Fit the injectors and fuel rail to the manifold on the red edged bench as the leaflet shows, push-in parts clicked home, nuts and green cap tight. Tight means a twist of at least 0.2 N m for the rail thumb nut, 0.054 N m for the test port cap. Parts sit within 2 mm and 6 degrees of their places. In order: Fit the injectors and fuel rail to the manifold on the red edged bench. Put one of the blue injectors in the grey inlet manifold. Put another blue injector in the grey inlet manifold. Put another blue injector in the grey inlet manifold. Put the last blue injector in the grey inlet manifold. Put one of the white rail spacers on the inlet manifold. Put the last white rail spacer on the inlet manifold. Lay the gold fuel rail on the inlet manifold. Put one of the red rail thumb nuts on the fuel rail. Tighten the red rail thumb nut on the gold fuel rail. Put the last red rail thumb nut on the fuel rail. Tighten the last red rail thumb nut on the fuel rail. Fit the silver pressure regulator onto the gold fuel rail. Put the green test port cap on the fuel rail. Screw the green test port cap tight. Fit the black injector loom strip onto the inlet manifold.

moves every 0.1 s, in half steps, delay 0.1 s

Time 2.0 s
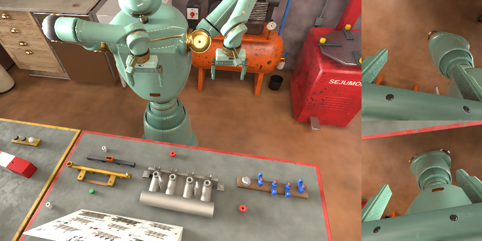C551 R456661425500600500400500509110e385601438 L540666438500600500400500509110e566596503

hold
R500494502 L500494502
R500480502e504470515 L500480502e491472506
R501462504498500500500e506450523 L501462504498500500500e487450506
R499450506e504444524 L499450506e491442506
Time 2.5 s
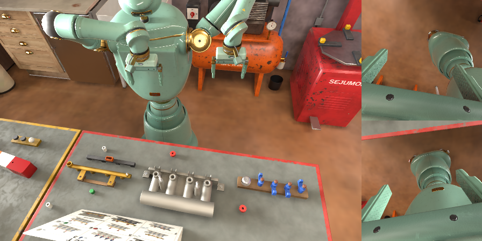C551 R456657425500600500400500509110e385599440 L540663438500600500400500509110e565594504

R499446504e503446522 L499446504e490444504
R500450498e505452517 L500452498e494448499
R500458498e504456514 L500458498e500452498
R500462498e504458510 L500460500e501454496
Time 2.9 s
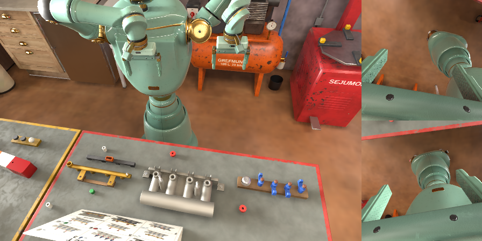C551 R456646426500600499400500509110e386587444 L540652438500600499400500509110e563581505

R500466500e503462508 L500464500e503454491
R500478500502500500500e503470504 L500478498500500500500e504464489
R500492498
hold
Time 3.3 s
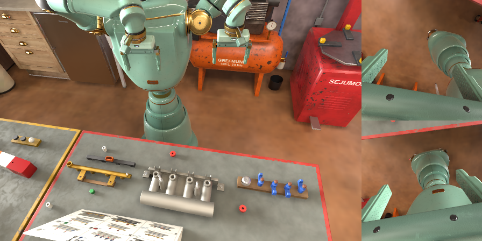C551 R456640426500600500400500509110e387579446 L540646438500600500400500509110e564572503

hold
L498496502500500500500
hold
L500498500
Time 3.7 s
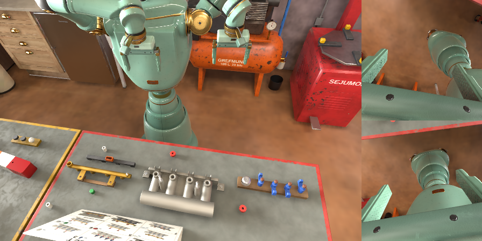C551 R456641425500600500400500509110e387579446 L540646438500600500400500509110e564572503

B503502500
B507504501
B510506502
B513508502
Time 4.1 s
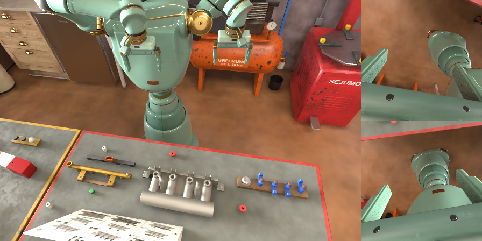C551 R457640424500600500400500509110e387579444 L541646436500600500400500509110e565572502

B517510503
B521512503
R500500498 B523514503
B525516504
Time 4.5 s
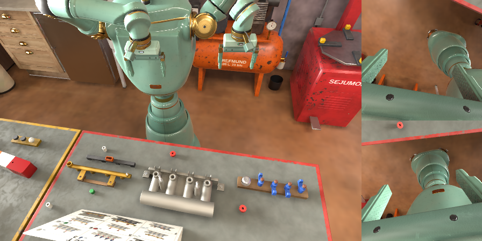C551 R461640415500600500400500508110e392579436 L545646428500600500400500508110e568572495

B528517505
B529518505
B530519504
B532519504
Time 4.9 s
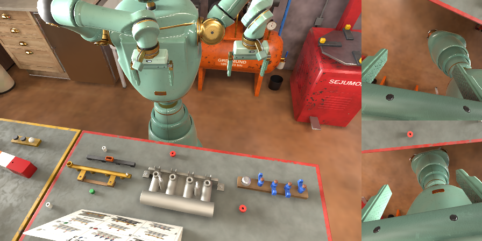C551 R469641402500600500400500507110e399579423 L553646417500600500400500507110e575572484

B532519505
B531519505
B530519505
B529518505
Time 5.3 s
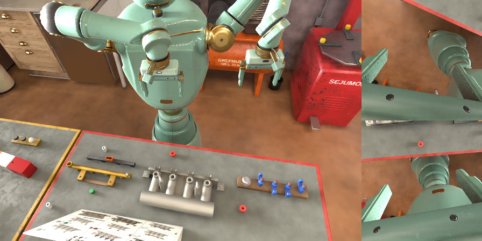C551 R478641388500600500400500506110e407579408 L561646404500600500400500505110e582572472

B528517504
B526515504
B523514504
B520512503
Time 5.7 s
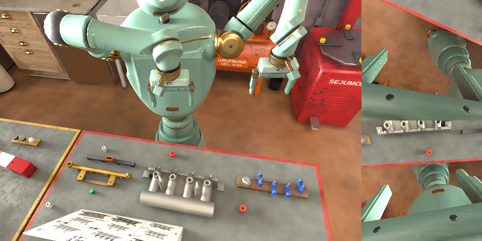C551 R486641376500600500400500504110e415579395 L569647393500600500400500504110e589572461

B518511502
B514509502
B510506502
B507504501
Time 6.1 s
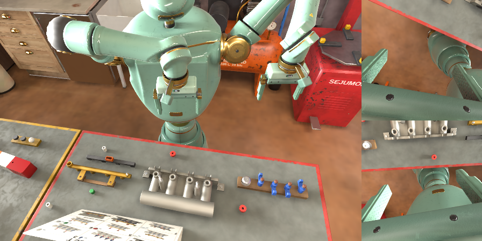C551 R490641369500600501400500504110e420579386 L574647386500600500400500503110e593572454

hold
hold
hold
R484510501500500500497
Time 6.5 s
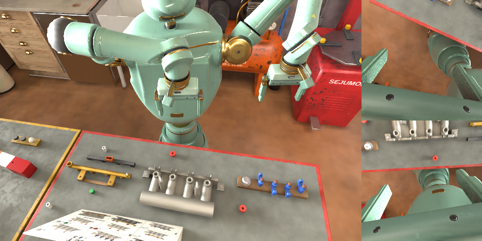C551 R491640368500600500400500503110e421579384 L574646385500600500400500503110e594572452

R467524499500502500490
R451538496500504500500
R438546494500504500493
R428552495500504500500
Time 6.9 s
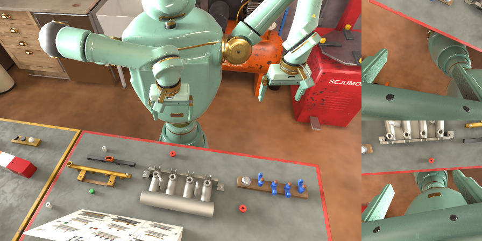C551 R483647367500600500400500505093e415581383 L574646385500600500400500503110e594572452

R423554498500504500494
R425556498500504500500
R428554495500504500493
R428552495
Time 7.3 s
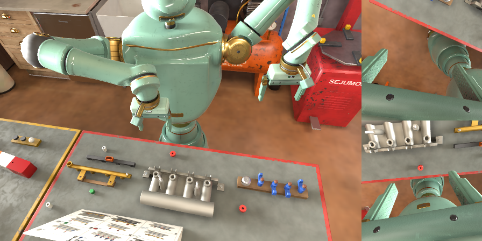C551 R467659366501600500400501508080e400587382 L574646385500600500400500503110e594572452

R424550494500504502493
R424552492
R426552491500504500497
R442542493498504500500
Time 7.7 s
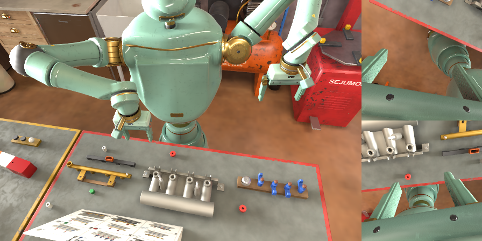C551 R451671364500600500401500511070e386595384 L574646385500600500400500503110e594572452

R461530496
R482514499
hold
R500498500
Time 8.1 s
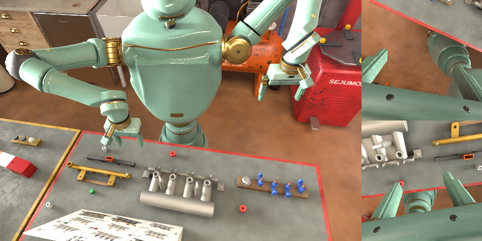C551 R444676363500600500401500512070e378601387 L574646385500600500400500503110e594572452

hold
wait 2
R486508504500502500503
R469518509500502500492
R450530514502502500500
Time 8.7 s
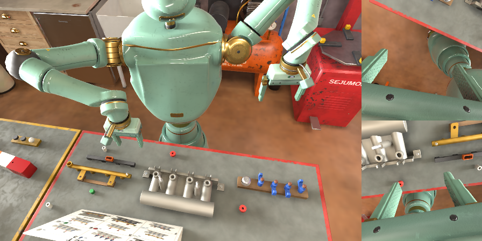C551 R443677363500600500401500513073e377601387 L574646385500600500400500503110e594572452

R436536518502504500495
R430538519500504500500
R428538519500504502495
R430538519500504502500
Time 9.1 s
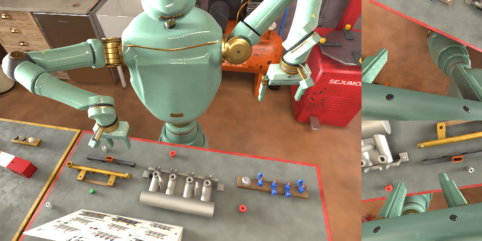C551 R430684366501600500401501515057e366608395 L574646385500600500400500503110e594572452

R432538519500504502496
R433538523
R432536529500504500497
R433536535e458554578
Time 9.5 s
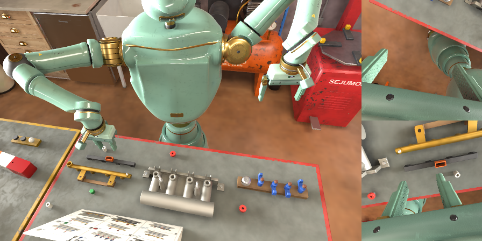C551 R415693370500600501402500517048e356617407 L574646385500600500400500503110e594572452

R433538539500502502497
R434538541500502502500
R438536540
R446528533500502502500
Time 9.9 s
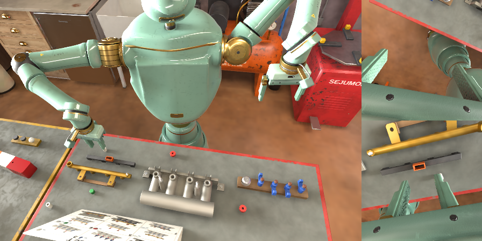C551 R400701378500600501402500519042e348628425 L574646385500600500400500503110e594572452

R461518522
R479510509500502500500
R494504503500502500503
R500500500
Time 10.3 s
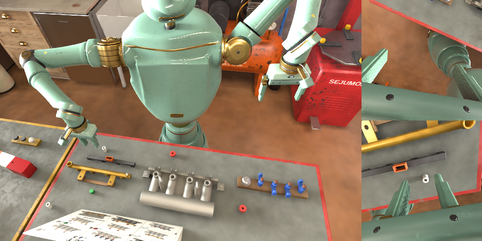C551 R391705383500600501402500521042e346633437 L574646385500600500400500503110e594572452

R500498500500500500495
hold
hold
hold
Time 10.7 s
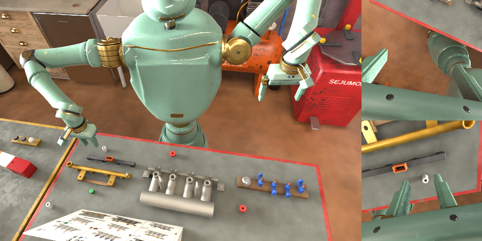C551 R391705383500600501402500521040e346633437 L574646385500600500400500503110e594572452

L502500500
L510504496498498502500e516508499
L517508495499498504500e530522499
L527514492499498504500e540538498
L534524486497496507500e550552496
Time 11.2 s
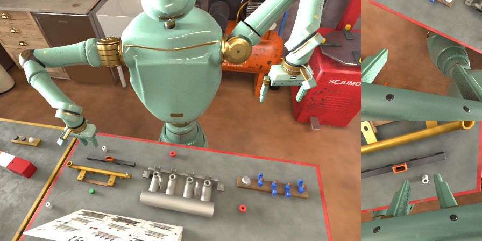C551 R391705383500600501402500521040e346632437 L576647385498600499400498502110e597574452

L536532484497496509500e558566493
L537542480499496508500e561580486
L537556476499498506500e561594478
L532568469499500506500e558602469
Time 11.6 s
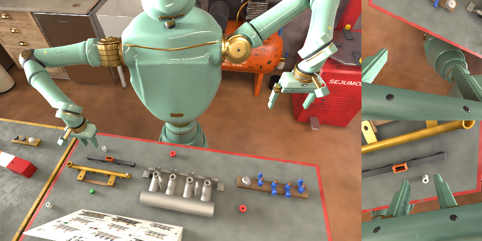C551 R391705383500600501402500521040e346632437 L584654381492600498400492500110e610589451

L520576462501500506500e552610455
L510584458503502504500e540616445
L497588454504506499500e526616435
L482590450504508497500
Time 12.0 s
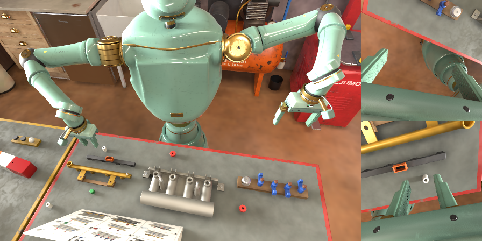C551 R391705383500600501402500521040e346632437 L589670373487599498401487500110e621612442

R500500500 L469584446501510496500
L461576445501512494500e491596420
L453566449498512490500
L449554449496514488500
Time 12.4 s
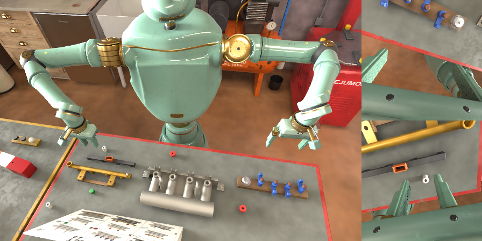C551 R391705383500600501402500521040e346633437 L583689362489599502401489507110e622635426

L448548455496514490500
L455534460497512492500e471540444
L463524471497508492500
L475514480497506492500
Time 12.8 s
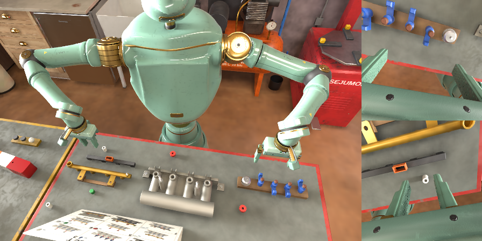C551 R391706383500600501402500521040e346632437 L573699352497600502402496517110e616648411

L484508490497504496500
L493502497
L498500500
hold
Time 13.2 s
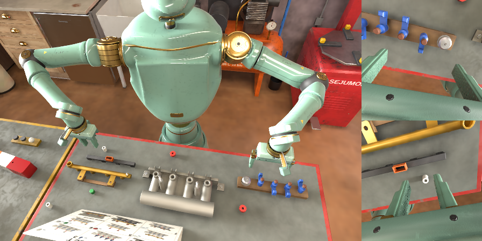C551 R391706383500600501402500521040e346632436 L569702349500600500402500520110e613651406

hold
L498506498500500500491
L498516498500500500473
L499526496
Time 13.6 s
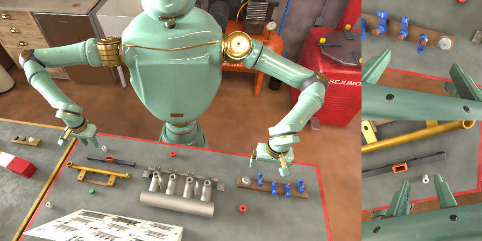C551 R391706383500600501402500521040e346632436 L569703349500600500402500520087e613651406

L499532494500500500482
L497534492
L497534492498502500482
L497534492
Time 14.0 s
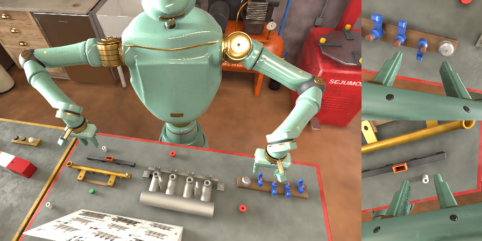C551 R391706383500600501402500521040e346632436 L568710347500600500402500520051e611654405

L499532494500500500491
L499526494
L499520494
hold
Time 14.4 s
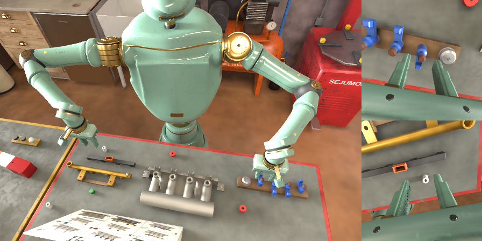C551 R391706383500600501402500521040e346632436 L568716346500600500402500521038e610658405

hold
hold
hold
L500506500
L500512500498500500503
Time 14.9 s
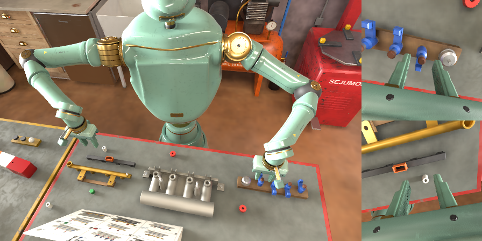C551 R391706383500600501402500521040e346632436 L568717345500600500402500521038e609658405

L500520500
L502524500
L502526500500500500495
L500526500500500500494
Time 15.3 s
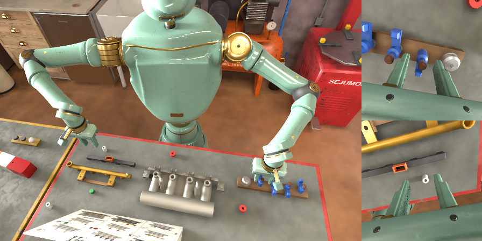C551 R391706383500600501402500521040e346632436 L568722345500600500402500521039e609660405

L500526502
L500526502
L501520504
L498514502
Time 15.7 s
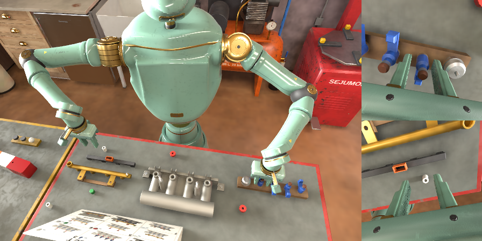C551 R391706383500600501402500521040e346632436 L568728345500600500402500521035e608663406

L500506502498500498503
hold
L500498500500500500496
hold
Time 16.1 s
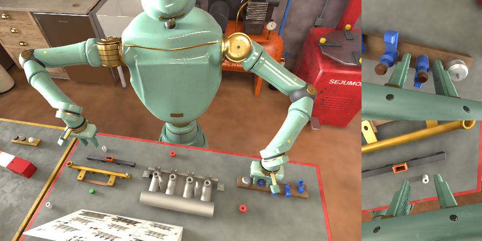C551 R391706383500600501402500521040e346632436 L568729346500600499402501521036e608663406

L500500500
hold
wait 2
L500498500500500500466
hold
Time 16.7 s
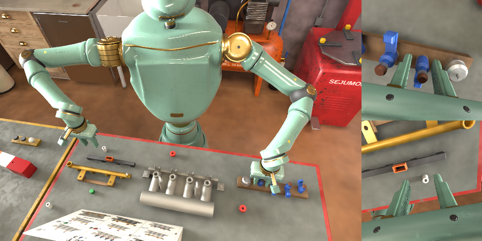C551 R391706383500600501402500521040e346632436 L568729346500600499402500521034e608663406

hold
hold
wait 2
L500494500
L498486500
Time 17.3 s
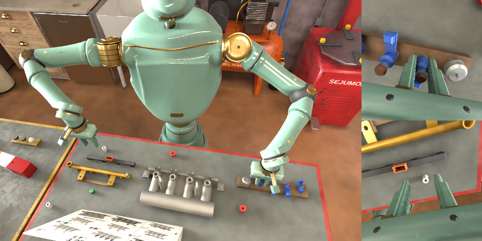C551 R391706383500600501402500521040e346632436 L568729346500600499402500521020e608663406

L498478502
L498474502
L498472500
L500470500502498500500
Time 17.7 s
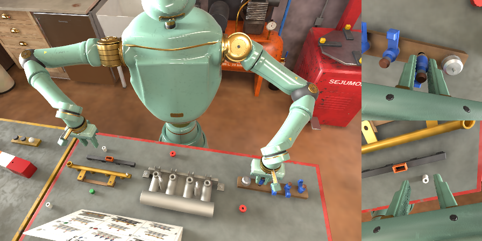C551 R391706383500600501402500521040e346632436 L568724346500600499402500521020e608662406

L500470498
L502472500
L500476500
L500482500
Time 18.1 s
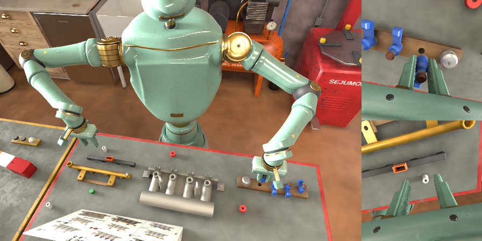C551 R391706383500600501402500521040e346632436 L568718345500600500402500520020e609659405

hold
L500496500
hold
hold
L486488502
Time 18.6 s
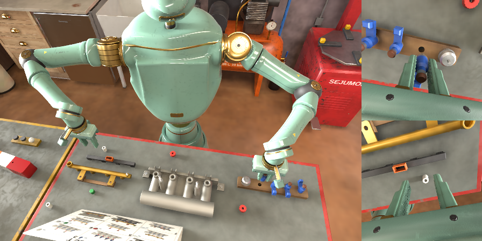C551 R391706383500600501402500521040e346632436 L568716345500600500402500520020e609658404

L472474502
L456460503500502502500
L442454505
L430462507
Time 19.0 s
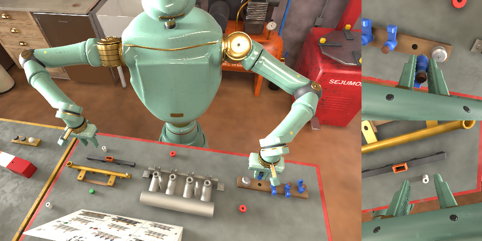C551 R391706383500600501402500521040e346632436 L562711346500600500402500520020e608657402

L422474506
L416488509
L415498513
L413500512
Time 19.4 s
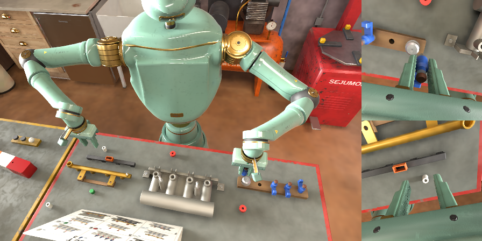C551 R391706383500600501402500521040e346632436 L546706347500600500402500521020e602657393

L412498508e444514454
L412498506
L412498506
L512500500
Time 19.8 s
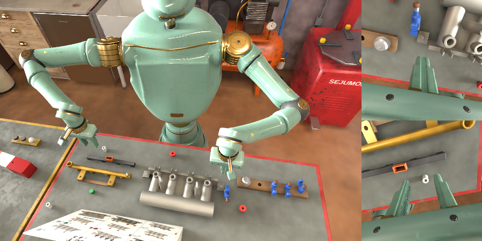C551 R391706383500600501402500521040e346632436 L527706348500600500402500520000e590660382

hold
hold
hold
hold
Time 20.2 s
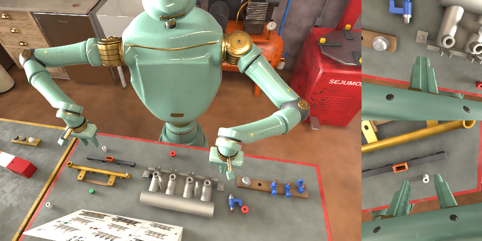C551 R392705383500600501402500521040e346632436 L529706349499600500402499521000e591659383

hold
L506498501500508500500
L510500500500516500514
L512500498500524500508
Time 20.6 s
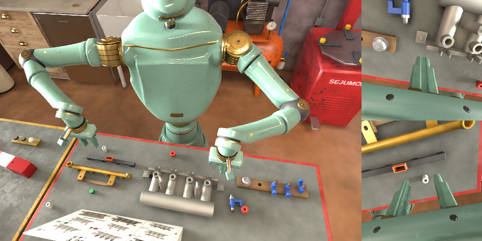C551 R391706383500600501402500521040e346632436 L528706348499600500403499523000e592659383

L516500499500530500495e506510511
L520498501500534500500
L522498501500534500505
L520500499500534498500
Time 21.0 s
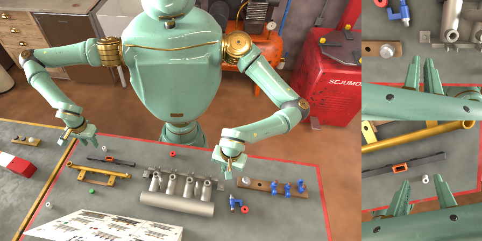C551 R391706383500600501402500521040e346632436 L532706348499600500410499543009e593661386

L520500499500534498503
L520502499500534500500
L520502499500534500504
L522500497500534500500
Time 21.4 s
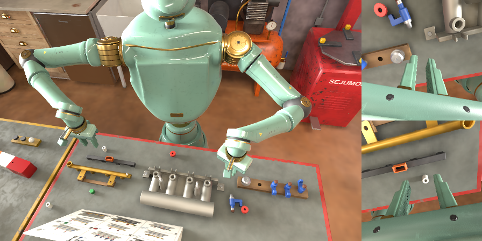C551 R391706383500600501402500521040e346632436 L536706348500600500424500565017e596661388

L522498497500534500504
L522498497500534500500e508510513
L520500497500534500504
L518500499500534500500
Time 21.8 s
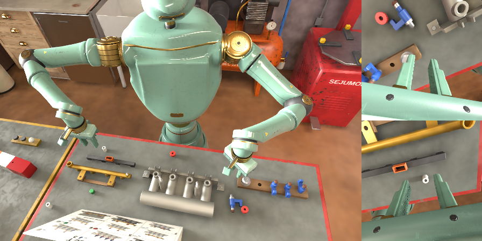C551 R391706383500600501402500521040e346632436 L541706347500600500443500582025e598662391

L520498499500534498503
L520500499500534498500
L520502499500534500504
L520500499500534500500
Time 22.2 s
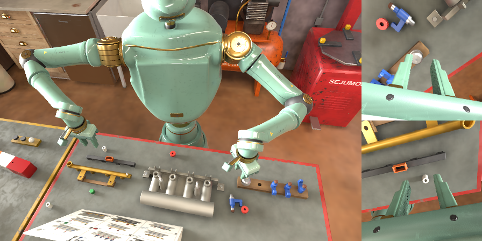C551 R391706383500600501402500521040e346632437 L545706347500600500467500594032e599663393

L522500497500534500504
L522502497500534500500
L522502499500534500504
L522502501500534500500e504510514
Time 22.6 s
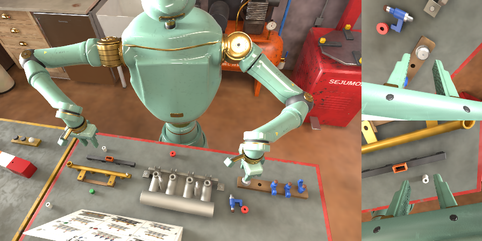C551 R391706383500600501402500521040e346632437 L550706346500600500492500600040e601664395

L520500499500532500500
L516500499500526500500
L512500498500518500500
L506500499500510500500
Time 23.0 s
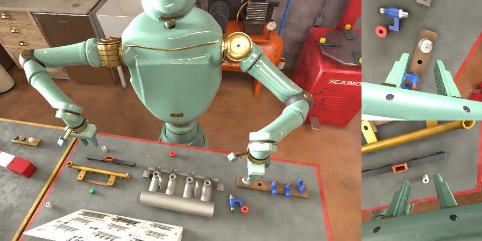C551 R391706383500600501402500521040e346632437 L554706346500600501516499599044e602665398

L502498500500504498505
hold
L500500500500500500497
hold
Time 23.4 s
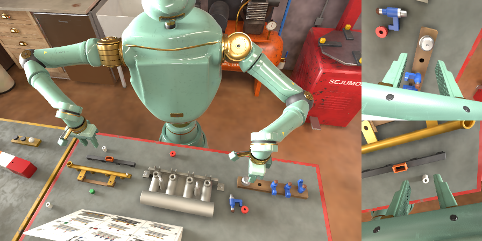C551 R391706383500600501402500521040e346632437 L555706346501600501521499598049e602665398

hold
hold
L502500502500506500500
L508500501500514500500
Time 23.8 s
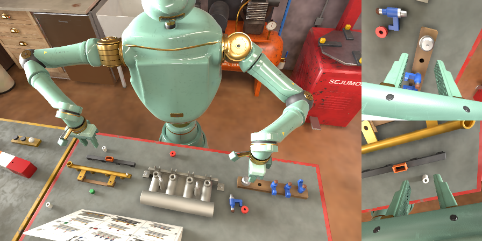C551 R391706383500600501402500521040e346632437 L555707346500600501521499598046e602665398

L514502500500524500503
L518502497500532500500
L520504497498534500500
L520504499500534500494
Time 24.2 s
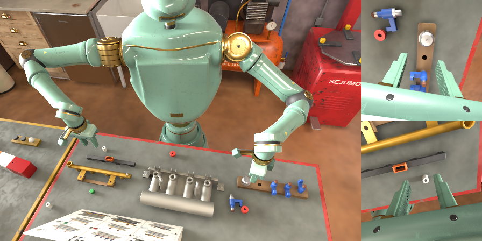C551 R391706383500600501402500521040e346632437 L558707345500600501540499592049e603665400

L520502499500534500500
L520502499500534500500
L520504499500534500500e500512512
L520504499500534500500
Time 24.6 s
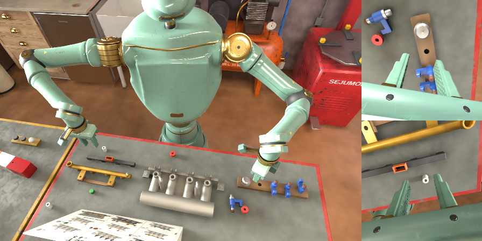C551 R391706383500600501402500521040e346632437 L562708345500600500562499578043e604666402

L520504497500534500500
L520504497500534500500
L518502497500534500503
L518504499500534498500
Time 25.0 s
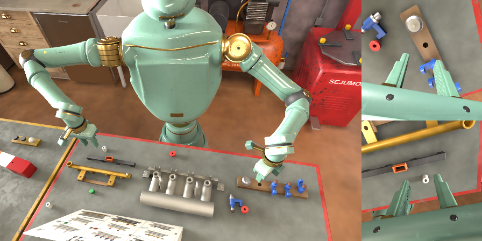C551 R391706383500600501402500521040e346632437 L567709344500600501580500560043e604668404

L520504499498534498495
L520504499498534500494
L522504499500534500500e498510511
L522504499500534500500
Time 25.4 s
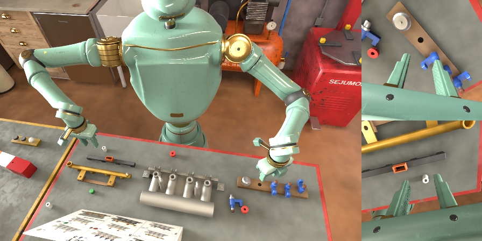C551 R391706383500600501402500521040e346632436 L571710344500600500593500537040e604669406

L522504501500534500500
L522502501500534500500
L522502499500534500503
L520504497500534500500
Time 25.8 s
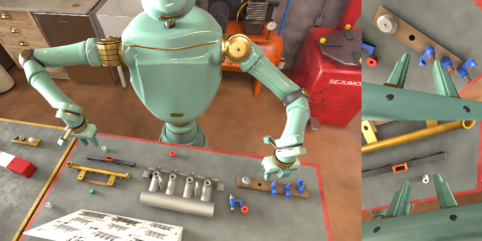C551 R391706383500600501402500521040e346632436 L576711344500600500599500512041e604671408

L518518497500534498496e489522508
L518528499500534498500
L514528500500528500500
L510520500500518500500
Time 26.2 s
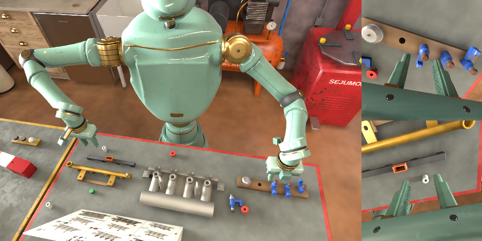C551 R391706383500600501402500521040e346632436 L580715343501600500599499486039e602675410

L504510501500510500500
hold
hold
L500500502
hold
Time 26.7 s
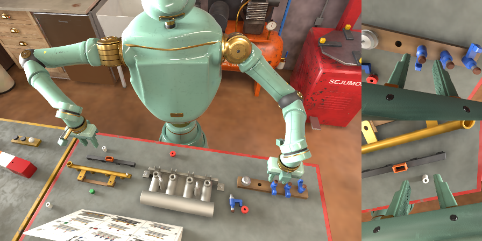C551 R391706383500600501402500521040e346632436 L581717343500600500598500480039e601677411

L500502500
L498506500
L498512500500498500503
L500520500
L500526500500498500494
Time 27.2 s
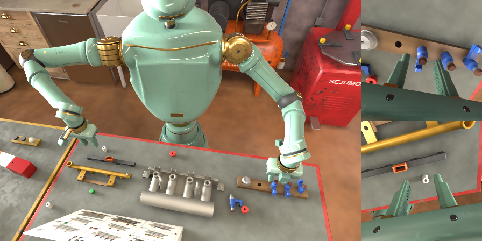C551 R391706383500600501402500521040e346632436 L581719343500600500598500480042e601678411

L500526500
L500526500e485520506
L498528500
L498524502
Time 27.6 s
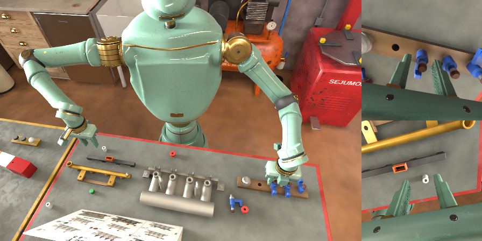C551 R391706383500600501402500521040e346632436 L581724343500600500598500481036e598681412

L500518502500498500500
L502512502500498500503
hold
L500500500500500500497
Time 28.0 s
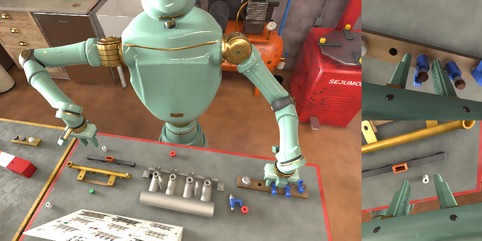C551 R391706383500600501402500521040e346632436 L581729343500600500598500482037e596683413

hold
hold
hold
hold
L500498500498500500466
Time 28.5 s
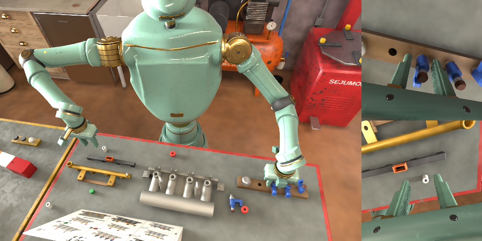C551 R391706383500600501402500521040e346632436 L581729343500600500598500482034e596683413

hold
hold
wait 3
L498492502
L498482502
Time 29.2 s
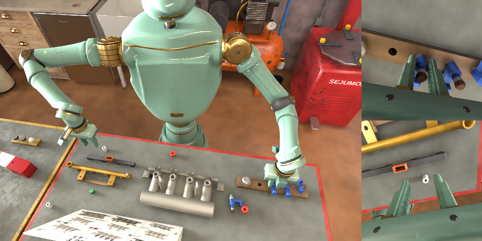C551 R391706383500600501402500521040e346632436 L581729343500600500598500482020e596683413

L498472502
L498466500
L500464498
L500460498
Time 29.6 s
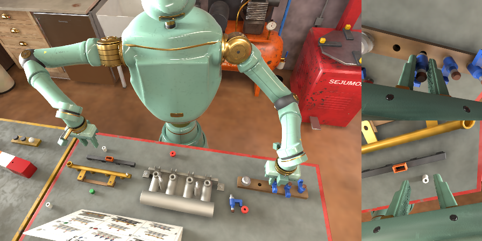C551 R391706383500600501402500521040e346632436 L580723343500600499598500482020e599681413

L490456502500492500500e512480486
L480452503500482500500
L474450504502478500500
L472452504502476500500
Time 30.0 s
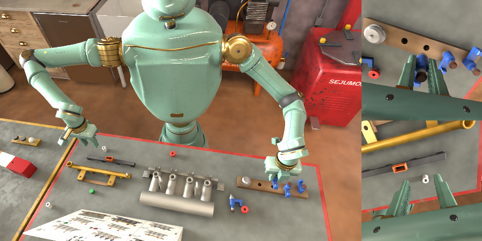C551 R391706383500600501402500521040e346632437 L577713343501600499600499491020e602676410

L470468505500470500500
L471482507500466502500
L468492505500464502500
L468496503500462500500
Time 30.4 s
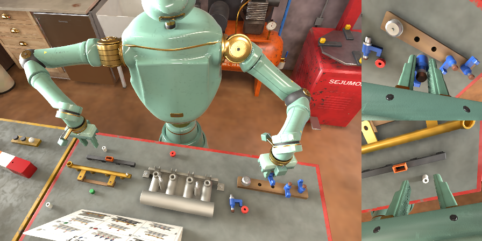C551 R391706383500600501402500521040e346632437 L571707344500600500599500514020e604670407

L466496503500462500500
L466496505500464500500e492498489
L469496507500464502500
L471496507500462502500
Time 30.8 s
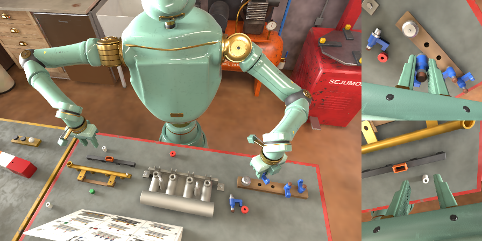C551 R391706383500600501402500521040e346632436 L564707345501600500591499541020e603668404

L468496505500462500500
L466496503500462500500
L466496503500462500500
L468496505500464500500
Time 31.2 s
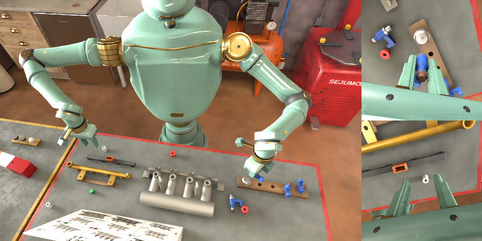C551 R391706383500600501402500521040e346632436 L557706346500600500576500565020e602667400

L468494505498464500500
L466494503498462500500
L466494503500462502500e487500482
L467494507500462502500
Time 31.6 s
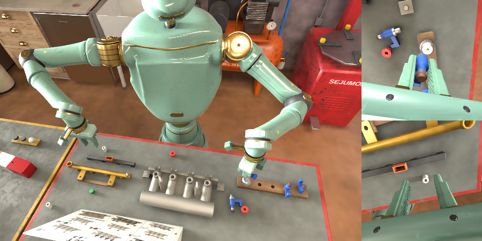C551 R391706383500600501402500521040e346632436 L550705347501600500554500584020e601665397

L469496507500464500500
L468496505500464500500
L466494505500462500500
L464494504500462500500
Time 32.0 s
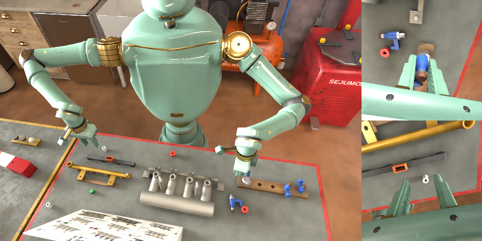C551 R391706383500600501402500521040e346632436 L543704348500600500529500596020e598664393

L460498504500462502500
L456500505500462502500
L454498505500462500500
L454498505500462500500e472500474
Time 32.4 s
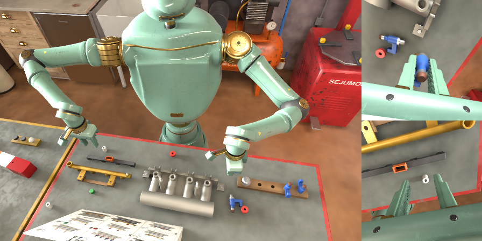C551 R391706383500600501402500521040e346632436 L534704348500600500500500600020e594663388

L457498507500464500500
L457498507500464502500
L457498507500462502500
L457500507500462500500
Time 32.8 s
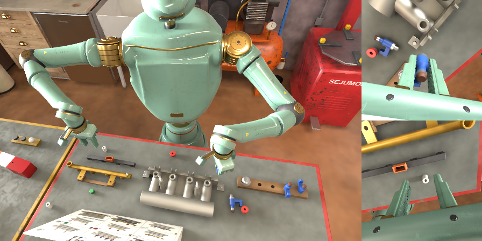C551 R391706383500600501402500521040e346632436 L524704349500600500472500596020e588662382

L454500505500462500500
L454500505500462500500
L456500505500464500500e467498481
L456498505500464502500
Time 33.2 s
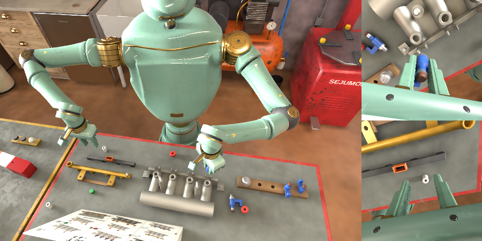C551 R391706383500600501402500521040e346632436 L514704350501600500446500584020e581660376

L457498507500462502500
L459498507500462500500
L456498505498464500500
L455498507500464500500
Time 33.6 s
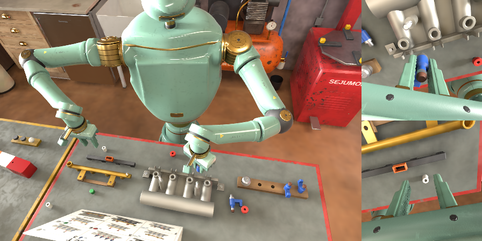C551 R391706383500600501402500521040e346632436 L505704351500600500425500566020e574659372

L457498507500462500500e461496484
L454498505500464502500
L446500506500470502500
L436500508498478500500
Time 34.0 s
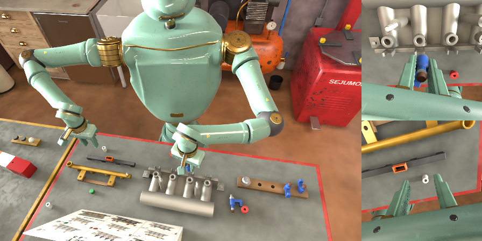C551 R391706383500600501402500521040e346632436 L494704352500600500410500543020e566657368

L432500507498482500500
L430498505500482502500
L430500505500482502500e432500494
L434502504498484500500
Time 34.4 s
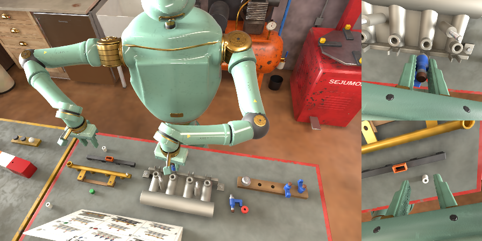C551 R391706383500600501402500521040e346632436 L479704353500600500404500529020e552655365

L446502502498488500500
L464502502500490502500
L482500503
L496500501
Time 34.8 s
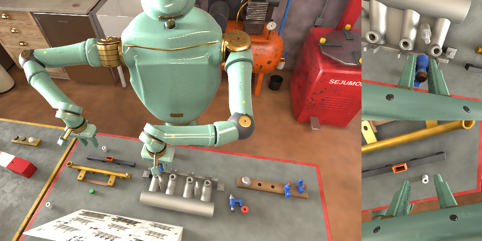C551 R391706383500600501402500521040e346632436 L469705354500600500402500520020e541655365

hold
hold
L494502503
L486506504
L479510505498500498500
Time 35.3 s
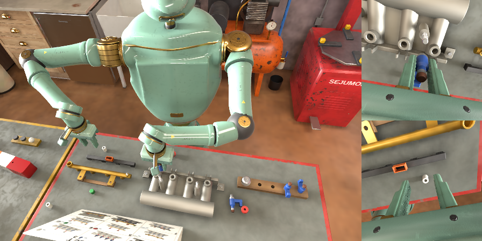C551 R391706383500600501402500521040e346632437 L468705354500600500402500520020e540655365

L473512508
L473514508
L479514507e479518509
L489516506
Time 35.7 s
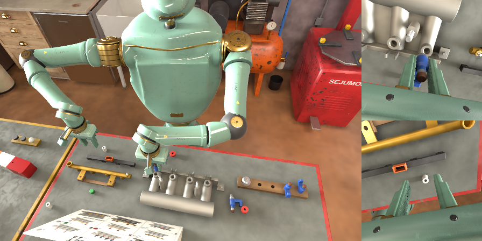C551 R391706383500600501402500521040e346632436 L463708355501600499402501520020e534657366

L496518503
L500516500
L500512500
hold
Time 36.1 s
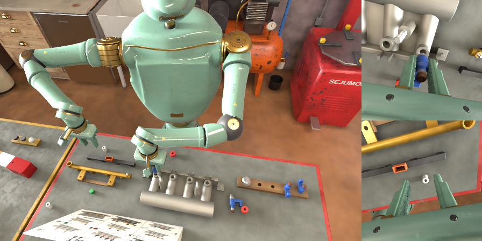C551 R391706383500600501402500521040e346632437 L461712356501600499402501520020e532660367

L500502500
hold
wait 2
L500500502
L500502502502500502500
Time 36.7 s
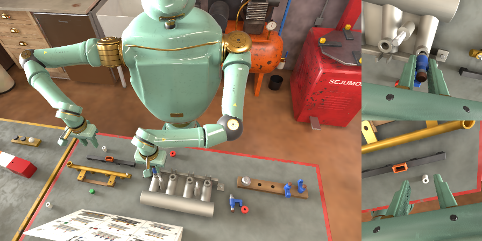C551 R391706383500600501402500521040e346632437 L461713355500600499402501520020e532661368

L501502504
L501502504
L500504502
L502506500
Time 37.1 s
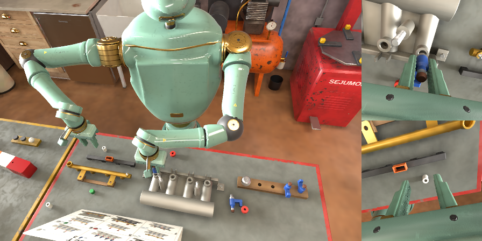C551 R391706383500600501402500521040e346632437 L461714356500600500402500520020e533661368

L502506500
L502504500
L500504500
L500504502
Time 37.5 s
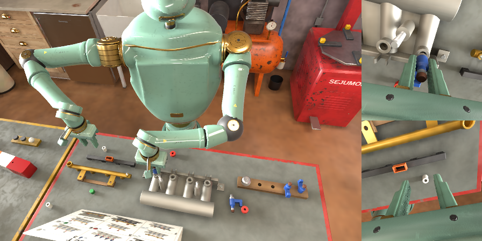C551 R391706383500600501402500521040e346632437 L461715356500600500402500520020e533662368

L500506502
L501508504
L500498502500500500500
hold
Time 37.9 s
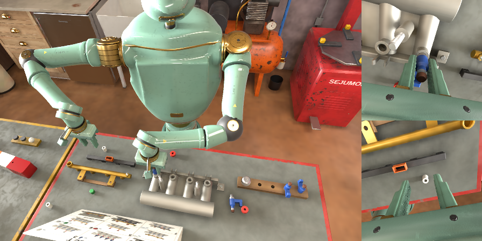C551 R391706383500600501402500521040e346632437 L461716356499600500402499520020e533663368

hold
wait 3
L502500502
L502504502502498500500
L502510502
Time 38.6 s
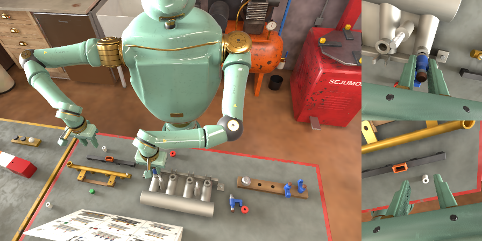C551 R391706383500600501402500521040e346632437 L461715356499600500402499520020e533662368

L503514504
L501510504
L503506504
L503508504
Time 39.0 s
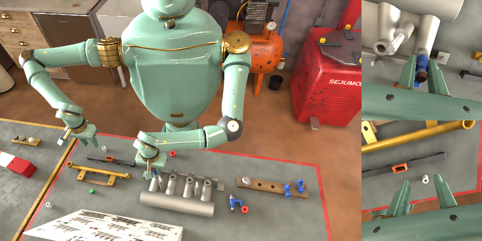C551 R391706383500600501402500521040e346632437 L461717356499600500402499519020e533663369

L503510504
L503512504
L503512504
L503514504
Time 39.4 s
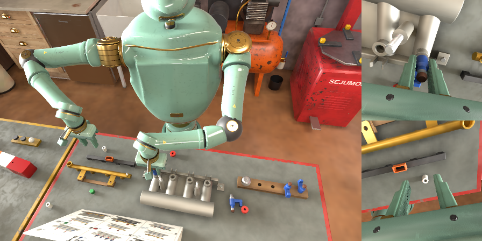C551 R391706383500600501402500521040e346632437 L461718355499600500402499519020e533664369

hold
L503516504
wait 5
L502504502
L502510502
L505510503
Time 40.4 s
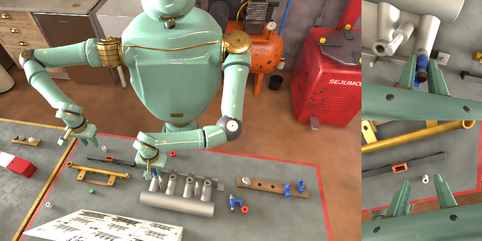C551 R391706383500600501402500521040e346632437 L461718355500600500402500519020e532664369

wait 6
L503508504
L503504504
hold
hold
hold
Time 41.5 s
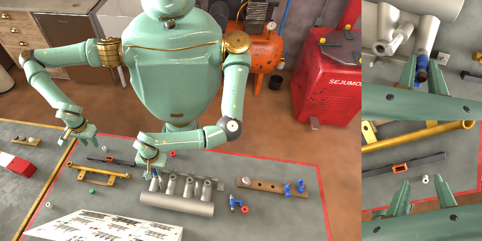C551 R391706383500600501402500521040e346632437 L461718355499600500402499519020e533664369

hold
hold
hold
hold
L503500504
L503498504
hold
hold
hold
hold
hold
hold
hold
L500498502500500500500
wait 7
L500498502500500500516
hold
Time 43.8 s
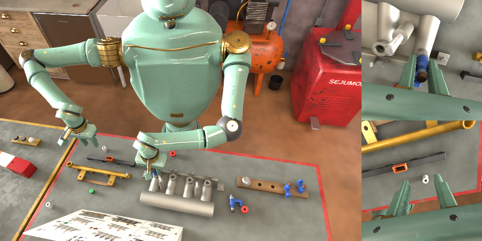C551 R391706383500600501402500521040e346632437 L461718355500600500402500519020e532663369

L500500500
hold
hold
hold
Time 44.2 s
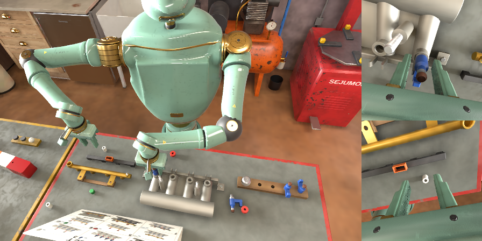C551 R391706383500600501402500521040e346632437 L461718355500600500402500519036e532663369

L502488502
L502476502500502500504
L502466500
L502458498
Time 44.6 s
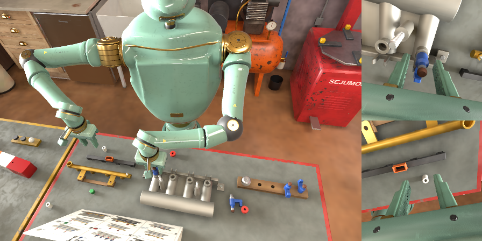C551 R391706383500600501402500521040e346632437 L461715356499600500402499520040e533662368

L500454500
L500456502500502498500
L500464502
L500474502502500500503
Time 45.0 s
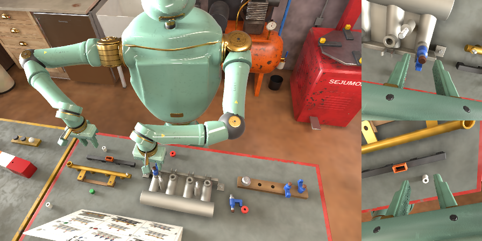C551 R391706383500600501402500521040e346632437 L461705356500600500402500521040e533656366

L500486500
L500494500500500500495
hold
hold
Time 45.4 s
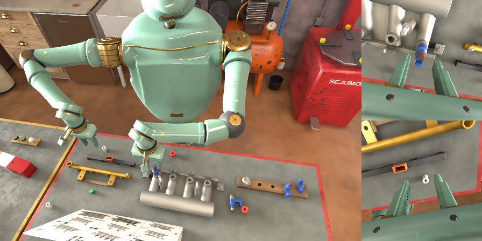C551 R391706383500600501402500521040e346632437 L461703356500600500402500521038e533653365

hold
hold
L516500498500508500500
L536500494500518500500
L556498493500528500500e552514498
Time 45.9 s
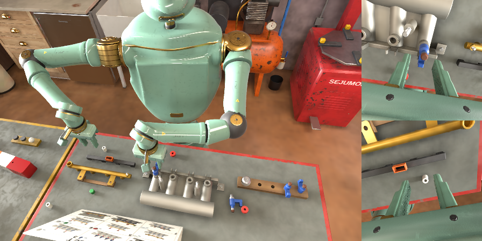C551 R391706383500600501402500521040e346632437 L463703355500600500403500525038e534653365

L568498493500534500500
L576496494500536500500
L578494494500538500500
L578492494502538498500e570508509
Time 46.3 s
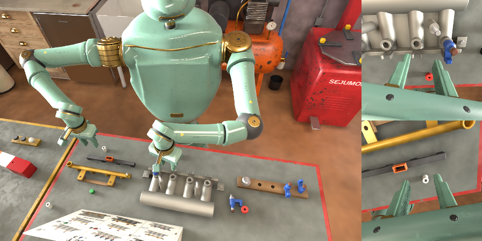C551 R391706383500600501402500521040e346633437 L478702354499600500412500548038e547655365

L576494492502538498500
L573498490500538500500
L571502491500538500500
L566502492502538498500
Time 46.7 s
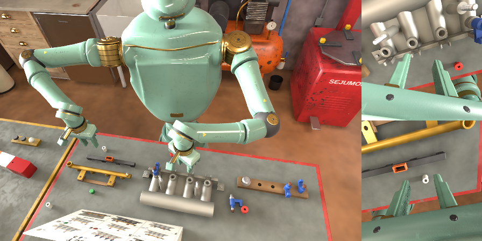C551 R391706383500600501402500521040e346632437 L494701352499600500430500571038e562657368

L558504493502538498500e544514521
L556504493500538498500
L556504495500538500500
L558502495500538500500
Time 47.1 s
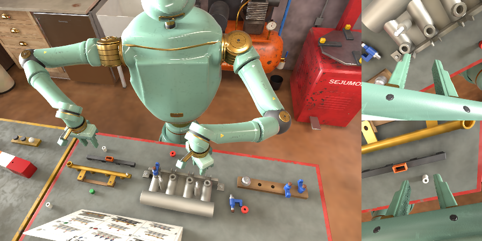C551 R391706383500600501402500521040e346632436 L507702351500600500453500588038e573660373

L558502495500538500500
L556500495500538498500e539514526
L556502495500536498500
L554502494500538500500
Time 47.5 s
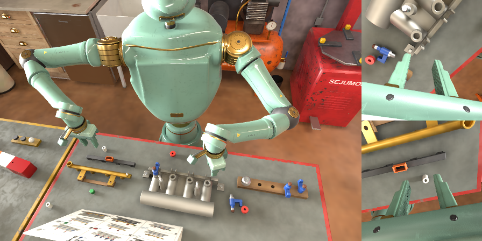C551 R391706383500600501402500521040e346632437 L519703350500600500481500598038e583663378

L554500494500538500500
L553500492500538500500
L553498492500536500500
L554498494500536498500
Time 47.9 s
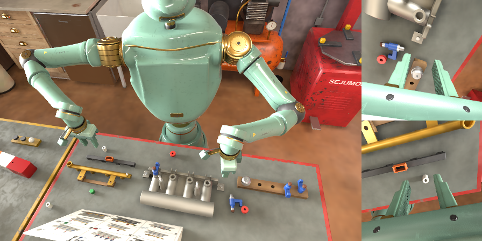C551 R391706383500600501402500521040e346633437 L531703348499600500509500600038e590664385

L554500496500538498500e525508528
L554502496500538500500
L554502496500538500500
L554500494500538498500
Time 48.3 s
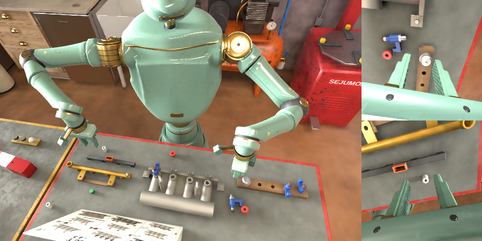C551 R391706383500600501402500521040e346633437 L543703347500600501537500593038e596666391

L554500494500538498500
L554504494500538500500
L554510494500538500500e513516530
L554512494500538500500
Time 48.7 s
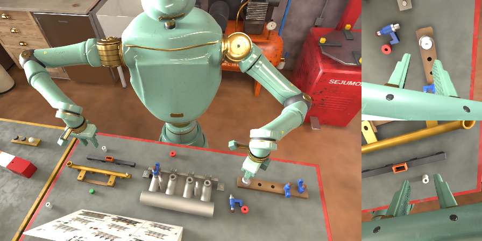C551 R391706383500600501402500521040e346633437 L555704346500600501562500578038e601666397

L554512494500538500500
L554510494500538498500
L554510494500538498500
L554508494500538500500e503516522
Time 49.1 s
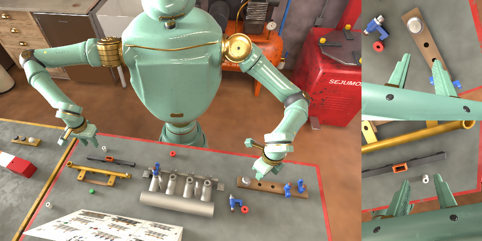C551 R391706383500600501402500521040e346632437 L566706344500600501582499557038e603669403

L552506496498538500500
L552508496498538500500
L553510492500538498500
L551510492500538498500
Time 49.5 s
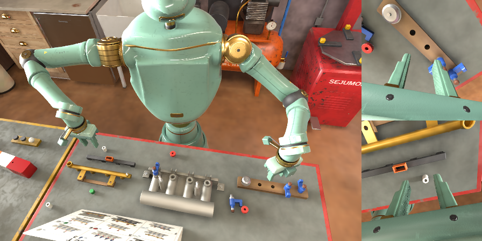C551 R391706383500600501402500521040e346633437 L578708343500600500595500532038e603672408

L553510492500538500500e504500510
L551512490500536500500
L547516491500536498500
L532522495500536498500
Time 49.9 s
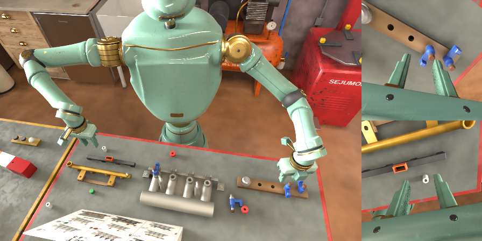C551 R391706383500600501402500521040e346632437 L589711341500600501600500504038e603673409

L518524497500534500500
L510522500500526500500
L506518499498518500500
L504508499498510498500
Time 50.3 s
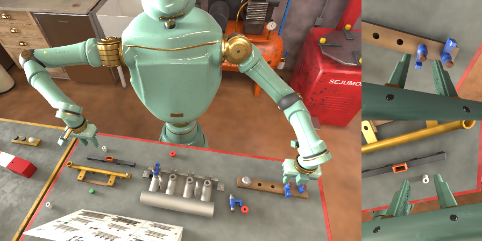C551 R391706383500600501402500521040e346632437 L593716340500600501598500482038e601677410

L500502500
hold
hold
L500506502
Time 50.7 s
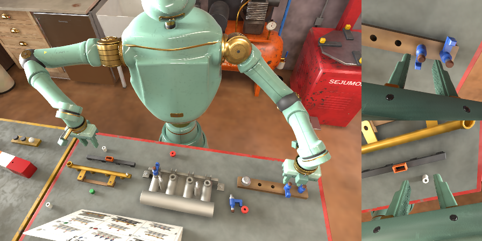C551 R391706383500600501402500521040e346632437 L594716340501600500598499479038e600678410

L500514502500498500503
L500520502
L500526502500498500495
L500528502
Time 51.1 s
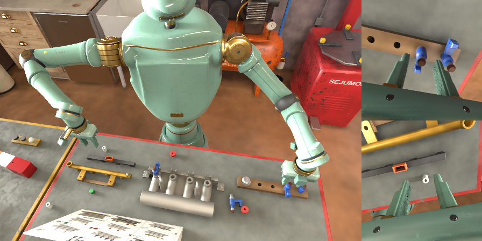C551 R391706383500600501402500521040e346632437 L594720341500600500598500480041e599680411

L500526500
L500526500e484518501
L498526500500500500500
L498522500
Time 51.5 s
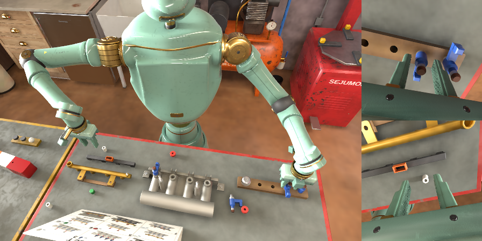C551 R391706383500600501402500521040e346632437 L594726341500600500598500480036e596683412

L500514500
L500506502500500500503
hold
L500498500500500500495
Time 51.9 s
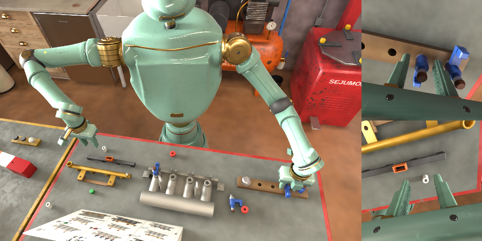C551 R391706383500600501402500521040e346632437 L594729341500600501598500480039e595685412

L500500500
hold
hold
hold
L500498500500500500466
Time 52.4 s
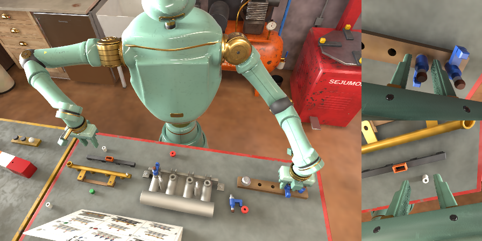C551 R391706383500600501402500521040e346632437 L594729341500600501598500480034e595685412

hold
hold
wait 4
L500492502
L500484502
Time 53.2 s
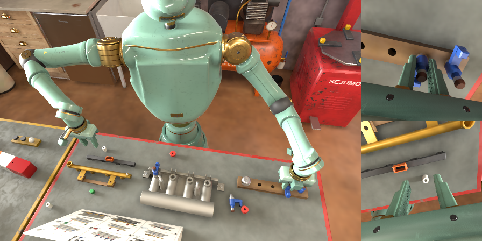C551 R391706383500600501402500521040e346632437 L594729340500600501598500480020e595685412

L500474500
L500466500
L500462500
L498462502500498500500
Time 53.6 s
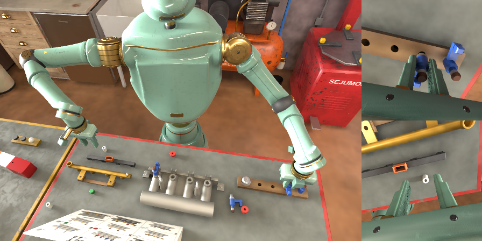C551 R391706383500600501402500521040e346632437 L594724340500600500598500480020e597682411

L486460504500488500500
L475458506500476502500e516480498
L471456507500470502500
L467458507500468500500
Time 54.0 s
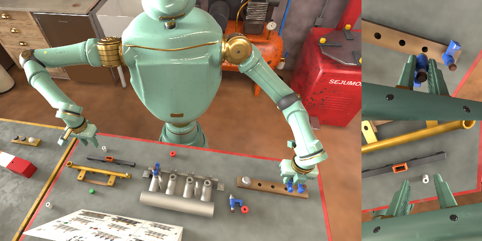C551 R391706383500600501402500521040e346632437 L591715341500600500599500489020e601678411

L464464506500466500500
L460476506500464502500
L459486507500464502500
L459494507500464500500
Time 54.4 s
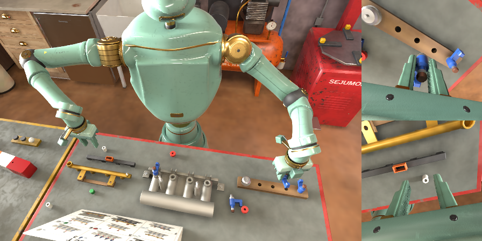C551 R391706383500600501402500521040e346632437 L583708342500600500599500515020e604672409

L462496504500462500500
L462496504500462502500
L460496504500464502500e494498487
L462496506500464500500
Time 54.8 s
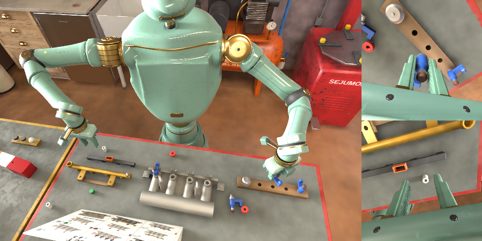C551 R391706383500600501402500521040e346632437 L574707343500600500591500542020e605669407

L462496506500462500500
L462496506500462500500
L460496504500464502500
L462498504500464502500
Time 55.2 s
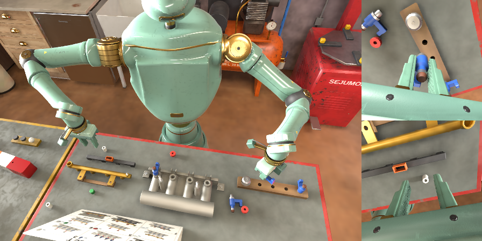C551 R391706383500600501402500521040e346632437 L566706344500600500575500566020e604668404

L462498506500462500500
L460496506500462500500
L460494506500464500500e487500482
L460494504500464500500
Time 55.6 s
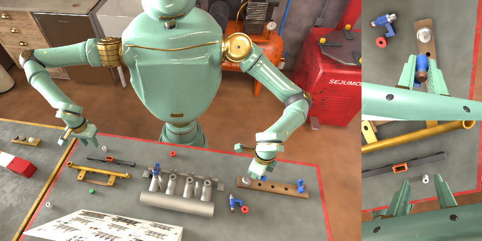C551 R391706383500600501402500521040e346632437 L558706345500600500554500584020e602667400

L462496504500464500500
L462496506500462502500
L460498506500462502500
L458500505500464500500
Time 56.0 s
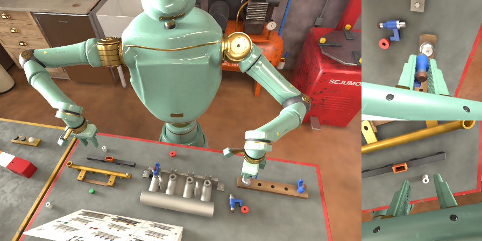C551 R391706383500600501402500521040e346632437 L549705346500600500529500596020e599666396

L456500503500464500500
L454498503500462500500
L454496505500462500500
L457496507500462502500
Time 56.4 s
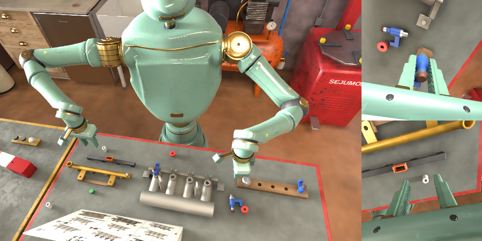C551 R391706383500600501402500521040e346632436 L540705347500600500501500600020e595665390

L457496507500464502500e477500479
L458498505500464500500
L456498505500462500500
L457500507500462500500
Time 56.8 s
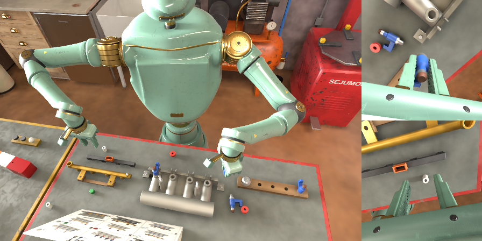C551 R391706383500600501402500521040e346632436 L530705348500600500473500596020e590664385

L459500507500464500500
L458500505500464502500
L456500503500462502500
L454500505500462500500e464500477
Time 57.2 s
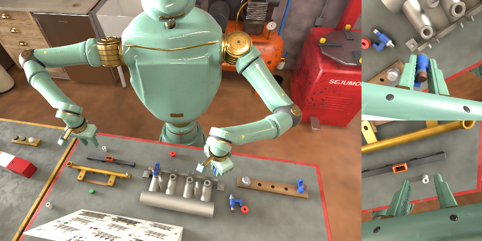C551 R391706383500600501402500521040e346632436 L521705349500600500447500585020e585663380

L452498506500464500500
L452496506500464500500
L452494506500464500500
L452496506500464500500
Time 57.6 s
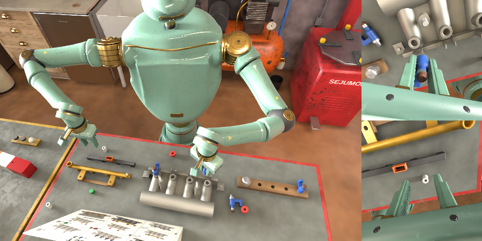C551 R391706383500600501402500521040e346633437 L510705349500600500426500567020e577662375

L448500506500464502500
L442504505498468502500e453502485
L438506506500470500500
L436504504500472500500
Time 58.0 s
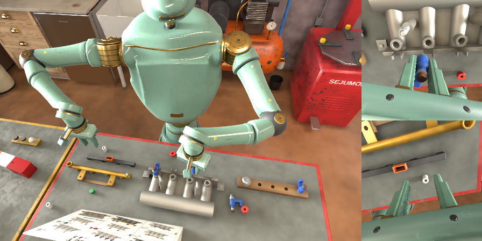C551 R391706383500600501402500521040e346632437 L499705350500600500411500545020e568660370

L434504502498472500500
L436506502498474502500e440504491
L450510504500480502500
L466516505500488502500
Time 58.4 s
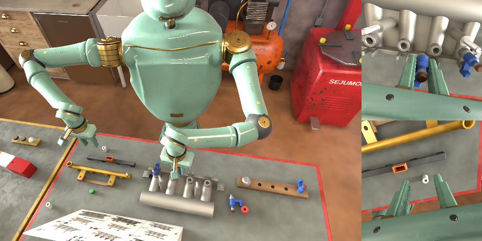C551 R391706383500600501402500521040e346632436 L485707350500600500403500525020e555659367

L481518505
L488514504
L494506501
hold
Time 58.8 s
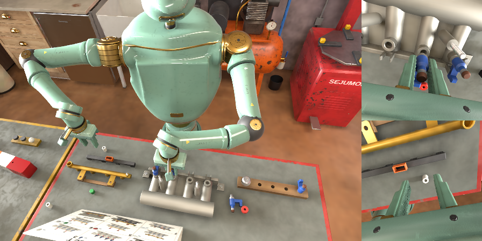C551 R391706383500600501402500521040e346632436 L479710351499600500402499520020e550662367

hold
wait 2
L500500502
L500504502500500498500
L499510504
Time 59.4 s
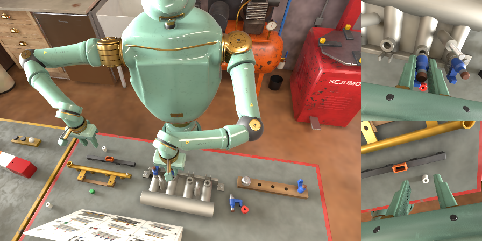C551 R391706383500600501402500521040e346632437 L479711351499600500402499520020e550662367

L499510504
L501510506
L501508506
L499508504
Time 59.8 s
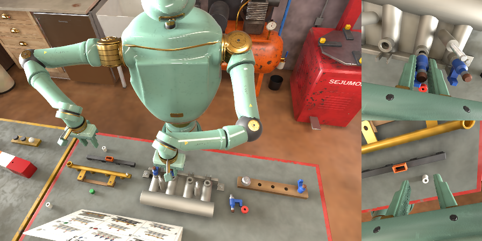C551 R391706383500600501402500521040e346632437 L479713352500600500402500520020e549663368

L498508502
L500506500
L500504500
L500504500
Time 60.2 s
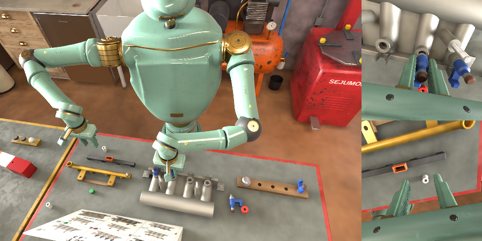C551 R391706383500600501402500521040e346632437 L479715352500600500402500520020e549664368

L500506502
L500508502
L500498500500500500500
L500494502
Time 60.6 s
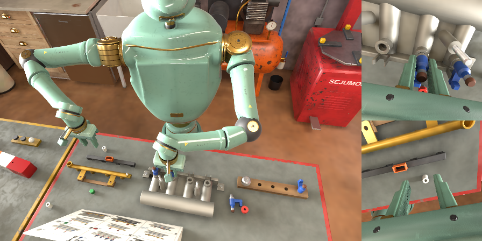C551 R391706383500600501402500521040e346632437 L479716352500600500402500520020e549665369

hold
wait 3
L500500502
L500504502
L501508504
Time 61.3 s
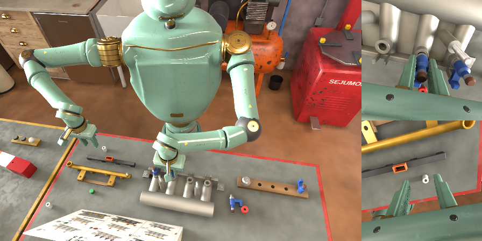C551 R391706383500600501402500521040e346632437 L479715352500600500402500520020e549665368

L501512504
L501510504
L501506504
L501508504
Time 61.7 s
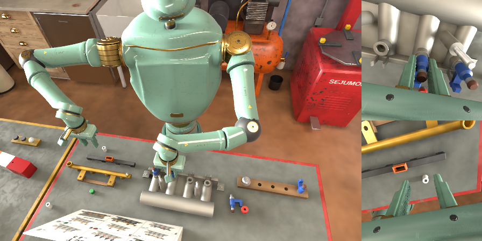C551 R391706383500600501402500521040e346632436 L479717352500600499402500520020e549666369

L501510504
L501510504
L501512504
hold
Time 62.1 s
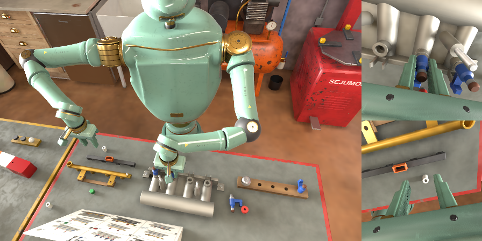C551 R391706383500600501402500521040e346632436 L479718352500600499402500520020e549666369

L501514504
hold
L501516504
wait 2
L500502502
L500504502
L499502504
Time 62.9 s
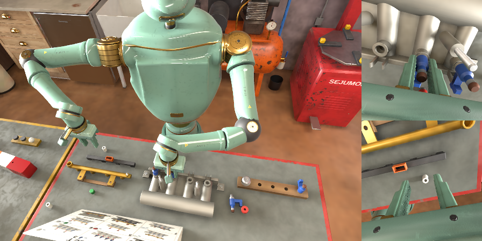C551 R391706383500600501402500521040e346632436 L479718352500600499402500520020e549666369

L500498502
hold
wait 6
L500498502500500500516
hold
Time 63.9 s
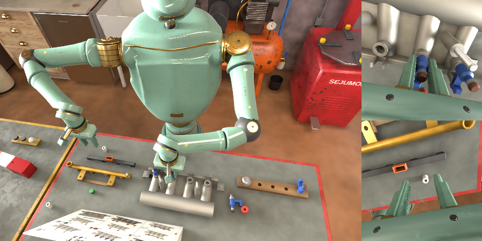C551 R391706383500600501402500521040e346632437 L479718352500600499402500520020e549666369

hold
hold
hold
hold
L500488502
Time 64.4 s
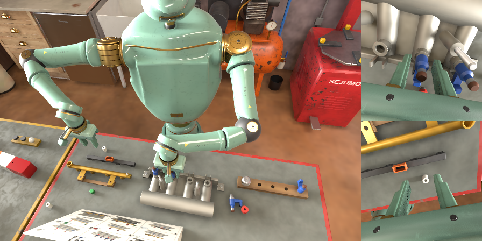C551 R391706383500600501402500521040e346632437 L479718352500600499402500520036e549666369

L500476502502500500505
L500462500
L500452500
L504452501500500498497
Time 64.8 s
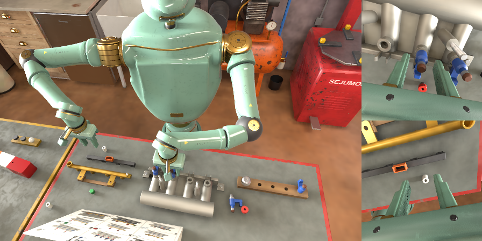C551 R391706383500600501402500521040e346632437 L478712352500600500402500520041e549663368

L512456500
L534462497
L556470493502500500507e551486500
L573484490
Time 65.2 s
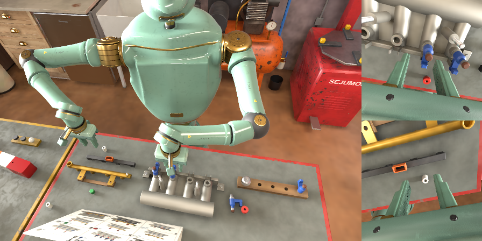C551 R391706383500600501402500521040e346632437 L484703351501600500402501520041e552655365

L586498491
L590504492500500500500
L592504492e580506530
L592504492
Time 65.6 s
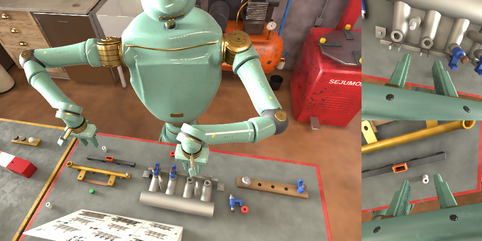C551 R391706383500600501402500521040e346632437 L502702350500600500402500520038e569655368

L590504492
L590502490
L589500488e563500541
L591500488
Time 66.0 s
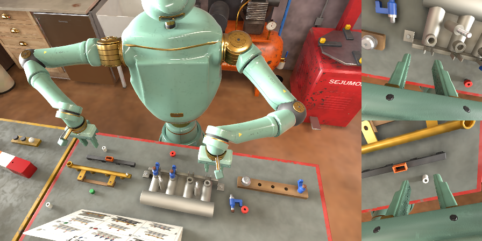C551 R391706383500600501402500521040e346632436 L521702348500600500402500520038e585655377

L595500489
L593502489
L591506488
L587510488
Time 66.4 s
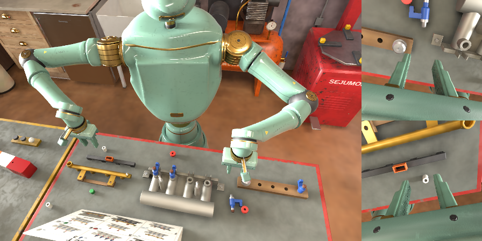C551 R391706383500600501402500521040e346632436 L542703345500600500402500520038e598654387

L586512491
L588512490e533500543
L591510490
L590508490
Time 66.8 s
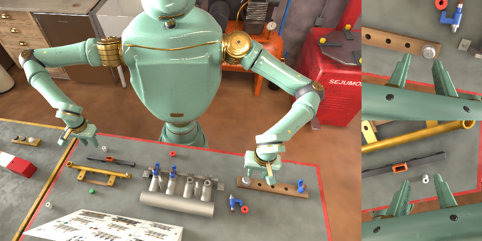C551 R391706383500600501402500521040e346632436 L561706343500600500402500520038e607653397

L588508490
L590510492
L594508491
L594512491500502500500
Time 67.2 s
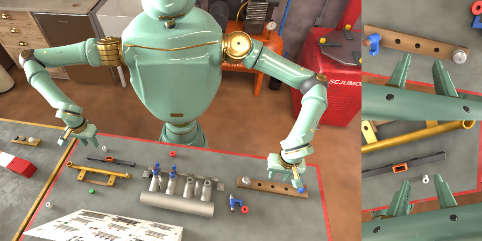C551 R391706383500600501402500521040e346632436 L581708341500600501402500520038e612651405

L594514491
L586514491
L571512489
L549520492
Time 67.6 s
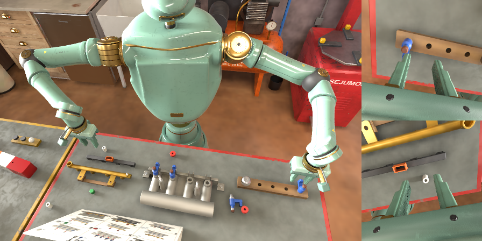C551 R391706383500600501402500521040e346632436 L600711339500600501402500521038e615649409

L527524494
L515520496
L510514498
L504508499
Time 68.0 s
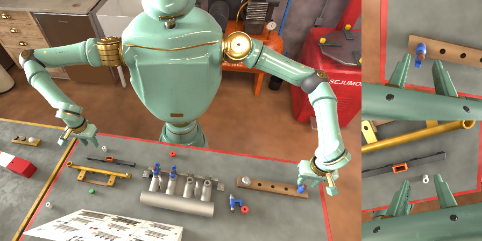C551 R391706383500600501402500521040e346632436 L606715338500600501402500521038e614650409

hold
L500500500
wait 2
L500504500
L500512498500500500503
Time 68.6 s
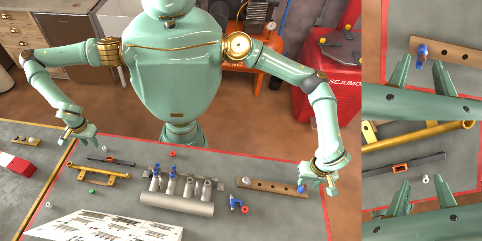C551 R391706383500600501402500521040e346632436 L606716338500600501402500521038e614651409

L500520500
L498526502498498500495
L498530502
L498530502
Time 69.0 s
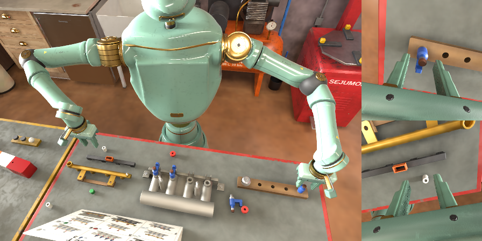C551 R391706383500600501402500521040e346632436 L606720338500600500402500520036e614653409

L498528502
L498528500
L500522500
L500514500500500500503
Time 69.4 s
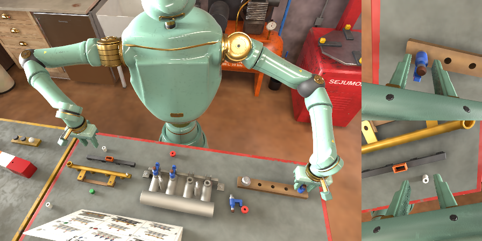C551 R391706383500600501402500521040e346632436 L606727338500600500402500520036e612655409

L500506500
L500502500500500500495
hold
hold
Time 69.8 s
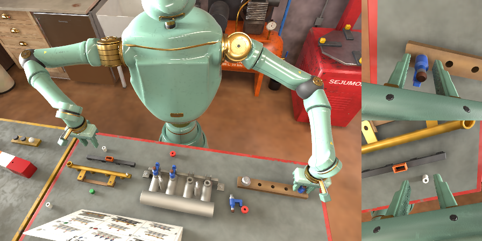C551 R391706383500600501402500521040e346632436 L606729338500600500402500520035e612656408

hold
hold
L500500502500500500466
hold
hold
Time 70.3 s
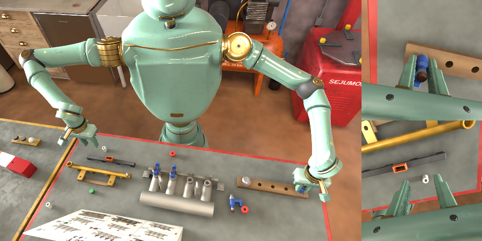C551 R391706383500600501402500521040e346632436 L606729338500600500402500520020e612656408

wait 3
L498492502
L498482502
L498470502
L498464502
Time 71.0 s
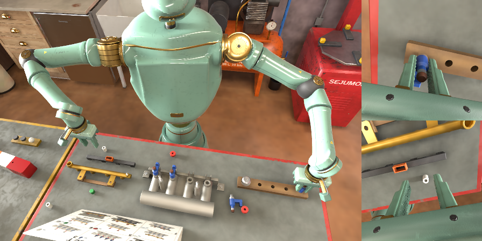C551 R391706383500600501402500521040e346632436 L606727338500600500402500520020e612656409

L494460503
L490460502
L480460503
L469456507
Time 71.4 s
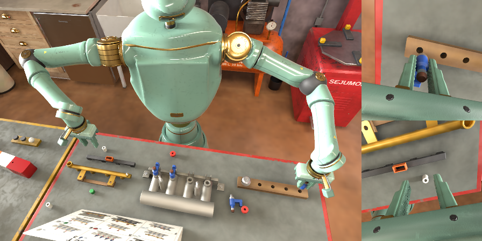C551 R391706383500600501402500521040e346632436 L605719338500600500402500520020e614652409

L465456508
L462458504
L452472504
L438484504
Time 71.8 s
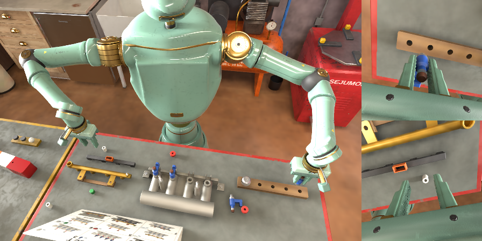C551 R391706383500600501402500521040e346632436 L598710340500600500402500520020e615649410

L430492507
L428492507
L428494507
L431496509
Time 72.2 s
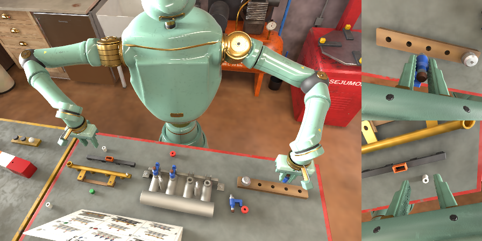C551 R391706383500600501402500521040e346632436 L583708340500600500402500520020e613650406

L433496509
L433496511
L433496513
L433496511
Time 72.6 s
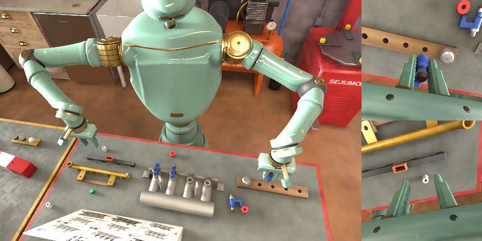C551 R391706383500600501402500521040e346632436 L568707342500600500402500520020e610652401

L435496510
L435496510
L433498511
L431500511
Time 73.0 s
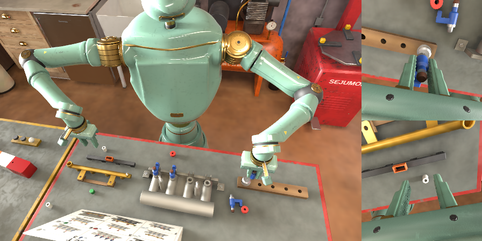C551 R391706383500600501402500521040e346632436 L554706344500600500402500520020e605654395

L433500509
L430502507
L428502507
L431502509
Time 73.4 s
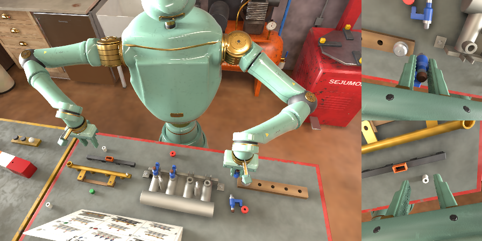C551 R391706383500600501402500521040e346632436 L539707346500600500402500520020e598656387

L433500509e454514467
L432500507
L434500504
L434500504
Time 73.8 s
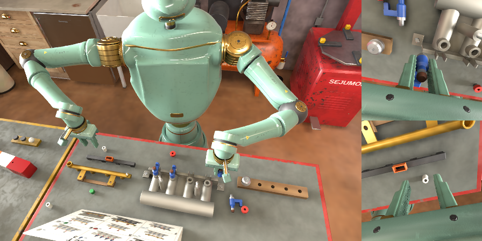C551 R391706383500600501402500521040e346633437 L524707347500600500402500520020e588659380

L434502504
L432500505
L430500507e440506477
L433502509
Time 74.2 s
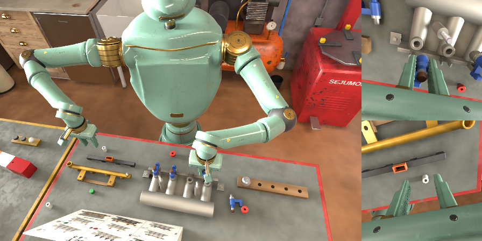C551 R391706383500600501402500521040e346633437 L509708348500600500402500520020e576659373

L449510508
L466516505
L480516503
L486512500
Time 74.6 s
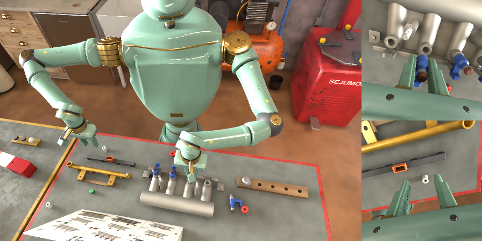C551 R391706383500600501402500521040e346632436 L498710349500600500402500520020e566661370

L494506501
L498502500
hold
hold
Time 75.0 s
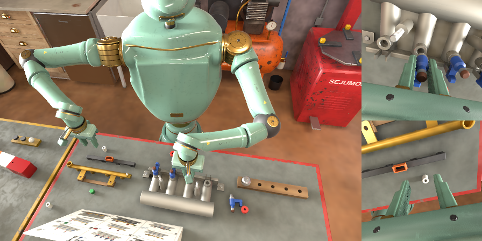C551 R391706383500600501402500521040e346632436 L496712349500600500402500520020e565662370

hold
L502502500
L504506499
L506506497
L506506497
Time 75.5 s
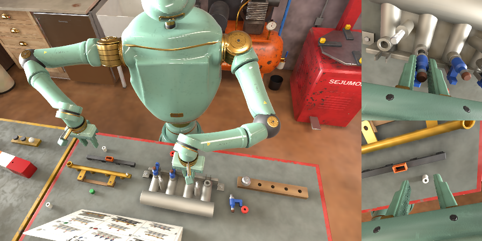C551 R391706383500600501402500521040e346632436 L496713348500600500402500520020e565663371

L504506497
L502506500
L500504500
L500504500
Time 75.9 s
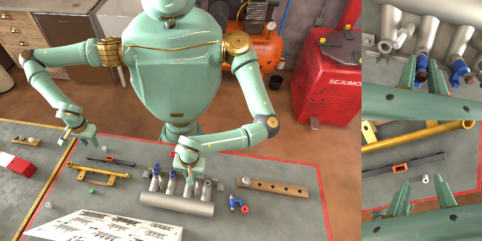C551 R391706383500600501402500521040e346632436 L497714348500600500402500520020e565664371

L500504500
L500504502
L502506502
L502508502
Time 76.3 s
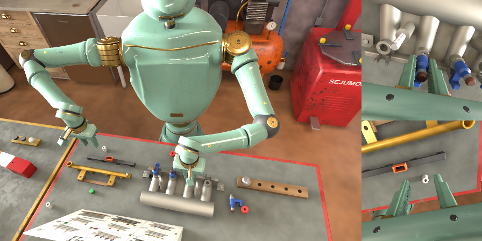C551 R391706383500600501402500521040e346632436 L496715348500600500402500520020e565664371

L500500500500500500500
L502498500
hold
hold
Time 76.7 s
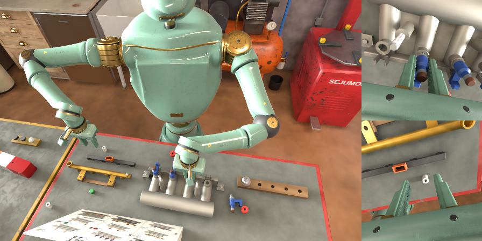C551 R391706383500600501402500521040e346632436 L496715348499600500402499520020e565665371

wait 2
L502500500500500498500
L504504501
L504508501
L504512501
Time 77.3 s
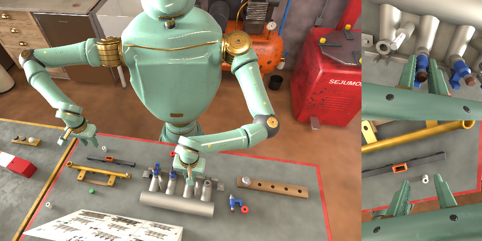C551 R391706383500600501402500521040e346632436 L496715348500600500402500520020e565665371

L504514499
L504514499
L504508499
L504508499
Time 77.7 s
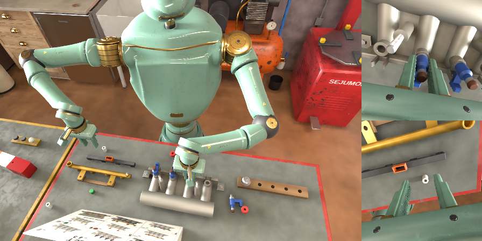C551 R391706383500600501402500521040e346632436 L496717348499600500402499520020e565666372

L504510499
L506512499
L506512499
L506512499
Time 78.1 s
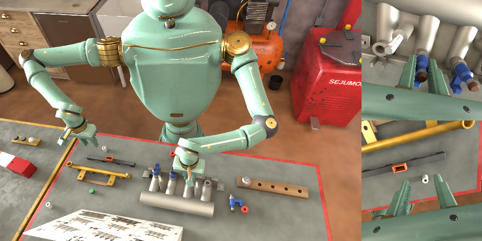C551 R391706383500600501402500521040e346632436 L496718348500600500402500520020e565666372

L506514499
L506516499
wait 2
L504504499
L506508499
L506504499
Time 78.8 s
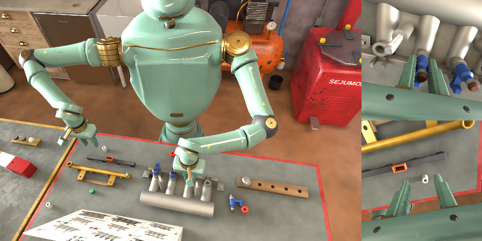C551 R391706383500600501402500521040e346632436 L496718348500600500402500520020e565666372

L506500499
hold
hold
L504500499500500498500
hold
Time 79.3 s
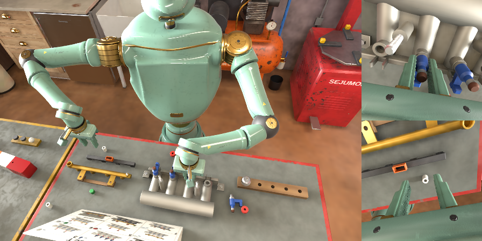C551 R391706383500600501402500521040e346632437 L496718348499600500402499520020e565666372

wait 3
L504498499
L506494499
L506490499
L504488499
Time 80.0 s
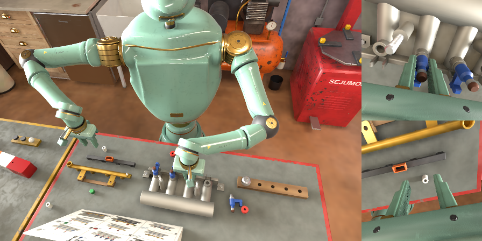C551 R391706383500600501402500521040e346632436 L496717348500600500402500519020e565666372

L504488499
L504488501
L504488501
L504488501
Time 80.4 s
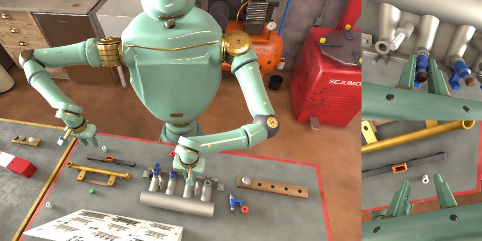C551 R391706383500600501402500521040e346632436 L496715348500600500402500520020e565664371

L500488500
L498488500
L498490500
hold
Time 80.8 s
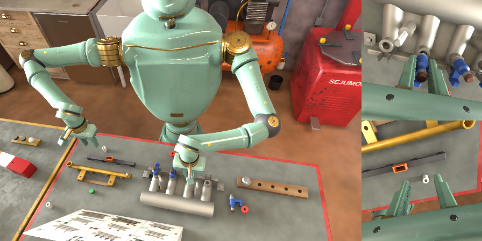C551 R391706383500600501402500521040e346632436 L497713348501600500402501520020e565662370

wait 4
L500500502
L498502502
L498504502
L498504502500500502500
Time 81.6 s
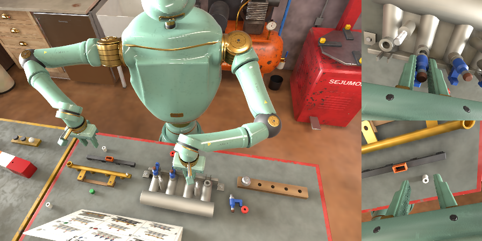C551 R391706383500600501402500521040e346632436 L497713348500600500402500520020e565662370

L498504502
L500506500
L500506500
L498506502
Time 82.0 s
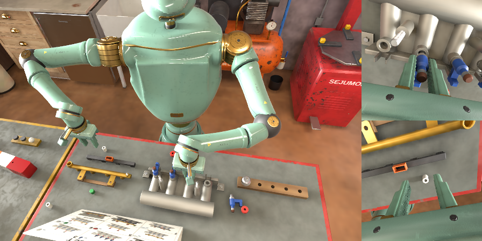C551 R391706383500600501402500521040e346632436 L496714348500600500402500520020e565663371

L500506502
L502504500
L502504500
L500504500
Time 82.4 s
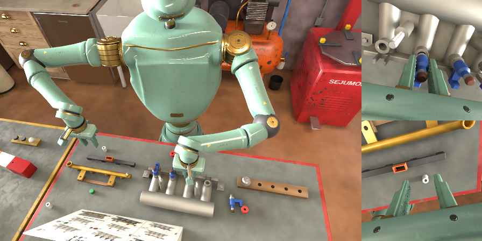C551 R391706383500600501402500521040e346632436 L496715348500600500402500520020e565664371

L500504502
L500504502
L500506500
L498506500500500500500
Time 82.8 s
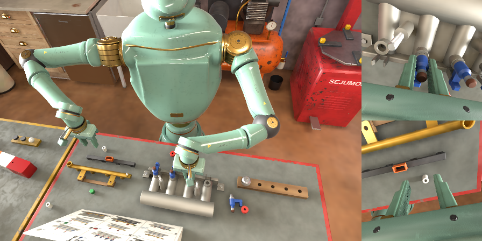C551 R391706383500600501402500521040e346632436 L496716348499600500402500520020e565665371

hold
L500500502
hold
hold
hold
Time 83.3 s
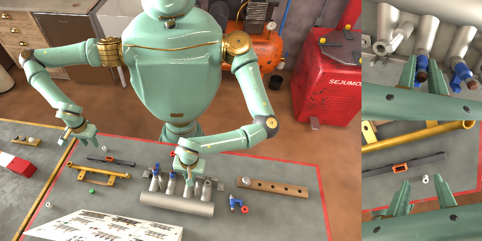C551 R391706383500600501402500521040e346632436 L496717348500600500402500520020e565665372

hold
hold
L498498502
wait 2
L498502502
L498506502
L498512502
L500514502
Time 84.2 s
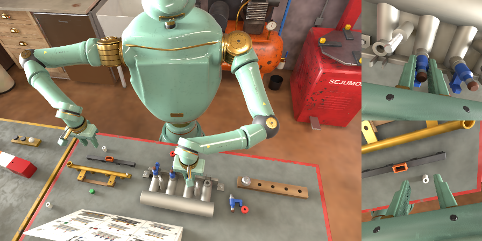C551 R391705383500600501402500521040e346632436 L496718348500600500402500520020e565665372

L499516504
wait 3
L499518504
hold
L499516504
hold
hold
L499518504
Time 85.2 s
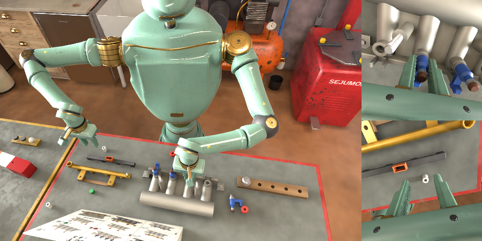C551 R391706383500600501402500521040e346632436 L496718348500600499402500520020e565665372

hold
hold
L499516504
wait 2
L500504502
L499508504
L499506504
L499502504
L499498504
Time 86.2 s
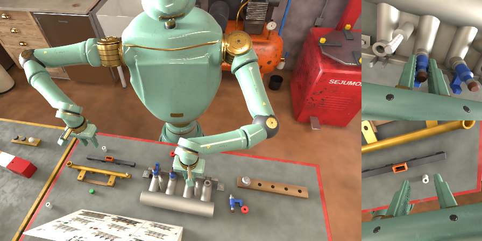C551 R391706383500600501402500521040e346632437 L496718348500600499402500520020e565665372

L498496502
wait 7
L500498502500500500500
hold
hold
hold
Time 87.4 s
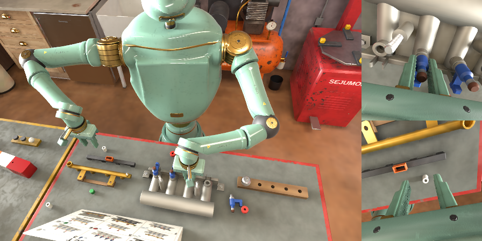C551 R391706383500600501402500521040e346632437 L496718348500600500402500520020e565665372

hold
hold
hold
hold
L500498502500500500516
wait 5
L500488502
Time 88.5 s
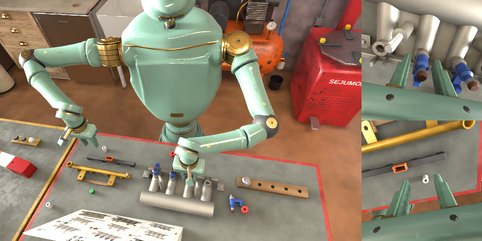C551 R391706383500600501402500521040e346632436 L496718348500600500402500520036e565665372

L500476502500500500505
L502462500
L502452500502502500497
L500450500
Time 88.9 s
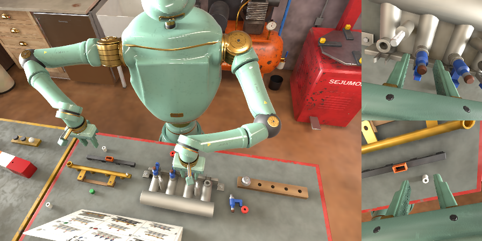C551 R391706383500600501402500521040e346632436 L496713348500600500402500520041e565662370

L500454502500504500500
L514466502500516500500
L530478499500530500500
L536482496500536500500e528502510
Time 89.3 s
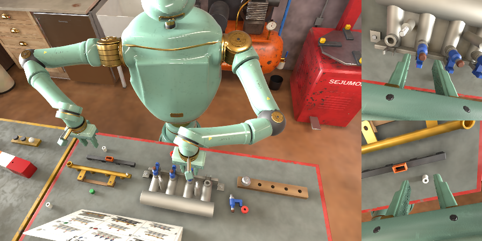C551 R391706383500600501402500521040e346632436 L497704348500600500403500526038e567655368

L538484494502538500504
L533488493502538500500
L529492493500536500500
L529496493500536500500
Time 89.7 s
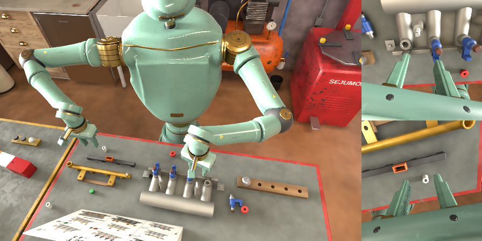C551 R391706383500600501402500521040e346632436 L505700347499600501414499552042e573655370

L527498494500538500500
L527500492500536500500
L527500492500536498505e514514512
L527500492500536498500
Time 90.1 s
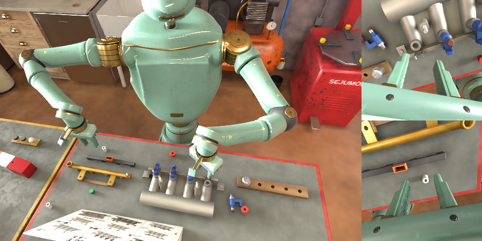C551 R391706383500600501402500521040e346632437 L511700346499600501432499573042e578657373

L525500492500538500500
L525500492500538500500
L527498492498536500500
L527500494498536500500
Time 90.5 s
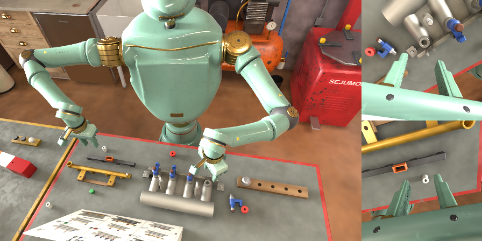C551 R391706383500600501402500521040e346632437 L517700344500600501455499590047e580659375

L525500492500536500500
L525502490500536500505
L525502490500536500504e506516511
L525502490500538500500
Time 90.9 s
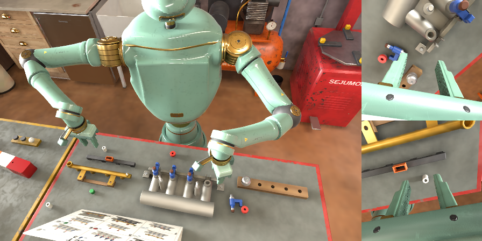C551 R391706383500600501402500521040e346632437 L523700342499600501481499598052e583661378

L522504488500536502500
L520506485503536506500
L516510483503536508503
L514512484503536508500
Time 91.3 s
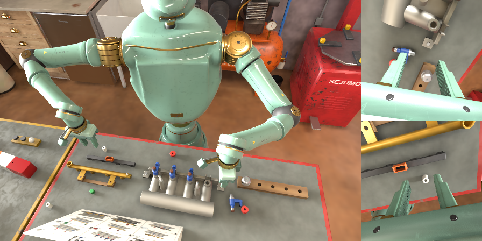C551 R391706383500600501402500521040e346632437 L528701339497600502510498600051e585664381

L514512484503536508500
L514510484504536510500e489520506
L516508483504536510504
L516510483503536508500
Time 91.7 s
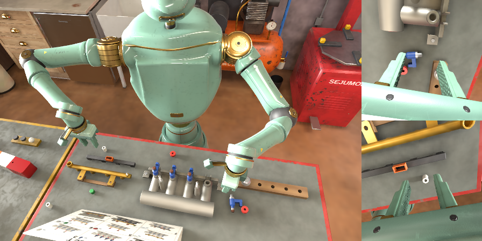C551 R391706383500600501402500521040e346632437 L531703335492599507536497593054e583668382

L515512481503536508500
L515512481505534507500
L518510483503534508503e493498493
L516508483504536510500
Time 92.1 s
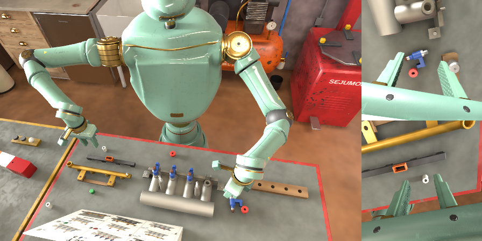C551 R391706383500600501402500521040e346632437 L534706331488598513560497580058e581670382

L516510483504536510500
L514512486505536507500e486492488
L512512488507534505500
L509516491509534507500e481484481
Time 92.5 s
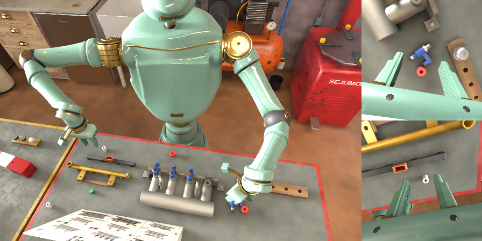C551 R391706383500600501402500521040e346632437 L538709328486597520580499560061e578669380

L505522493513534506504
L503524493513534504500e470482474
L503524491513534504497
L505524491513534504500e455484475
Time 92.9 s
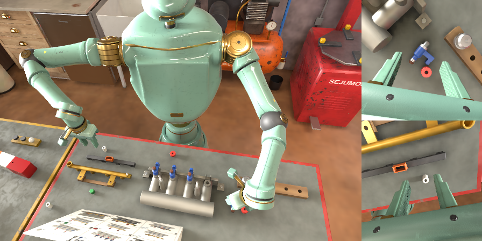C551 R391706383500600501402500521040e346632436 L539713326488594533593498538065e572666375

L507524493512532502500
L507522491512532502500
L505520491513534504500
L503516495511528502500
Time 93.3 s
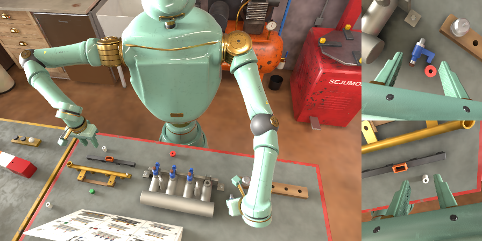C551 R391706383500600501402500521040e346632436 L540719324495589545599499513062e561663369

L504512497506520501500
L504506497502510500500
hold
L500500500500500500500
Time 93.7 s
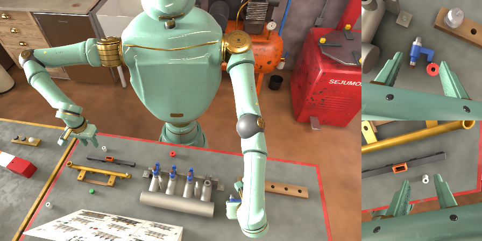C551 R391706383500600501402500521040e346632436 L541721323501586550600500498062e549658366

L500500500
hold
hold
hold
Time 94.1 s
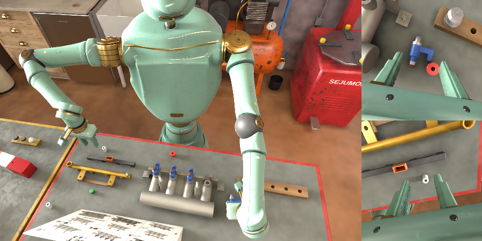C551 R391706383500600501402500521040e346632436 L541721323501586550600500498062e548657365

L501502504
L501506508
L501508508
L499510506
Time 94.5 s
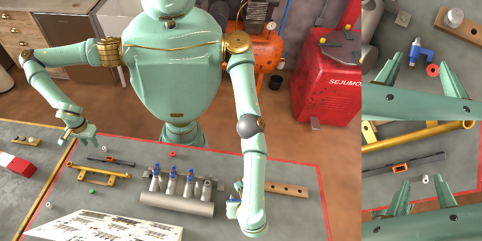C551 R391706383500600501402500521040e346632436 L541722324501586550600500498062e550659366

L499510506
L499510508
L501510508
L501510508498502500500
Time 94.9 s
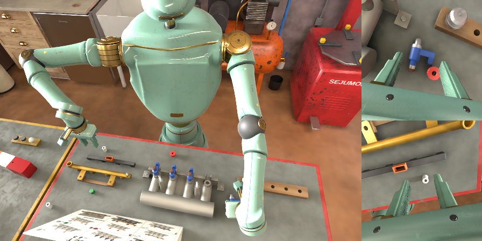C551 R391706383500600501402500521040e346632436 L541725325501586550600500498062e551661367

L501508506
L501508506
L501510506
L501510506
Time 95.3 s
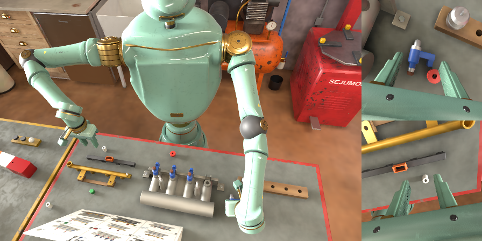C551 R391706383500600501402500521040e346632436 L541727326502587550600500497062e553664369

L501508506
L501508506
L501508506
L499508506
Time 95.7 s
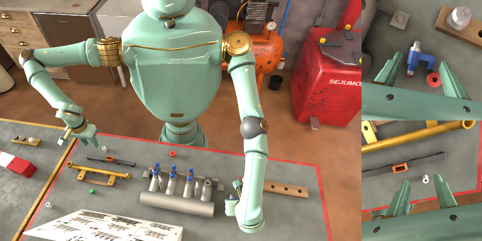C551 R391706383500600501402500521040e346632436 L541729328501587550600500497062e554666370

L499510506500500500503
L501510506
L501508506
L501508508500500500496
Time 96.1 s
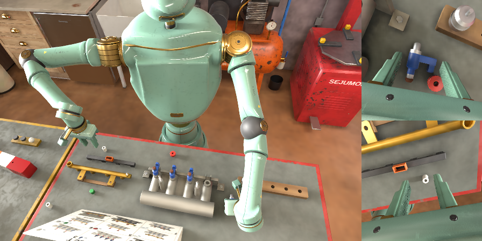C551 R391706383500600501402500521040e346632436 L541731329502587550600500497065e555667371

L501510508
L501510508
L501508506
L503506504
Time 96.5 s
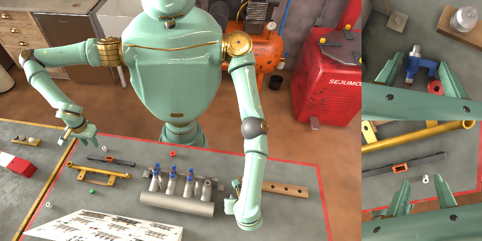C551 R391706383500600501402500521040e346632436 L541733330502587550600500497061e556669372

hold
hold
hold
L500500502500500500460
L500500502500500500460
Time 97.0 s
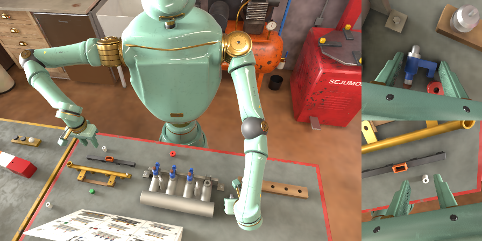C551 R391706383500600501402500521040e346632436 L541734330502587550600500497061e556669372

L500500500500500500460
L500500500500500500490
L500500500500500500490
L500500500500500500490
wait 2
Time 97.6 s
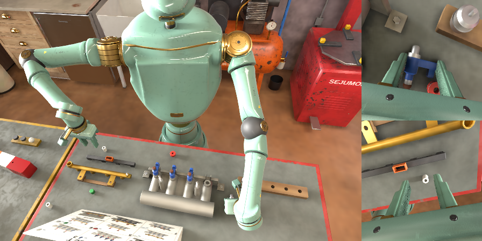C551 R391706383500600501402500521040e346632436 L541734331502587550600500497049e556669372

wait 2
L500494502
L501488504
L501480504
L499474506
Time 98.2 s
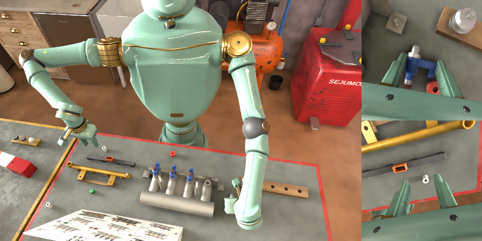C551 R391706383500600501402500521040e346632436 L541732331502587550600500497049e557670372

L499472506
L501474506500500500500
L509476503496496499500e537488502
L517478503490494500500
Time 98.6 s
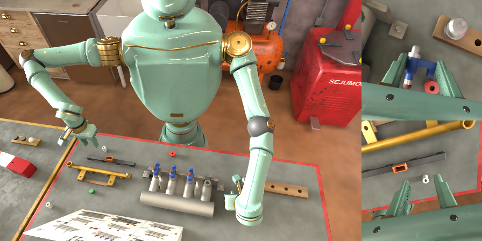C551 R391706383500600501402500521040e346632436 L542727332502587549600500497049e562669373

L525482502484492499500
L531486503479490497500
L535486505477490498500
L537486504477490498500
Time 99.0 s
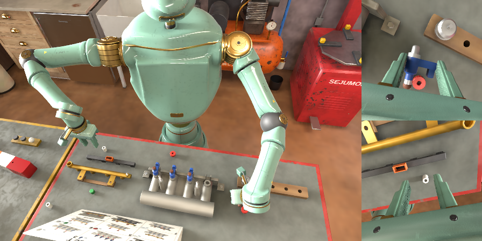C551 R391706383500600501402500521040e346632436 L547723332501593537600497504049e574669377

L537484502477490498500
L536484500475490498500
L536484500475488496500
L538486500475488496500
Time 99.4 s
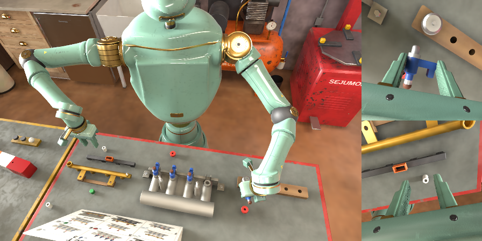C551 R391706383500600501402500521040e346632437 L555720333501598519599497512049e586670386

L540486500477490498500
L540484500477490498500
L538484500475490496500
L539486502475490496500
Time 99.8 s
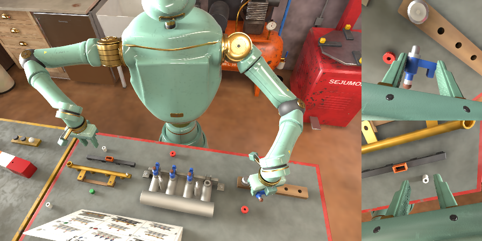C551 R391706383500600501402500521040e346632437 L564717333503600501598497521049e595670394

L539484506475488498500
L537482506475488498500
L537482502477490496500
L536484500477490496500
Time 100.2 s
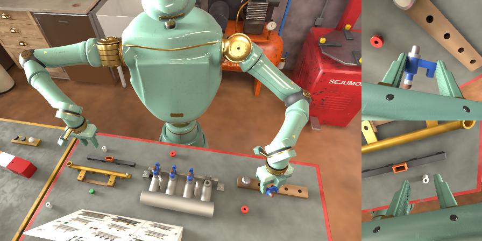C551 R391706383500600501402500521040e346632437 L572713334507598483596499530049e604669404

L537494502479488493500e518502540
L535506507480486489500
L533510507482484487500
L533508505482484487500
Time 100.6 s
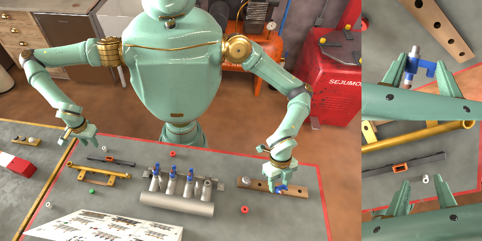C551 R391706383500600501402500521040e346632437 L580713334515594469592498539049e608668413

L533508505482484487500
L533510507482486487500
L536510509482486489500
L536508509482484489500
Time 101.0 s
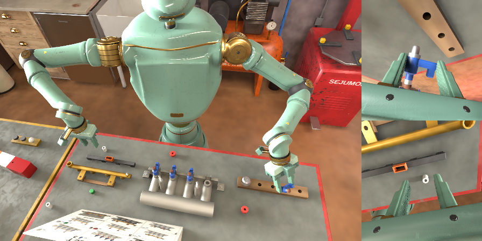C551 R391706383500600501402500521040e346632436 L587715335528587459587495550049e610668418

L534508509482484487500
L534510509482484487500
L536510509482484487500
L536510509482486487500
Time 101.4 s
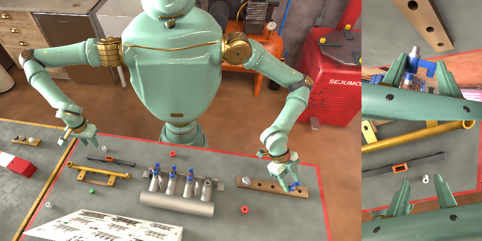C551 R391706383500600501402500521040e346632436 L595717337541577452580495560049e612668423

L534508509480486487500
L534506509480484487500
L534508509482484487500e493520517
L534508511482484489500
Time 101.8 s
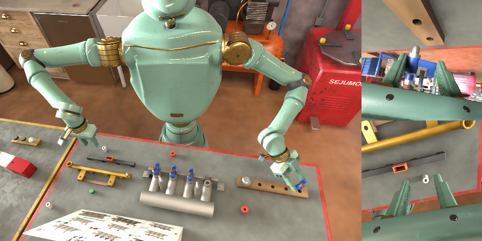C551 R391706383500600501402500521040e346632436 L602719339554565447572497570049e612669427

L532508511482486489500
L526508508484488488500
L513512504488492490500
L504514501495496493500
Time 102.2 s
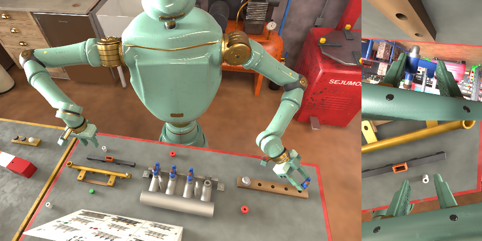C551 R391706383500600501402500521040e346632437 L609721341564554445565500576049e610673430

L500512500497500494500
L502506500497500496500
L500504500
hold
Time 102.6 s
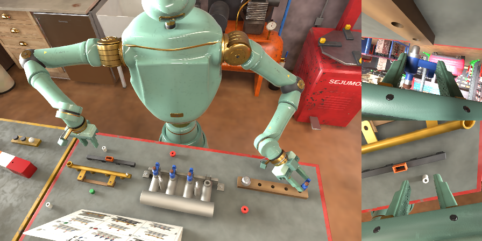C551 R391706383500600501402500521040e346632437 L609723341567550445564500577049e608675430

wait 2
L500500502
L500504500
L500506500498502500500
L502506500
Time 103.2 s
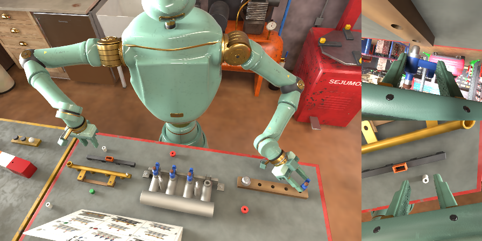C551 R391706383500600501402500521040e346632437 L609724341567550445564500577049e608676430

L502506500
L500506500
L500506502
L500504502
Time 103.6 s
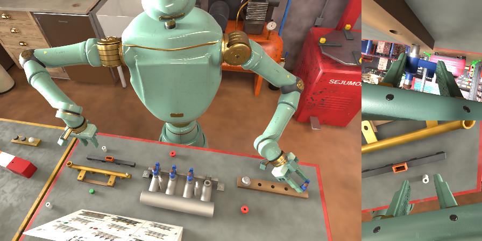C551 R391706383500600501402500521040e346632437 L609726341566550444564500576049e608676431

L500506502
L500508500
L500498500
L502494502
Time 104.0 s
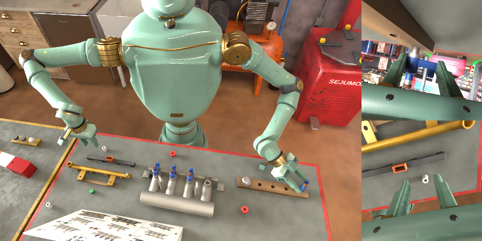C551 R391706383500600501402500521040e346632437 L609727341566549443565501576049e608676431

hold
hold
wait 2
L500500500
hold
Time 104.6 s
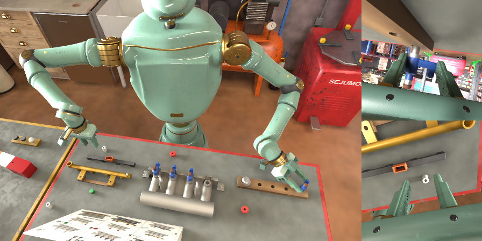C551 R391706383500600501402500521040e346632437 L609726341566550444565501576049e608676431

L500500498502498500500
L498500498
L498500498
L498502500
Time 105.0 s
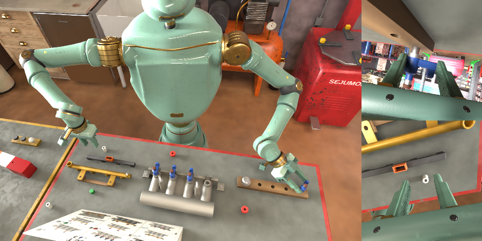C551 R391706383500600501402500521040e346632436 L609726340567550445564500577049e607677430

L500504500
hold
L500502500
L500502500
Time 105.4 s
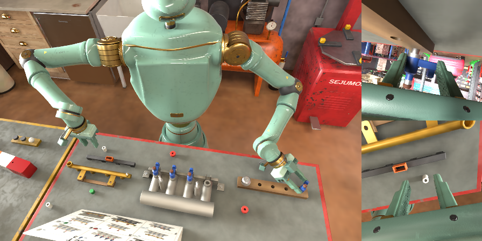C551 R391706383500600501402500521040e346632436 L609727340567550445564500577049e607677430

L500504500
L500504500
L500504500
L500504500
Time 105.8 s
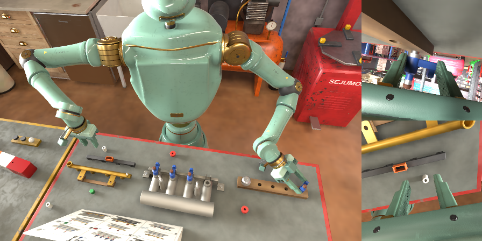C551 R391706383500600501402500521040e346632437 L609728340567550445564500577049e607678430

L500504500
hold
hold
L500500500
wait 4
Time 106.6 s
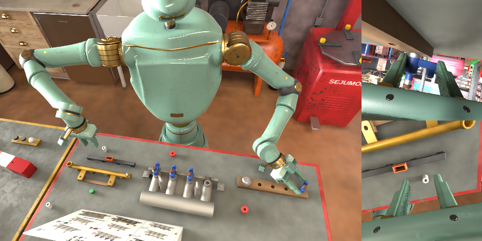C551 R391706383500600501402500521040e346632437 L609729340567550445564500577049e606678430

hold
L500500498
hold
hold
L500500500500500500514
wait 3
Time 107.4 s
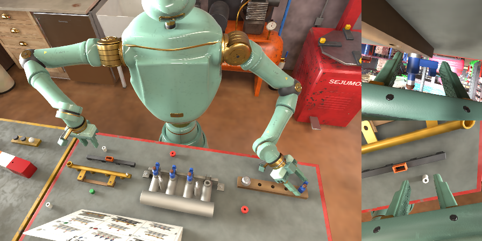C551 R391706383500600501402500521040e346632437 L609729340567550445564500577063e606678430

hold
hold
L498492502
L497484505
L493474507
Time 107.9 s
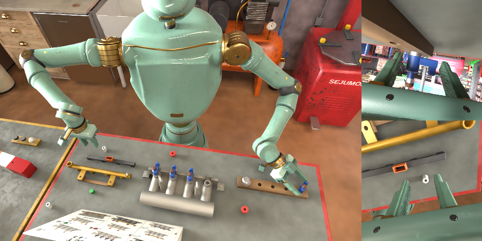C551 R391706383500600501402500521040e346632437 L608728341567550445564500577063e607678430

L491468507
L491466507500498502500
L493466507501494504500
L493464507500486512500
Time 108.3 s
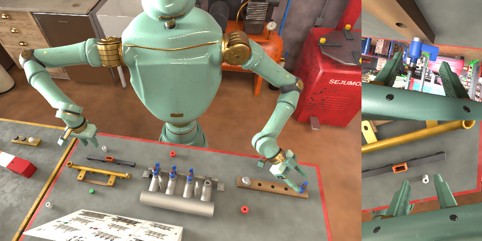C551 R391706383500600501402500521040e346632437 L607721342567551446563500578063e608676431

L495466507499478520500
L497470507498472523500
L497474507500472524503
L500486502500472524500
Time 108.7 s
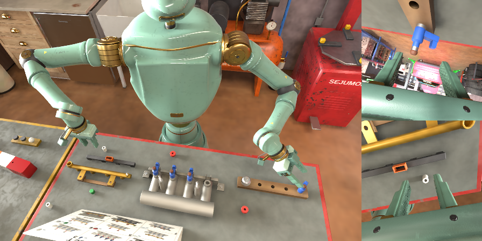C551 R391706383500600501402500521040e346632437 L605715344567560456548510587063e606679431

L502496498499470522493
L503498495499470522500
L503498495499472522497
L505498495500472524500
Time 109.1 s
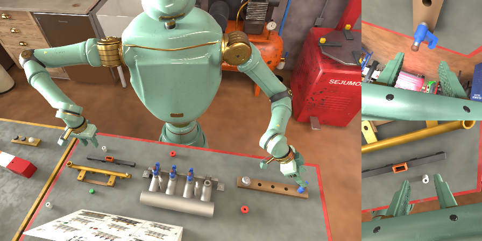C551 R391706383500600501402500521040e346632436 L606713343563572470526517595056e599686426

L505496495498472525500
L503496495498472523500
L504498497499472522496
L504498497499472522500
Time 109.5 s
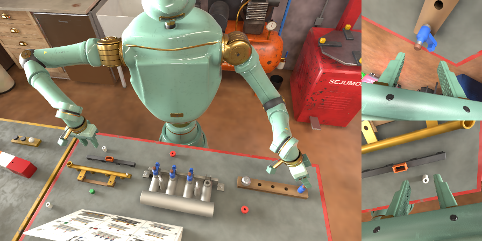C551 R391706383500600501402500521040e346632437 L607713342554582481502521598052e591691420

L501498496499472522500
L501498494499472522500
L503498493500472524495
L503498493500472524500e469498460
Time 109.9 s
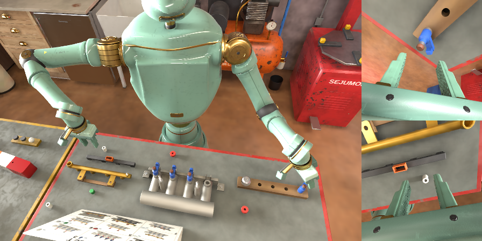C551 R391706383500600501402500521040e346632437 L607713341541591491478519596047e582694412

L501500494499472522500
L499504496498472523500
L497508496498472523495
L497508496499472522500
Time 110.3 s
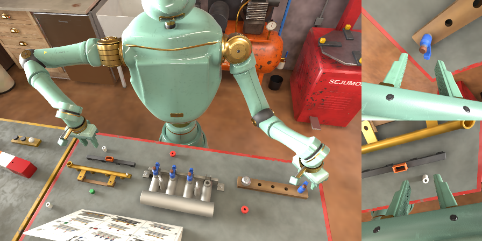C551 R391706383500600501402500521040e346632437 L607714340525597497455514588042e576693404

L497508494499472522497
L497510492500472524500
L497508492499474522500e476486465
L497506494499478518500e473486468
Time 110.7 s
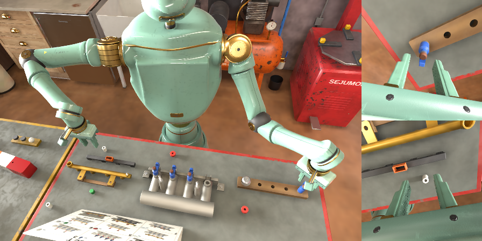C551 R391706383500600501402500521040e346632437 L607716338507600500436505577039e570691396

L497504496500484512500
hold
L500498502500498502503
L500498502
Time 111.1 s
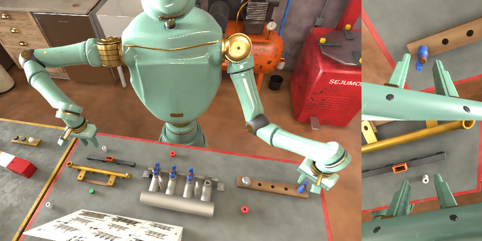C551 R391706383500600501402500521040e346632436 L606717337500600500429500570039e567689391

L500500500500500500496
hold
hold
hold
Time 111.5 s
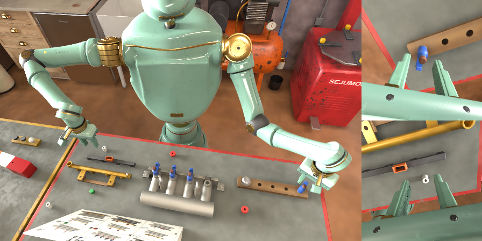C551 R391706383500600501402500521040e346632436 L606717337499600500429499570038e567689391

Le484498490
Le464494477
Le455488471
Le455484471
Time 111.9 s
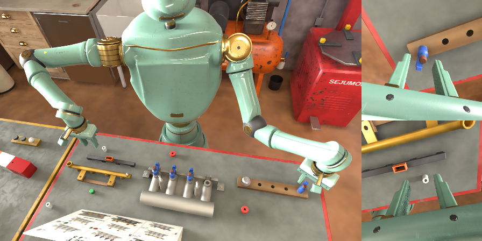C551 R391706383500600501402500521040e346632437 L607717338499600500429499570038e563688389

L500498500500500498500e457480470
Le459476470
Le461472470
Le463468469
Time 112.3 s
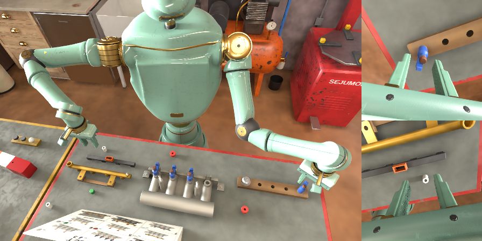C551 R391706383500600501402500521040e346632437 L607717337499600500429500570038e554684382

Le465466469
Le467462469
Le469458468
Le471452470
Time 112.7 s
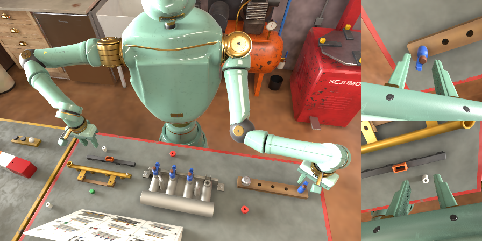C551 R391706383500600501402500521040e346632436 L606717337499600500429500570038e547676375

L500498502e475448472
Le479444471
Le483440472
Le488438474
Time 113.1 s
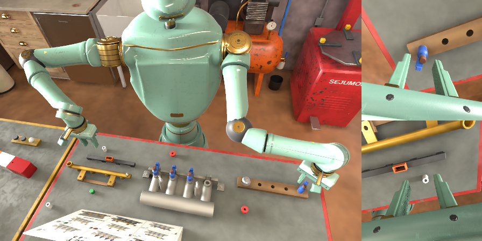C551 R391706383500600501402500521040e346632436 L606717338499600500429500570038e542665369

hold
hold
hold
hold
L500504500
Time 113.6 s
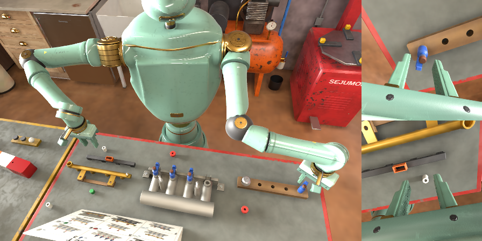C551 R391706383500600501402500521040e346632437 L606717338500600500429500570038e540657365

L500512502500500500503
L500520502
L498524502500500500496
L498526502
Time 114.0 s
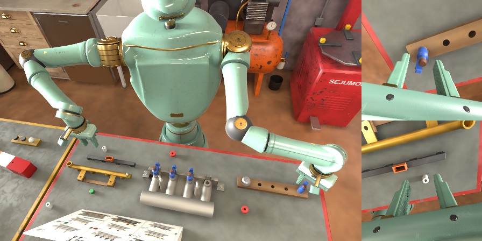C551 R391706383500600501402500521040e346632437 L606720338500600500429500570039e540659366

L500528500
L502528500
L500526502e505508503
L500520502
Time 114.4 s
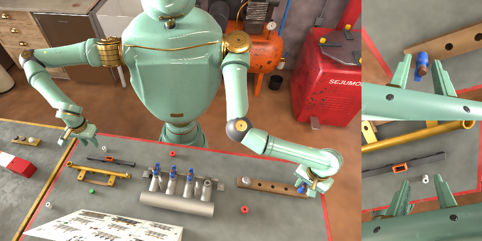C551 R391706383500600501402500521040e346632437 L606726338500600500429500570036e541662367

L500512500500500500503
L500506502
L500502502500500500495
hold
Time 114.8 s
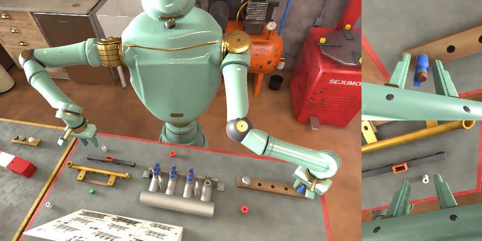C551 R391706383500600501402500521040e346632436 L606729338500600500429500570038e541663368

hold
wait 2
L500498500500500500466
hold
hold
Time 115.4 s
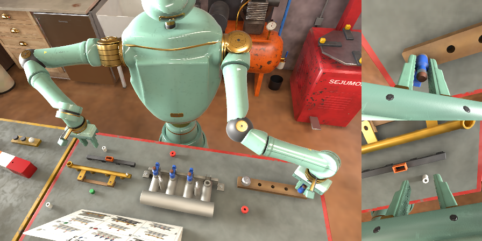C551 R391706383500600501402500521040e346632436 L606729338500600500429500570020e541663368

hold
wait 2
Le501514506
Le503540520
Le511556529
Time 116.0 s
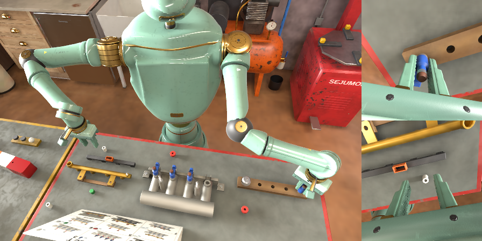C551 R391706383500600501402500521040e346632436 L606728338500600500429499570020e541664368

Le515558534
Le522554535
Le526550536
Le530546538
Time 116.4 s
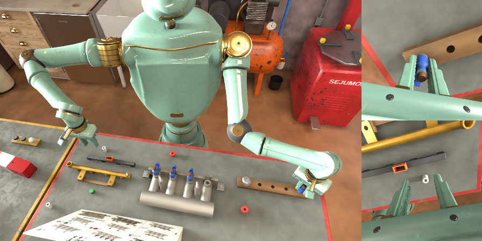C551 R391706383500600501402500521040e346632437 L606728338500600501429500570020e544676375

Le535542539
Le538538538
Le542534538
Le547530539
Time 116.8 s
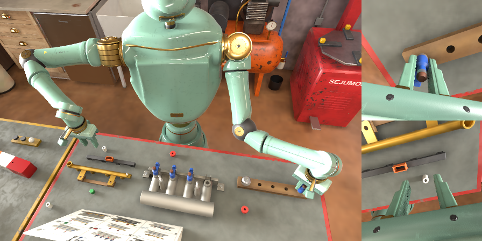C551 R391706383500600501402500521040e346632436 L606728338500600501429500570020e551686383

Le551524539
Le555520540
Le559514541
L502498500e565508542
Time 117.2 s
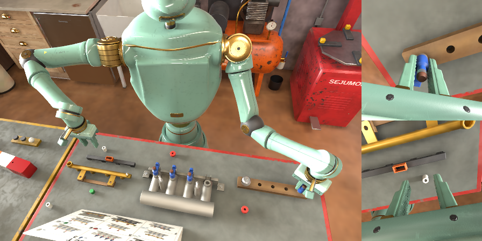C551 R391706383500600501402500521040e346632437 L606729338500600501429500570020e562691392

Le574500543
Le580492542
L500492500e562488531
L500486500
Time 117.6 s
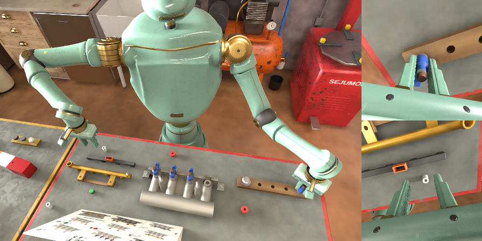C551 R391706383500600501402500521040e346632437 L606729338500600501429500570020e577691401

L500476500e512492500
L502466500
L498462500500498500500e487498484
L492460501500496500500
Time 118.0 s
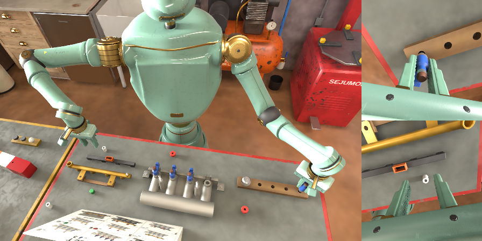C551 R391706383500600501402500521040e346632437 L606723338500600500429500570020e581690402

L482460501500494500500e501494496
L472460502500490500500e543482517
L468460505500488500500e569470528
L467460507500488502500
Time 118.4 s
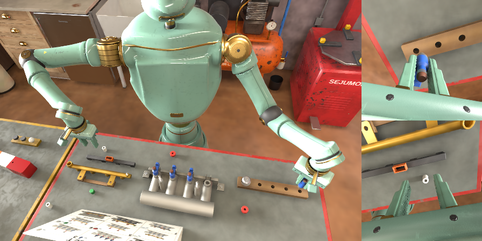C551 R391706383500600501402500521040e346632436 L602715338501600500425501566020e583688402

L457468509500486502500
L443480509500486502500
L433488509502486502500
L430490505500486502500
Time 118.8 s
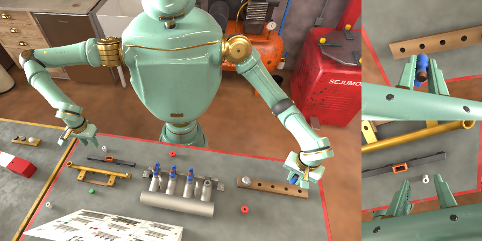C551 R391706383500600501402500521040e346632436 L591709340501600500419501558020e594682406

L432492503500486502500
L432496505500488502500
L434496504500488502500
L434498506500486502500
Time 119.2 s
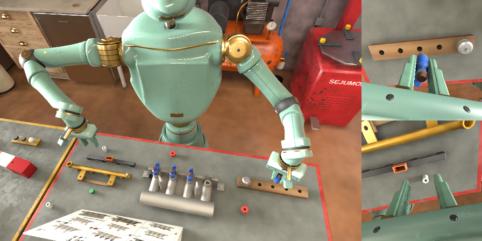C551 R391706383500600501402500521040e346632436 L576708340501600500413501550020e597678405

L434496506500486502500
L432494507498486502500e489496480
L432496507498486502500
L434498508500488500500
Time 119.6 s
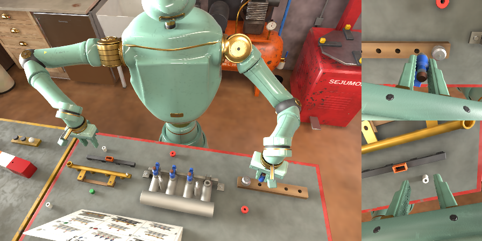C551 R391706383500600501402500521040e346632436 L562707341500600500409500540020e596676401

L434500508500488500500e492484473
L434502506500488502500
L436502504500490502500
L434500504500492502500e481484467
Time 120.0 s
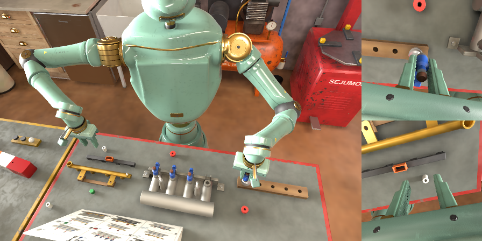C551 R391706383500600501402500521040e346632436 L548708343500600500405500532020e593674396

L436500504500494500500
L438498504500492500500
L436498504500492502500
L434500506500492502500
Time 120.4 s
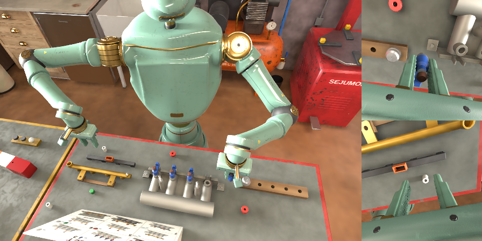C551 R391706383500600501402500521040e346632436 L533708343500600500403500526020e588672388

L432502507500492500500
L432500507498492500500e454506475
L446506506
L462516506500498502500
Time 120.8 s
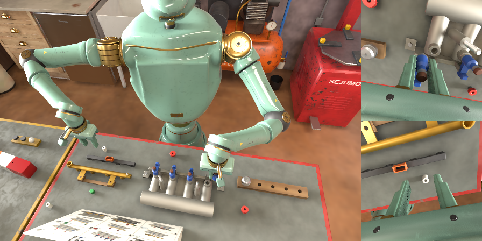C551 R391706383500600501402500521040e346632436 L519708344500600500402500521020e579672382

L476516504
L484510502
L490504500
hold
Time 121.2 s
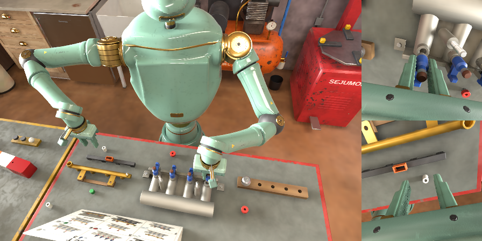C551 R391706383500600501402500521040e346632436 L514711345500600500402500520020e574674381

hold
hold
L502502502
L501506504
L501508504
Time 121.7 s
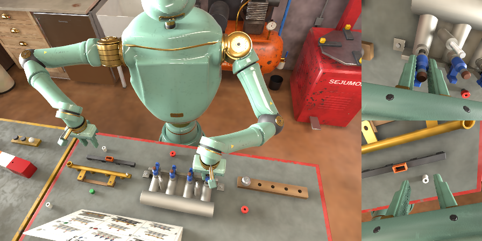C551 R391706383500600501402500521040e346632436 L514712345500600500402500520020e574675381

L500508502
L500506500
L500504500
L500504500
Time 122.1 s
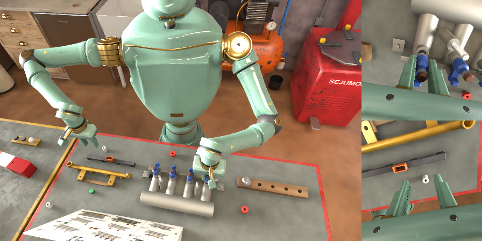C551 R391706383500600501402500521040e346632436 L514714345500600500402500520020e574676382

L500506502
L500506502
L500506500
L500506500
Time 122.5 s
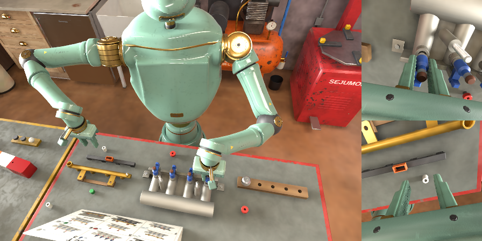C551 R391706383500600501402500521040e346632436 L514715345500600500402500520020e573677383

L500508502500500498500
L500510502
L500510502
L500506502
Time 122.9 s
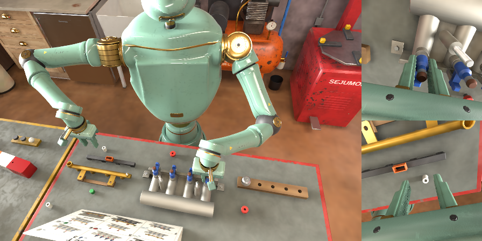C551 R391706383500600501402500521040e346632436 L514717345500600500402500520020e573678383

hold
hold
hold
L502506502
L502510502
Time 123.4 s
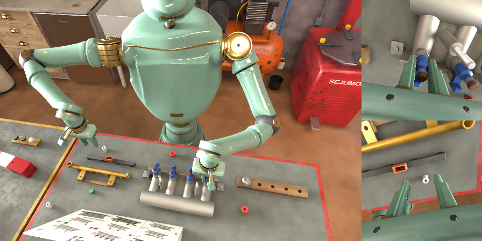C551 R391706383500600501402500521040e346632436 L514717345500600500402500520020e573678384

L501512504
L501514504
hold
L501516504
hold
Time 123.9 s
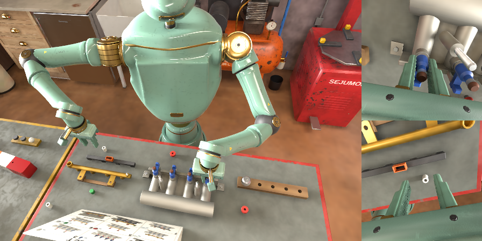C551 R391706383500600501402500521040e346632436 L514718344500600499402500520020e572679384

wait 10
L500504502
L501508504
hold
L501504504
L501500504
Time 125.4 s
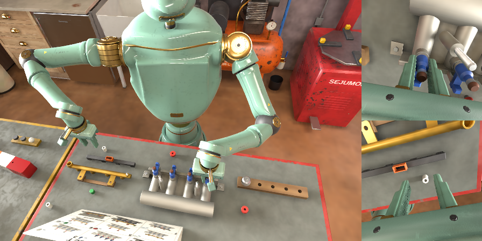C551 R391706383500600501402500521040e346632437 L514718344500600499402500520020e573679384

L501498504
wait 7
L501496504
hold
L500494502
hold
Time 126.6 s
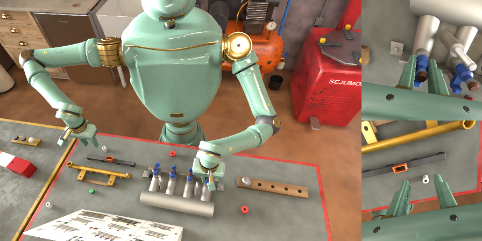C551 R391706383500600501402500521040e346632437 L514718344500600500402500520020e573678384

hold
hold
hold
L500498502500500500500
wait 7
L500500500500500500516
hold
hold
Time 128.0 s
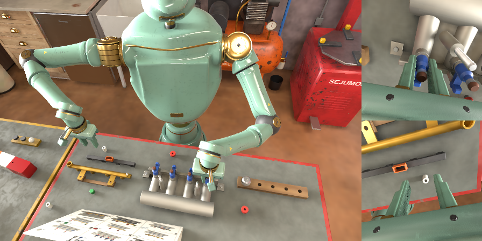C551 R391706383500600501402500521040e346632436 L514718344500600500402500520021e573678384

hold
L500498502
hold
hold
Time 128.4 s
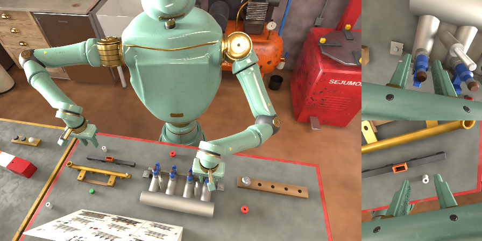C551 R391706383500600501402500521040e346632436 L514718345500600500402500520036e573678384

L500498500
L500488502
L501476504502500500504
L501464504
L501458504
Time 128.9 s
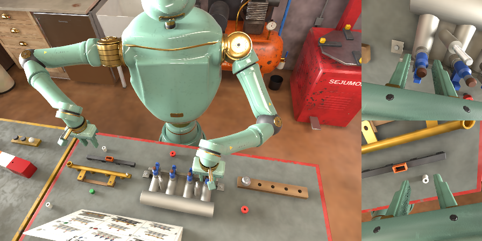C551 R391706383500600501402500521040e346632436 L514715345500600500402500520040e573676382

L501458504
L500460502
L500468500
L500476498500500500503e499488492
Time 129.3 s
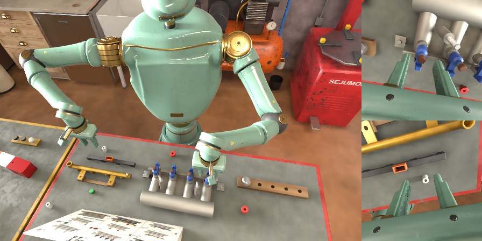C551 R391706383500600501402500521040e346632436 L514706345500600500402500520040e576669378

L500486498
L500496500500500502495
hold
L500500502
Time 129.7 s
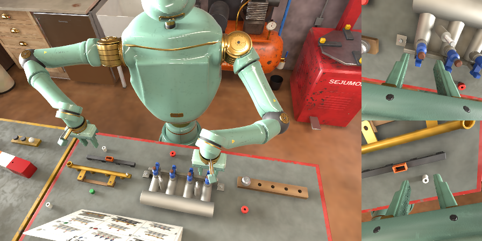C551 R391706383500600501402500521040e346632436 L514703345500600500402500520039e576668377

hold
hold
R503506504 L517496495
R503512506500500500503 L539494488500500498504
R504520510 L562492482
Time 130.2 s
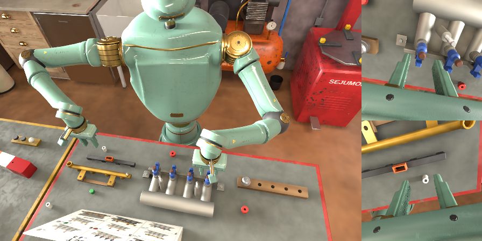C551 R391706383500600501402500521040e346632436 L515703345500600500402500520038e577668378

R504526515498500500495 L579492475e546496525
R503530518 L586498468
R503530518 L585506460
R503530518 L580512457e522510523
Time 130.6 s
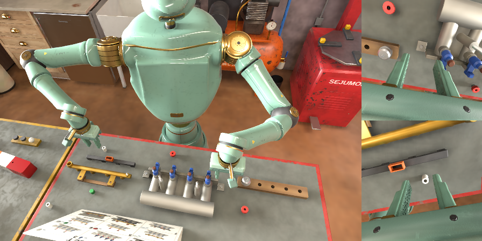C551 R392712386500600500402500521037e346633437 L531702340500600500402500520042e585666383

R503530518 L578516457500500500505
R503530518 L582518457
R502528514500498500503 L580516457500500498497e506510511
R502526514 L565510465
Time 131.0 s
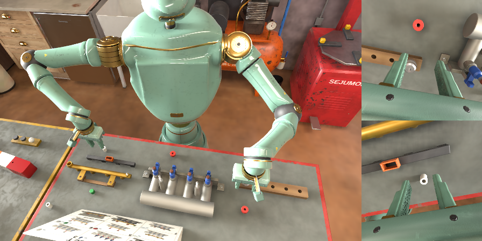C551 R392718390500600500402500521037e346634437 L548705330499600501402499520047e589668387

R502524512500500500494 L543504475
R502524514 L520500487
R502522514 L505498495
R502518512e500506502 L500498500498500500500
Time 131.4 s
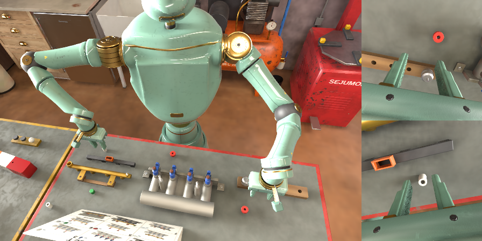C551 R393724392500600500402500520034e346635435 L559707325500600501402500520045e590669387

R501512508
hold
hold
hold
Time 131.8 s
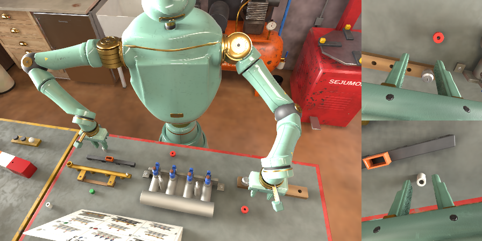C551 R393727394500600500402500520034e346636435 L559707325500600500402500520044e590669388

R500504502
R503508504500500500503
R503512506
R503516508500500500495
R503518506
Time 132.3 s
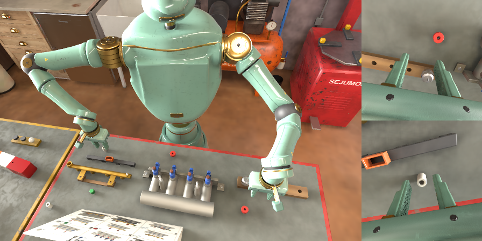C551 R393729395500600500402500520037e346636434 L559707325500600500402500520044e590669387

R501518504
R502516502e501510494
R502514500
R500512500
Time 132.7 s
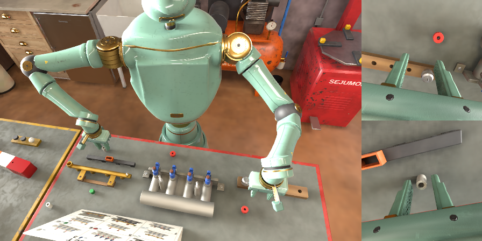C551 R394733395500600500402500520032e346637432 L559707325500600500402500520044e590669387

R498508500498500500503
R498504502
R498500502500500500496
hold
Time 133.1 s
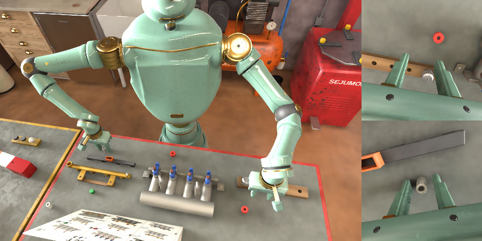C551 R394735395500600500402500520035e347638431 L559706325500600500402500520044e590669387

R500500500
hold
hold
hold
R500500500500500500469
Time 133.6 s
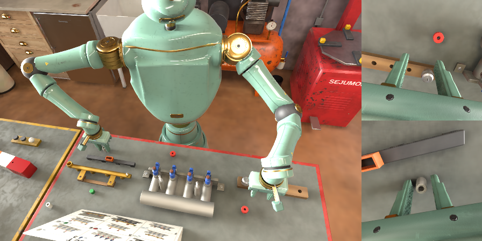C551 R394735395500600500402500520031e347638431 L559707325500600500402500520044e590669387

hold
hold
R500498502
hold
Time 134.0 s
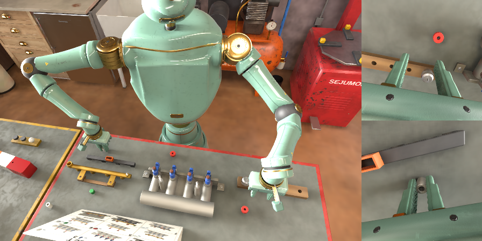C551 R394735395500600500402500520016e347638431 L559707325500600500402500520044e590669387

hold
hold
R500492500
R500484500
R500476502
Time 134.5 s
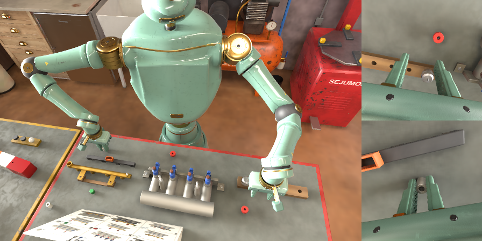C551 R394734395500600500402500520016e346638432 L559707325500600500402500520044e590669387

R502468500
R505464491
R507462483
R512460474
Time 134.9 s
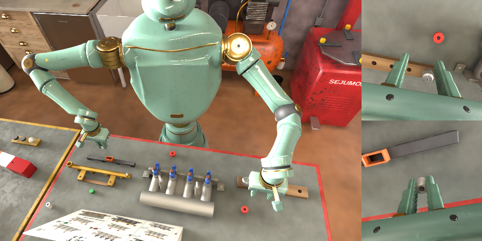C551 R394728395500600500402500520016e346637435 L559706325500600500402500520044e590669387

R517460469
R517460467
R514460463
R514462463e507498470
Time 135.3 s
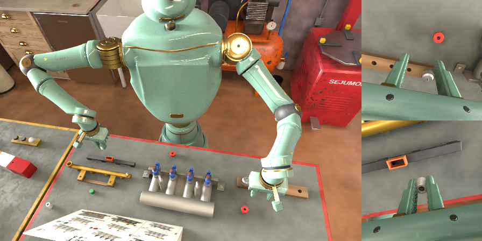C551 R397719388500600500402500520016e346635431 L559707325500600500402500520044e590669387

R518462463
R531468463
R544472461 L500500500
R551476464
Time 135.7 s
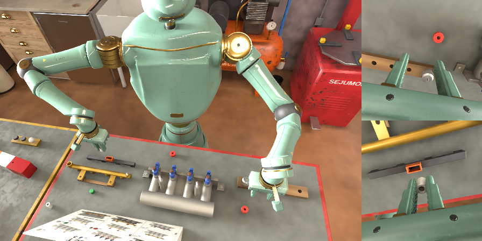C551 R402711380500600500402500520016e348634423 L559706325500600500402500520044e590669387

R551478466
R551476466
R551476464
R551474462
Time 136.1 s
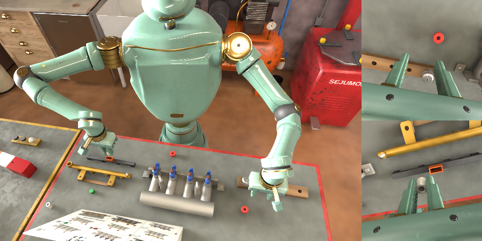C551 R413706372500600500402500520016e353632409 L559707325500600500402500520044e590669387

R549474462
R549478462
R551480464
R551482466
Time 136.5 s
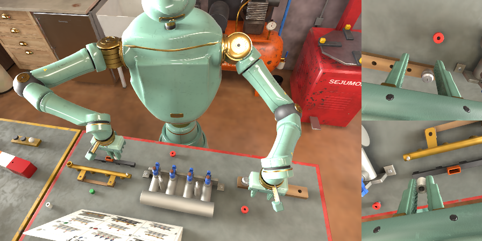C551 R424701364500600500402500520016e361629396 L559707325500600500402500520044e590669387

R550484468
R547488474
R543494479
R542498481
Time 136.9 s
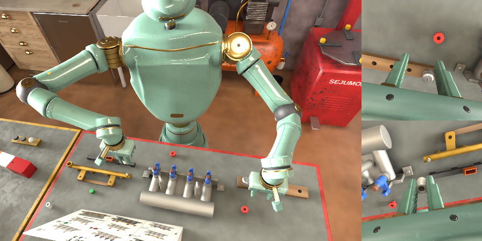C551 R435698357500600500402500520016e370627386 L559707324500600500402500520044e590669387

R541498479
R541498477
R541496479
R541496479
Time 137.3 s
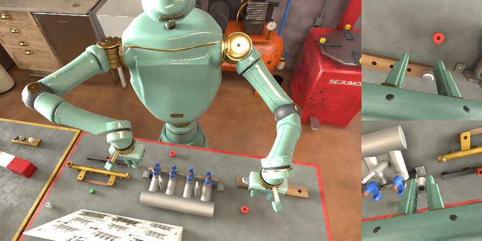C551 R444698353500600500402500520016e379626379 L559707324500600500402500520044e590669387

R542496481
R542498481
R540498482
R530498485
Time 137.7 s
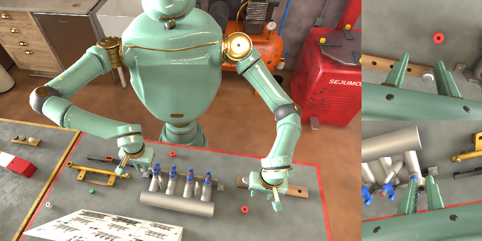C551 R453697348500600500402500520016e388626374 L559707324500600500402500520044e590669387

R521498491
R512498496
hold
hold
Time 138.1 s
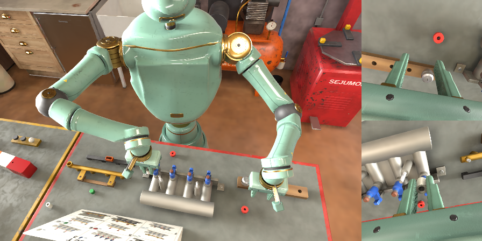C551 R458697346500600500402500520016e392626371 L559707324500600500402500520044e590669387

hold
hold
R506502499
R512502496
R519502495500502500500
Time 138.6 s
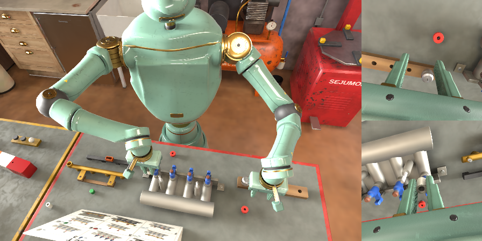C551 R459697346500600500402500520016e393626371 L559707325500600500402500520044e590669387

R526502496
R530504495
R527504494
R524500496
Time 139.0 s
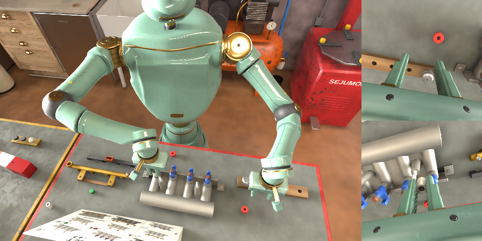C551 R465698344500600500402500521016e398627369 L559707325500600500402500520044e590669387

R518498499
R510498500
hold
hold
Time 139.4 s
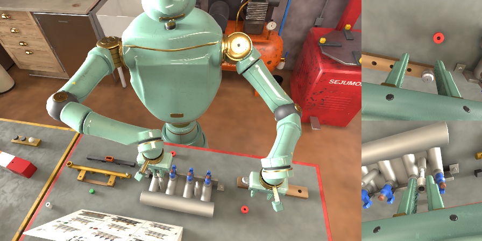C551 R468698344500600500402500521016e402627368 L559707325500600500402500520044e590669387

hold
R498500500
R498502500
R498504500
R498504500500498500500
R498504500
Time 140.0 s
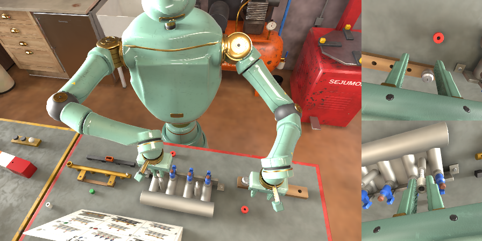C551 R468699344500600500402500521016e401627368 L559707324500600500402500520044e590669387

R498506500
R498506502
R498506502
R498506500
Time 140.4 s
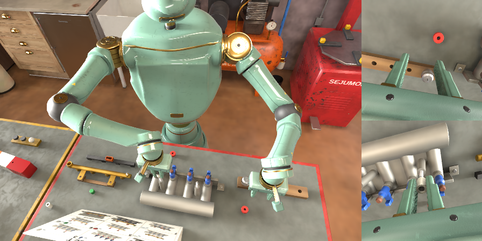C551 R467700344500600500402500520016e401628368 L559707324500600500402500520044e590669387

R498506502
R498498502
hold
hold
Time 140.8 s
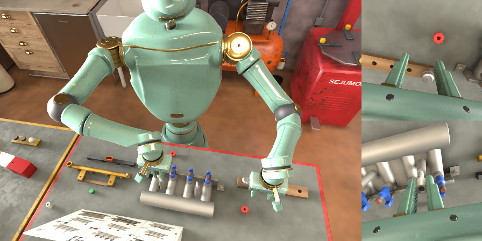C551 R468701344500600500402500520016e401629368 L559707324500600500402500520044e590669387

hold
R500500500
hold
hold
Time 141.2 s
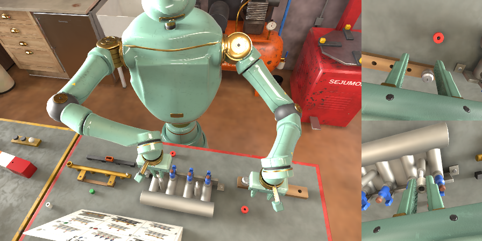C551 R467700344500600500402500520016e401628368 L559707324500600500402500520044e590669387

R500500502
R500502502
hold
R500504500
hold
R500506498
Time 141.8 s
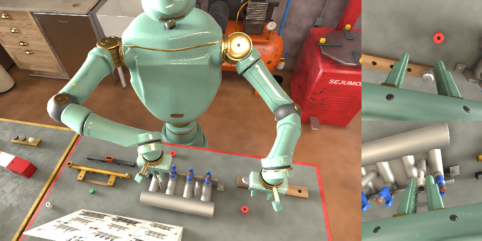C551 R468701344500600500402500520016e401629368 L559707325500600500402500520044e590669387

R500504500
R500506500
R500506500
R500508500
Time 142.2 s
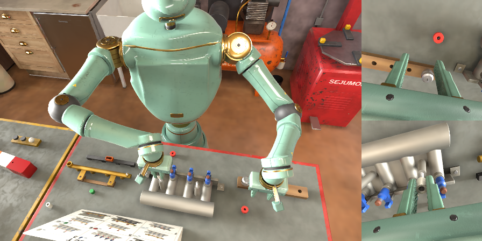C551 R468702343500600500402500520016e402629368 L559707325500600500402500520044e590669387

R500508500
R500508500
R500508502
R500510502
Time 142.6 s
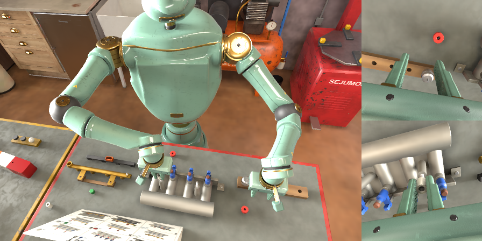C551 R468704343500600500402500520016e402631368 L559707325500600500402500520044e590669387

R500510502
R500510502
R500510502
R500510502
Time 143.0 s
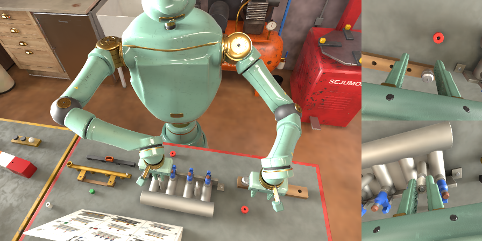C551 R468706344500600500402500520016e402632368 L559707325500600500402500520044e590669387

R498510500
R498510500
R498510502
R500508502
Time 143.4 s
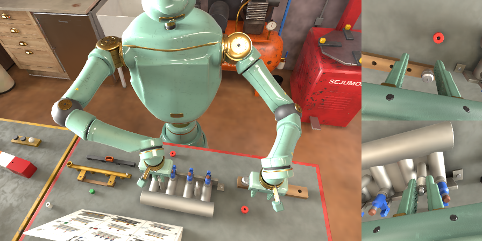C551 R468709344500600500402500520016e402634368 L559707324500600500402500520044e590669387

R500508502
R500508502
hold
R500500500
hold
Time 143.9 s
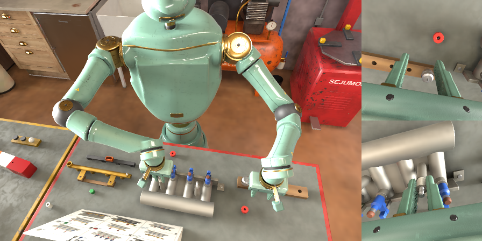C551 R468710344500600500402500520016e402635368 L559706325500600500402500520044e590669387

hold
hold
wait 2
R498500502500500500516
hold
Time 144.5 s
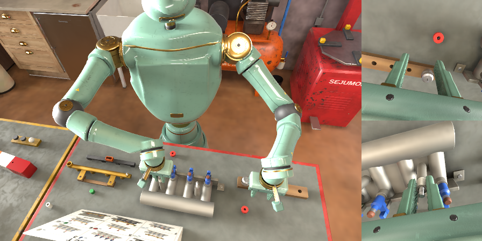C551 R468710344500600500402500520016e402635367 L559707325500600500402500520044e590669387

hold
R500498500
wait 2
R500490502
R498480502
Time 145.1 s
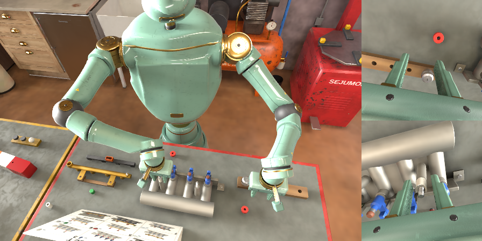C551 R468710344500600500402500520032e402635368 L559707324500600500402500520044e590669387

R498472502
R500468502502500500504
R502462502
R502462502500500500497
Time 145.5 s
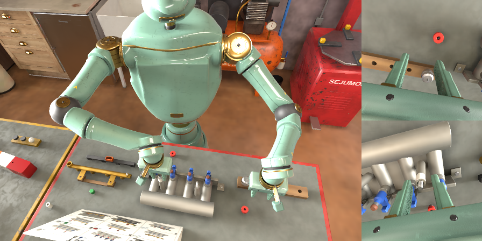C551 R467705344500600500402500520036e402631368 L559707325500600500402500520044e590669387

R500468500
R500478500
R500488500
hold
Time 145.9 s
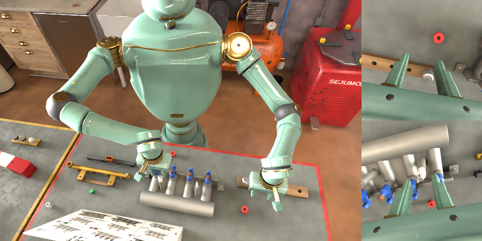C551 R468698344500600500402500520033e401627368 L559707325500600500402500520044e590669387

hold
hold
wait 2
R482498501
R460498500
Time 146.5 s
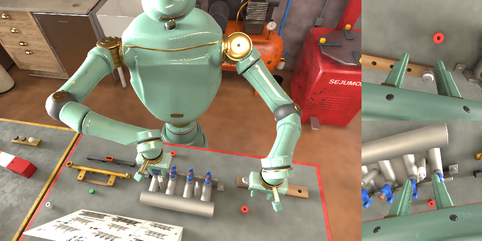C551 R467698344500600500402500520033e401626368 L559707324500600500402500520044e590669387

R433498498
R417498497
R410500496
R408502496
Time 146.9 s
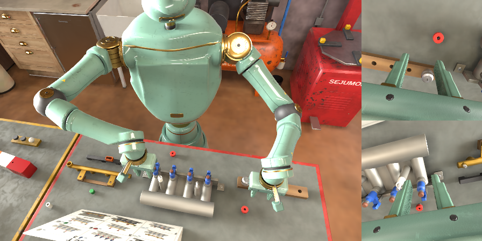C551 R452697343500600500402500520033e390626372 L559707324500600500402500520044e590669387

R411506498
R413508498
R410510496
R408512494
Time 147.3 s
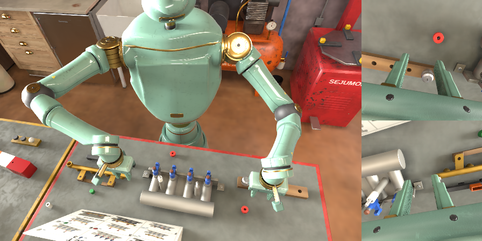C551 R433699342501600500402500520033e376628381 L559707325500600500402500520044e590669387

R410512492
R411512490
R413510489
R412510492
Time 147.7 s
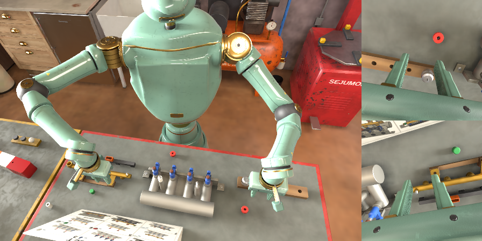C551 R413702339501600501402500520033e366631390 L559707325500600500402500520044e590669387

R410510494
R408512496
R408514496
R410514494
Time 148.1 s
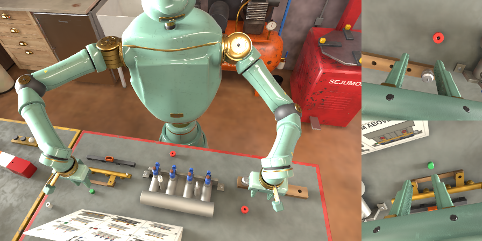C551 R393704338501600501402500520033e359633398 L559707325500600500402500520044e590669387

R416516491
R423518490
R432526491
R438530490
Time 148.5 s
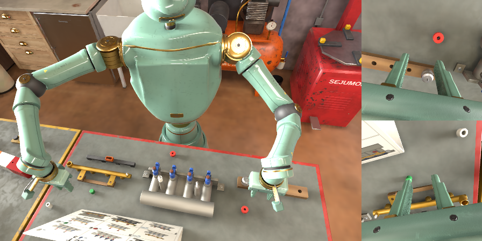C551 R376708335501600501402500520033e357635403 L559707325500600500402500520044e590669387

R444534489
R446534488
R446532488
R447530488
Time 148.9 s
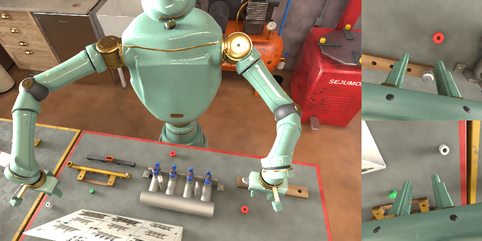C551 R363716333501600501402500520033e358639402 L559707324500600500402500520044e590669387

R450530490
R456532491
R470532491
R480530491
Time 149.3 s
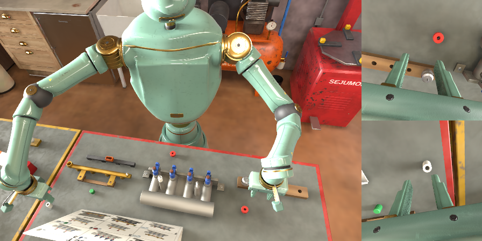C551 R352723330501600501402500520033e360643398 L559707325500600500402500520044e590669387

R487524494
R493516495
R496508499
hold
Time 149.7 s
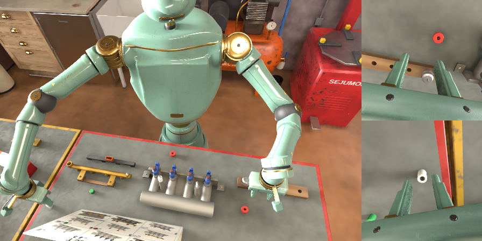C551 R350728329500600501402500520033e363647395 L559707324500600500402500520044e590669387

hold
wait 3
R500502500
R500508502
R500514502
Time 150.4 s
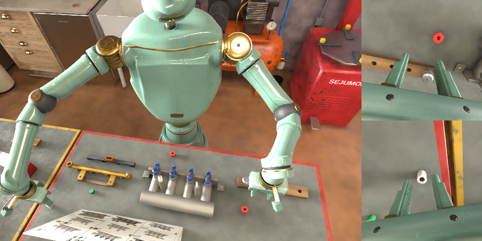C551 R350728329500600500402500520033e364647395 L559707325500600500402500520044e590669387

R498516502500502500503
R498516502
R500516502
R500514500498500502495
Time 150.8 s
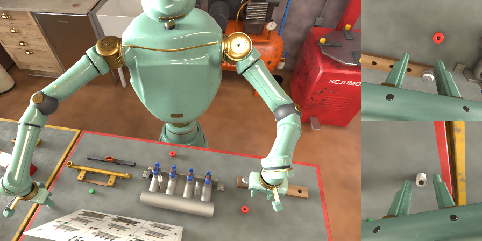C551 R350732329500600501402500521036e365649394 L559707324500600500402500520044e590669387

R500512500
hold
hold
hold
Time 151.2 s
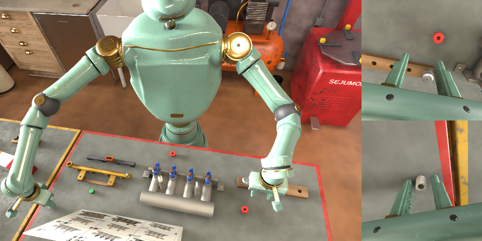C551 R350734329499600500402499521031e366651394 L559707324500600500402500520044e590669387

hold
hold
R500500500500500500469
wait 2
R500498502
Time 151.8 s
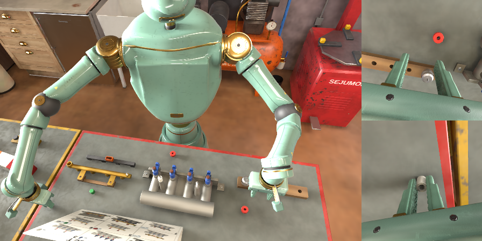C551 R350734329499600500402499521016e366651394 L559707325500600500402500520044e590669387

hold
hold
hold
R500492500
R500484500
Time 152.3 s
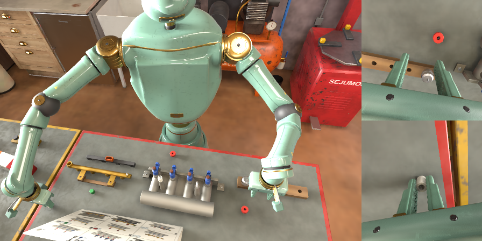C551 R350734329499600500402499521016e366651394 L559707324500600500402500520044e590669387

R500474502500498498500e492480503
R500466502
R505460503
R513458506
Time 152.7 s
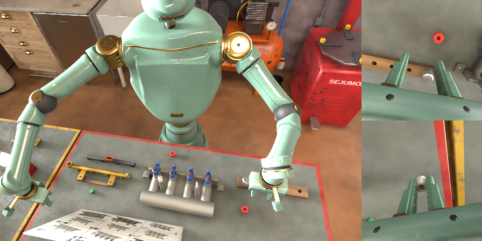C551 R350729329500600500402500520016e364647395 L559706324500600500402500520044e590669388

R528454512502496500500
R539452516
R543452515500496500500
R543452515500494498500
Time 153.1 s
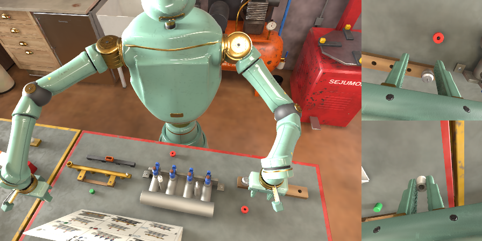C551 R355719331500600500402500519016e359641400 L559707324500600500402500520044e590669388

R543452515502494498500
R547452513502494500500
R558462509
R572476509500496500500
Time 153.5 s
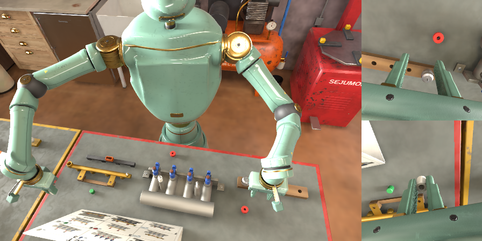C551 R364709334500600500401500514016e356636404 L559707325500600500402500520044e590669388

R580484508502494498500
R580482508502494498500
R578480506e509486482
R576482506500496500500
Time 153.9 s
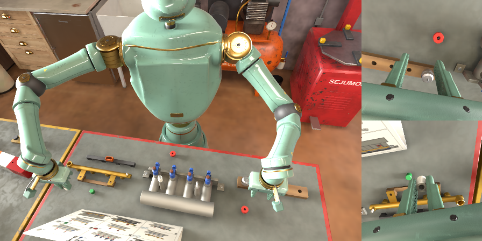C551 R381705336500600500401500511016e357635403 L559707324500600500402500520044e590669388

R578486506500494500500
R580488506
R578488506500496498500
R580486506500494498500
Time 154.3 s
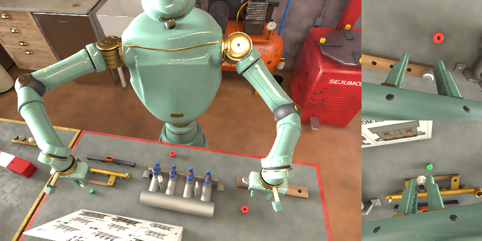C551 R398701337499600500400499508016e360633398 L559707325500600500402500520044e590669387

R580486506
R578486506500496500500
R578484508500496500500
R580482508502494500500
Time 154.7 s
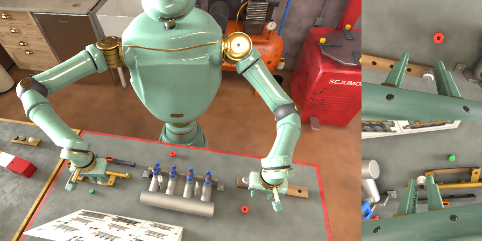C551 R415699339500600500400500505016e365631391 L559707324500600500402500520044e590669387

R578482504
R575484502500496498500
R577490502500494498500
R579496502500494500500
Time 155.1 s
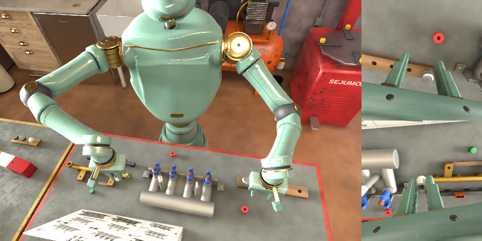C551 R432695340500600500400500501016e374628382 L559707324500600500402500520044e590669387

R579500502500494500500
R579500500498494498500
R579496500498494498500
R577492498500494500500
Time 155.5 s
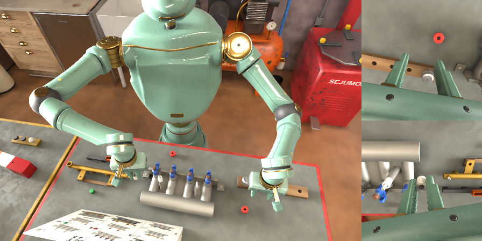C551 R449695340500600500400500496016e386628374 L559707324500600500402500520044e590669387

R577494498500494500500
R576496496500494498500
R576498496500496498500
R575500498500496500500
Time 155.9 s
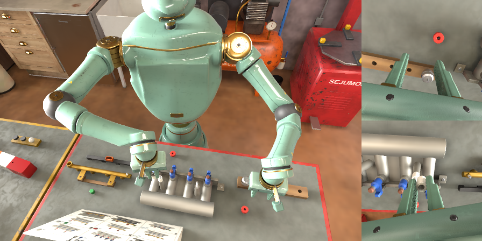C551 R466694340500600501400500492016e400627368 L559707324500600500402500520044e590669387

R575502498498494500500
R574502494498494498500
R562502492498494498500
R550504494
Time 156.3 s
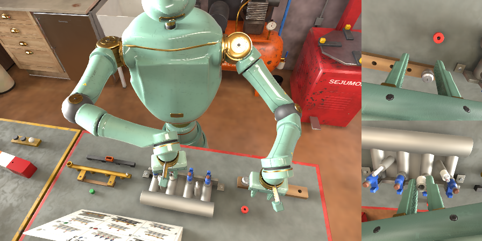C551 R482694339500600500401500488016e416628365 L559707325500600500402500520044e590669387

R543504493500496498500
R541504493500496500500
R543502491500496500500
R545502493498496500500
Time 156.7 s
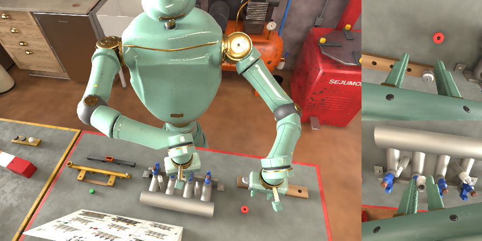C551 R492695337500600501401500485016e426629365 L559707324500600500402500520044e590669387

R540504494498496498500
R528506498
R518506499
R510504498500500500500
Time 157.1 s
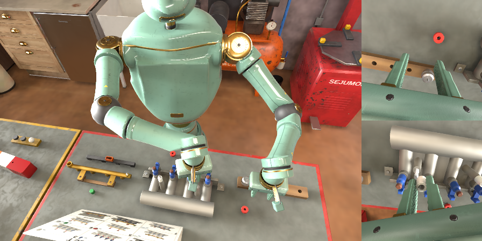C551 R501696336500600500402500483016e435631365 L559707324500600500402500520044e590669387

R506502499
hold
hold
hold
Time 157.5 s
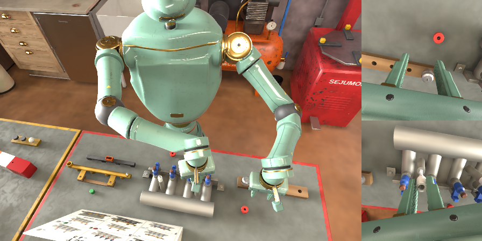C551 R503697336500600500402500483016e437632366 L559707324500600500402500520044e590669387

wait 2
R500500502
R501502504
R501504504
R501504504
R501502504
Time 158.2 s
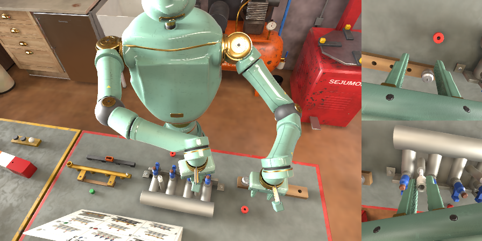C551 R503698336500600500402500483016e437632366 L559707325500600500402500520044e590669387

R501502504
R500504502
R500504502
R500504502
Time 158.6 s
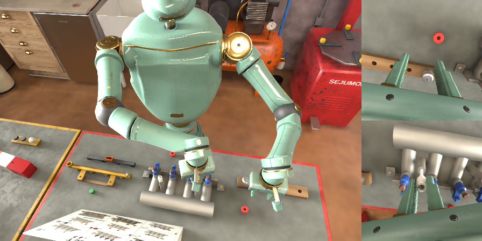C551 R503699337500600500402500483016e437633366 L559707325500600500402500520044e590669387

R500506502
hold
R500506502
R500508502
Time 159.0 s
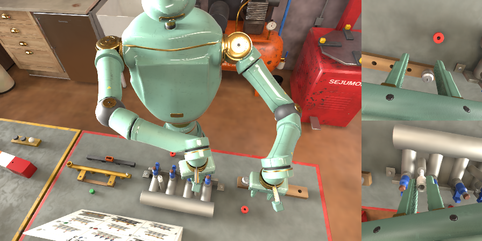C551 R503700337500600500401500483016e437633366 L559707325500600500402500520044e590669387

R500506502
R500504502
R500506502
R500508502
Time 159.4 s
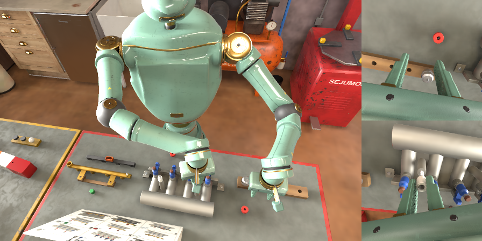C551 R503701337500600500401500483016e438634366 L559707324500600500402500520044e590669387

R500510502
R500510502
R498508502
R498508502
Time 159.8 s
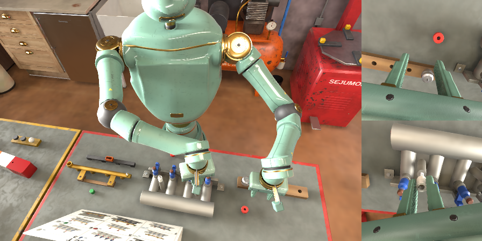C551 R503704337500600500401500483016e438636366 L559707324500600500402500520044e590669387

R499510504
R498510502
R498508502
R498508502
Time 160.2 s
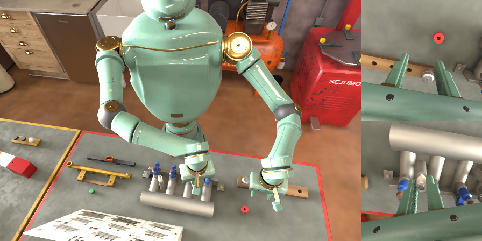C551 R503706337500600500401500483016e438637366 L559707324500600500402500520044e590669387

R498510502
R499510504
R499510504
R499510504
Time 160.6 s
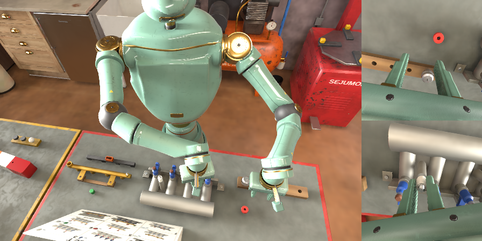C551 R503708337500600500402500483016e438638366 L559707324500600500402500520044e590669387

R498496502
hold
hold
hold
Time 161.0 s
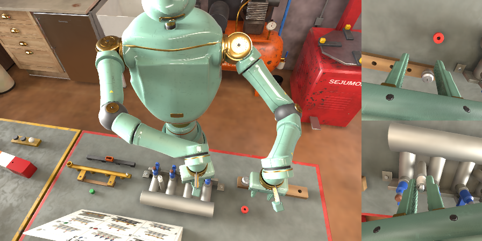C551 R503708337500600500402500483016e438638366 L559707324500600500402500520044e590669387

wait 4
R500500502500502502500
R500504502
R500506502
R498504502
R498504500
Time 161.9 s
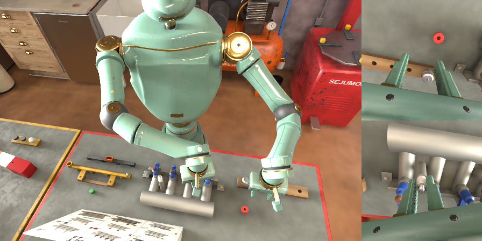C551 R503708337499600500401499484016e439639366 L559707324500600500402500520044e590669387

R498506500
R500504500
R500502500
hold
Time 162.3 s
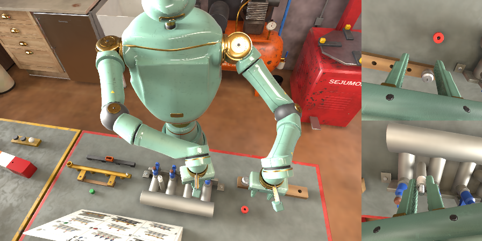C551 R503709337499600500401499483016e439639366 L559706325500600500402500520044e590669387

hold
R500500500
hold
hold
hold
R500500500500500500516
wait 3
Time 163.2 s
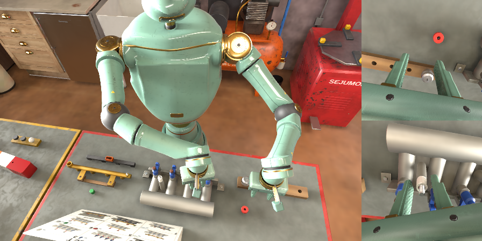C551 R503709336499600500401499483032e439639366 L559707325500600500402500520044e590669387

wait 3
R500492502
R500484502500500500504
R500474502
R500466502
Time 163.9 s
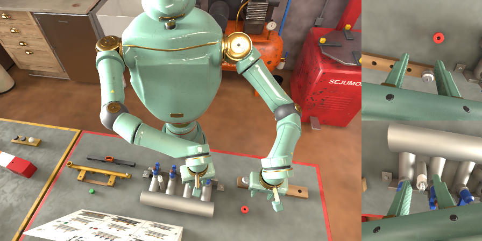C551 R503707336499600500401499484036e439639366 L559707324500600500402500520044e590669387

R500462500500498498500
R500464500
R500470500
R500478500500500500503
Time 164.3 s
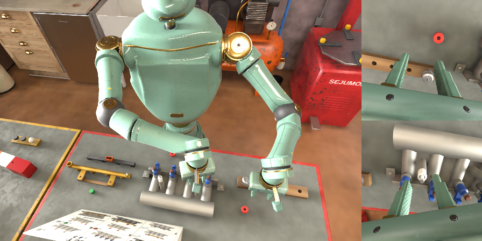C551 R503700336500600500402500483036e438634366 L559707324500600500402500520044e590669387

hold
R498496502500500500495
hold
hold
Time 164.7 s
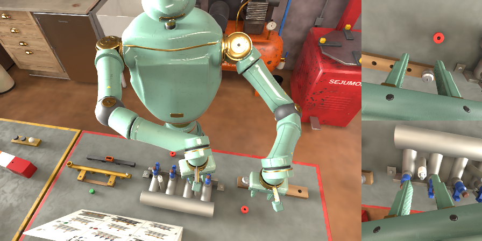C551 R503698336500600500402500483034e437632366 L559707324500600500402500520044e590669387

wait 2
R483498505500496500500
R461496510500490500504
R440498516500482500500
R425498522500478500500
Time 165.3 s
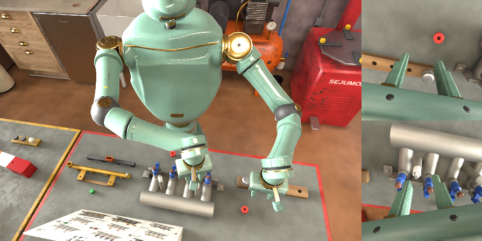C551 R499697337500600500402500479038e432632365 L559707324500600500402500520044e590669387

R415496526500476502500
R413492526500476502500
R411496526502474502500
R411504526502472502503
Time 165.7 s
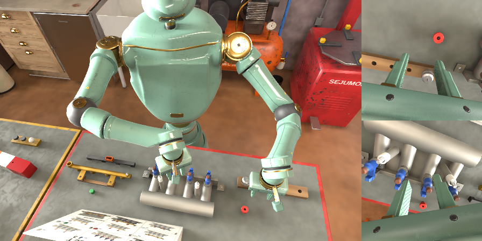C551 R482697342500600499407500463038e414631365 L559707324500600500402500520044e590669387

R411508526502472502500
R411508526502472500500
R413510528500470500496
R415510528500470502500
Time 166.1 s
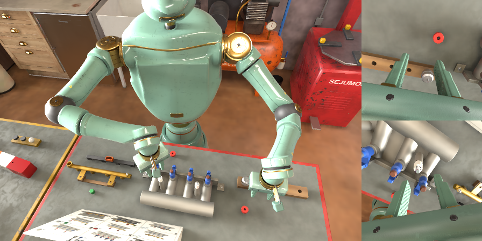C551 R463698347500600500417500444041e394633370 L559707324500600500402500520044e590669387

R415510528500472502500
R415510528502472502500
R417510525502470502500
R419510523500470502500
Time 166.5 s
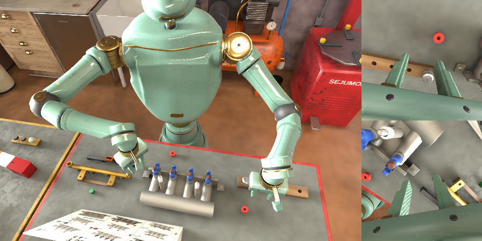C551 R444700353500600500431500428037e377635380 L559707324500600500402500520044e590669387

R417510525500472502504
R417508527500472500500
R423514526500474500497
R429522523500478502500
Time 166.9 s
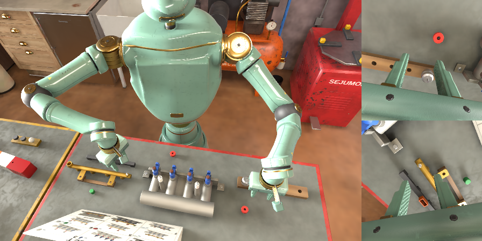C551 R426702358500600499449500414041e363637393 L559707324500600500402500520044e590669387

R436528518500482502500
R442530515500482500500
R444532515500484500500
R446532515500484502500
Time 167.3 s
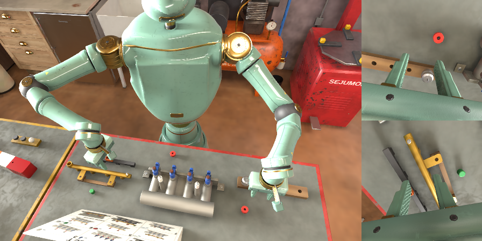C551 R412708362500600500463500407038e355640406 L559707324500600500402500520044e590669387

R446530515500484502500
R447530512500484500500
R452532514500486500500
R456532515500490500500
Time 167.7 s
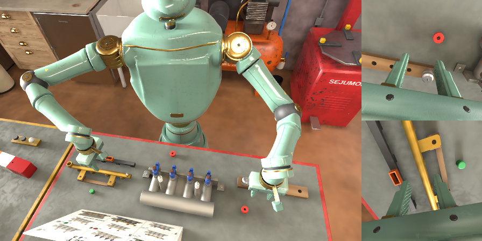C551 R400715364500600500474500403038e351641415 L559707325500600500402500520044e590669387

R469530509500494500500
R482528503
R492522501
R494516501
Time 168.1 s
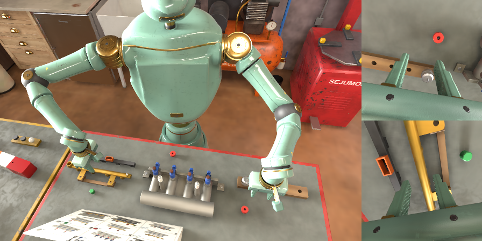C551 R393722366500600500480500402038e350642419 L559706325500600500402500520044e590669387

R496508503
hold
hold
hold
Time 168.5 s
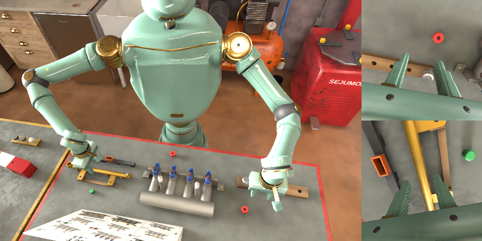C551 R392724366500600500479500402038e350643419 L559707325500600500402500520044e590669387

hold
R502504500
R502510500500500500503
R502518498
R502522498500500502494
R500522500
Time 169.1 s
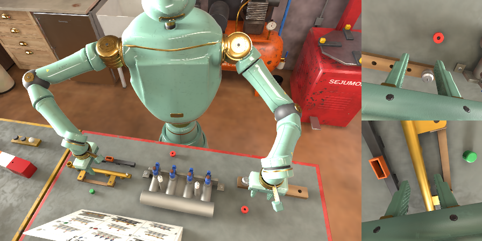C551 R392727366500600500479500402041e351644418 L559707325500600500402500520044e590669387

R500522502500500500494
R500522502
R500520500
R500516500
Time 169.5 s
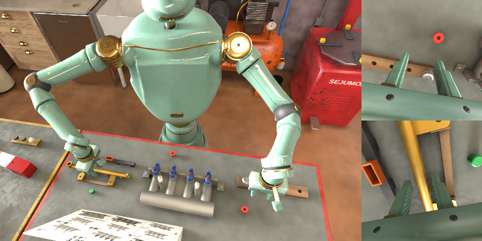C551 R393732366499600500479500402033e352646416 L559707325500600500402500520044e590669387

R500512502
R502506502
hold
hold
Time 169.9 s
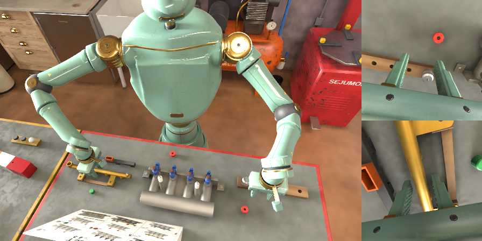C551 R393735366499600500479500402033e352647416 L559707325500600500402500520044e590669387

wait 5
R500500502500500500467
hold
hold
hold
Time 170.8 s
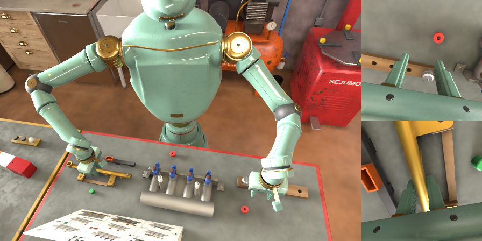C551 R393735366499600500479500402018e352647416 L559707325500600500402500520044e590669387

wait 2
R500492502
R500486502
R500476500
R500472500
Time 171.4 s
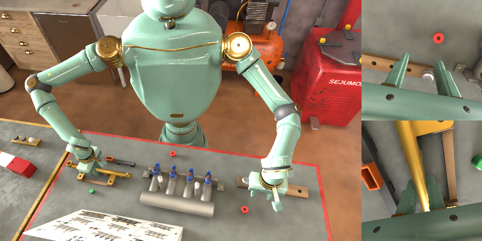C551 R393734366499600500479500402018e352647416 L559707324500600500402500520044e590669387

R500468500
R502466500
R504460497
R507452495
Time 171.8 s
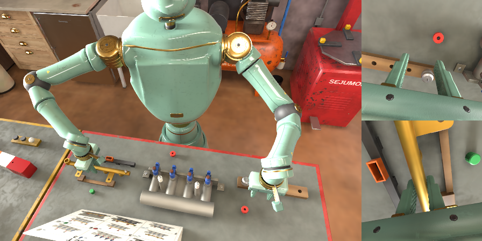C551 R393727366499600500479500402018e351644418 L559707324500600500402500520044e590669387

R507446495
R507442495
R505442495
R508444497
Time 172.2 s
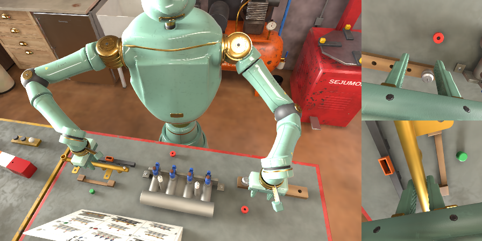C551 R394716365499600500479500402018e350641418 L559707324500600500402500520044e590669387

R520450497
R534458497
R545466493
R555472489
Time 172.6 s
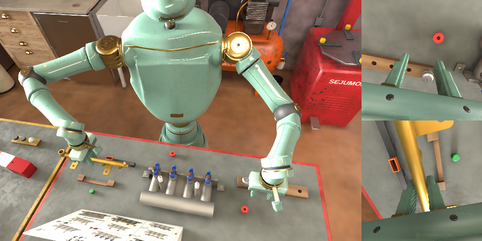C551 R398706364499600500479500402018e350638417 L559707325500600500402500520044e590669387

R561472488e520492450
R565474490
R565478490
R563484490
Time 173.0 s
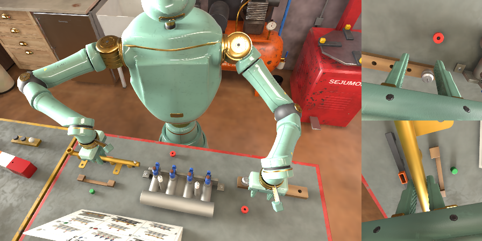C551 R411701362499600500479500402018e355637406 L559706324500600500402500520044e590669387

R565490490
R566494492
R564496492
R563494490
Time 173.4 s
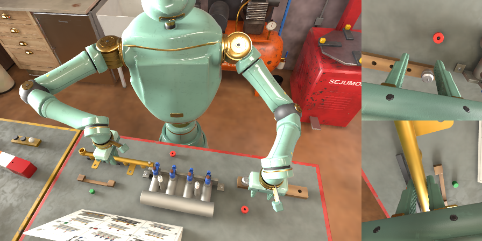C551 R425699360499600500479500402018e362637395 L559707324500600500402500520044e590669388

R565494488498500498500
R567496487
R567498489
R567498489
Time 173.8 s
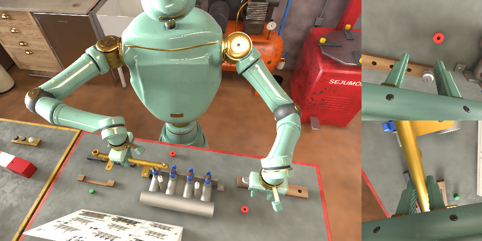C551 R439698357499600500479500402018e372637384 L559707324500600500402500520044e590669388

R566496492
R566496494
R566496492
R565498490
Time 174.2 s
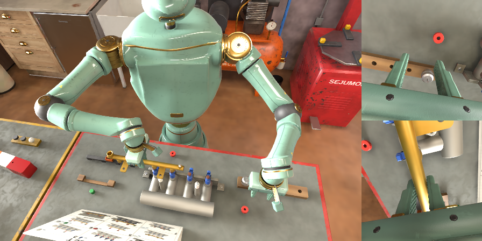C551 R454699355499600500479500402018e385637375 L559707324500600500402500520044e590669387

R565498490
R565498490
R565496490
R564496492
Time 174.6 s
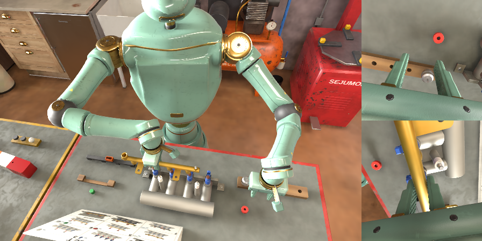C551 R468699353499600500479500402018e398637369 L559707324500600500402500520044e590669388

R558498493
R550502494
R538506496
R526510498
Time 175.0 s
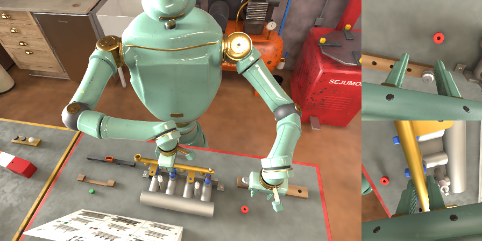C551 R481699351499600500479500402018e410637366 L559707324500600500402500520044e590669388

R516508498
R512504498
hold
hold
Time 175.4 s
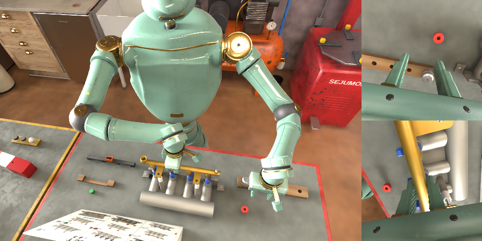C551 R485702350500600500479500402018e415639365 L559707324500600500402500520044e590669388

hold
hold
R500498500
R498500500
R498500502502500500500
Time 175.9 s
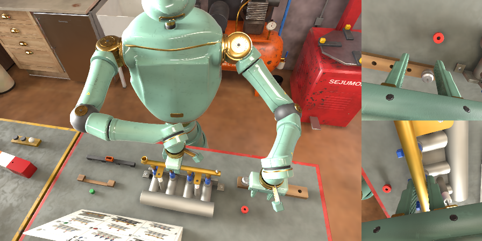C551 R486702350500600500479500402018e415639365 L559707324500600500402500520044e590669388

R498500502
R500500502
R500500502
R500500502
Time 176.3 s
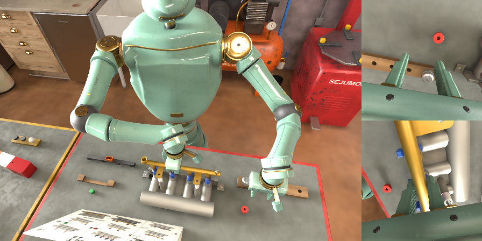C551 R485703351500600501479501402018e415640366 L559707324500600500402500520044e590669388

R500502502
R498502500
R498502500
R498500500
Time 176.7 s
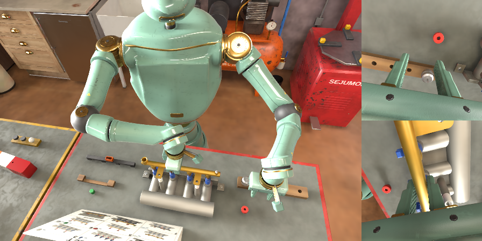C551 R485704350500600501479500402018e415640366 L559707324500600500402500520044e590669388

R498502500
R498502500
R500502500
hold
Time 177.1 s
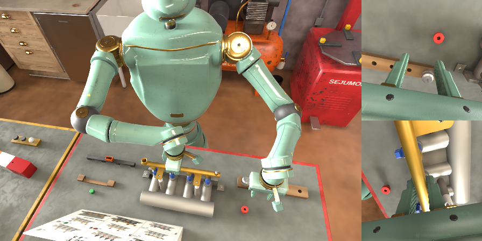C551 R485704350500600500479500402018e415641366 L559707324500600500402500520044e590669388

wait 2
R500498502
R500500500
R500502500
R500502502
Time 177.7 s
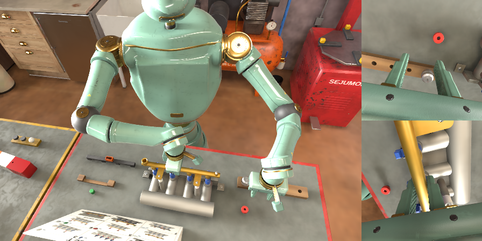C551 R485705350500600501479500402018e415641366 L559707324500600500402500520044e590669388

R498502502
R498502502
R500502502
R500502502
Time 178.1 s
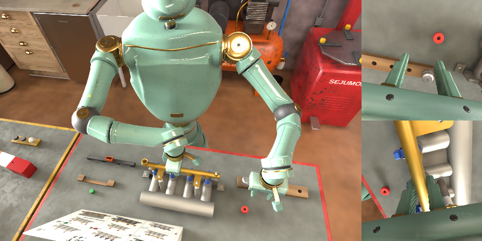C551 R485706350500600501479500402018e415642366 L559707324500600500402500520044e590669388

R498504502
R500504502
R500502502
R500500502
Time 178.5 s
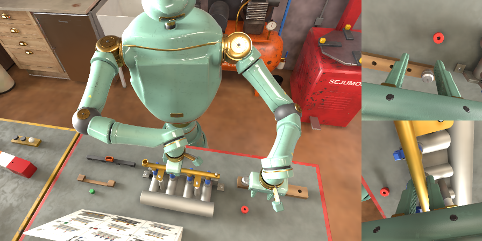C551 R485708350500600501479501402018e415643366 L559707324500600500402500520044e590669388

R500500502
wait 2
R498504502
R498508502
R500512502
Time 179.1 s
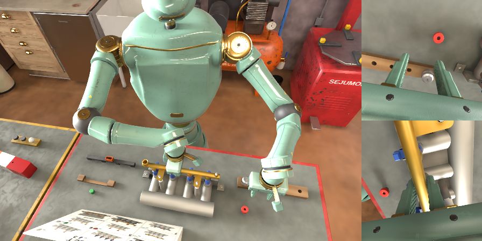C551 R485708350500600500479500402018e415643366 L559707324500600500402500520044e590669388

R500514502
R498516502
hold
hold
hold
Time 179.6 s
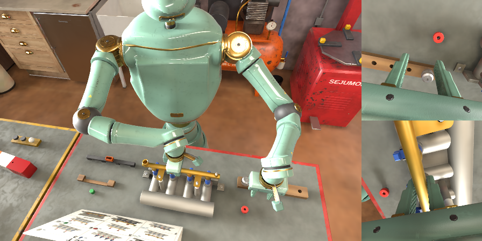C551 R485708350500600500479500402018e415643366 L559706325500600500402500520044e590669388

hold
hold
hold
hold
R498518502
hold
R498516502
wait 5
R498520502
R498522502
R498524502
R498524502
R498524502
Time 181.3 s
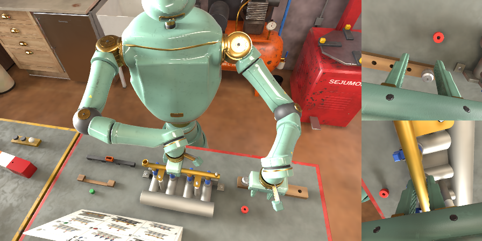C551 R485708350500600500480500402019e415644366 L559706325500600500402500520044e590669388

R498524502
R498524502
R498524502
R498524502
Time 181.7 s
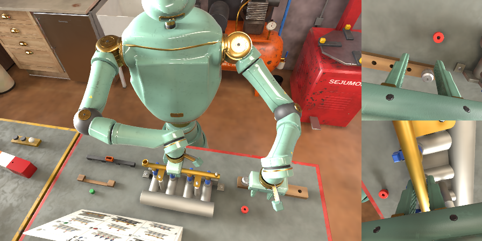C551 R485709350500600500479500402019e415644366 L559706325500600500402500520044e590669388

R498524502
R498526502
hold
R498526502
R498526502
R498522502
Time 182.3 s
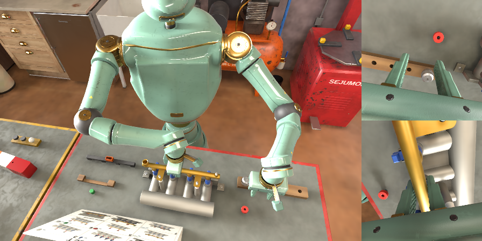C551 R485710350500600500479500402018e415645366 L559706325500600500402500520044e590669388

R498522502
R498524502
R498524502
R498522502
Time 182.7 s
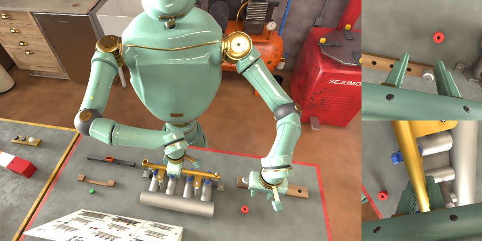C551 R486711350500600500479500402019e416646366 L559706325500600500402500520044e590669388

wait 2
R498516502
R498512502
R498508502
R498504500
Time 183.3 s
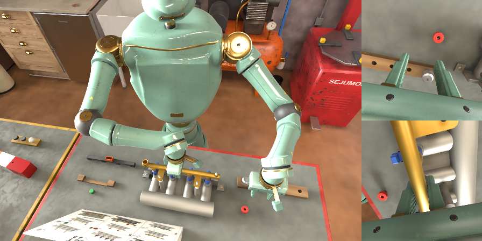C551 R486712350500600500479500402018e416646366 L559707325500600500402500520044e590669388

R498500500
R496496503
hold
hold
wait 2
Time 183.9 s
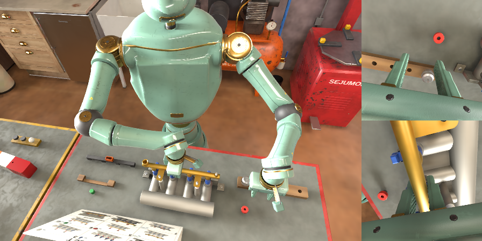C551 R485711350500600500479500402018e415646366 L559707324500600500402500520044e590669388

hold
hold
hold
R498494502
R498492502
hold
hold
R498494502
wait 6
R498498502
R498500502
hold
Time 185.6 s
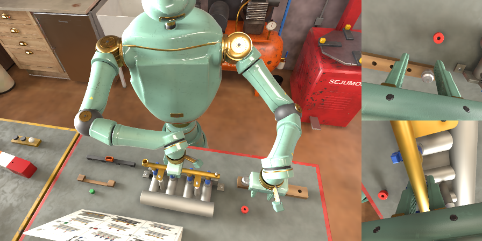C551 R485711350500600500479500402018e415645366 L559707324500600500402500520044e590669388

R498500502
hold
hold
hold
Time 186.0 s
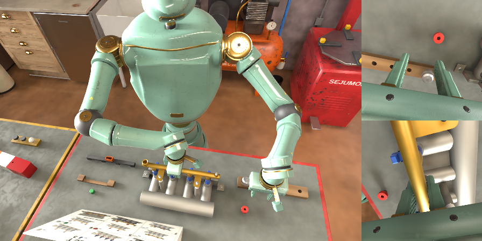C551 R485711350500600500479500402018e415646366 L559707324500600500402500520044e590669388

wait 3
R500498502500500500515
R500498502500500500512
hold
hold
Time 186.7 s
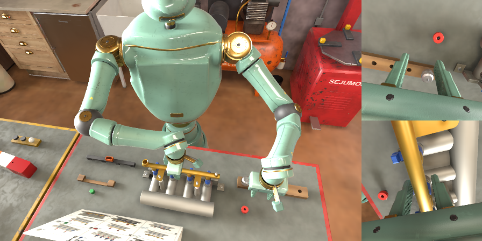C551 R485711351500600500479500402030e415646366 L559706325500600500402500520044e590669388

hold
hold
R498492502
R501484504
R502474502
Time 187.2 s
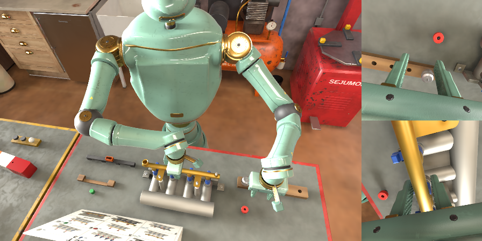C551 R485711351500600500479500402030e415645366 L559707325500600500402500520044e590669388

R502466502500498500500
R502462502
R502464500500500500481
R504474497
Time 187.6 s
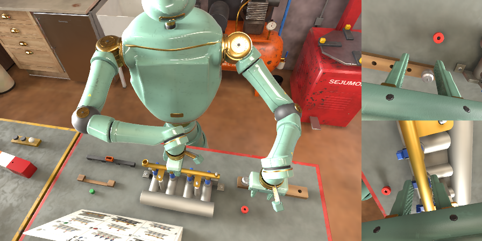C551 R486704351500600500480500402030e415641366 L559707324500600500402500520044e590669388

R506482499500500500478
R506490501
R504494501
hold
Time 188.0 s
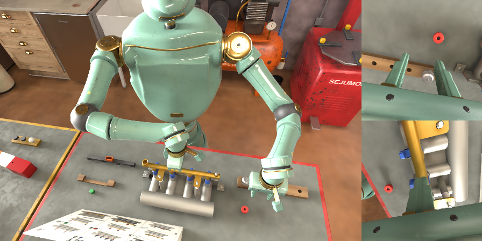C551 R487700351500600500480500402000e416638365 L559707324500600500402500520044e590669388

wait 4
R500500500
R500502500
R502504500
R502504498
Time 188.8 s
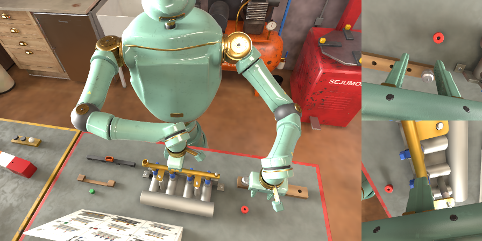C551 R487700350500600500480500402000e416638365 L559707324500600500402500520044e590669388

R502504498
hold
R500504500
R500504500
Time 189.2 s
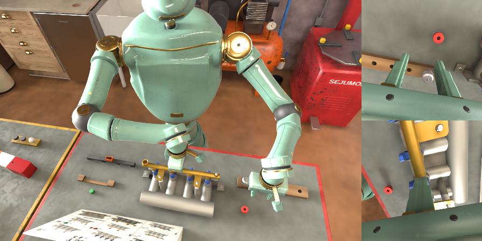C551 R488701350500600500480500402000e417638365 L559707324500600500402500520044e590669388

R500500500
hold
hold
hold
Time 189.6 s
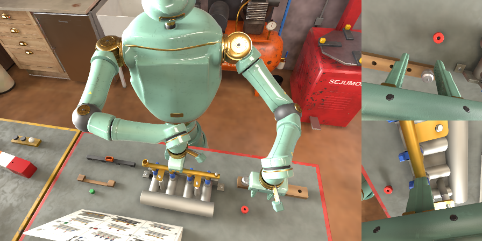C551 R488701350500600500480500402000e417638365 L559707325500600500402500520044e590669388

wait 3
R500504500
R500510500
R500516500
R500522500
R498526500
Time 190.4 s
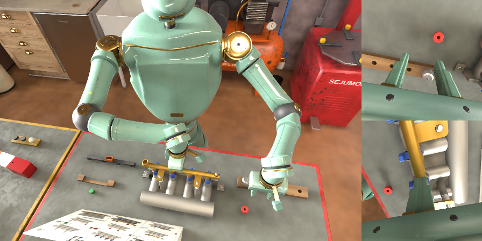C551 R488701350500600500480500402000e417638365 L559706325500600500402500520044e590669388

R498528500
R498530500500500500500
hold
hold
hold
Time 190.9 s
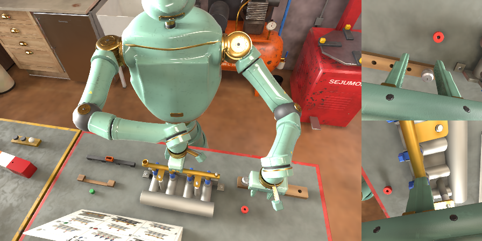C551 R488701350500600499480499402000e417638365 L559706325500600500402500520044e590669388

R498532500
hold
hold
R498530500
hold
hold
R498532500
hold
hold
hold
hold
hold
R498534500
hold
R498536502
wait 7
R498530502502500500514
R498522502502500500513
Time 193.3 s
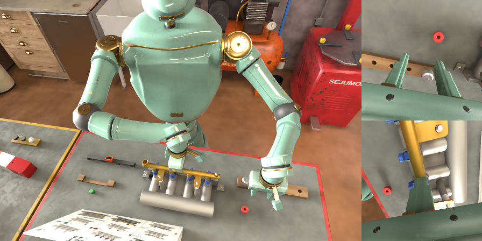C551 R488701350500600499480499402000e417638365 L559706325500600500402500520044e590669388

R499510504
R499486504502500500505
R499472504
R498466502500500500504
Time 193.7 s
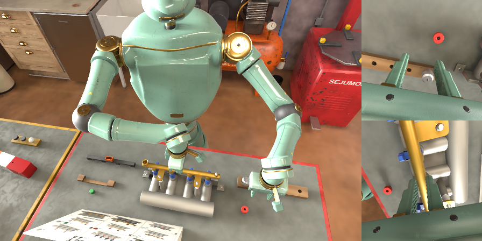C551 R488701350499600500480500402021e417638365 L559707324500600500402500520044e590669387

R500474500
R502482500
hold
R500496502
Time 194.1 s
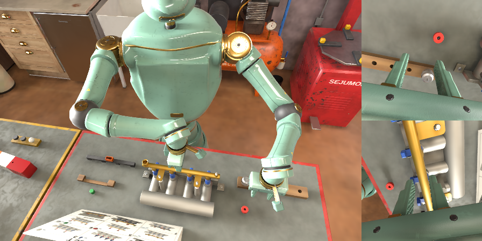C551 R487695350499600500480499402025e417634365 L559706324500600500402500520044e590669387

hold
hold
hold
hold
R496502513500500500503
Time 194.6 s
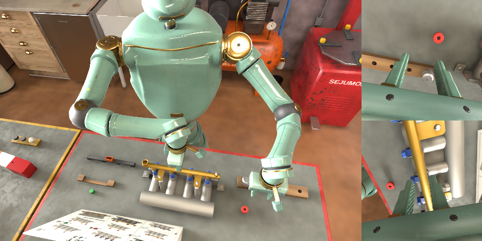C551 R488695350499600500480500402025e417633365 L559706324500600500402500520044e590669388

R492504528500502498508
R489504544
R487506557500500500505
R486508563
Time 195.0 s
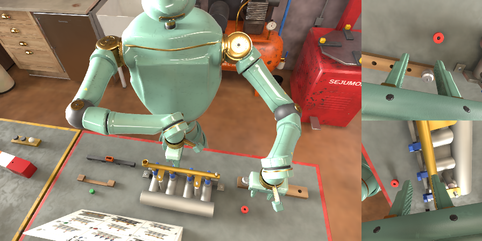C551 R486696357500600499479499402038e414633365 L559706324500600500402500520044e590669388

R486512563502502500504
R487516557
R486524555
R489532544
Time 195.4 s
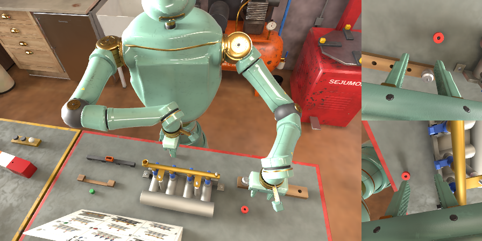C551 R483699370500600500478500402042e411633366 L559706325500600500402500520044e590669388

R491540534e494536503
R490544528
R490544528500500500505
R490544526
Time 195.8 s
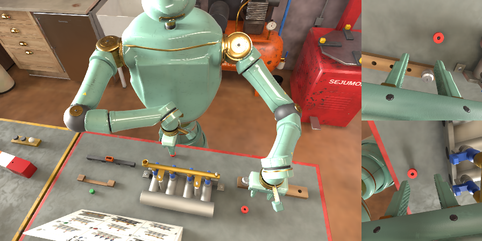C551 R480707377500600500478500402042e410639366 L559707324500600500402500520044e590669387

R490544524
R491540522500500500497
R495534519
R496532515
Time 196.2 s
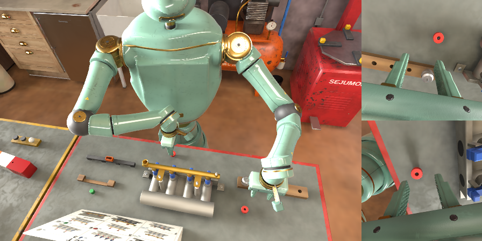C551 R478717382500600500478500402044e409646368 L559706324500600500402500520044e590669387

R498532512
R495532509
R495528509
R495522507
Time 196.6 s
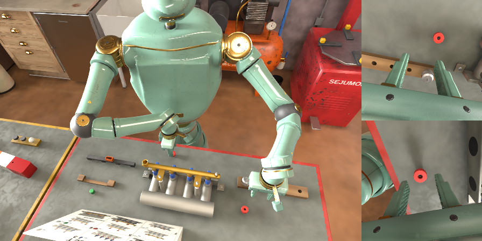C551 R477724384500600500478500402044e409652369 L559707324500600500402500520044e590669387

R497516505
R498508502
hold
hold
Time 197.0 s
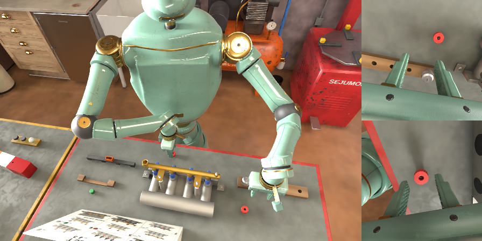C551 R477727385500600500478500402044e408654370 L559707324500600500402500520044e590669387

R500504500
R500510502500500500503
R502516502
R502518502500498500493
R502518502
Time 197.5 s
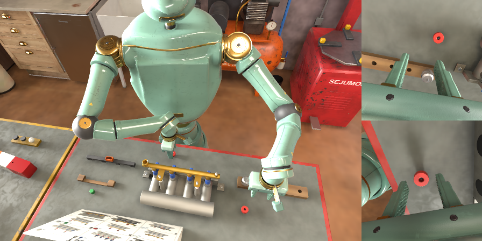C551 R477729385500600500478500402047e408656370 L559707325500600500402500520044e590669387

R500518500
R498514502
R498510502
R500506500
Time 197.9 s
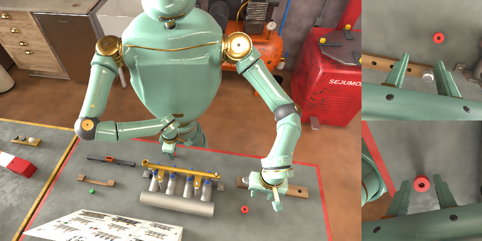C551 R477733385500600500479500402039e409659371 L559707324500600500402500520044e590669387

hold
hold
hold
R500498502500500500461
hold
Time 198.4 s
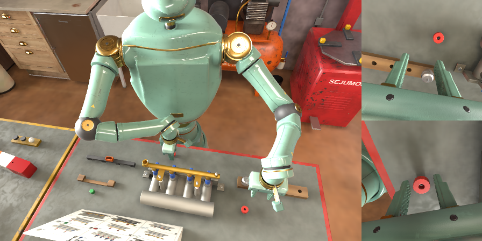C551 R477734385500600500479500402039e409659371 L559707325500600500402500520044e590669387

hold
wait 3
R500492500
R500484502e498496500
R500476502
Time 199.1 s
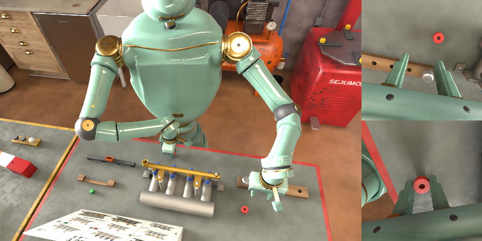C551 R477733385500600500479500402026e409659371 L559707325500600500402500520044e590669387

R502470502
R500464500
R497460496
R495454493
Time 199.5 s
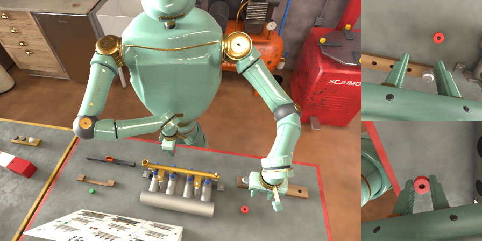C551 R478727385500600500479500402026e408655370 L559707324500600500402500520044e590669388

R494450491
R494448489
R494448489
R496446488
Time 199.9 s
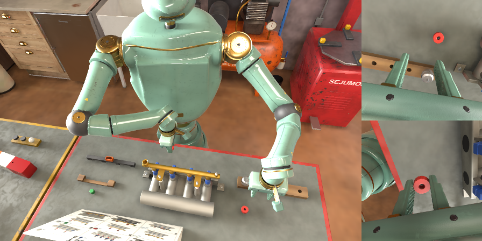C551 R476716383500600500479500402026e407647368 L559707325500600500402500520044e590669388

R496448488
R495452483
R492456475
R488462465e484478502
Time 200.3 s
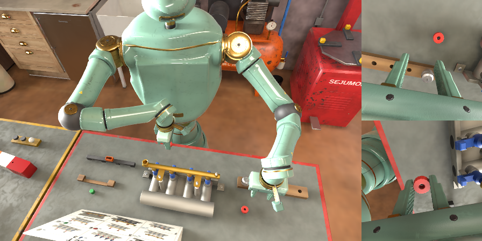C551 R476705380500600500479500402026e405637367 L559707325500600500402500520044e590669388

R489466459
R489468459
R491468459
R493478457
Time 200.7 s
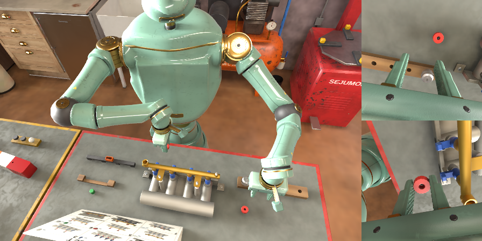C551 R473697372500600500479500402026e401632368 L559707324500600500402500520044e590669387

R493488453
R488496449
R486500448
R485500446
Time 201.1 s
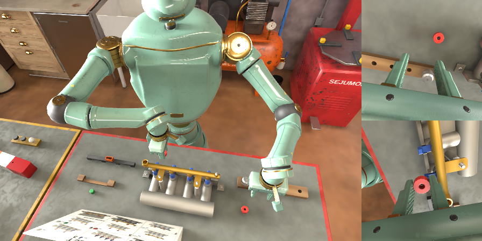C551 R472694361500600500479500402026e400631368 L559707324500600500402500520044e590669387

R485500446
R488500447
R491500453
R495506468
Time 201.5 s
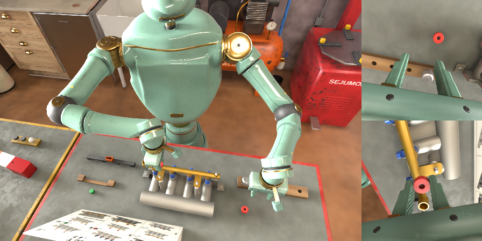C551 R469694349500600500479500402026e399632368 L559707324500600500402500520044e590669387

R499512482
R500510490
R499504494
R500502498
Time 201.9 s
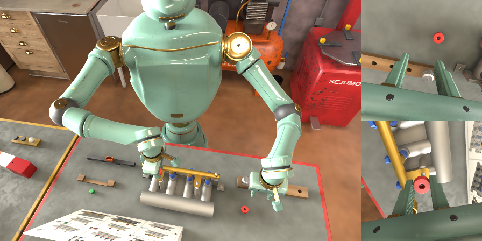C551 R468696344500600500479500402026e400634368 L559707324500600500402500520044e590669387

hold
hold
hold
R498500502
R498502502
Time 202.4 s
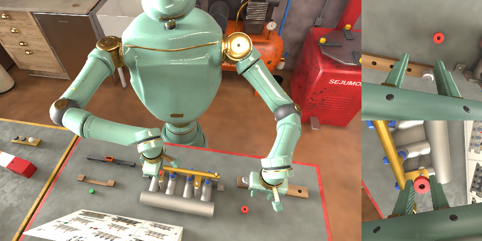C551 R468697344500600500479500402026e400634368 L559707324500600500402500520044e590669387

R498504502
hold
R500502502500502500500
R500502502
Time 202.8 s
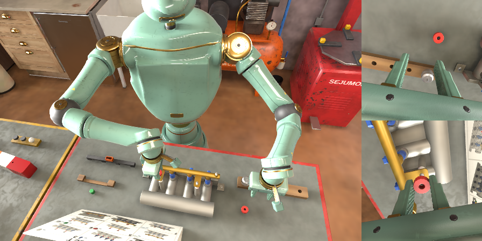C551 R468697344500600500479500402026e400635368 L559707324500600500402500520044e590669387

R500504502
R500504502
R500504502
R498504502
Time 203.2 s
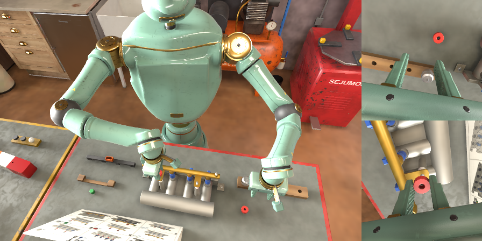C551 R468698344500600500478500402026e400635368 L559707324500600500402500520044e590669387

R498504502
R500498502
hold
hold
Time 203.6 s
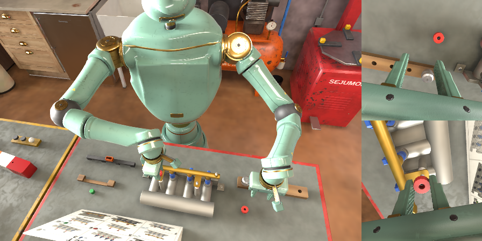C551 R468698344500600500478500402026e400636368 L559707324500600500402500520044e590669387

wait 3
R498500502
hold
R498500500500498502500
hold
hold
R498502500
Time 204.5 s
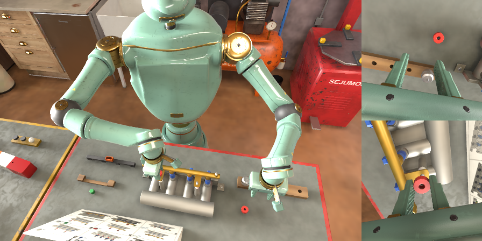C551 R468698344500600500479500402026e400635368 L559707325500600500402500520044e590669387

R498504500
R500506500
R500498502
hold
R498496502
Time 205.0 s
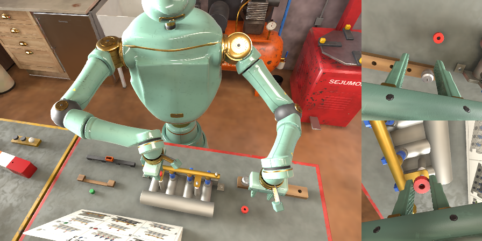C551 R468699344499600500479500402026e400636368 L559707324500600500402500520044e590669387

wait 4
R500502502
R500504502
R500506502
R500506502502500500500
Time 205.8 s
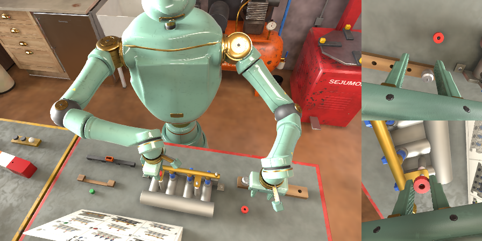C551 R468699344499600500479500402026e400635368 L559706325500600500402500520044e590669387

R500504502
R498504502
R499504504
R501504504
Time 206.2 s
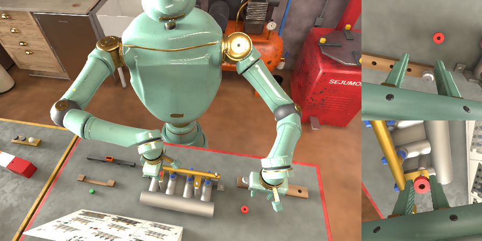C551 R468699344500600500479500402026e400636368 L559707325500600500402500520044e590669387

R500504502
R499502504
R498500502
R498502502
R498504502
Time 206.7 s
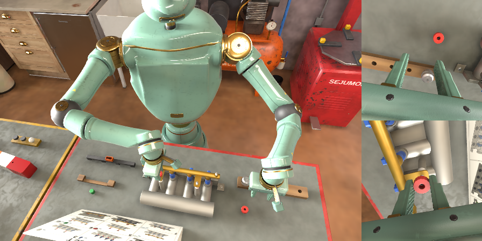C551 R468699344500600500479500402026e400636368 L559707324500600500402500520044e590669387

R500504502500500500500
R500504502
R498502502498500500500
R498504502
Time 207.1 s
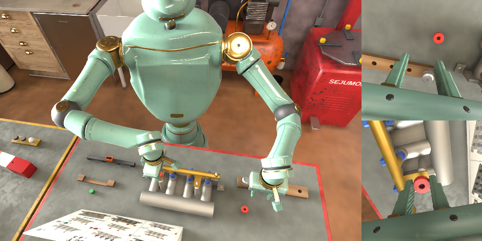C551 R468700344500600500479500402026e400637368 L559707324500600500402500520044e590669387

R500504500
R500506500
hold
hold
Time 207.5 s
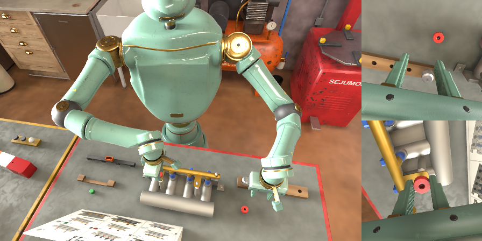C551 R468700344500600500479500402026e400637368 L559706325500600500402500520044e590669387

R498504500502500500500
hold
hold
R500500500
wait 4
R500500500500504500500
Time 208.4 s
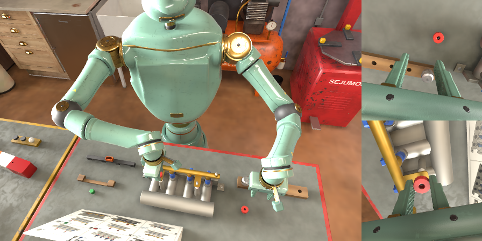C551 R468700344500600500479500402026e400637368 L559706325500600500402500520044e590669387

R500500500500522500500
R500502500500544500500
R500502500500554500500
R500502500500554500500
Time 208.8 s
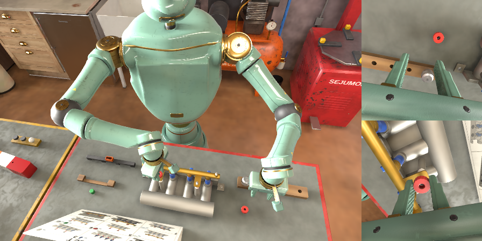C551 R468700344500600500458500409026e400635368 L559706325500600500402500520044e590669387

R500502500500554500500
R500502500500554500500
R500502500500556500500
R500502500500556500500
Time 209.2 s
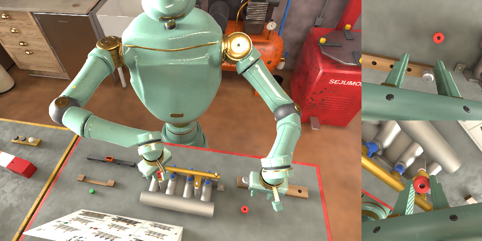C551 R468700344500600500426500433026e401632368 L559707325500600500402500520044e590669387

R500502500500554500500
R500502500500554500500
R500502500500554500500
R500502500500554500500
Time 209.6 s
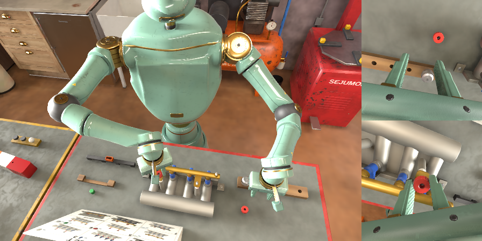C551 R468700344500600500405500469026e401629368 L559706325500600500402500520044e590669387

R500502500500556500500
R500502500500556500500
R500502500500554500500
R500502500500554500500
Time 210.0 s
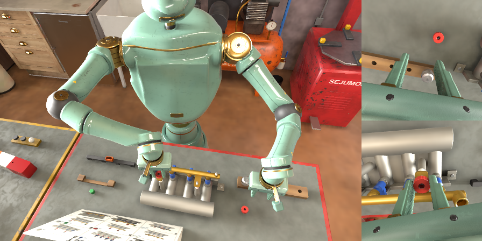C551 R468700344500600500400500510026e402625368 L559706325500600500402500520044e590669387

R500502500500554500500
R500502500500554500500
R500502500500556500500
R500502500500556500500
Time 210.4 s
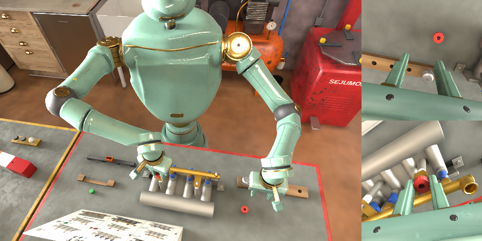C551 R468700344500600500412500548026e403622368 L559706325500600500402500520044e590669387

R500502500500554500500
R500502500500554500500
R500502500500554500500
R500502500500554500500
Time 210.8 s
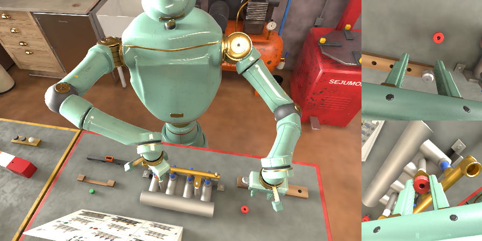C551 R468700344500600500439500579026e405619368 L559706325500600500402500520044e590669387

R500502500500554500500
R500502500500556500500
R502504502502554500500
R502502502502550502500
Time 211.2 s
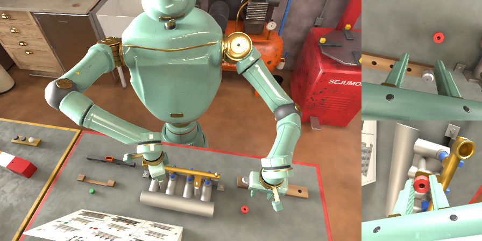C551 R468700344501600500476500597026e406615368 L559706325500600500402500520044e590669387

R500502500500532502500
hold
R500502500
hold
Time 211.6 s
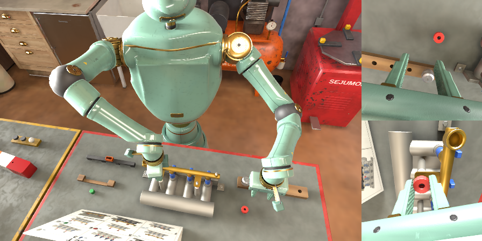C551 R468700344500600501495499600026e414604370 L559707325500600500402500520044e590669387

hold
hold
R500502500500500500505
hold
hold
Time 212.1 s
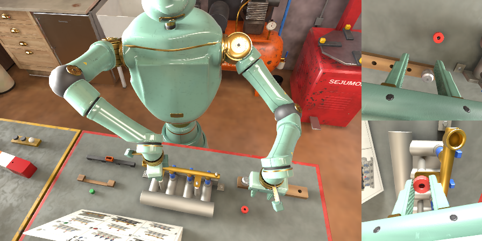C551 R468700344500600501495499600026e415604370 L559706325500600500402500520044e590669387

hold
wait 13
R500500500500500500515
hold
hold
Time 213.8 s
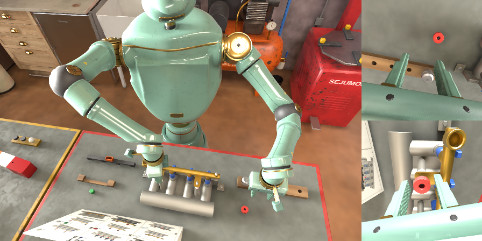C551 R468701344500600501495499600041e415604370 L559707325500600500402500520044e590669387

hold
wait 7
R500498502500486500500
R500498502500462500500
R498500502500444500500
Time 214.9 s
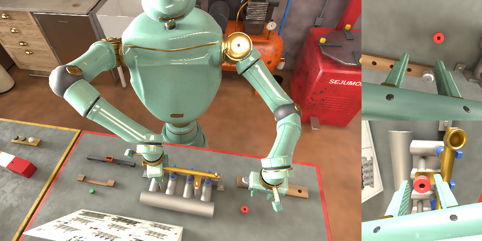C551 R468700344500600501491499600041e414604370 L559707324500600500402500520044e590669387

R498500500500438500500
R500498500500438500500
R500500500500440500500
R500500500500440500500
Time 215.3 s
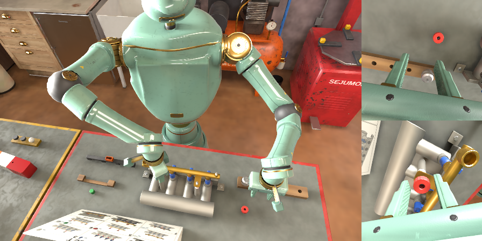C551 R468700344500600501449499586041e411609369 L559707324500600500402500520044e590669387

R500500502500440500500
R500500502500440498500
R500500502500438500500
R500498500500438500500
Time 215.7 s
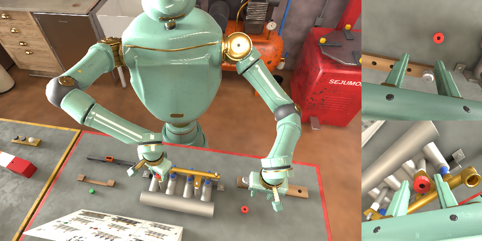C551 R468701344500600501416500555041e408613368 L559707324500600500402500520044e590669387

R500498500500440500500
R498500500500440500500
R500500502500438500500
R500500502500440500500
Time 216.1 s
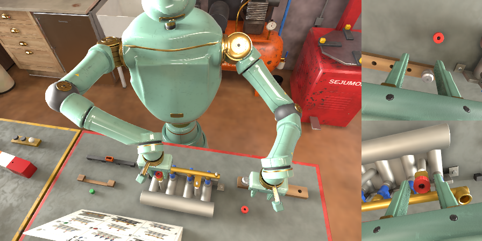C551 R468701344499600500401499511041e406617368 L559707324500600500402500520044e590669387

R500500502500440500500
R500498500500438500500
R500500500500438500500
R500500500500440500500
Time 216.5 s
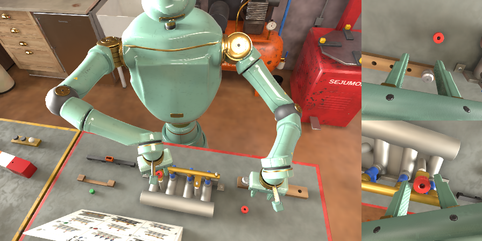C551 R468700344499600500406500465041e404621368 L559707324500600500402500520044e590669387

R500500502500440500500
R500498502500440498500
R498498502500438498500
R498500500500438500500
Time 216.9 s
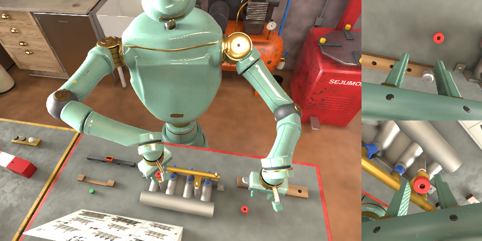C551 R468700344500600500432500427041e402625368 L559707324500600500402500520044e590669387

R500500500500438500500
R502500502498440500500
R500500502498440500500
R500500502500438500500
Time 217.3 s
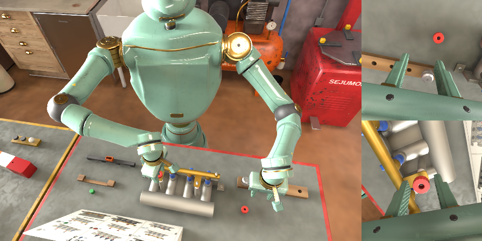C551 R468701344500600500472500404041e401629368 L559707324500600500402500520044e590669387

R500498500500452500500
R500498500500478500500
hold
R498500502
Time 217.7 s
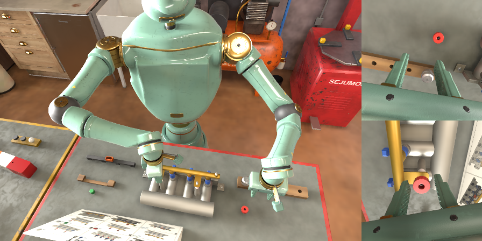C551 R468700344500600500505500400041e401632368 L559707324500600500402500520044e590669387

hold
hold
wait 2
R500498500500500500495
hold
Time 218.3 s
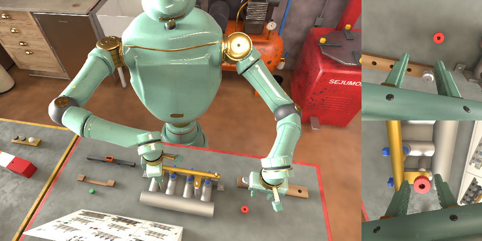C551 R468701344500600500505500400041e401632368 L559707324500600500402500520044e590669387

R500500500500500500495
hold
R500500502500500500495
hold
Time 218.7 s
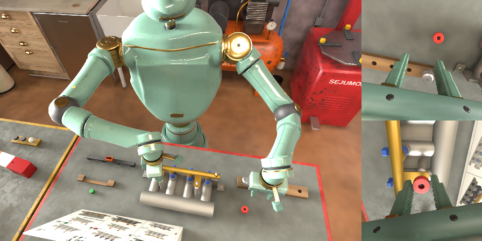C551 R468701344500600500505500400026e401632368 L559707324500600500402500520044e590669387

R500498500500500500495
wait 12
R500498502
hold
hold
hold
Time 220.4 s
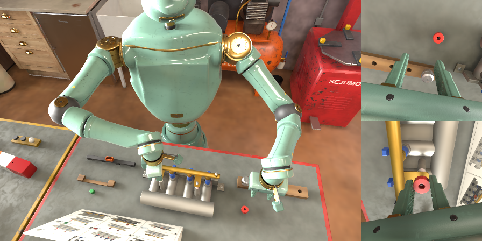C551 R468701344500600500505500400026e401632368 L559707324500600500402500520044e590669387

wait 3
R500498502500506500500
R500498502500520500500
R500498502500528500500
R500498502500530500500
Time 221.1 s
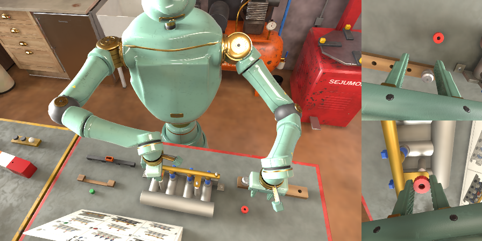C551 R468701344500600500495500400026e401631368 L559707324500600500402500520044e590669387

R500498502500530500500
R500498502500532500500
R500498502500532500500
R500498502500530500500
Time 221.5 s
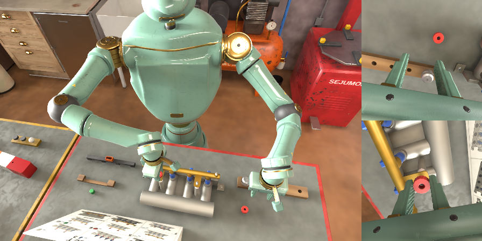C551 R468701344500600500472500404026e401630368 L559707324500600500402500520044e590669387

R500498502500530500500
R500498502500530500500
R500498502500530500500
R500498502500530500500
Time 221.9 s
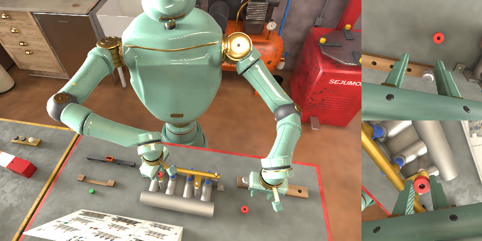C551 R468701344500600500451500413026e401628368 L559707324500600500402500520044e590669387

R500498502500530500500
R500498502500530500500
R500498502500530500500
R500498502500532502500
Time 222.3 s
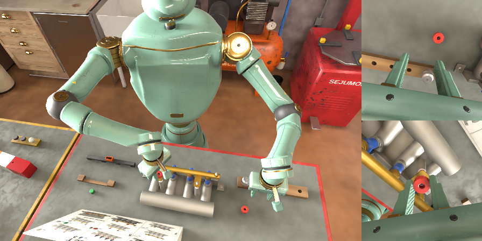C551 R468701344500600500432500426026e402626368 L559707324500600500402500520044e590669387

R500498502500532502500
R500498500500530500500
R500498500500522500500
R500498500500512500500
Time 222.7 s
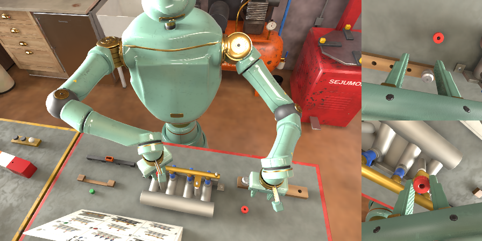C551 R468701344500600500417500444026e403624368 L559707325500600500402500520044e590669387

hold
hold
R500498500498504500500
R500498500498528500500
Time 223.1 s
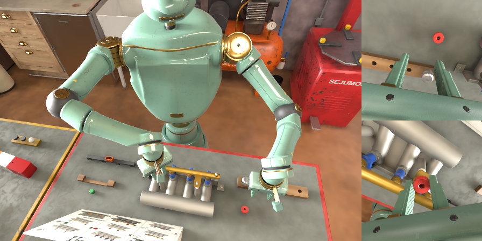C551 R468701344500600500415500447026e403624368 L559707325500600500402500520044e590669387

R500498500500554500500
R500498500500566500500
R500498502500566500500
R500498502500566500500
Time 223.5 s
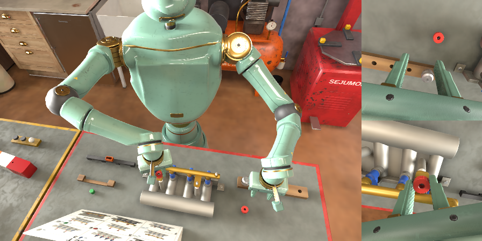C551 R468701344500600500401500483026e404621368 L559707325500600500402500520044e590669387

R500498502500568500500
R500498502500568500500
R500498500500566500500
R500498500500568500500
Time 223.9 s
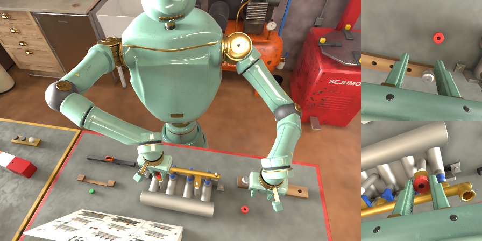C551 R468701344500600500406500533026e406616368 L559707324500600500402500520044e590669387

R500498500500568500500
R500498502500568500500
R500498502500568500500
R500498502500568502500
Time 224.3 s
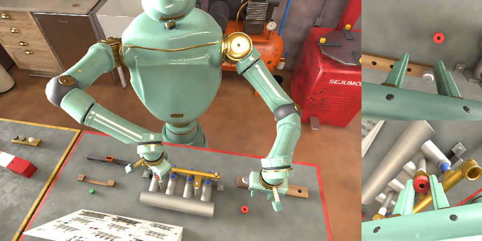C551 R468701344500600501435500576026e409612368 L559707324500600500402500520044e590669387

R500498502500566502500
R500498502500562500500
R500498502500538500500
R500498502500514500500
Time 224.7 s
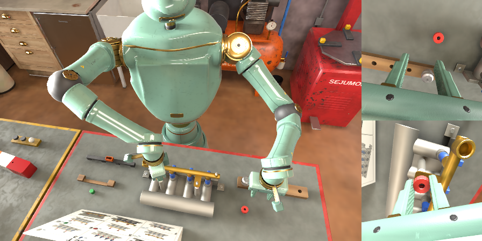C551 R468701344500600501476499597026e412608369 L559707324500600500402500520044e590669387

hold
hold
R500498502500500500515
hold
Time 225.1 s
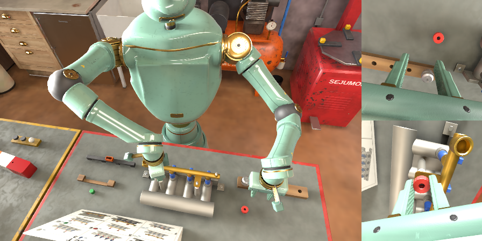C551 R468701344500600501478499598028e412607369 L559707324500600500402500520044e590669387

hold
hold
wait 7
R500500500500486500500
R500500500500462500500
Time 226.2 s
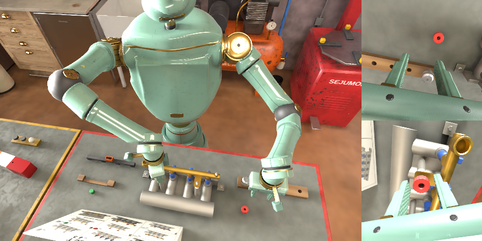C551 R468701344500600501478499598041e412607369 L559707325500600500402500520044e590669387

R498500500500444500500
R498498500500438500500
R500498502500438500500
R500500502500438500500
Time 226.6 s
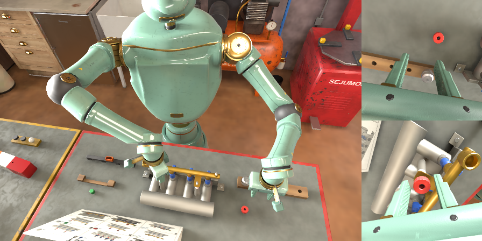C551 R468701344500600501445499583041e410611369 L559707324500600500402500520044e590669387

R500500500500440500500
R500498500500440498500
R500500502500440498500
R500500500500438500500
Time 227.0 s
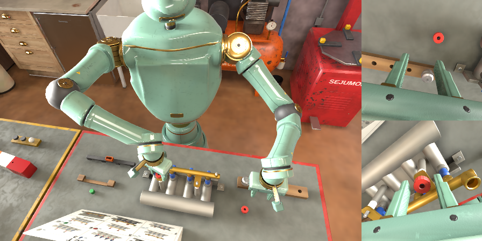C551 R468701344500600501413500550041e407615368 L559707324500600500402500520044e590669387

R500500500500438500500
R498498500500440500500
R498500502500440500500
R500500502498438500500
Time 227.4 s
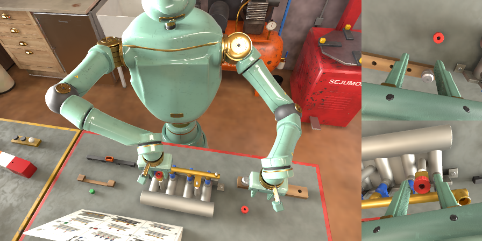C551 R468701344500600501400500505041e405619368 L559707324500600500402500520044e590669387

R500500502498438500500
R500498500500440500500
R500498500500440500500
R500500500500440500500
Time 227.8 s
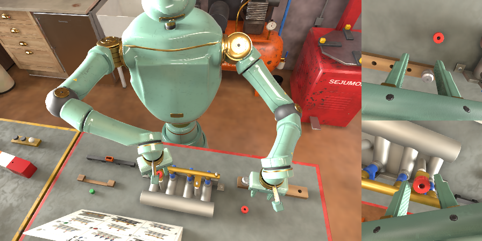C551 R468701344500600500408500460041e403623368 L559707325500600500402500520044e590669387

R500500502500438500500
R500500502500438500500
R500498502500440500500
R500500502500440500500
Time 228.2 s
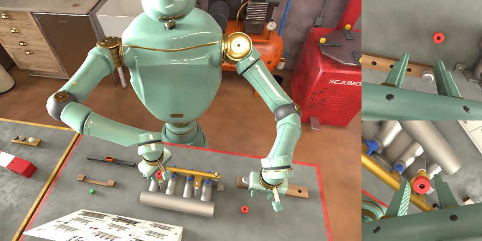C551 R468701344500600500436500423041e402627368 L559707324500600500402500520044e590669387

R500500500500438500500
R500500500500438500500
R500498500500440500500
R498500502500440500500
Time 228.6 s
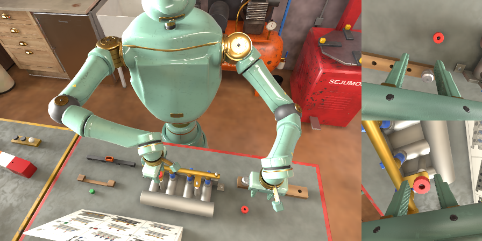C551 R468701344500600500478500403041e401631368 L559707324500600500402500520044e590669387

R500500502500440498500
R500498500498452500500
hold
R500500502500494500500
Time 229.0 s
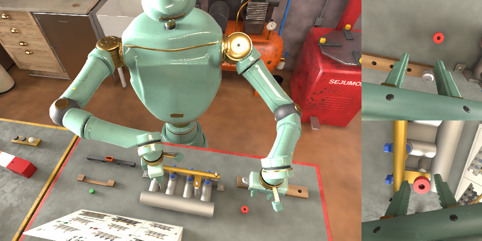C551 R468701344500600500520500402041e400634368 L559707324500600500402500520044e590669387

hold
hold
hold
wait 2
R500498500500500500495
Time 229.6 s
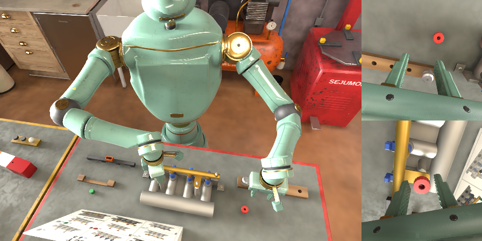C551 R468701344500600500522500402041e400634368 L559707324500600500402500520044e590669387

hold
hold
R500500502500500500495
hold
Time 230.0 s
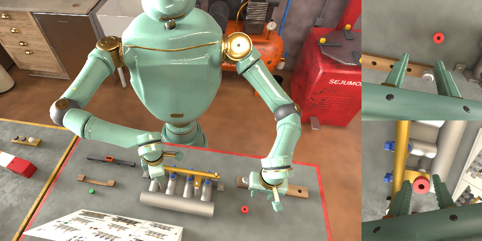C551 R468701344500600500522500402031e401634368 L559707324500600500402500520044e590669387

R498498502500500500495
hold
R500498500500500500495
hold
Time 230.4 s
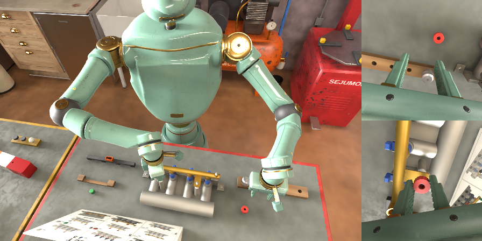C551 R468701344500600500522500403026e400634368 L559707324500600500402500520044e590669387

hold
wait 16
R500498502500518500500
R500498500500550500500
R500500500500572500500
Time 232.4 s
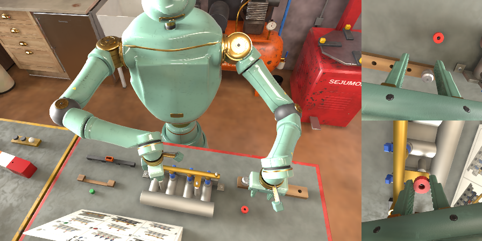C551 R468701344500600500512500401026e401634368 L559707324500600500402500520044e590669387

R500500502500580500500
R500500502500580500500
R500500502500578500500
R500500502500578500500
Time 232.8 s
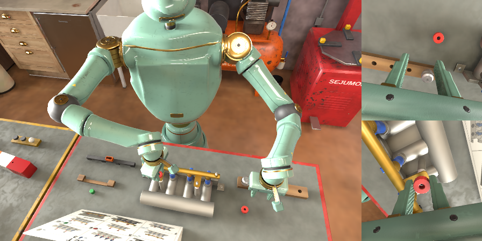C551 R468701344500600500454500411026e401629368 L559707324500600500402500520044e590669387

R500500502500578500500
R500500502500580502500
R500500502500580502500
R500500502500580500500
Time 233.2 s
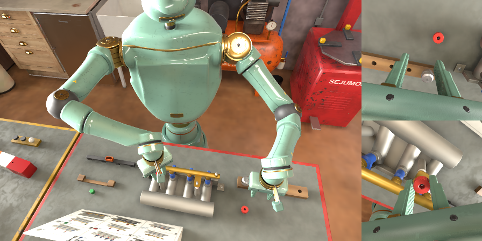C551 R468701344500600500412500452026e403625368 L559707324500600500402500520044e590669387

R500498502500578500500
R500498502500578500500
R500498502500578500500
R500498502500580500500
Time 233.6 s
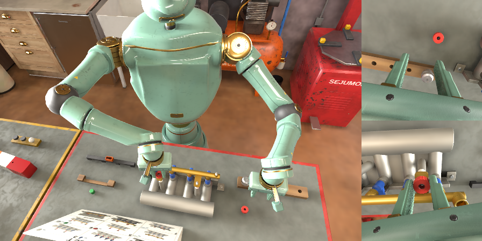C551 R468701344500600500400500510026e405620368 L559707324500600500402500520044e590669387

R500498502500580500500
R500498502500580500500
R500500502500578500500
R500500502500578500500
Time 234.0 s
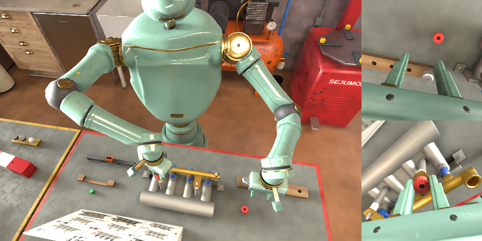C551 R468701344500600500424500564026e407615368 L559707324500600500402500520044e590669387

R500498502500578500500
R500500502500578500500
R500498502500562500500
R500498500500530500500
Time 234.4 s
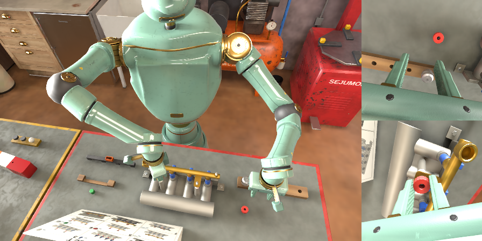C551 R468701344500600500471500596026e411609369 L559707325500600500402500520044e590669387

hold
hold
R500498502500500500515
hold
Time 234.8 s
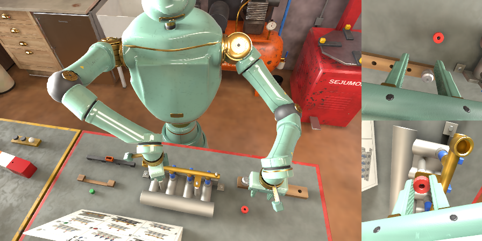C551 R468701344500600500478500598026e411608369 L559707325500600500402500520044e590669387

hold
R500500500
hold
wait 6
R498498500500486500500
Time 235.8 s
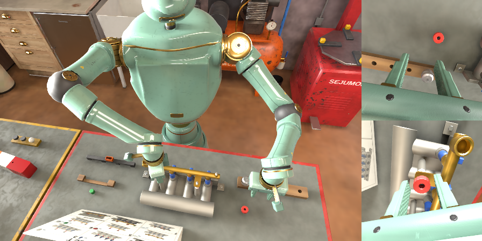C551 R468701344500600501479500598041e411608369 L559707324500600500402500520044e590669387

R498498500500462500500
R500500502500444500500
R500500502500438500500
R500500502500438500500
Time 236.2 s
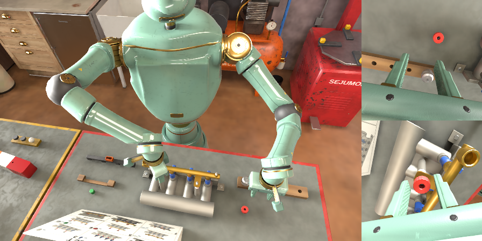C551 R468701344500600501450499587041e410610369 L559707324500600500402500520044e590669387

R500500500500440500500
R500500500500440500500
R498500502500438500500
R500498502500438500500
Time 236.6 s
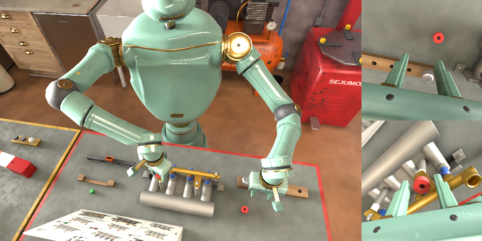C551 R468701344500600501416500555041e407615368 L559707324500600500402500520044e590669387

R500500502500440500500
R500500500500440500500
R500500500500438500500
R498498500500440498500
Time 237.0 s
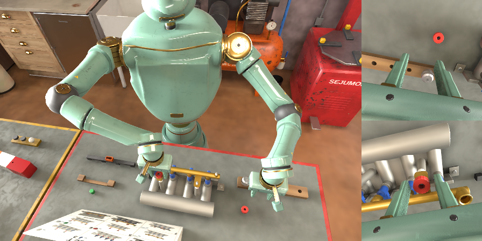C551 R468701344500600501401500511041e405619368 L559707324500600500402500520044e590669387

R500498502500440498500
R500500502500438500500
R500500502500438500500
R500500502500440500500
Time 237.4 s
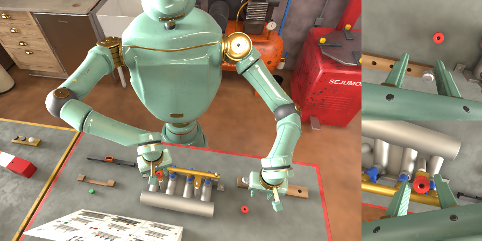C551 R468701344500600501406500466041e403623368 L559707325500600500402500520044e590669387

R500500502500440500500
R500498500498438500500
R500498500498438500500
R500500502500438500500
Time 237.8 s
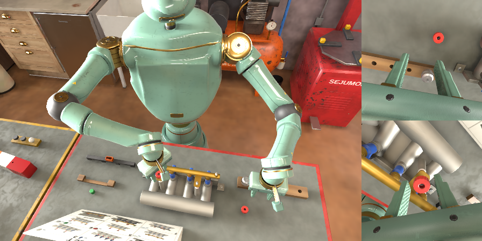C551 R468701344500600500431500427041e402627368 L559707324500600500402500520044e590669387

R500500500500438500500
R500500500500440500500
R500498500500440500500
R500500502500440500500
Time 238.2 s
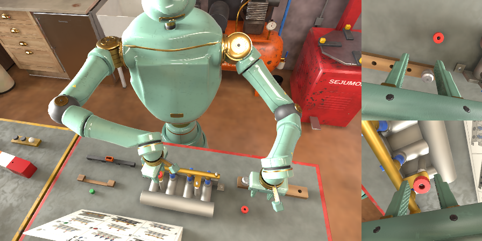C551 R468701344500600500471500404041e401631368 L559707324500600500402500520044e590669387

R500500502500440500500
R498500502500438500500
R500498500500452500500
R500498500498478500500
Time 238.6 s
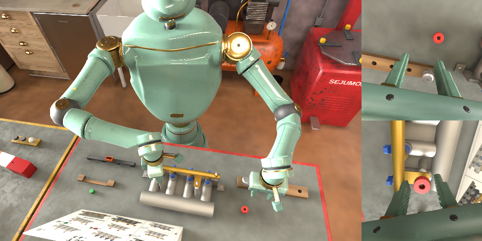C551 R468701344500600501517501401041e401634368 L559707324500600500402500520044e590669387

hold
hold
hold
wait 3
R500500500500500500495
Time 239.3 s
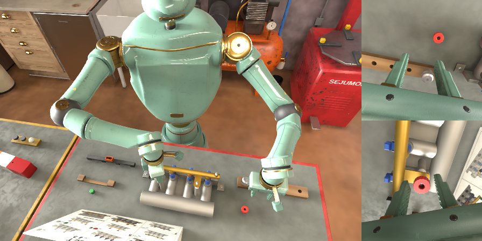C551 R468701344500600500521500402041e400635368 L559707324500600500402500520044e590669387

hold
hold
R500498502500500500495
hold
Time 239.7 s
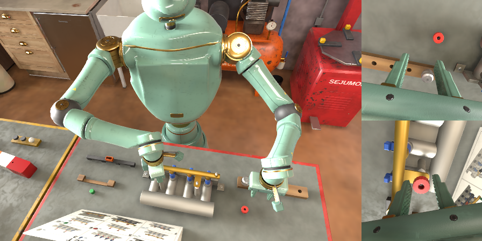C551 R468701344500600500521500402031e401635368 L559707324500600500402500520044e590669387

R500500502500500500495
hold
R500500500500500500495
hold
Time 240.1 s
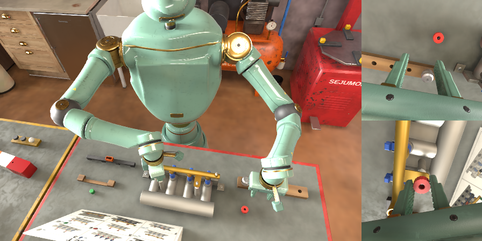C551 R468701344500600500521500402026e401635368 L559707325500600500402500520044e590669387

hold
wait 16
R500500502500518500500
R500500500500550500500
R500500502500572500500
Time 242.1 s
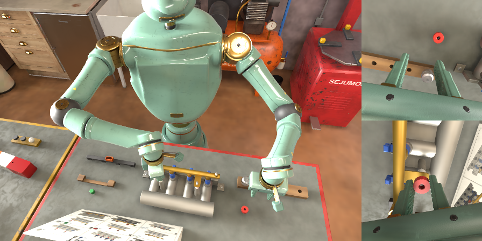C551 R468701344500600500511500401026e401634368 L559707325500600500402500520044e590669387

R500500502500578500500
R500500502502578500500
R500500502502578500500
R500498502500580500500
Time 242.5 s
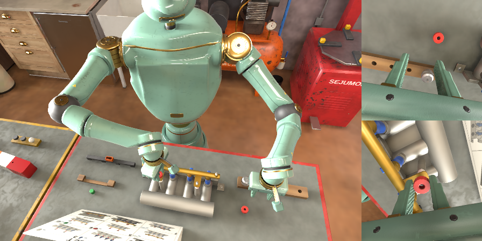C551 R468701344500600500454500411026e401630368 L559707324500600500402500520044e590669387

R500498502500578500500
R500498500500578500500
R500498502500580500500
R498500502500580500500
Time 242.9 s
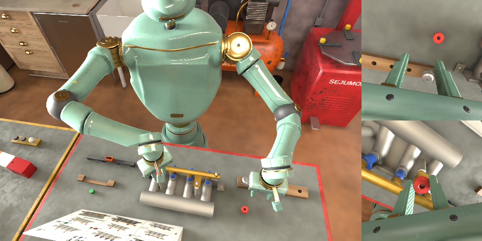C551 R468701344500600500412500452026e403625368 L559707325500600500402500520044e590669387

R498500502500578500500
R500498502500578500500
R500498502502580500500
R500498502502580500500
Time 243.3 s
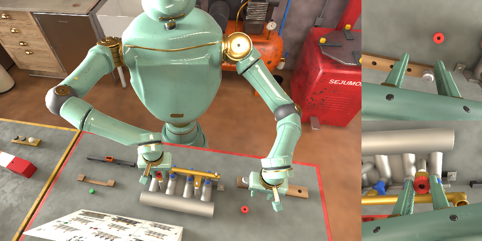C551 R468701344500600500400500510026e404620368 L559707324500600500402500520044e590669387

R500498502500578500500
R500498502500578500500
R500498502500580502500
R500498502500580502500
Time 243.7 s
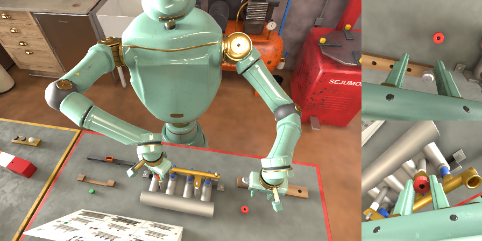C551 R468701344500600501423500564026e406616368 L559707324500600500402500520044e590669387

R500498502500578500500
R500498502500578500500
R500498502500562500500
R500498502500530500500
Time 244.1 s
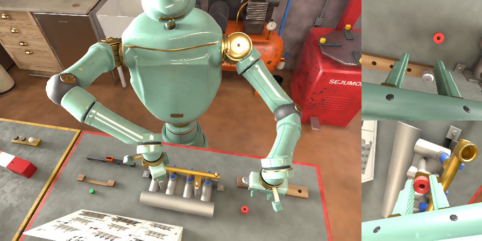C551 R468701344500600500471500596026e410610369 L559707324500600500402500520044e590669387

hold
hold
R500498502500500500515
hold
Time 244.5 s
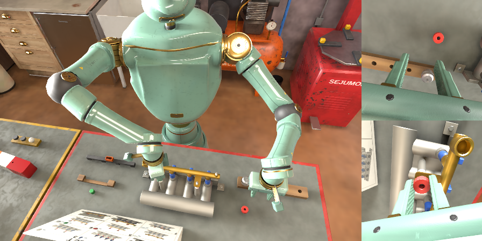C551 R468701344500600500479500598026e411609369 L559707324500600500402500520044e590669387

hold
hold
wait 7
R500500500500486500500
R500500500500462500500
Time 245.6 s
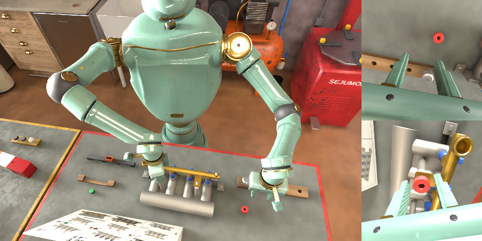C551 R468701344500600500479500598041e411609369 L559707324500600500402500520044e590669387

R500500500500444500500
R500498502500438500500
R498498502500438500500
R498500502500440500500
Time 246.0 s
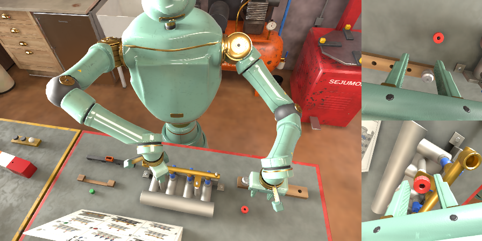C551 R468701344500600501445500583041e409612368 L559707324500600500402500520044e590669387

R500500502500440500500
R500500500500440500500
R500500500500440500500
R500500500500438498500
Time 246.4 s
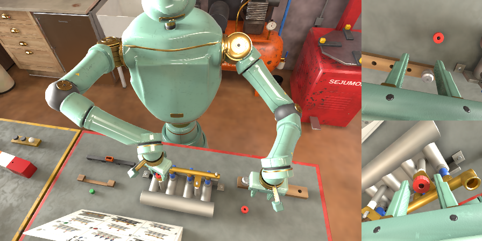C551 R468701344500600501413500550041e406617368 L559707324500600500402500520044e590669387

R500498502500438498500
R500498502500440500500
R500500500500438500500
R500500500500438500500
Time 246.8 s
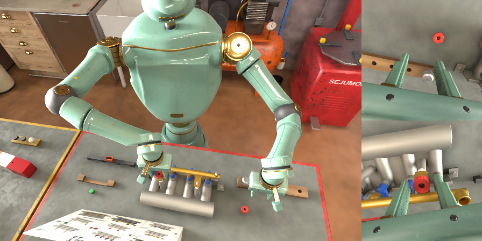C551 R468701344500600501400500506041e404621368 L559707324500600500402500520044e590669387

R500498500500440500500
R500500502500440500500
R498500502498438500500
R498500502498438500500
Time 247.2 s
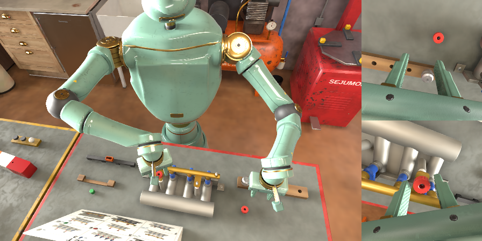C551 R468701344500600501408501461041e403625368 L559707324500600500402500520044e590669387

R500498500500440500500
R500500500500440500500
R500500502500438500500
R500498502500438500500
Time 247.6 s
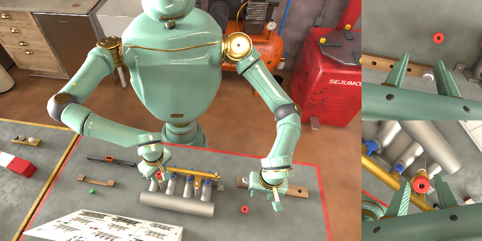C551 R468701344500600500436500424041e402628368 L559707324500600500402500520044e590669387

R500500500500440500500
R502500500500440500500
R500500500500440500500
R500498500500440500500
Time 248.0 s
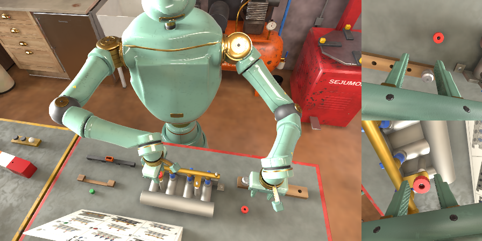C551 R468701344500600501477501403041e401632368 L559707325500600500402500520044e590669387

R498500502500438500500
R498500502498452500500
R500498502500478500500
hold
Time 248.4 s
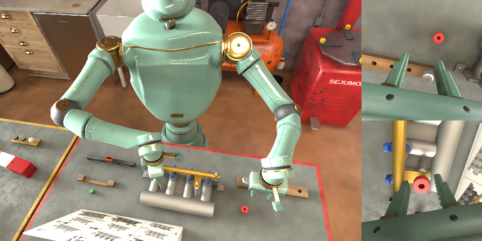C551 R468701344500600500519500402041e401635368 L559707324500600500402500520044e590669387

R500500500500500500500
hold
hold
R500498502
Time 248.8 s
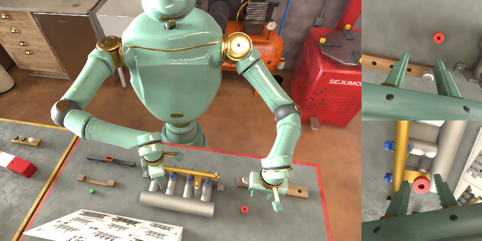C551 R468701344500600500522501402041e401635368 L559707324500600500402500520044e590669387

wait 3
R500500502500500500495
hold
R500500500500500500495
hold
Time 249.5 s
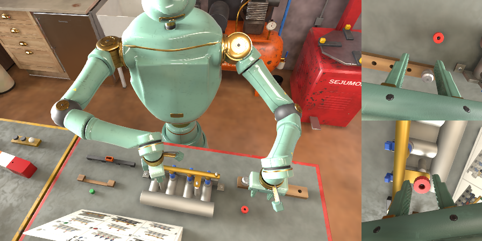C551 R468701344499600501521501402036e401635368 L559707324500600500402500520044e590669387

R500498502500500500495
hold
R498498500500500500495
hold
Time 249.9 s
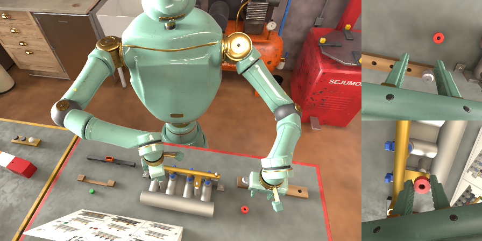C551 R468701344499600501521501402027e401635368 L559707324500600500402500520044e590669387

hold
hold
R500500502500500500495
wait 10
R498498500
hold
hold
hold
hold
R500500500500518500500
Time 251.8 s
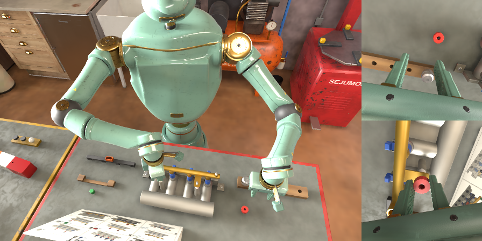C551 R468701344500600501522501402026e401635368 L559707325500600500402500520044e590669387

R500500500498550500500
R498500500498572500500
R500498502500578500500
R500498502500580500500
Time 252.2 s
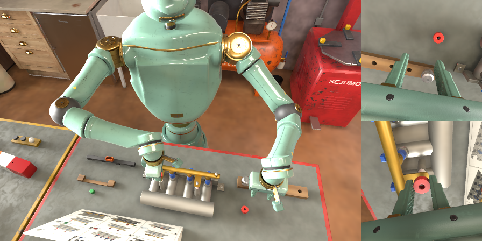C551 R468701344500600500482500402026e401633368 L559707325500600500402500520044e590669387

R500498502500580500500
R500498502500578500500
R500498502500578500500
R500498502500580500500
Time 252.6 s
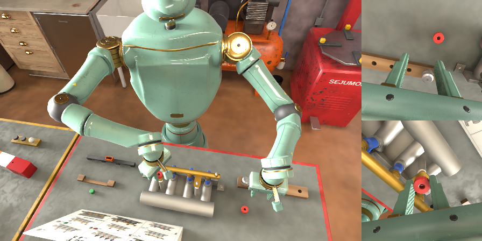C551 R468701344500600500430500428026e402628368 L559707324500600500402500520044e590669387

R500498502500580500500
R500498502500578500500
R500498502500578500500
R500498502500580500500
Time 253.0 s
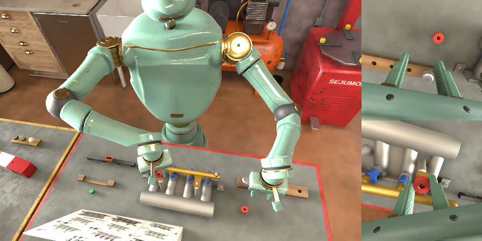C551 R468701344500600500402500480026e403624368 L559707324500600500402500520044e590669387

R500498502502580500500
R500498502502578500500
R500498502500578500500
R500498502500580502500
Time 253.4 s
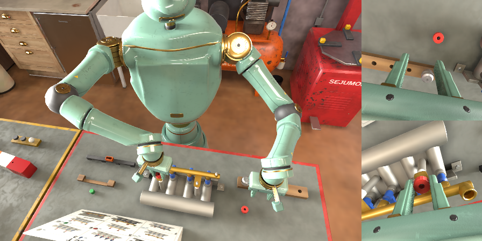C551 R468701344501600501408500539026e405619368 L559707324500600500402500520044e590669387

R500498502500580502500
R500498502500578500500
R500498502500578500500
R500498502500578500500
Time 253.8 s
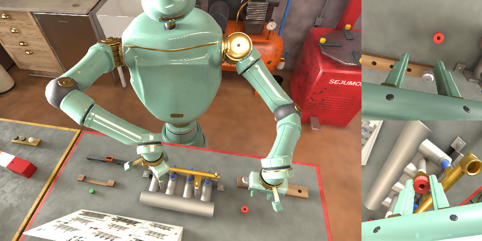C551 R468701344500600501446500584026e408613368 L559707324500600500402500520044e590669387

R500498502500560500500
R500498500500530500500
hold
hold
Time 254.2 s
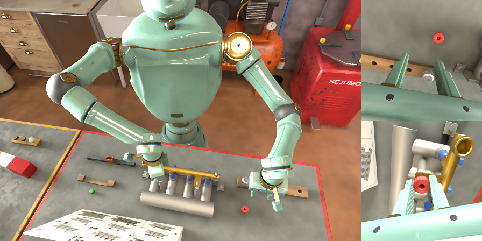C551 R468701344501600500479500598026e410610369 L559707325500600500402500520044e590669387

R500500500500500500515
hold
hold
hold
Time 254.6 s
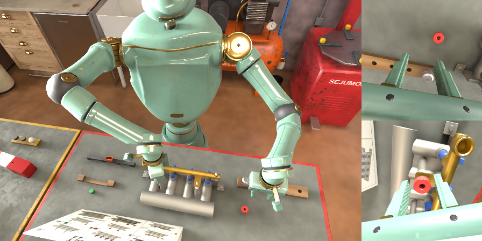C551 R468701344501600500479500598041e410610369 L559707324500600500402500520044e590669387

hold
hold
R500498502
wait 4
R500500500500486500500
R500500502500462500500
R498498502500444500500
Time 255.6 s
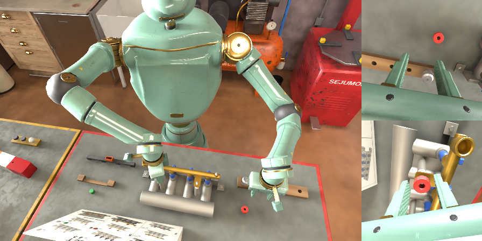C551 R468701344501600501475500597041e410610369 L559707325500600500402500520044e590669387

R498498500500438500500
R500500500500438500500
R500500500500440500500
R500500502500440500500
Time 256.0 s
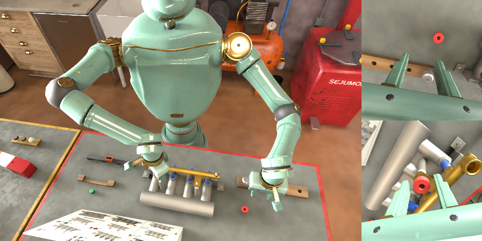C551 R468701344500600501436500577041e408614368 L559707325500600500402500520044e590669387

R500498502500438498500
R500500502500438500500
R500500502500440500500
R500500502500440500500
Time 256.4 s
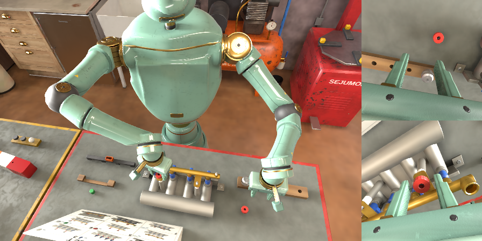C551 R468701344500600501408500540041e405618368 L559707325500600500402500520044e590669387

R498498500500438500500
R498500500500438500500
R500500500500440500500
R502500502500440500500
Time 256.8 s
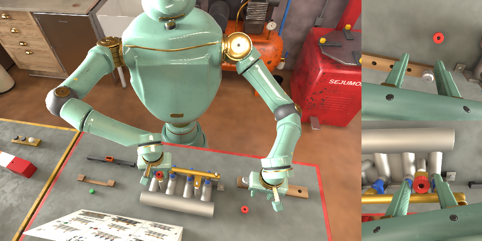C551 R468701344500600501400500494041e404622368 L559707325500600500402500520044e590669387

R500498502500438500500
R500500502500438500500
R500500500500440498500
R498500500500440500500
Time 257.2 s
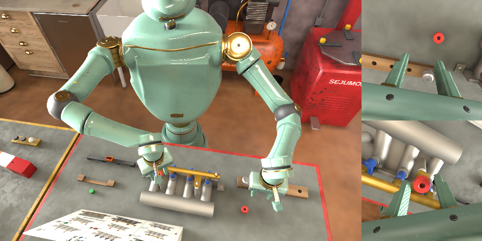C551 R468701344500600501413500450041e403626367 L559707325500600500402500520044e590669387

R498498502500440500500
R500498502498438500500
R500500502500438500500
R500500500500440500500
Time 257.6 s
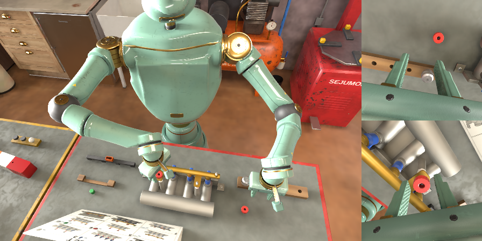C551 R468701344499600501445500417041e402630368 L559707324500600500402500520044e590669387

R500500500500440500500
R502498502500438500500
R500498500500438500500
R500500500500438498500
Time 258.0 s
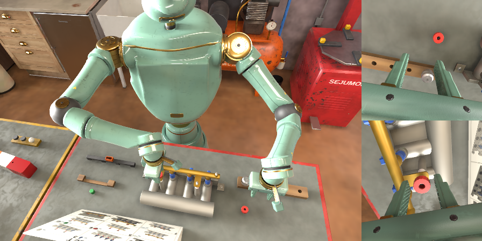C551 R468701344499600501488501401041e401633368 L559707324500600500402500520044e590669387

R498500500500454498500
R498500502498478500500
hold
hold
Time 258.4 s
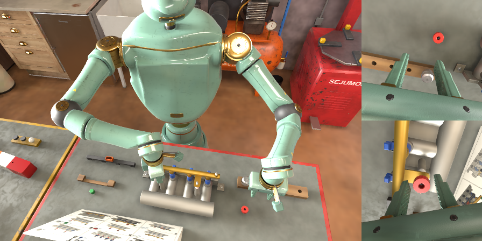C551 R468701344500600500521500402041e400636368 L559707324500600500402500520044e590669387

hold
hold
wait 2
R500498500500500500495
hold
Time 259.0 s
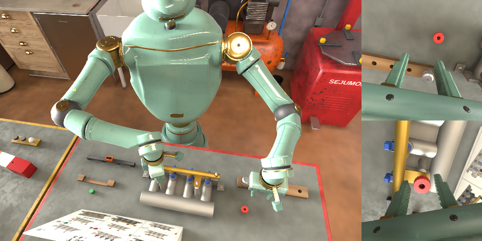C551 R468701344500600500521500402041e400636368 L559707325500600500402500520044e590669387

R500500500500500500495
R500500502
R500500502500500500495
hold
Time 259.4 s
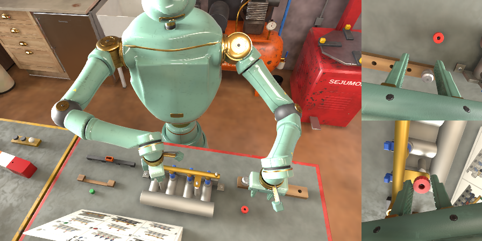C551 R468701344499600500521500402026e401636368 L559707324500600500402500520044e590669387

R500498502500500500495
hold
hold
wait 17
R500498500500518500500
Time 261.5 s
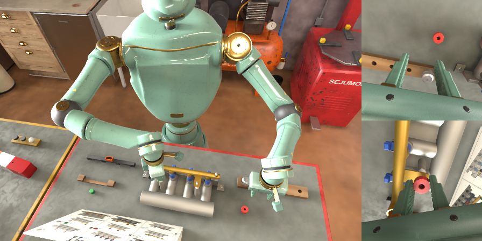C551 R468701344499600500521500402026e401636368 L559707324500600500402500520044e590669387

R500498500500550500500
R500498500500572500500
R500498502500578500500
R500498502500578500500
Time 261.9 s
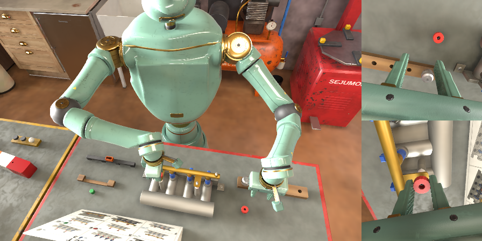C551 R468701344499600500482500402026e401633368 L559707325500600500402500520044e590669387

R500498502500580500500
R500498500500580500500
R500498500500580500500
R500498500500578500500
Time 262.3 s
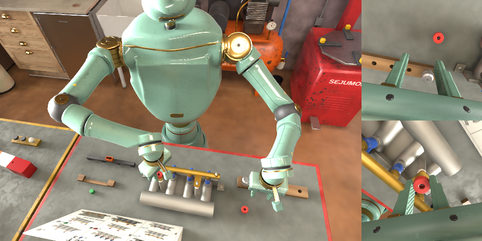C551 R468701344500600500430500429026e402629368 L559707325500600500402500520044e590669387

R500498500500578500500
R500498500500578500500
R500498502500580500500
R500498502500580500500
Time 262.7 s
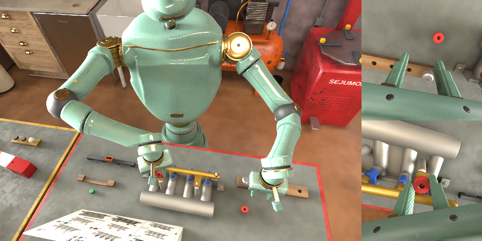C551 R468701344500600501402500481026e403624368 L559707325500600500402500520044e590669387

R500498502500578500500
R500498502500578500500
R500498502502580500500
R500498502502580500500
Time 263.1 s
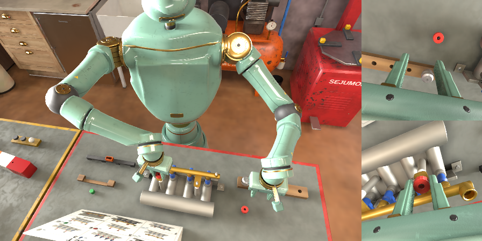C551 R468701344500600501408500539026e405619368 L559707324500600500402500520044e590669387

R500498502500578500500
R500498502500578500500
R500498502500578500500
R500498502500578502500
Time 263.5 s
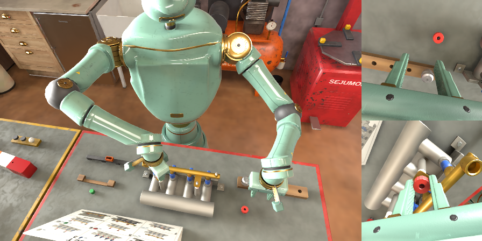C551 R468701344501600501446500584026e407614368 L559707324500600500402500520044e590669387

R500498502500562502500
R500498502500530500500
hold
hold
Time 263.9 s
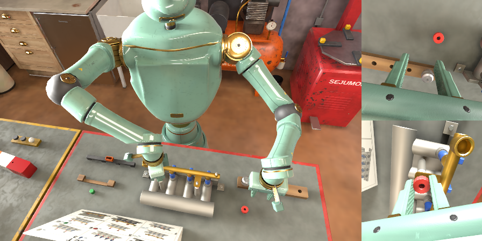C551 R468701344501600500479500598026e410610369 L559707324500600500402500520044e590669387

R500498502500500500515
hold
hold
hold
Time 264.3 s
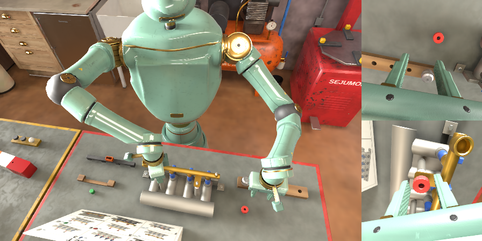C551 R468701344501600501479500598041e410610369 L559707325500600500402500520044e590669387

hold
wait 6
R500500500500486500500
R500500500500462500500
R498500500500444500500
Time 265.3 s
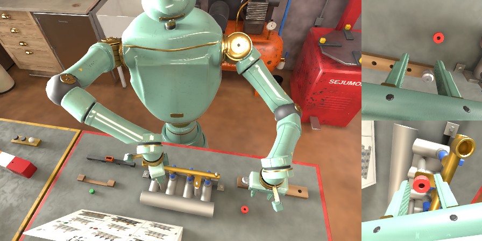C551 R468701344501600501471500596041e410611369 L559707325500600500402500520044e590669387

R498500500500438500500
R500498502500440500500
R502498502500440500500
R500500502500438500500
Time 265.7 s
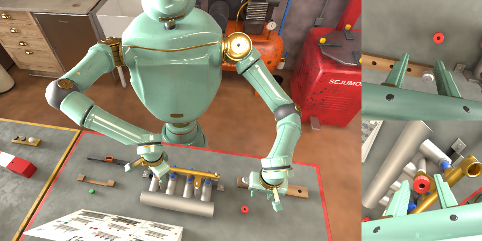C551 R468701344500600501432500573041e407615368 L559707324500600500402500520044e590669387

R498500502500438500500
R498500502500440498500
R500500502500440498500
R500500500500438500500
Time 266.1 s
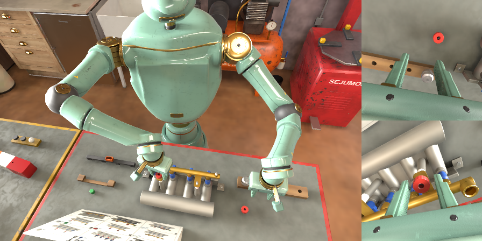C551 R468701344501600501406500535041e405619368 L559707324500600500402500520044e590669387

R500498500500440500500
R500500500500440500500
R500500502500438500500
R500500502500438500500
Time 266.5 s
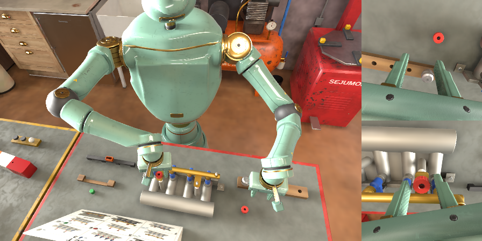C551 R468702344500600501401500489041e403623368 L559707324500600500402500520044e590669387

R500498500498440500500
R500498500498440500500
R500500502500440500500
R500500502500438500500
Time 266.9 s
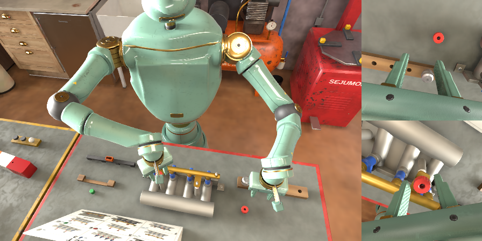C551 R468701344500600501416500445041e402626368 L559707324500600500402500520044e590669387

R500500500500438500500
R500498500500440500500
R498500500500440500500
R500500502500438500500
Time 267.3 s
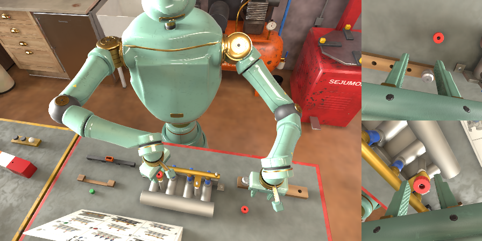C551 R468701344500600501449500414041e402630368 L559707324500600500402500520044e590669387

R500500502500438500500
R500498500500440500500
R498500502500440500500
R498498502498438500500
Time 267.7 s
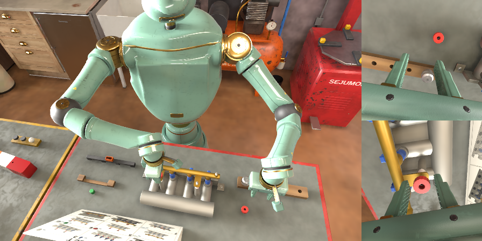C551 R468701344499600501494501400041e401634368 L559707324500600500402500520044e590669387

R500498502500452500500
R500500500500478500500
hold
hold
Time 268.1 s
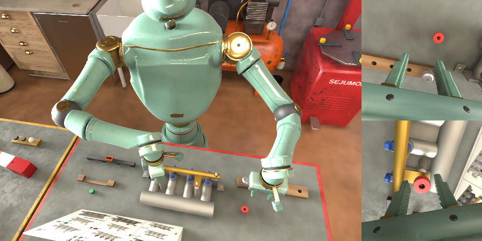C551 R468701344499600500521500402041e401636368 L559707324500600500402500520044e590669387

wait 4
R500498500500500500495
hold
R500500502500500500495
R500500502
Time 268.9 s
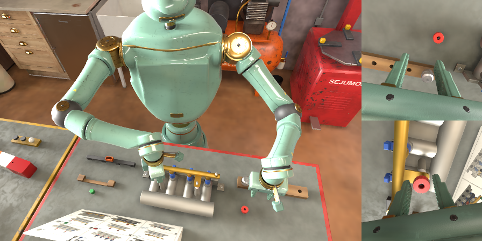C551 R468701344499600500521500402036e401636368 L559707324500600500402500520044e590669387

R500500502500500500495
R500498500
R500498500500500500495
hold
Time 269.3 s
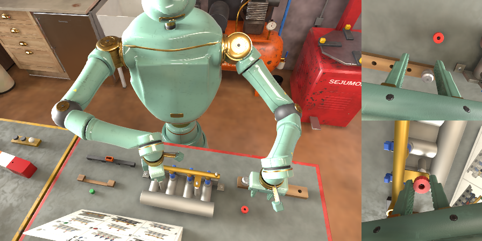C551 R468701344499600500521500402026e401636368 L559707324500600500402500520044e590669387

hold
hold
hold
hold
hold
hold
hold
hold
R500498502
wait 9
R500498502500518500500
R500498502500550500500
R500498502500572500500
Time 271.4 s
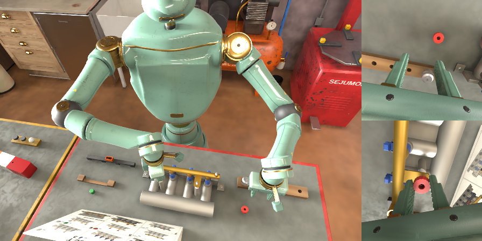C551 R468701344499600500516501401026e401636368 L559707324500600500402500520044e590669387

R500498502500578500500
R500498502500578500500
R500498502500578500500
R500498502500580500500
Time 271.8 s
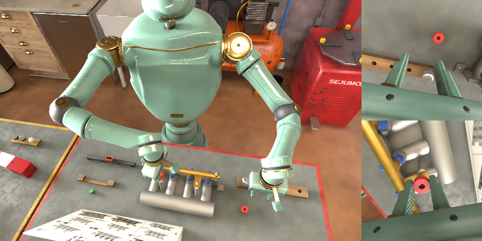C551 R468701344500600501460501408026e401631368 L559707324500600500402500520044e590669387

R500498502500580500500
R500498502500578500500
R500498502500578502500
R500498502500578502500
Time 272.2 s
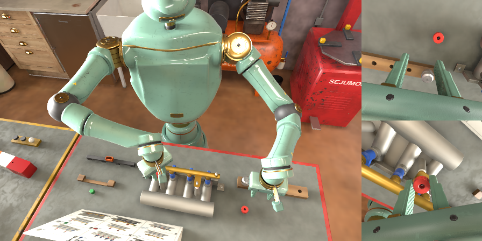C551 R468702344500600501416501446026e402627368 L559707324500600500402500520044e590669387

R500498502500580500500
R500498500500580500500
R500498500500578500500
R500498500500578500500
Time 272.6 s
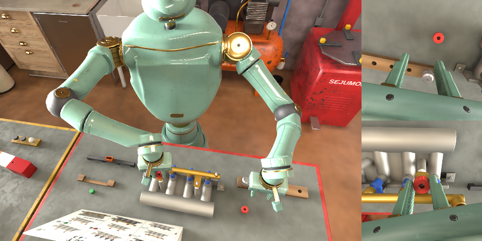C551 R468702344500600501400500503026e404622368 L559707324500600500402500520044e590669387

R500498502500578500500
R500498502500580500500
R500498502500580500500
R500498500500578500500
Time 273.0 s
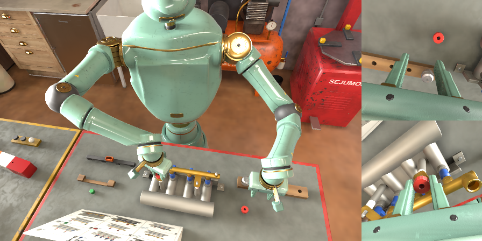C551 R468702344501600501419500559026e406617368 L559707324500600500402500520044e590669387

R500498500500578502500
R500498500500580502500
R500498500500562500500
R500498502500530500500
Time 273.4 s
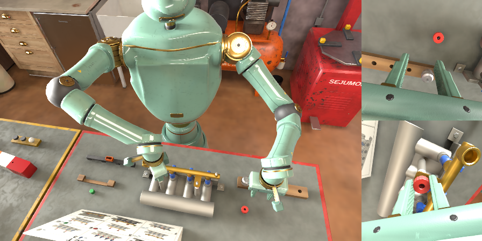C551 R468702344501600501467500594026e409612368 L559707325500600500402500520044e590669387

hold
hold
hold
R500498500500500500515
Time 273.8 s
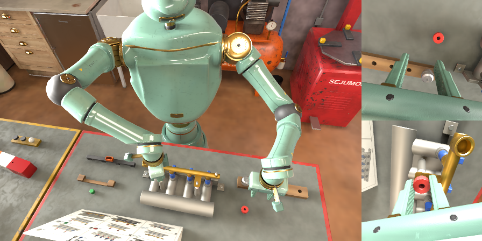C551 R468702344501600500479500598026e410610369 L559707324500600500402500520044e590669387

hold
hold
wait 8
R500500502500500500495
hold
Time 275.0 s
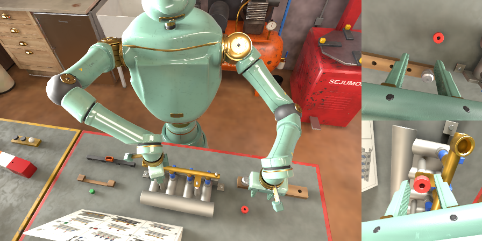C551 R468702344501600501479500598041e410611369 L559707325500600500402500520044e590669387

R498500502500500500495
hold
R500498500500500500495
hold
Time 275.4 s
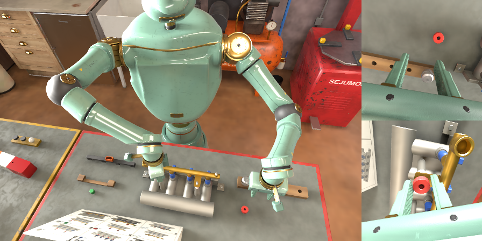C551 R468702344501600501479500598031e410611369 L559707324500600500402500520044e590669387

R500498502500500500495
hold
hold
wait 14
R500498502500500500515
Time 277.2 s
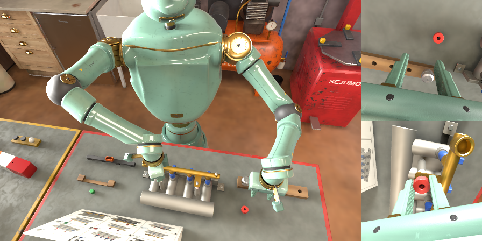C551 R468702344501600501480500598026e410611369 L559707324500600500402500520044e590669387

hold
hold
hold
hold
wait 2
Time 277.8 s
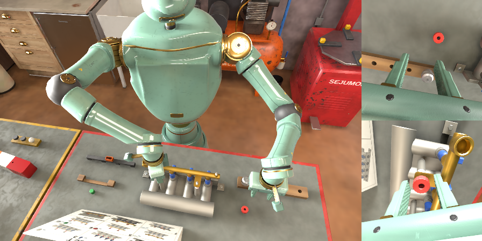C551 R468702344501600501480499598041e410611369 L559707324500600500402500520044e590669387

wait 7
R500500500500486500500
R500500500500462500500
R498500500500444500500
R498500502500438500500
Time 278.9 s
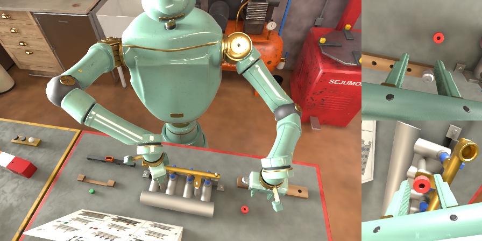C551 R468702344501600501461499592041e409612368 L559707324500600500402500520044e590669387

R500498502500440500500
R502498502500440498500
R500500500498438498500
R498500500498438500500
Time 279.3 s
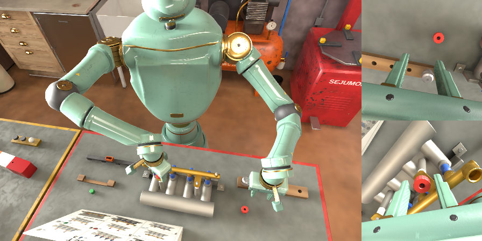C551 R468701344501600501424500565041e406616368 L559707325500600500402500520044e590669387

R500498500500440500500
R500500502500440500500
R500500502500440500500
R500500502500438500500
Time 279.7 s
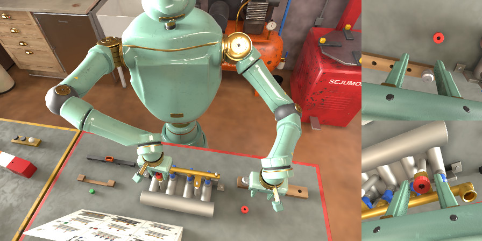C551 R468702344501600501403501524041e404620368 L559707324500600500402500520044e590669387

R498500500498438500500
R500500500498440500500
R500500502500438500500
R500498502500438500500
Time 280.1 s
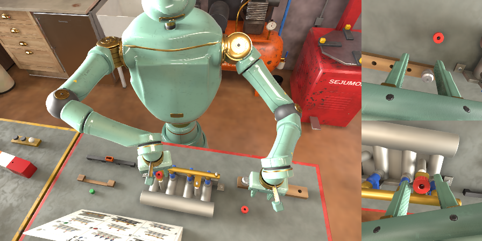C551 R468702344500600500402500478041e403624368 L559707325500600500402500520044e590669387

R500498500500440500500
R500498500500440500500
R500500502500440500500
R498500502498440500500
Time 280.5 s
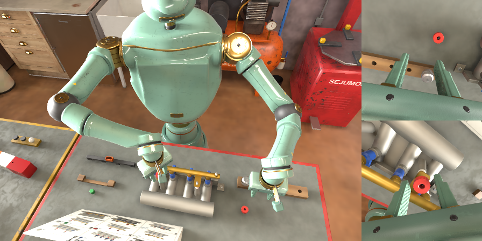C551 R468702344500600501423501437041e402628368 L559707324500600500402500520044e590669387

R498500500498438500500
R500500500500438500500
R502498500500440500500
R500500502500440500500
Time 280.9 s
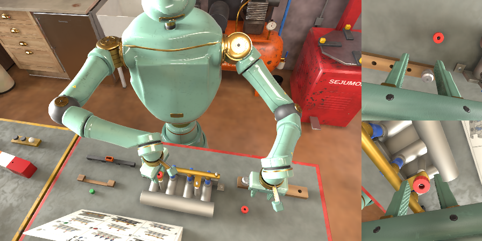C551 R468702344500600500460500409041e401631368 L559707325500600500402500520044e590669387

R500500502500438500500
R500500502500438500500
R500498500498440498500
R498500500498454500500
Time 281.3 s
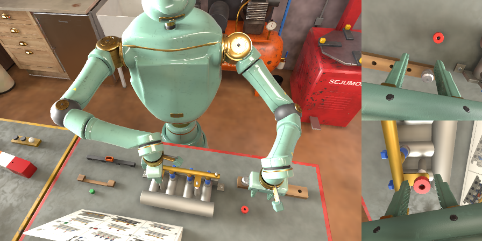C551 R468702344500600500505500400041e401635368 L559707324500600500402500520044e590669387

R500500500500478500500
R500498500500494500500
hold
hold
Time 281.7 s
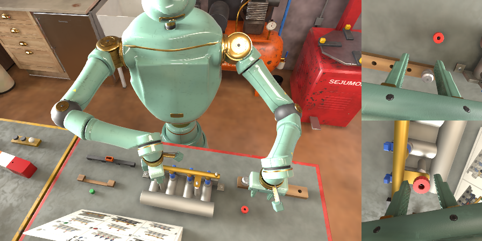C551 R468702344500600500521500402041e400636368 L559707324500600500402500520044e590669387

R500500502
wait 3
R500498500500500500495
hold
R500498502500500500495
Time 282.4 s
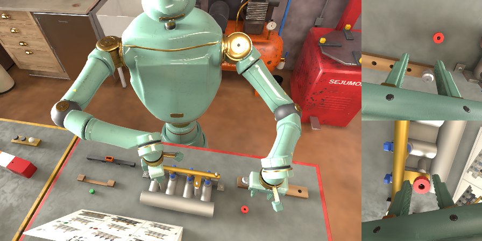C551 R468702344500600500521500402036e400636368 L559707325500600500402500520044e590669387

R500500502
R500500500500500500495
hold
R500498500500500500495
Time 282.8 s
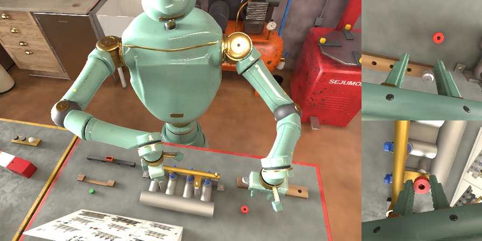C551 R468702344500600500521500402026e400636368 L559707325500600500402500520044e590669387

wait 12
R500498502
hold
hold
hold
hold
hold
hold
R500498502500508500500
R500498502500520500500
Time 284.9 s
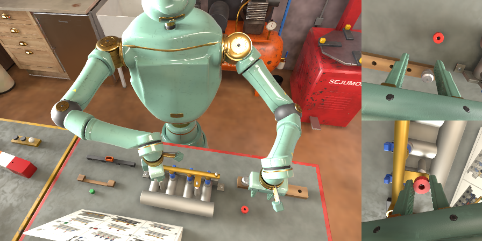C551 R468702344500600500521500402026e400636368 L559707324500600500402500520044e590669387

R500498502500528500500
R500498502500530500500
R500498500500530500500
R500498500500530500500
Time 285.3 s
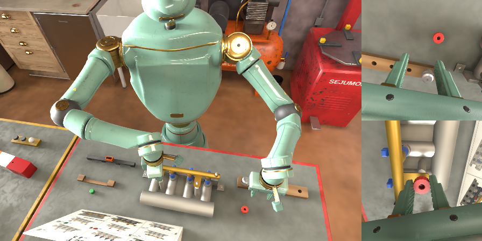C551 R468702344500600500502500400026e400635368 L559707324500600500402500520044e590669387

R500498500500532500500
R500498502500532500500
R500498502500530500500
R500498502500530500500
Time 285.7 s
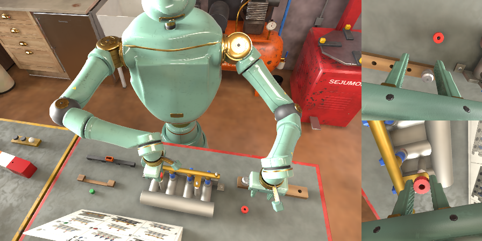C551 R468702344500600500479500402026e401633368 L559707324500600500402500520044e590669387

R500498500500530500500
R500498500500530500500
R500498500500530500500
R500498500500530500500
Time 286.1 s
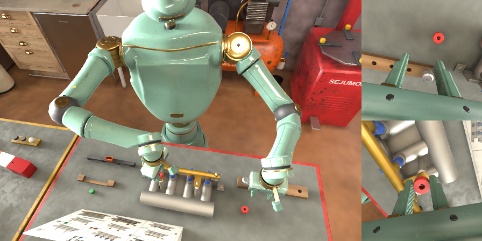C551 R468702344500600500457500410026e401631368 L559707325500600500402500520044e590669387

R500498500500532500500
R500498502502532500500
R500498502502530500500
R500498502500530500500
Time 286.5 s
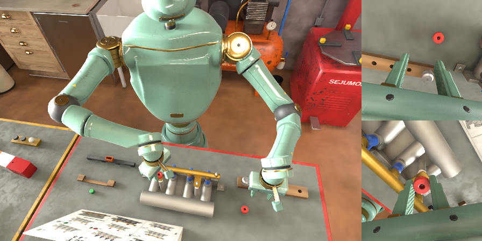C551 R468702344500600500437500422026e401630368 L559707325500600500402500520044e590669387

R500498502500524500500
hold
hold
R500498502500504500500
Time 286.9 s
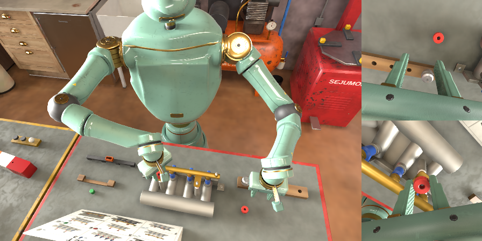C551 R468702344500600500425500433026e402628368 L559707324500600500402500520044e590669387

R500500502500530500500
R500500502500558500500
R500500502500572500500
R500500502502574500500
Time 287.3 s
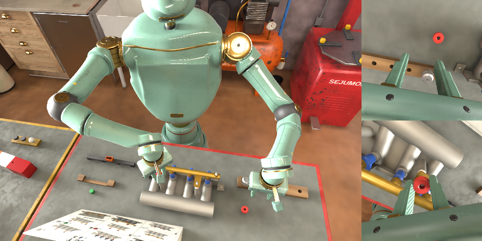C551 R468702344500600500412500452026e402627368 L559707324500600500402500520044e590669387

R500500502502574500500
R500500502500574500500
R500498502500574500500
R500498502500574500500
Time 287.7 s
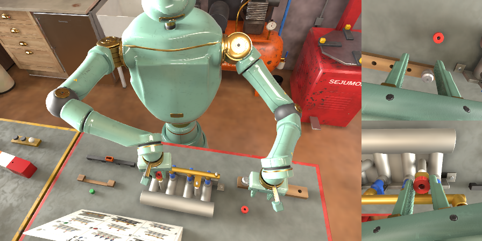C551 R468702344501600500400501506026e404622368 L559707325500600500402500520044e590669387

R500498502502574500500
R500498502502574500500
R500498502500574500500
R500498502500574502500
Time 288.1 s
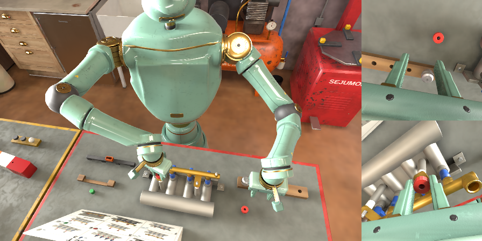C551 R468702344501600501418500558026e406618368 L559707324500600500402500520044e590669387

R500498502500574502500
R500498502500574500500
R500498502500568500500
R500498502500542500500
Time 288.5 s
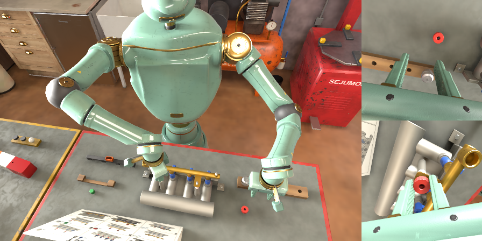C551 R468702344501600500462500592026e409613368 L559707324500600500402500520044e590669387

hold
hold
R500498502500500500515
hold
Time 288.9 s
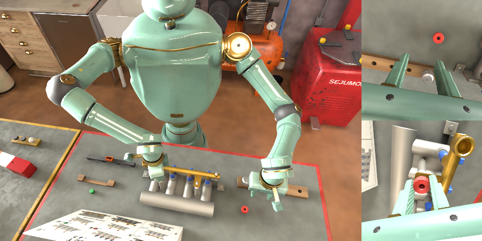C551 R468702344501600500480500598026e410611368 L559707324500600500402500520044e590669387

hold
hold
hold
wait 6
R500500500500486500500
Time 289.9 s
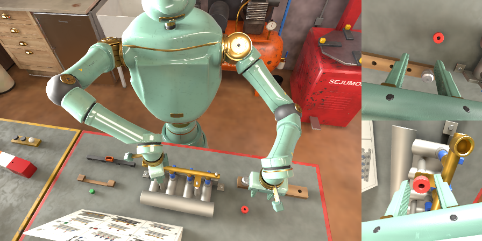C551 R468702344501600500480500598041e410611368 L559707324500600500402500520044e590669387

R500500500500462500500
R500500500500444500500
R498500502500438500500
R498498502498438500500
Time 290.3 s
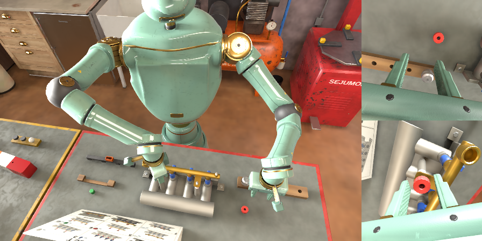C551 R468702344501600501456500590041e408613368 L559707324500600500402500520044e590669387

R500498502498438498500
R500500500500440500500
R500500500500440500500
R502498500500440500500
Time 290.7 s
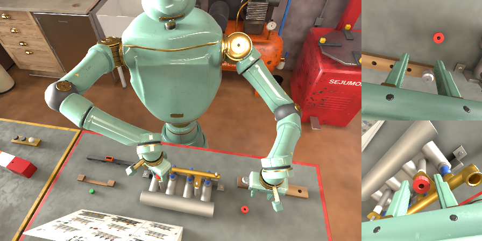C551 R468702344501600500420500560041e406617368 L559707325500600500402500520044e590669387

R500500502500438500500
R500500502500440500500
R500500502500440500500
R500500500500438500500
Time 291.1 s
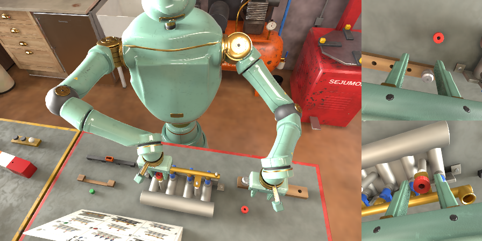C551 R468702344501600501402501519041e404621368 L559707325500600500402500520044e590669387

R500500502500438500500
R498498502498438500500
R498498502498440500500
R500500500500440500500
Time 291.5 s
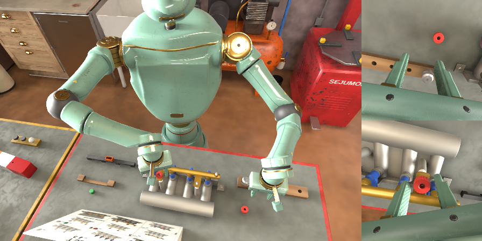C551 R468702344500600500404501472041e403625368 L559707324500600500402500520044e590669387

R500500500500438500500
R500500500500438500500
R500498500500440500500
R500498502500440500500
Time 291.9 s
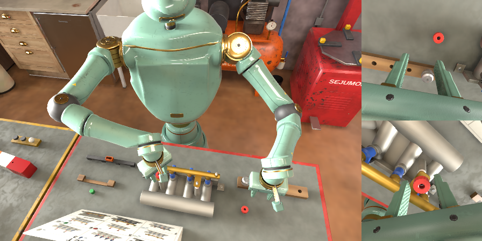C551 R468702344500600501427501432041e402629368 L559707324500600500402500520044e590669387

R500500502500438498500
R500500500500438498500
R500500500498440500500
R500500502498440500500
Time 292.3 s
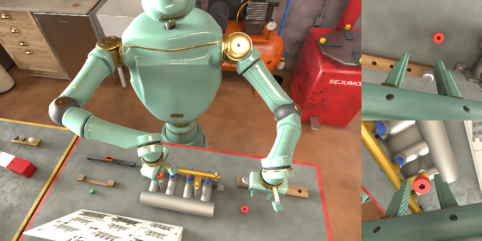C551 R468702344501600501465501406041e401633368 L559707324500600500402500520044e590669387

R500500502500438500500
R500498500500440500500
R500500502500454500500
R500500502498478500500
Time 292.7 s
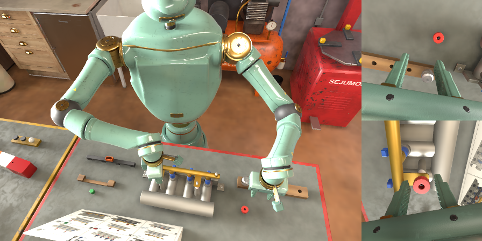C551 R468702344501600501510501401041e400636368 L559707325500600500402500520044e590669387

R498498500498494500500
R498498500
hold
R500500502
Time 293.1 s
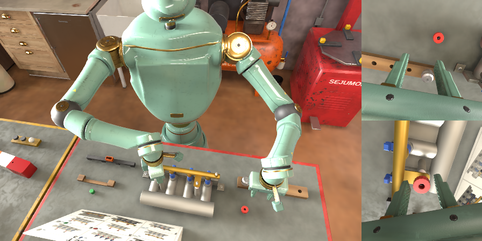C551 R468702344501600500520500402041e400637368 L559707324500600500402500520044e590669387

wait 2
R500498502500500500495
hold
R500500500500500500495
R500500500
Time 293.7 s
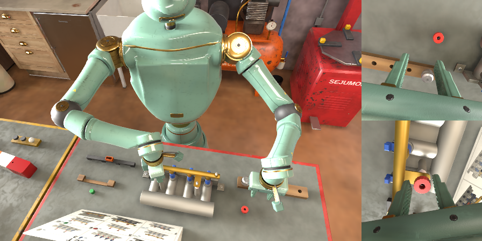C551 R468702344501600500520500402032e400636368 L559707324500600500402500520044e590669387

R500498500500500500495
hold
R500498502500500500495
R500500502
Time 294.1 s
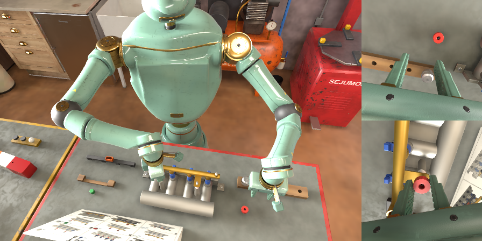C551 R468702344501600500520500402026e400636368 L559707324500600500402500520044e590669387

hold
hold
R500500502500500500495
hold
hold
hold
hold
hold
R500498500
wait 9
R500498500500518500500
R500498500500550500500
R500498500500572500500
R500498502502578500500
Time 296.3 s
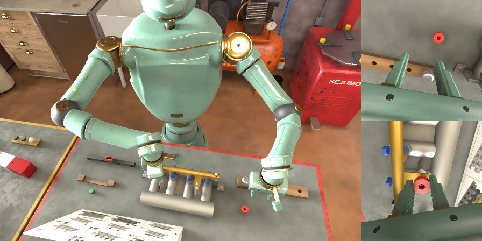C551 R468702344501600500503500400026e400635368 L559707325500600500402500520044e590669387

R500498502502580500500
R498500502502580500500
R498500500500580500500
R500500500500580500500
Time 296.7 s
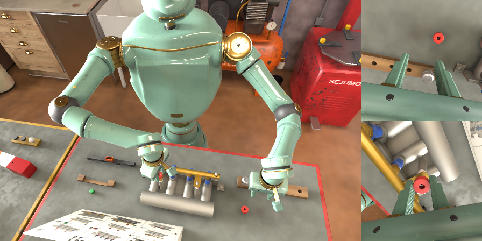C551 R468702344501600500447501415026e401631368 L559707324500600500402500520044e590669387

R500498500500580500500
R500498500502568500500
R498498502502546500505
R498498502500532500500
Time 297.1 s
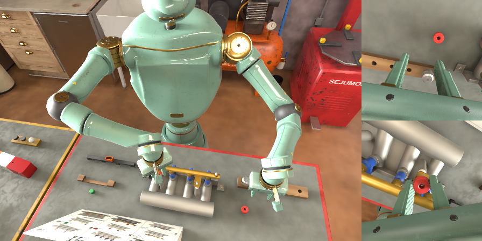C551 R468702344501600500410501457027e402626368 L559707324500600500402500520044e590669387

R500498502500528500500
R500498500500526500500
R500498500500526500500
R500498500500526500500
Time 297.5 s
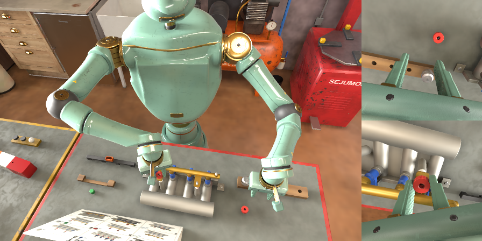C551 R468702344501600500403501478026e403625368 L559707325500600500402500520044e590669387

R498498502500526500500
R498498502500528500500
R500498502500540500500
R500500500500560500500
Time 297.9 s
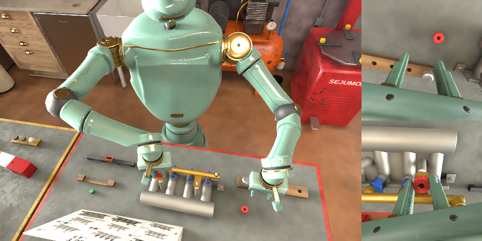C551 R468702344501600500400501498026e403623368 L559707325500600500402500520044e590669387

R500500500500574500500
R500498500502578500500
R500498502502580500500
R500498502500580500500
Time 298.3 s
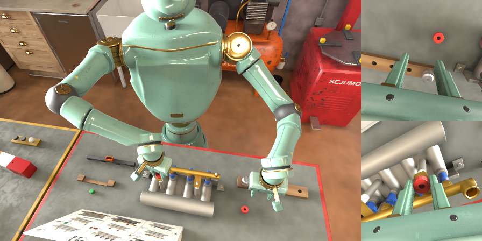C551 R468702344501600501411500546026e405619368 L559707325500600500402500520044e590669387

R500498502500580500500
R500498500500580500500
R498498500500580500500
R500498502500562500500
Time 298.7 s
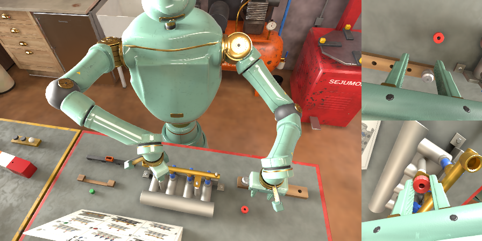C551 R468702344501600500453500588027e408614368 L559707324500600500402500520044e590669387

R500498502500530500500
hold
hold
R500498502500500500515
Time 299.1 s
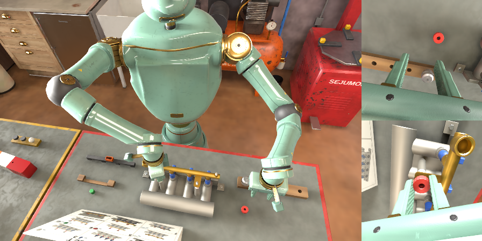C551 R468702344501600500479500598026e409611368 L559707324500600500402500520044e590669387

hold
hold
hold
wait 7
R498500500500486500500
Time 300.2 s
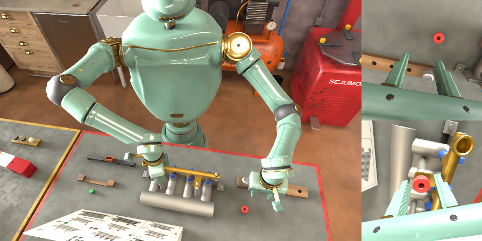C551 R468702344501600500479500598041e409611368 L559707324500600500402500520044e590669387

R498500500500462500500
R500500500500444500500
R500498500500438500500
R500498502498438500500
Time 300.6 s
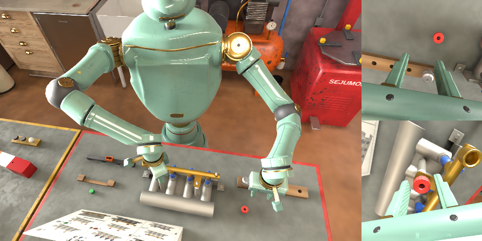C551 R468702344501600501451500587041e408614368 L559707324500600500402500520044e590669387

R500500502498440500500
R500500500500454500500
R498500500500478500500
hold
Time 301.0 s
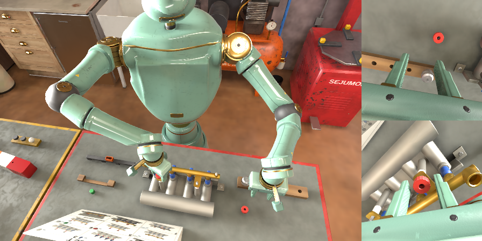C551 R468702344501600500422500562041e406617368 L559707325500600500402500520044e590669387

R500498502500500500500
hold
hold
R500500500
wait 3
R500500500500500500460
hold
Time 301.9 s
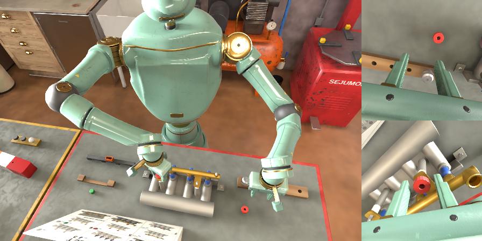C551 R468702344501600500421500562041e406617368 L559707324500600500402500520044e590669387

R500498502
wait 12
R500498500
hold
hold
hold
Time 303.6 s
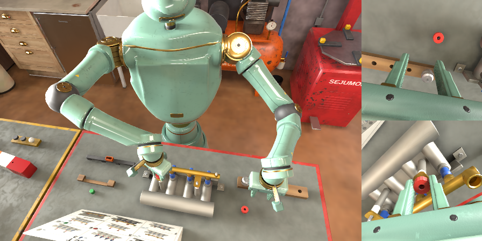C551 R468702344501600500421500562025e406617368 L559707325500600500402500520044e590669387

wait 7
R500498500500504500500
R500498502500512500500
R500498502500520498500
R500498502500520500500
R500498500500514500500
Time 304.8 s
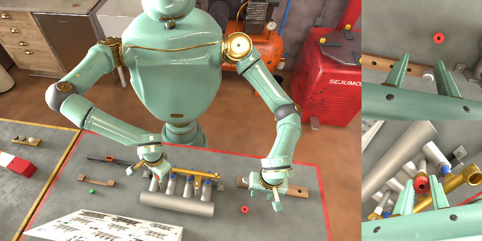C551 R468702344501600500426500567026e406617368 L559707324500600500402500520044e590669387

R500498500500508500500
R500498500500508500500
R500498502500508500500
R500498502500508500500
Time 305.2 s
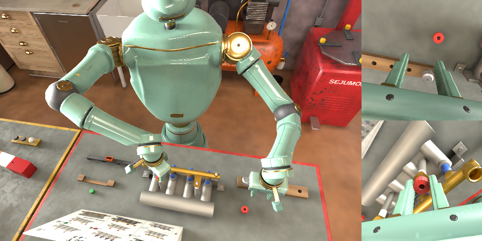C551 R468702344501600501432500573025e406616368 L559707325500600500402500520044e590669387

R500498502500508500500
R500498502500508500500
R500498502500508500500
R498498500500512500500
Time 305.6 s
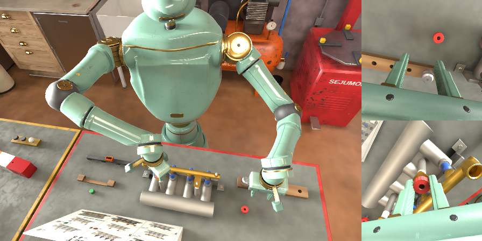C551 R468702344501600501435500576025e407616368 L559707324500600500402500520044e590669387

R498498500500516500500
R498498500500520500500
R500498502500520500500
R500498502500514500500
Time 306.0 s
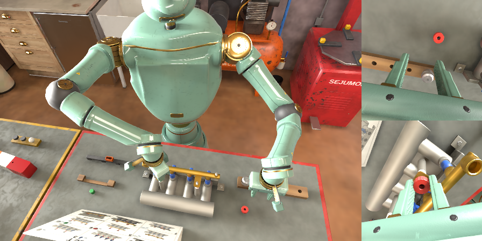C551 R468702344501600501444500583026e407615368 L559707325500600500402500520044e590669387

R500498502500510500500
R500498502500498500500
hold
R500498502500498500500
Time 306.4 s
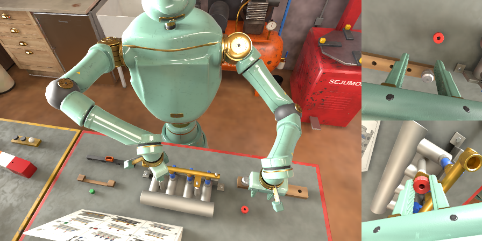C551 R468702344501600501448500586026e407614368 L559707324500600500402500520044e590669387

hold
hold
R500498500500500500515
hold
R498500502
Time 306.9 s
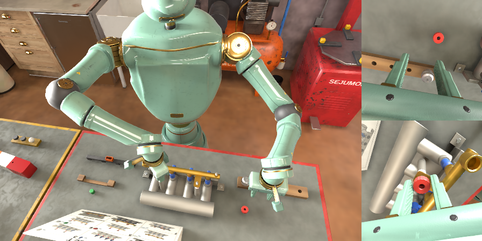C551 R468702344501600501447500585041e407614368 L559707324500600500402500520044e590669387

hold
hold
hold
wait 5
R500490500500500500469
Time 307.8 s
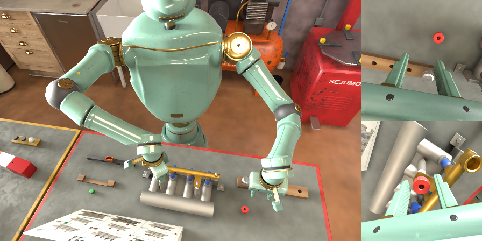C551 R468702344501600501447500585041e407615368 L559707324500600500402500520044e590669387

R500482500500500500489
R498474500
R498466502498500502510
R498472502
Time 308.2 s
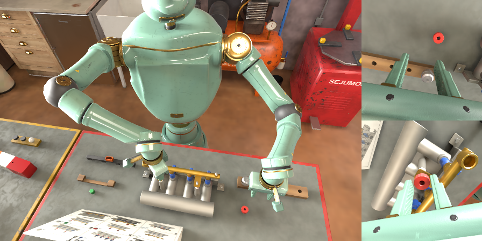C551 R467698344501600500448500585040e407612369 L559707324500600500402500520044e590669387

R500480500
R500488500
hold
hold
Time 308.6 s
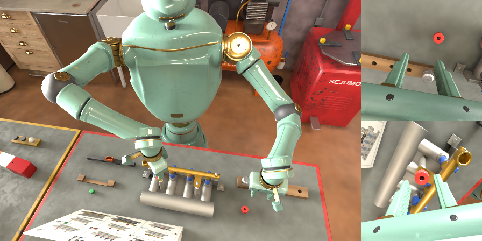C551 R467694344500600500447500585040e407609370 L559707324500600500402500520044e590669387

hold
R490498502500492500500 L496504501
R476496504500484500503 L492510499
R460496506500474500500 L487518496
R451496508500468500495 L485524494
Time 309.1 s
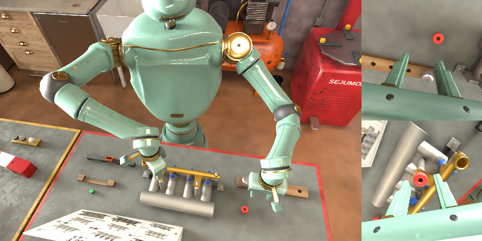C551 R465694344500600500443500582042e404610370 L558708324500600500402500520044e589670387

R445494509500464500500 L485524494
R445492509500464500500 L483522495
R448492506500464500500 L483522495
R450496504500464502500 L483522495
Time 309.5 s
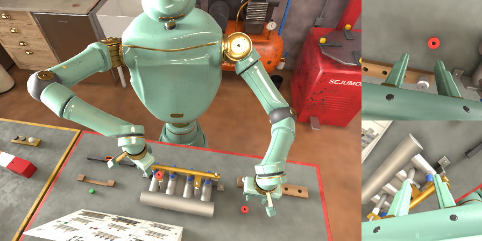C551 R454693345500600500423501564037e392611374 L555713323500600500402500520044e585673386

R448506502500464502500 L483522495
R444516503502464500503 L483524495
R442522503502464500500 L483524495
R441522501500466502494 L487522494
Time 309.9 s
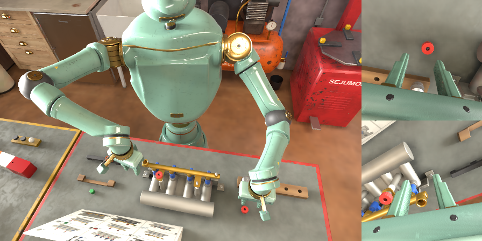C551 R442694346501600500409500541040e382615379 L551718321500600500402500520044e581675386

R443524501500466502500 L491520497
R446524502500464500500 L496518499
R444524503500464500500 L496518501
R439524501498464500500 L496518501
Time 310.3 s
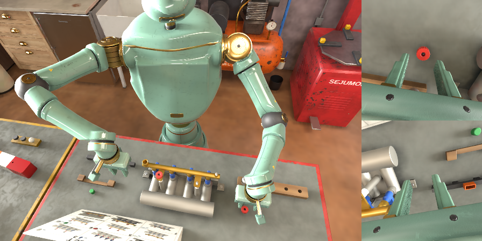C551 R430699346500600501401500515034e373621384 L549723320500600500402500520044e579677386

R441524501500464500500 L496516503
R443522501500464502503 L498510502
R443520499500464502500 L500504502
R443520499500466500495 L500500500
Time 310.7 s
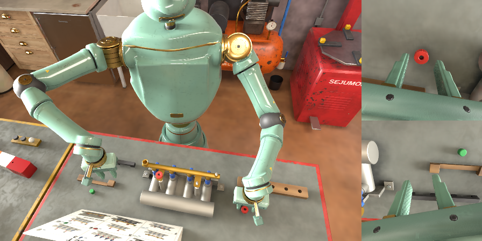C551 R417705345500600500401500488037e366626391 L548726320500600500402500520044e578679386

R449524500500468500500 L500500500
R457528499498472500500
R465532499498476500500
R471534498500480500500
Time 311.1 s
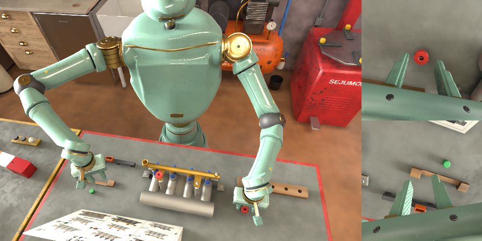C551 R406710345500600500407500464032e361631396 L548727320500600500402500520044e578679386

R473534498500482500500
R473534498500482502500
R471534498500482500500
R469534499500482500500
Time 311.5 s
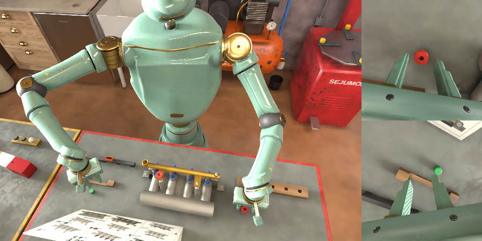C551 R400718344500600501413500451032e360635398 L548727320500600500402500520044e578679386

R469534497498482500500
R473532494498484500500
R479524495498486500500
R486516498500490500500
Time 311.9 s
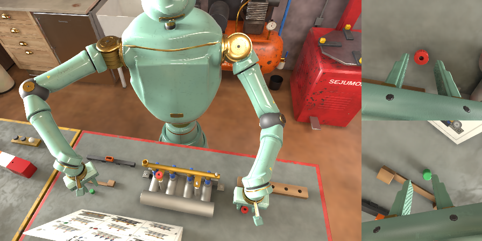C551 R394725343500600500420500440032e359639399 L548727320500600500402500520044e578679386

R492506499
R498502500
hold
hold
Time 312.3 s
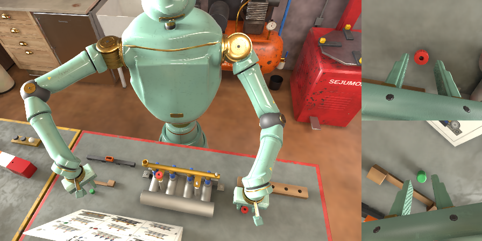C551 R392728343500600500423500436032e360640399 L548727320500600500402500520044e578679386

L500502502
L501508504498500500503
L501514504
L501518504500500500495
L500522502e491514507
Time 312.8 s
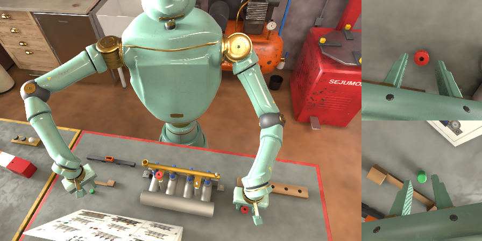C551 R392728343500600500423500436032e360640399 L548729321500600499402500520047e578680387

L500522502
L500518502
L500512500
hold
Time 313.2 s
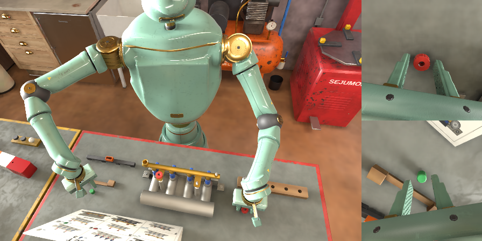C551 R392728343500600500423500436032e359640399 L548733321500600500402500520040e576682388

L500500502500500500503
hold
L500500500500500500496
L500500500
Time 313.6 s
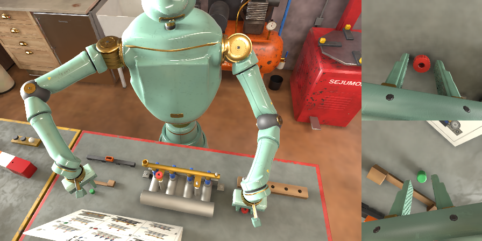C551 R392728343500600500423500436032e359640399 L548734321500600500402500520043e576682388

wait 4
L500498502
hold
hold
hold
L500500502500500500461
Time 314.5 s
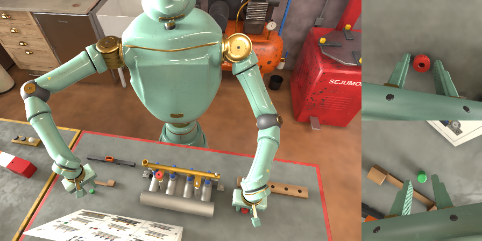C551 R392728343500600500423500436032e359640399 L548734321500600500402500520039e576682388

hold
hold
L500498500
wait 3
L500492500
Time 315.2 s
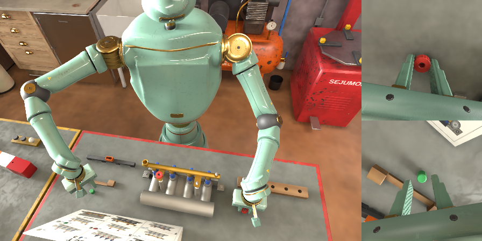C551 R392728343500600500423500436032e359640399 L548734321500600500402500520026e576682388

L500482500
L502472500
L502464500500498500500
L498460500500496500500
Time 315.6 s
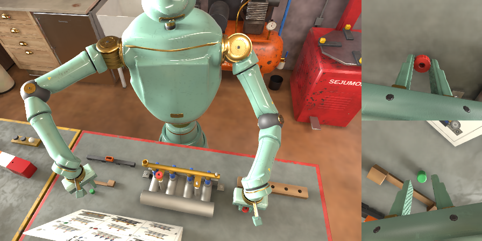C551 R392728343500600500423500436032e359640399 L549730321500600500402500520026e577681388

L494458503500496500500
L488454504500492500500
L485450506500490500500
L481448509502488500500
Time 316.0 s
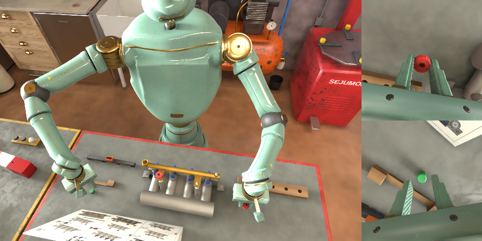C551 R392728343500600500423500436032e359640399 L547720321500600499401500515026e579678386

L481444507502488500500
L481444509500488500500
L480442511500488502500
L474448512502488502500e501470482
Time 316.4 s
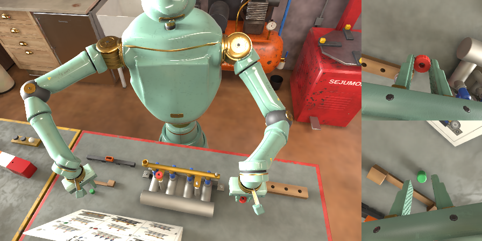C551 R392728343500600500423500436032e359640399 L543708323500600499400500506026e581672383

L467456511502488500500
L460462514500488500500
L456464517500486500500
L456468519500486502500
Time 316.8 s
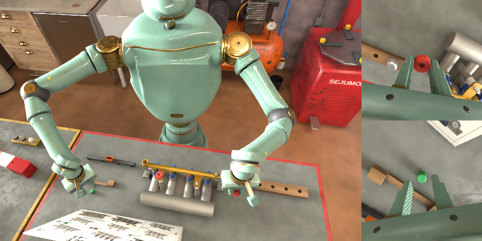C551 R392728343500600500423500436032e360640399 L535699326500600499400500497026e581665379

L454470519500488502500
L452478518500488500500
L450486516500488500500e475488482
L448494518500488502500
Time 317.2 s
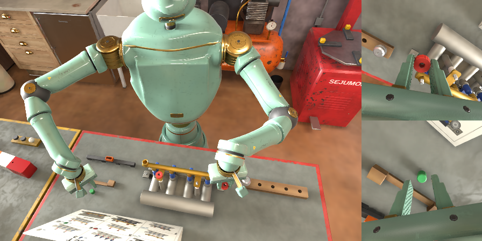C551 R392728343500600500423500436032e360640399 L525694329500600499401500487026e579659374

L449500520500490502500
L447500521500490500500
L447502521500490500500e468500487
L448502518500490500500
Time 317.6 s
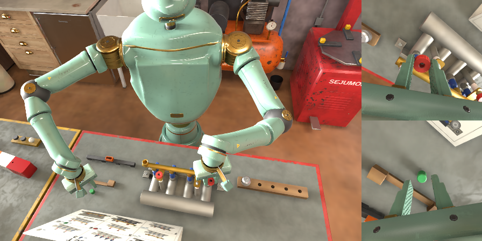C551 R392728343500600500423500436032e360640399 L513694333500600499402500479026e573658371

L452502518500492502500
L465508512500496502500
L479514507
L489514506500500500500
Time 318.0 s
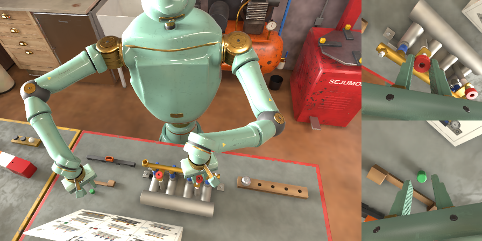C551 R392728343500600500423500436032e360640399 L504695336500600500403500474026e567658369

L492510503
hold
hold
hold
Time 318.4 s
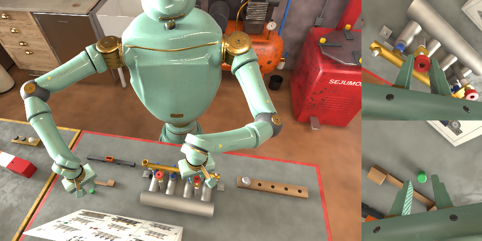C551 R392728343500600500423500436032e360640399 L503697337500600500403500474026e565660369

L502500502
L502502502
L500502502
L500504502
L500504502
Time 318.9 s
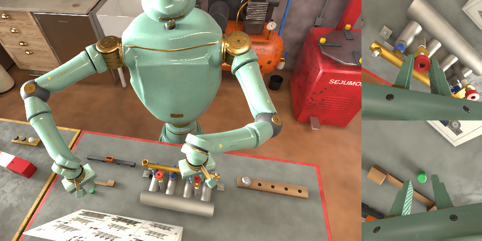C551 R392728343500600500423500436032e359640399 L503698337500600500403500474026e565660369

L500504502
hold
L500502502
L500502502
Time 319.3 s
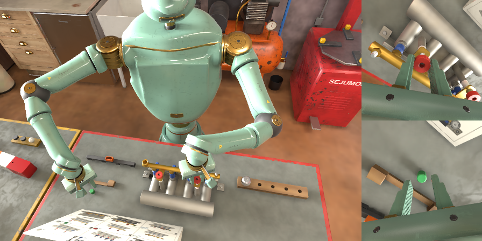C551 R392728343500600500423500436032e359640399 L503699337500600500403500474026e565661369

L500504500e496508503
L502504500
L502502502
L502502502
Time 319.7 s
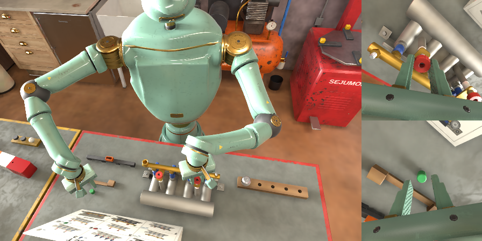C551 R392728343500600500423500436032e359640399 L503700337500600500403500474026e565662370

L500504502
L502504502
L502504502
L502504500
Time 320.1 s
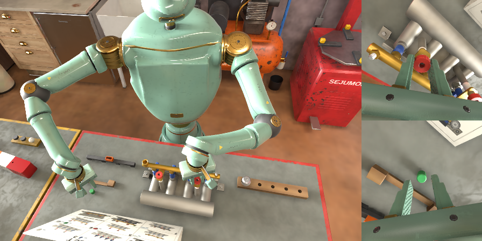C551 R392728343500600500423500436032e359640399 L503700337500600499403499474026e565663370

hold
L502496502
hold
hold
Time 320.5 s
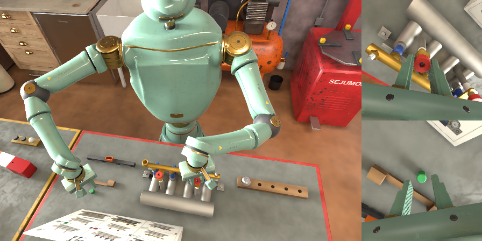C551 R392728343500600500423500436032e359640399 L503701337500600500403499474026e565663370

hold
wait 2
L502498502
L502504502
L502506502502508500500
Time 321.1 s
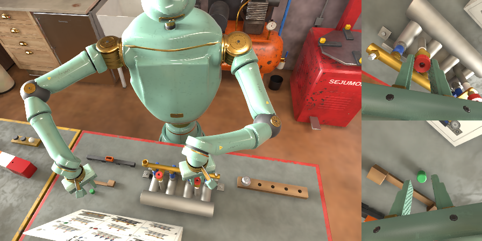C551 R392728343500600500423500436032e360640399 L503700337500600499403499474026e565663370

L502504502502522498500
L502504502500534498500
L502504502500538500500
L502502502502538500500
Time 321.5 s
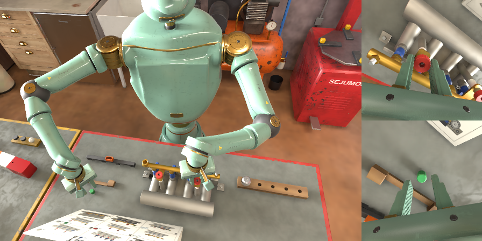C551 R392728343500600500423500436032e360640399 L503701337500600499401500488026e565664371

L502502502502536498500
L502502502500538500500
L502502502500538500500
L502500502500538498500
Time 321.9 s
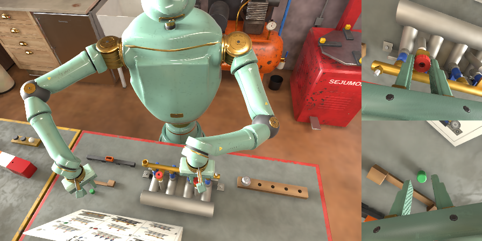C551 R392728343500600500423500436032e360640399 L503701337499600500401499516026e564665371

L502502502500538500500
L502502502500538500500
L502500502500538498500
L502500502500536500500
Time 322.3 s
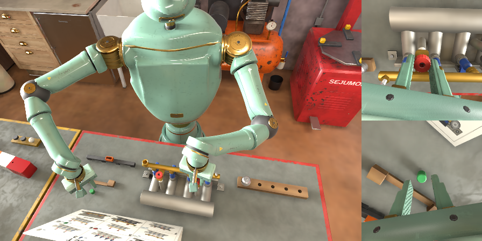C551 R392728343500600500423500436032e360640399 L503701337500600500410500543026e564666372

L502502502500536500500
L502502502500538498500
L502502500500538500500
L502500500500536500500
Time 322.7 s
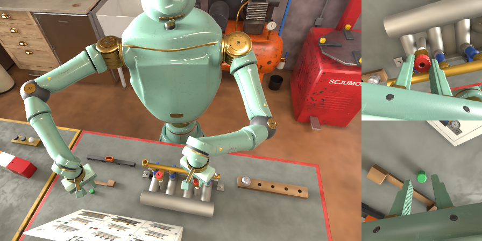C551 R392728343500600500423500436032e359640399 L503701337500600500425500566026e563668372

L502500500500536498500
L502502500500538498500
L502502500500538500500
L502500500500536500500
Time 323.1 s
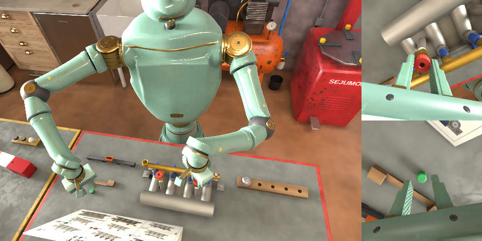C551 R392728343500600500423500436032e360640399 L503701337500600500446500584026e562669372

L502500500500536500500
L502502500500538500500
L502502500500536500500
L502500500500536500500
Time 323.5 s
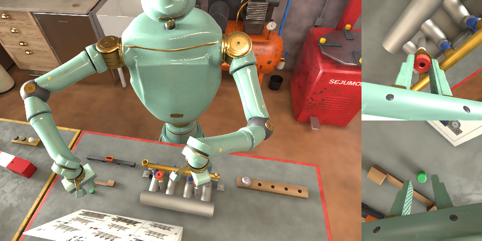C551 R392728343500600500423500436032e359640399 L503701337500600500472500596026e561670373

L502500500500536500500
L502500500500536500500
L502502500500538500500
L502502500500538500500
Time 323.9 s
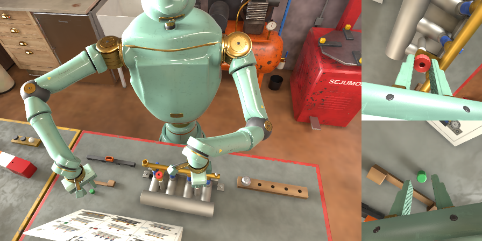C551 R392728343500600500423500436032e359640399 L504701336500600500499500600026e560671373

L502500500500536500500
L502500500500536500500
L502502500500536500500
L502502500500536500500
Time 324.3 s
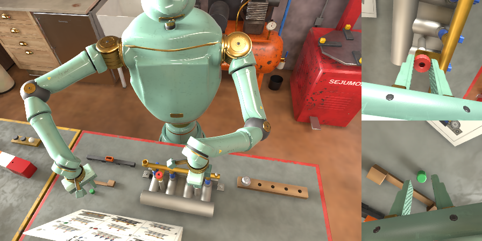C551 R392728343500600500423500436032e359640399 L504701336500600500527500596026e559673374

L502500500500536500500
L502500500500538500500
L502502500500538500500
L502502500500536500500
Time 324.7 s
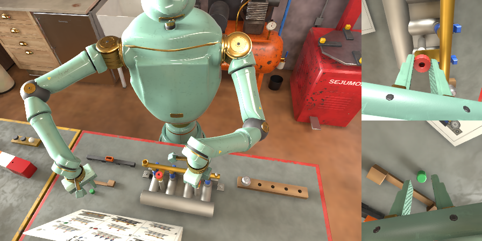C551 R392728343500600500423500436032e359640399 L503701336500600500552500585026e558674375

L502500500500536500500
L502500500500536500500
L502502500498536500500
L502502500498536500500
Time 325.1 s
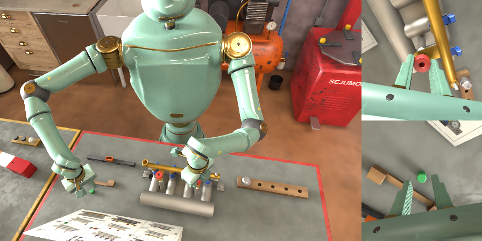C551 R392728343500600500423500436032e359640399 L503701336500600501574500567026e557675375

L502500500500536500500
L502500500500536500500
L502500500500538500500
L502502500500538498500
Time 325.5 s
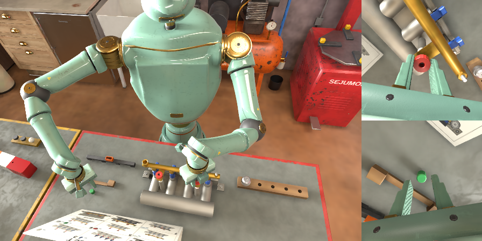C551 R392728343500600500423500436032e360640399 L503701336500600500589500545026e556676376

L502502502500536498500
L502500502500536500500
L502502502500536500500
L502502502500528500500
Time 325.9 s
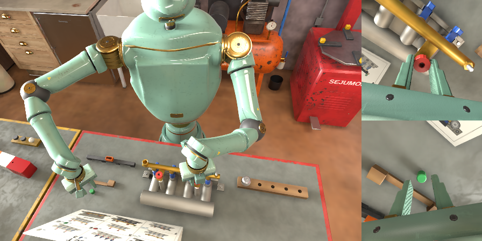C551 R392728343500600500423500436032e360640399 L503701336500600500598500518026e556676375

L502500502500514500500
hold
L502502502
hold
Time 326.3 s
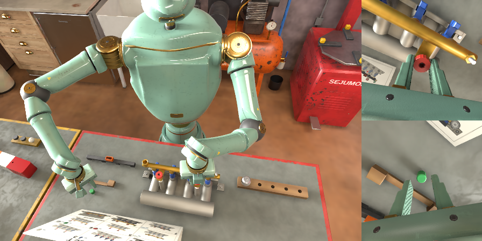C551 R392728343500600500423500436032e360640399 L503701336500600500600500505026e556676375

hold
L500500502500500500500
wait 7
L500498502500500500514
L500498502500500500509
hold
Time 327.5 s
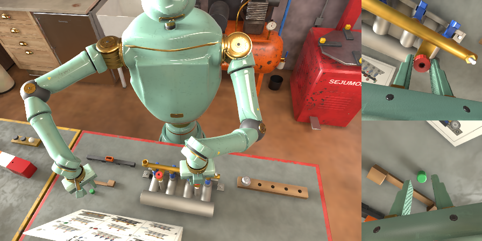C551 R392728343500600500423500436032e360640399 L503701336500600500600500505040e556676375

L500500500
hold
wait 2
Le508492497
L500498502500498500500e519480489
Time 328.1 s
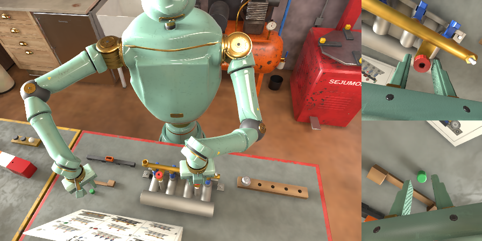C551 R392728343500600500423500436032e359640399 L503701336500600500600500505035e556676375

Le528468483
L500500500500500500500e531458481
L500498500e531450481
Le531444481
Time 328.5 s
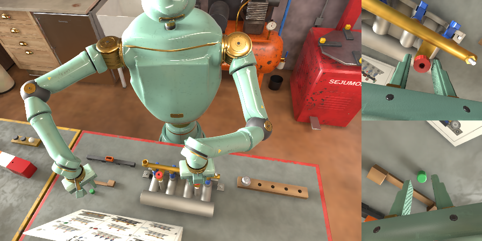C551 R392728343500600500423500436032e359640399 L503701336501600500600499505035e561669372

Le529440481
Le525438482
Le520440485
hold
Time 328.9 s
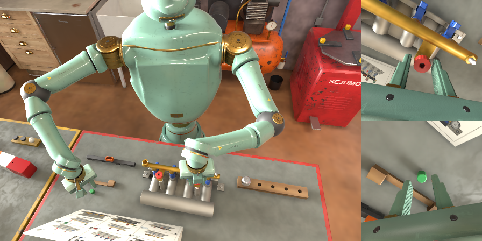C551 R392728343500600500423500436032e360640399 L503701336501600500600499505035e567657368

hold
hold
L502500500
hold
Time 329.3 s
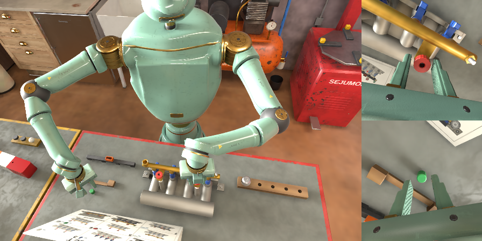C551 R392728343500600500423500436032e360640399 L503701336500600500600500505035e568652367

L500500502
L501500504
L501502504500482500500
L501502504500444500500
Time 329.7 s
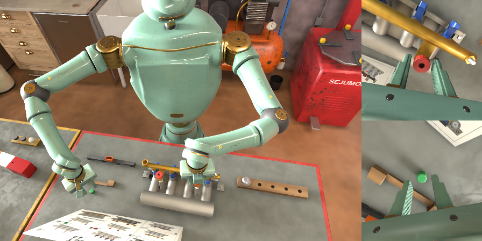C551 R392728343500600500423500436032e360640399 L503701336500600500600500505035e568653367

L500500502500414500500
L500498502498402500500
L500500502500402500500
L500500502500402500500
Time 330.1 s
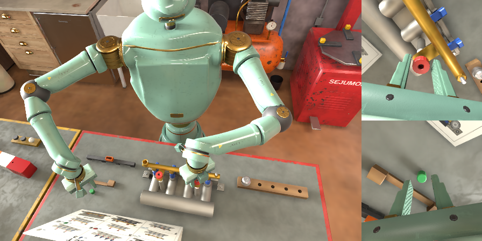C551 R392728343500600500423500436032e360640399 L503701337500600500582500557035e569649367

L500498500500402500500
L500498502500402500500
L500498502500402500500
L500498502500404502500
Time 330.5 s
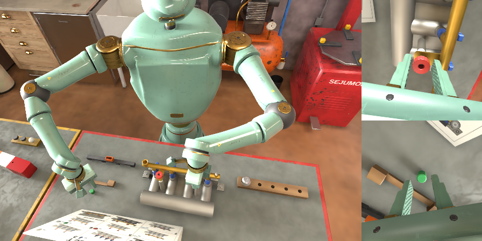C551 R392728343500600500423500436032e360640399 L503702337500600500522500598035e570643366

L500498500500404502500
L500498500500402500500
L500498500500402500500
L500498500500402500500
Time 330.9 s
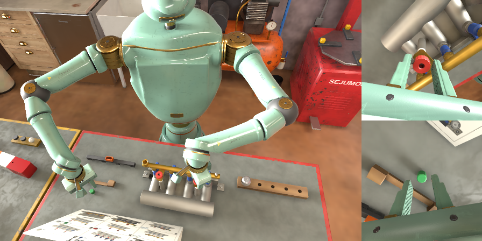C551 R392728343500600500423500436032e360640399 L503701337500600500451500587035e569638365

L500498500500402500500
L500498502500402502500
L500498502500404502500
L500498500500404500500
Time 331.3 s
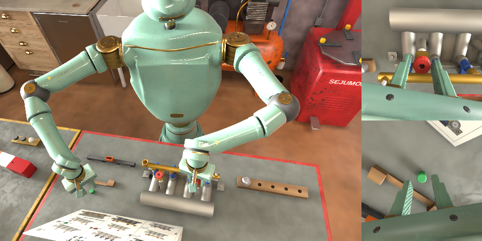C551 R392728343500600500423500436032e360640399 L503701337500600500405500531035e569633364

L500500500500420500500
L500500500500460500500
hold
L500498502
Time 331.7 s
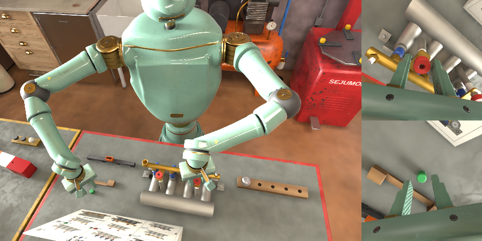C551 R392728343500600500423500436032e360640399 L503701336500600500403500478035e568629364

L500498502500500500500
hold
hold
L500500500500500500495
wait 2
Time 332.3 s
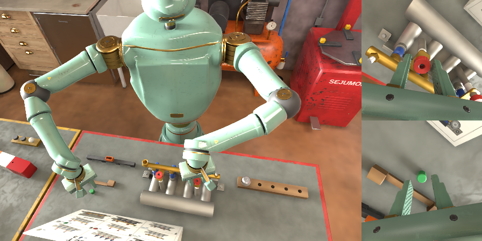C551 R392728343500600500423500436032e360640399 L503701336500600500403500477033e568629364

L500498502500500500495
hold
L500498502500500500495
hold
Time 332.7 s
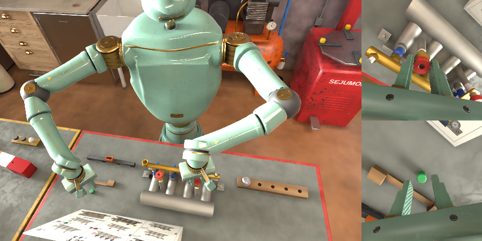C551 R392728343500600500423500436032e360640399 L503701336500600500403500477026e568629364

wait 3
L500500502500540500500
L500500502500578500500
L500500502500592500500
L501498504500592500500
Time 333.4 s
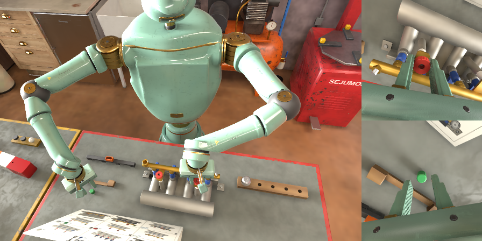C551 R392728343500600500423500436032e360640399 L503701336500600500401500514026e568631364

L500498502500592500500
L500500502500592500500
L500500502500592500500
L500500502500594500500
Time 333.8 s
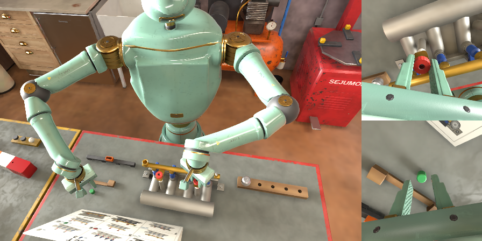C551 R392728343500600500423500436032e360640399 L503701336500600500433500574026e569636365

L500500502500594500500
L502500502500592500500
L502500502500592500500e501528504
L502500502500592498500
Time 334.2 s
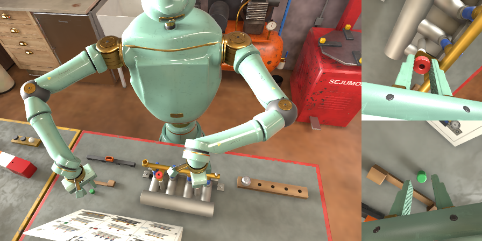C551 R392728343500600500423500436032e360640399 L503701336500600500497500600026e570640365

L502500502500592500500
L502500500500592500500
L502500502500592500500
L502500502500592500500
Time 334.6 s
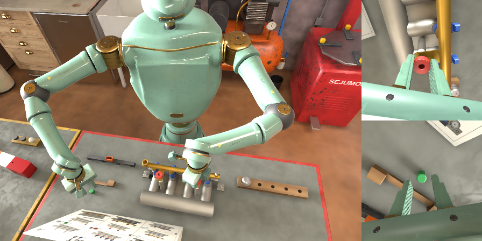C551 R392728343500600500423500436032e360640399 L503701336500600500562500579026e569646366

L502500502500594498500
L502500502498592500500
L500498502500592500500
L500498502500592500500e495526505
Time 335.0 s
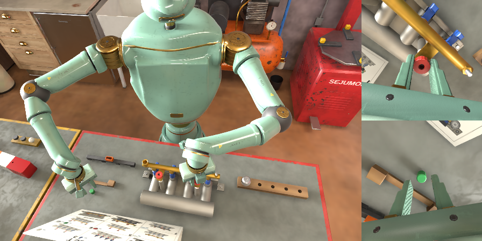C551 R392728343500600500423500436032e360640399 L503702336500600500598500521026e569650367

L500498502500592500500
L500498502500594500500
L500498502500592500500
L500498502500592500500
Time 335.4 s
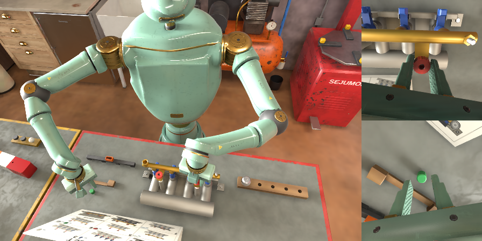C551 R392728343500600500423500436032e359640399 L503702336500600500588500453026e568655368

L500498502500594500500
L502498502500592500500
L502498502500592500500
L502498502500586500500e491526509
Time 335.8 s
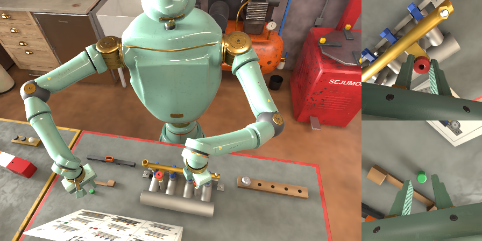C551 R392728343500600500423500436032e359640399 L503702336500600500538500407026e567659369

L502498502500554500500
L500498502500518500500
hold
hold
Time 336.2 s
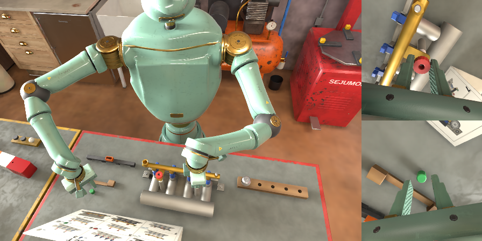C551 R392728343500600500423500436032e360640399 L503702336500600500505500400026e565663370

L502498502500500500500
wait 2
L502498502500500500514
L500498502500500500509
hold
L500500502
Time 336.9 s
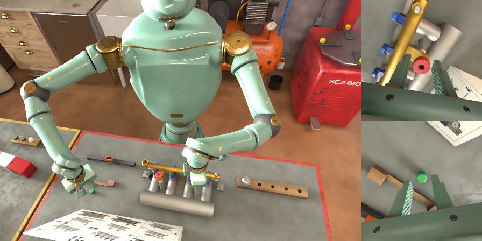C551 R392728343500600500423500436032e360640399 L503701336500600500505500400035e565663370

L500500502500492500500
L500502502500478500500
L500500500500452500500
L500500500500422500500
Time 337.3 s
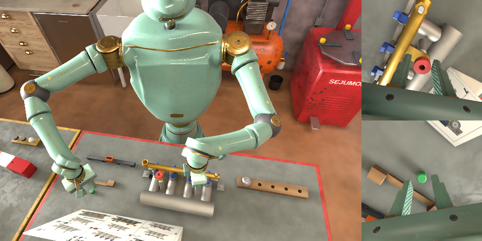C551 R392728343500600500423500436032e360640399 L503702337500600500512500401035e565662370

L500498500500402500500
L500498502500394502500
L500498500500394502500
L500498500500396500500e505482495
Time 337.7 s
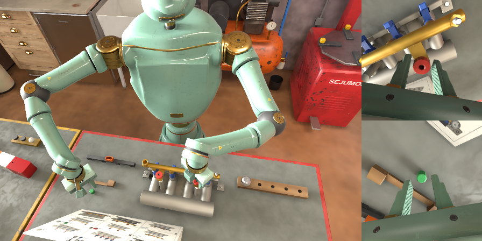C551 R392728343500600500423500436032e360640399 L503702337500600500572500431035e567657369

L502498500500396500500
L502500502500396500500
L502498502500394500500
L500498502500394500500
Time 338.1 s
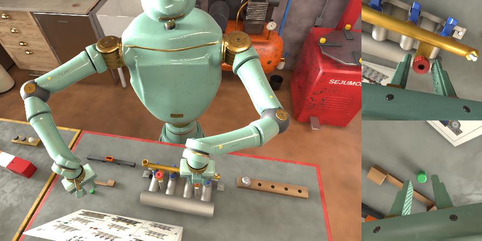C551 R392728343500600500423500436032e360640399 L503702336500600500600500502035e569652367

L498498500500394500500
L498498500500396500500
L500498500500396500500
L502498502500396500500
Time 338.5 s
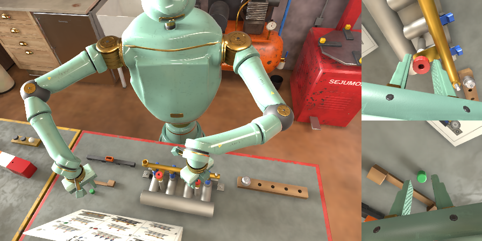C551 R392728343500600500423500436032e360640399 L503702337500600500568500573035e569647366

L500498502500394500500
L500498502500394502500
L500498500500396502500e500484498
L500498500500396500500
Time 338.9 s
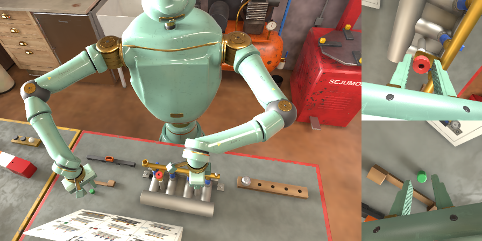C551 R392728343500600500423500436032e360640399 L503702337500600499496501600035e570641365

L500500502502394500500
L498500502500394502500
L498500502500396500500
L500498502500396500500
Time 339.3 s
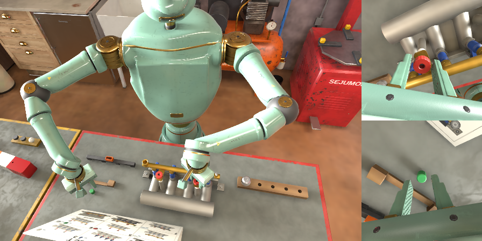C551 R392728343500600500423500436032e360640399 L503702337500600500426500567035e569637365

L500498500500394500500
L500498502500396502500
L500498502500420502500
L500498502500462500500
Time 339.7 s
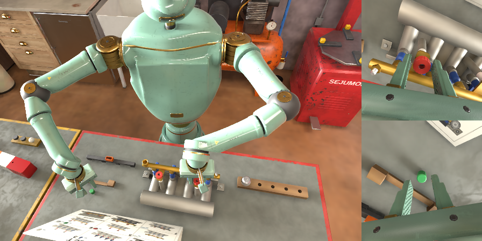C551 R392728343500600500423500436032e360640399 L503702337500600500400500494035e568631364

L500498500500490500500
hold
L502500500500500500495
hold
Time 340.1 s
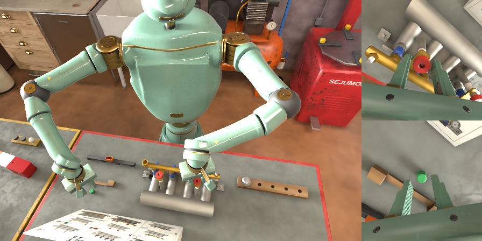C551 R392728343500600500423500436032e360640399 L503702337500600500403500477035e568629364

L500500502500500500495
hold
L500498502500500500495
hold
hold
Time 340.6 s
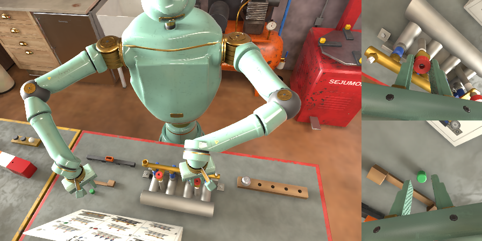C551 R392728343500600500423500436032e360640399 L503702337500600500403500477026e568630364

hold
L500498502500540500500
L500498502500578500500
L500498502500592500500
L500498502500592500500
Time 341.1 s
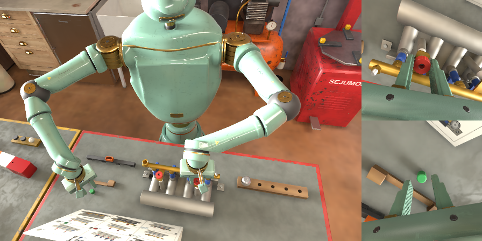C551 R392728343500600500423500436032e360640399 L503702337500600500401500514026e568632364

L500498502500592500500
L500498502500592500500
L500498502500592500500
L500498502500592500500
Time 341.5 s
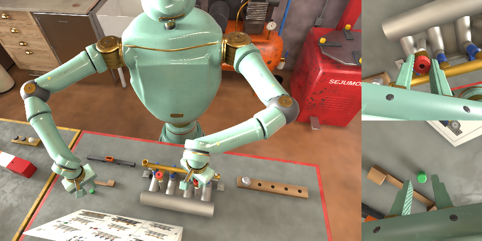C551 R392728343500600500423500436032e360640399 L503702337500600500433500575026e569636365

L500498502500592500500
L500498502500592500500
L500498502500594500500
L500498502500594500500
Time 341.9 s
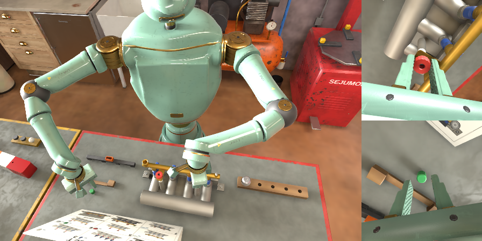C551 R392728343500600500423500436032e360640399 L503702336500600500497500600026e569641365

L500498502500592500500
L500498502500592500500e501528504
L500498502500592500500
L500498502500592500500
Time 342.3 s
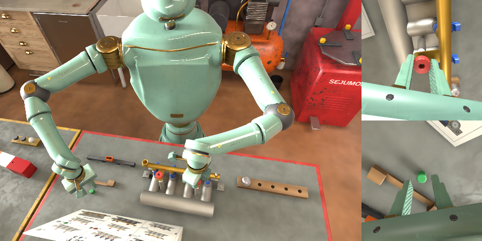C551 R392728343500600500423500436032e359640399 L503702336500600500562499578026e569646366

L500498502500592500500
L500496502500592500500
L501496504500592502500
L501496504500592502500
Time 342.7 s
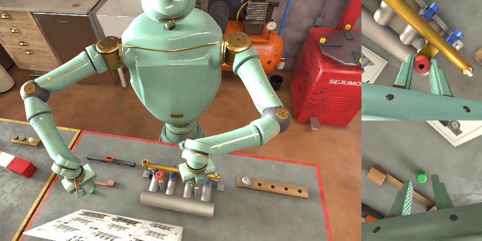C551 R392728343500600500423500436032e359640399 L503702336501600500598499520026e569650367

L501496504500592500500
L501496504500594500500
L503496504500594500500
L502496502500592500500e493526509
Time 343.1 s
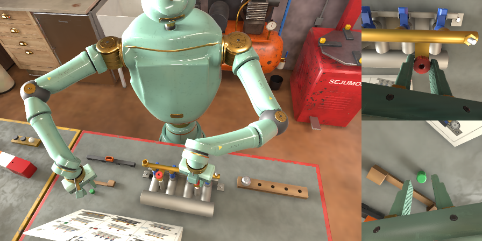C551 R392728343500600500423500436032e359640399 L503702336500600500588500452026e568655368

L502496502500592500500
L502496502500592500500
L502498502500592500500
L502498502500586500500
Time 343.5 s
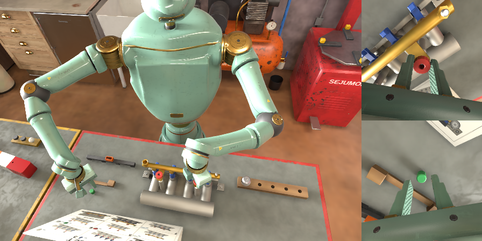C551 R392728343500600500423500436032e360640399 L503702336500600500537500407026e566660369

L502498502500554500500
hold
hold
hold
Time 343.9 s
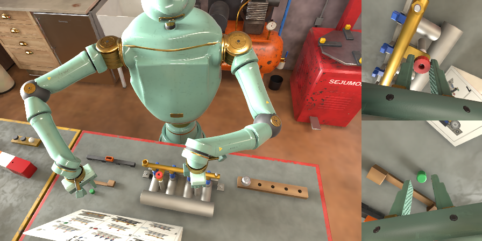C551 R392728343500600500423500436032e360640399 L503702336500600500505500400026e565662370

L502498502500500500515
L502498502500500500509
hold
hold
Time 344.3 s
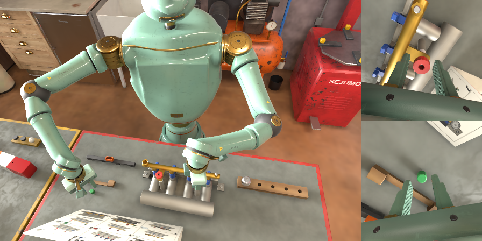C551 R392728343500600500423500436032e360640399 L503702336500600500505500400035e566662370

L500500502500490500500
L500500502500478500500
L500500502500452500500
L500500502500420500500
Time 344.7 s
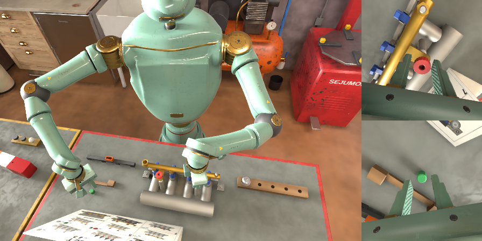C551 R392728343500600500423500436032e360640399 L503702337500600500517500401035e566662370

L500500500500402500500e507482495
L500500500500396500500
L500498500500396500500
L500498502500396500500
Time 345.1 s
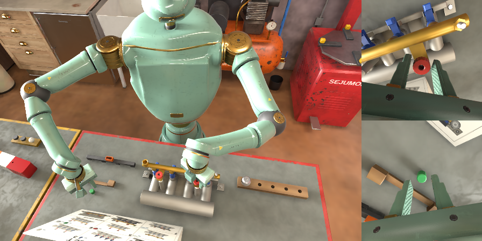C551 R392728343500600500423500436032e360640399 L503702337500600500578500438035e567658369

L500498502500396500500
L500498500500394500500
L500498500500394500500e503482495
L500500502500394500500
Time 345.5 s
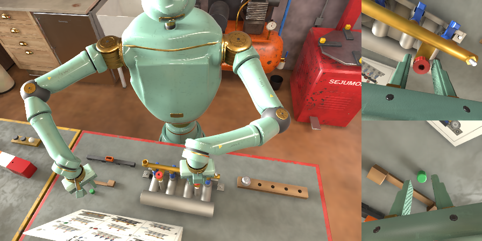C551 R392728343500600500423500436032e360640399 L503702336500600500599500512035e569652367

L500498502500396500500
L500498500500396500500
L500498500500394500500
L500498500500394500500
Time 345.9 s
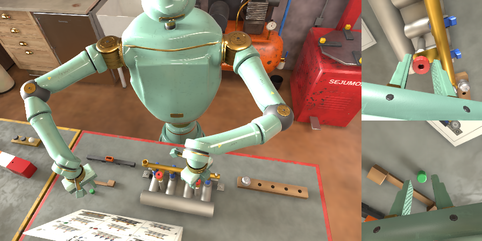C551 R392728343500600500423500436032e360640399 L503702337500600500561500579035e569647366

L500498502500396500500
L500498502500396502500
L500498502500396502500
L500498502500396500500
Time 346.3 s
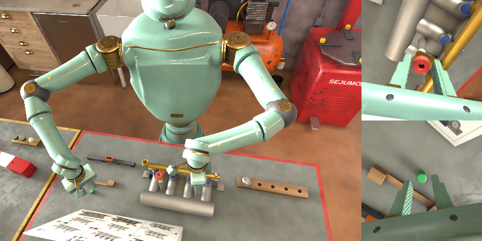C551 R392728343500600500423500436032e360640399 L503702337500600500486500599035e570642365

L500498502500394500500
L500498500500396500500
L500500500500396500500
L500500500500394502500
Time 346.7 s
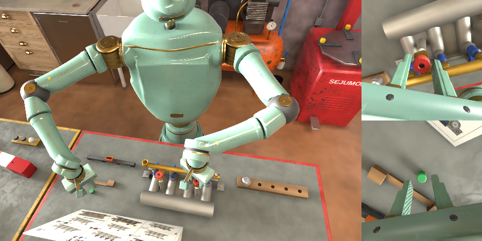C551 R392728343500600500423500436032e360640399 L503702337500600500420500560035e569636365

L500498500500394502500e498484498
L500498500500396500500
L500500502500420500500
L500498502500462500500
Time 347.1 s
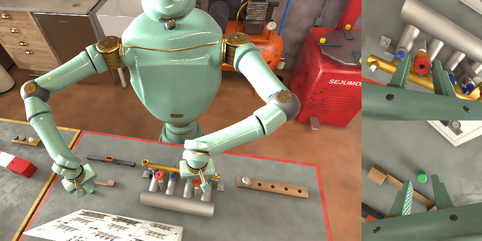C551 R392728343500600500423500436032e359640399 L503702336500600499401500487035e568632364

L500498502500490502500
hold
hold
hold
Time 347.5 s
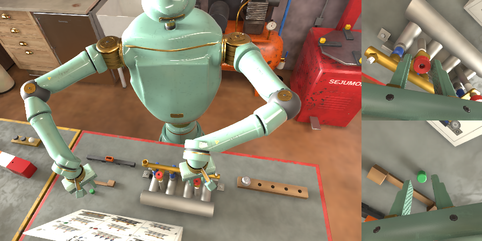C551 R392728343500600500423500436032e359640399 L503702337499600500403499477035e568630364

L500500502500500500495
hold
L502500500500500500495
hold
L502498500500500498495
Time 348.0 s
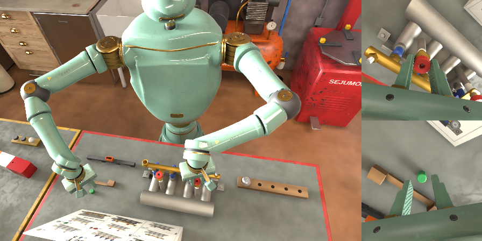C551 R392728343500600500423500436032e359640399 L503702337499600500403499477026e568630364

hold
hold
hold
L502498502500540500500
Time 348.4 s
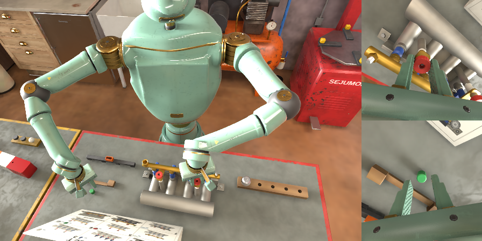C551 R392728343500600500423500436032e359640399 L503702337500600500403500477026e568630364

L502498502500578500500
L502498502500592500500
L500498502500592500500
L500498502500592500500
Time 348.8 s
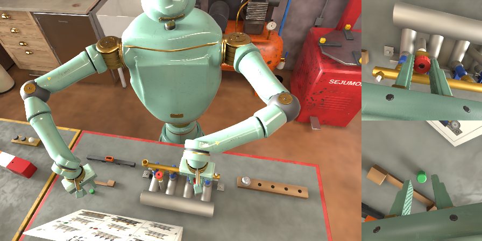C551 R392728343500600500423500436032e359640399 L503702337500600500405500531026e569633364

L500500502500592500500
L500500502500594500500
L500500502500592500500
L498500502500592500500
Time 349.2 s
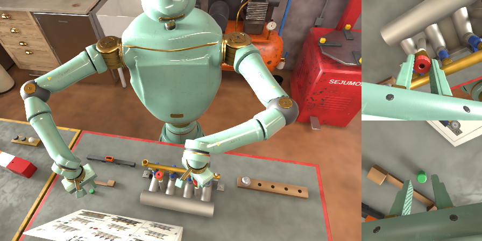C551 R392728343500600500423500436032e359640399 L503702337500600500448500585026e569638365

L498500502500592500500
L498500502500592500500
L498500502500594500500
L499500504500594500500
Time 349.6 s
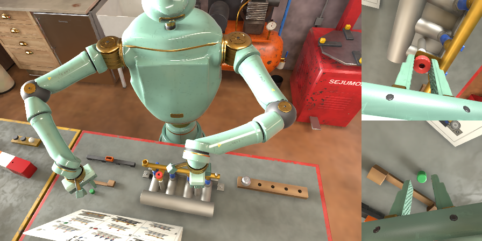C551 R392728343500600500423500436032e359640399 L503702336500600500514500599026e570642365

L499498504500592500500
L499498504500592500500
L499498504500594500500
L499498504500594500500
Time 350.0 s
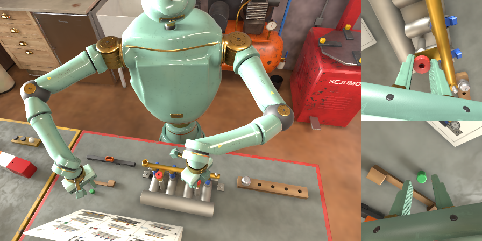C551 R392728343500600500423500436032e359640399 L503702336500600500574500567026e569647366

L501498504500592500500e497528507
L501498504500592500500
L501498504500594500500
L501498504500592500500
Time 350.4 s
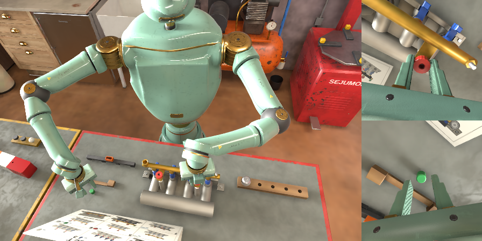C551 R391728343500600500423500436032e359640399 L503702336500600500600500503026e569652367

L501498504500592500500
L501498504500592500500
L501498504500594500500
L501498504500594500500
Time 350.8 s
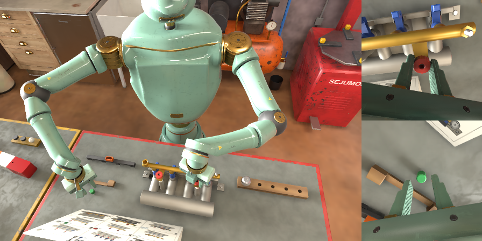C551 R392728343500600500423500436032e359640399 L503702336500600500579500438026e568656368

L500498502500592500500
L502498502500592500500e491526507
L502498502500586500500
L502498502500554500500
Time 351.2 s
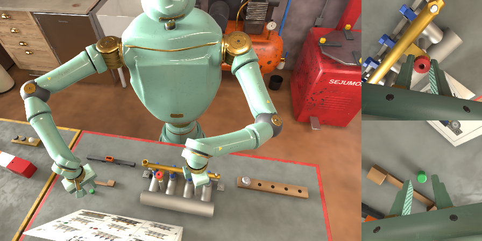C551 R392728343500600500423500436032e359640399 L503702336500600500521500402026e566661370

hold
hold
hold
L502498502500500500515
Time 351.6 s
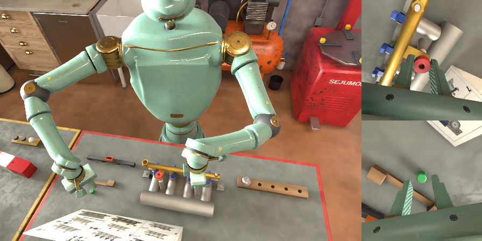C551 R392728343500600500423500436032e359640399 L503702336500600500505500400026e565663370

L502498502500500500509
hold
hold
L500500500500490500500
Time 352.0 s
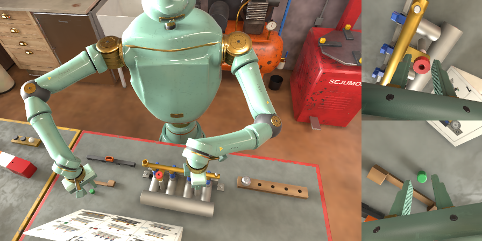C551 R392728343500600500423500436032e360640399 L503702336500600500505500400035e566663370

L500500502500476500500
L500500502500452500500
L500500500500422500500
L500500500500402500500
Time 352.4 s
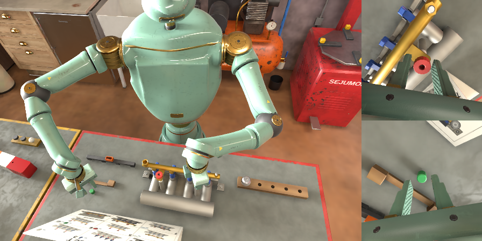C551 R392728343500600500423500436032e359640399 L503702336500600500531500405035e566661370

L500498502500396500500e507480495
L500498502500394500500
L500498502500396500500
L500498500500396500500
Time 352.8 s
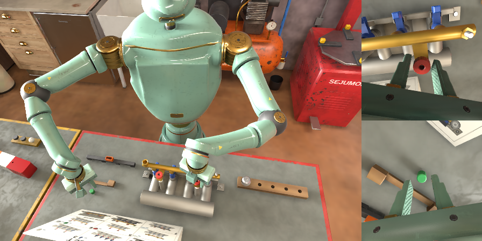C551 R392728343500600500423500436032e359640399 L503702337500600500589500455035e568657368

L500498500500394500500
L500498500500394500500
L500498502500396500500
L500498502500396500500
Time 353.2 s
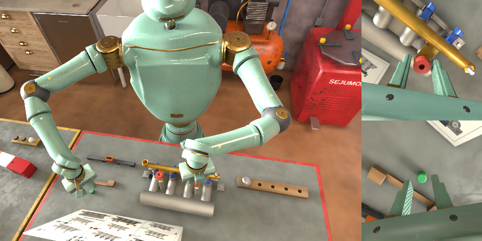C551 R392728343500600500423500436032e359640399 L503702336500600500595500532035e569651367

L500498500500396500500e504482497
L500498500500396500500
L500498500500394502500
L500498502500394500500
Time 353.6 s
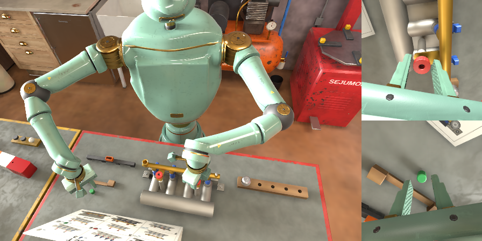C551 R392728343500600500423500436032e360640399 L503702336500600500544500590035e569646366

L500500502500396500500
L500500502500396500500
L502498502500396500500
L502498502500396500500
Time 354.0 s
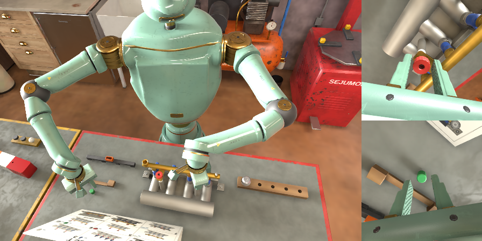C551 R392728343500600500423500436032e360640399 L503702337500600500467500594035e569641365

L502500502500394502500
L500500502500394502500
L500498502500396500500
L500498500500396500500
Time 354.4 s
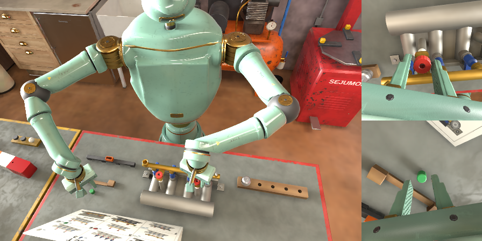C551 R392728343500600500423500436032e360640399 L503702337500600500409500543035e569635365

L498498500500394500500
L498498502500418502500
L500498502500460502500
hold
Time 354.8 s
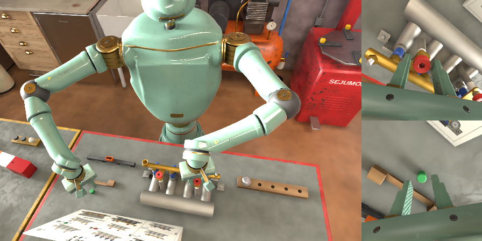C551 R392728343500600500423500436032e360640399 L503702337500600500402500478035e568630364

hold
L500500500500502500495
hold
L500498502500500500495
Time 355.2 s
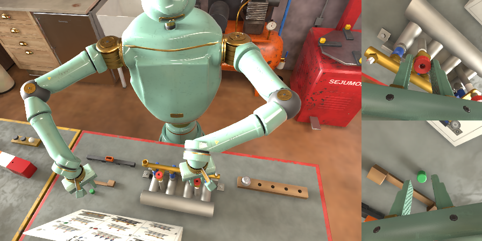C551 R392728343500600500423500436032e360640399 L503702337500600500403500477030e568630364

L500498502
L500498502500500500495
hold
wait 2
L502498502500538500500e504516501
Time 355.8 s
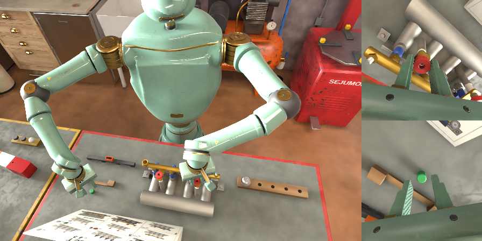C551 R392728343500600500423500436032e359640399 L503702337500600500403500477026e568630364

L502498502500578500500
L502498500500592500500
L500498500500592500500
L500498500500592500500
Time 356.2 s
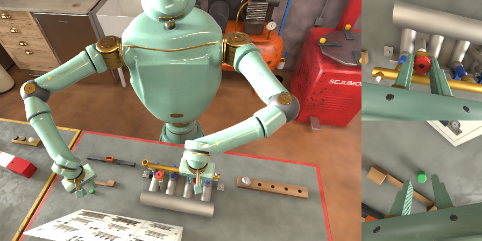C551 R392728343500600500423500436032e360640399 L503702337500600500405500531026e569634364

L500498502498592500500
L500498502498592500500
L500498502500592500500
L500498502500594500500
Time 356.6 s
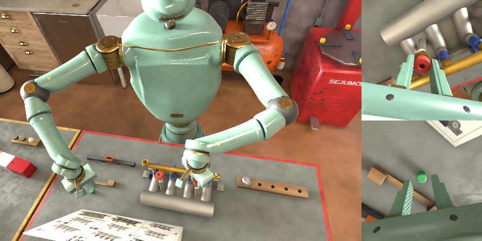C551 R392728343500600500423500436032e360640399 L503702337500600500447500585026e570638365

L501498504500592500500
L500498502500592500500
L500498502500592500500
L500498502500594500500
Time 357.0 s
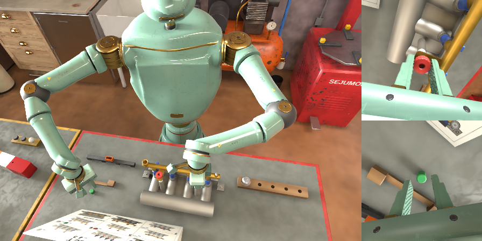C551 R392728343500600500423500436032e360640399 L503702336500600500514500599026e570643366

L501498504500594500500
L501498504498592500500
L501498504498592500500e499526504
L501498504500592500500
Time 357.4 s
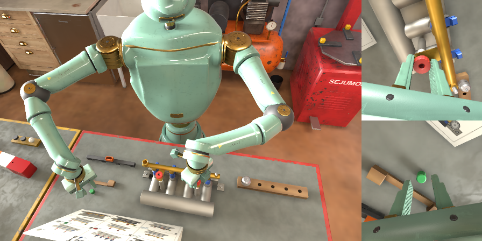C551 R392728343500600500423500436032e360640399 L503702336500600500575500567026e570647366

L503498504500592500500
L503498504500594500500
L503498504500592500500
L503498504500592500500
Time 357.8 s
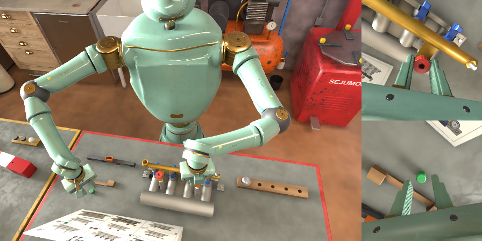C551 R391728343500600500423500436032e359640399 L503702336500600500600500503026e569652367

L503498504500594500500
L502498502500594498500e493524507
L504498501500592498500
L504498501500592500500
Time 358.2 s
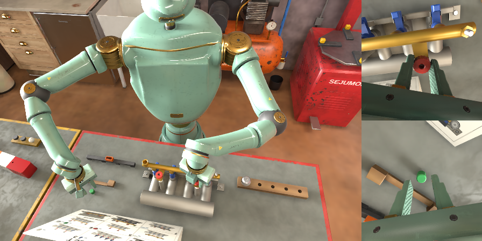C551 R391728343500600500423500436032e359640399 L503702336500600500578500438026e568657368

L502498502500592500500
L504498501500592500500
L504500501500586500500
L504500501500554498500
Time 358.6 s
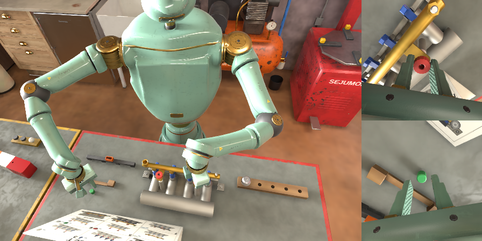C551 R392728343500600500423500436032e360640399 L503702336499600500521500402026e566661370

hold
hold
L504500501500500500500
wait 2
L502500502500500500500
hold
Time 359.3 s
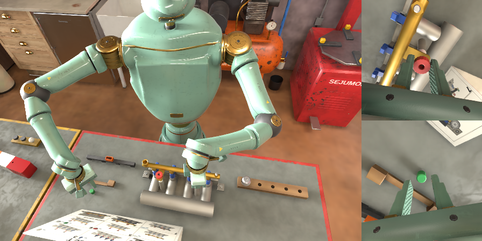C551 R392728343500600500423500436032e360640399 L503702336500600500504500400026e566662370

hold
hold
L500500502500500500500
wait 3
L500498502500500500514
L500498502500500500509
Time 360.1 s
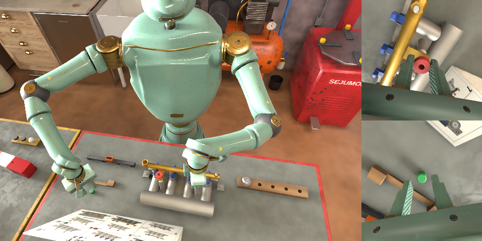C551 R392728343500600500423500436032e360640399 L503702336500600500504500400027e566662370

hold
L500500500
hold
L500500502500488500500
L500500502500474500500
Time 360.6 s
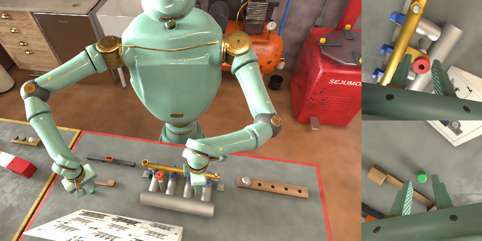C551 R392728343500600500423500436032e360640399 L503702336500600500504500400035e566662370

L502500502500448498500
L502500502500418498500
L500498500500400500500
L500498500500396502500
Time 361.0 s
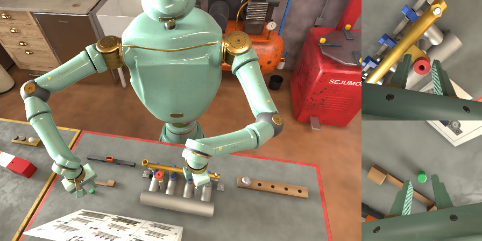C551 R392728343500600500423500436032e360640399 L503703337501600500542500409035e567659369

L500498502500396500500e507482495
L500498502500396500500
L500498502500394500500
L500498502500394500500
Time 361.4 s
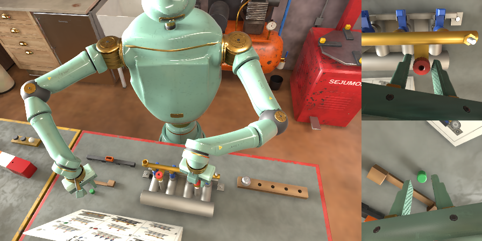C551 R392728343500600500423500436032e359640399 L503703337500600500594500465035e568655368

L500498502500396500500
L500498502500396500500
L498498500500394500500
L498498500500394500500
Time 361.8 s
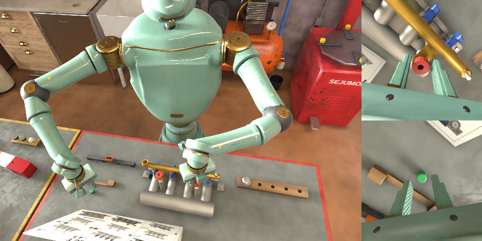C551 R392728343500600500423500436032e359640399 L503702337500600500590500543035e569649367

L500498500500396500500
L500498500500396500500e502484498
L500500500500394500500
L500500500500396500500
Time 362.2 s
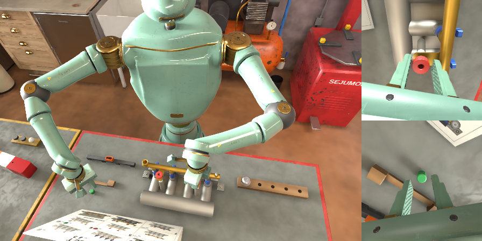C551 R392728343500600500423500436032e359640399 L503702337500600500533500594035e569644366

L500498500500394500500
L500498502500396500500
L501498504500396502500
L502498502500396502500
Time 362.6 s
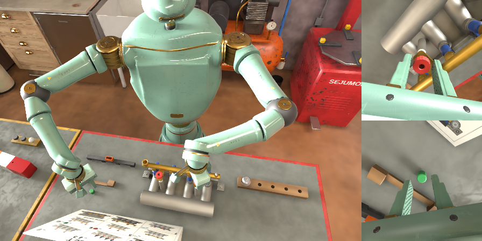C551 R392728343500600500423500436032e359640399 L503702337500600500456500590035e569639365

L502498500500394500500
L500500500500394500500
L500500500500396500500
L500498502500396500500
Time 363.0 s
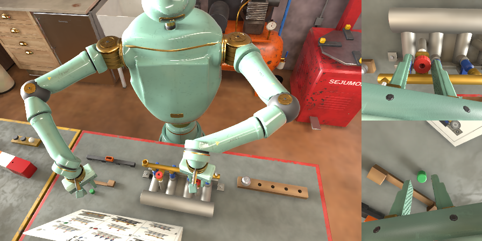C551 R392728343500600500423500436032e359640399 L503702337500600500405500531035e569633364

L500498502500424500500
L500498502500466502500
hold
L500500500500500500500
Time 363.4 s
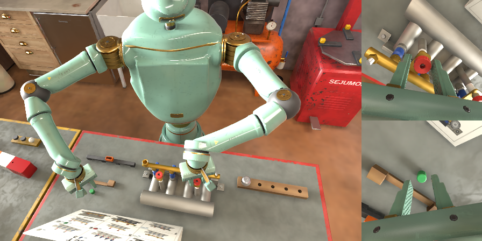C551 R392728343500600500423500436032e359640399 L503702337500600500403500478035e568629364

hold
L500500502
L500498502500500500495
hold
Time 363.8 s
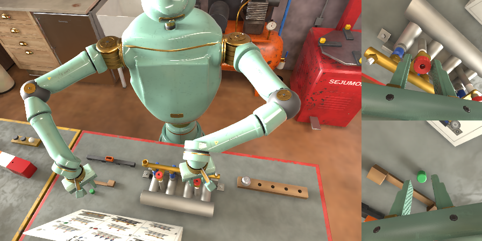C551 R392728343500600500423500436032e359640399 L503703337500600500403500477035e568630364

L500498500500500500495
hold
L502500502500500500495
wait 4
L500500500
hold
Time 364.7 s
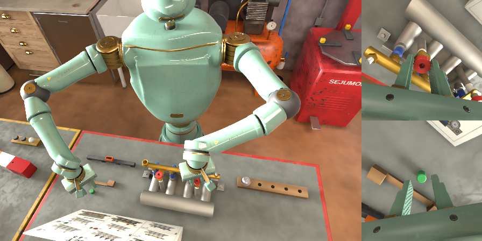C551 R392728343500600500423500436032e359640399 L503702337500600500403500477026e568630364

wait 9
L500498500500504500500
L500498500500514500500
L500498500500526500500
L500498500500530500500
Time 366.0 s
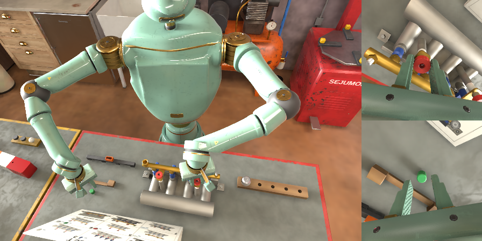C551 R392728343500600500423500436032e359640399 L503702337500600500402500482026e568630364

L500498500500530500500
L500498500500530500500
L500498500500532500500
L500498502500532500500
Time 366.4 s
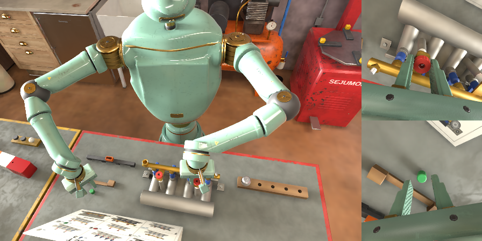C551 R392728343500600500423500436032e359640399 L503702337500600500400500504026e568631364

L500498502498530500500
L500498500500530500500
L500498500500530500500
L500498500500530500500
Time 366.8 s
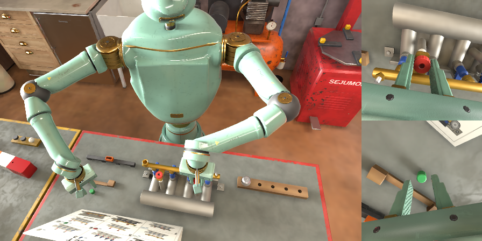C551 R392728343500600500423500436032e359640399 L503702337500600500404500528026e569633364

L500498502500530500500
L500498502500532500500
L500498502500532500500
L500498502500530500500
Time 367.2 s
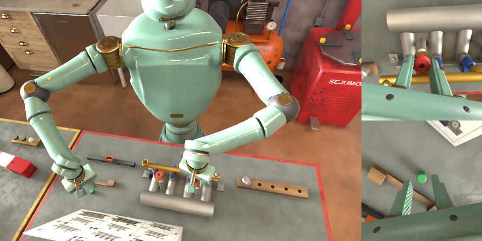C551 R392728343500600500423500436032e359640399 L503702337500600500413500549026e569635364

L500498502500530500500
L500498502500530500500
L500498502500528500500
L500498502500516500500
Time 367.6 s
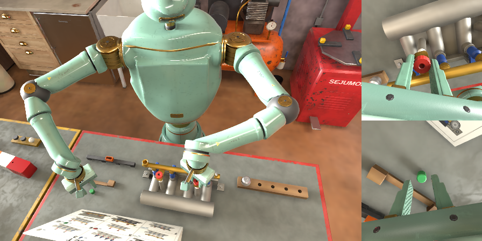C551 R392728343500600500423500436032e359640399 L503702337500600500426500568026e569636365

hold
hold
L500498502500508500500
L500498502500536500500
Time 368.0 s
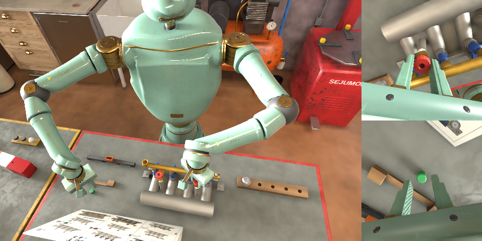C551 R392728343500600500423500436032e359640399 L503702337500600500431500573026e569637365

L500498502500564500500
L500498500500578500500
L500498500500578500500
L500498500500578500500
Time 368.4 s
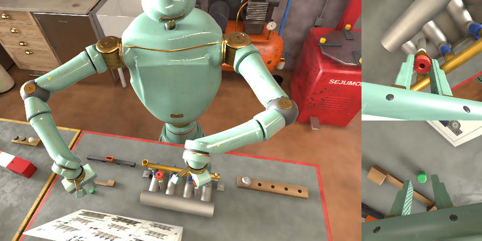C551 R392728343500600500423500436032e359640399 L503702337500600500466500594026e569639365

L500500500500578500500
L498500502500578500500
L500498502500578500500
L500498502500580500500
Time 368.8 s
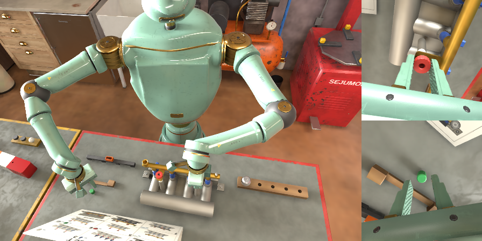C551 R392728343500600500423500436032e359640399 L503702336500600500524500597026e569643365

L500498502500578500500
L498498502500578500500
L498498502500580500500
L500498502500580500500
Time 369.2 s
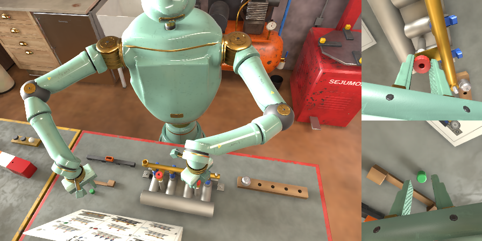C551 R392728343500600500423500436032e359640399 L503702336500600500574500567027e569647366

L500500500500578500500
L500500500500578500500
L498500502500580500500
L500500502500580500500
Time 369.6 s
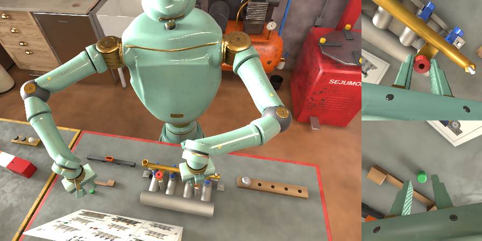C551 R392728343500600500423500436032e359640399 L503702336500600500599500514027e569650367

L500500502500578500500
L500500500500580500500
L500500502500580500500
L500500502500578500500
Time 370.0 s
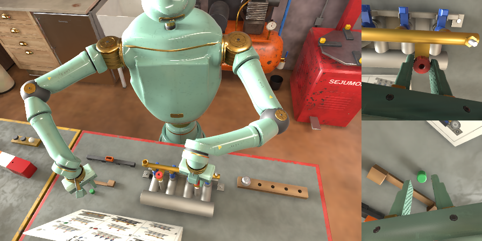C551 R392728343500600500423500436032e359640399 L503702336500600500590500456027e568654367

L500500502500580500500
L500500502500580500500
L498498500500574500500
L498498500500554500500
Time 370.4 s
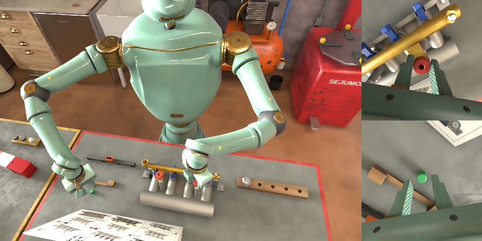C551 R392728343500600500423500436032e359640399 L503702336500600500549500413027e567657368

L500498502500536500500
L500500502500528500500
L500500502500528500500
L500500502500528500500
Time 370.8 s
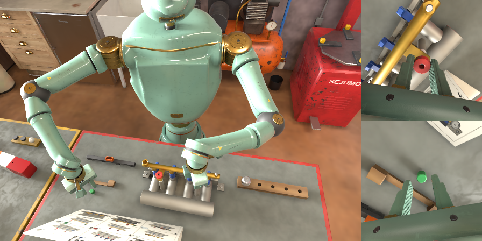C551 R392728343500600500423500436032e359640399 L503702336500600500519500402026e567659369

L500500502500526500500
L500498502500526500500
L500498502500526500500
L500498502500524500500
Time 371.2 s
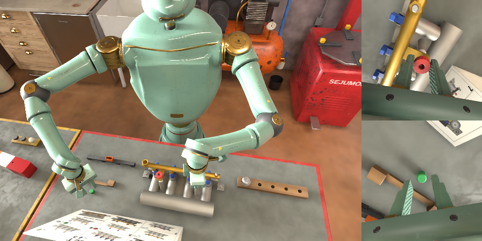C551 R392728343500600500423500436032e359640399 L503702336500600500499500400026e566660369

L500498502500514500500
hold
hold
L500498502500500500515
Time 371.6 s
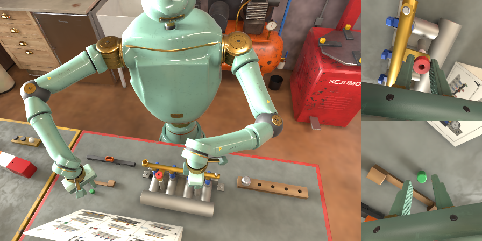C551 R392728343500600500423500436032e359640399 L503702336500600500489500401026e566661369

hold
hold
hold
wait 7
L500500500500494500500
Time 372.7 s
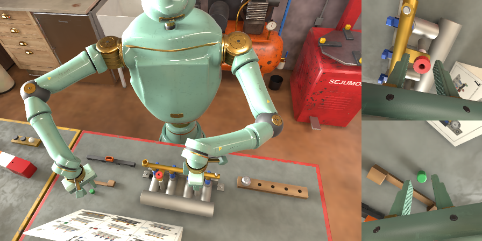C551 R392728343500600500423500436032e359640399 L503702336500600500489500401041e566661369

L500500500500472500500
L500500502500450500500
L500498502500440500500
L498498502500438500500
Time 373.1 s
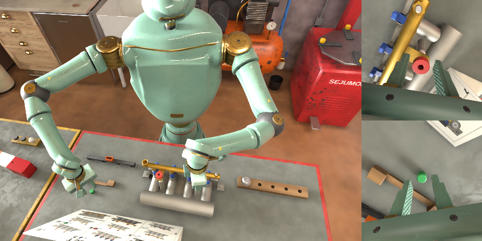C551 R392728343500600500423500436032e359640399 L503702336501600500514500401041e567659369

L500500502500438500500
L502498502500438500500
L500498502500438500500
L500498502500438500500
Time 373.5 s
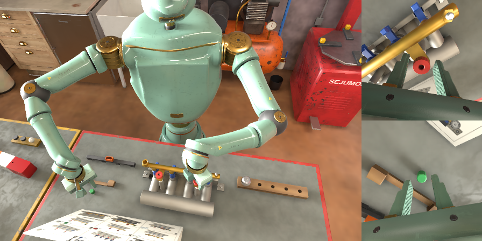C551 R392728343500600500423500436032e359640399 L503702336501600500558500418041e568656368

L500498500500438500500
L500500500500440500500
L500500500500440500500
L500498502500438500500
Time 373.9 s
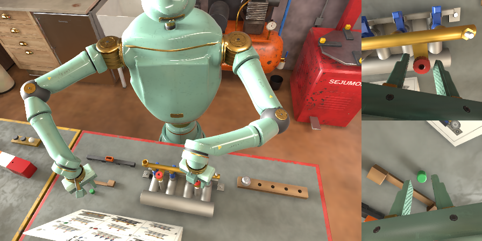C551 R392728343500600500423500436032e359640399 L503703337501600500588500453041e568652367

L500498502498438500500
L500500502500440500500
L500498500500440500500
L500498500500438500500
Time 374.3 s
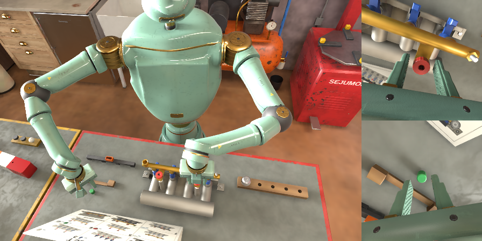C551 R392728343500600500423500436032e359640399 L503702337501600500600500497041e569649367

L500500502500438500500
L502498500500440500500
L502498500500440500500
L500498502500440500500
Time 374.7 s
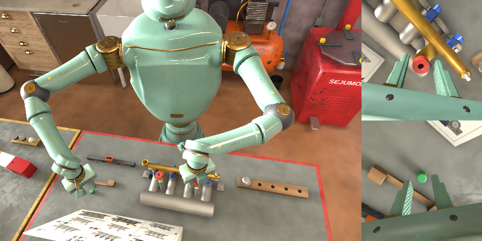C551 R392728343500600500423500436032e359640399 L503702336500600500590499543041e569646366

L500500502500440500500
L500498500500438500500
L500498500500438500500
L498500502500440500500
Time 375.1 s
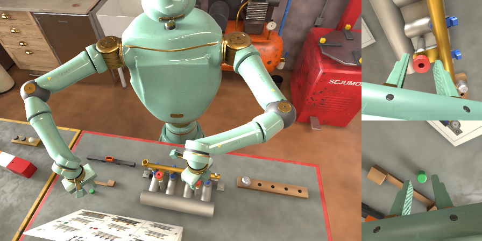C551 R392728343500600500423500436032e359640399 L503702336500600500562500579041e569643365

L498500502500440500500
L498498502500438502500
L498498502500444500500
L500498502500468500500
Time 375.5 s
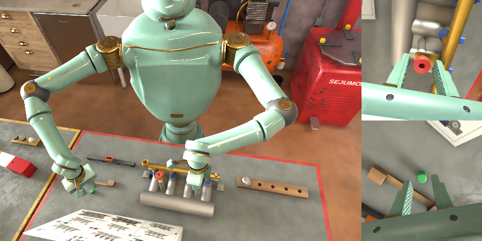C551 R392728343500600500423500436032e359640399 L503702336500600500520500598041e570640365

L500500502
L498500502
L498500502500500500500
hold
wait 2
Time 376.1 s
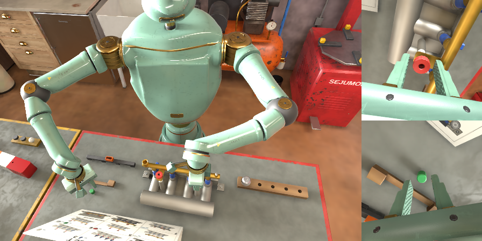C551 R392728343500600500423500436032e359640399 L503702337500600500511500599041e569639365

L500500502500500500495
hold
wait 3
L500498500500500500495
hold
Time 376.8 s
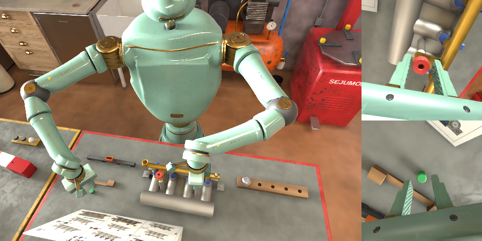C551 R392728343500600500423500436032e359640399 L503702337500600500511500599031e569639365

L500498500500500500495
hold
L500498502500500500495
hold
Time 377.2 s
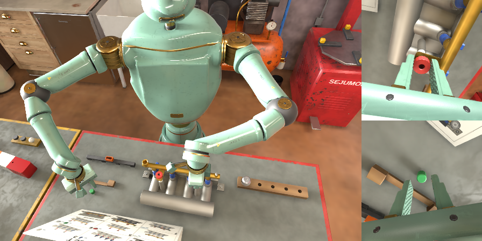C551 R392728343500600500423500436032e359640399 L503702337500600500511500599026e569639365

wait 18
L500498502500508500500
L500498502500536500500
L500500502500566500500
L500500502500574500500
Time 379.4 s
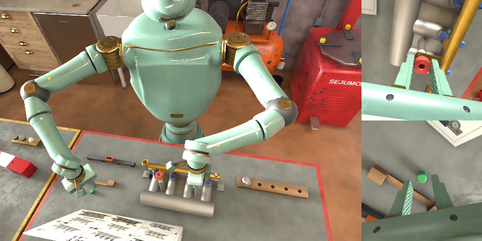C551 R392728343500600500423500436032e359640399 L503702337500600500522500598027e569639365

L500500502500556500500
L502500502500536500500
L500498502500528500500
L500498502500526500500
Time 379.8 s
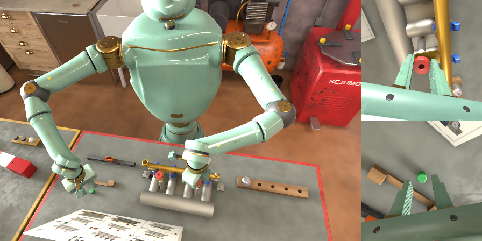C551 R392728343500600500423500436032e359640399 L503702337500600500560500580026e569642365

L500498502500526500500
L500498502500528500500
L500498502500528500500
L500498502500526500500
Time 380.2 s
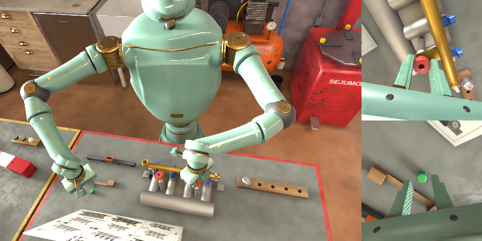C551 R392728343500600500423500436032e359640399 L503702337500600500575500566027e569643365

L500500502500526500500
L500500502500528500500
L502500500500528500500
L502500500500526500500
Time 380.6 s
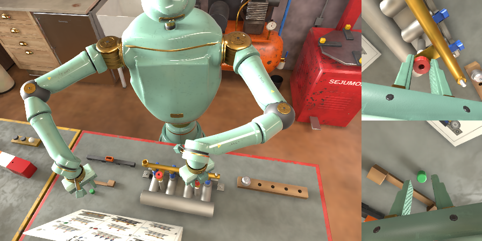C551 R392728343500600500423500436032e359640399 L503702337500600501587500550027e569645366

L500500502500526500500
L500500502500526500500
L500500502500526500500
L500498500500528500500
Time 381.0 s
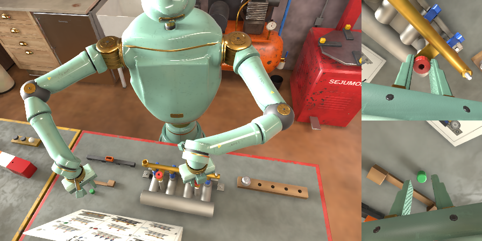C551 R392728343500600500423500436032e359640399 L503702337500600501595500532026e569646366

L500498500500528500500
L500498500500532500500
L500498502498550500500
L500498502498570500500
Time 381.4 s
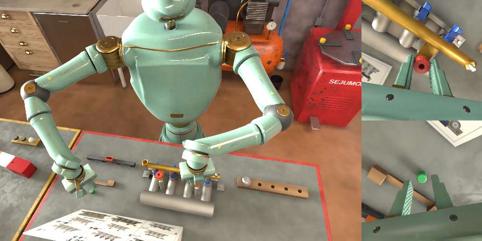C551 R392728343500600500423500436032e359640399 L503702336500600501599500511026e569647366

L502500500500578500500
L500500500500580500500
L500500502500580500500
L500500502500580500500
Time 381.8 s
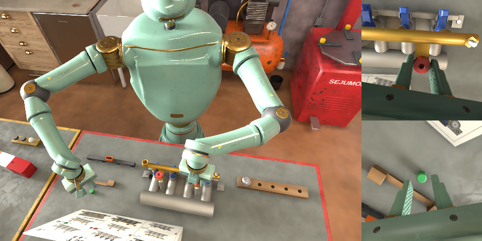C551 R392728343500600500423500436032e359640399 L503702336500600500590500457027e569651367

L500500500500580500500
L500500500500580500500
L500500500500580500500
L500500500500580500500
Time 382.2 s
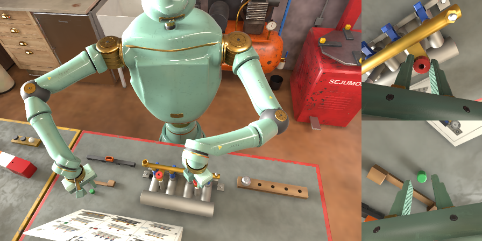C551 R392728343500600500423500436032e359640399 L503702336500600500551500414027e568654368

L502500502500578500500
L502500500498572500500
L500500500500544500500
hold
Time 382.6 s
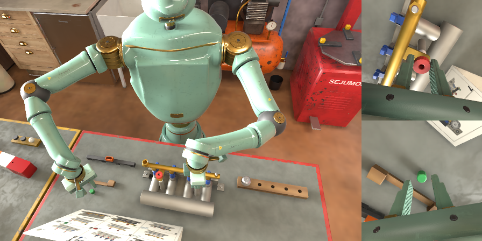C551 R392728343500600500423500436032e359640399 L503702336500600499496499400027e567658369

hold
L500500500500500500515
hold
hold
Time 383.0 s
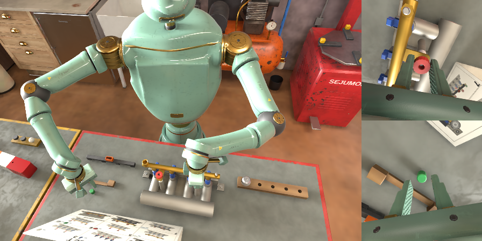C551 R392728343500600500423500436032e359640399 L503702336500600500489500401031e567658369

L500498502
L500498502
hold
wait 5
L500500502500494500500
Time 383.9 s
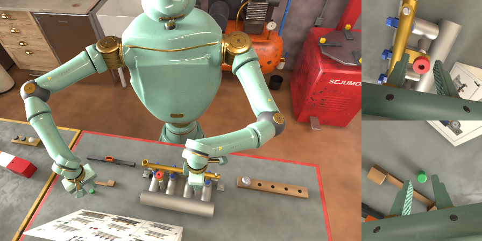C551 R392728343500600500423500436032e359640399 L503702336500600500489500401041e567658369

L500500502500472500500
L500498500500450500500
L498498502500440500500
L498500502500438500500
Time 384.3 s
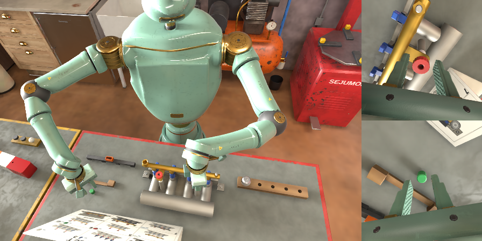C551 R392728343500600500423500436032e359640399 L503702336500600500515500401041e567657368

L500500502500438500500
L500498502500438500500
L500498502500438500500
L500498500500438500500
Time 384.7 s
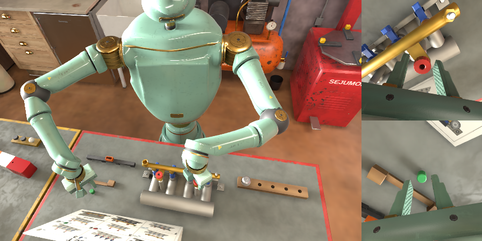C551 R392728343500600500423500436032e359640399 L503702337500600500558500419041e568653367

L502500500500440500500
L502498500500440500500
L500498502500440500500
L500498502500438500500
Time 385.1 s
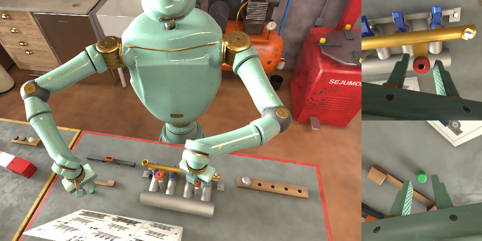C551 R392728343500600500423500436032e359640399 L503702336500600501588500453041e569650367

L500500500500438500500
L500500500500440500500
L500498500500440500500
L500498502500438500500
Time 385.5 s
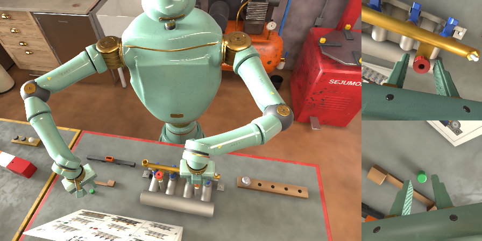C551 R392728343500600500423500436032e359640399 L503702336500600501600500497041e569647366

L500498502500438500500
L500498500500440500500
L500500500500440500500
L500500502500440500500
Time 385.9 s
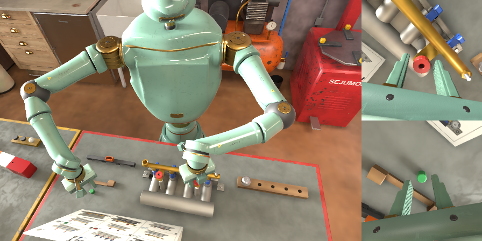C551 R392728343500600500423500436032e359640399 L503702336500600500590500543041e569644366

L500498502500438500500
L500498502500438500500
L500498500500438500500
L500500500500440500500
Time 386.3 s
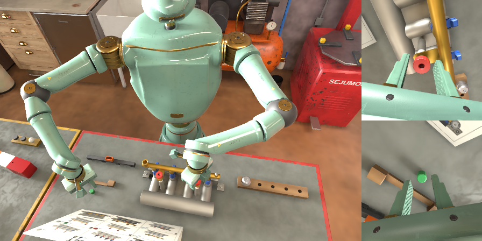C551 R392728343500600500423500436032e359640399 L503702336500600500561500579041e570641365

L498500502500440500500
L498498502500438500500
L498498502500444500500
L500498502500468500500
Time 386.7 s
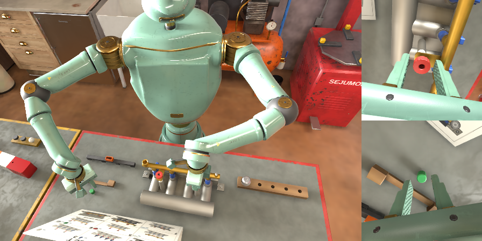C551 R392728343500600500423500436032e359640399 L503702336500600500520500598041e569638365

L500500502500490500500
L502500500
L502500500500500500500
hold
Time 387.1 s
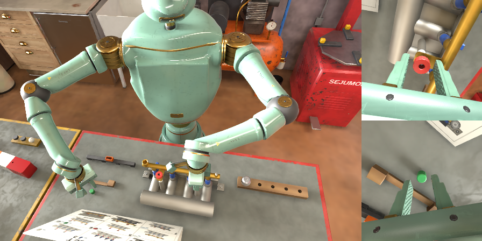C551 R392728343500600500423500436032e359640399 L503702336500600500511500599041e569637365

hold
hold
L500498500500500500495
hold
L500498502500500500495
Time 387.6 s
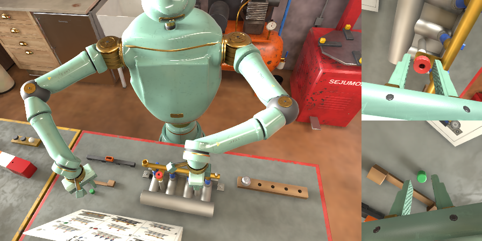C551 R392728343500600500423500436032e359640399 L503702336500600500511500599036e569637365

hold
L500500502500500500495
L500500500
L500500500500500500495
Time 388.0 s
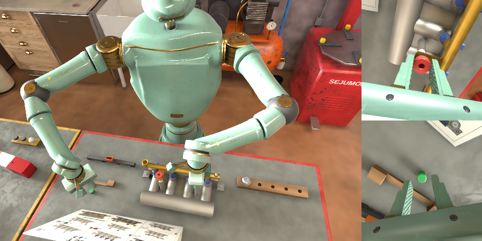C551 R392728343500600500423500436032e359640399 L503702337500600500511500599027e569637365

hold
hold
hold
L500498500500500500495
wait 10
L500498502
hold
hold
hold
hold
L500498502500508500500
L500498502500538500500
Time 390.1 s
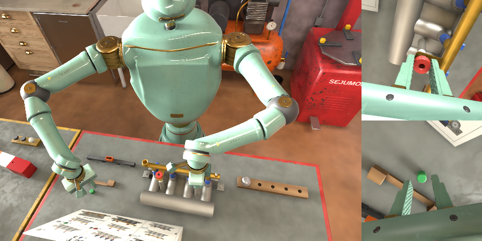C551 R392728343500600500423500436032e359640399 L503702336500600500511500599026e569637365

L500498502500566500500
L500500502500572500500
L500500502500556500500
L500500502500536500500
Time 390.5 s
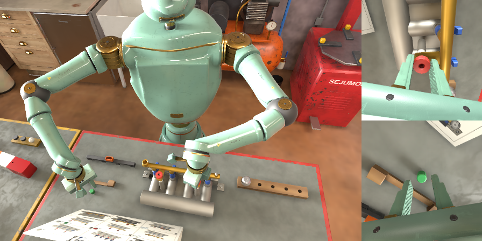C551 R392728343500600500423500436032e359640399 L503702336500600500552500585027e569639365

L500500502500528500500
L500500500500528500500
L500500500500528500500
L500500500500526500500
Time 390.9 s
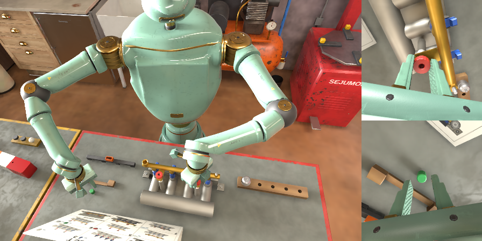C551 R392728343500600500423500436032e359640399 L503702336500600500570500572026e569641365

L500498500500526500500
L500498500500526500500
L500498502498528500500
L500500502498528500500
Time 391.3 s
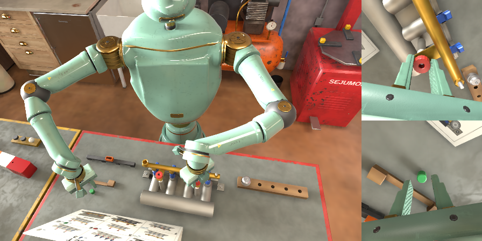C551 R392728343500600500423500436032e359640399 L503702336500600501582500557027e569642365

L500500502500526500500
L500500500500526500500
L500500500500528500500
L500500500500528500500
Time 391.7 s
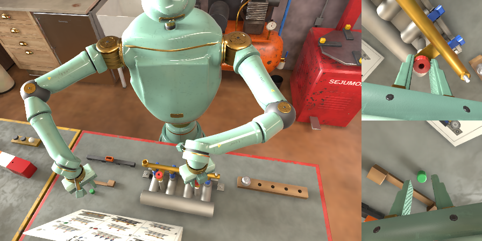C551 R392728343500600500423500436032e359640399 L503702336500600500592500539026e569644366

L500498502500526500500
L500498502500526500500
L500498502500526500500
L500498500500532500500
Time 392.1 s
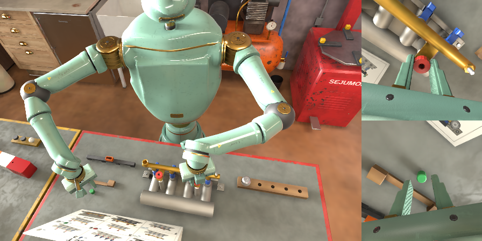C551 R392728343500600500423500436032e359640399 L503702336500600500598500521026e569645366

L500500500500552500500
L500500502500570500500
L500500502500578500500
L500500502500580500500
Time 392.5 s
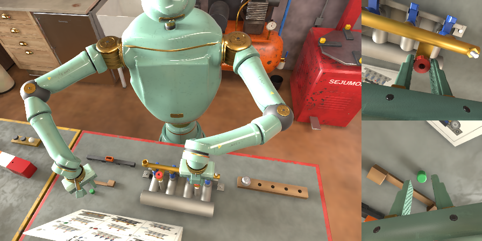C551 R392728343500600500423500436032e359640399 L503702336500600500598500479027e569647366

L500500500500580500505
L500500500500580500500
L500500500500580500500
L500498500500580500500
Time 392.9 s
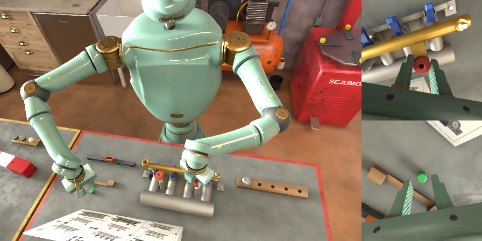C551 R392728343500600500423500436032e359640399 L503702336501600500569500427027e568651367

L502500502500580500500
L502500502500580502500
L500500502500580500500
L500500500500572500500
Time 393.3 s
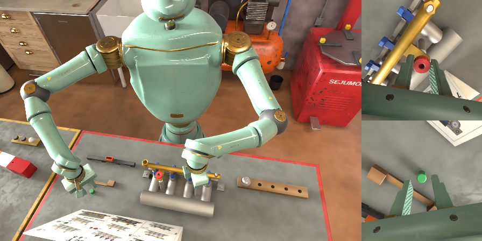C551 R392728343500600500423500436032e359640399 L503702336500600500516500401027e568654368

L500498500500544500500
hold
hold
L500500500500500500515
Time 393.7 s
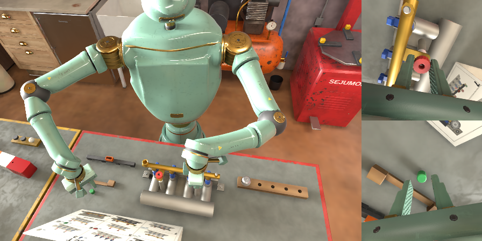C551 R392728343500600500423500436032e359640399 L503702336500600500490500401026e567657368

hold
hold
L500498502
hold
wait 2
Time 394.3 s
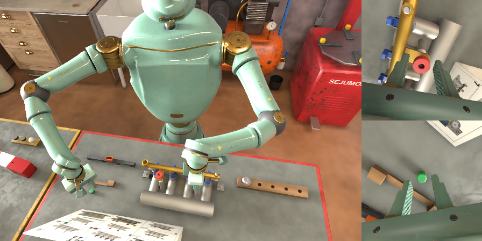C551 R392728343500600500423500436032e359640399 L503702336501600500490500401041e567656368

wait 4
L500500500500494500500
L500500500500472500500
L500498502500450500500
L500498502500440500500
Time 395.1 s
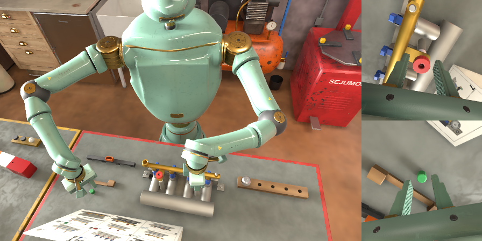C551 R392728343500600500423500436032e359640399 L503702336501600500504500400041e567656368

L500500502500438500500
L500500500500438500500
L500498500500438500500
L500498502500438500500
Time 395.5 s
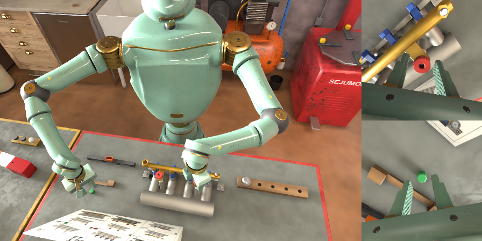C551 R392728343500600500423500436032e359640399 L503702336500600500548500413041e568653367

L502498502500440500500
L502500502500440500500
L500500500500438500500
L500498500500440500500
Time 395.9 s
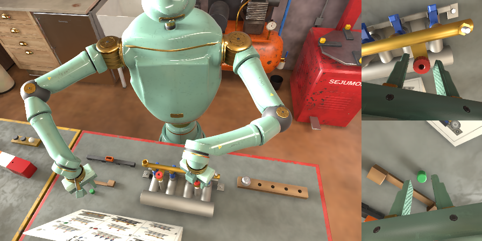C551 R392728343500600500423500436032e359640399 L503702336500600501583500444041e569649367

L498498500500440500500
L500498502500438500500
L500498502500440500500
L500500502500440500500
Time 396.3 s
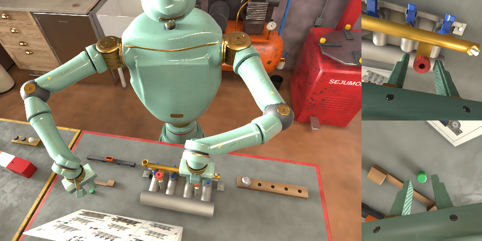C551 R392728343500600500423500436032e359640399 L503702336500600501599500487041e569646366

L498498500500440500500
L498500500500438500500
L500498500500438500500
L500498502500438500500
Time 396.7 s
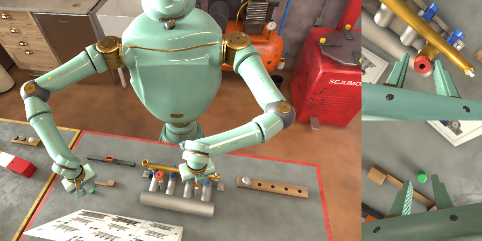C551 R392728343500600500423500436032e359640399 L503702336500600501595500533041e569643365

L500498502500440500500
L500500502500440500500
L502500502500440500500
L502498502500438500500
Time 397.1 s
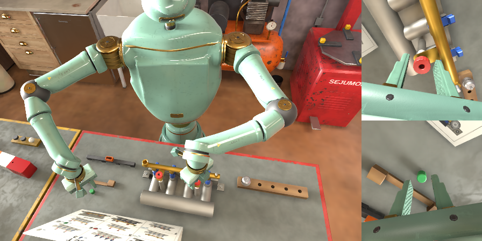C551 R392728343500600500423500436032e359640399 L503702337500600500570500571041e569640365

L500498500500438500500
L498500502500440500500
L498500502500440500500
L500498502500444500500
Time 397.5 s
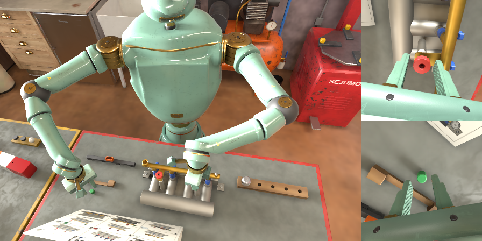C551 R392728343500600500423500436032e359640399 L503702336499600500530500595041e569637365

L500498500500468500500
L500498500500490500500
hold
hold
hold
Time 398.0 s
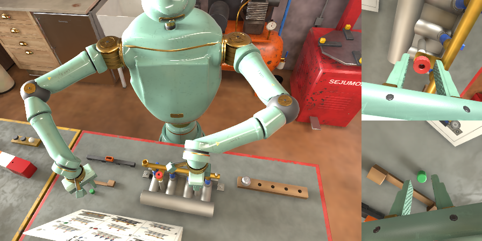C551 R392728343500600500423500436032e359640399 L503702336500600500511500599041e569635364

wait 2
L500500500500500500495
hold
L500498502500500500495
L500498502
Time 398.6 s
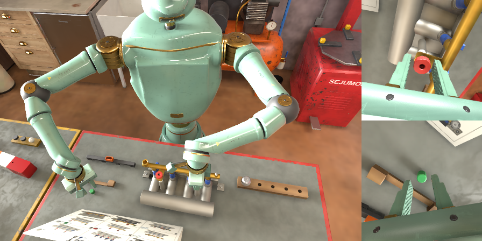C551 R392728343500600500423500436032e359640399 L503702336500600500511500599036e569635364

L500498500500500500495
L500500500
L500500500500500500495
hold
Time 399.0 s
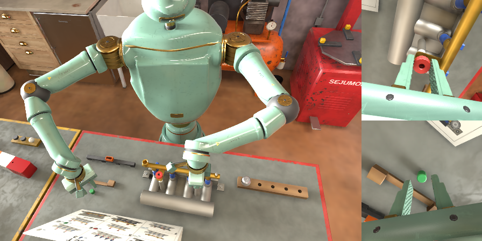C551 R392728343500600500423500436032e359640399 L503702336500600500511500599027e569635364

hold
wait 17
L500500502498508500500
L500500502498536500500
L500500502500566500500
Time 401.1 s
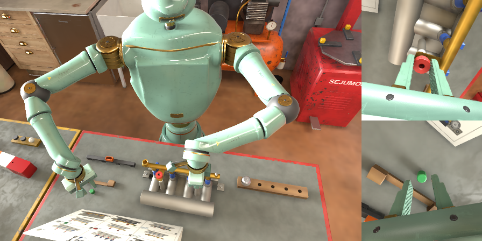C551 R392728343500600500423500436032e359640399 L503702336500600499516501599027e569635365

L500500502500574500500
L500500500500556500500
L500500500500536500500
L500498500500528500500
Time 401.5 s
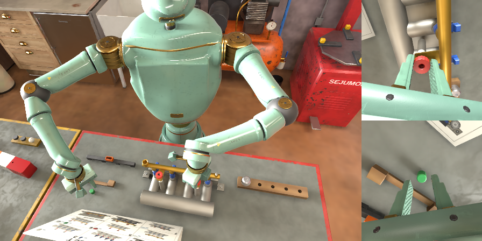C551 R392728343500600500423500436032e359640399 L503702336500600500558500582026e569639365

L500498500500526500500
L500498500500526500500
L500500502500526500500
L500500502498526500500
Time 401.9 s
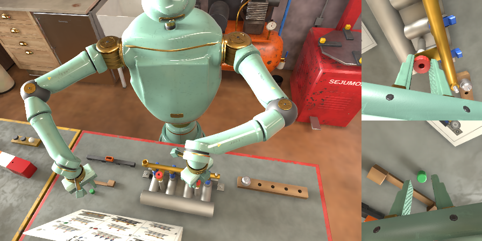C551 R392728343500600500423500436032e359640399 L503702336500600501573500569026e569640365

L500500502500528500500
L500498502500494500500
L500498500500482500500
hold
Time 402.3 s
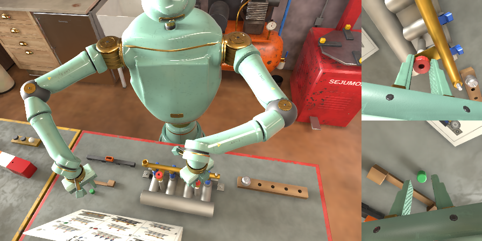C551 R392728343500600500423500436032e359640399 L503702337500600500576500565026e569641365

hold
hold
L500500500500500500515
hold
hold
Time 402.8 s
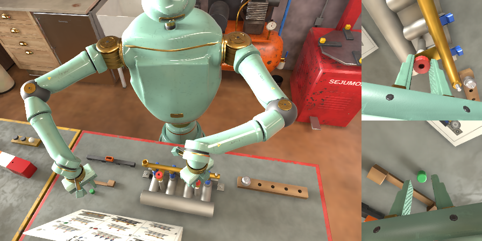C551 R392728343500600500423500436032e359640399 L503702336500600500576500565039e569640365

hold
L500498502
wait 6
L500500502500494500500
L500500502500472500500
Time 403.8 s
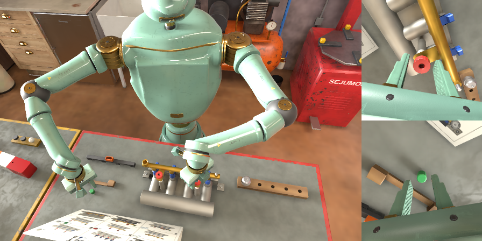C551 R392728343500600500423500436032e359640399 L503702336500600500576500565041e569640365

L500498500500450500500
L500498500500440500500
L500500500500438500500
L500498500500438500500
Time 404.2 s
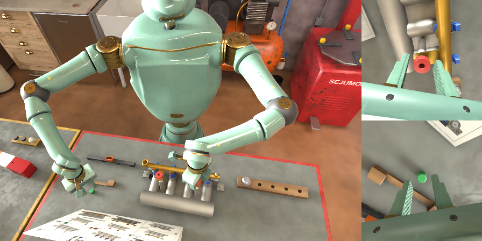C551 R392728343500600500423500436032e359640399 L503702336500600500552500586041e569638365

L500498502500446500500
L500500502500468500500
hold
hold
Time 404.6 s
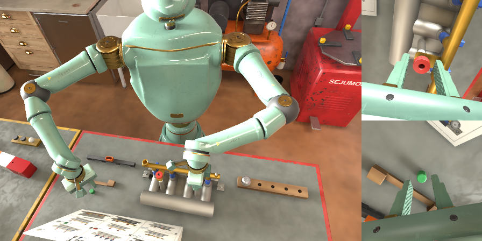C551 R392728343500600500423500436032e359640399 L503702337499600500517500599041e569636365

L500498500500500500500
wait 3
L500498502500500500460
hold
hold
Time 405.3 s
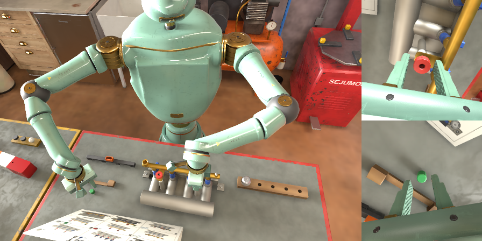C551 R392728343500600500423500436032e359640399 L503702336499600500516500599030e569636365

hold
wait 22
L500500500498502500500
L500500500500510500500
L500500500500520500500
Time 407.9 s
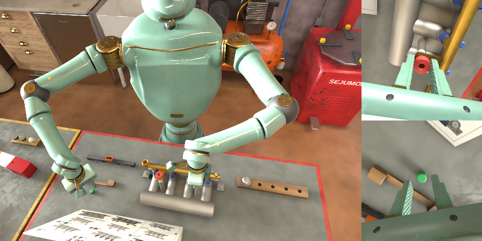C551 R392728343500600500423500436032e359640399 L503702336500600500517500599026e569636365

L500500500500522500500
L500500500500496500500
hold
hold
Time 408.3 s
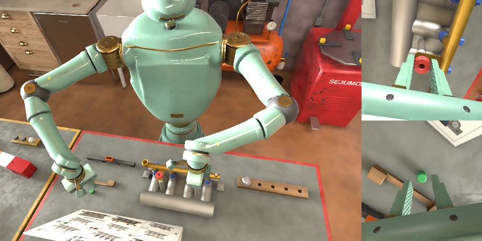C551 R392728343500600500423500436032e359640399 L503702336500600501521500598026e569636365

L500500500500500500500
hold
L500500500500500500515
hold
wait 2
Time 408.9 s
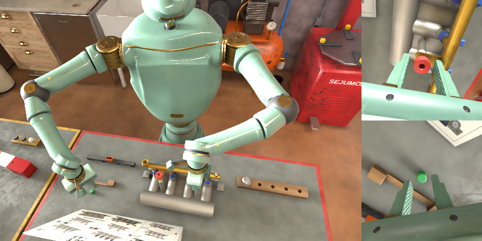C551 R392728343500600500423500436032e359640399 L503702336500600500521500598041e569636364

L500498502
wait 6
L502494500500500500496
L502488500
L502482500
L500476500500500500504
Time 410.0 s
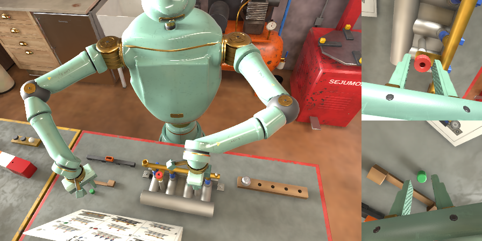C551 R392728343500600500423500436032e359640399 L503701336500600501521500598037e569635365

L500474502
L501474504498500500505
L502480502
L500486500
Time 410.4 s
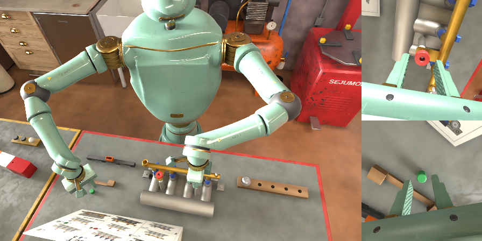C551 R392728343500600500423500436032e359640399 L503696336499600500521500598042e570632365

L500492500
hold
hold
L512498502500492498505
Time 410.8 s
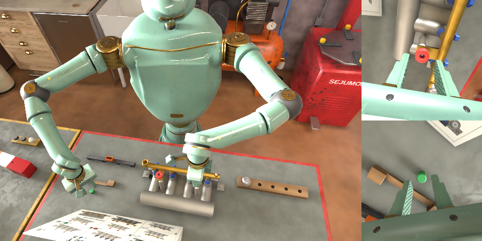C551 R392728343500600500423500436032e359640399 L503694336499600500521500598042e570631365

L527496502500484498500
L543494505502476500500
L556492507502470500500
L558490507500466500500
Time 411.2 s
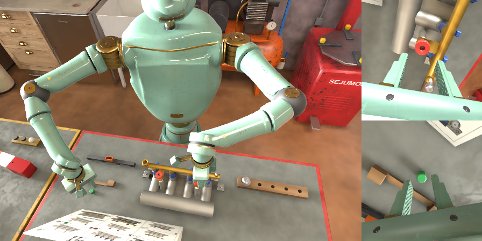C551 R392728343500600500423500436032e359640399 L509693337500600500510500600047e574630366

L556492505500466500504
L554498508502466500500
L552504510502466500500
L551510512500466498500
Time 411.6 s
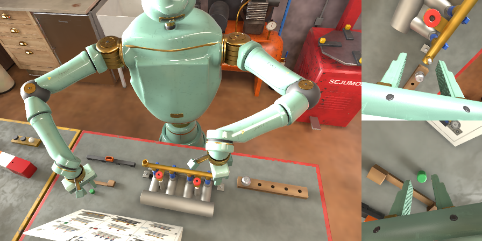C551 R392728343500600500423500436032e359640399 L521692338500600500484500599051e584627372

L551518512500466498500
L551520514500466500500
L551522514500466500503
L551520514500466500500
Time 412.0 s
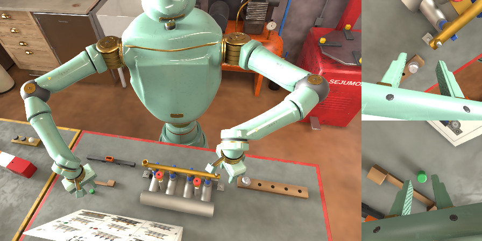C551 R392728343500600500423500436032e359640399 L532696341500600500459500591051e593628377

L551516514500466500500
L549514513500468500500
L546518509500466500500
L544520509500468500500
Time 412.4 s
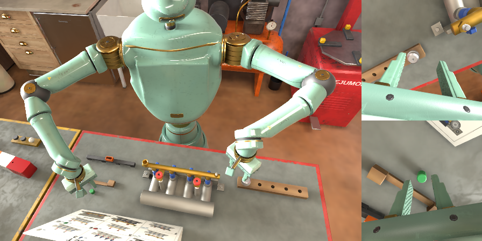C551 R392728343500600500423500436032e359640399 L543700344500600500438500578054e601629384

L542524510500470498505
L530532511502476498500
L518538511500484500500
L510540511500488500497
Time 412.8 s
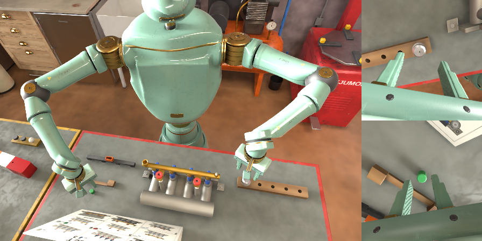C551 R392728343500600500423500436032e359640399 L551705346501600501422500562059e605632389

L508540511500488500500
L507540509500488500500
L509540509500488500500
L509530507500490500500
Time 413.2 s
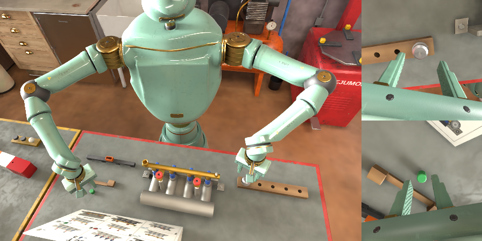C551 R392728343500600500423500436032e359640399 L553714348500600501416500555056e606636391

L507518505498494500500
L505508503
hold
L500498500500500500500
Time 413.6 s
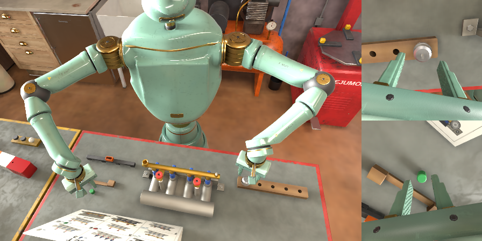C551 R392728343500600500423500436032e359640399 L555719349500600500414500550056e607638392

hold
L500500500
L498504500
L498510500500500500497
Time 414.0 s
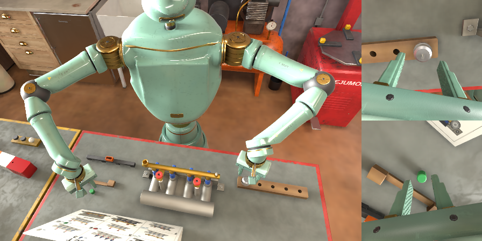C551 R392728343500600500423500436032e359640399 L555719349500600500414500550056e607638391

L498514500500500500507
L500518500
L500518500
L500520500500498502496
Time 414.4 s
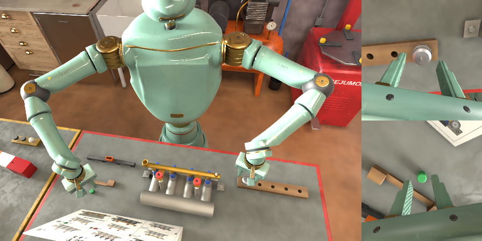C551 R392728343500600500423500436032e359640399 L554722349501600500414500550053e606639391

L498520500
L498518500
L498516500
L500512500
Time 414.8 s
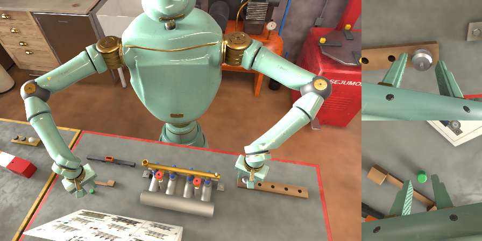C551 R392728343500600500423500436032e359640399 L554727349500600501413499550049e605641390

hold
hold
hold
L500498502500500500460
L500500502500500500460
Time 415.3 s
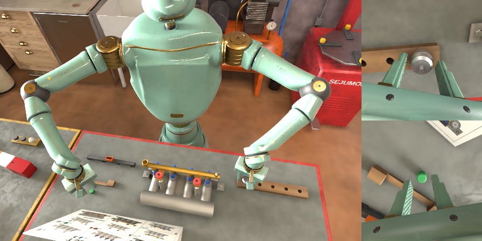C551 R392728343500600500423500436032e359640399 L554728349500600501413499550049e605642390

L500500500500500500460
hold
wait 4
L500494502
L500488502
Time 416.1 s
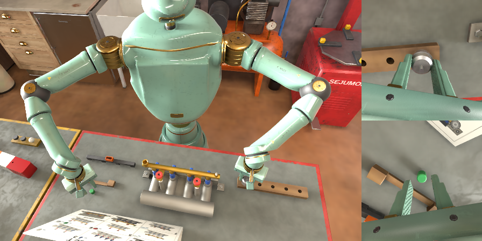C551 R392728343500600500423500436032e359640399 L554728349500600501413499550033e605642390

L500480500
L500476500
L498468502
L499460504
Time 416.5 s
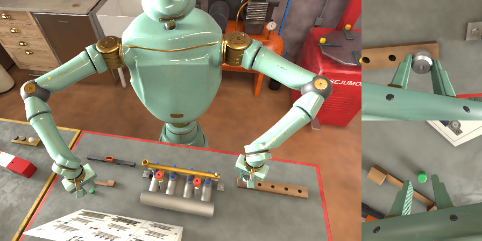C551 R392728343500600500423500436032e359640399 L554725349500600500413499550033e606641390

L497448505
L497438505e507466505
L493434505500500498500
L491436506
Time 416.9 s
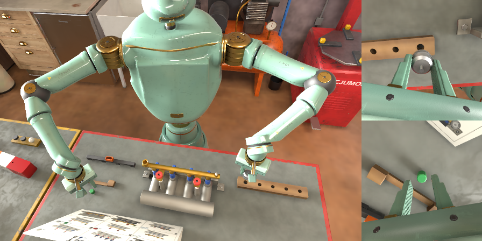C551 R392728343500600500423500436032e359640399 L553714349500600500413500550033e607635392

L485438506500502500500
L477440508
L469442507
L460444504500502500500
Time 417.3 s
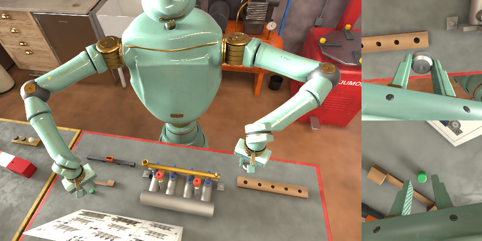C551 R392728343500600500423500436032e359640399 L550700351500600499414500551033e607629392

L448450504
L438456506500502500500
L432464507500502500500
L428470505500504500500
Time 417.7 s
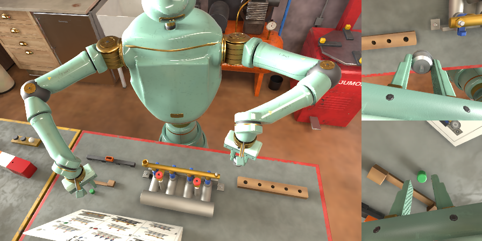C551 R392728343500600500423500436032e359640399 L539690351500600499414501552033e602623386

L426480506
L426488508500504502500
L426496508500504502500
L424500506500506500500
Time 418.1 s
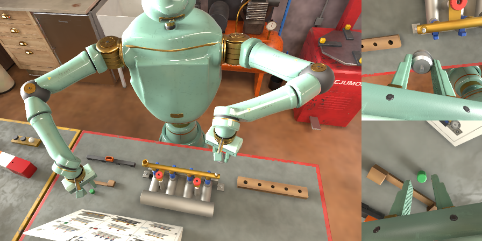C551 R392728343500600500423500436032e359640399 L523685352500600500416501554033e591618377

L420500507500506500500
L420498507
L422498506500504502500
L426498508500506502500
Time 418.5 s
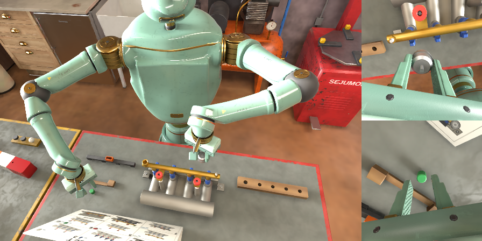C551 R392728343500600500423500436032e359640399 L506685353501600500418501557033e575616368

L426498508498506500500
L424496508498504500500
L423496510500504502500
L423500510500506502500
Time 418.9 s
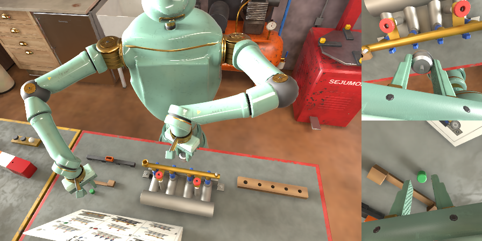C551 R392728343500600500423500436032e359640399 L490685355501600500420501560033e560615364

L426502506
L428502503498504500500
L428500505498506500500
L430498507
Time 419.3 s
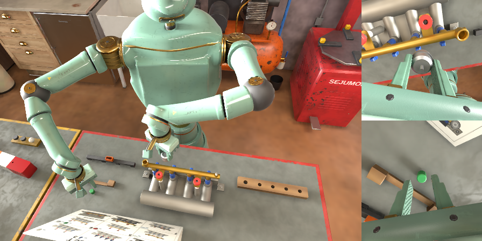C551 R392728343500600500423500436032e359640399 L473685356501600500422501562033e543616362

L442498507500502502500
L456500505
L464502502
L466502501
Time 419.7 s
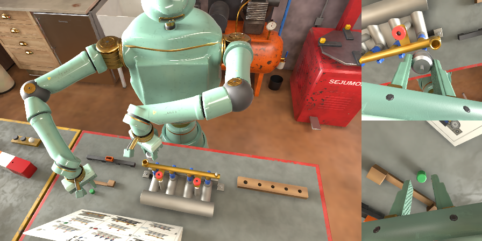C551 R392728343500600500423500436032e359640399 L460685357501600500423500564033e531617363

L472500502
L482500503
L492500503
hold
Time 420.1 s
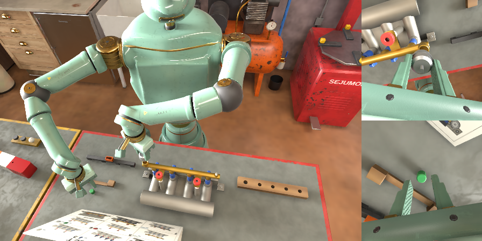C551 R391728343500600500423500436032e359640399 L454686357500600500423500564033e525618364

hold
hold
L500500500
L500502500
L500506500
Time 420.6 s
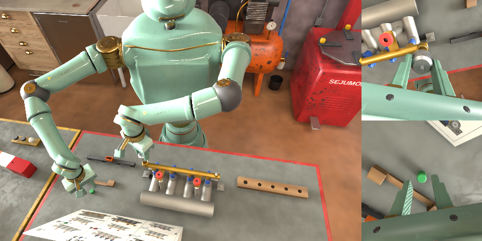C551 R392728343500600500423500436032e359640399 L454686357500600500423500564033e525618364

L500510500
L498510500500502500500
L498510502
L498510502
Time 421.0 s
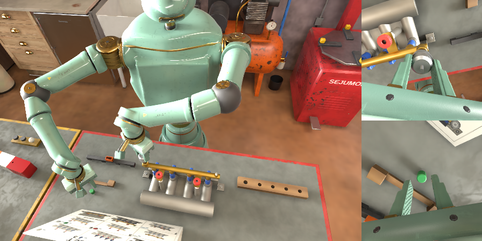C551 R392728343500600500423500436032e359640399 L453688357500600500424500565033e524620364

L498508502
L500508500
L500508500
L500506502
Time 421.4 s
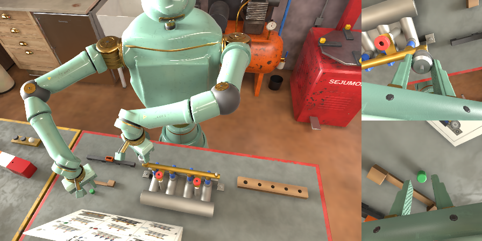C551 R392728343500600500423500436032e359640399 L453691357500600500424500565033e524621364

L500506502
L500508502
L500508502
L500508502
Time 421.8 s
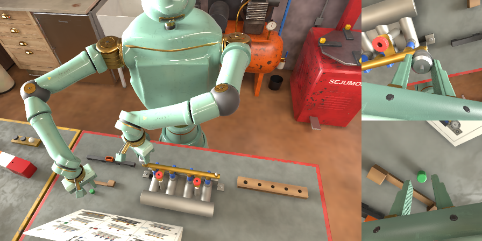C551 R392728343500600500423500436032e359640399 L453692357500600500424500565033e524622364

L500498500
hold
hold
hold
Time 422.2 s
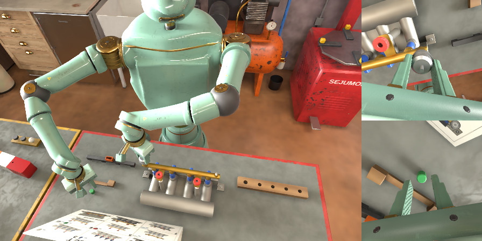C551 R392728343500600500423500436032e359640399 L453692357500600500424500565033e524623364

L500498502
hold
L500500502
L500502500
L500506500
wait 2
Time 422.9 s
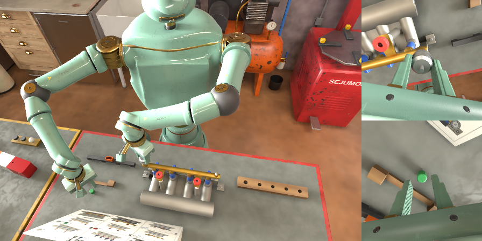C551 R392728343500600500423500436032e359640399 L453693357501600500424500565033e524623364

L498502502
hold
L498502502
L498502500500500502500
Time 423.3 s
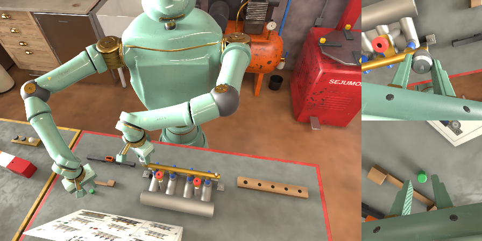C551 R392728343500600500423500436032e359640399 L453693357501600500424501565033e523623364

L498504500
hold
L498504502
hold
L498504502
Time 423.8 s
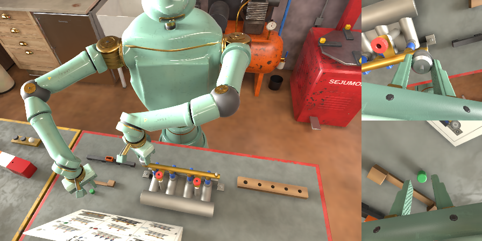C551 R392728343500600500423500436032e359640399 L453694357500600500424500565033e524624364

L498504502
L498504502
L500506502
L500508502
hold
L500512502
L500512500502500498500
L500514500
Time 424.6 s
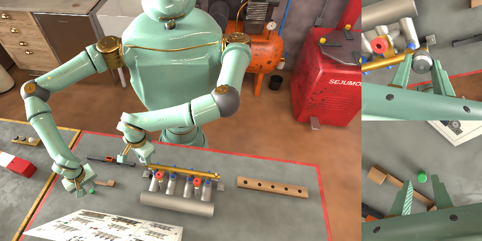C551 R392728343500600500423500436032e359640399 L454694357500600500424500565033e524624364

hold
L502516502
hold
L500500498
hold
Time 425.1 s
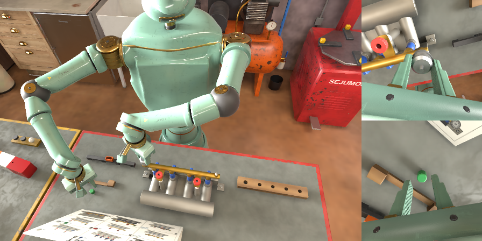C551 R392728343500600500423500436032e359640399 L454694357501600500424500565033e524624364

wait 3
L500498498
L500496498
hold
L500494498
hold
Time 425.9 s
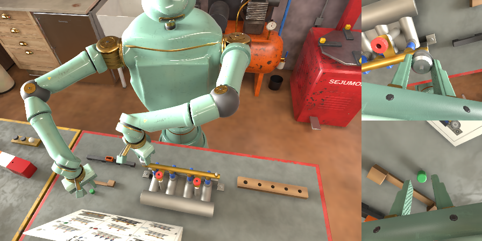C551 R392728343500600500423500436032e359640399 L454694357501600501424500565033e523624364

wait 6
L500496498498500500517
hold
L498498500500500500500
hold
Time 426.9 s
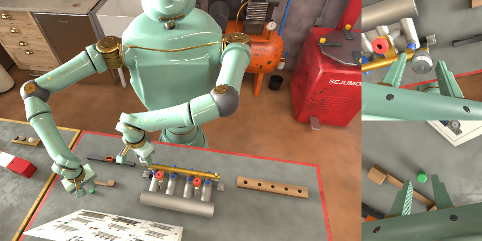C551 R392728343500600500423500436032e359640399 L453694356501600500424500565050e523624364

hold
hold
L502492502
L502480502
L502468502
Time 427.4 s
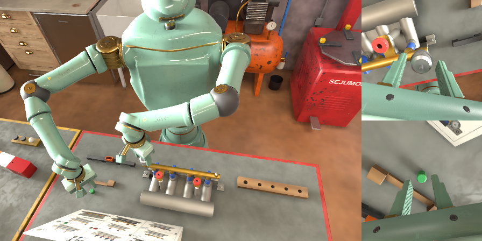C551 R392728343500600500423500436032e359640399 L453693357501600500424500565050e523623364

L503460504500500502500
L511458506498498502500
L526460508
L546466511500496500500
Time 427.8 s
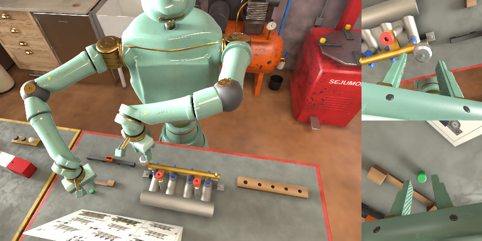C551 R392728343500600500423500436032e359640399 L455684357500600500423500564050e526618364

L565472514502494500500
L577482514502494500500
L585492511500492500500
L590496504500492498500
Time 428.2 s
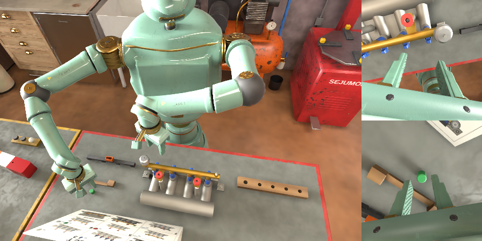C551 R392728343500600500423500436032e359640399 L469679360499600500421499561050e539612363

L597498499502490498500
L597500499502490500500
L595502501502490500500
L597502501502490498500
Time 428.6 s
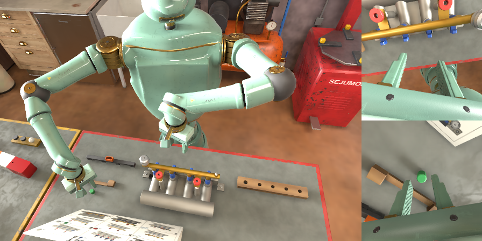C551 R392728343500600500423500436032e359640399 L489679360499600499417499555050e558610365

L597504501502490498500
L599506501500490498500
L602508502500490498500e596518542
L602506502502492498500
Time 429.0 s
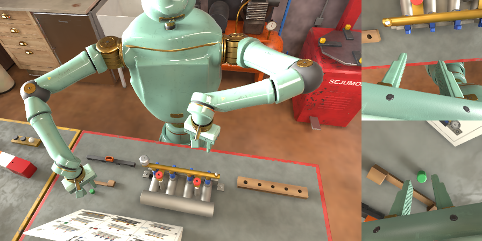C551 R392728343500600500423500436032e359640399 L511680361499600499413500549050e579610371

L602504502502492498500
L601500500500490498500
L603500500500490498500
L604502502502490500500
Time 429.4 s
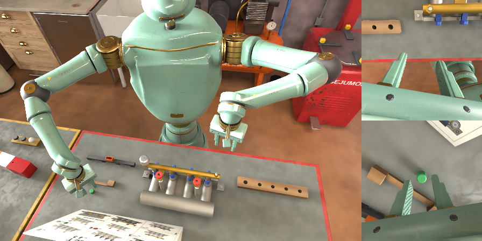C551 R392728343500600500423500436032e359640399 L532680361499600499410499543050e598614384

L604502502502490498500
L604502502500490498500
L604504502500490498500
L605504500502490498500
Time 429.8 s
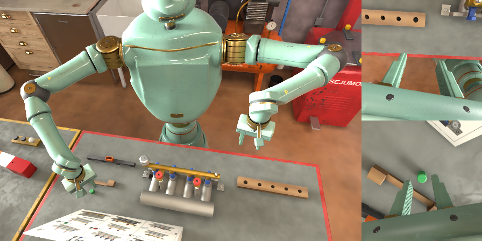C551 R392728343500600500423500436032e359640399 L554681362499600499407499536050e612620401

L603502496502490498500
L603502498500490498500
L602504502500490498500
L583502503500492498500
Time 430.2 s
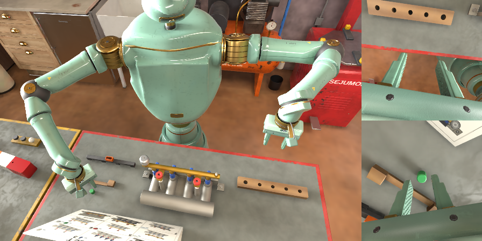C551 R392728343500600500423500436032e359640399 L576681362499600500404499529050e620626418

L561500502
L535500501502498498500
hold
hold
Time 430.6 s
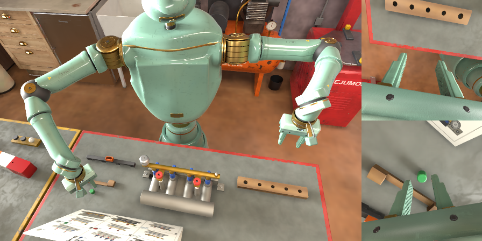C551 R392728343500600500423500436032e359640399 L587682362499600500404499526050e622630426

hold
R500504502
R500510502500500500503
R502518502
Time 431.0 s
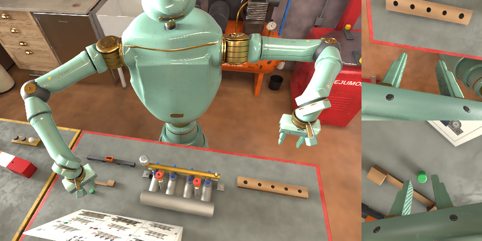C551 R392728343500600500423500436032e360640399 L587682362500600500404500526050e622630426

R504522501500500500495
R502522502
R500520502
R500514500
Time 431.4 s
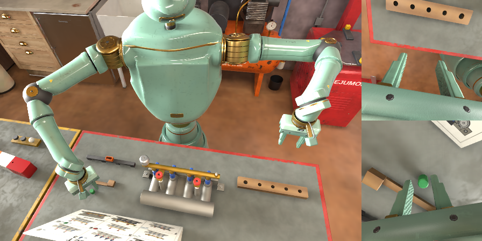C551 R392733343500600501423500436031e361642398 L587682362500600500404500526050e622630426

R498510500
hold
hold
hold
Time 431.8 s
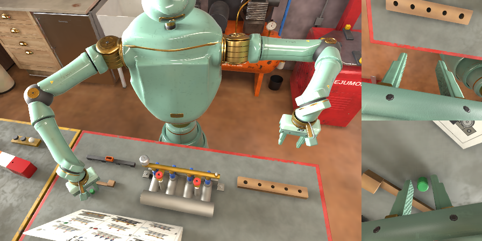C551 R392735343500600501423500436031e361644397 L587682362500600500404500526050e622630426

R500500500498500500469
hold
hold
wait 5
R500490500
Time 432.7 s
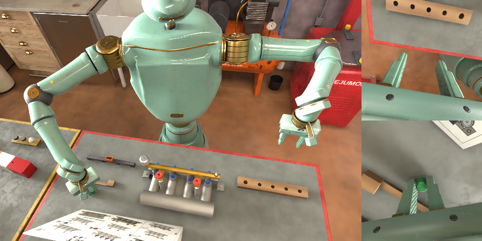C551 R392735343500600500423500436017e361644398 L587682362500600500404500526050e622630426

R500482500
R502474500
R506466501
R516450501
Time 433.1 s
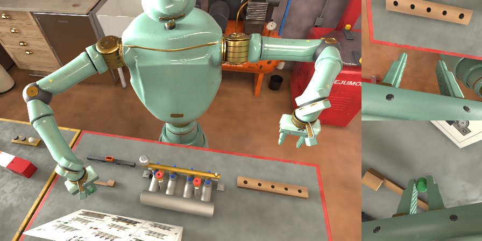C551 R392732343500600500423500436017e360642398 L587682362500600500404500526050e622630426

R527436502
R533430503
R539430504502498500500
R539434502
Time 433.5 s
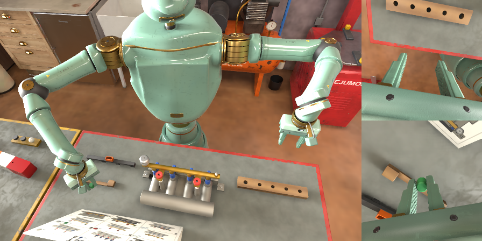C551 R397719343500600499423499436017e359637399 L587682362500600500404500526050e622630426

R542434499
R556440497e518466473
R570448497
R574450496
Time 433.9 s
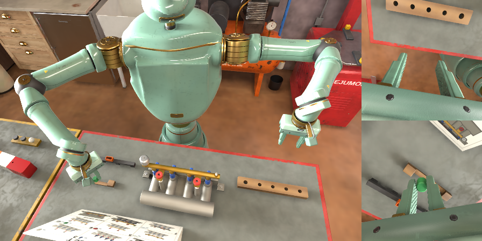C551 R407705343500600500424500436017e361630396 L587682362500600500404500526050e622630426

R574450496
R574452496
R577456498
R579462498
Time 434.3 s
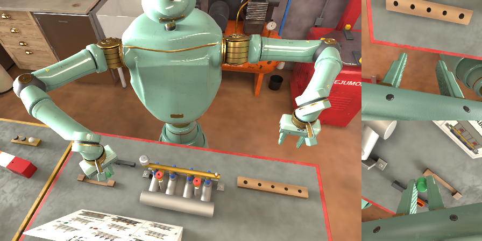C551 R423695343500600500423500436017e369624388 L587682362500600500404500526050e622630426

R579470498
R583486497500498500500
R588498496
R592500494500496500500
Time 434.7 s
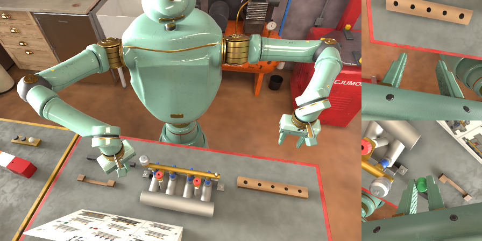C551 R441689342499600500424500435017e380619379 L587682362500600500404500526050e622630426

R590498494
R588498496500496498500
R585498497
R585500499498498498500
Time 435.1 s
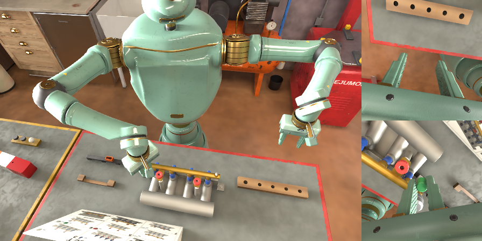C551 R460689341499600501426500433017e396618371 L587682362500600500404500526050e622630426

R585500499498496498500
R585502501
R587504500500496500500
R591504498
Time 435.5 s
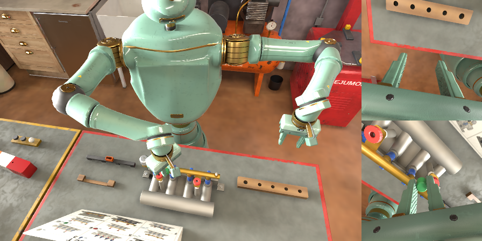C551 R479689341499600500427500432017e413619366 L587682362500600500404500526050e622630426

R592502496500498498500
R589502498498496498500
R581504499498496498500
R565502502
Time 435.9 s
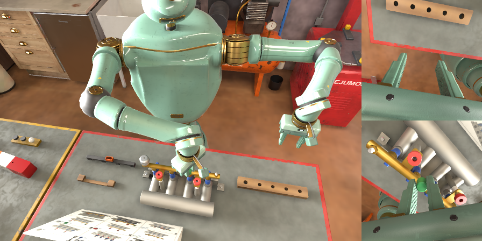C551 R499690341499600501429500430017e432621365 L587682362500600500404500526050e622630426

R551502504
R543502505
R541502506
R543502503
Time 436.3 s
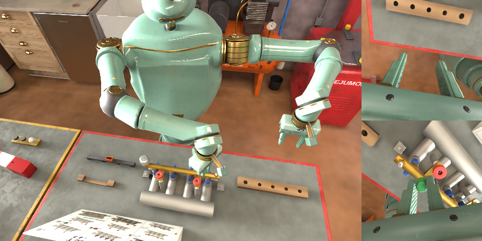C551 R511691342500600501429500429017e445624368 L587682362500600500404500526050e622630426

R543502503
R535502505
R523502504
R511500502
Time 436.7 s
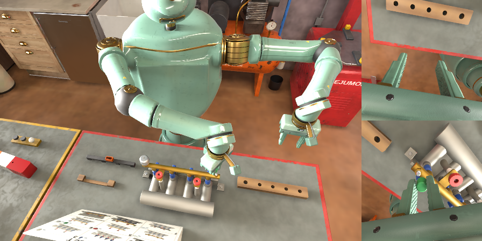C551 R520691343500600501429500429017e454626371 L587682362500600500404500526050e622630426

R504500501
hold
hold
hold
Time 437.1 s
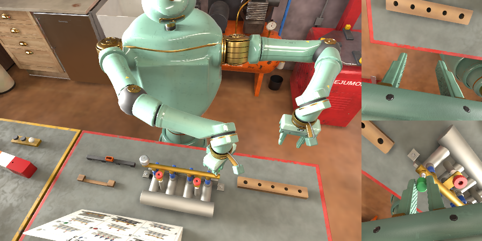C551 R522692343500600500429500429017e456627371 L587682362500600500404500526050e622630426

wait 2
R496502501
R496504501
R496506501
R498508500
R498510500
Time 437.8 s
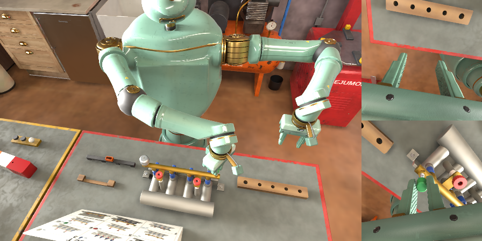C551 R521692343500600500429500429017e455627371 L587682362500600500404500526050e622630426

R498510500
R498508500
R500506500
R500506500
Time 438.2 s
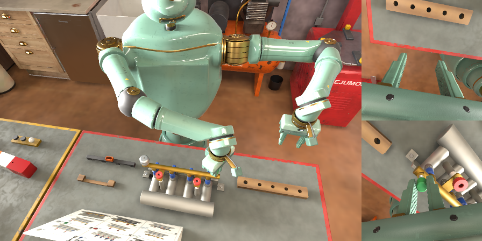C551 R521695343500600500429500429017e455628371 L587682362500600500404500526050e622630426

R500506500
R500506500
R500506500
R498506500
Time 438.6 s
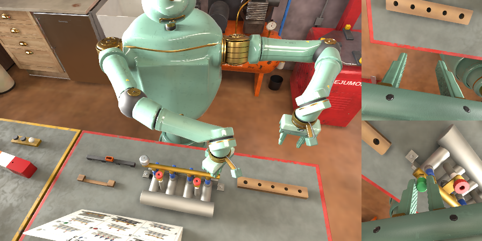C551 R521696343500600500429500429017e455629371 L587682362500600500404500526050e622630426

R498506500
R498498500
hold
hold
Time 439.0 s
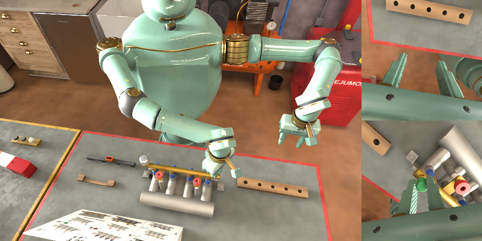C551 R521697343500600500429500429017e455630371 L587682362500600500404500526050e622630426

hold
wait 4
R500498500
R502498500
hold
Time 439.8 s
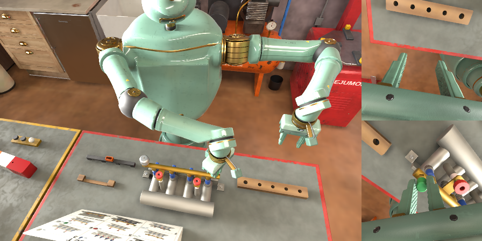C551 R521696342500600500429500429017e455630371 L587682362500600500404500526050e622630426

R502498500
hold
R500500502
R500500502
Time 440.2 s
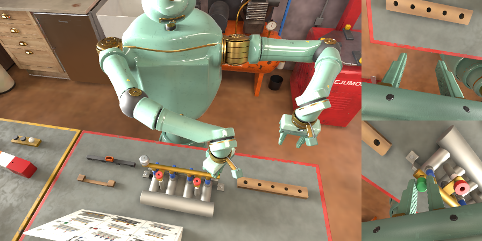C551 R521696342500600500429500429017e456630371 L587682362500600500404500526050e622630426

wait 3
R500502500
R500504500
R500504502
hold
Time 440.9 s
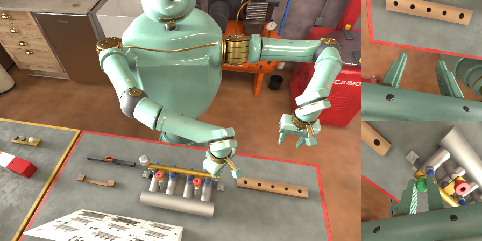C551 R522696342500600500429500429017e456630371 L587682362500600500404500526050e622630426

R500504500
hold
R500504500
hold
R502504500
R502504498
R499504496
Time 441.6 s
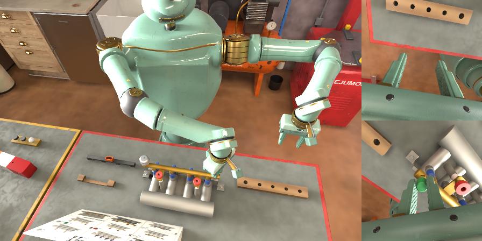C551 R522697342500600500429500429017e456630371 L587682362500600500404500526050e622630426

R497504496
R498504498
hold
hold
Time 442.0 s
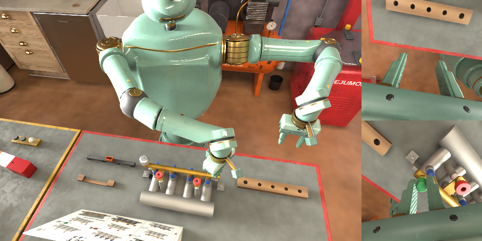C551 R522697342500600501429500429017e456630371 L587682362500600500404500526050e622630426

R498502498
R498502500
R500504500
R502504500
R500500500
R498500500
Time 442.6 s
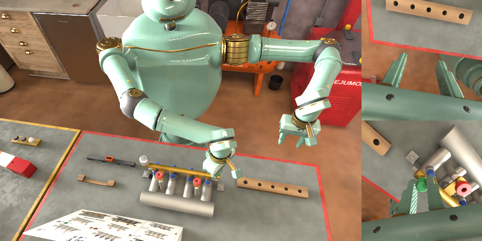C551 R522697343500600500429500429017e456631371 L587682362500600500404500526050e622630426

R498502500
R498504500
R500504500
R500504500
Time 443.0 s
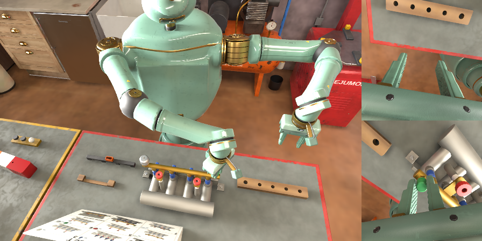C551 R521698343500600500429500429017e456631371 L587682362500600500404500526050e622630426

hold
R498504500
R498506500
R498506500500500502500
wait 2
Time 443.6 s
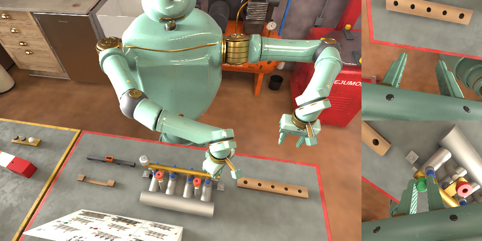C551 R521698343500600500429500429017e456631371 L587682362500600500404500526050e622630426

R500504500
R500504500500500500500
R500500500
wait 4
R500500500500504500500
R500500500500524500500
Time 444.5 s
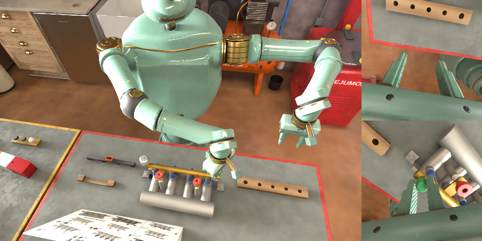C551 R521698343500600500429500429017e456631371 L587682362500600500404500526050e622630426

R500502500500542500500
R500502500500550500500
R500502500500552500500
R500502500500552500500
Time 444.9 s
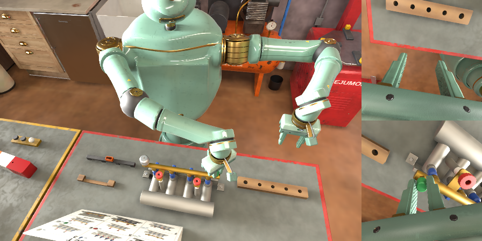C551 R521698343500600500413500450017e456630371 L587682362500600500404500526050e622630426

R500502500500552500500
R500502500500550500500
R500502500500552500500
R500504500500552500500
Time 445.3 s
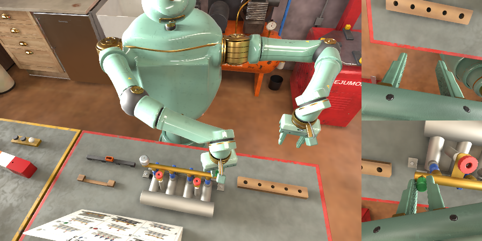C551 R521698343500600501401500487017e457628372 L587682362500600500404500526050e622630426

R500502500500552500500
R500502500500552500500
R500502500498550500500
R500504500498550500500
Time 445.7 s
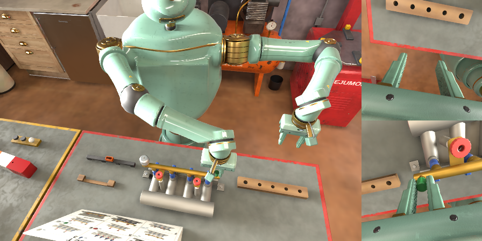C551 R521698343500600501403500526017e457626372 L587682362500600500404500526050e622630426

R500502500500552500500
R500502500500552500500
R500502500500552500500
R500504500500550500500
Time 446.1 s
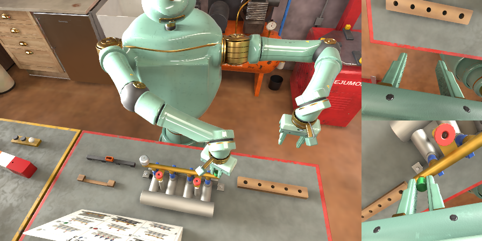C551 R521698343500600501420500560017e458624372 L587682362500600500404500526050e622630426

R500502500500546500500
R500502500500528500500
hold
hold
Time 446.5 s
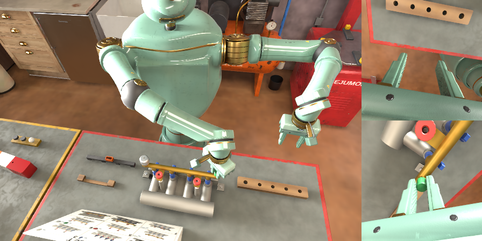C551 R521698343500600501442500582017e458623373 L587682362500600500404500526050e622630426

R500502500500500500505
hold
hold
hold
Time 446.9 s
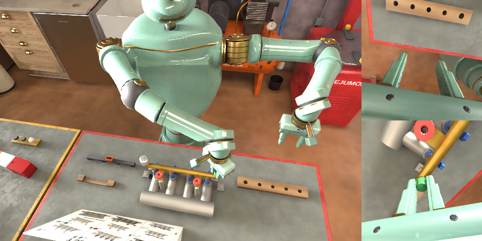C551 R521698343500600501443500582017e458623373 L587682362500600500404500526050e622630426

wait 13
R500500500500500500515
R500500500500500500511
hold
hold
hold
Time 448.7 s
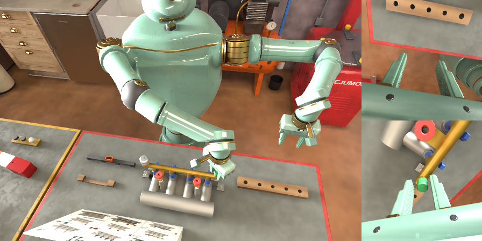C551 R521698343500600501443500582028e459623373 L587682362500600500404500526050e622630426

hold
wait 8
R498498500500494500500
R498498502500472500500
R500500502500450500500
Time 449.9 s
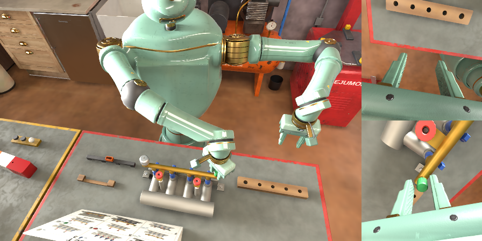C551 R521698343500600501439500579028e458623373 L587682362500600500404500526050e622630426

R500500500500440500500
R498498500500438500500
R498500502500438500500
R498500500500438500500
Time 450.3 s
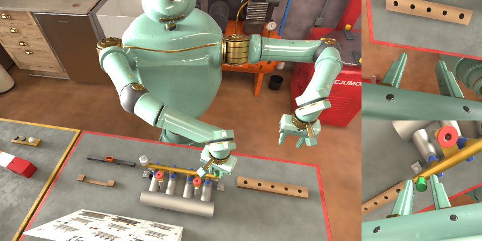C551 R521698343500600501411499545028e457626372 L587682362500600500404500526050e622630426

R500500500500438500500
R500498500500440500500
R500498500500440500500
R500500500500438500500
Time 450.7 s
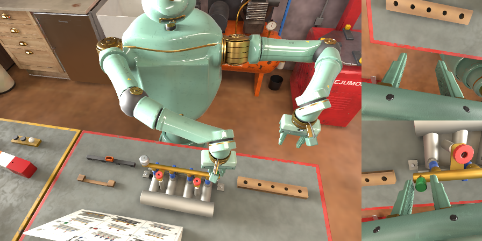C551 R521698343500600501400500500028e456629371 L587682362500600500404500526050e622630426

R500500502500438500500
R500500502500440500500
R498498502500440500500
R498500500500440500500
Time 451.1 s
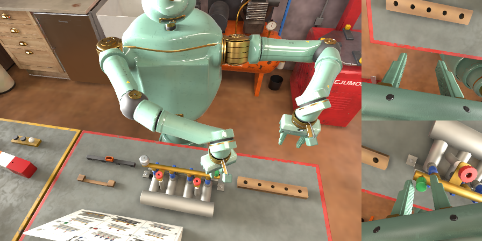C551 R521698343499600501411500455028e456632371 L587682362500600500404500526050e622630426

R500500500500440500500
R500500500500438500500
R500500502500438500500
R498498502500440500500
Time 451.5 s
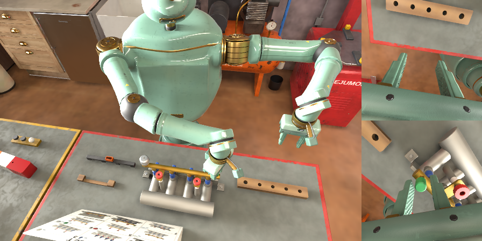C551 R521698343499600500440500420028e455635371 L587682362500600500404500526050e622630426

R498498502500440500500
R500498500500438500500
R500500500500438500500
R500500502500440500500
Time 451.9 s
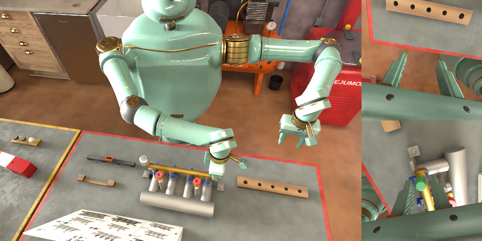C551 R521698343499600500483500402028e455638371 L587682362500600500404500526050e622630426

R500500502500440500500
R498500500500438500500
R500500502500438500500
R500498500500440500500
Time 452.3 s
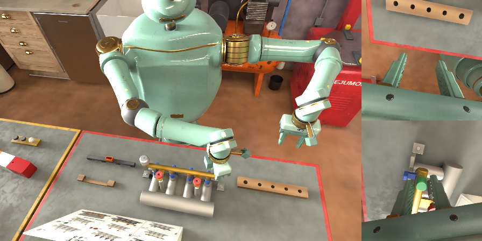C551 R521698343499600500529501404028e455640371 L587682362500600500404500526050e622630426

R500498500500446500500
R498500500500466500500
R500500502
hold
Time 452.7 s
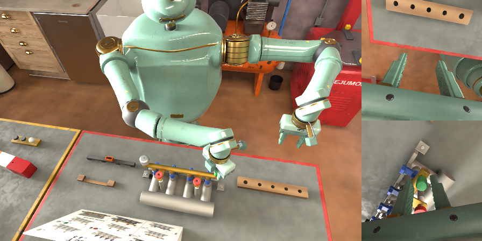C551 R521698343499600500558501418028e455642371 L587682362500600500404500526050e622630426

hold
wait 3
R500498500500500500495
hold
R500498500500500500495
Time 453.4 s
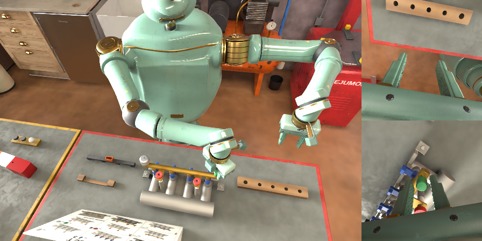C551 R521698343499600500557501418023e455642371 L587682362500600500404500526050e622630426

hold
R498500500500500500495
hold
R498500500500500500495
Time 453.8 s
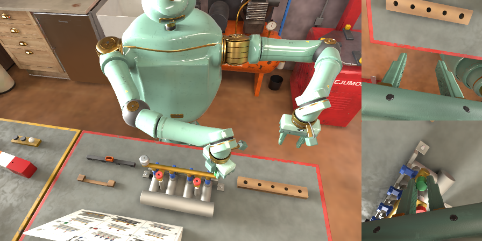C551 R521698343499600500557501418017e455642371 L587682362500600500404500526050e622630426

hold
hold
hold
hold
hold
R500500500
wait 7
R500498502500504500500
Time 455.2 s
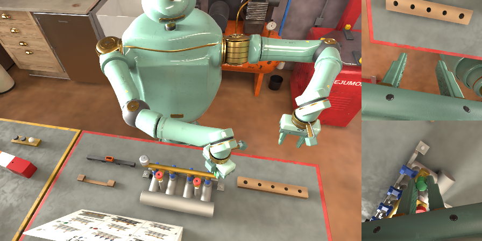C551 R521698343499600500557501418017e455642371 L587682362500600500404500526050e622630426

R500498502500514500500
R500498500500524500500
R500500500500530500500
R500500500500532500500
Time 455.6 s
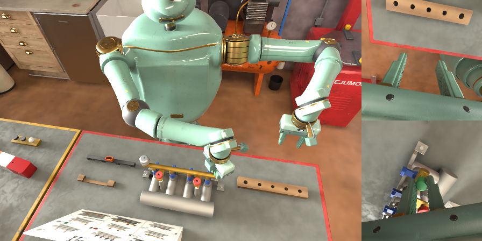C551 R521698343499600500546501411017e455642371 L587682362500600500404500526050e622630426

R500498500500532500500
R500498500500530500500
R500498500500530500500
R500498502500532500500
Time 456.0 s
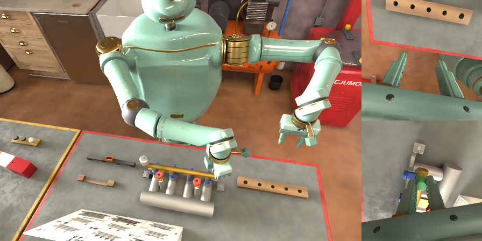C551 R521698343499600501524501403017e455641371 L587682362500600500404500526050e622630426

R500498502498530500500
R500498500500530500500
R500500500500530500500
R500500500500530500500
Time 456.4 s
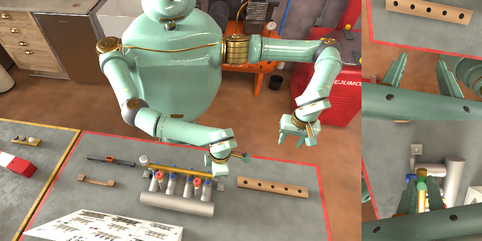C551 R521698343499600501501501400017e455640371 L587682362500600500404500526050e622630426

R498498500500530500500
R498498502500532500500
R500498500500530500500
R500498500500530500500
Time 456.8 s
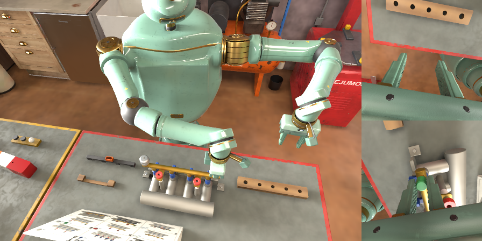C551 R521698343499600501478500402017e455639371 L587682362500600500404500526050e622630426

R500498500500530500500
R498498502500528500500
R498498500500516500500
hold
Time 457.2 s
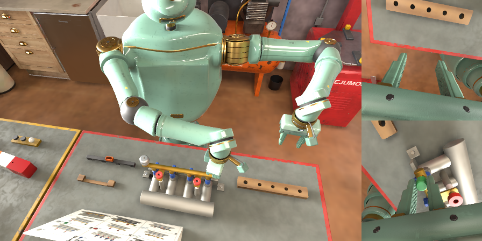C551 R521698343499600501458500409017e454638371 L587682362500600500404500526050e622630426

hold
hold
R500498500500508500500
R500498502498534500500
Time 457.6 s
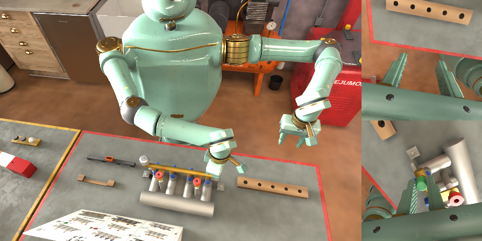C551 R521698343499600501457501410017e455638371 L587682362500600500404500526050e622630426

R500500502498560500500
R500500502500572500500
R500500502500574500500
R500498502500574500500
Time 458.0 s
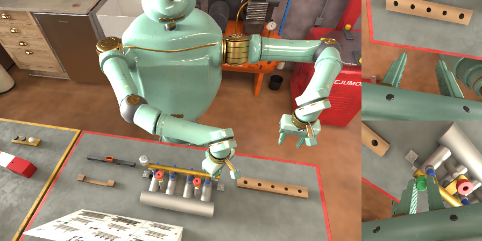C551 R521698343499600501422500437017e455636371 L587682362500600500404500526050e622630426

R500498502500574500500
R500500502500574500500
R500500500500572500500
R500498500500572500500
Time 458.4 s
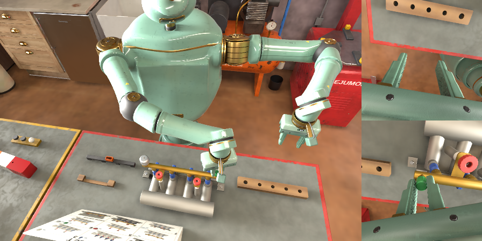C551 R521698343500600501401500488017e455633371 L587682362500600500404500526050e622630426

R500498500500574500500
R500500500500574500500
R500498500500574500500
R500498500500574500500
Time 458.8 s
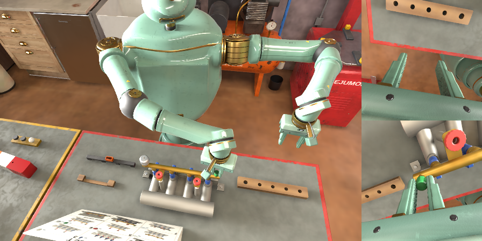C551 R521698343500600501409500542017e456631371 L587682362500600500404500526050e622630426

R500498500500574502500
R500498500500566502500
R500498502498538500500
R498498502498512500500
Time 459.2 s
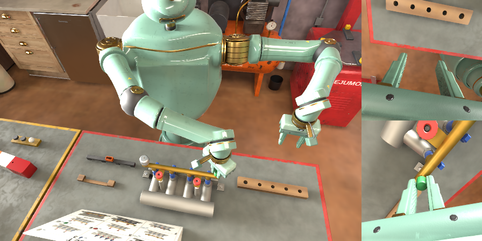C551 R521698343500600501441499581017e457628372 L587682362500600500404500526050e622630426

R498498502500502500500
hold
R498498502500500500514
R498498502500500500511
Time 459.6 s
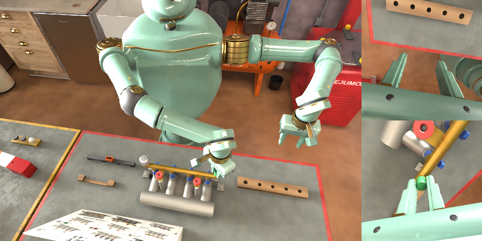C551 R521698343500600501443500582020e457628372 L587682362500600500404500526050e622630426

hold
hold
hold
R500500500
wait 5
R500498502500494500500
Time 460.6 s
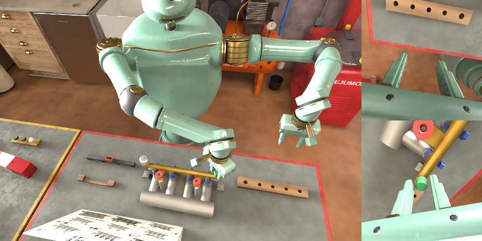C551 R521698343500600501443500582028e457628372 L587682362500600500404500526050e622630426

R500498500500470500500
R500500500500448500500
R498500500500440500500
R498498500500440500500
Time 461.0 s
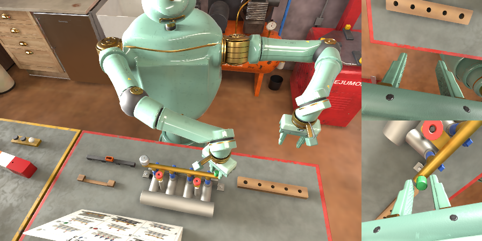C551 R521698343500600501427499569028e456629371 L587682362500600500404500526050e622630426

R498500500500438500500
R498500500500438500500
R500498500500440500500
R500500500500440500500
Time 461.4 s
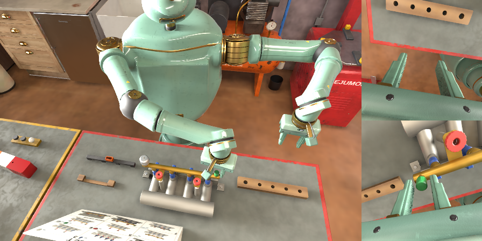C551 R521698343500600501404500529028e455632371 L587682362500600500404500526050e622630426

R500500500500438500500
R498500500500438500500
R498500500500440500500
R500498502500440500500
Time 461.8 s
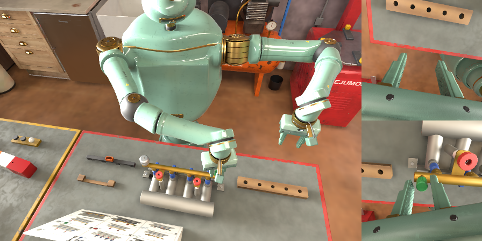C551 R521698343500600501402500483028e455635371 L587682362500600500404500526050e622630426

R500498502500438500500
R500500502500438500500
R500500502500440498500
R500500502500440500500
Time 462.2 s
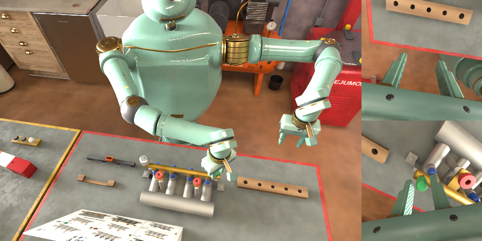C551 R521698343499600501420500440028e455638371 L587682362500600500404500526050e622630426

R500498500500438500500
R500500500500438500500
R498500502500440500500
R498498500500440500500
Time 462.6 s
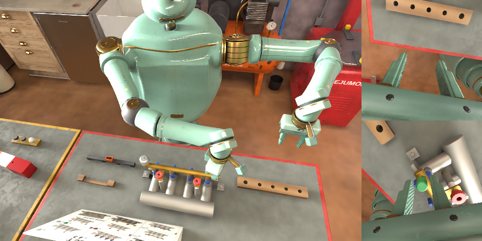C551 R521698343500600501455501411028e455640371 L587682362500600500404500526050e622630426

R500498500500438500500
R500500502500438500500
R500500502500438500500
R498500500500438500500
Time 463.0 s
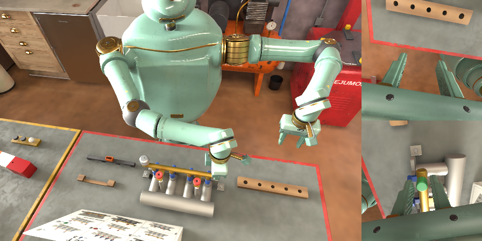C551 R521698343499600501500501400028e455643372 L587682362500600500404500526050e622630426

R500500500500440500500
R500498500500440500500
R500498500500444500500
R498500500500466500500
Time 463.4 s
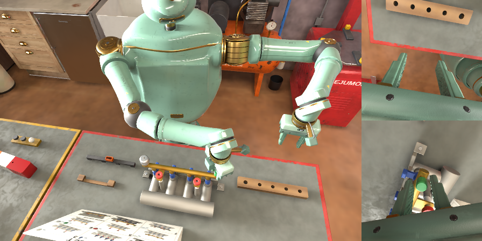C551 R521698343499600501544501410028e456645372 L587682362500600500404500526050e622630426

hold
hold
hold
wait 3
R500498502500500500495
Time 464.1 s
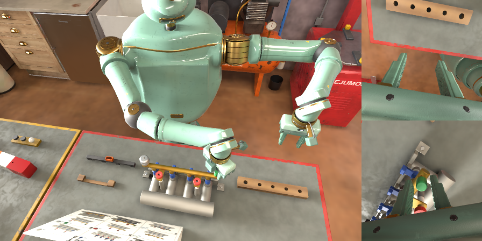C551 R521698343499600501557501418028e456645372 L587682362500600500404500526050e622630426

hold
R500500502500500498495
hold
R498498500500500500495
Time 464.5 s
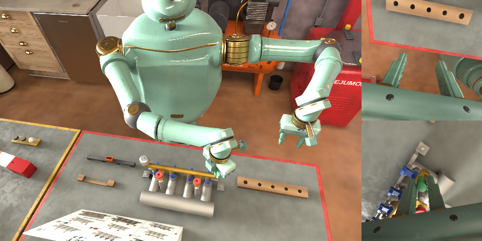C551 R521698343500600500557501418018e455645372 L587682362500600500404500526050e622630426

hold
R498498500500500500495
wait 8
R500498500
hold
hold
hold
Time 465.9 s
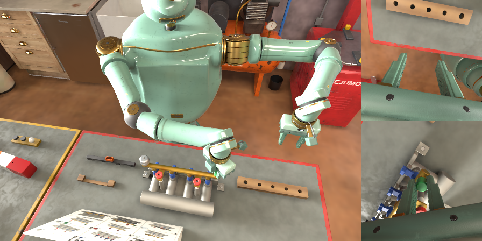C551 R521698343500600501557501418017e455646372 L587682362500600500404500526050e622630426

hold
R498498500498508500500
R500498500498536500500
R500498500500564502500
R500498502500578500500
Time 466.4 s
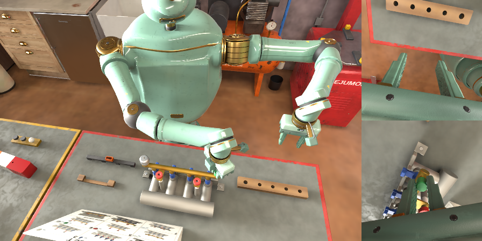C551 R521698343500600500541500409017e455645372 L587682362500600500404500526050e622630426

R500498502500580500500
R500498502500580500500
R500498502500580500500
R500498502500578500500
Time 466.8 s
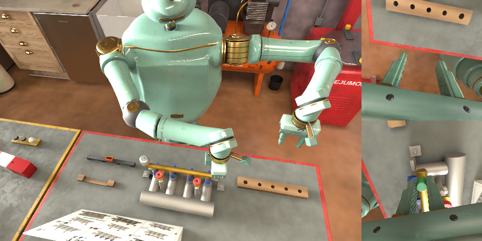C551 R521698343499600500483500401017e455643372 L587682362500600500404500526050e622630426

R500498502500580500500
R500498502500580500500
R500498502500578500500
R500498502500578500500
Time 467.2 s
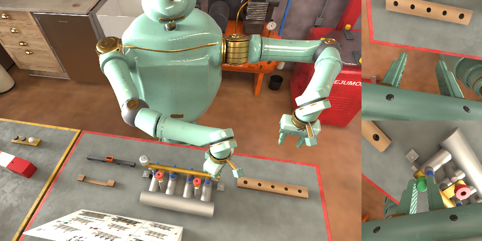C551 R521698343500600500430500429017e455640371 L587682362500600500404500526050e622630426

R500498502500580500500
R500498502500580500500
R500498502500578500500
R500498502500578500500
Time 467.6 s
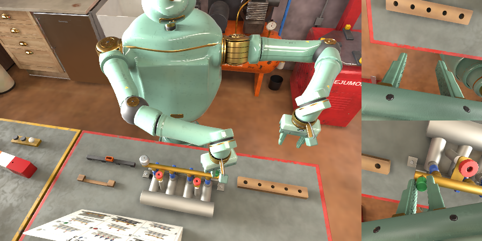C551 R521698343500600501402500481017e455638371 L587682362500600500404500526050e622630426

R500498502500578500500
R500498502500578500500
R500498502500580500500
R500498502500578500500
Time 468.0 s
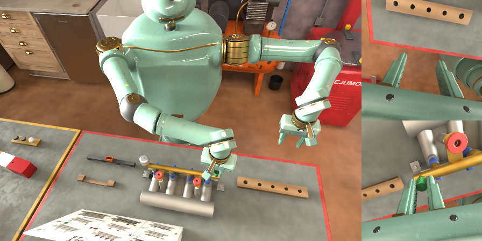C551 R521698343500600501408500539017e455635371 L587682362500600500404500526050e622630426

R500498502500578500500
R500498500500572500500
R500498500500542500500
R500498500500514500500
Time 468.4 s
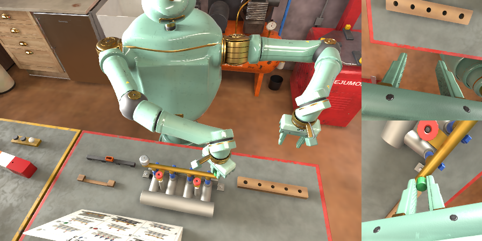C551 R521699343500600501441500581017e455632371 L587682362500600500404500526050e622630426

hold
hold
R500500500500500500515
R500500500500500500511
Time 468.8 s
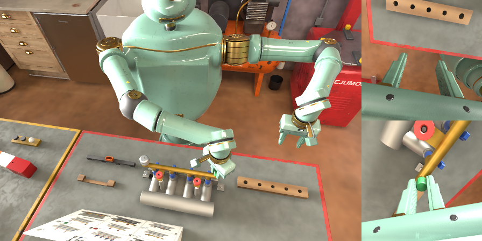C551 R521699343500600501443500582018e455632371 L587682362500600500404500526050e622630426

hold
R498498502
hold
hold
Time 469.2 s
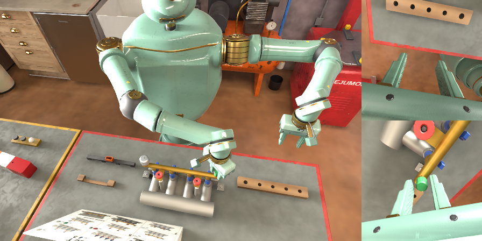C551 R521698343500600501443499582028e455632371 L587682362500600500404500526050e622630426

hold
R500500500
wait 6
R500498500500494500500
R498498500500472500500
R498500502500450500500
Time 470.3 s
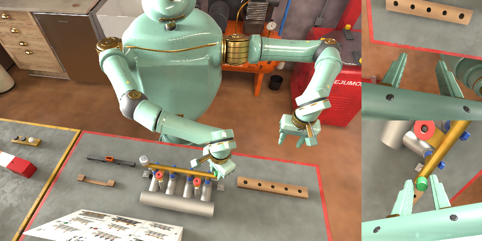C551 R521698343500600501442499581028e456632371 L587682362500600500404500526050e622630426

R500500502500440500500
R500498500500438500500
R500498500500438500500
R500500500500440500500
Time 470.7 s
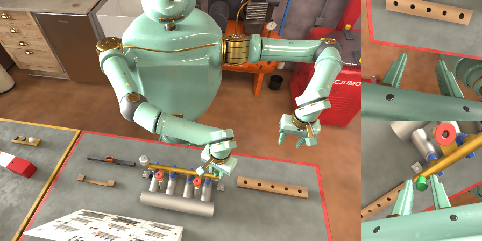C551 R521698343500600501414499550028e455634371 L587682362500600500404500526050e622630426

R500500502500438500500
R500500502500438500500
R498498500500438500500
R498498500500440500500
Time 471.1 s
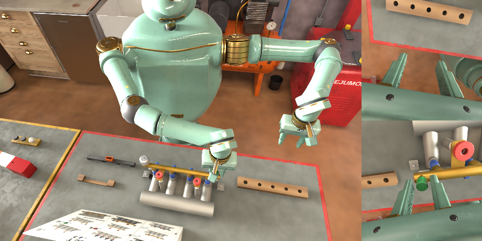C551 R521699343499600501400499506028e455637371 L587682362500600500404500526050e622630426

R498500502500440500500
R500500502500440500500
R500500500500438500500
R500500502500438500500
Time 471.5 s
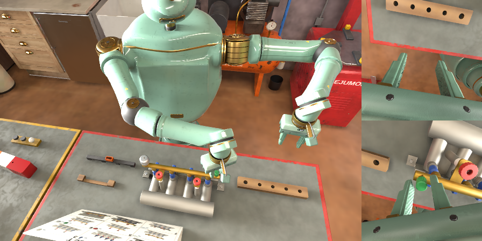C551 R521698343499600501408500461028e455640371 L587682362500600500404500526050e622630426

R500498500500440500500
R500498500500440500500
R500500502500438500500
R500500502500438500500
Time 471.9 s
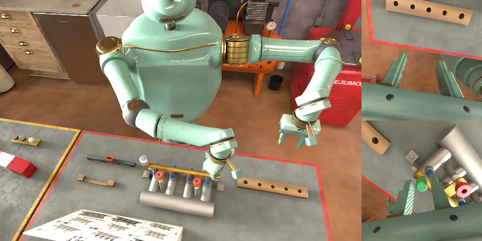C551 R521698343499600501435500424028e455642371 L587682362500600500404500526050e622630426

R498500500500438500500
R498500500500440500500
R498498500500440500500
R500498500500440500500
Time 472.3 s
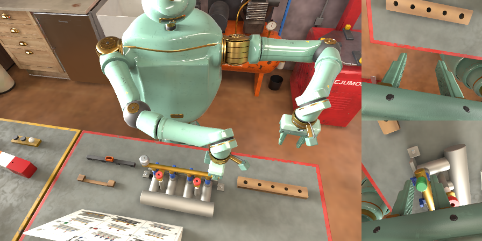C551 R521699343499600500476500403028e455644372 L587682362500600500404500526050e622630426

R500500502500440500500
R500500502500438500500
R500498500500438500500
R500500500500438500500
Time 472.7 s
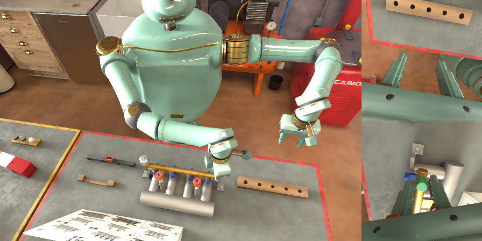C551 R521698343499600500523500403028e456646372 L587682362500600500404500526050e622630426

R498500500500444500500
R498500500500468498500
hold
R500498500500500500500
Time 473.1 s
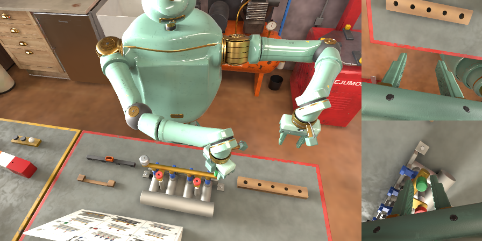C551 R521699343499600500557500418028e455648373 L587682362500600500404500526050e622630426

R500498502
hold
hold
hold
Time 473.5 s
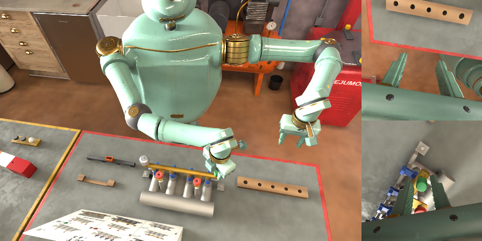C551 R521698343499600500557500418028e455648373 L587682362500600500404500526050e622630426

R500500500500500500495
hold
R500498502500500500495
hold
R498498500500500500495
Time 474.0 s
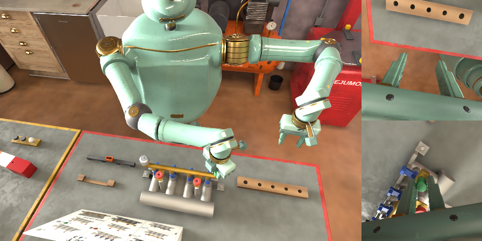C551 R521699343499600500557501418018e456648373 L587682362500600500404500526050e622630426

hold
R498500500500500500495
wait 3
R500500500
hold
hold
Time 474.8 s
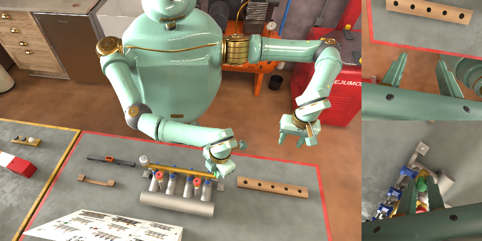C551 R521698343499600500557501418017e456648373 L587682362500600500404500526050e622630426

hold
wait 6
R500498500498508500500
R500498500498536500500
R500498500500564500500
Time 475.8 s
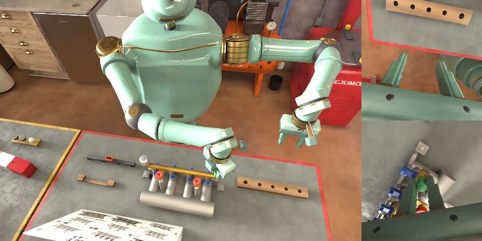C551 R521698343499600500552500415017e456647373 L587682362500600500404500526050e622630426

R500498500500578500500
R498498502500580500500
R498498502500578500500
R498498502500578500500
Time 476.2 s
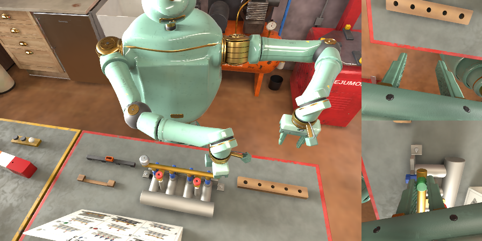C551 R521698343499600500497500400017e455646372 L587682362500600500404500526050e622630426

R500498502500580500500
R500498500500580500500
R500498500500578500500
R500498500500578500500
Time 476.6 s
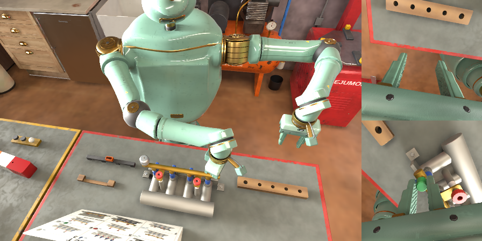C551 R521698343499600501441500419017e455643372 L587682362500600500404500526050e622630426

R500498502500580500500
R500498502500580500500
R500498502500578500500
R500498502500578500500
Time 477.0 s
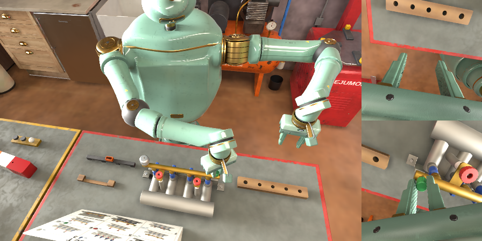C551 R521699343500600501406500466017e455641371 L587682362500600500404500526050e622630426

R500498502500580502500
R500498502500580502500
R500498502498578500500
R500498502498578500500
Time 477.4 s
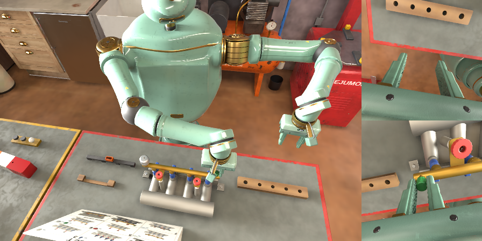C551 R521699343500600501403499525017e455638371 L587682362500600500404500526050e622630426

R500498502500578500500
R500498502500580500500
R500498502500572500500
R500498502500542500500
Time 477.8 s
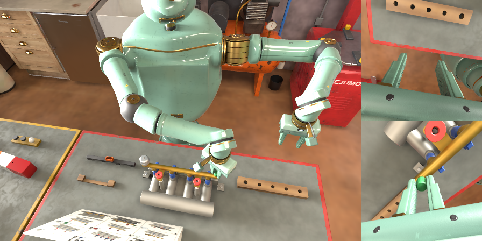C551 R521699343500600501434499575017e455636371 L587682362500600500404500526050e622630426

R500498502500514500500
hold
hold
R500498502500500500514
R500498502500500500511
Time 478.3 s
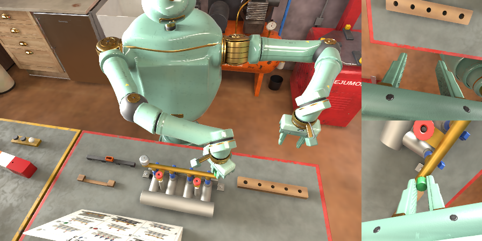C551 R521699343500600500443500582017e455635371 L587682362500600500404500526050e622630426

hold
hold
hold
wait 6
R498500500500494500500
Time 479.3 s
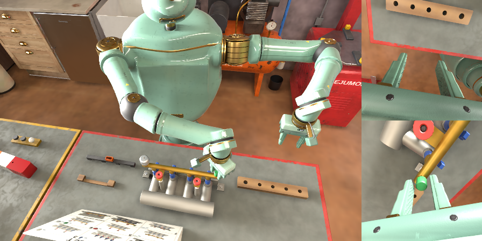C551 R521698343500600501443500582028e455634371 L587682362500600500404500526050e622630426

R498500500500472500500
R500500500500450500500
R500498500500440500500
R500500502500438500500
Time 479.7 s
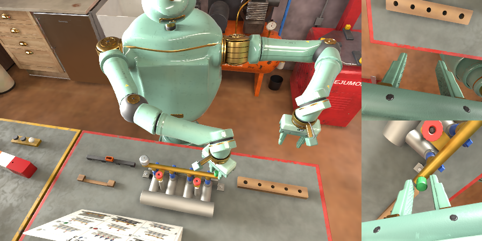C551 R521699343500600501428500569028e455636371 L587682362500600500404500526050e622630426

R500500502500438500500
R498500500500440500500
R498498500500440500500
R498498502500438500500
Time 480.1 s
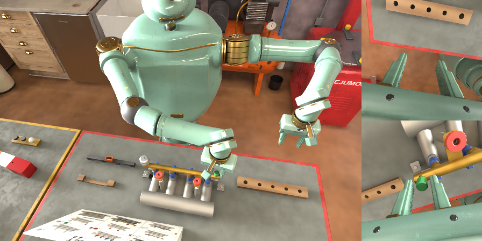C551 R521699343500600501405500530028e455638371 L587682362500600500404500526050e622630426

R500500502500438500500
R500500500500440500500
R500498500500440500500
R500498500500438500500
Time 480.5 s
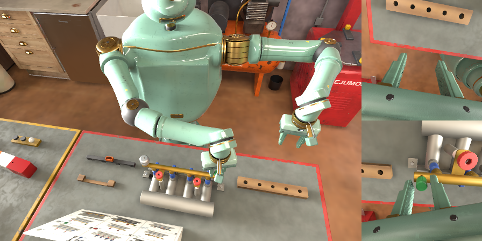C551 R521699343500600501401500484028e455641371 L587682362500600500404500526050e622630426

R500500502500438500500
R500500500500440500500
R500500500500440500500
R500500502500438500500
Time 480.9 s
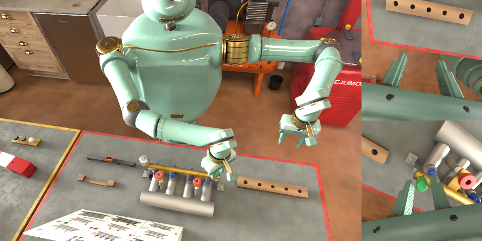C551 R521698343499600501419500441028e455643372 L587682362500600500404500526050e622630426

R500498502500438500500
R498498502500438500500
R498500500500440500500
R498500500500440500500
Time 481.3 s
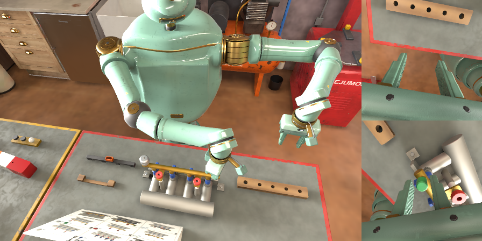C551 R521698343499600501455500411028e455645372 L587682362500600500404500526050e622630426

R500498500500440500500
R500498502500438500500
R500500502500438500500
R500500500500440500500
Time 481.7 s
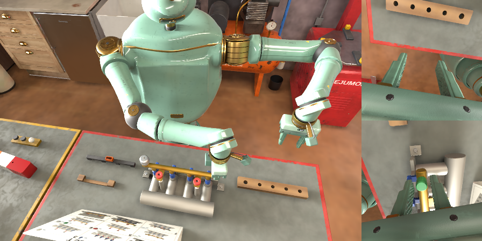C551 R521698343499600501499501400028e456647372 L587682362500600500404500526050e622630426

R500500500500440500500
R498500500500438500500
R498500500500444500500
R500498500500468498500
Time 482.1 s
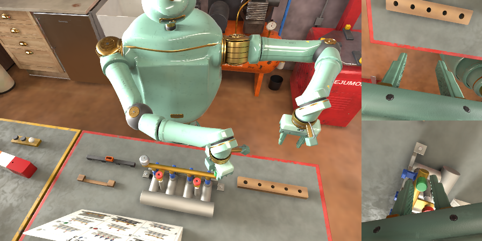C551 R521699343499600500544501410028e456648373 L587682362500600500404500526050e622630426

hold
hold
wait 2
R498500502
hold
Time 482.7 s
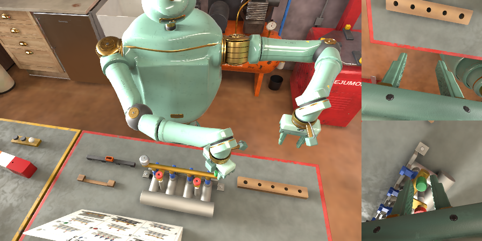C551 R521698343500600500556500417028e456649373 L587682362500600500404500526050e622630426

hold
R500498500500500500495
hold
R500500500500500500495
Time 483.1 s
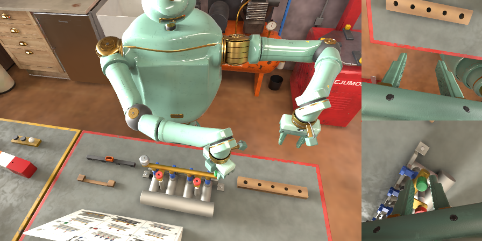C551 R521699343500600500556500417023e456649373 L587682362500600500404500526050e622630426

hold
R500500502500500500495
hold
R500498502500500500495
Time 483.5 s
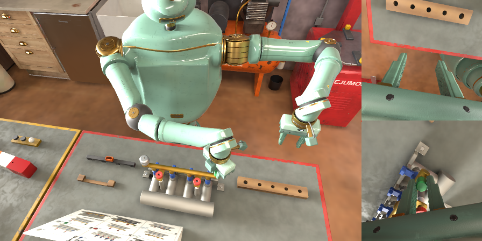C551 R521699343500600500556500417017e456649373 L587682362500600500404500526050e622630426

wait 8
R500498500
hold
hold
hold
hold
R500498500500506500500
R500498502500536500500
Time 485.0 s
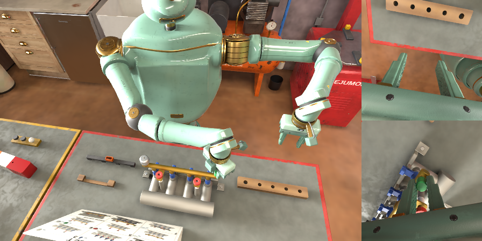C551 R521699343500600500556500417017e456649373 L587682362500600500404500526050e622630426

R500498502500566500500
R500498502500578500500
R500498502500578500500
R500498502500578500500
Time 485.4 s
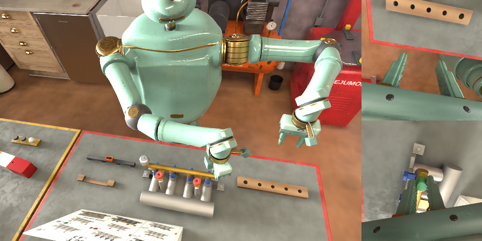C551 R521699343500600500519500402017e455648373 L587682362500600500404500526050e622630426

R500498502500578500500
R500498502500580500500
R500498502500580500500
R500498502500578500500
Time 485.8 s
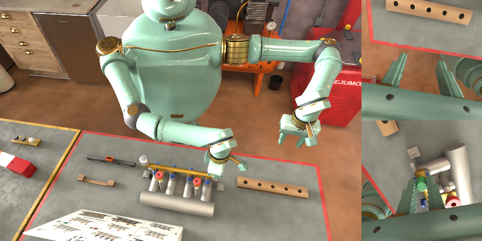C551 R521699343500600500460500408017e455646372 L587682362500600500404500526050e622630426

R500498502500578500500
R500498502500578500500
R500498502500580500500
R500498500500580500500
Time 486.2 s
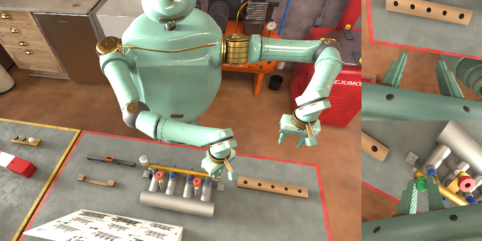C551 R521699343500600500416500446017e455643372 L587682362500600500404500526050e622630426

R500498500500580500500
R500498500500578500500
R500498502500578500500
R500498502500580500500
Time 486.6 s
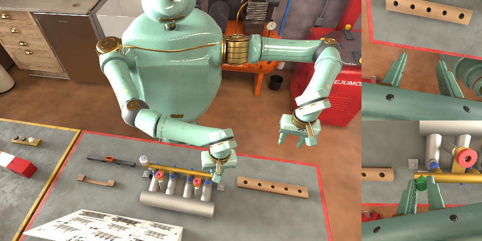C551 R521699343500600501400500503017e455641371 L587682362500600500404500526050e622630426

R500498502500580500500
R500498500500578500500
R500498500500578500500
R500498500500572500500
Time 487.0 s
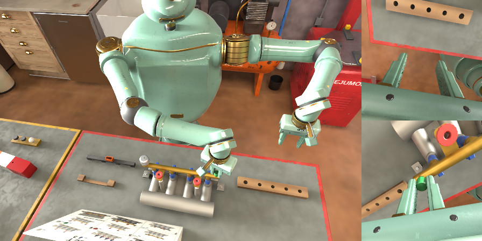C551 R521699343500600501419500559017e455638371 L587682362500600500404500526050e622630426

R500498500500542500500
R500498500500514500500
hold
hold
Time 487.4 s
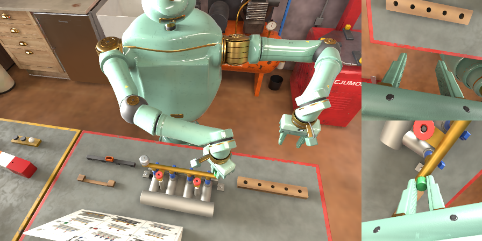C551 R521699343500600501443500583017e455637371 L587682362500600500404500526050e622630426

R500500500500500500514
R500500500500500500511
hold
hold
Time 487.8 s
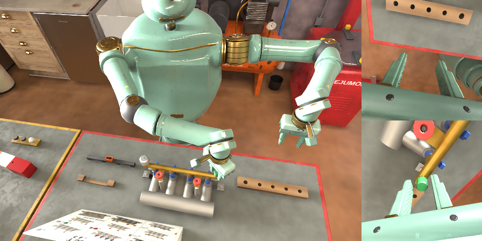C551 R521699343500600501444500583030e455637371 L587682362500600500404500526050e622630426

hold
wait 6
R498498502500494500500
R498498502500472500500
R500498500500450500500
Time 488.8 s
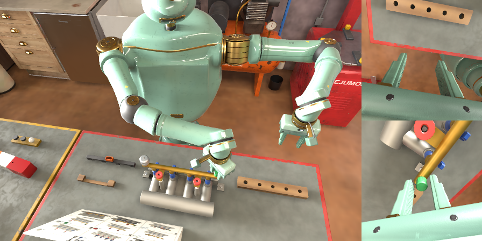C551 R521699343500600501440500580028e455637371 L587682362500600500404500526050e622630426

R500500500500440500500
R500500502500438500500
R498500502500438500500
R498498500500438500500
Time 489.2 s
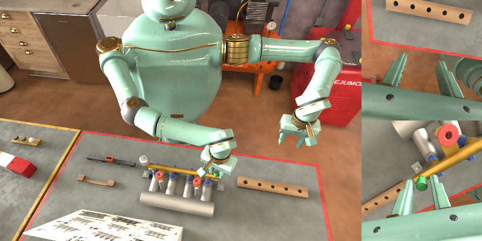C551 R521699343500600501411500546028e455639371 L587682362500600500404500526050e622630426

R498500500500438500500
R500500500500440500500
R500500502500440500500
R500498502500440500500
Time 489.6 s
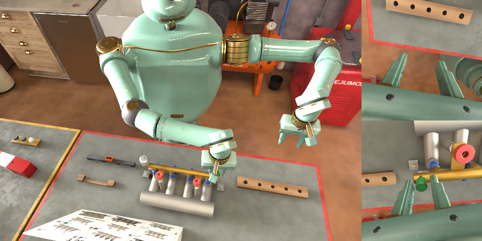C551 R521699343500600501400500501028e455641371 L587682362500600500404500526050e622630426

R500498502500438500500
R500498500500438500500
R500500500500440500500
R500500500500440500500
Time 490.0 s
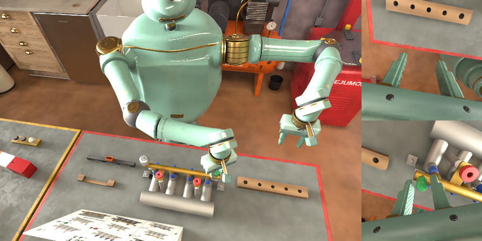C551 R521699343499600501410500456028e455643372 L587682362500600500404500526050e622630426

R498500500500438500500
R498498502500438500500
R498500502500440500500
R500500500500440500500
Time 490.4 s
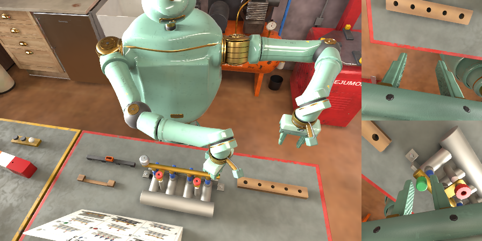C551 R521699343499600501439500421028e455645372 L587682362500600500404500526050e622630426

R500498500500438500500
R500498502500438500500
R500500500500440500500
R500500500500440500500
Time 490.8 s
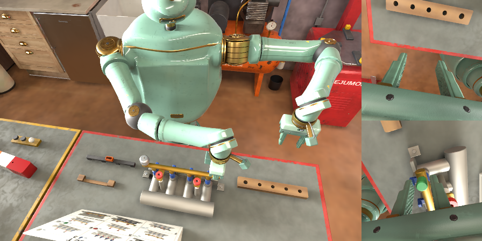C551 R521699343499600501481500402028e456647373 L587682362500600500404500526050e622630426

R498500500500438500500
R498500500500438500500
R498500500500440500500
R500498502500440500500
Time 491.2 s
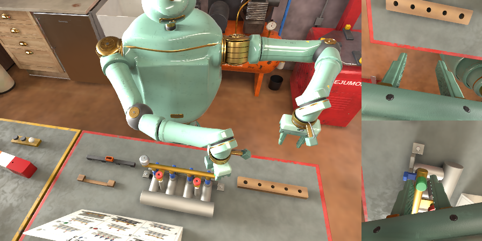C551 R521699343499600500527501404028e456649373 L587682362500600500404500526050e622630426

R500498502500444500500
R500498500500466500500
hold
R500500502
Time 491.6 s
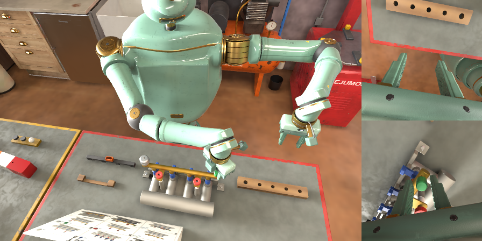C551 R521699343499600500557501418028e457650374 L587682362500600500404500526050e622630426

R500500502
hold
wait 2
R500498502500500498495
hold
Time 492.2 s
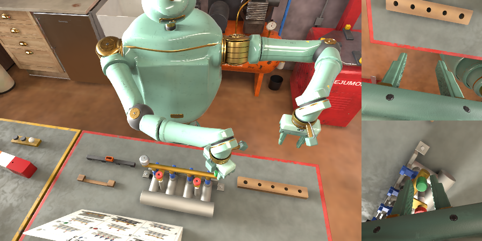C551 R521699343499600500556501417028e457650374 L587682362500600500404500526050e622630426

R498500500500500500495
hold
R500500500500500500495
hold
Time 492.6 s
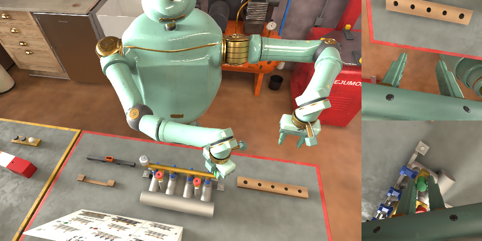C551 R521699343499600500556501417018e456650374 L587682362500600500404500526050e622630426

R500498502500500500495
hold
hold
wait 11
R500498502500508500500
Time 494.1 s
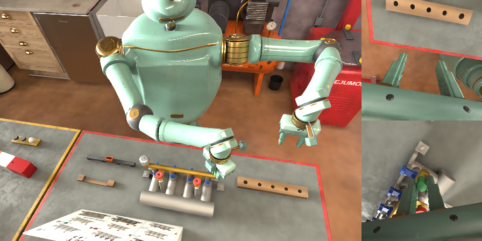C551 R521699343499600500556501417017e456650374 L587682362500600500404500526050e622630426

R500498502500536500500
R500498502500564500500
R500498500500578500500
R498498500500580500500
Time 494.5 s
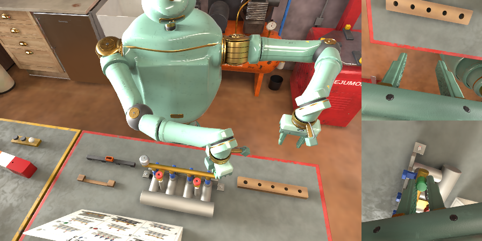C551 R521699343499600500527501404017e456649373 L587682362500600500404500526050e622630426

R500498500500580500500
R500498500500578500500
R500498500498578500500
R498498502500580500500
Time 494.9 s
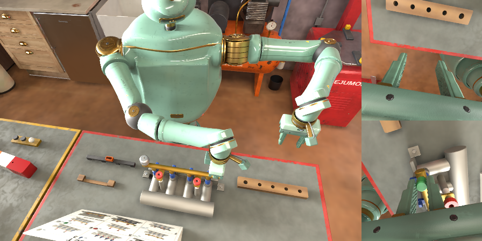C551 R521699343499600501468501405017e456647373 L587682362500600500404500526050e622630426

R498498502500580500500
R498498502500578500500
R498498502500578500500
R500498500500580500500
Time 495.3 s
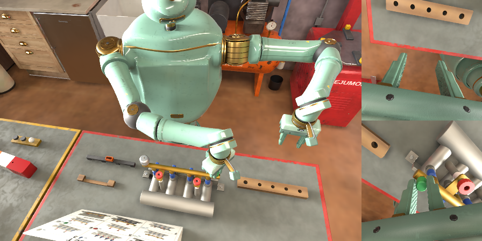C551 R521699343500600501420500440017e455645372 L587682362500600500404500526050e622630426

R500498500500580500500
R500498500500578500500
R500498500500578502500
R500498500500580500500
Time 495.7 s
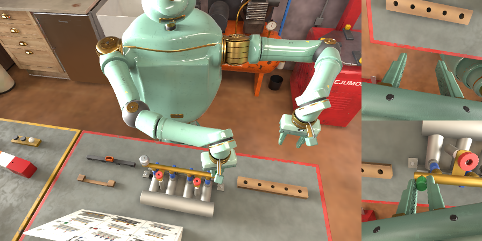C551 R521699343500600501400500496017e455643371 L587682362500600500404500526050e622630426

R500498500498578500500
R498498502500578500500
R498498502500580500500
R500498502500580500500
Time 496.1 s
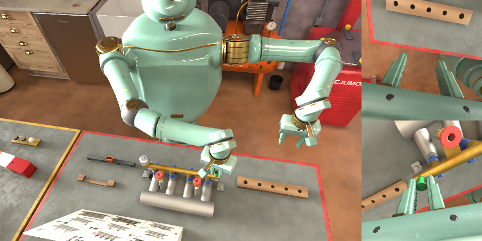C551 R521699343501600501415500553017e454641371 L587682362500600500404500526050e622630426

R500498500500572500500
R500498500500542500500
hold
hold
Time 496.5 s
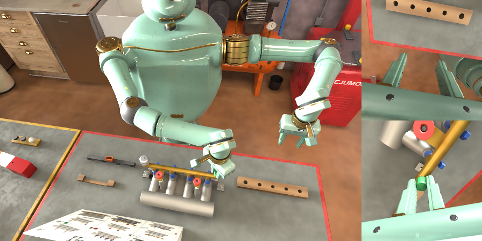C551 R521699343501600501444500583017e454638371 L587682362500600500404500526050e622630426

R500500500500500500514
R500500500500500500511
hold
hold
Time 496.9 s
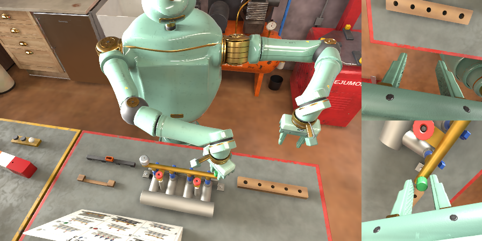C551 R521699343501600501444500583028e455638371 L587682362500600500404500526050e622630426

R498498502
hold
hold
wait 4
R500500500500494500500
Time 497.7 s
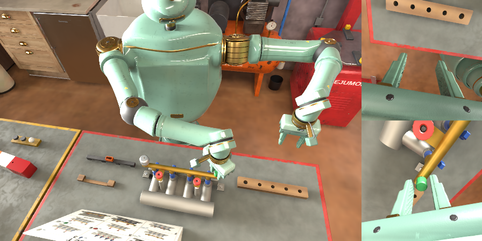C551 R521699343501600501444500583028e454638371 L587682362500600500404500526050e622630426

R500500500500472500500
R500498502500450500500
R500498502500440500500
R500500502500438500500
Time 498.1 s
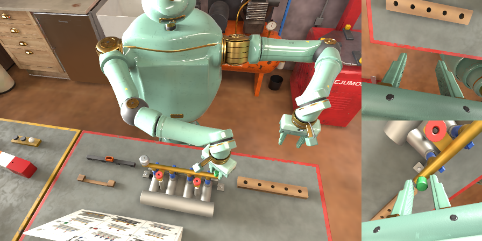C551 R521699343500600501424500566028e454639371 L587682362500600500404500526050e622630426

R498500500500438500500
R498498500500440500500
R500498500500440500500
R500500502500438500500
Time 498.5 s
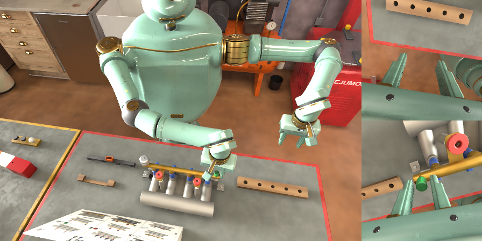C551 R521699343500600501403500525028e455641371 L587682362500600500404500526050e622630426

R500500502500438500500
R500500502500438500500
R500500502500440500500
R498498500500440500500
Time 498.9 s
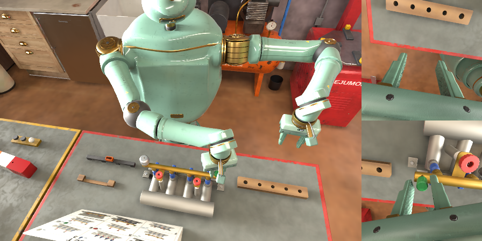C551 R521699343500600501402500478028e455644372 L587682362500600500404500526050e622630426

R498498500500438500500
R498500500500438500500
R500500500500440500500
R500498500500440500500
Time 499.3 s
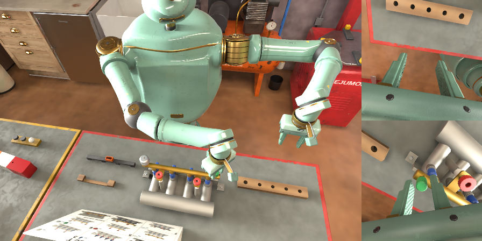C551 R521699343499600501423500437028e455645372 L587682362500600500404500526050e622630426

R500498502500438500500
R500500502500438500500
R498500500500440500500
R498500500500440500500
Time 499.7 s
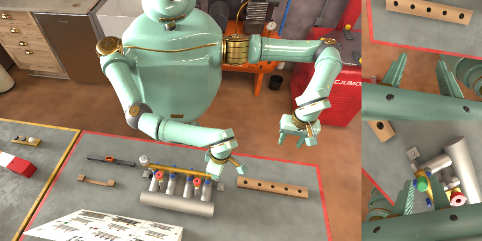C551 R521699343499600501459500409028e456647373 L587682362500600500404500526050e622630426

R498500500500438500500
R500498500500438500500
R500498500500440500500
R500500500500440500500
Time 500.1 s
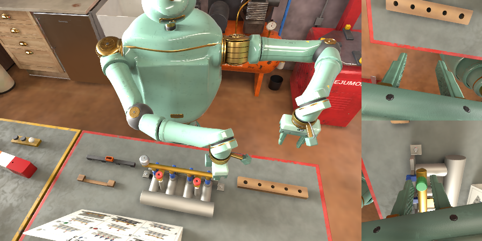C551 R521699343499600501505501400028e456649373 L587682362500600500404500526050e622630426

R500500500500438500500
R500500502500438500500
R500498502500444500500
R498498502500468500500
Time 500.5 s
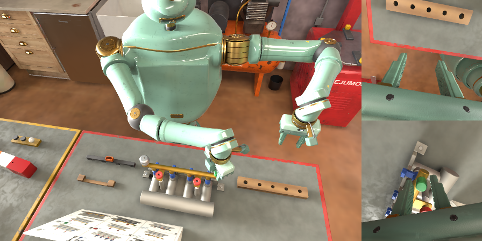C551 R521699343498600500549501413028e457650374 L587682362500600500404500526050e622630426

hold
R500500500
hold
hold
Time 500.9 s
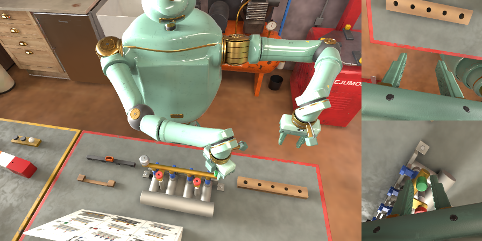C551 R521699343498600500556501417028e457651374 L587682362500600500404500526050e622630426

hold
hold
R498498500500500498495
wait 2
R500500500500500500495
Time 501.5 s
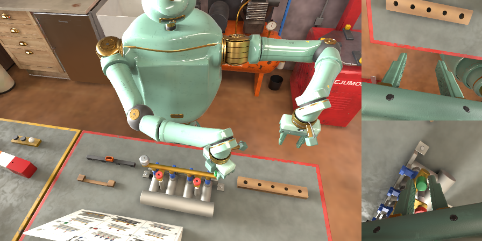C551 R521699343499600500556500417023e456651374 L587682362500600500404500526050e622630426

hold
R500500502500500500495
hold
R500500500500500500495
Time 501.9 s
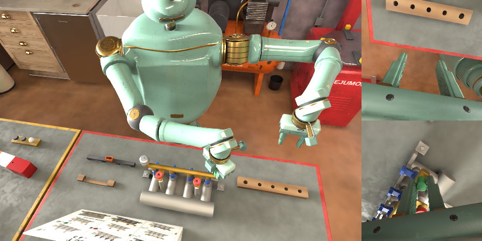C551 R521699343499600500556500417018e456651374 L587682362500600500404500526050e622630426

hold
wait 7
R500498502
hold
hold
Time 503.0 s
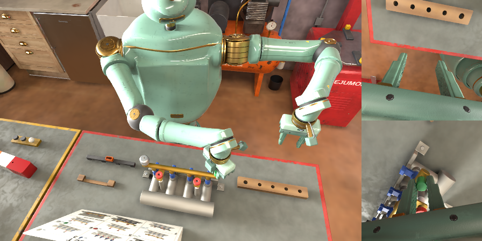C551 R521699343499600500556500417017e456651374 L587682362500600500404500526050e622630426

hold
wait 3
R500498500500506500500
R500498502500536500500
R500498502500566500500
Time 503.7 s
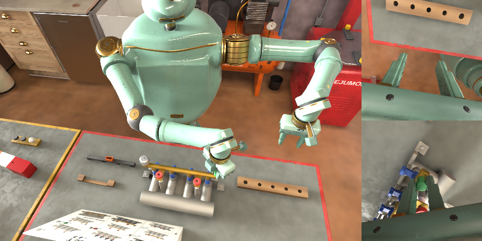C551 R521699343499600500552500414017e456651374 L587682362500600500404500526050e622630426

R500498502500578500500
R500498502500578500500
R498498502500578500500
R498498502500580500500
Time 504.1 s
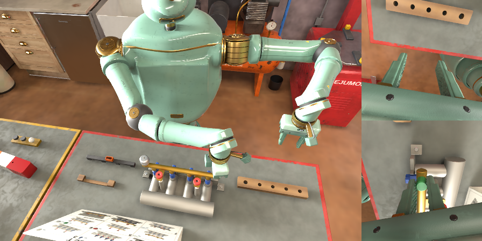C551 R521699343499600500497500400017e456649373 L587682362500600500404500526050e622630426

R500498502500580500500
R500498502500578500500
R500498502500578500500
R500498502500580500500
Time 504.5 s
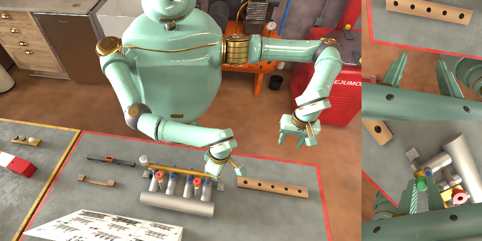C551 R521699343499600501441500419017e455647373 L587682362500600500404500526050e622630426

R500498502500580500500
R500498502500472500500
hold
hold
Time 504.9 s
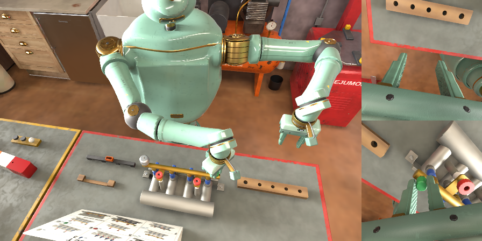C551 R521699343499600501432500427017e455646372 L587682362500600500404500526050e622630426

hold
hold
R500498502500500500514
R500498502500500500511
hold
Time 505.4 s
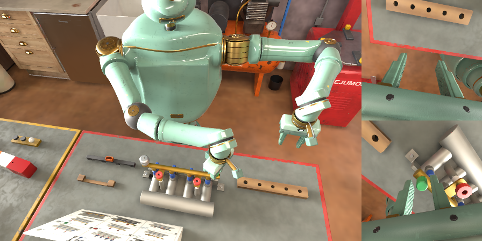C551 R521699343499600501433500426031e455647372 L587682362500600500404500526050e622630426

R498500500
hold
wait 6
R500498500500488500500
R500498500500464500500
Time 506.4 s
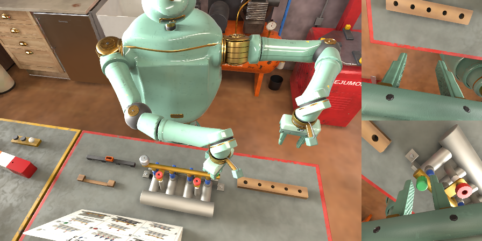C551 R521699343499600501433500426028e455647372 L587682362500600500404500526050e622630426

R500500500500446500500
R500500500500438500500
R500500500500438500500
R500498500500440500500
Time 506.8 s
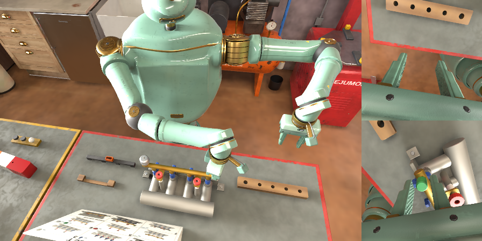C551 R521699343499600501463500407028e456648373 L587682362500600500404500526050e622630426

R498500500500440500500
R498500502500438500500
R500498502500438500500
R500498500500450498500
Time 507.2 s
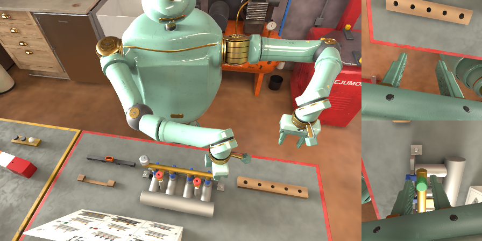C551 R521699343499600500509501400028e456650373 L587682362500600500404500526050e622630426

R500500500500476498500
R498500500500494500500
hold
hold
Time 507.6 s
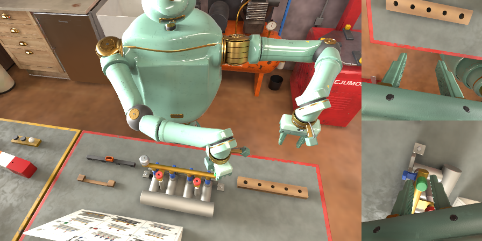C551 R521699343499600500531500405028e456650374 L587682362500600500404500526050e622630426

hold
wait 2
R500498502500500500495
hold
R500500500500500500495
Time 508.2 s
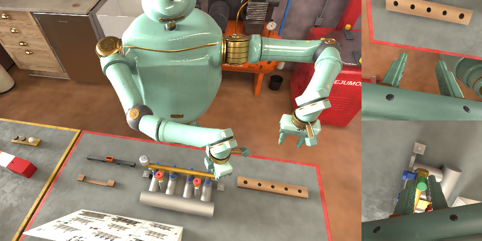C551 R521699343499600500531501405023e456650374 L587682362500600500404500526050e622630426

R500500500
R500500502500500500495
hold
R500498502500500500495
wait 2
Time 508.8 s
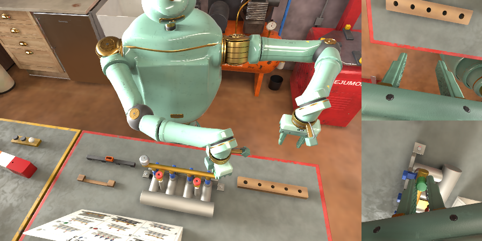C551 R521699343499600500531501405017e456650374 L587682362500600500404500526050e622630426

hold
hold
hold
hold
hold
hold
R500498500
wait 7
R500498500500504500500
R500498500500514500500
R500498500498520500500
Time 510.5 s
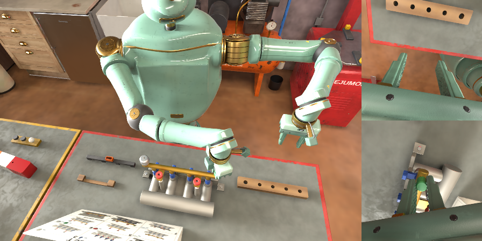C551 R521699343499600500530501405017e456650374 L587682362500600500404500526050e622630426

R500498500498522500500
R500498500500522500500
R500498500500522500500
R500498500500518500500
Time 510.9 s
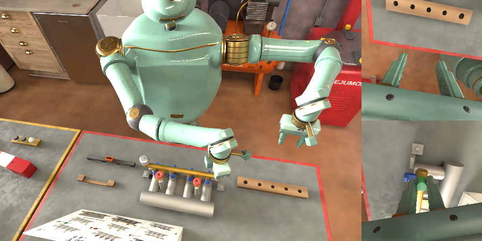C551 R521699343499600500515500401017e456650374 L587682362500600500404500526050e622630426

R500498500500514500500
R500498500500510500500
R500498500500508500500
R500498500500508500500
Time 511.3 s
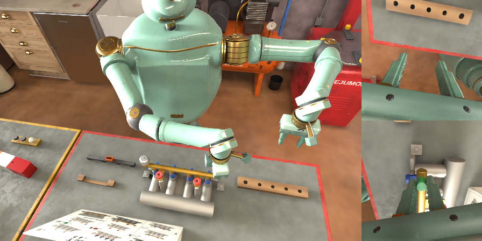C551 R521699343499600500504500400017e456649373 L587682362500600500404500526050e622630426

R500498500500508500500
R500498500500506500500
R500500500500500500500
hold
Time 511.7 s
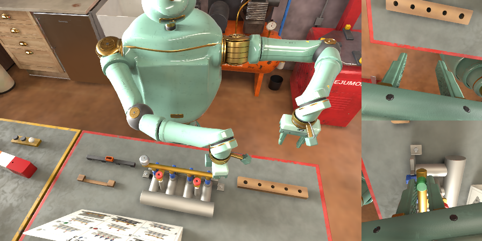C551 R521699343499600501499501400017e456649373 L587682362500600500404500526050e622630426

hold
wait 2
R500500500500498500514
R500500500500498500511
hold
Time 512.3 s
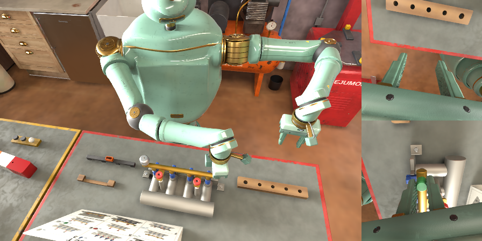C551 R521699343499600501501501400019e457649374 L587682362500600500404500526050e622630426

hold
R498498502
hold
hold
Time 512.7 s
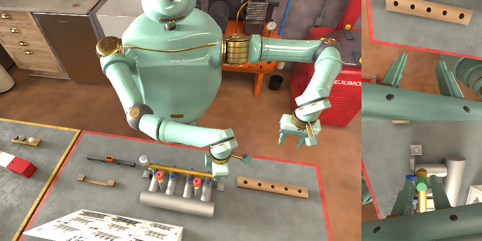C551 R521699343499600501501501400028e457649374 L587682362500600500404500526050e622630426

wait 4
R500492500
R500482500
R500474502
R497472505500502500504
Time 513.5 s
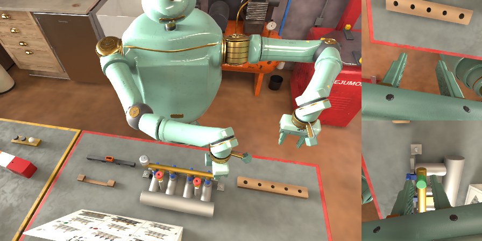C551 R521697343499600501501501400028e456648373 L587682362500600500404500526050e622630426

R487472508500508500500
R478474514500516500500
R469480521500524498500
R462484528500532498500
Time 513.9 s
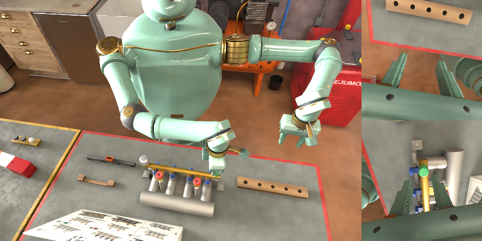C551 R518691345499600500493500400032e453646371 L587682362500600500404500526050e622630426

R457484533500536500500
R455486533500536500503
R452490530502536500500
R450494528502538500504
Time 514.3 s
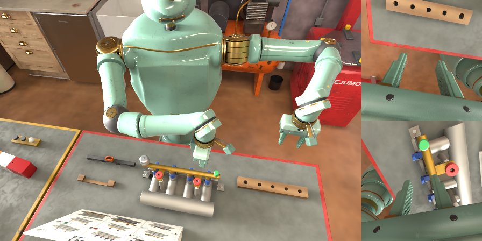C551 R509688351500600499467499406035e440643367 L587682362500600500404500526050e622630426

R450498528502538500500
R450500530502536500500
R448502530502536502500
R446502531502538502500e445490501
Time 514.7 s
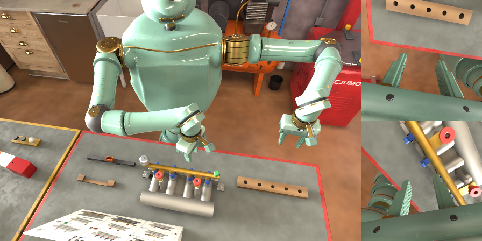C551 R498688357501600499443500418036e427640365 L587682362500600500404500526050e622630426

R448500530502536500505
R448496530502536500503
R450494528502538502500
R449496526502536502500
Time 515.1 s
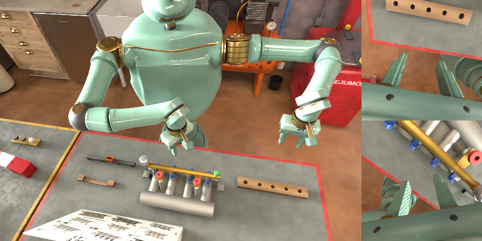C551 R486687363501600499422500437039e415637365 L587682362500600500404500526050e622630426

R449498526500536500500
R449500526500538500500
R447498525502536500500e452490514
R447500525502536502505
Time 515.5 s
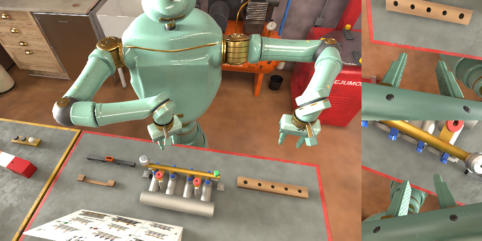C551 R475687369501600499408500461039e404632367 L587682362500600500404500526050e622630426

R437508522502534502500
R426516518500534500503
R416518517500532500500
R412520520502532500500e415514550
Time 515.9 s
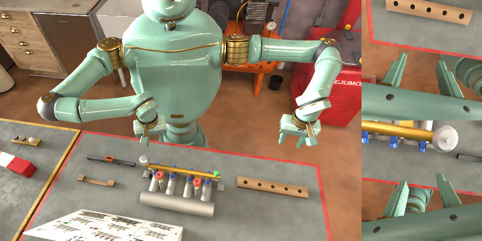C551 R461689373501600499401501486047e390631372 L587682362500600500404500526050e622630426

R412518518502532500500
R416518517500530502503
R419528513500522502500
R420540509500514502500
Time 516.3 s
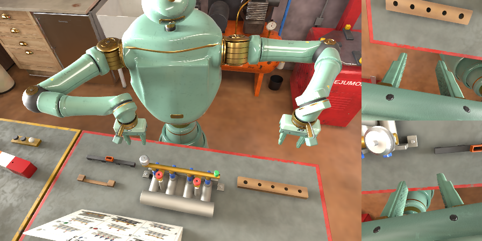C551 R442694376501600500400501508050e372633384 L587682362500600500404500526050e622631426

R422544508500508502500
R424546508500508502500
R426548508500508500500
R426548508500508500505
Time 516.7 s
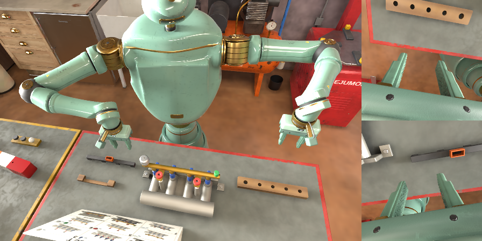C551 R425704377500600500401500516050e359639399 L587682362500600500404500526050e622631426

R430544507500506502500
R438542506498504502500
R450542506498504500497
R459538507
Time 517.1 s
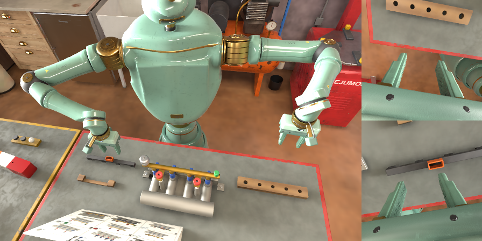C551 R411714379500600500402500520055e351642414 L587682362500600500404500526050e622631426

R468530505
R478522501
R488512500
hold
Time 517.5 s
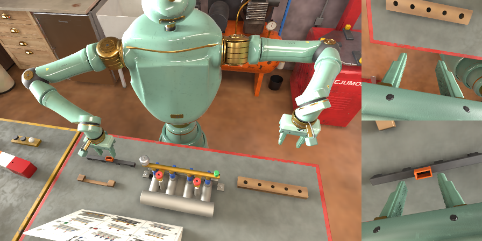C551 R405720379500600500402500520052e349642420 L587682362500600500404500526050e622631426

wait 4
R502500500
hold
hold
hold
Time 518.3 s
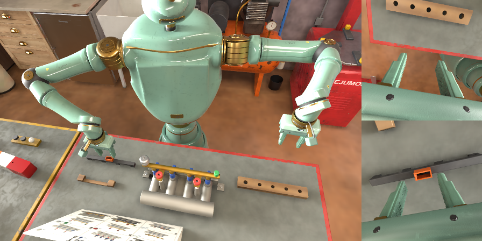C551 R405720379500600500402500520052e349643420 L587682362500600500404500526050e622631426

R500504500500500500503e503492495 Le500486500
R498510500500500500497
R498518500
R498522502
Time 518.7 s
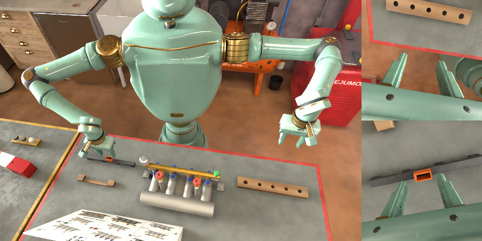C551 R405722379500600500402500520049e350642419 L587682362500600500404500526050e622629426

R498522500
R498522502500500500496
R498524502
R498524500
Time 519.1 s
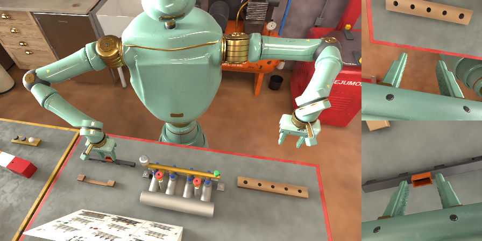C551 R405727379500600500402500520045e350644419 L587682362500600500404500526050e622629426

R500518500
R502512500
hold
R500500502500500502500
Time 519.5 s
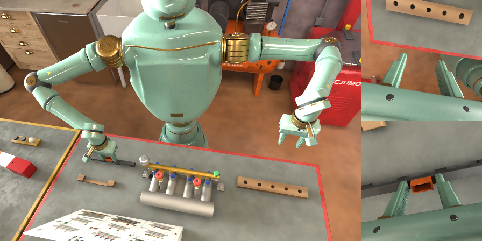C551 R405731379500600500402500521045e351645418 L587682362500600500404500526050e622629426

hold
R500500500
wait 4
R498500500
hold
hold
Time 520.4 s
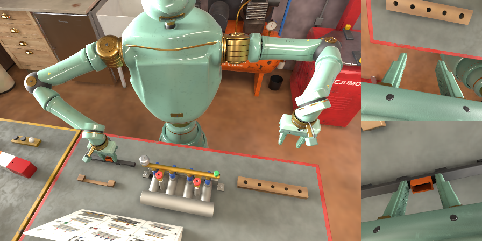C551 R404731379500600500402500520046e351646417 L587682362500600500404500526050e622629426

hold
R498500502500500500460
R498500502500500500460
R500500500500500500460
R500502500500500500490
R500500500500500500490
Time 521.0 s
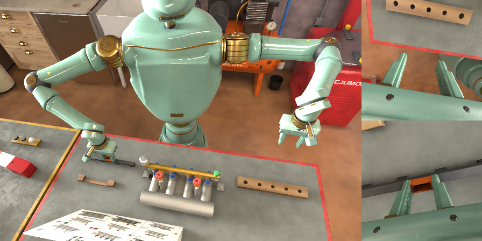C551 R404731379500600500402500521032e351645418 L587682362500600500404500526050e622629426

R500500500500500500490
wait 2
R500494500
R500488500
R500480500
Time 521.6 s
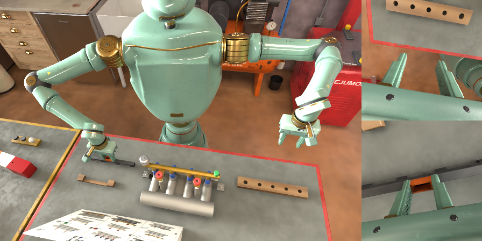C551 R404730379500600500402500521032e351645418 L587682362500600500404500526050e622629426

R498474502
R498472502
R502472500
R514468498
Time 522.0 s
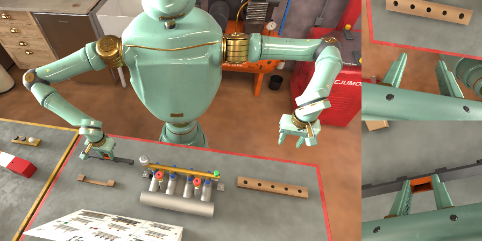C551 R404725379500600500402500521032e350643419 L587682362500600500404500526050e622629426

R526460496
R534454495
R536452494
R536452494
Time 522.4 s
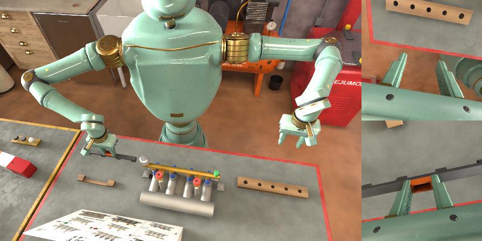C551 R410716378500600500402500521032e351642417 L587682362500600500404500526050e622629426

R536454494
R545462493
R555472491
R559476491
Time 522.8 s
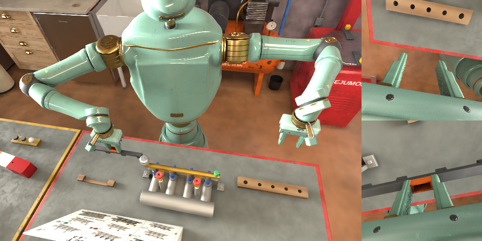C551 R419707377500600500402500521032e354640409 L587682362500600500404500526050e622629426

R559478491
R561482488
R563486486
R565490486
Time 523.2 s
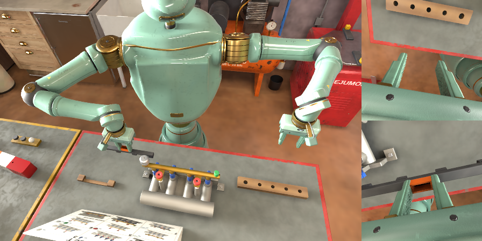C551 R432703375499600500402499521032e362640396 L587682362500600500404500526050e622629426

R565494488
R565498490
R565500490
R565500490
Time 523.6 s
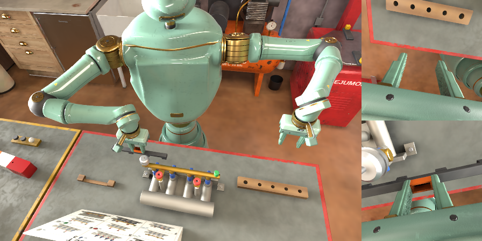C551 R446702372499600501402499521032e374639383 L587682362500600500404500526050e622629426

R563498488
R563496488
R565496488
R565498488
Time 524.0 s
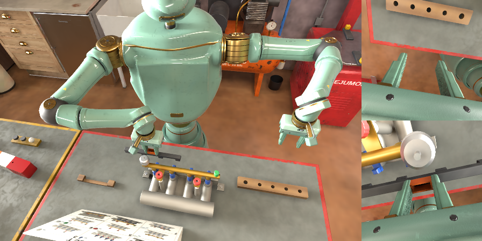C551 R460702370499600501402499521032e387639374 L587682362500600500404500526050e622629426

R565500486
R558502485
R552502482
R547502478
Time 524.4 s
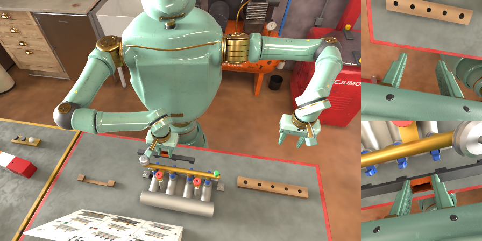C551 R474702366499600501402499521032e401638368 L587682362500600500404500526050e622629426

R543502477
R539502480e538512494
R537500480
R533500481
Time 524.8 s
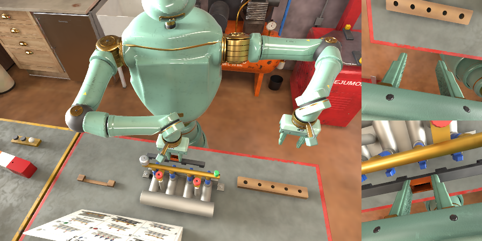C551 R483703362500600501402499521032e411640366 L587682362500600500404500526050e622629426

R530502483
R520504487
R509504491
R503504495
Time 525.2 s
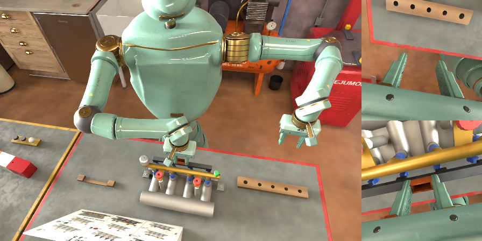C551 R489704358500600500402499521032e417641366 L587682362500600500404500526050e622629426

R502504498
hold
hold
R500498500
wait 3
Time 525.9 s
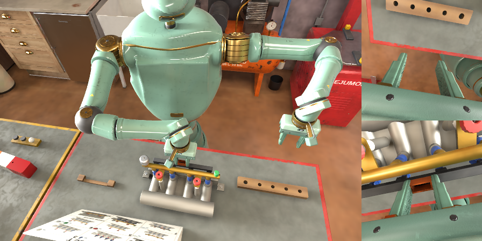C551 R489704357500600500402500521032e418641366 L587682362500600500404500526050e622629426

R500500502
R501502504
R499504504
R498506502
R500508502
R500508502
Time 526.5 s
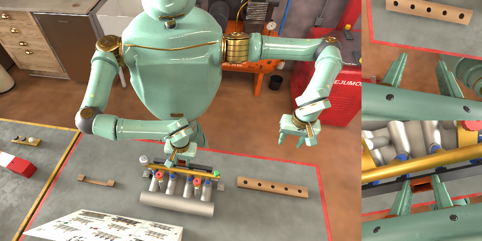C551 R489705358500600500402500521032e418642366 L587682362500600500404500526050e622629426

R498508502
R498506500
R500506500
R500504502
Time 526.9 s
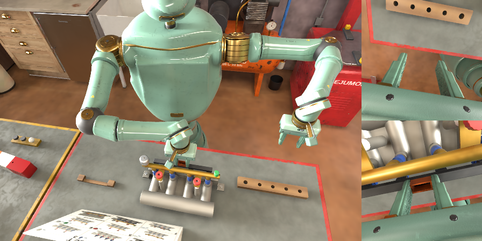C551 R489707358500600500402500520032e418643366 L587682362500600500404500526050e622629426

R500506502
R500506500
R500508500
R500506500
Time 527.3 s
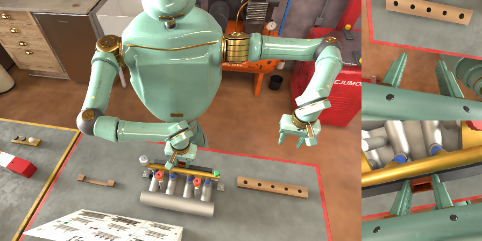C551 R489709358500600500402500521032e418644366 L587682362500600500404500526050e622629426

R500504500
R500500500
hold
R500498502
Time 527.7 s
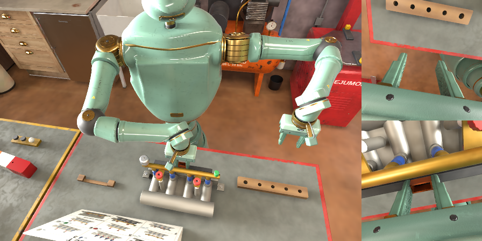C551 R489710358500600500402500521032e418645366 L587682362500600500404500526050e622629426

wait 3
R502498502
R502504502
R502510502
R502516502
hold
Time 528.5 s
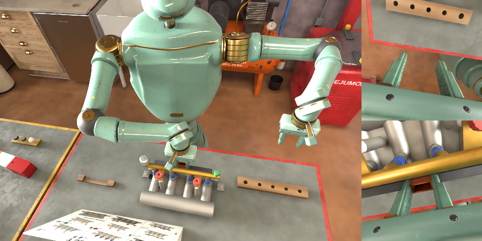C551 R489710358500600500402500521032e418645366 L587682362500600500404500526050e622629426

hold
R502514502
hold
R502512502
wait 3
R502514502
hold
hold
R502504500
R502506500
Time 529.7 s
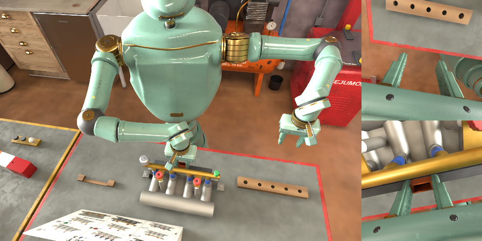C551 R489710358500600500402500521032e418645366 L587682362500600500404500526050e622629426

R502504502
R502500502
R502496502
R502494502
hold
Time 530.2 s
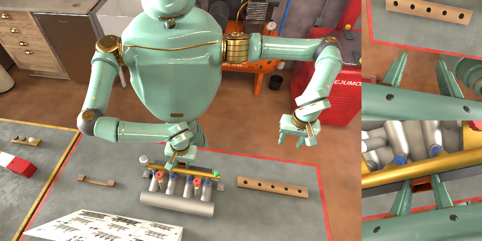C551 R489710358500600500402500521032e418645366 L587682362500600500404500526050e622629426

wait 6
R502494502500500500518
R502496502
hold
hold
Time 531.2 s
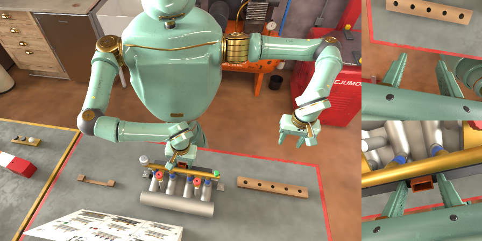C551 R489709358500600500402500521050e418644366 L587682362500600500404500526050e622629426

hold
R498492502
R498482502
R501474504
R501470504
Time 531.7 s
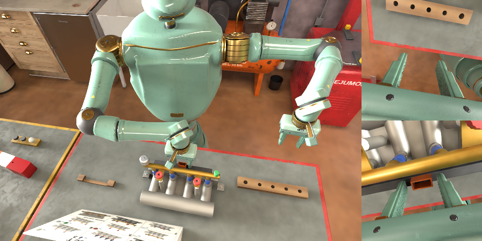C551 R489707358500600500402500521050e418643366 L587682362500600500404500526050e622629426

R499464504
R495458507500500500503
R486450512
R476446516
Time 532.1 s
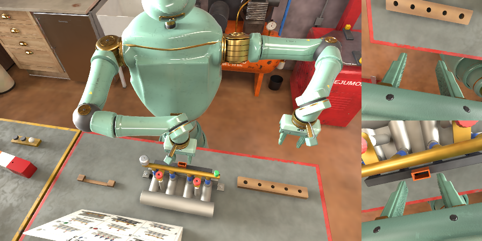C551 R489700359500600500402500521053e417637365 L587682362500600500404500526050e622629426

R473444519
R473442520502500500505e470462505
R475438520
R475438518
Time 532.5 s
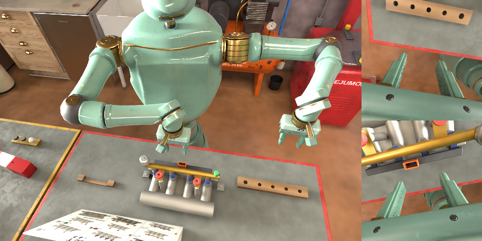C551 R484688363500600500402500521058e411628366 L587682362500600500404500526050e622629426

R478450516
R483466511
R491482506
R496494503500500500505
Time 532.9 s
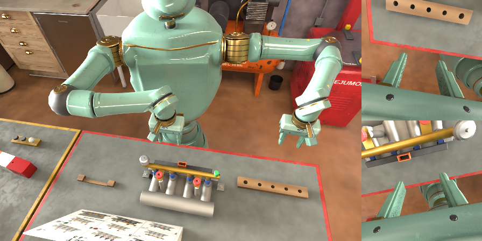C551 R479677366500600500402500521058e407620367 L587682362500600500404500526050e622629426

hold
R500500502500500500496
hold
hold
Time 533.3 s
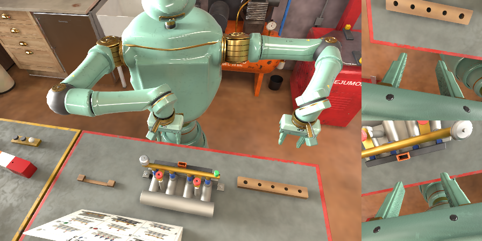C551 R479676366500600500402500521059e406619368 L587682362500600500404500526050e622629426

R480500501
R456500503500498500503
R430500503500496500500e432512521
R412500504500496500504
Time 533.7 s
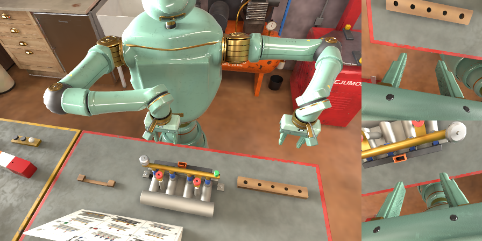C551 R474676366501600500402500520059e402619369 L587682362500600500404500526050e622629426

R406496507500496500500
R405492511500496502500
R405492513500496502500e414508556
R405494511500496502503
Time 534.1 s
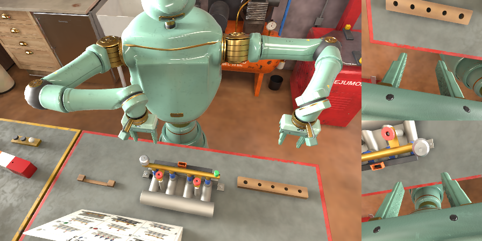C551 R455676367501600500401501517063e382621377 L587682362500600500404500526050e622629426

R402496509500496502500
R402498509502496502500
R402496507502496502500
R401496503500496502503
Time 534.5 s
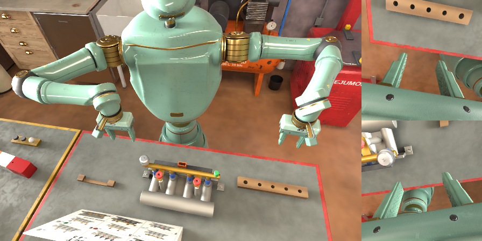C551 R434675369501600500401501514066e365623392 L587682362500600500404500526050e622628426

R401496503500496502500
R406496505500496502500
R424498504500496502500
R446498502
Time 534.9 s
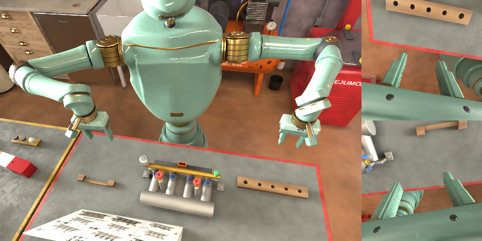C551 R413674370500600500401500511069e353626410 L587682362500600500404500526050e622628426

R472498500
hold
R498500500
hold
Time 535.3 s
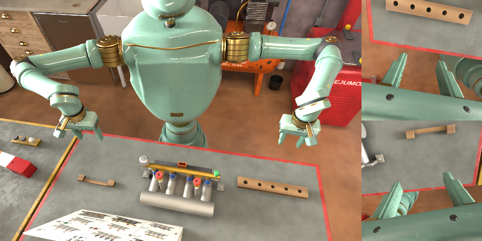C551 R406674370500600500400500510069e350627416 L587682362500600500404500526050e622628426

hold
hold
hold
hold
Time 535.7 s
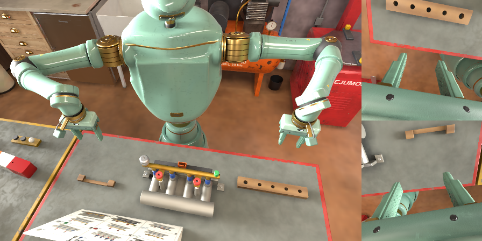C551 R405674370500600500400500510069e350627416 L587682362500600500404500526050e622628426

hold
hold
hold
hold
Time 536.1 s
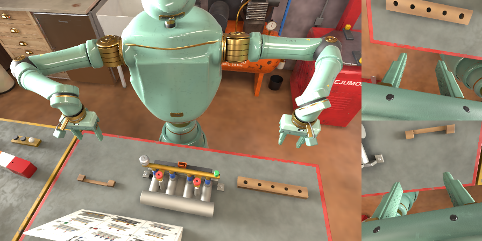C551 R405674370500600500400500510069e350627416 L587682362500600500404500526050e622628426

done
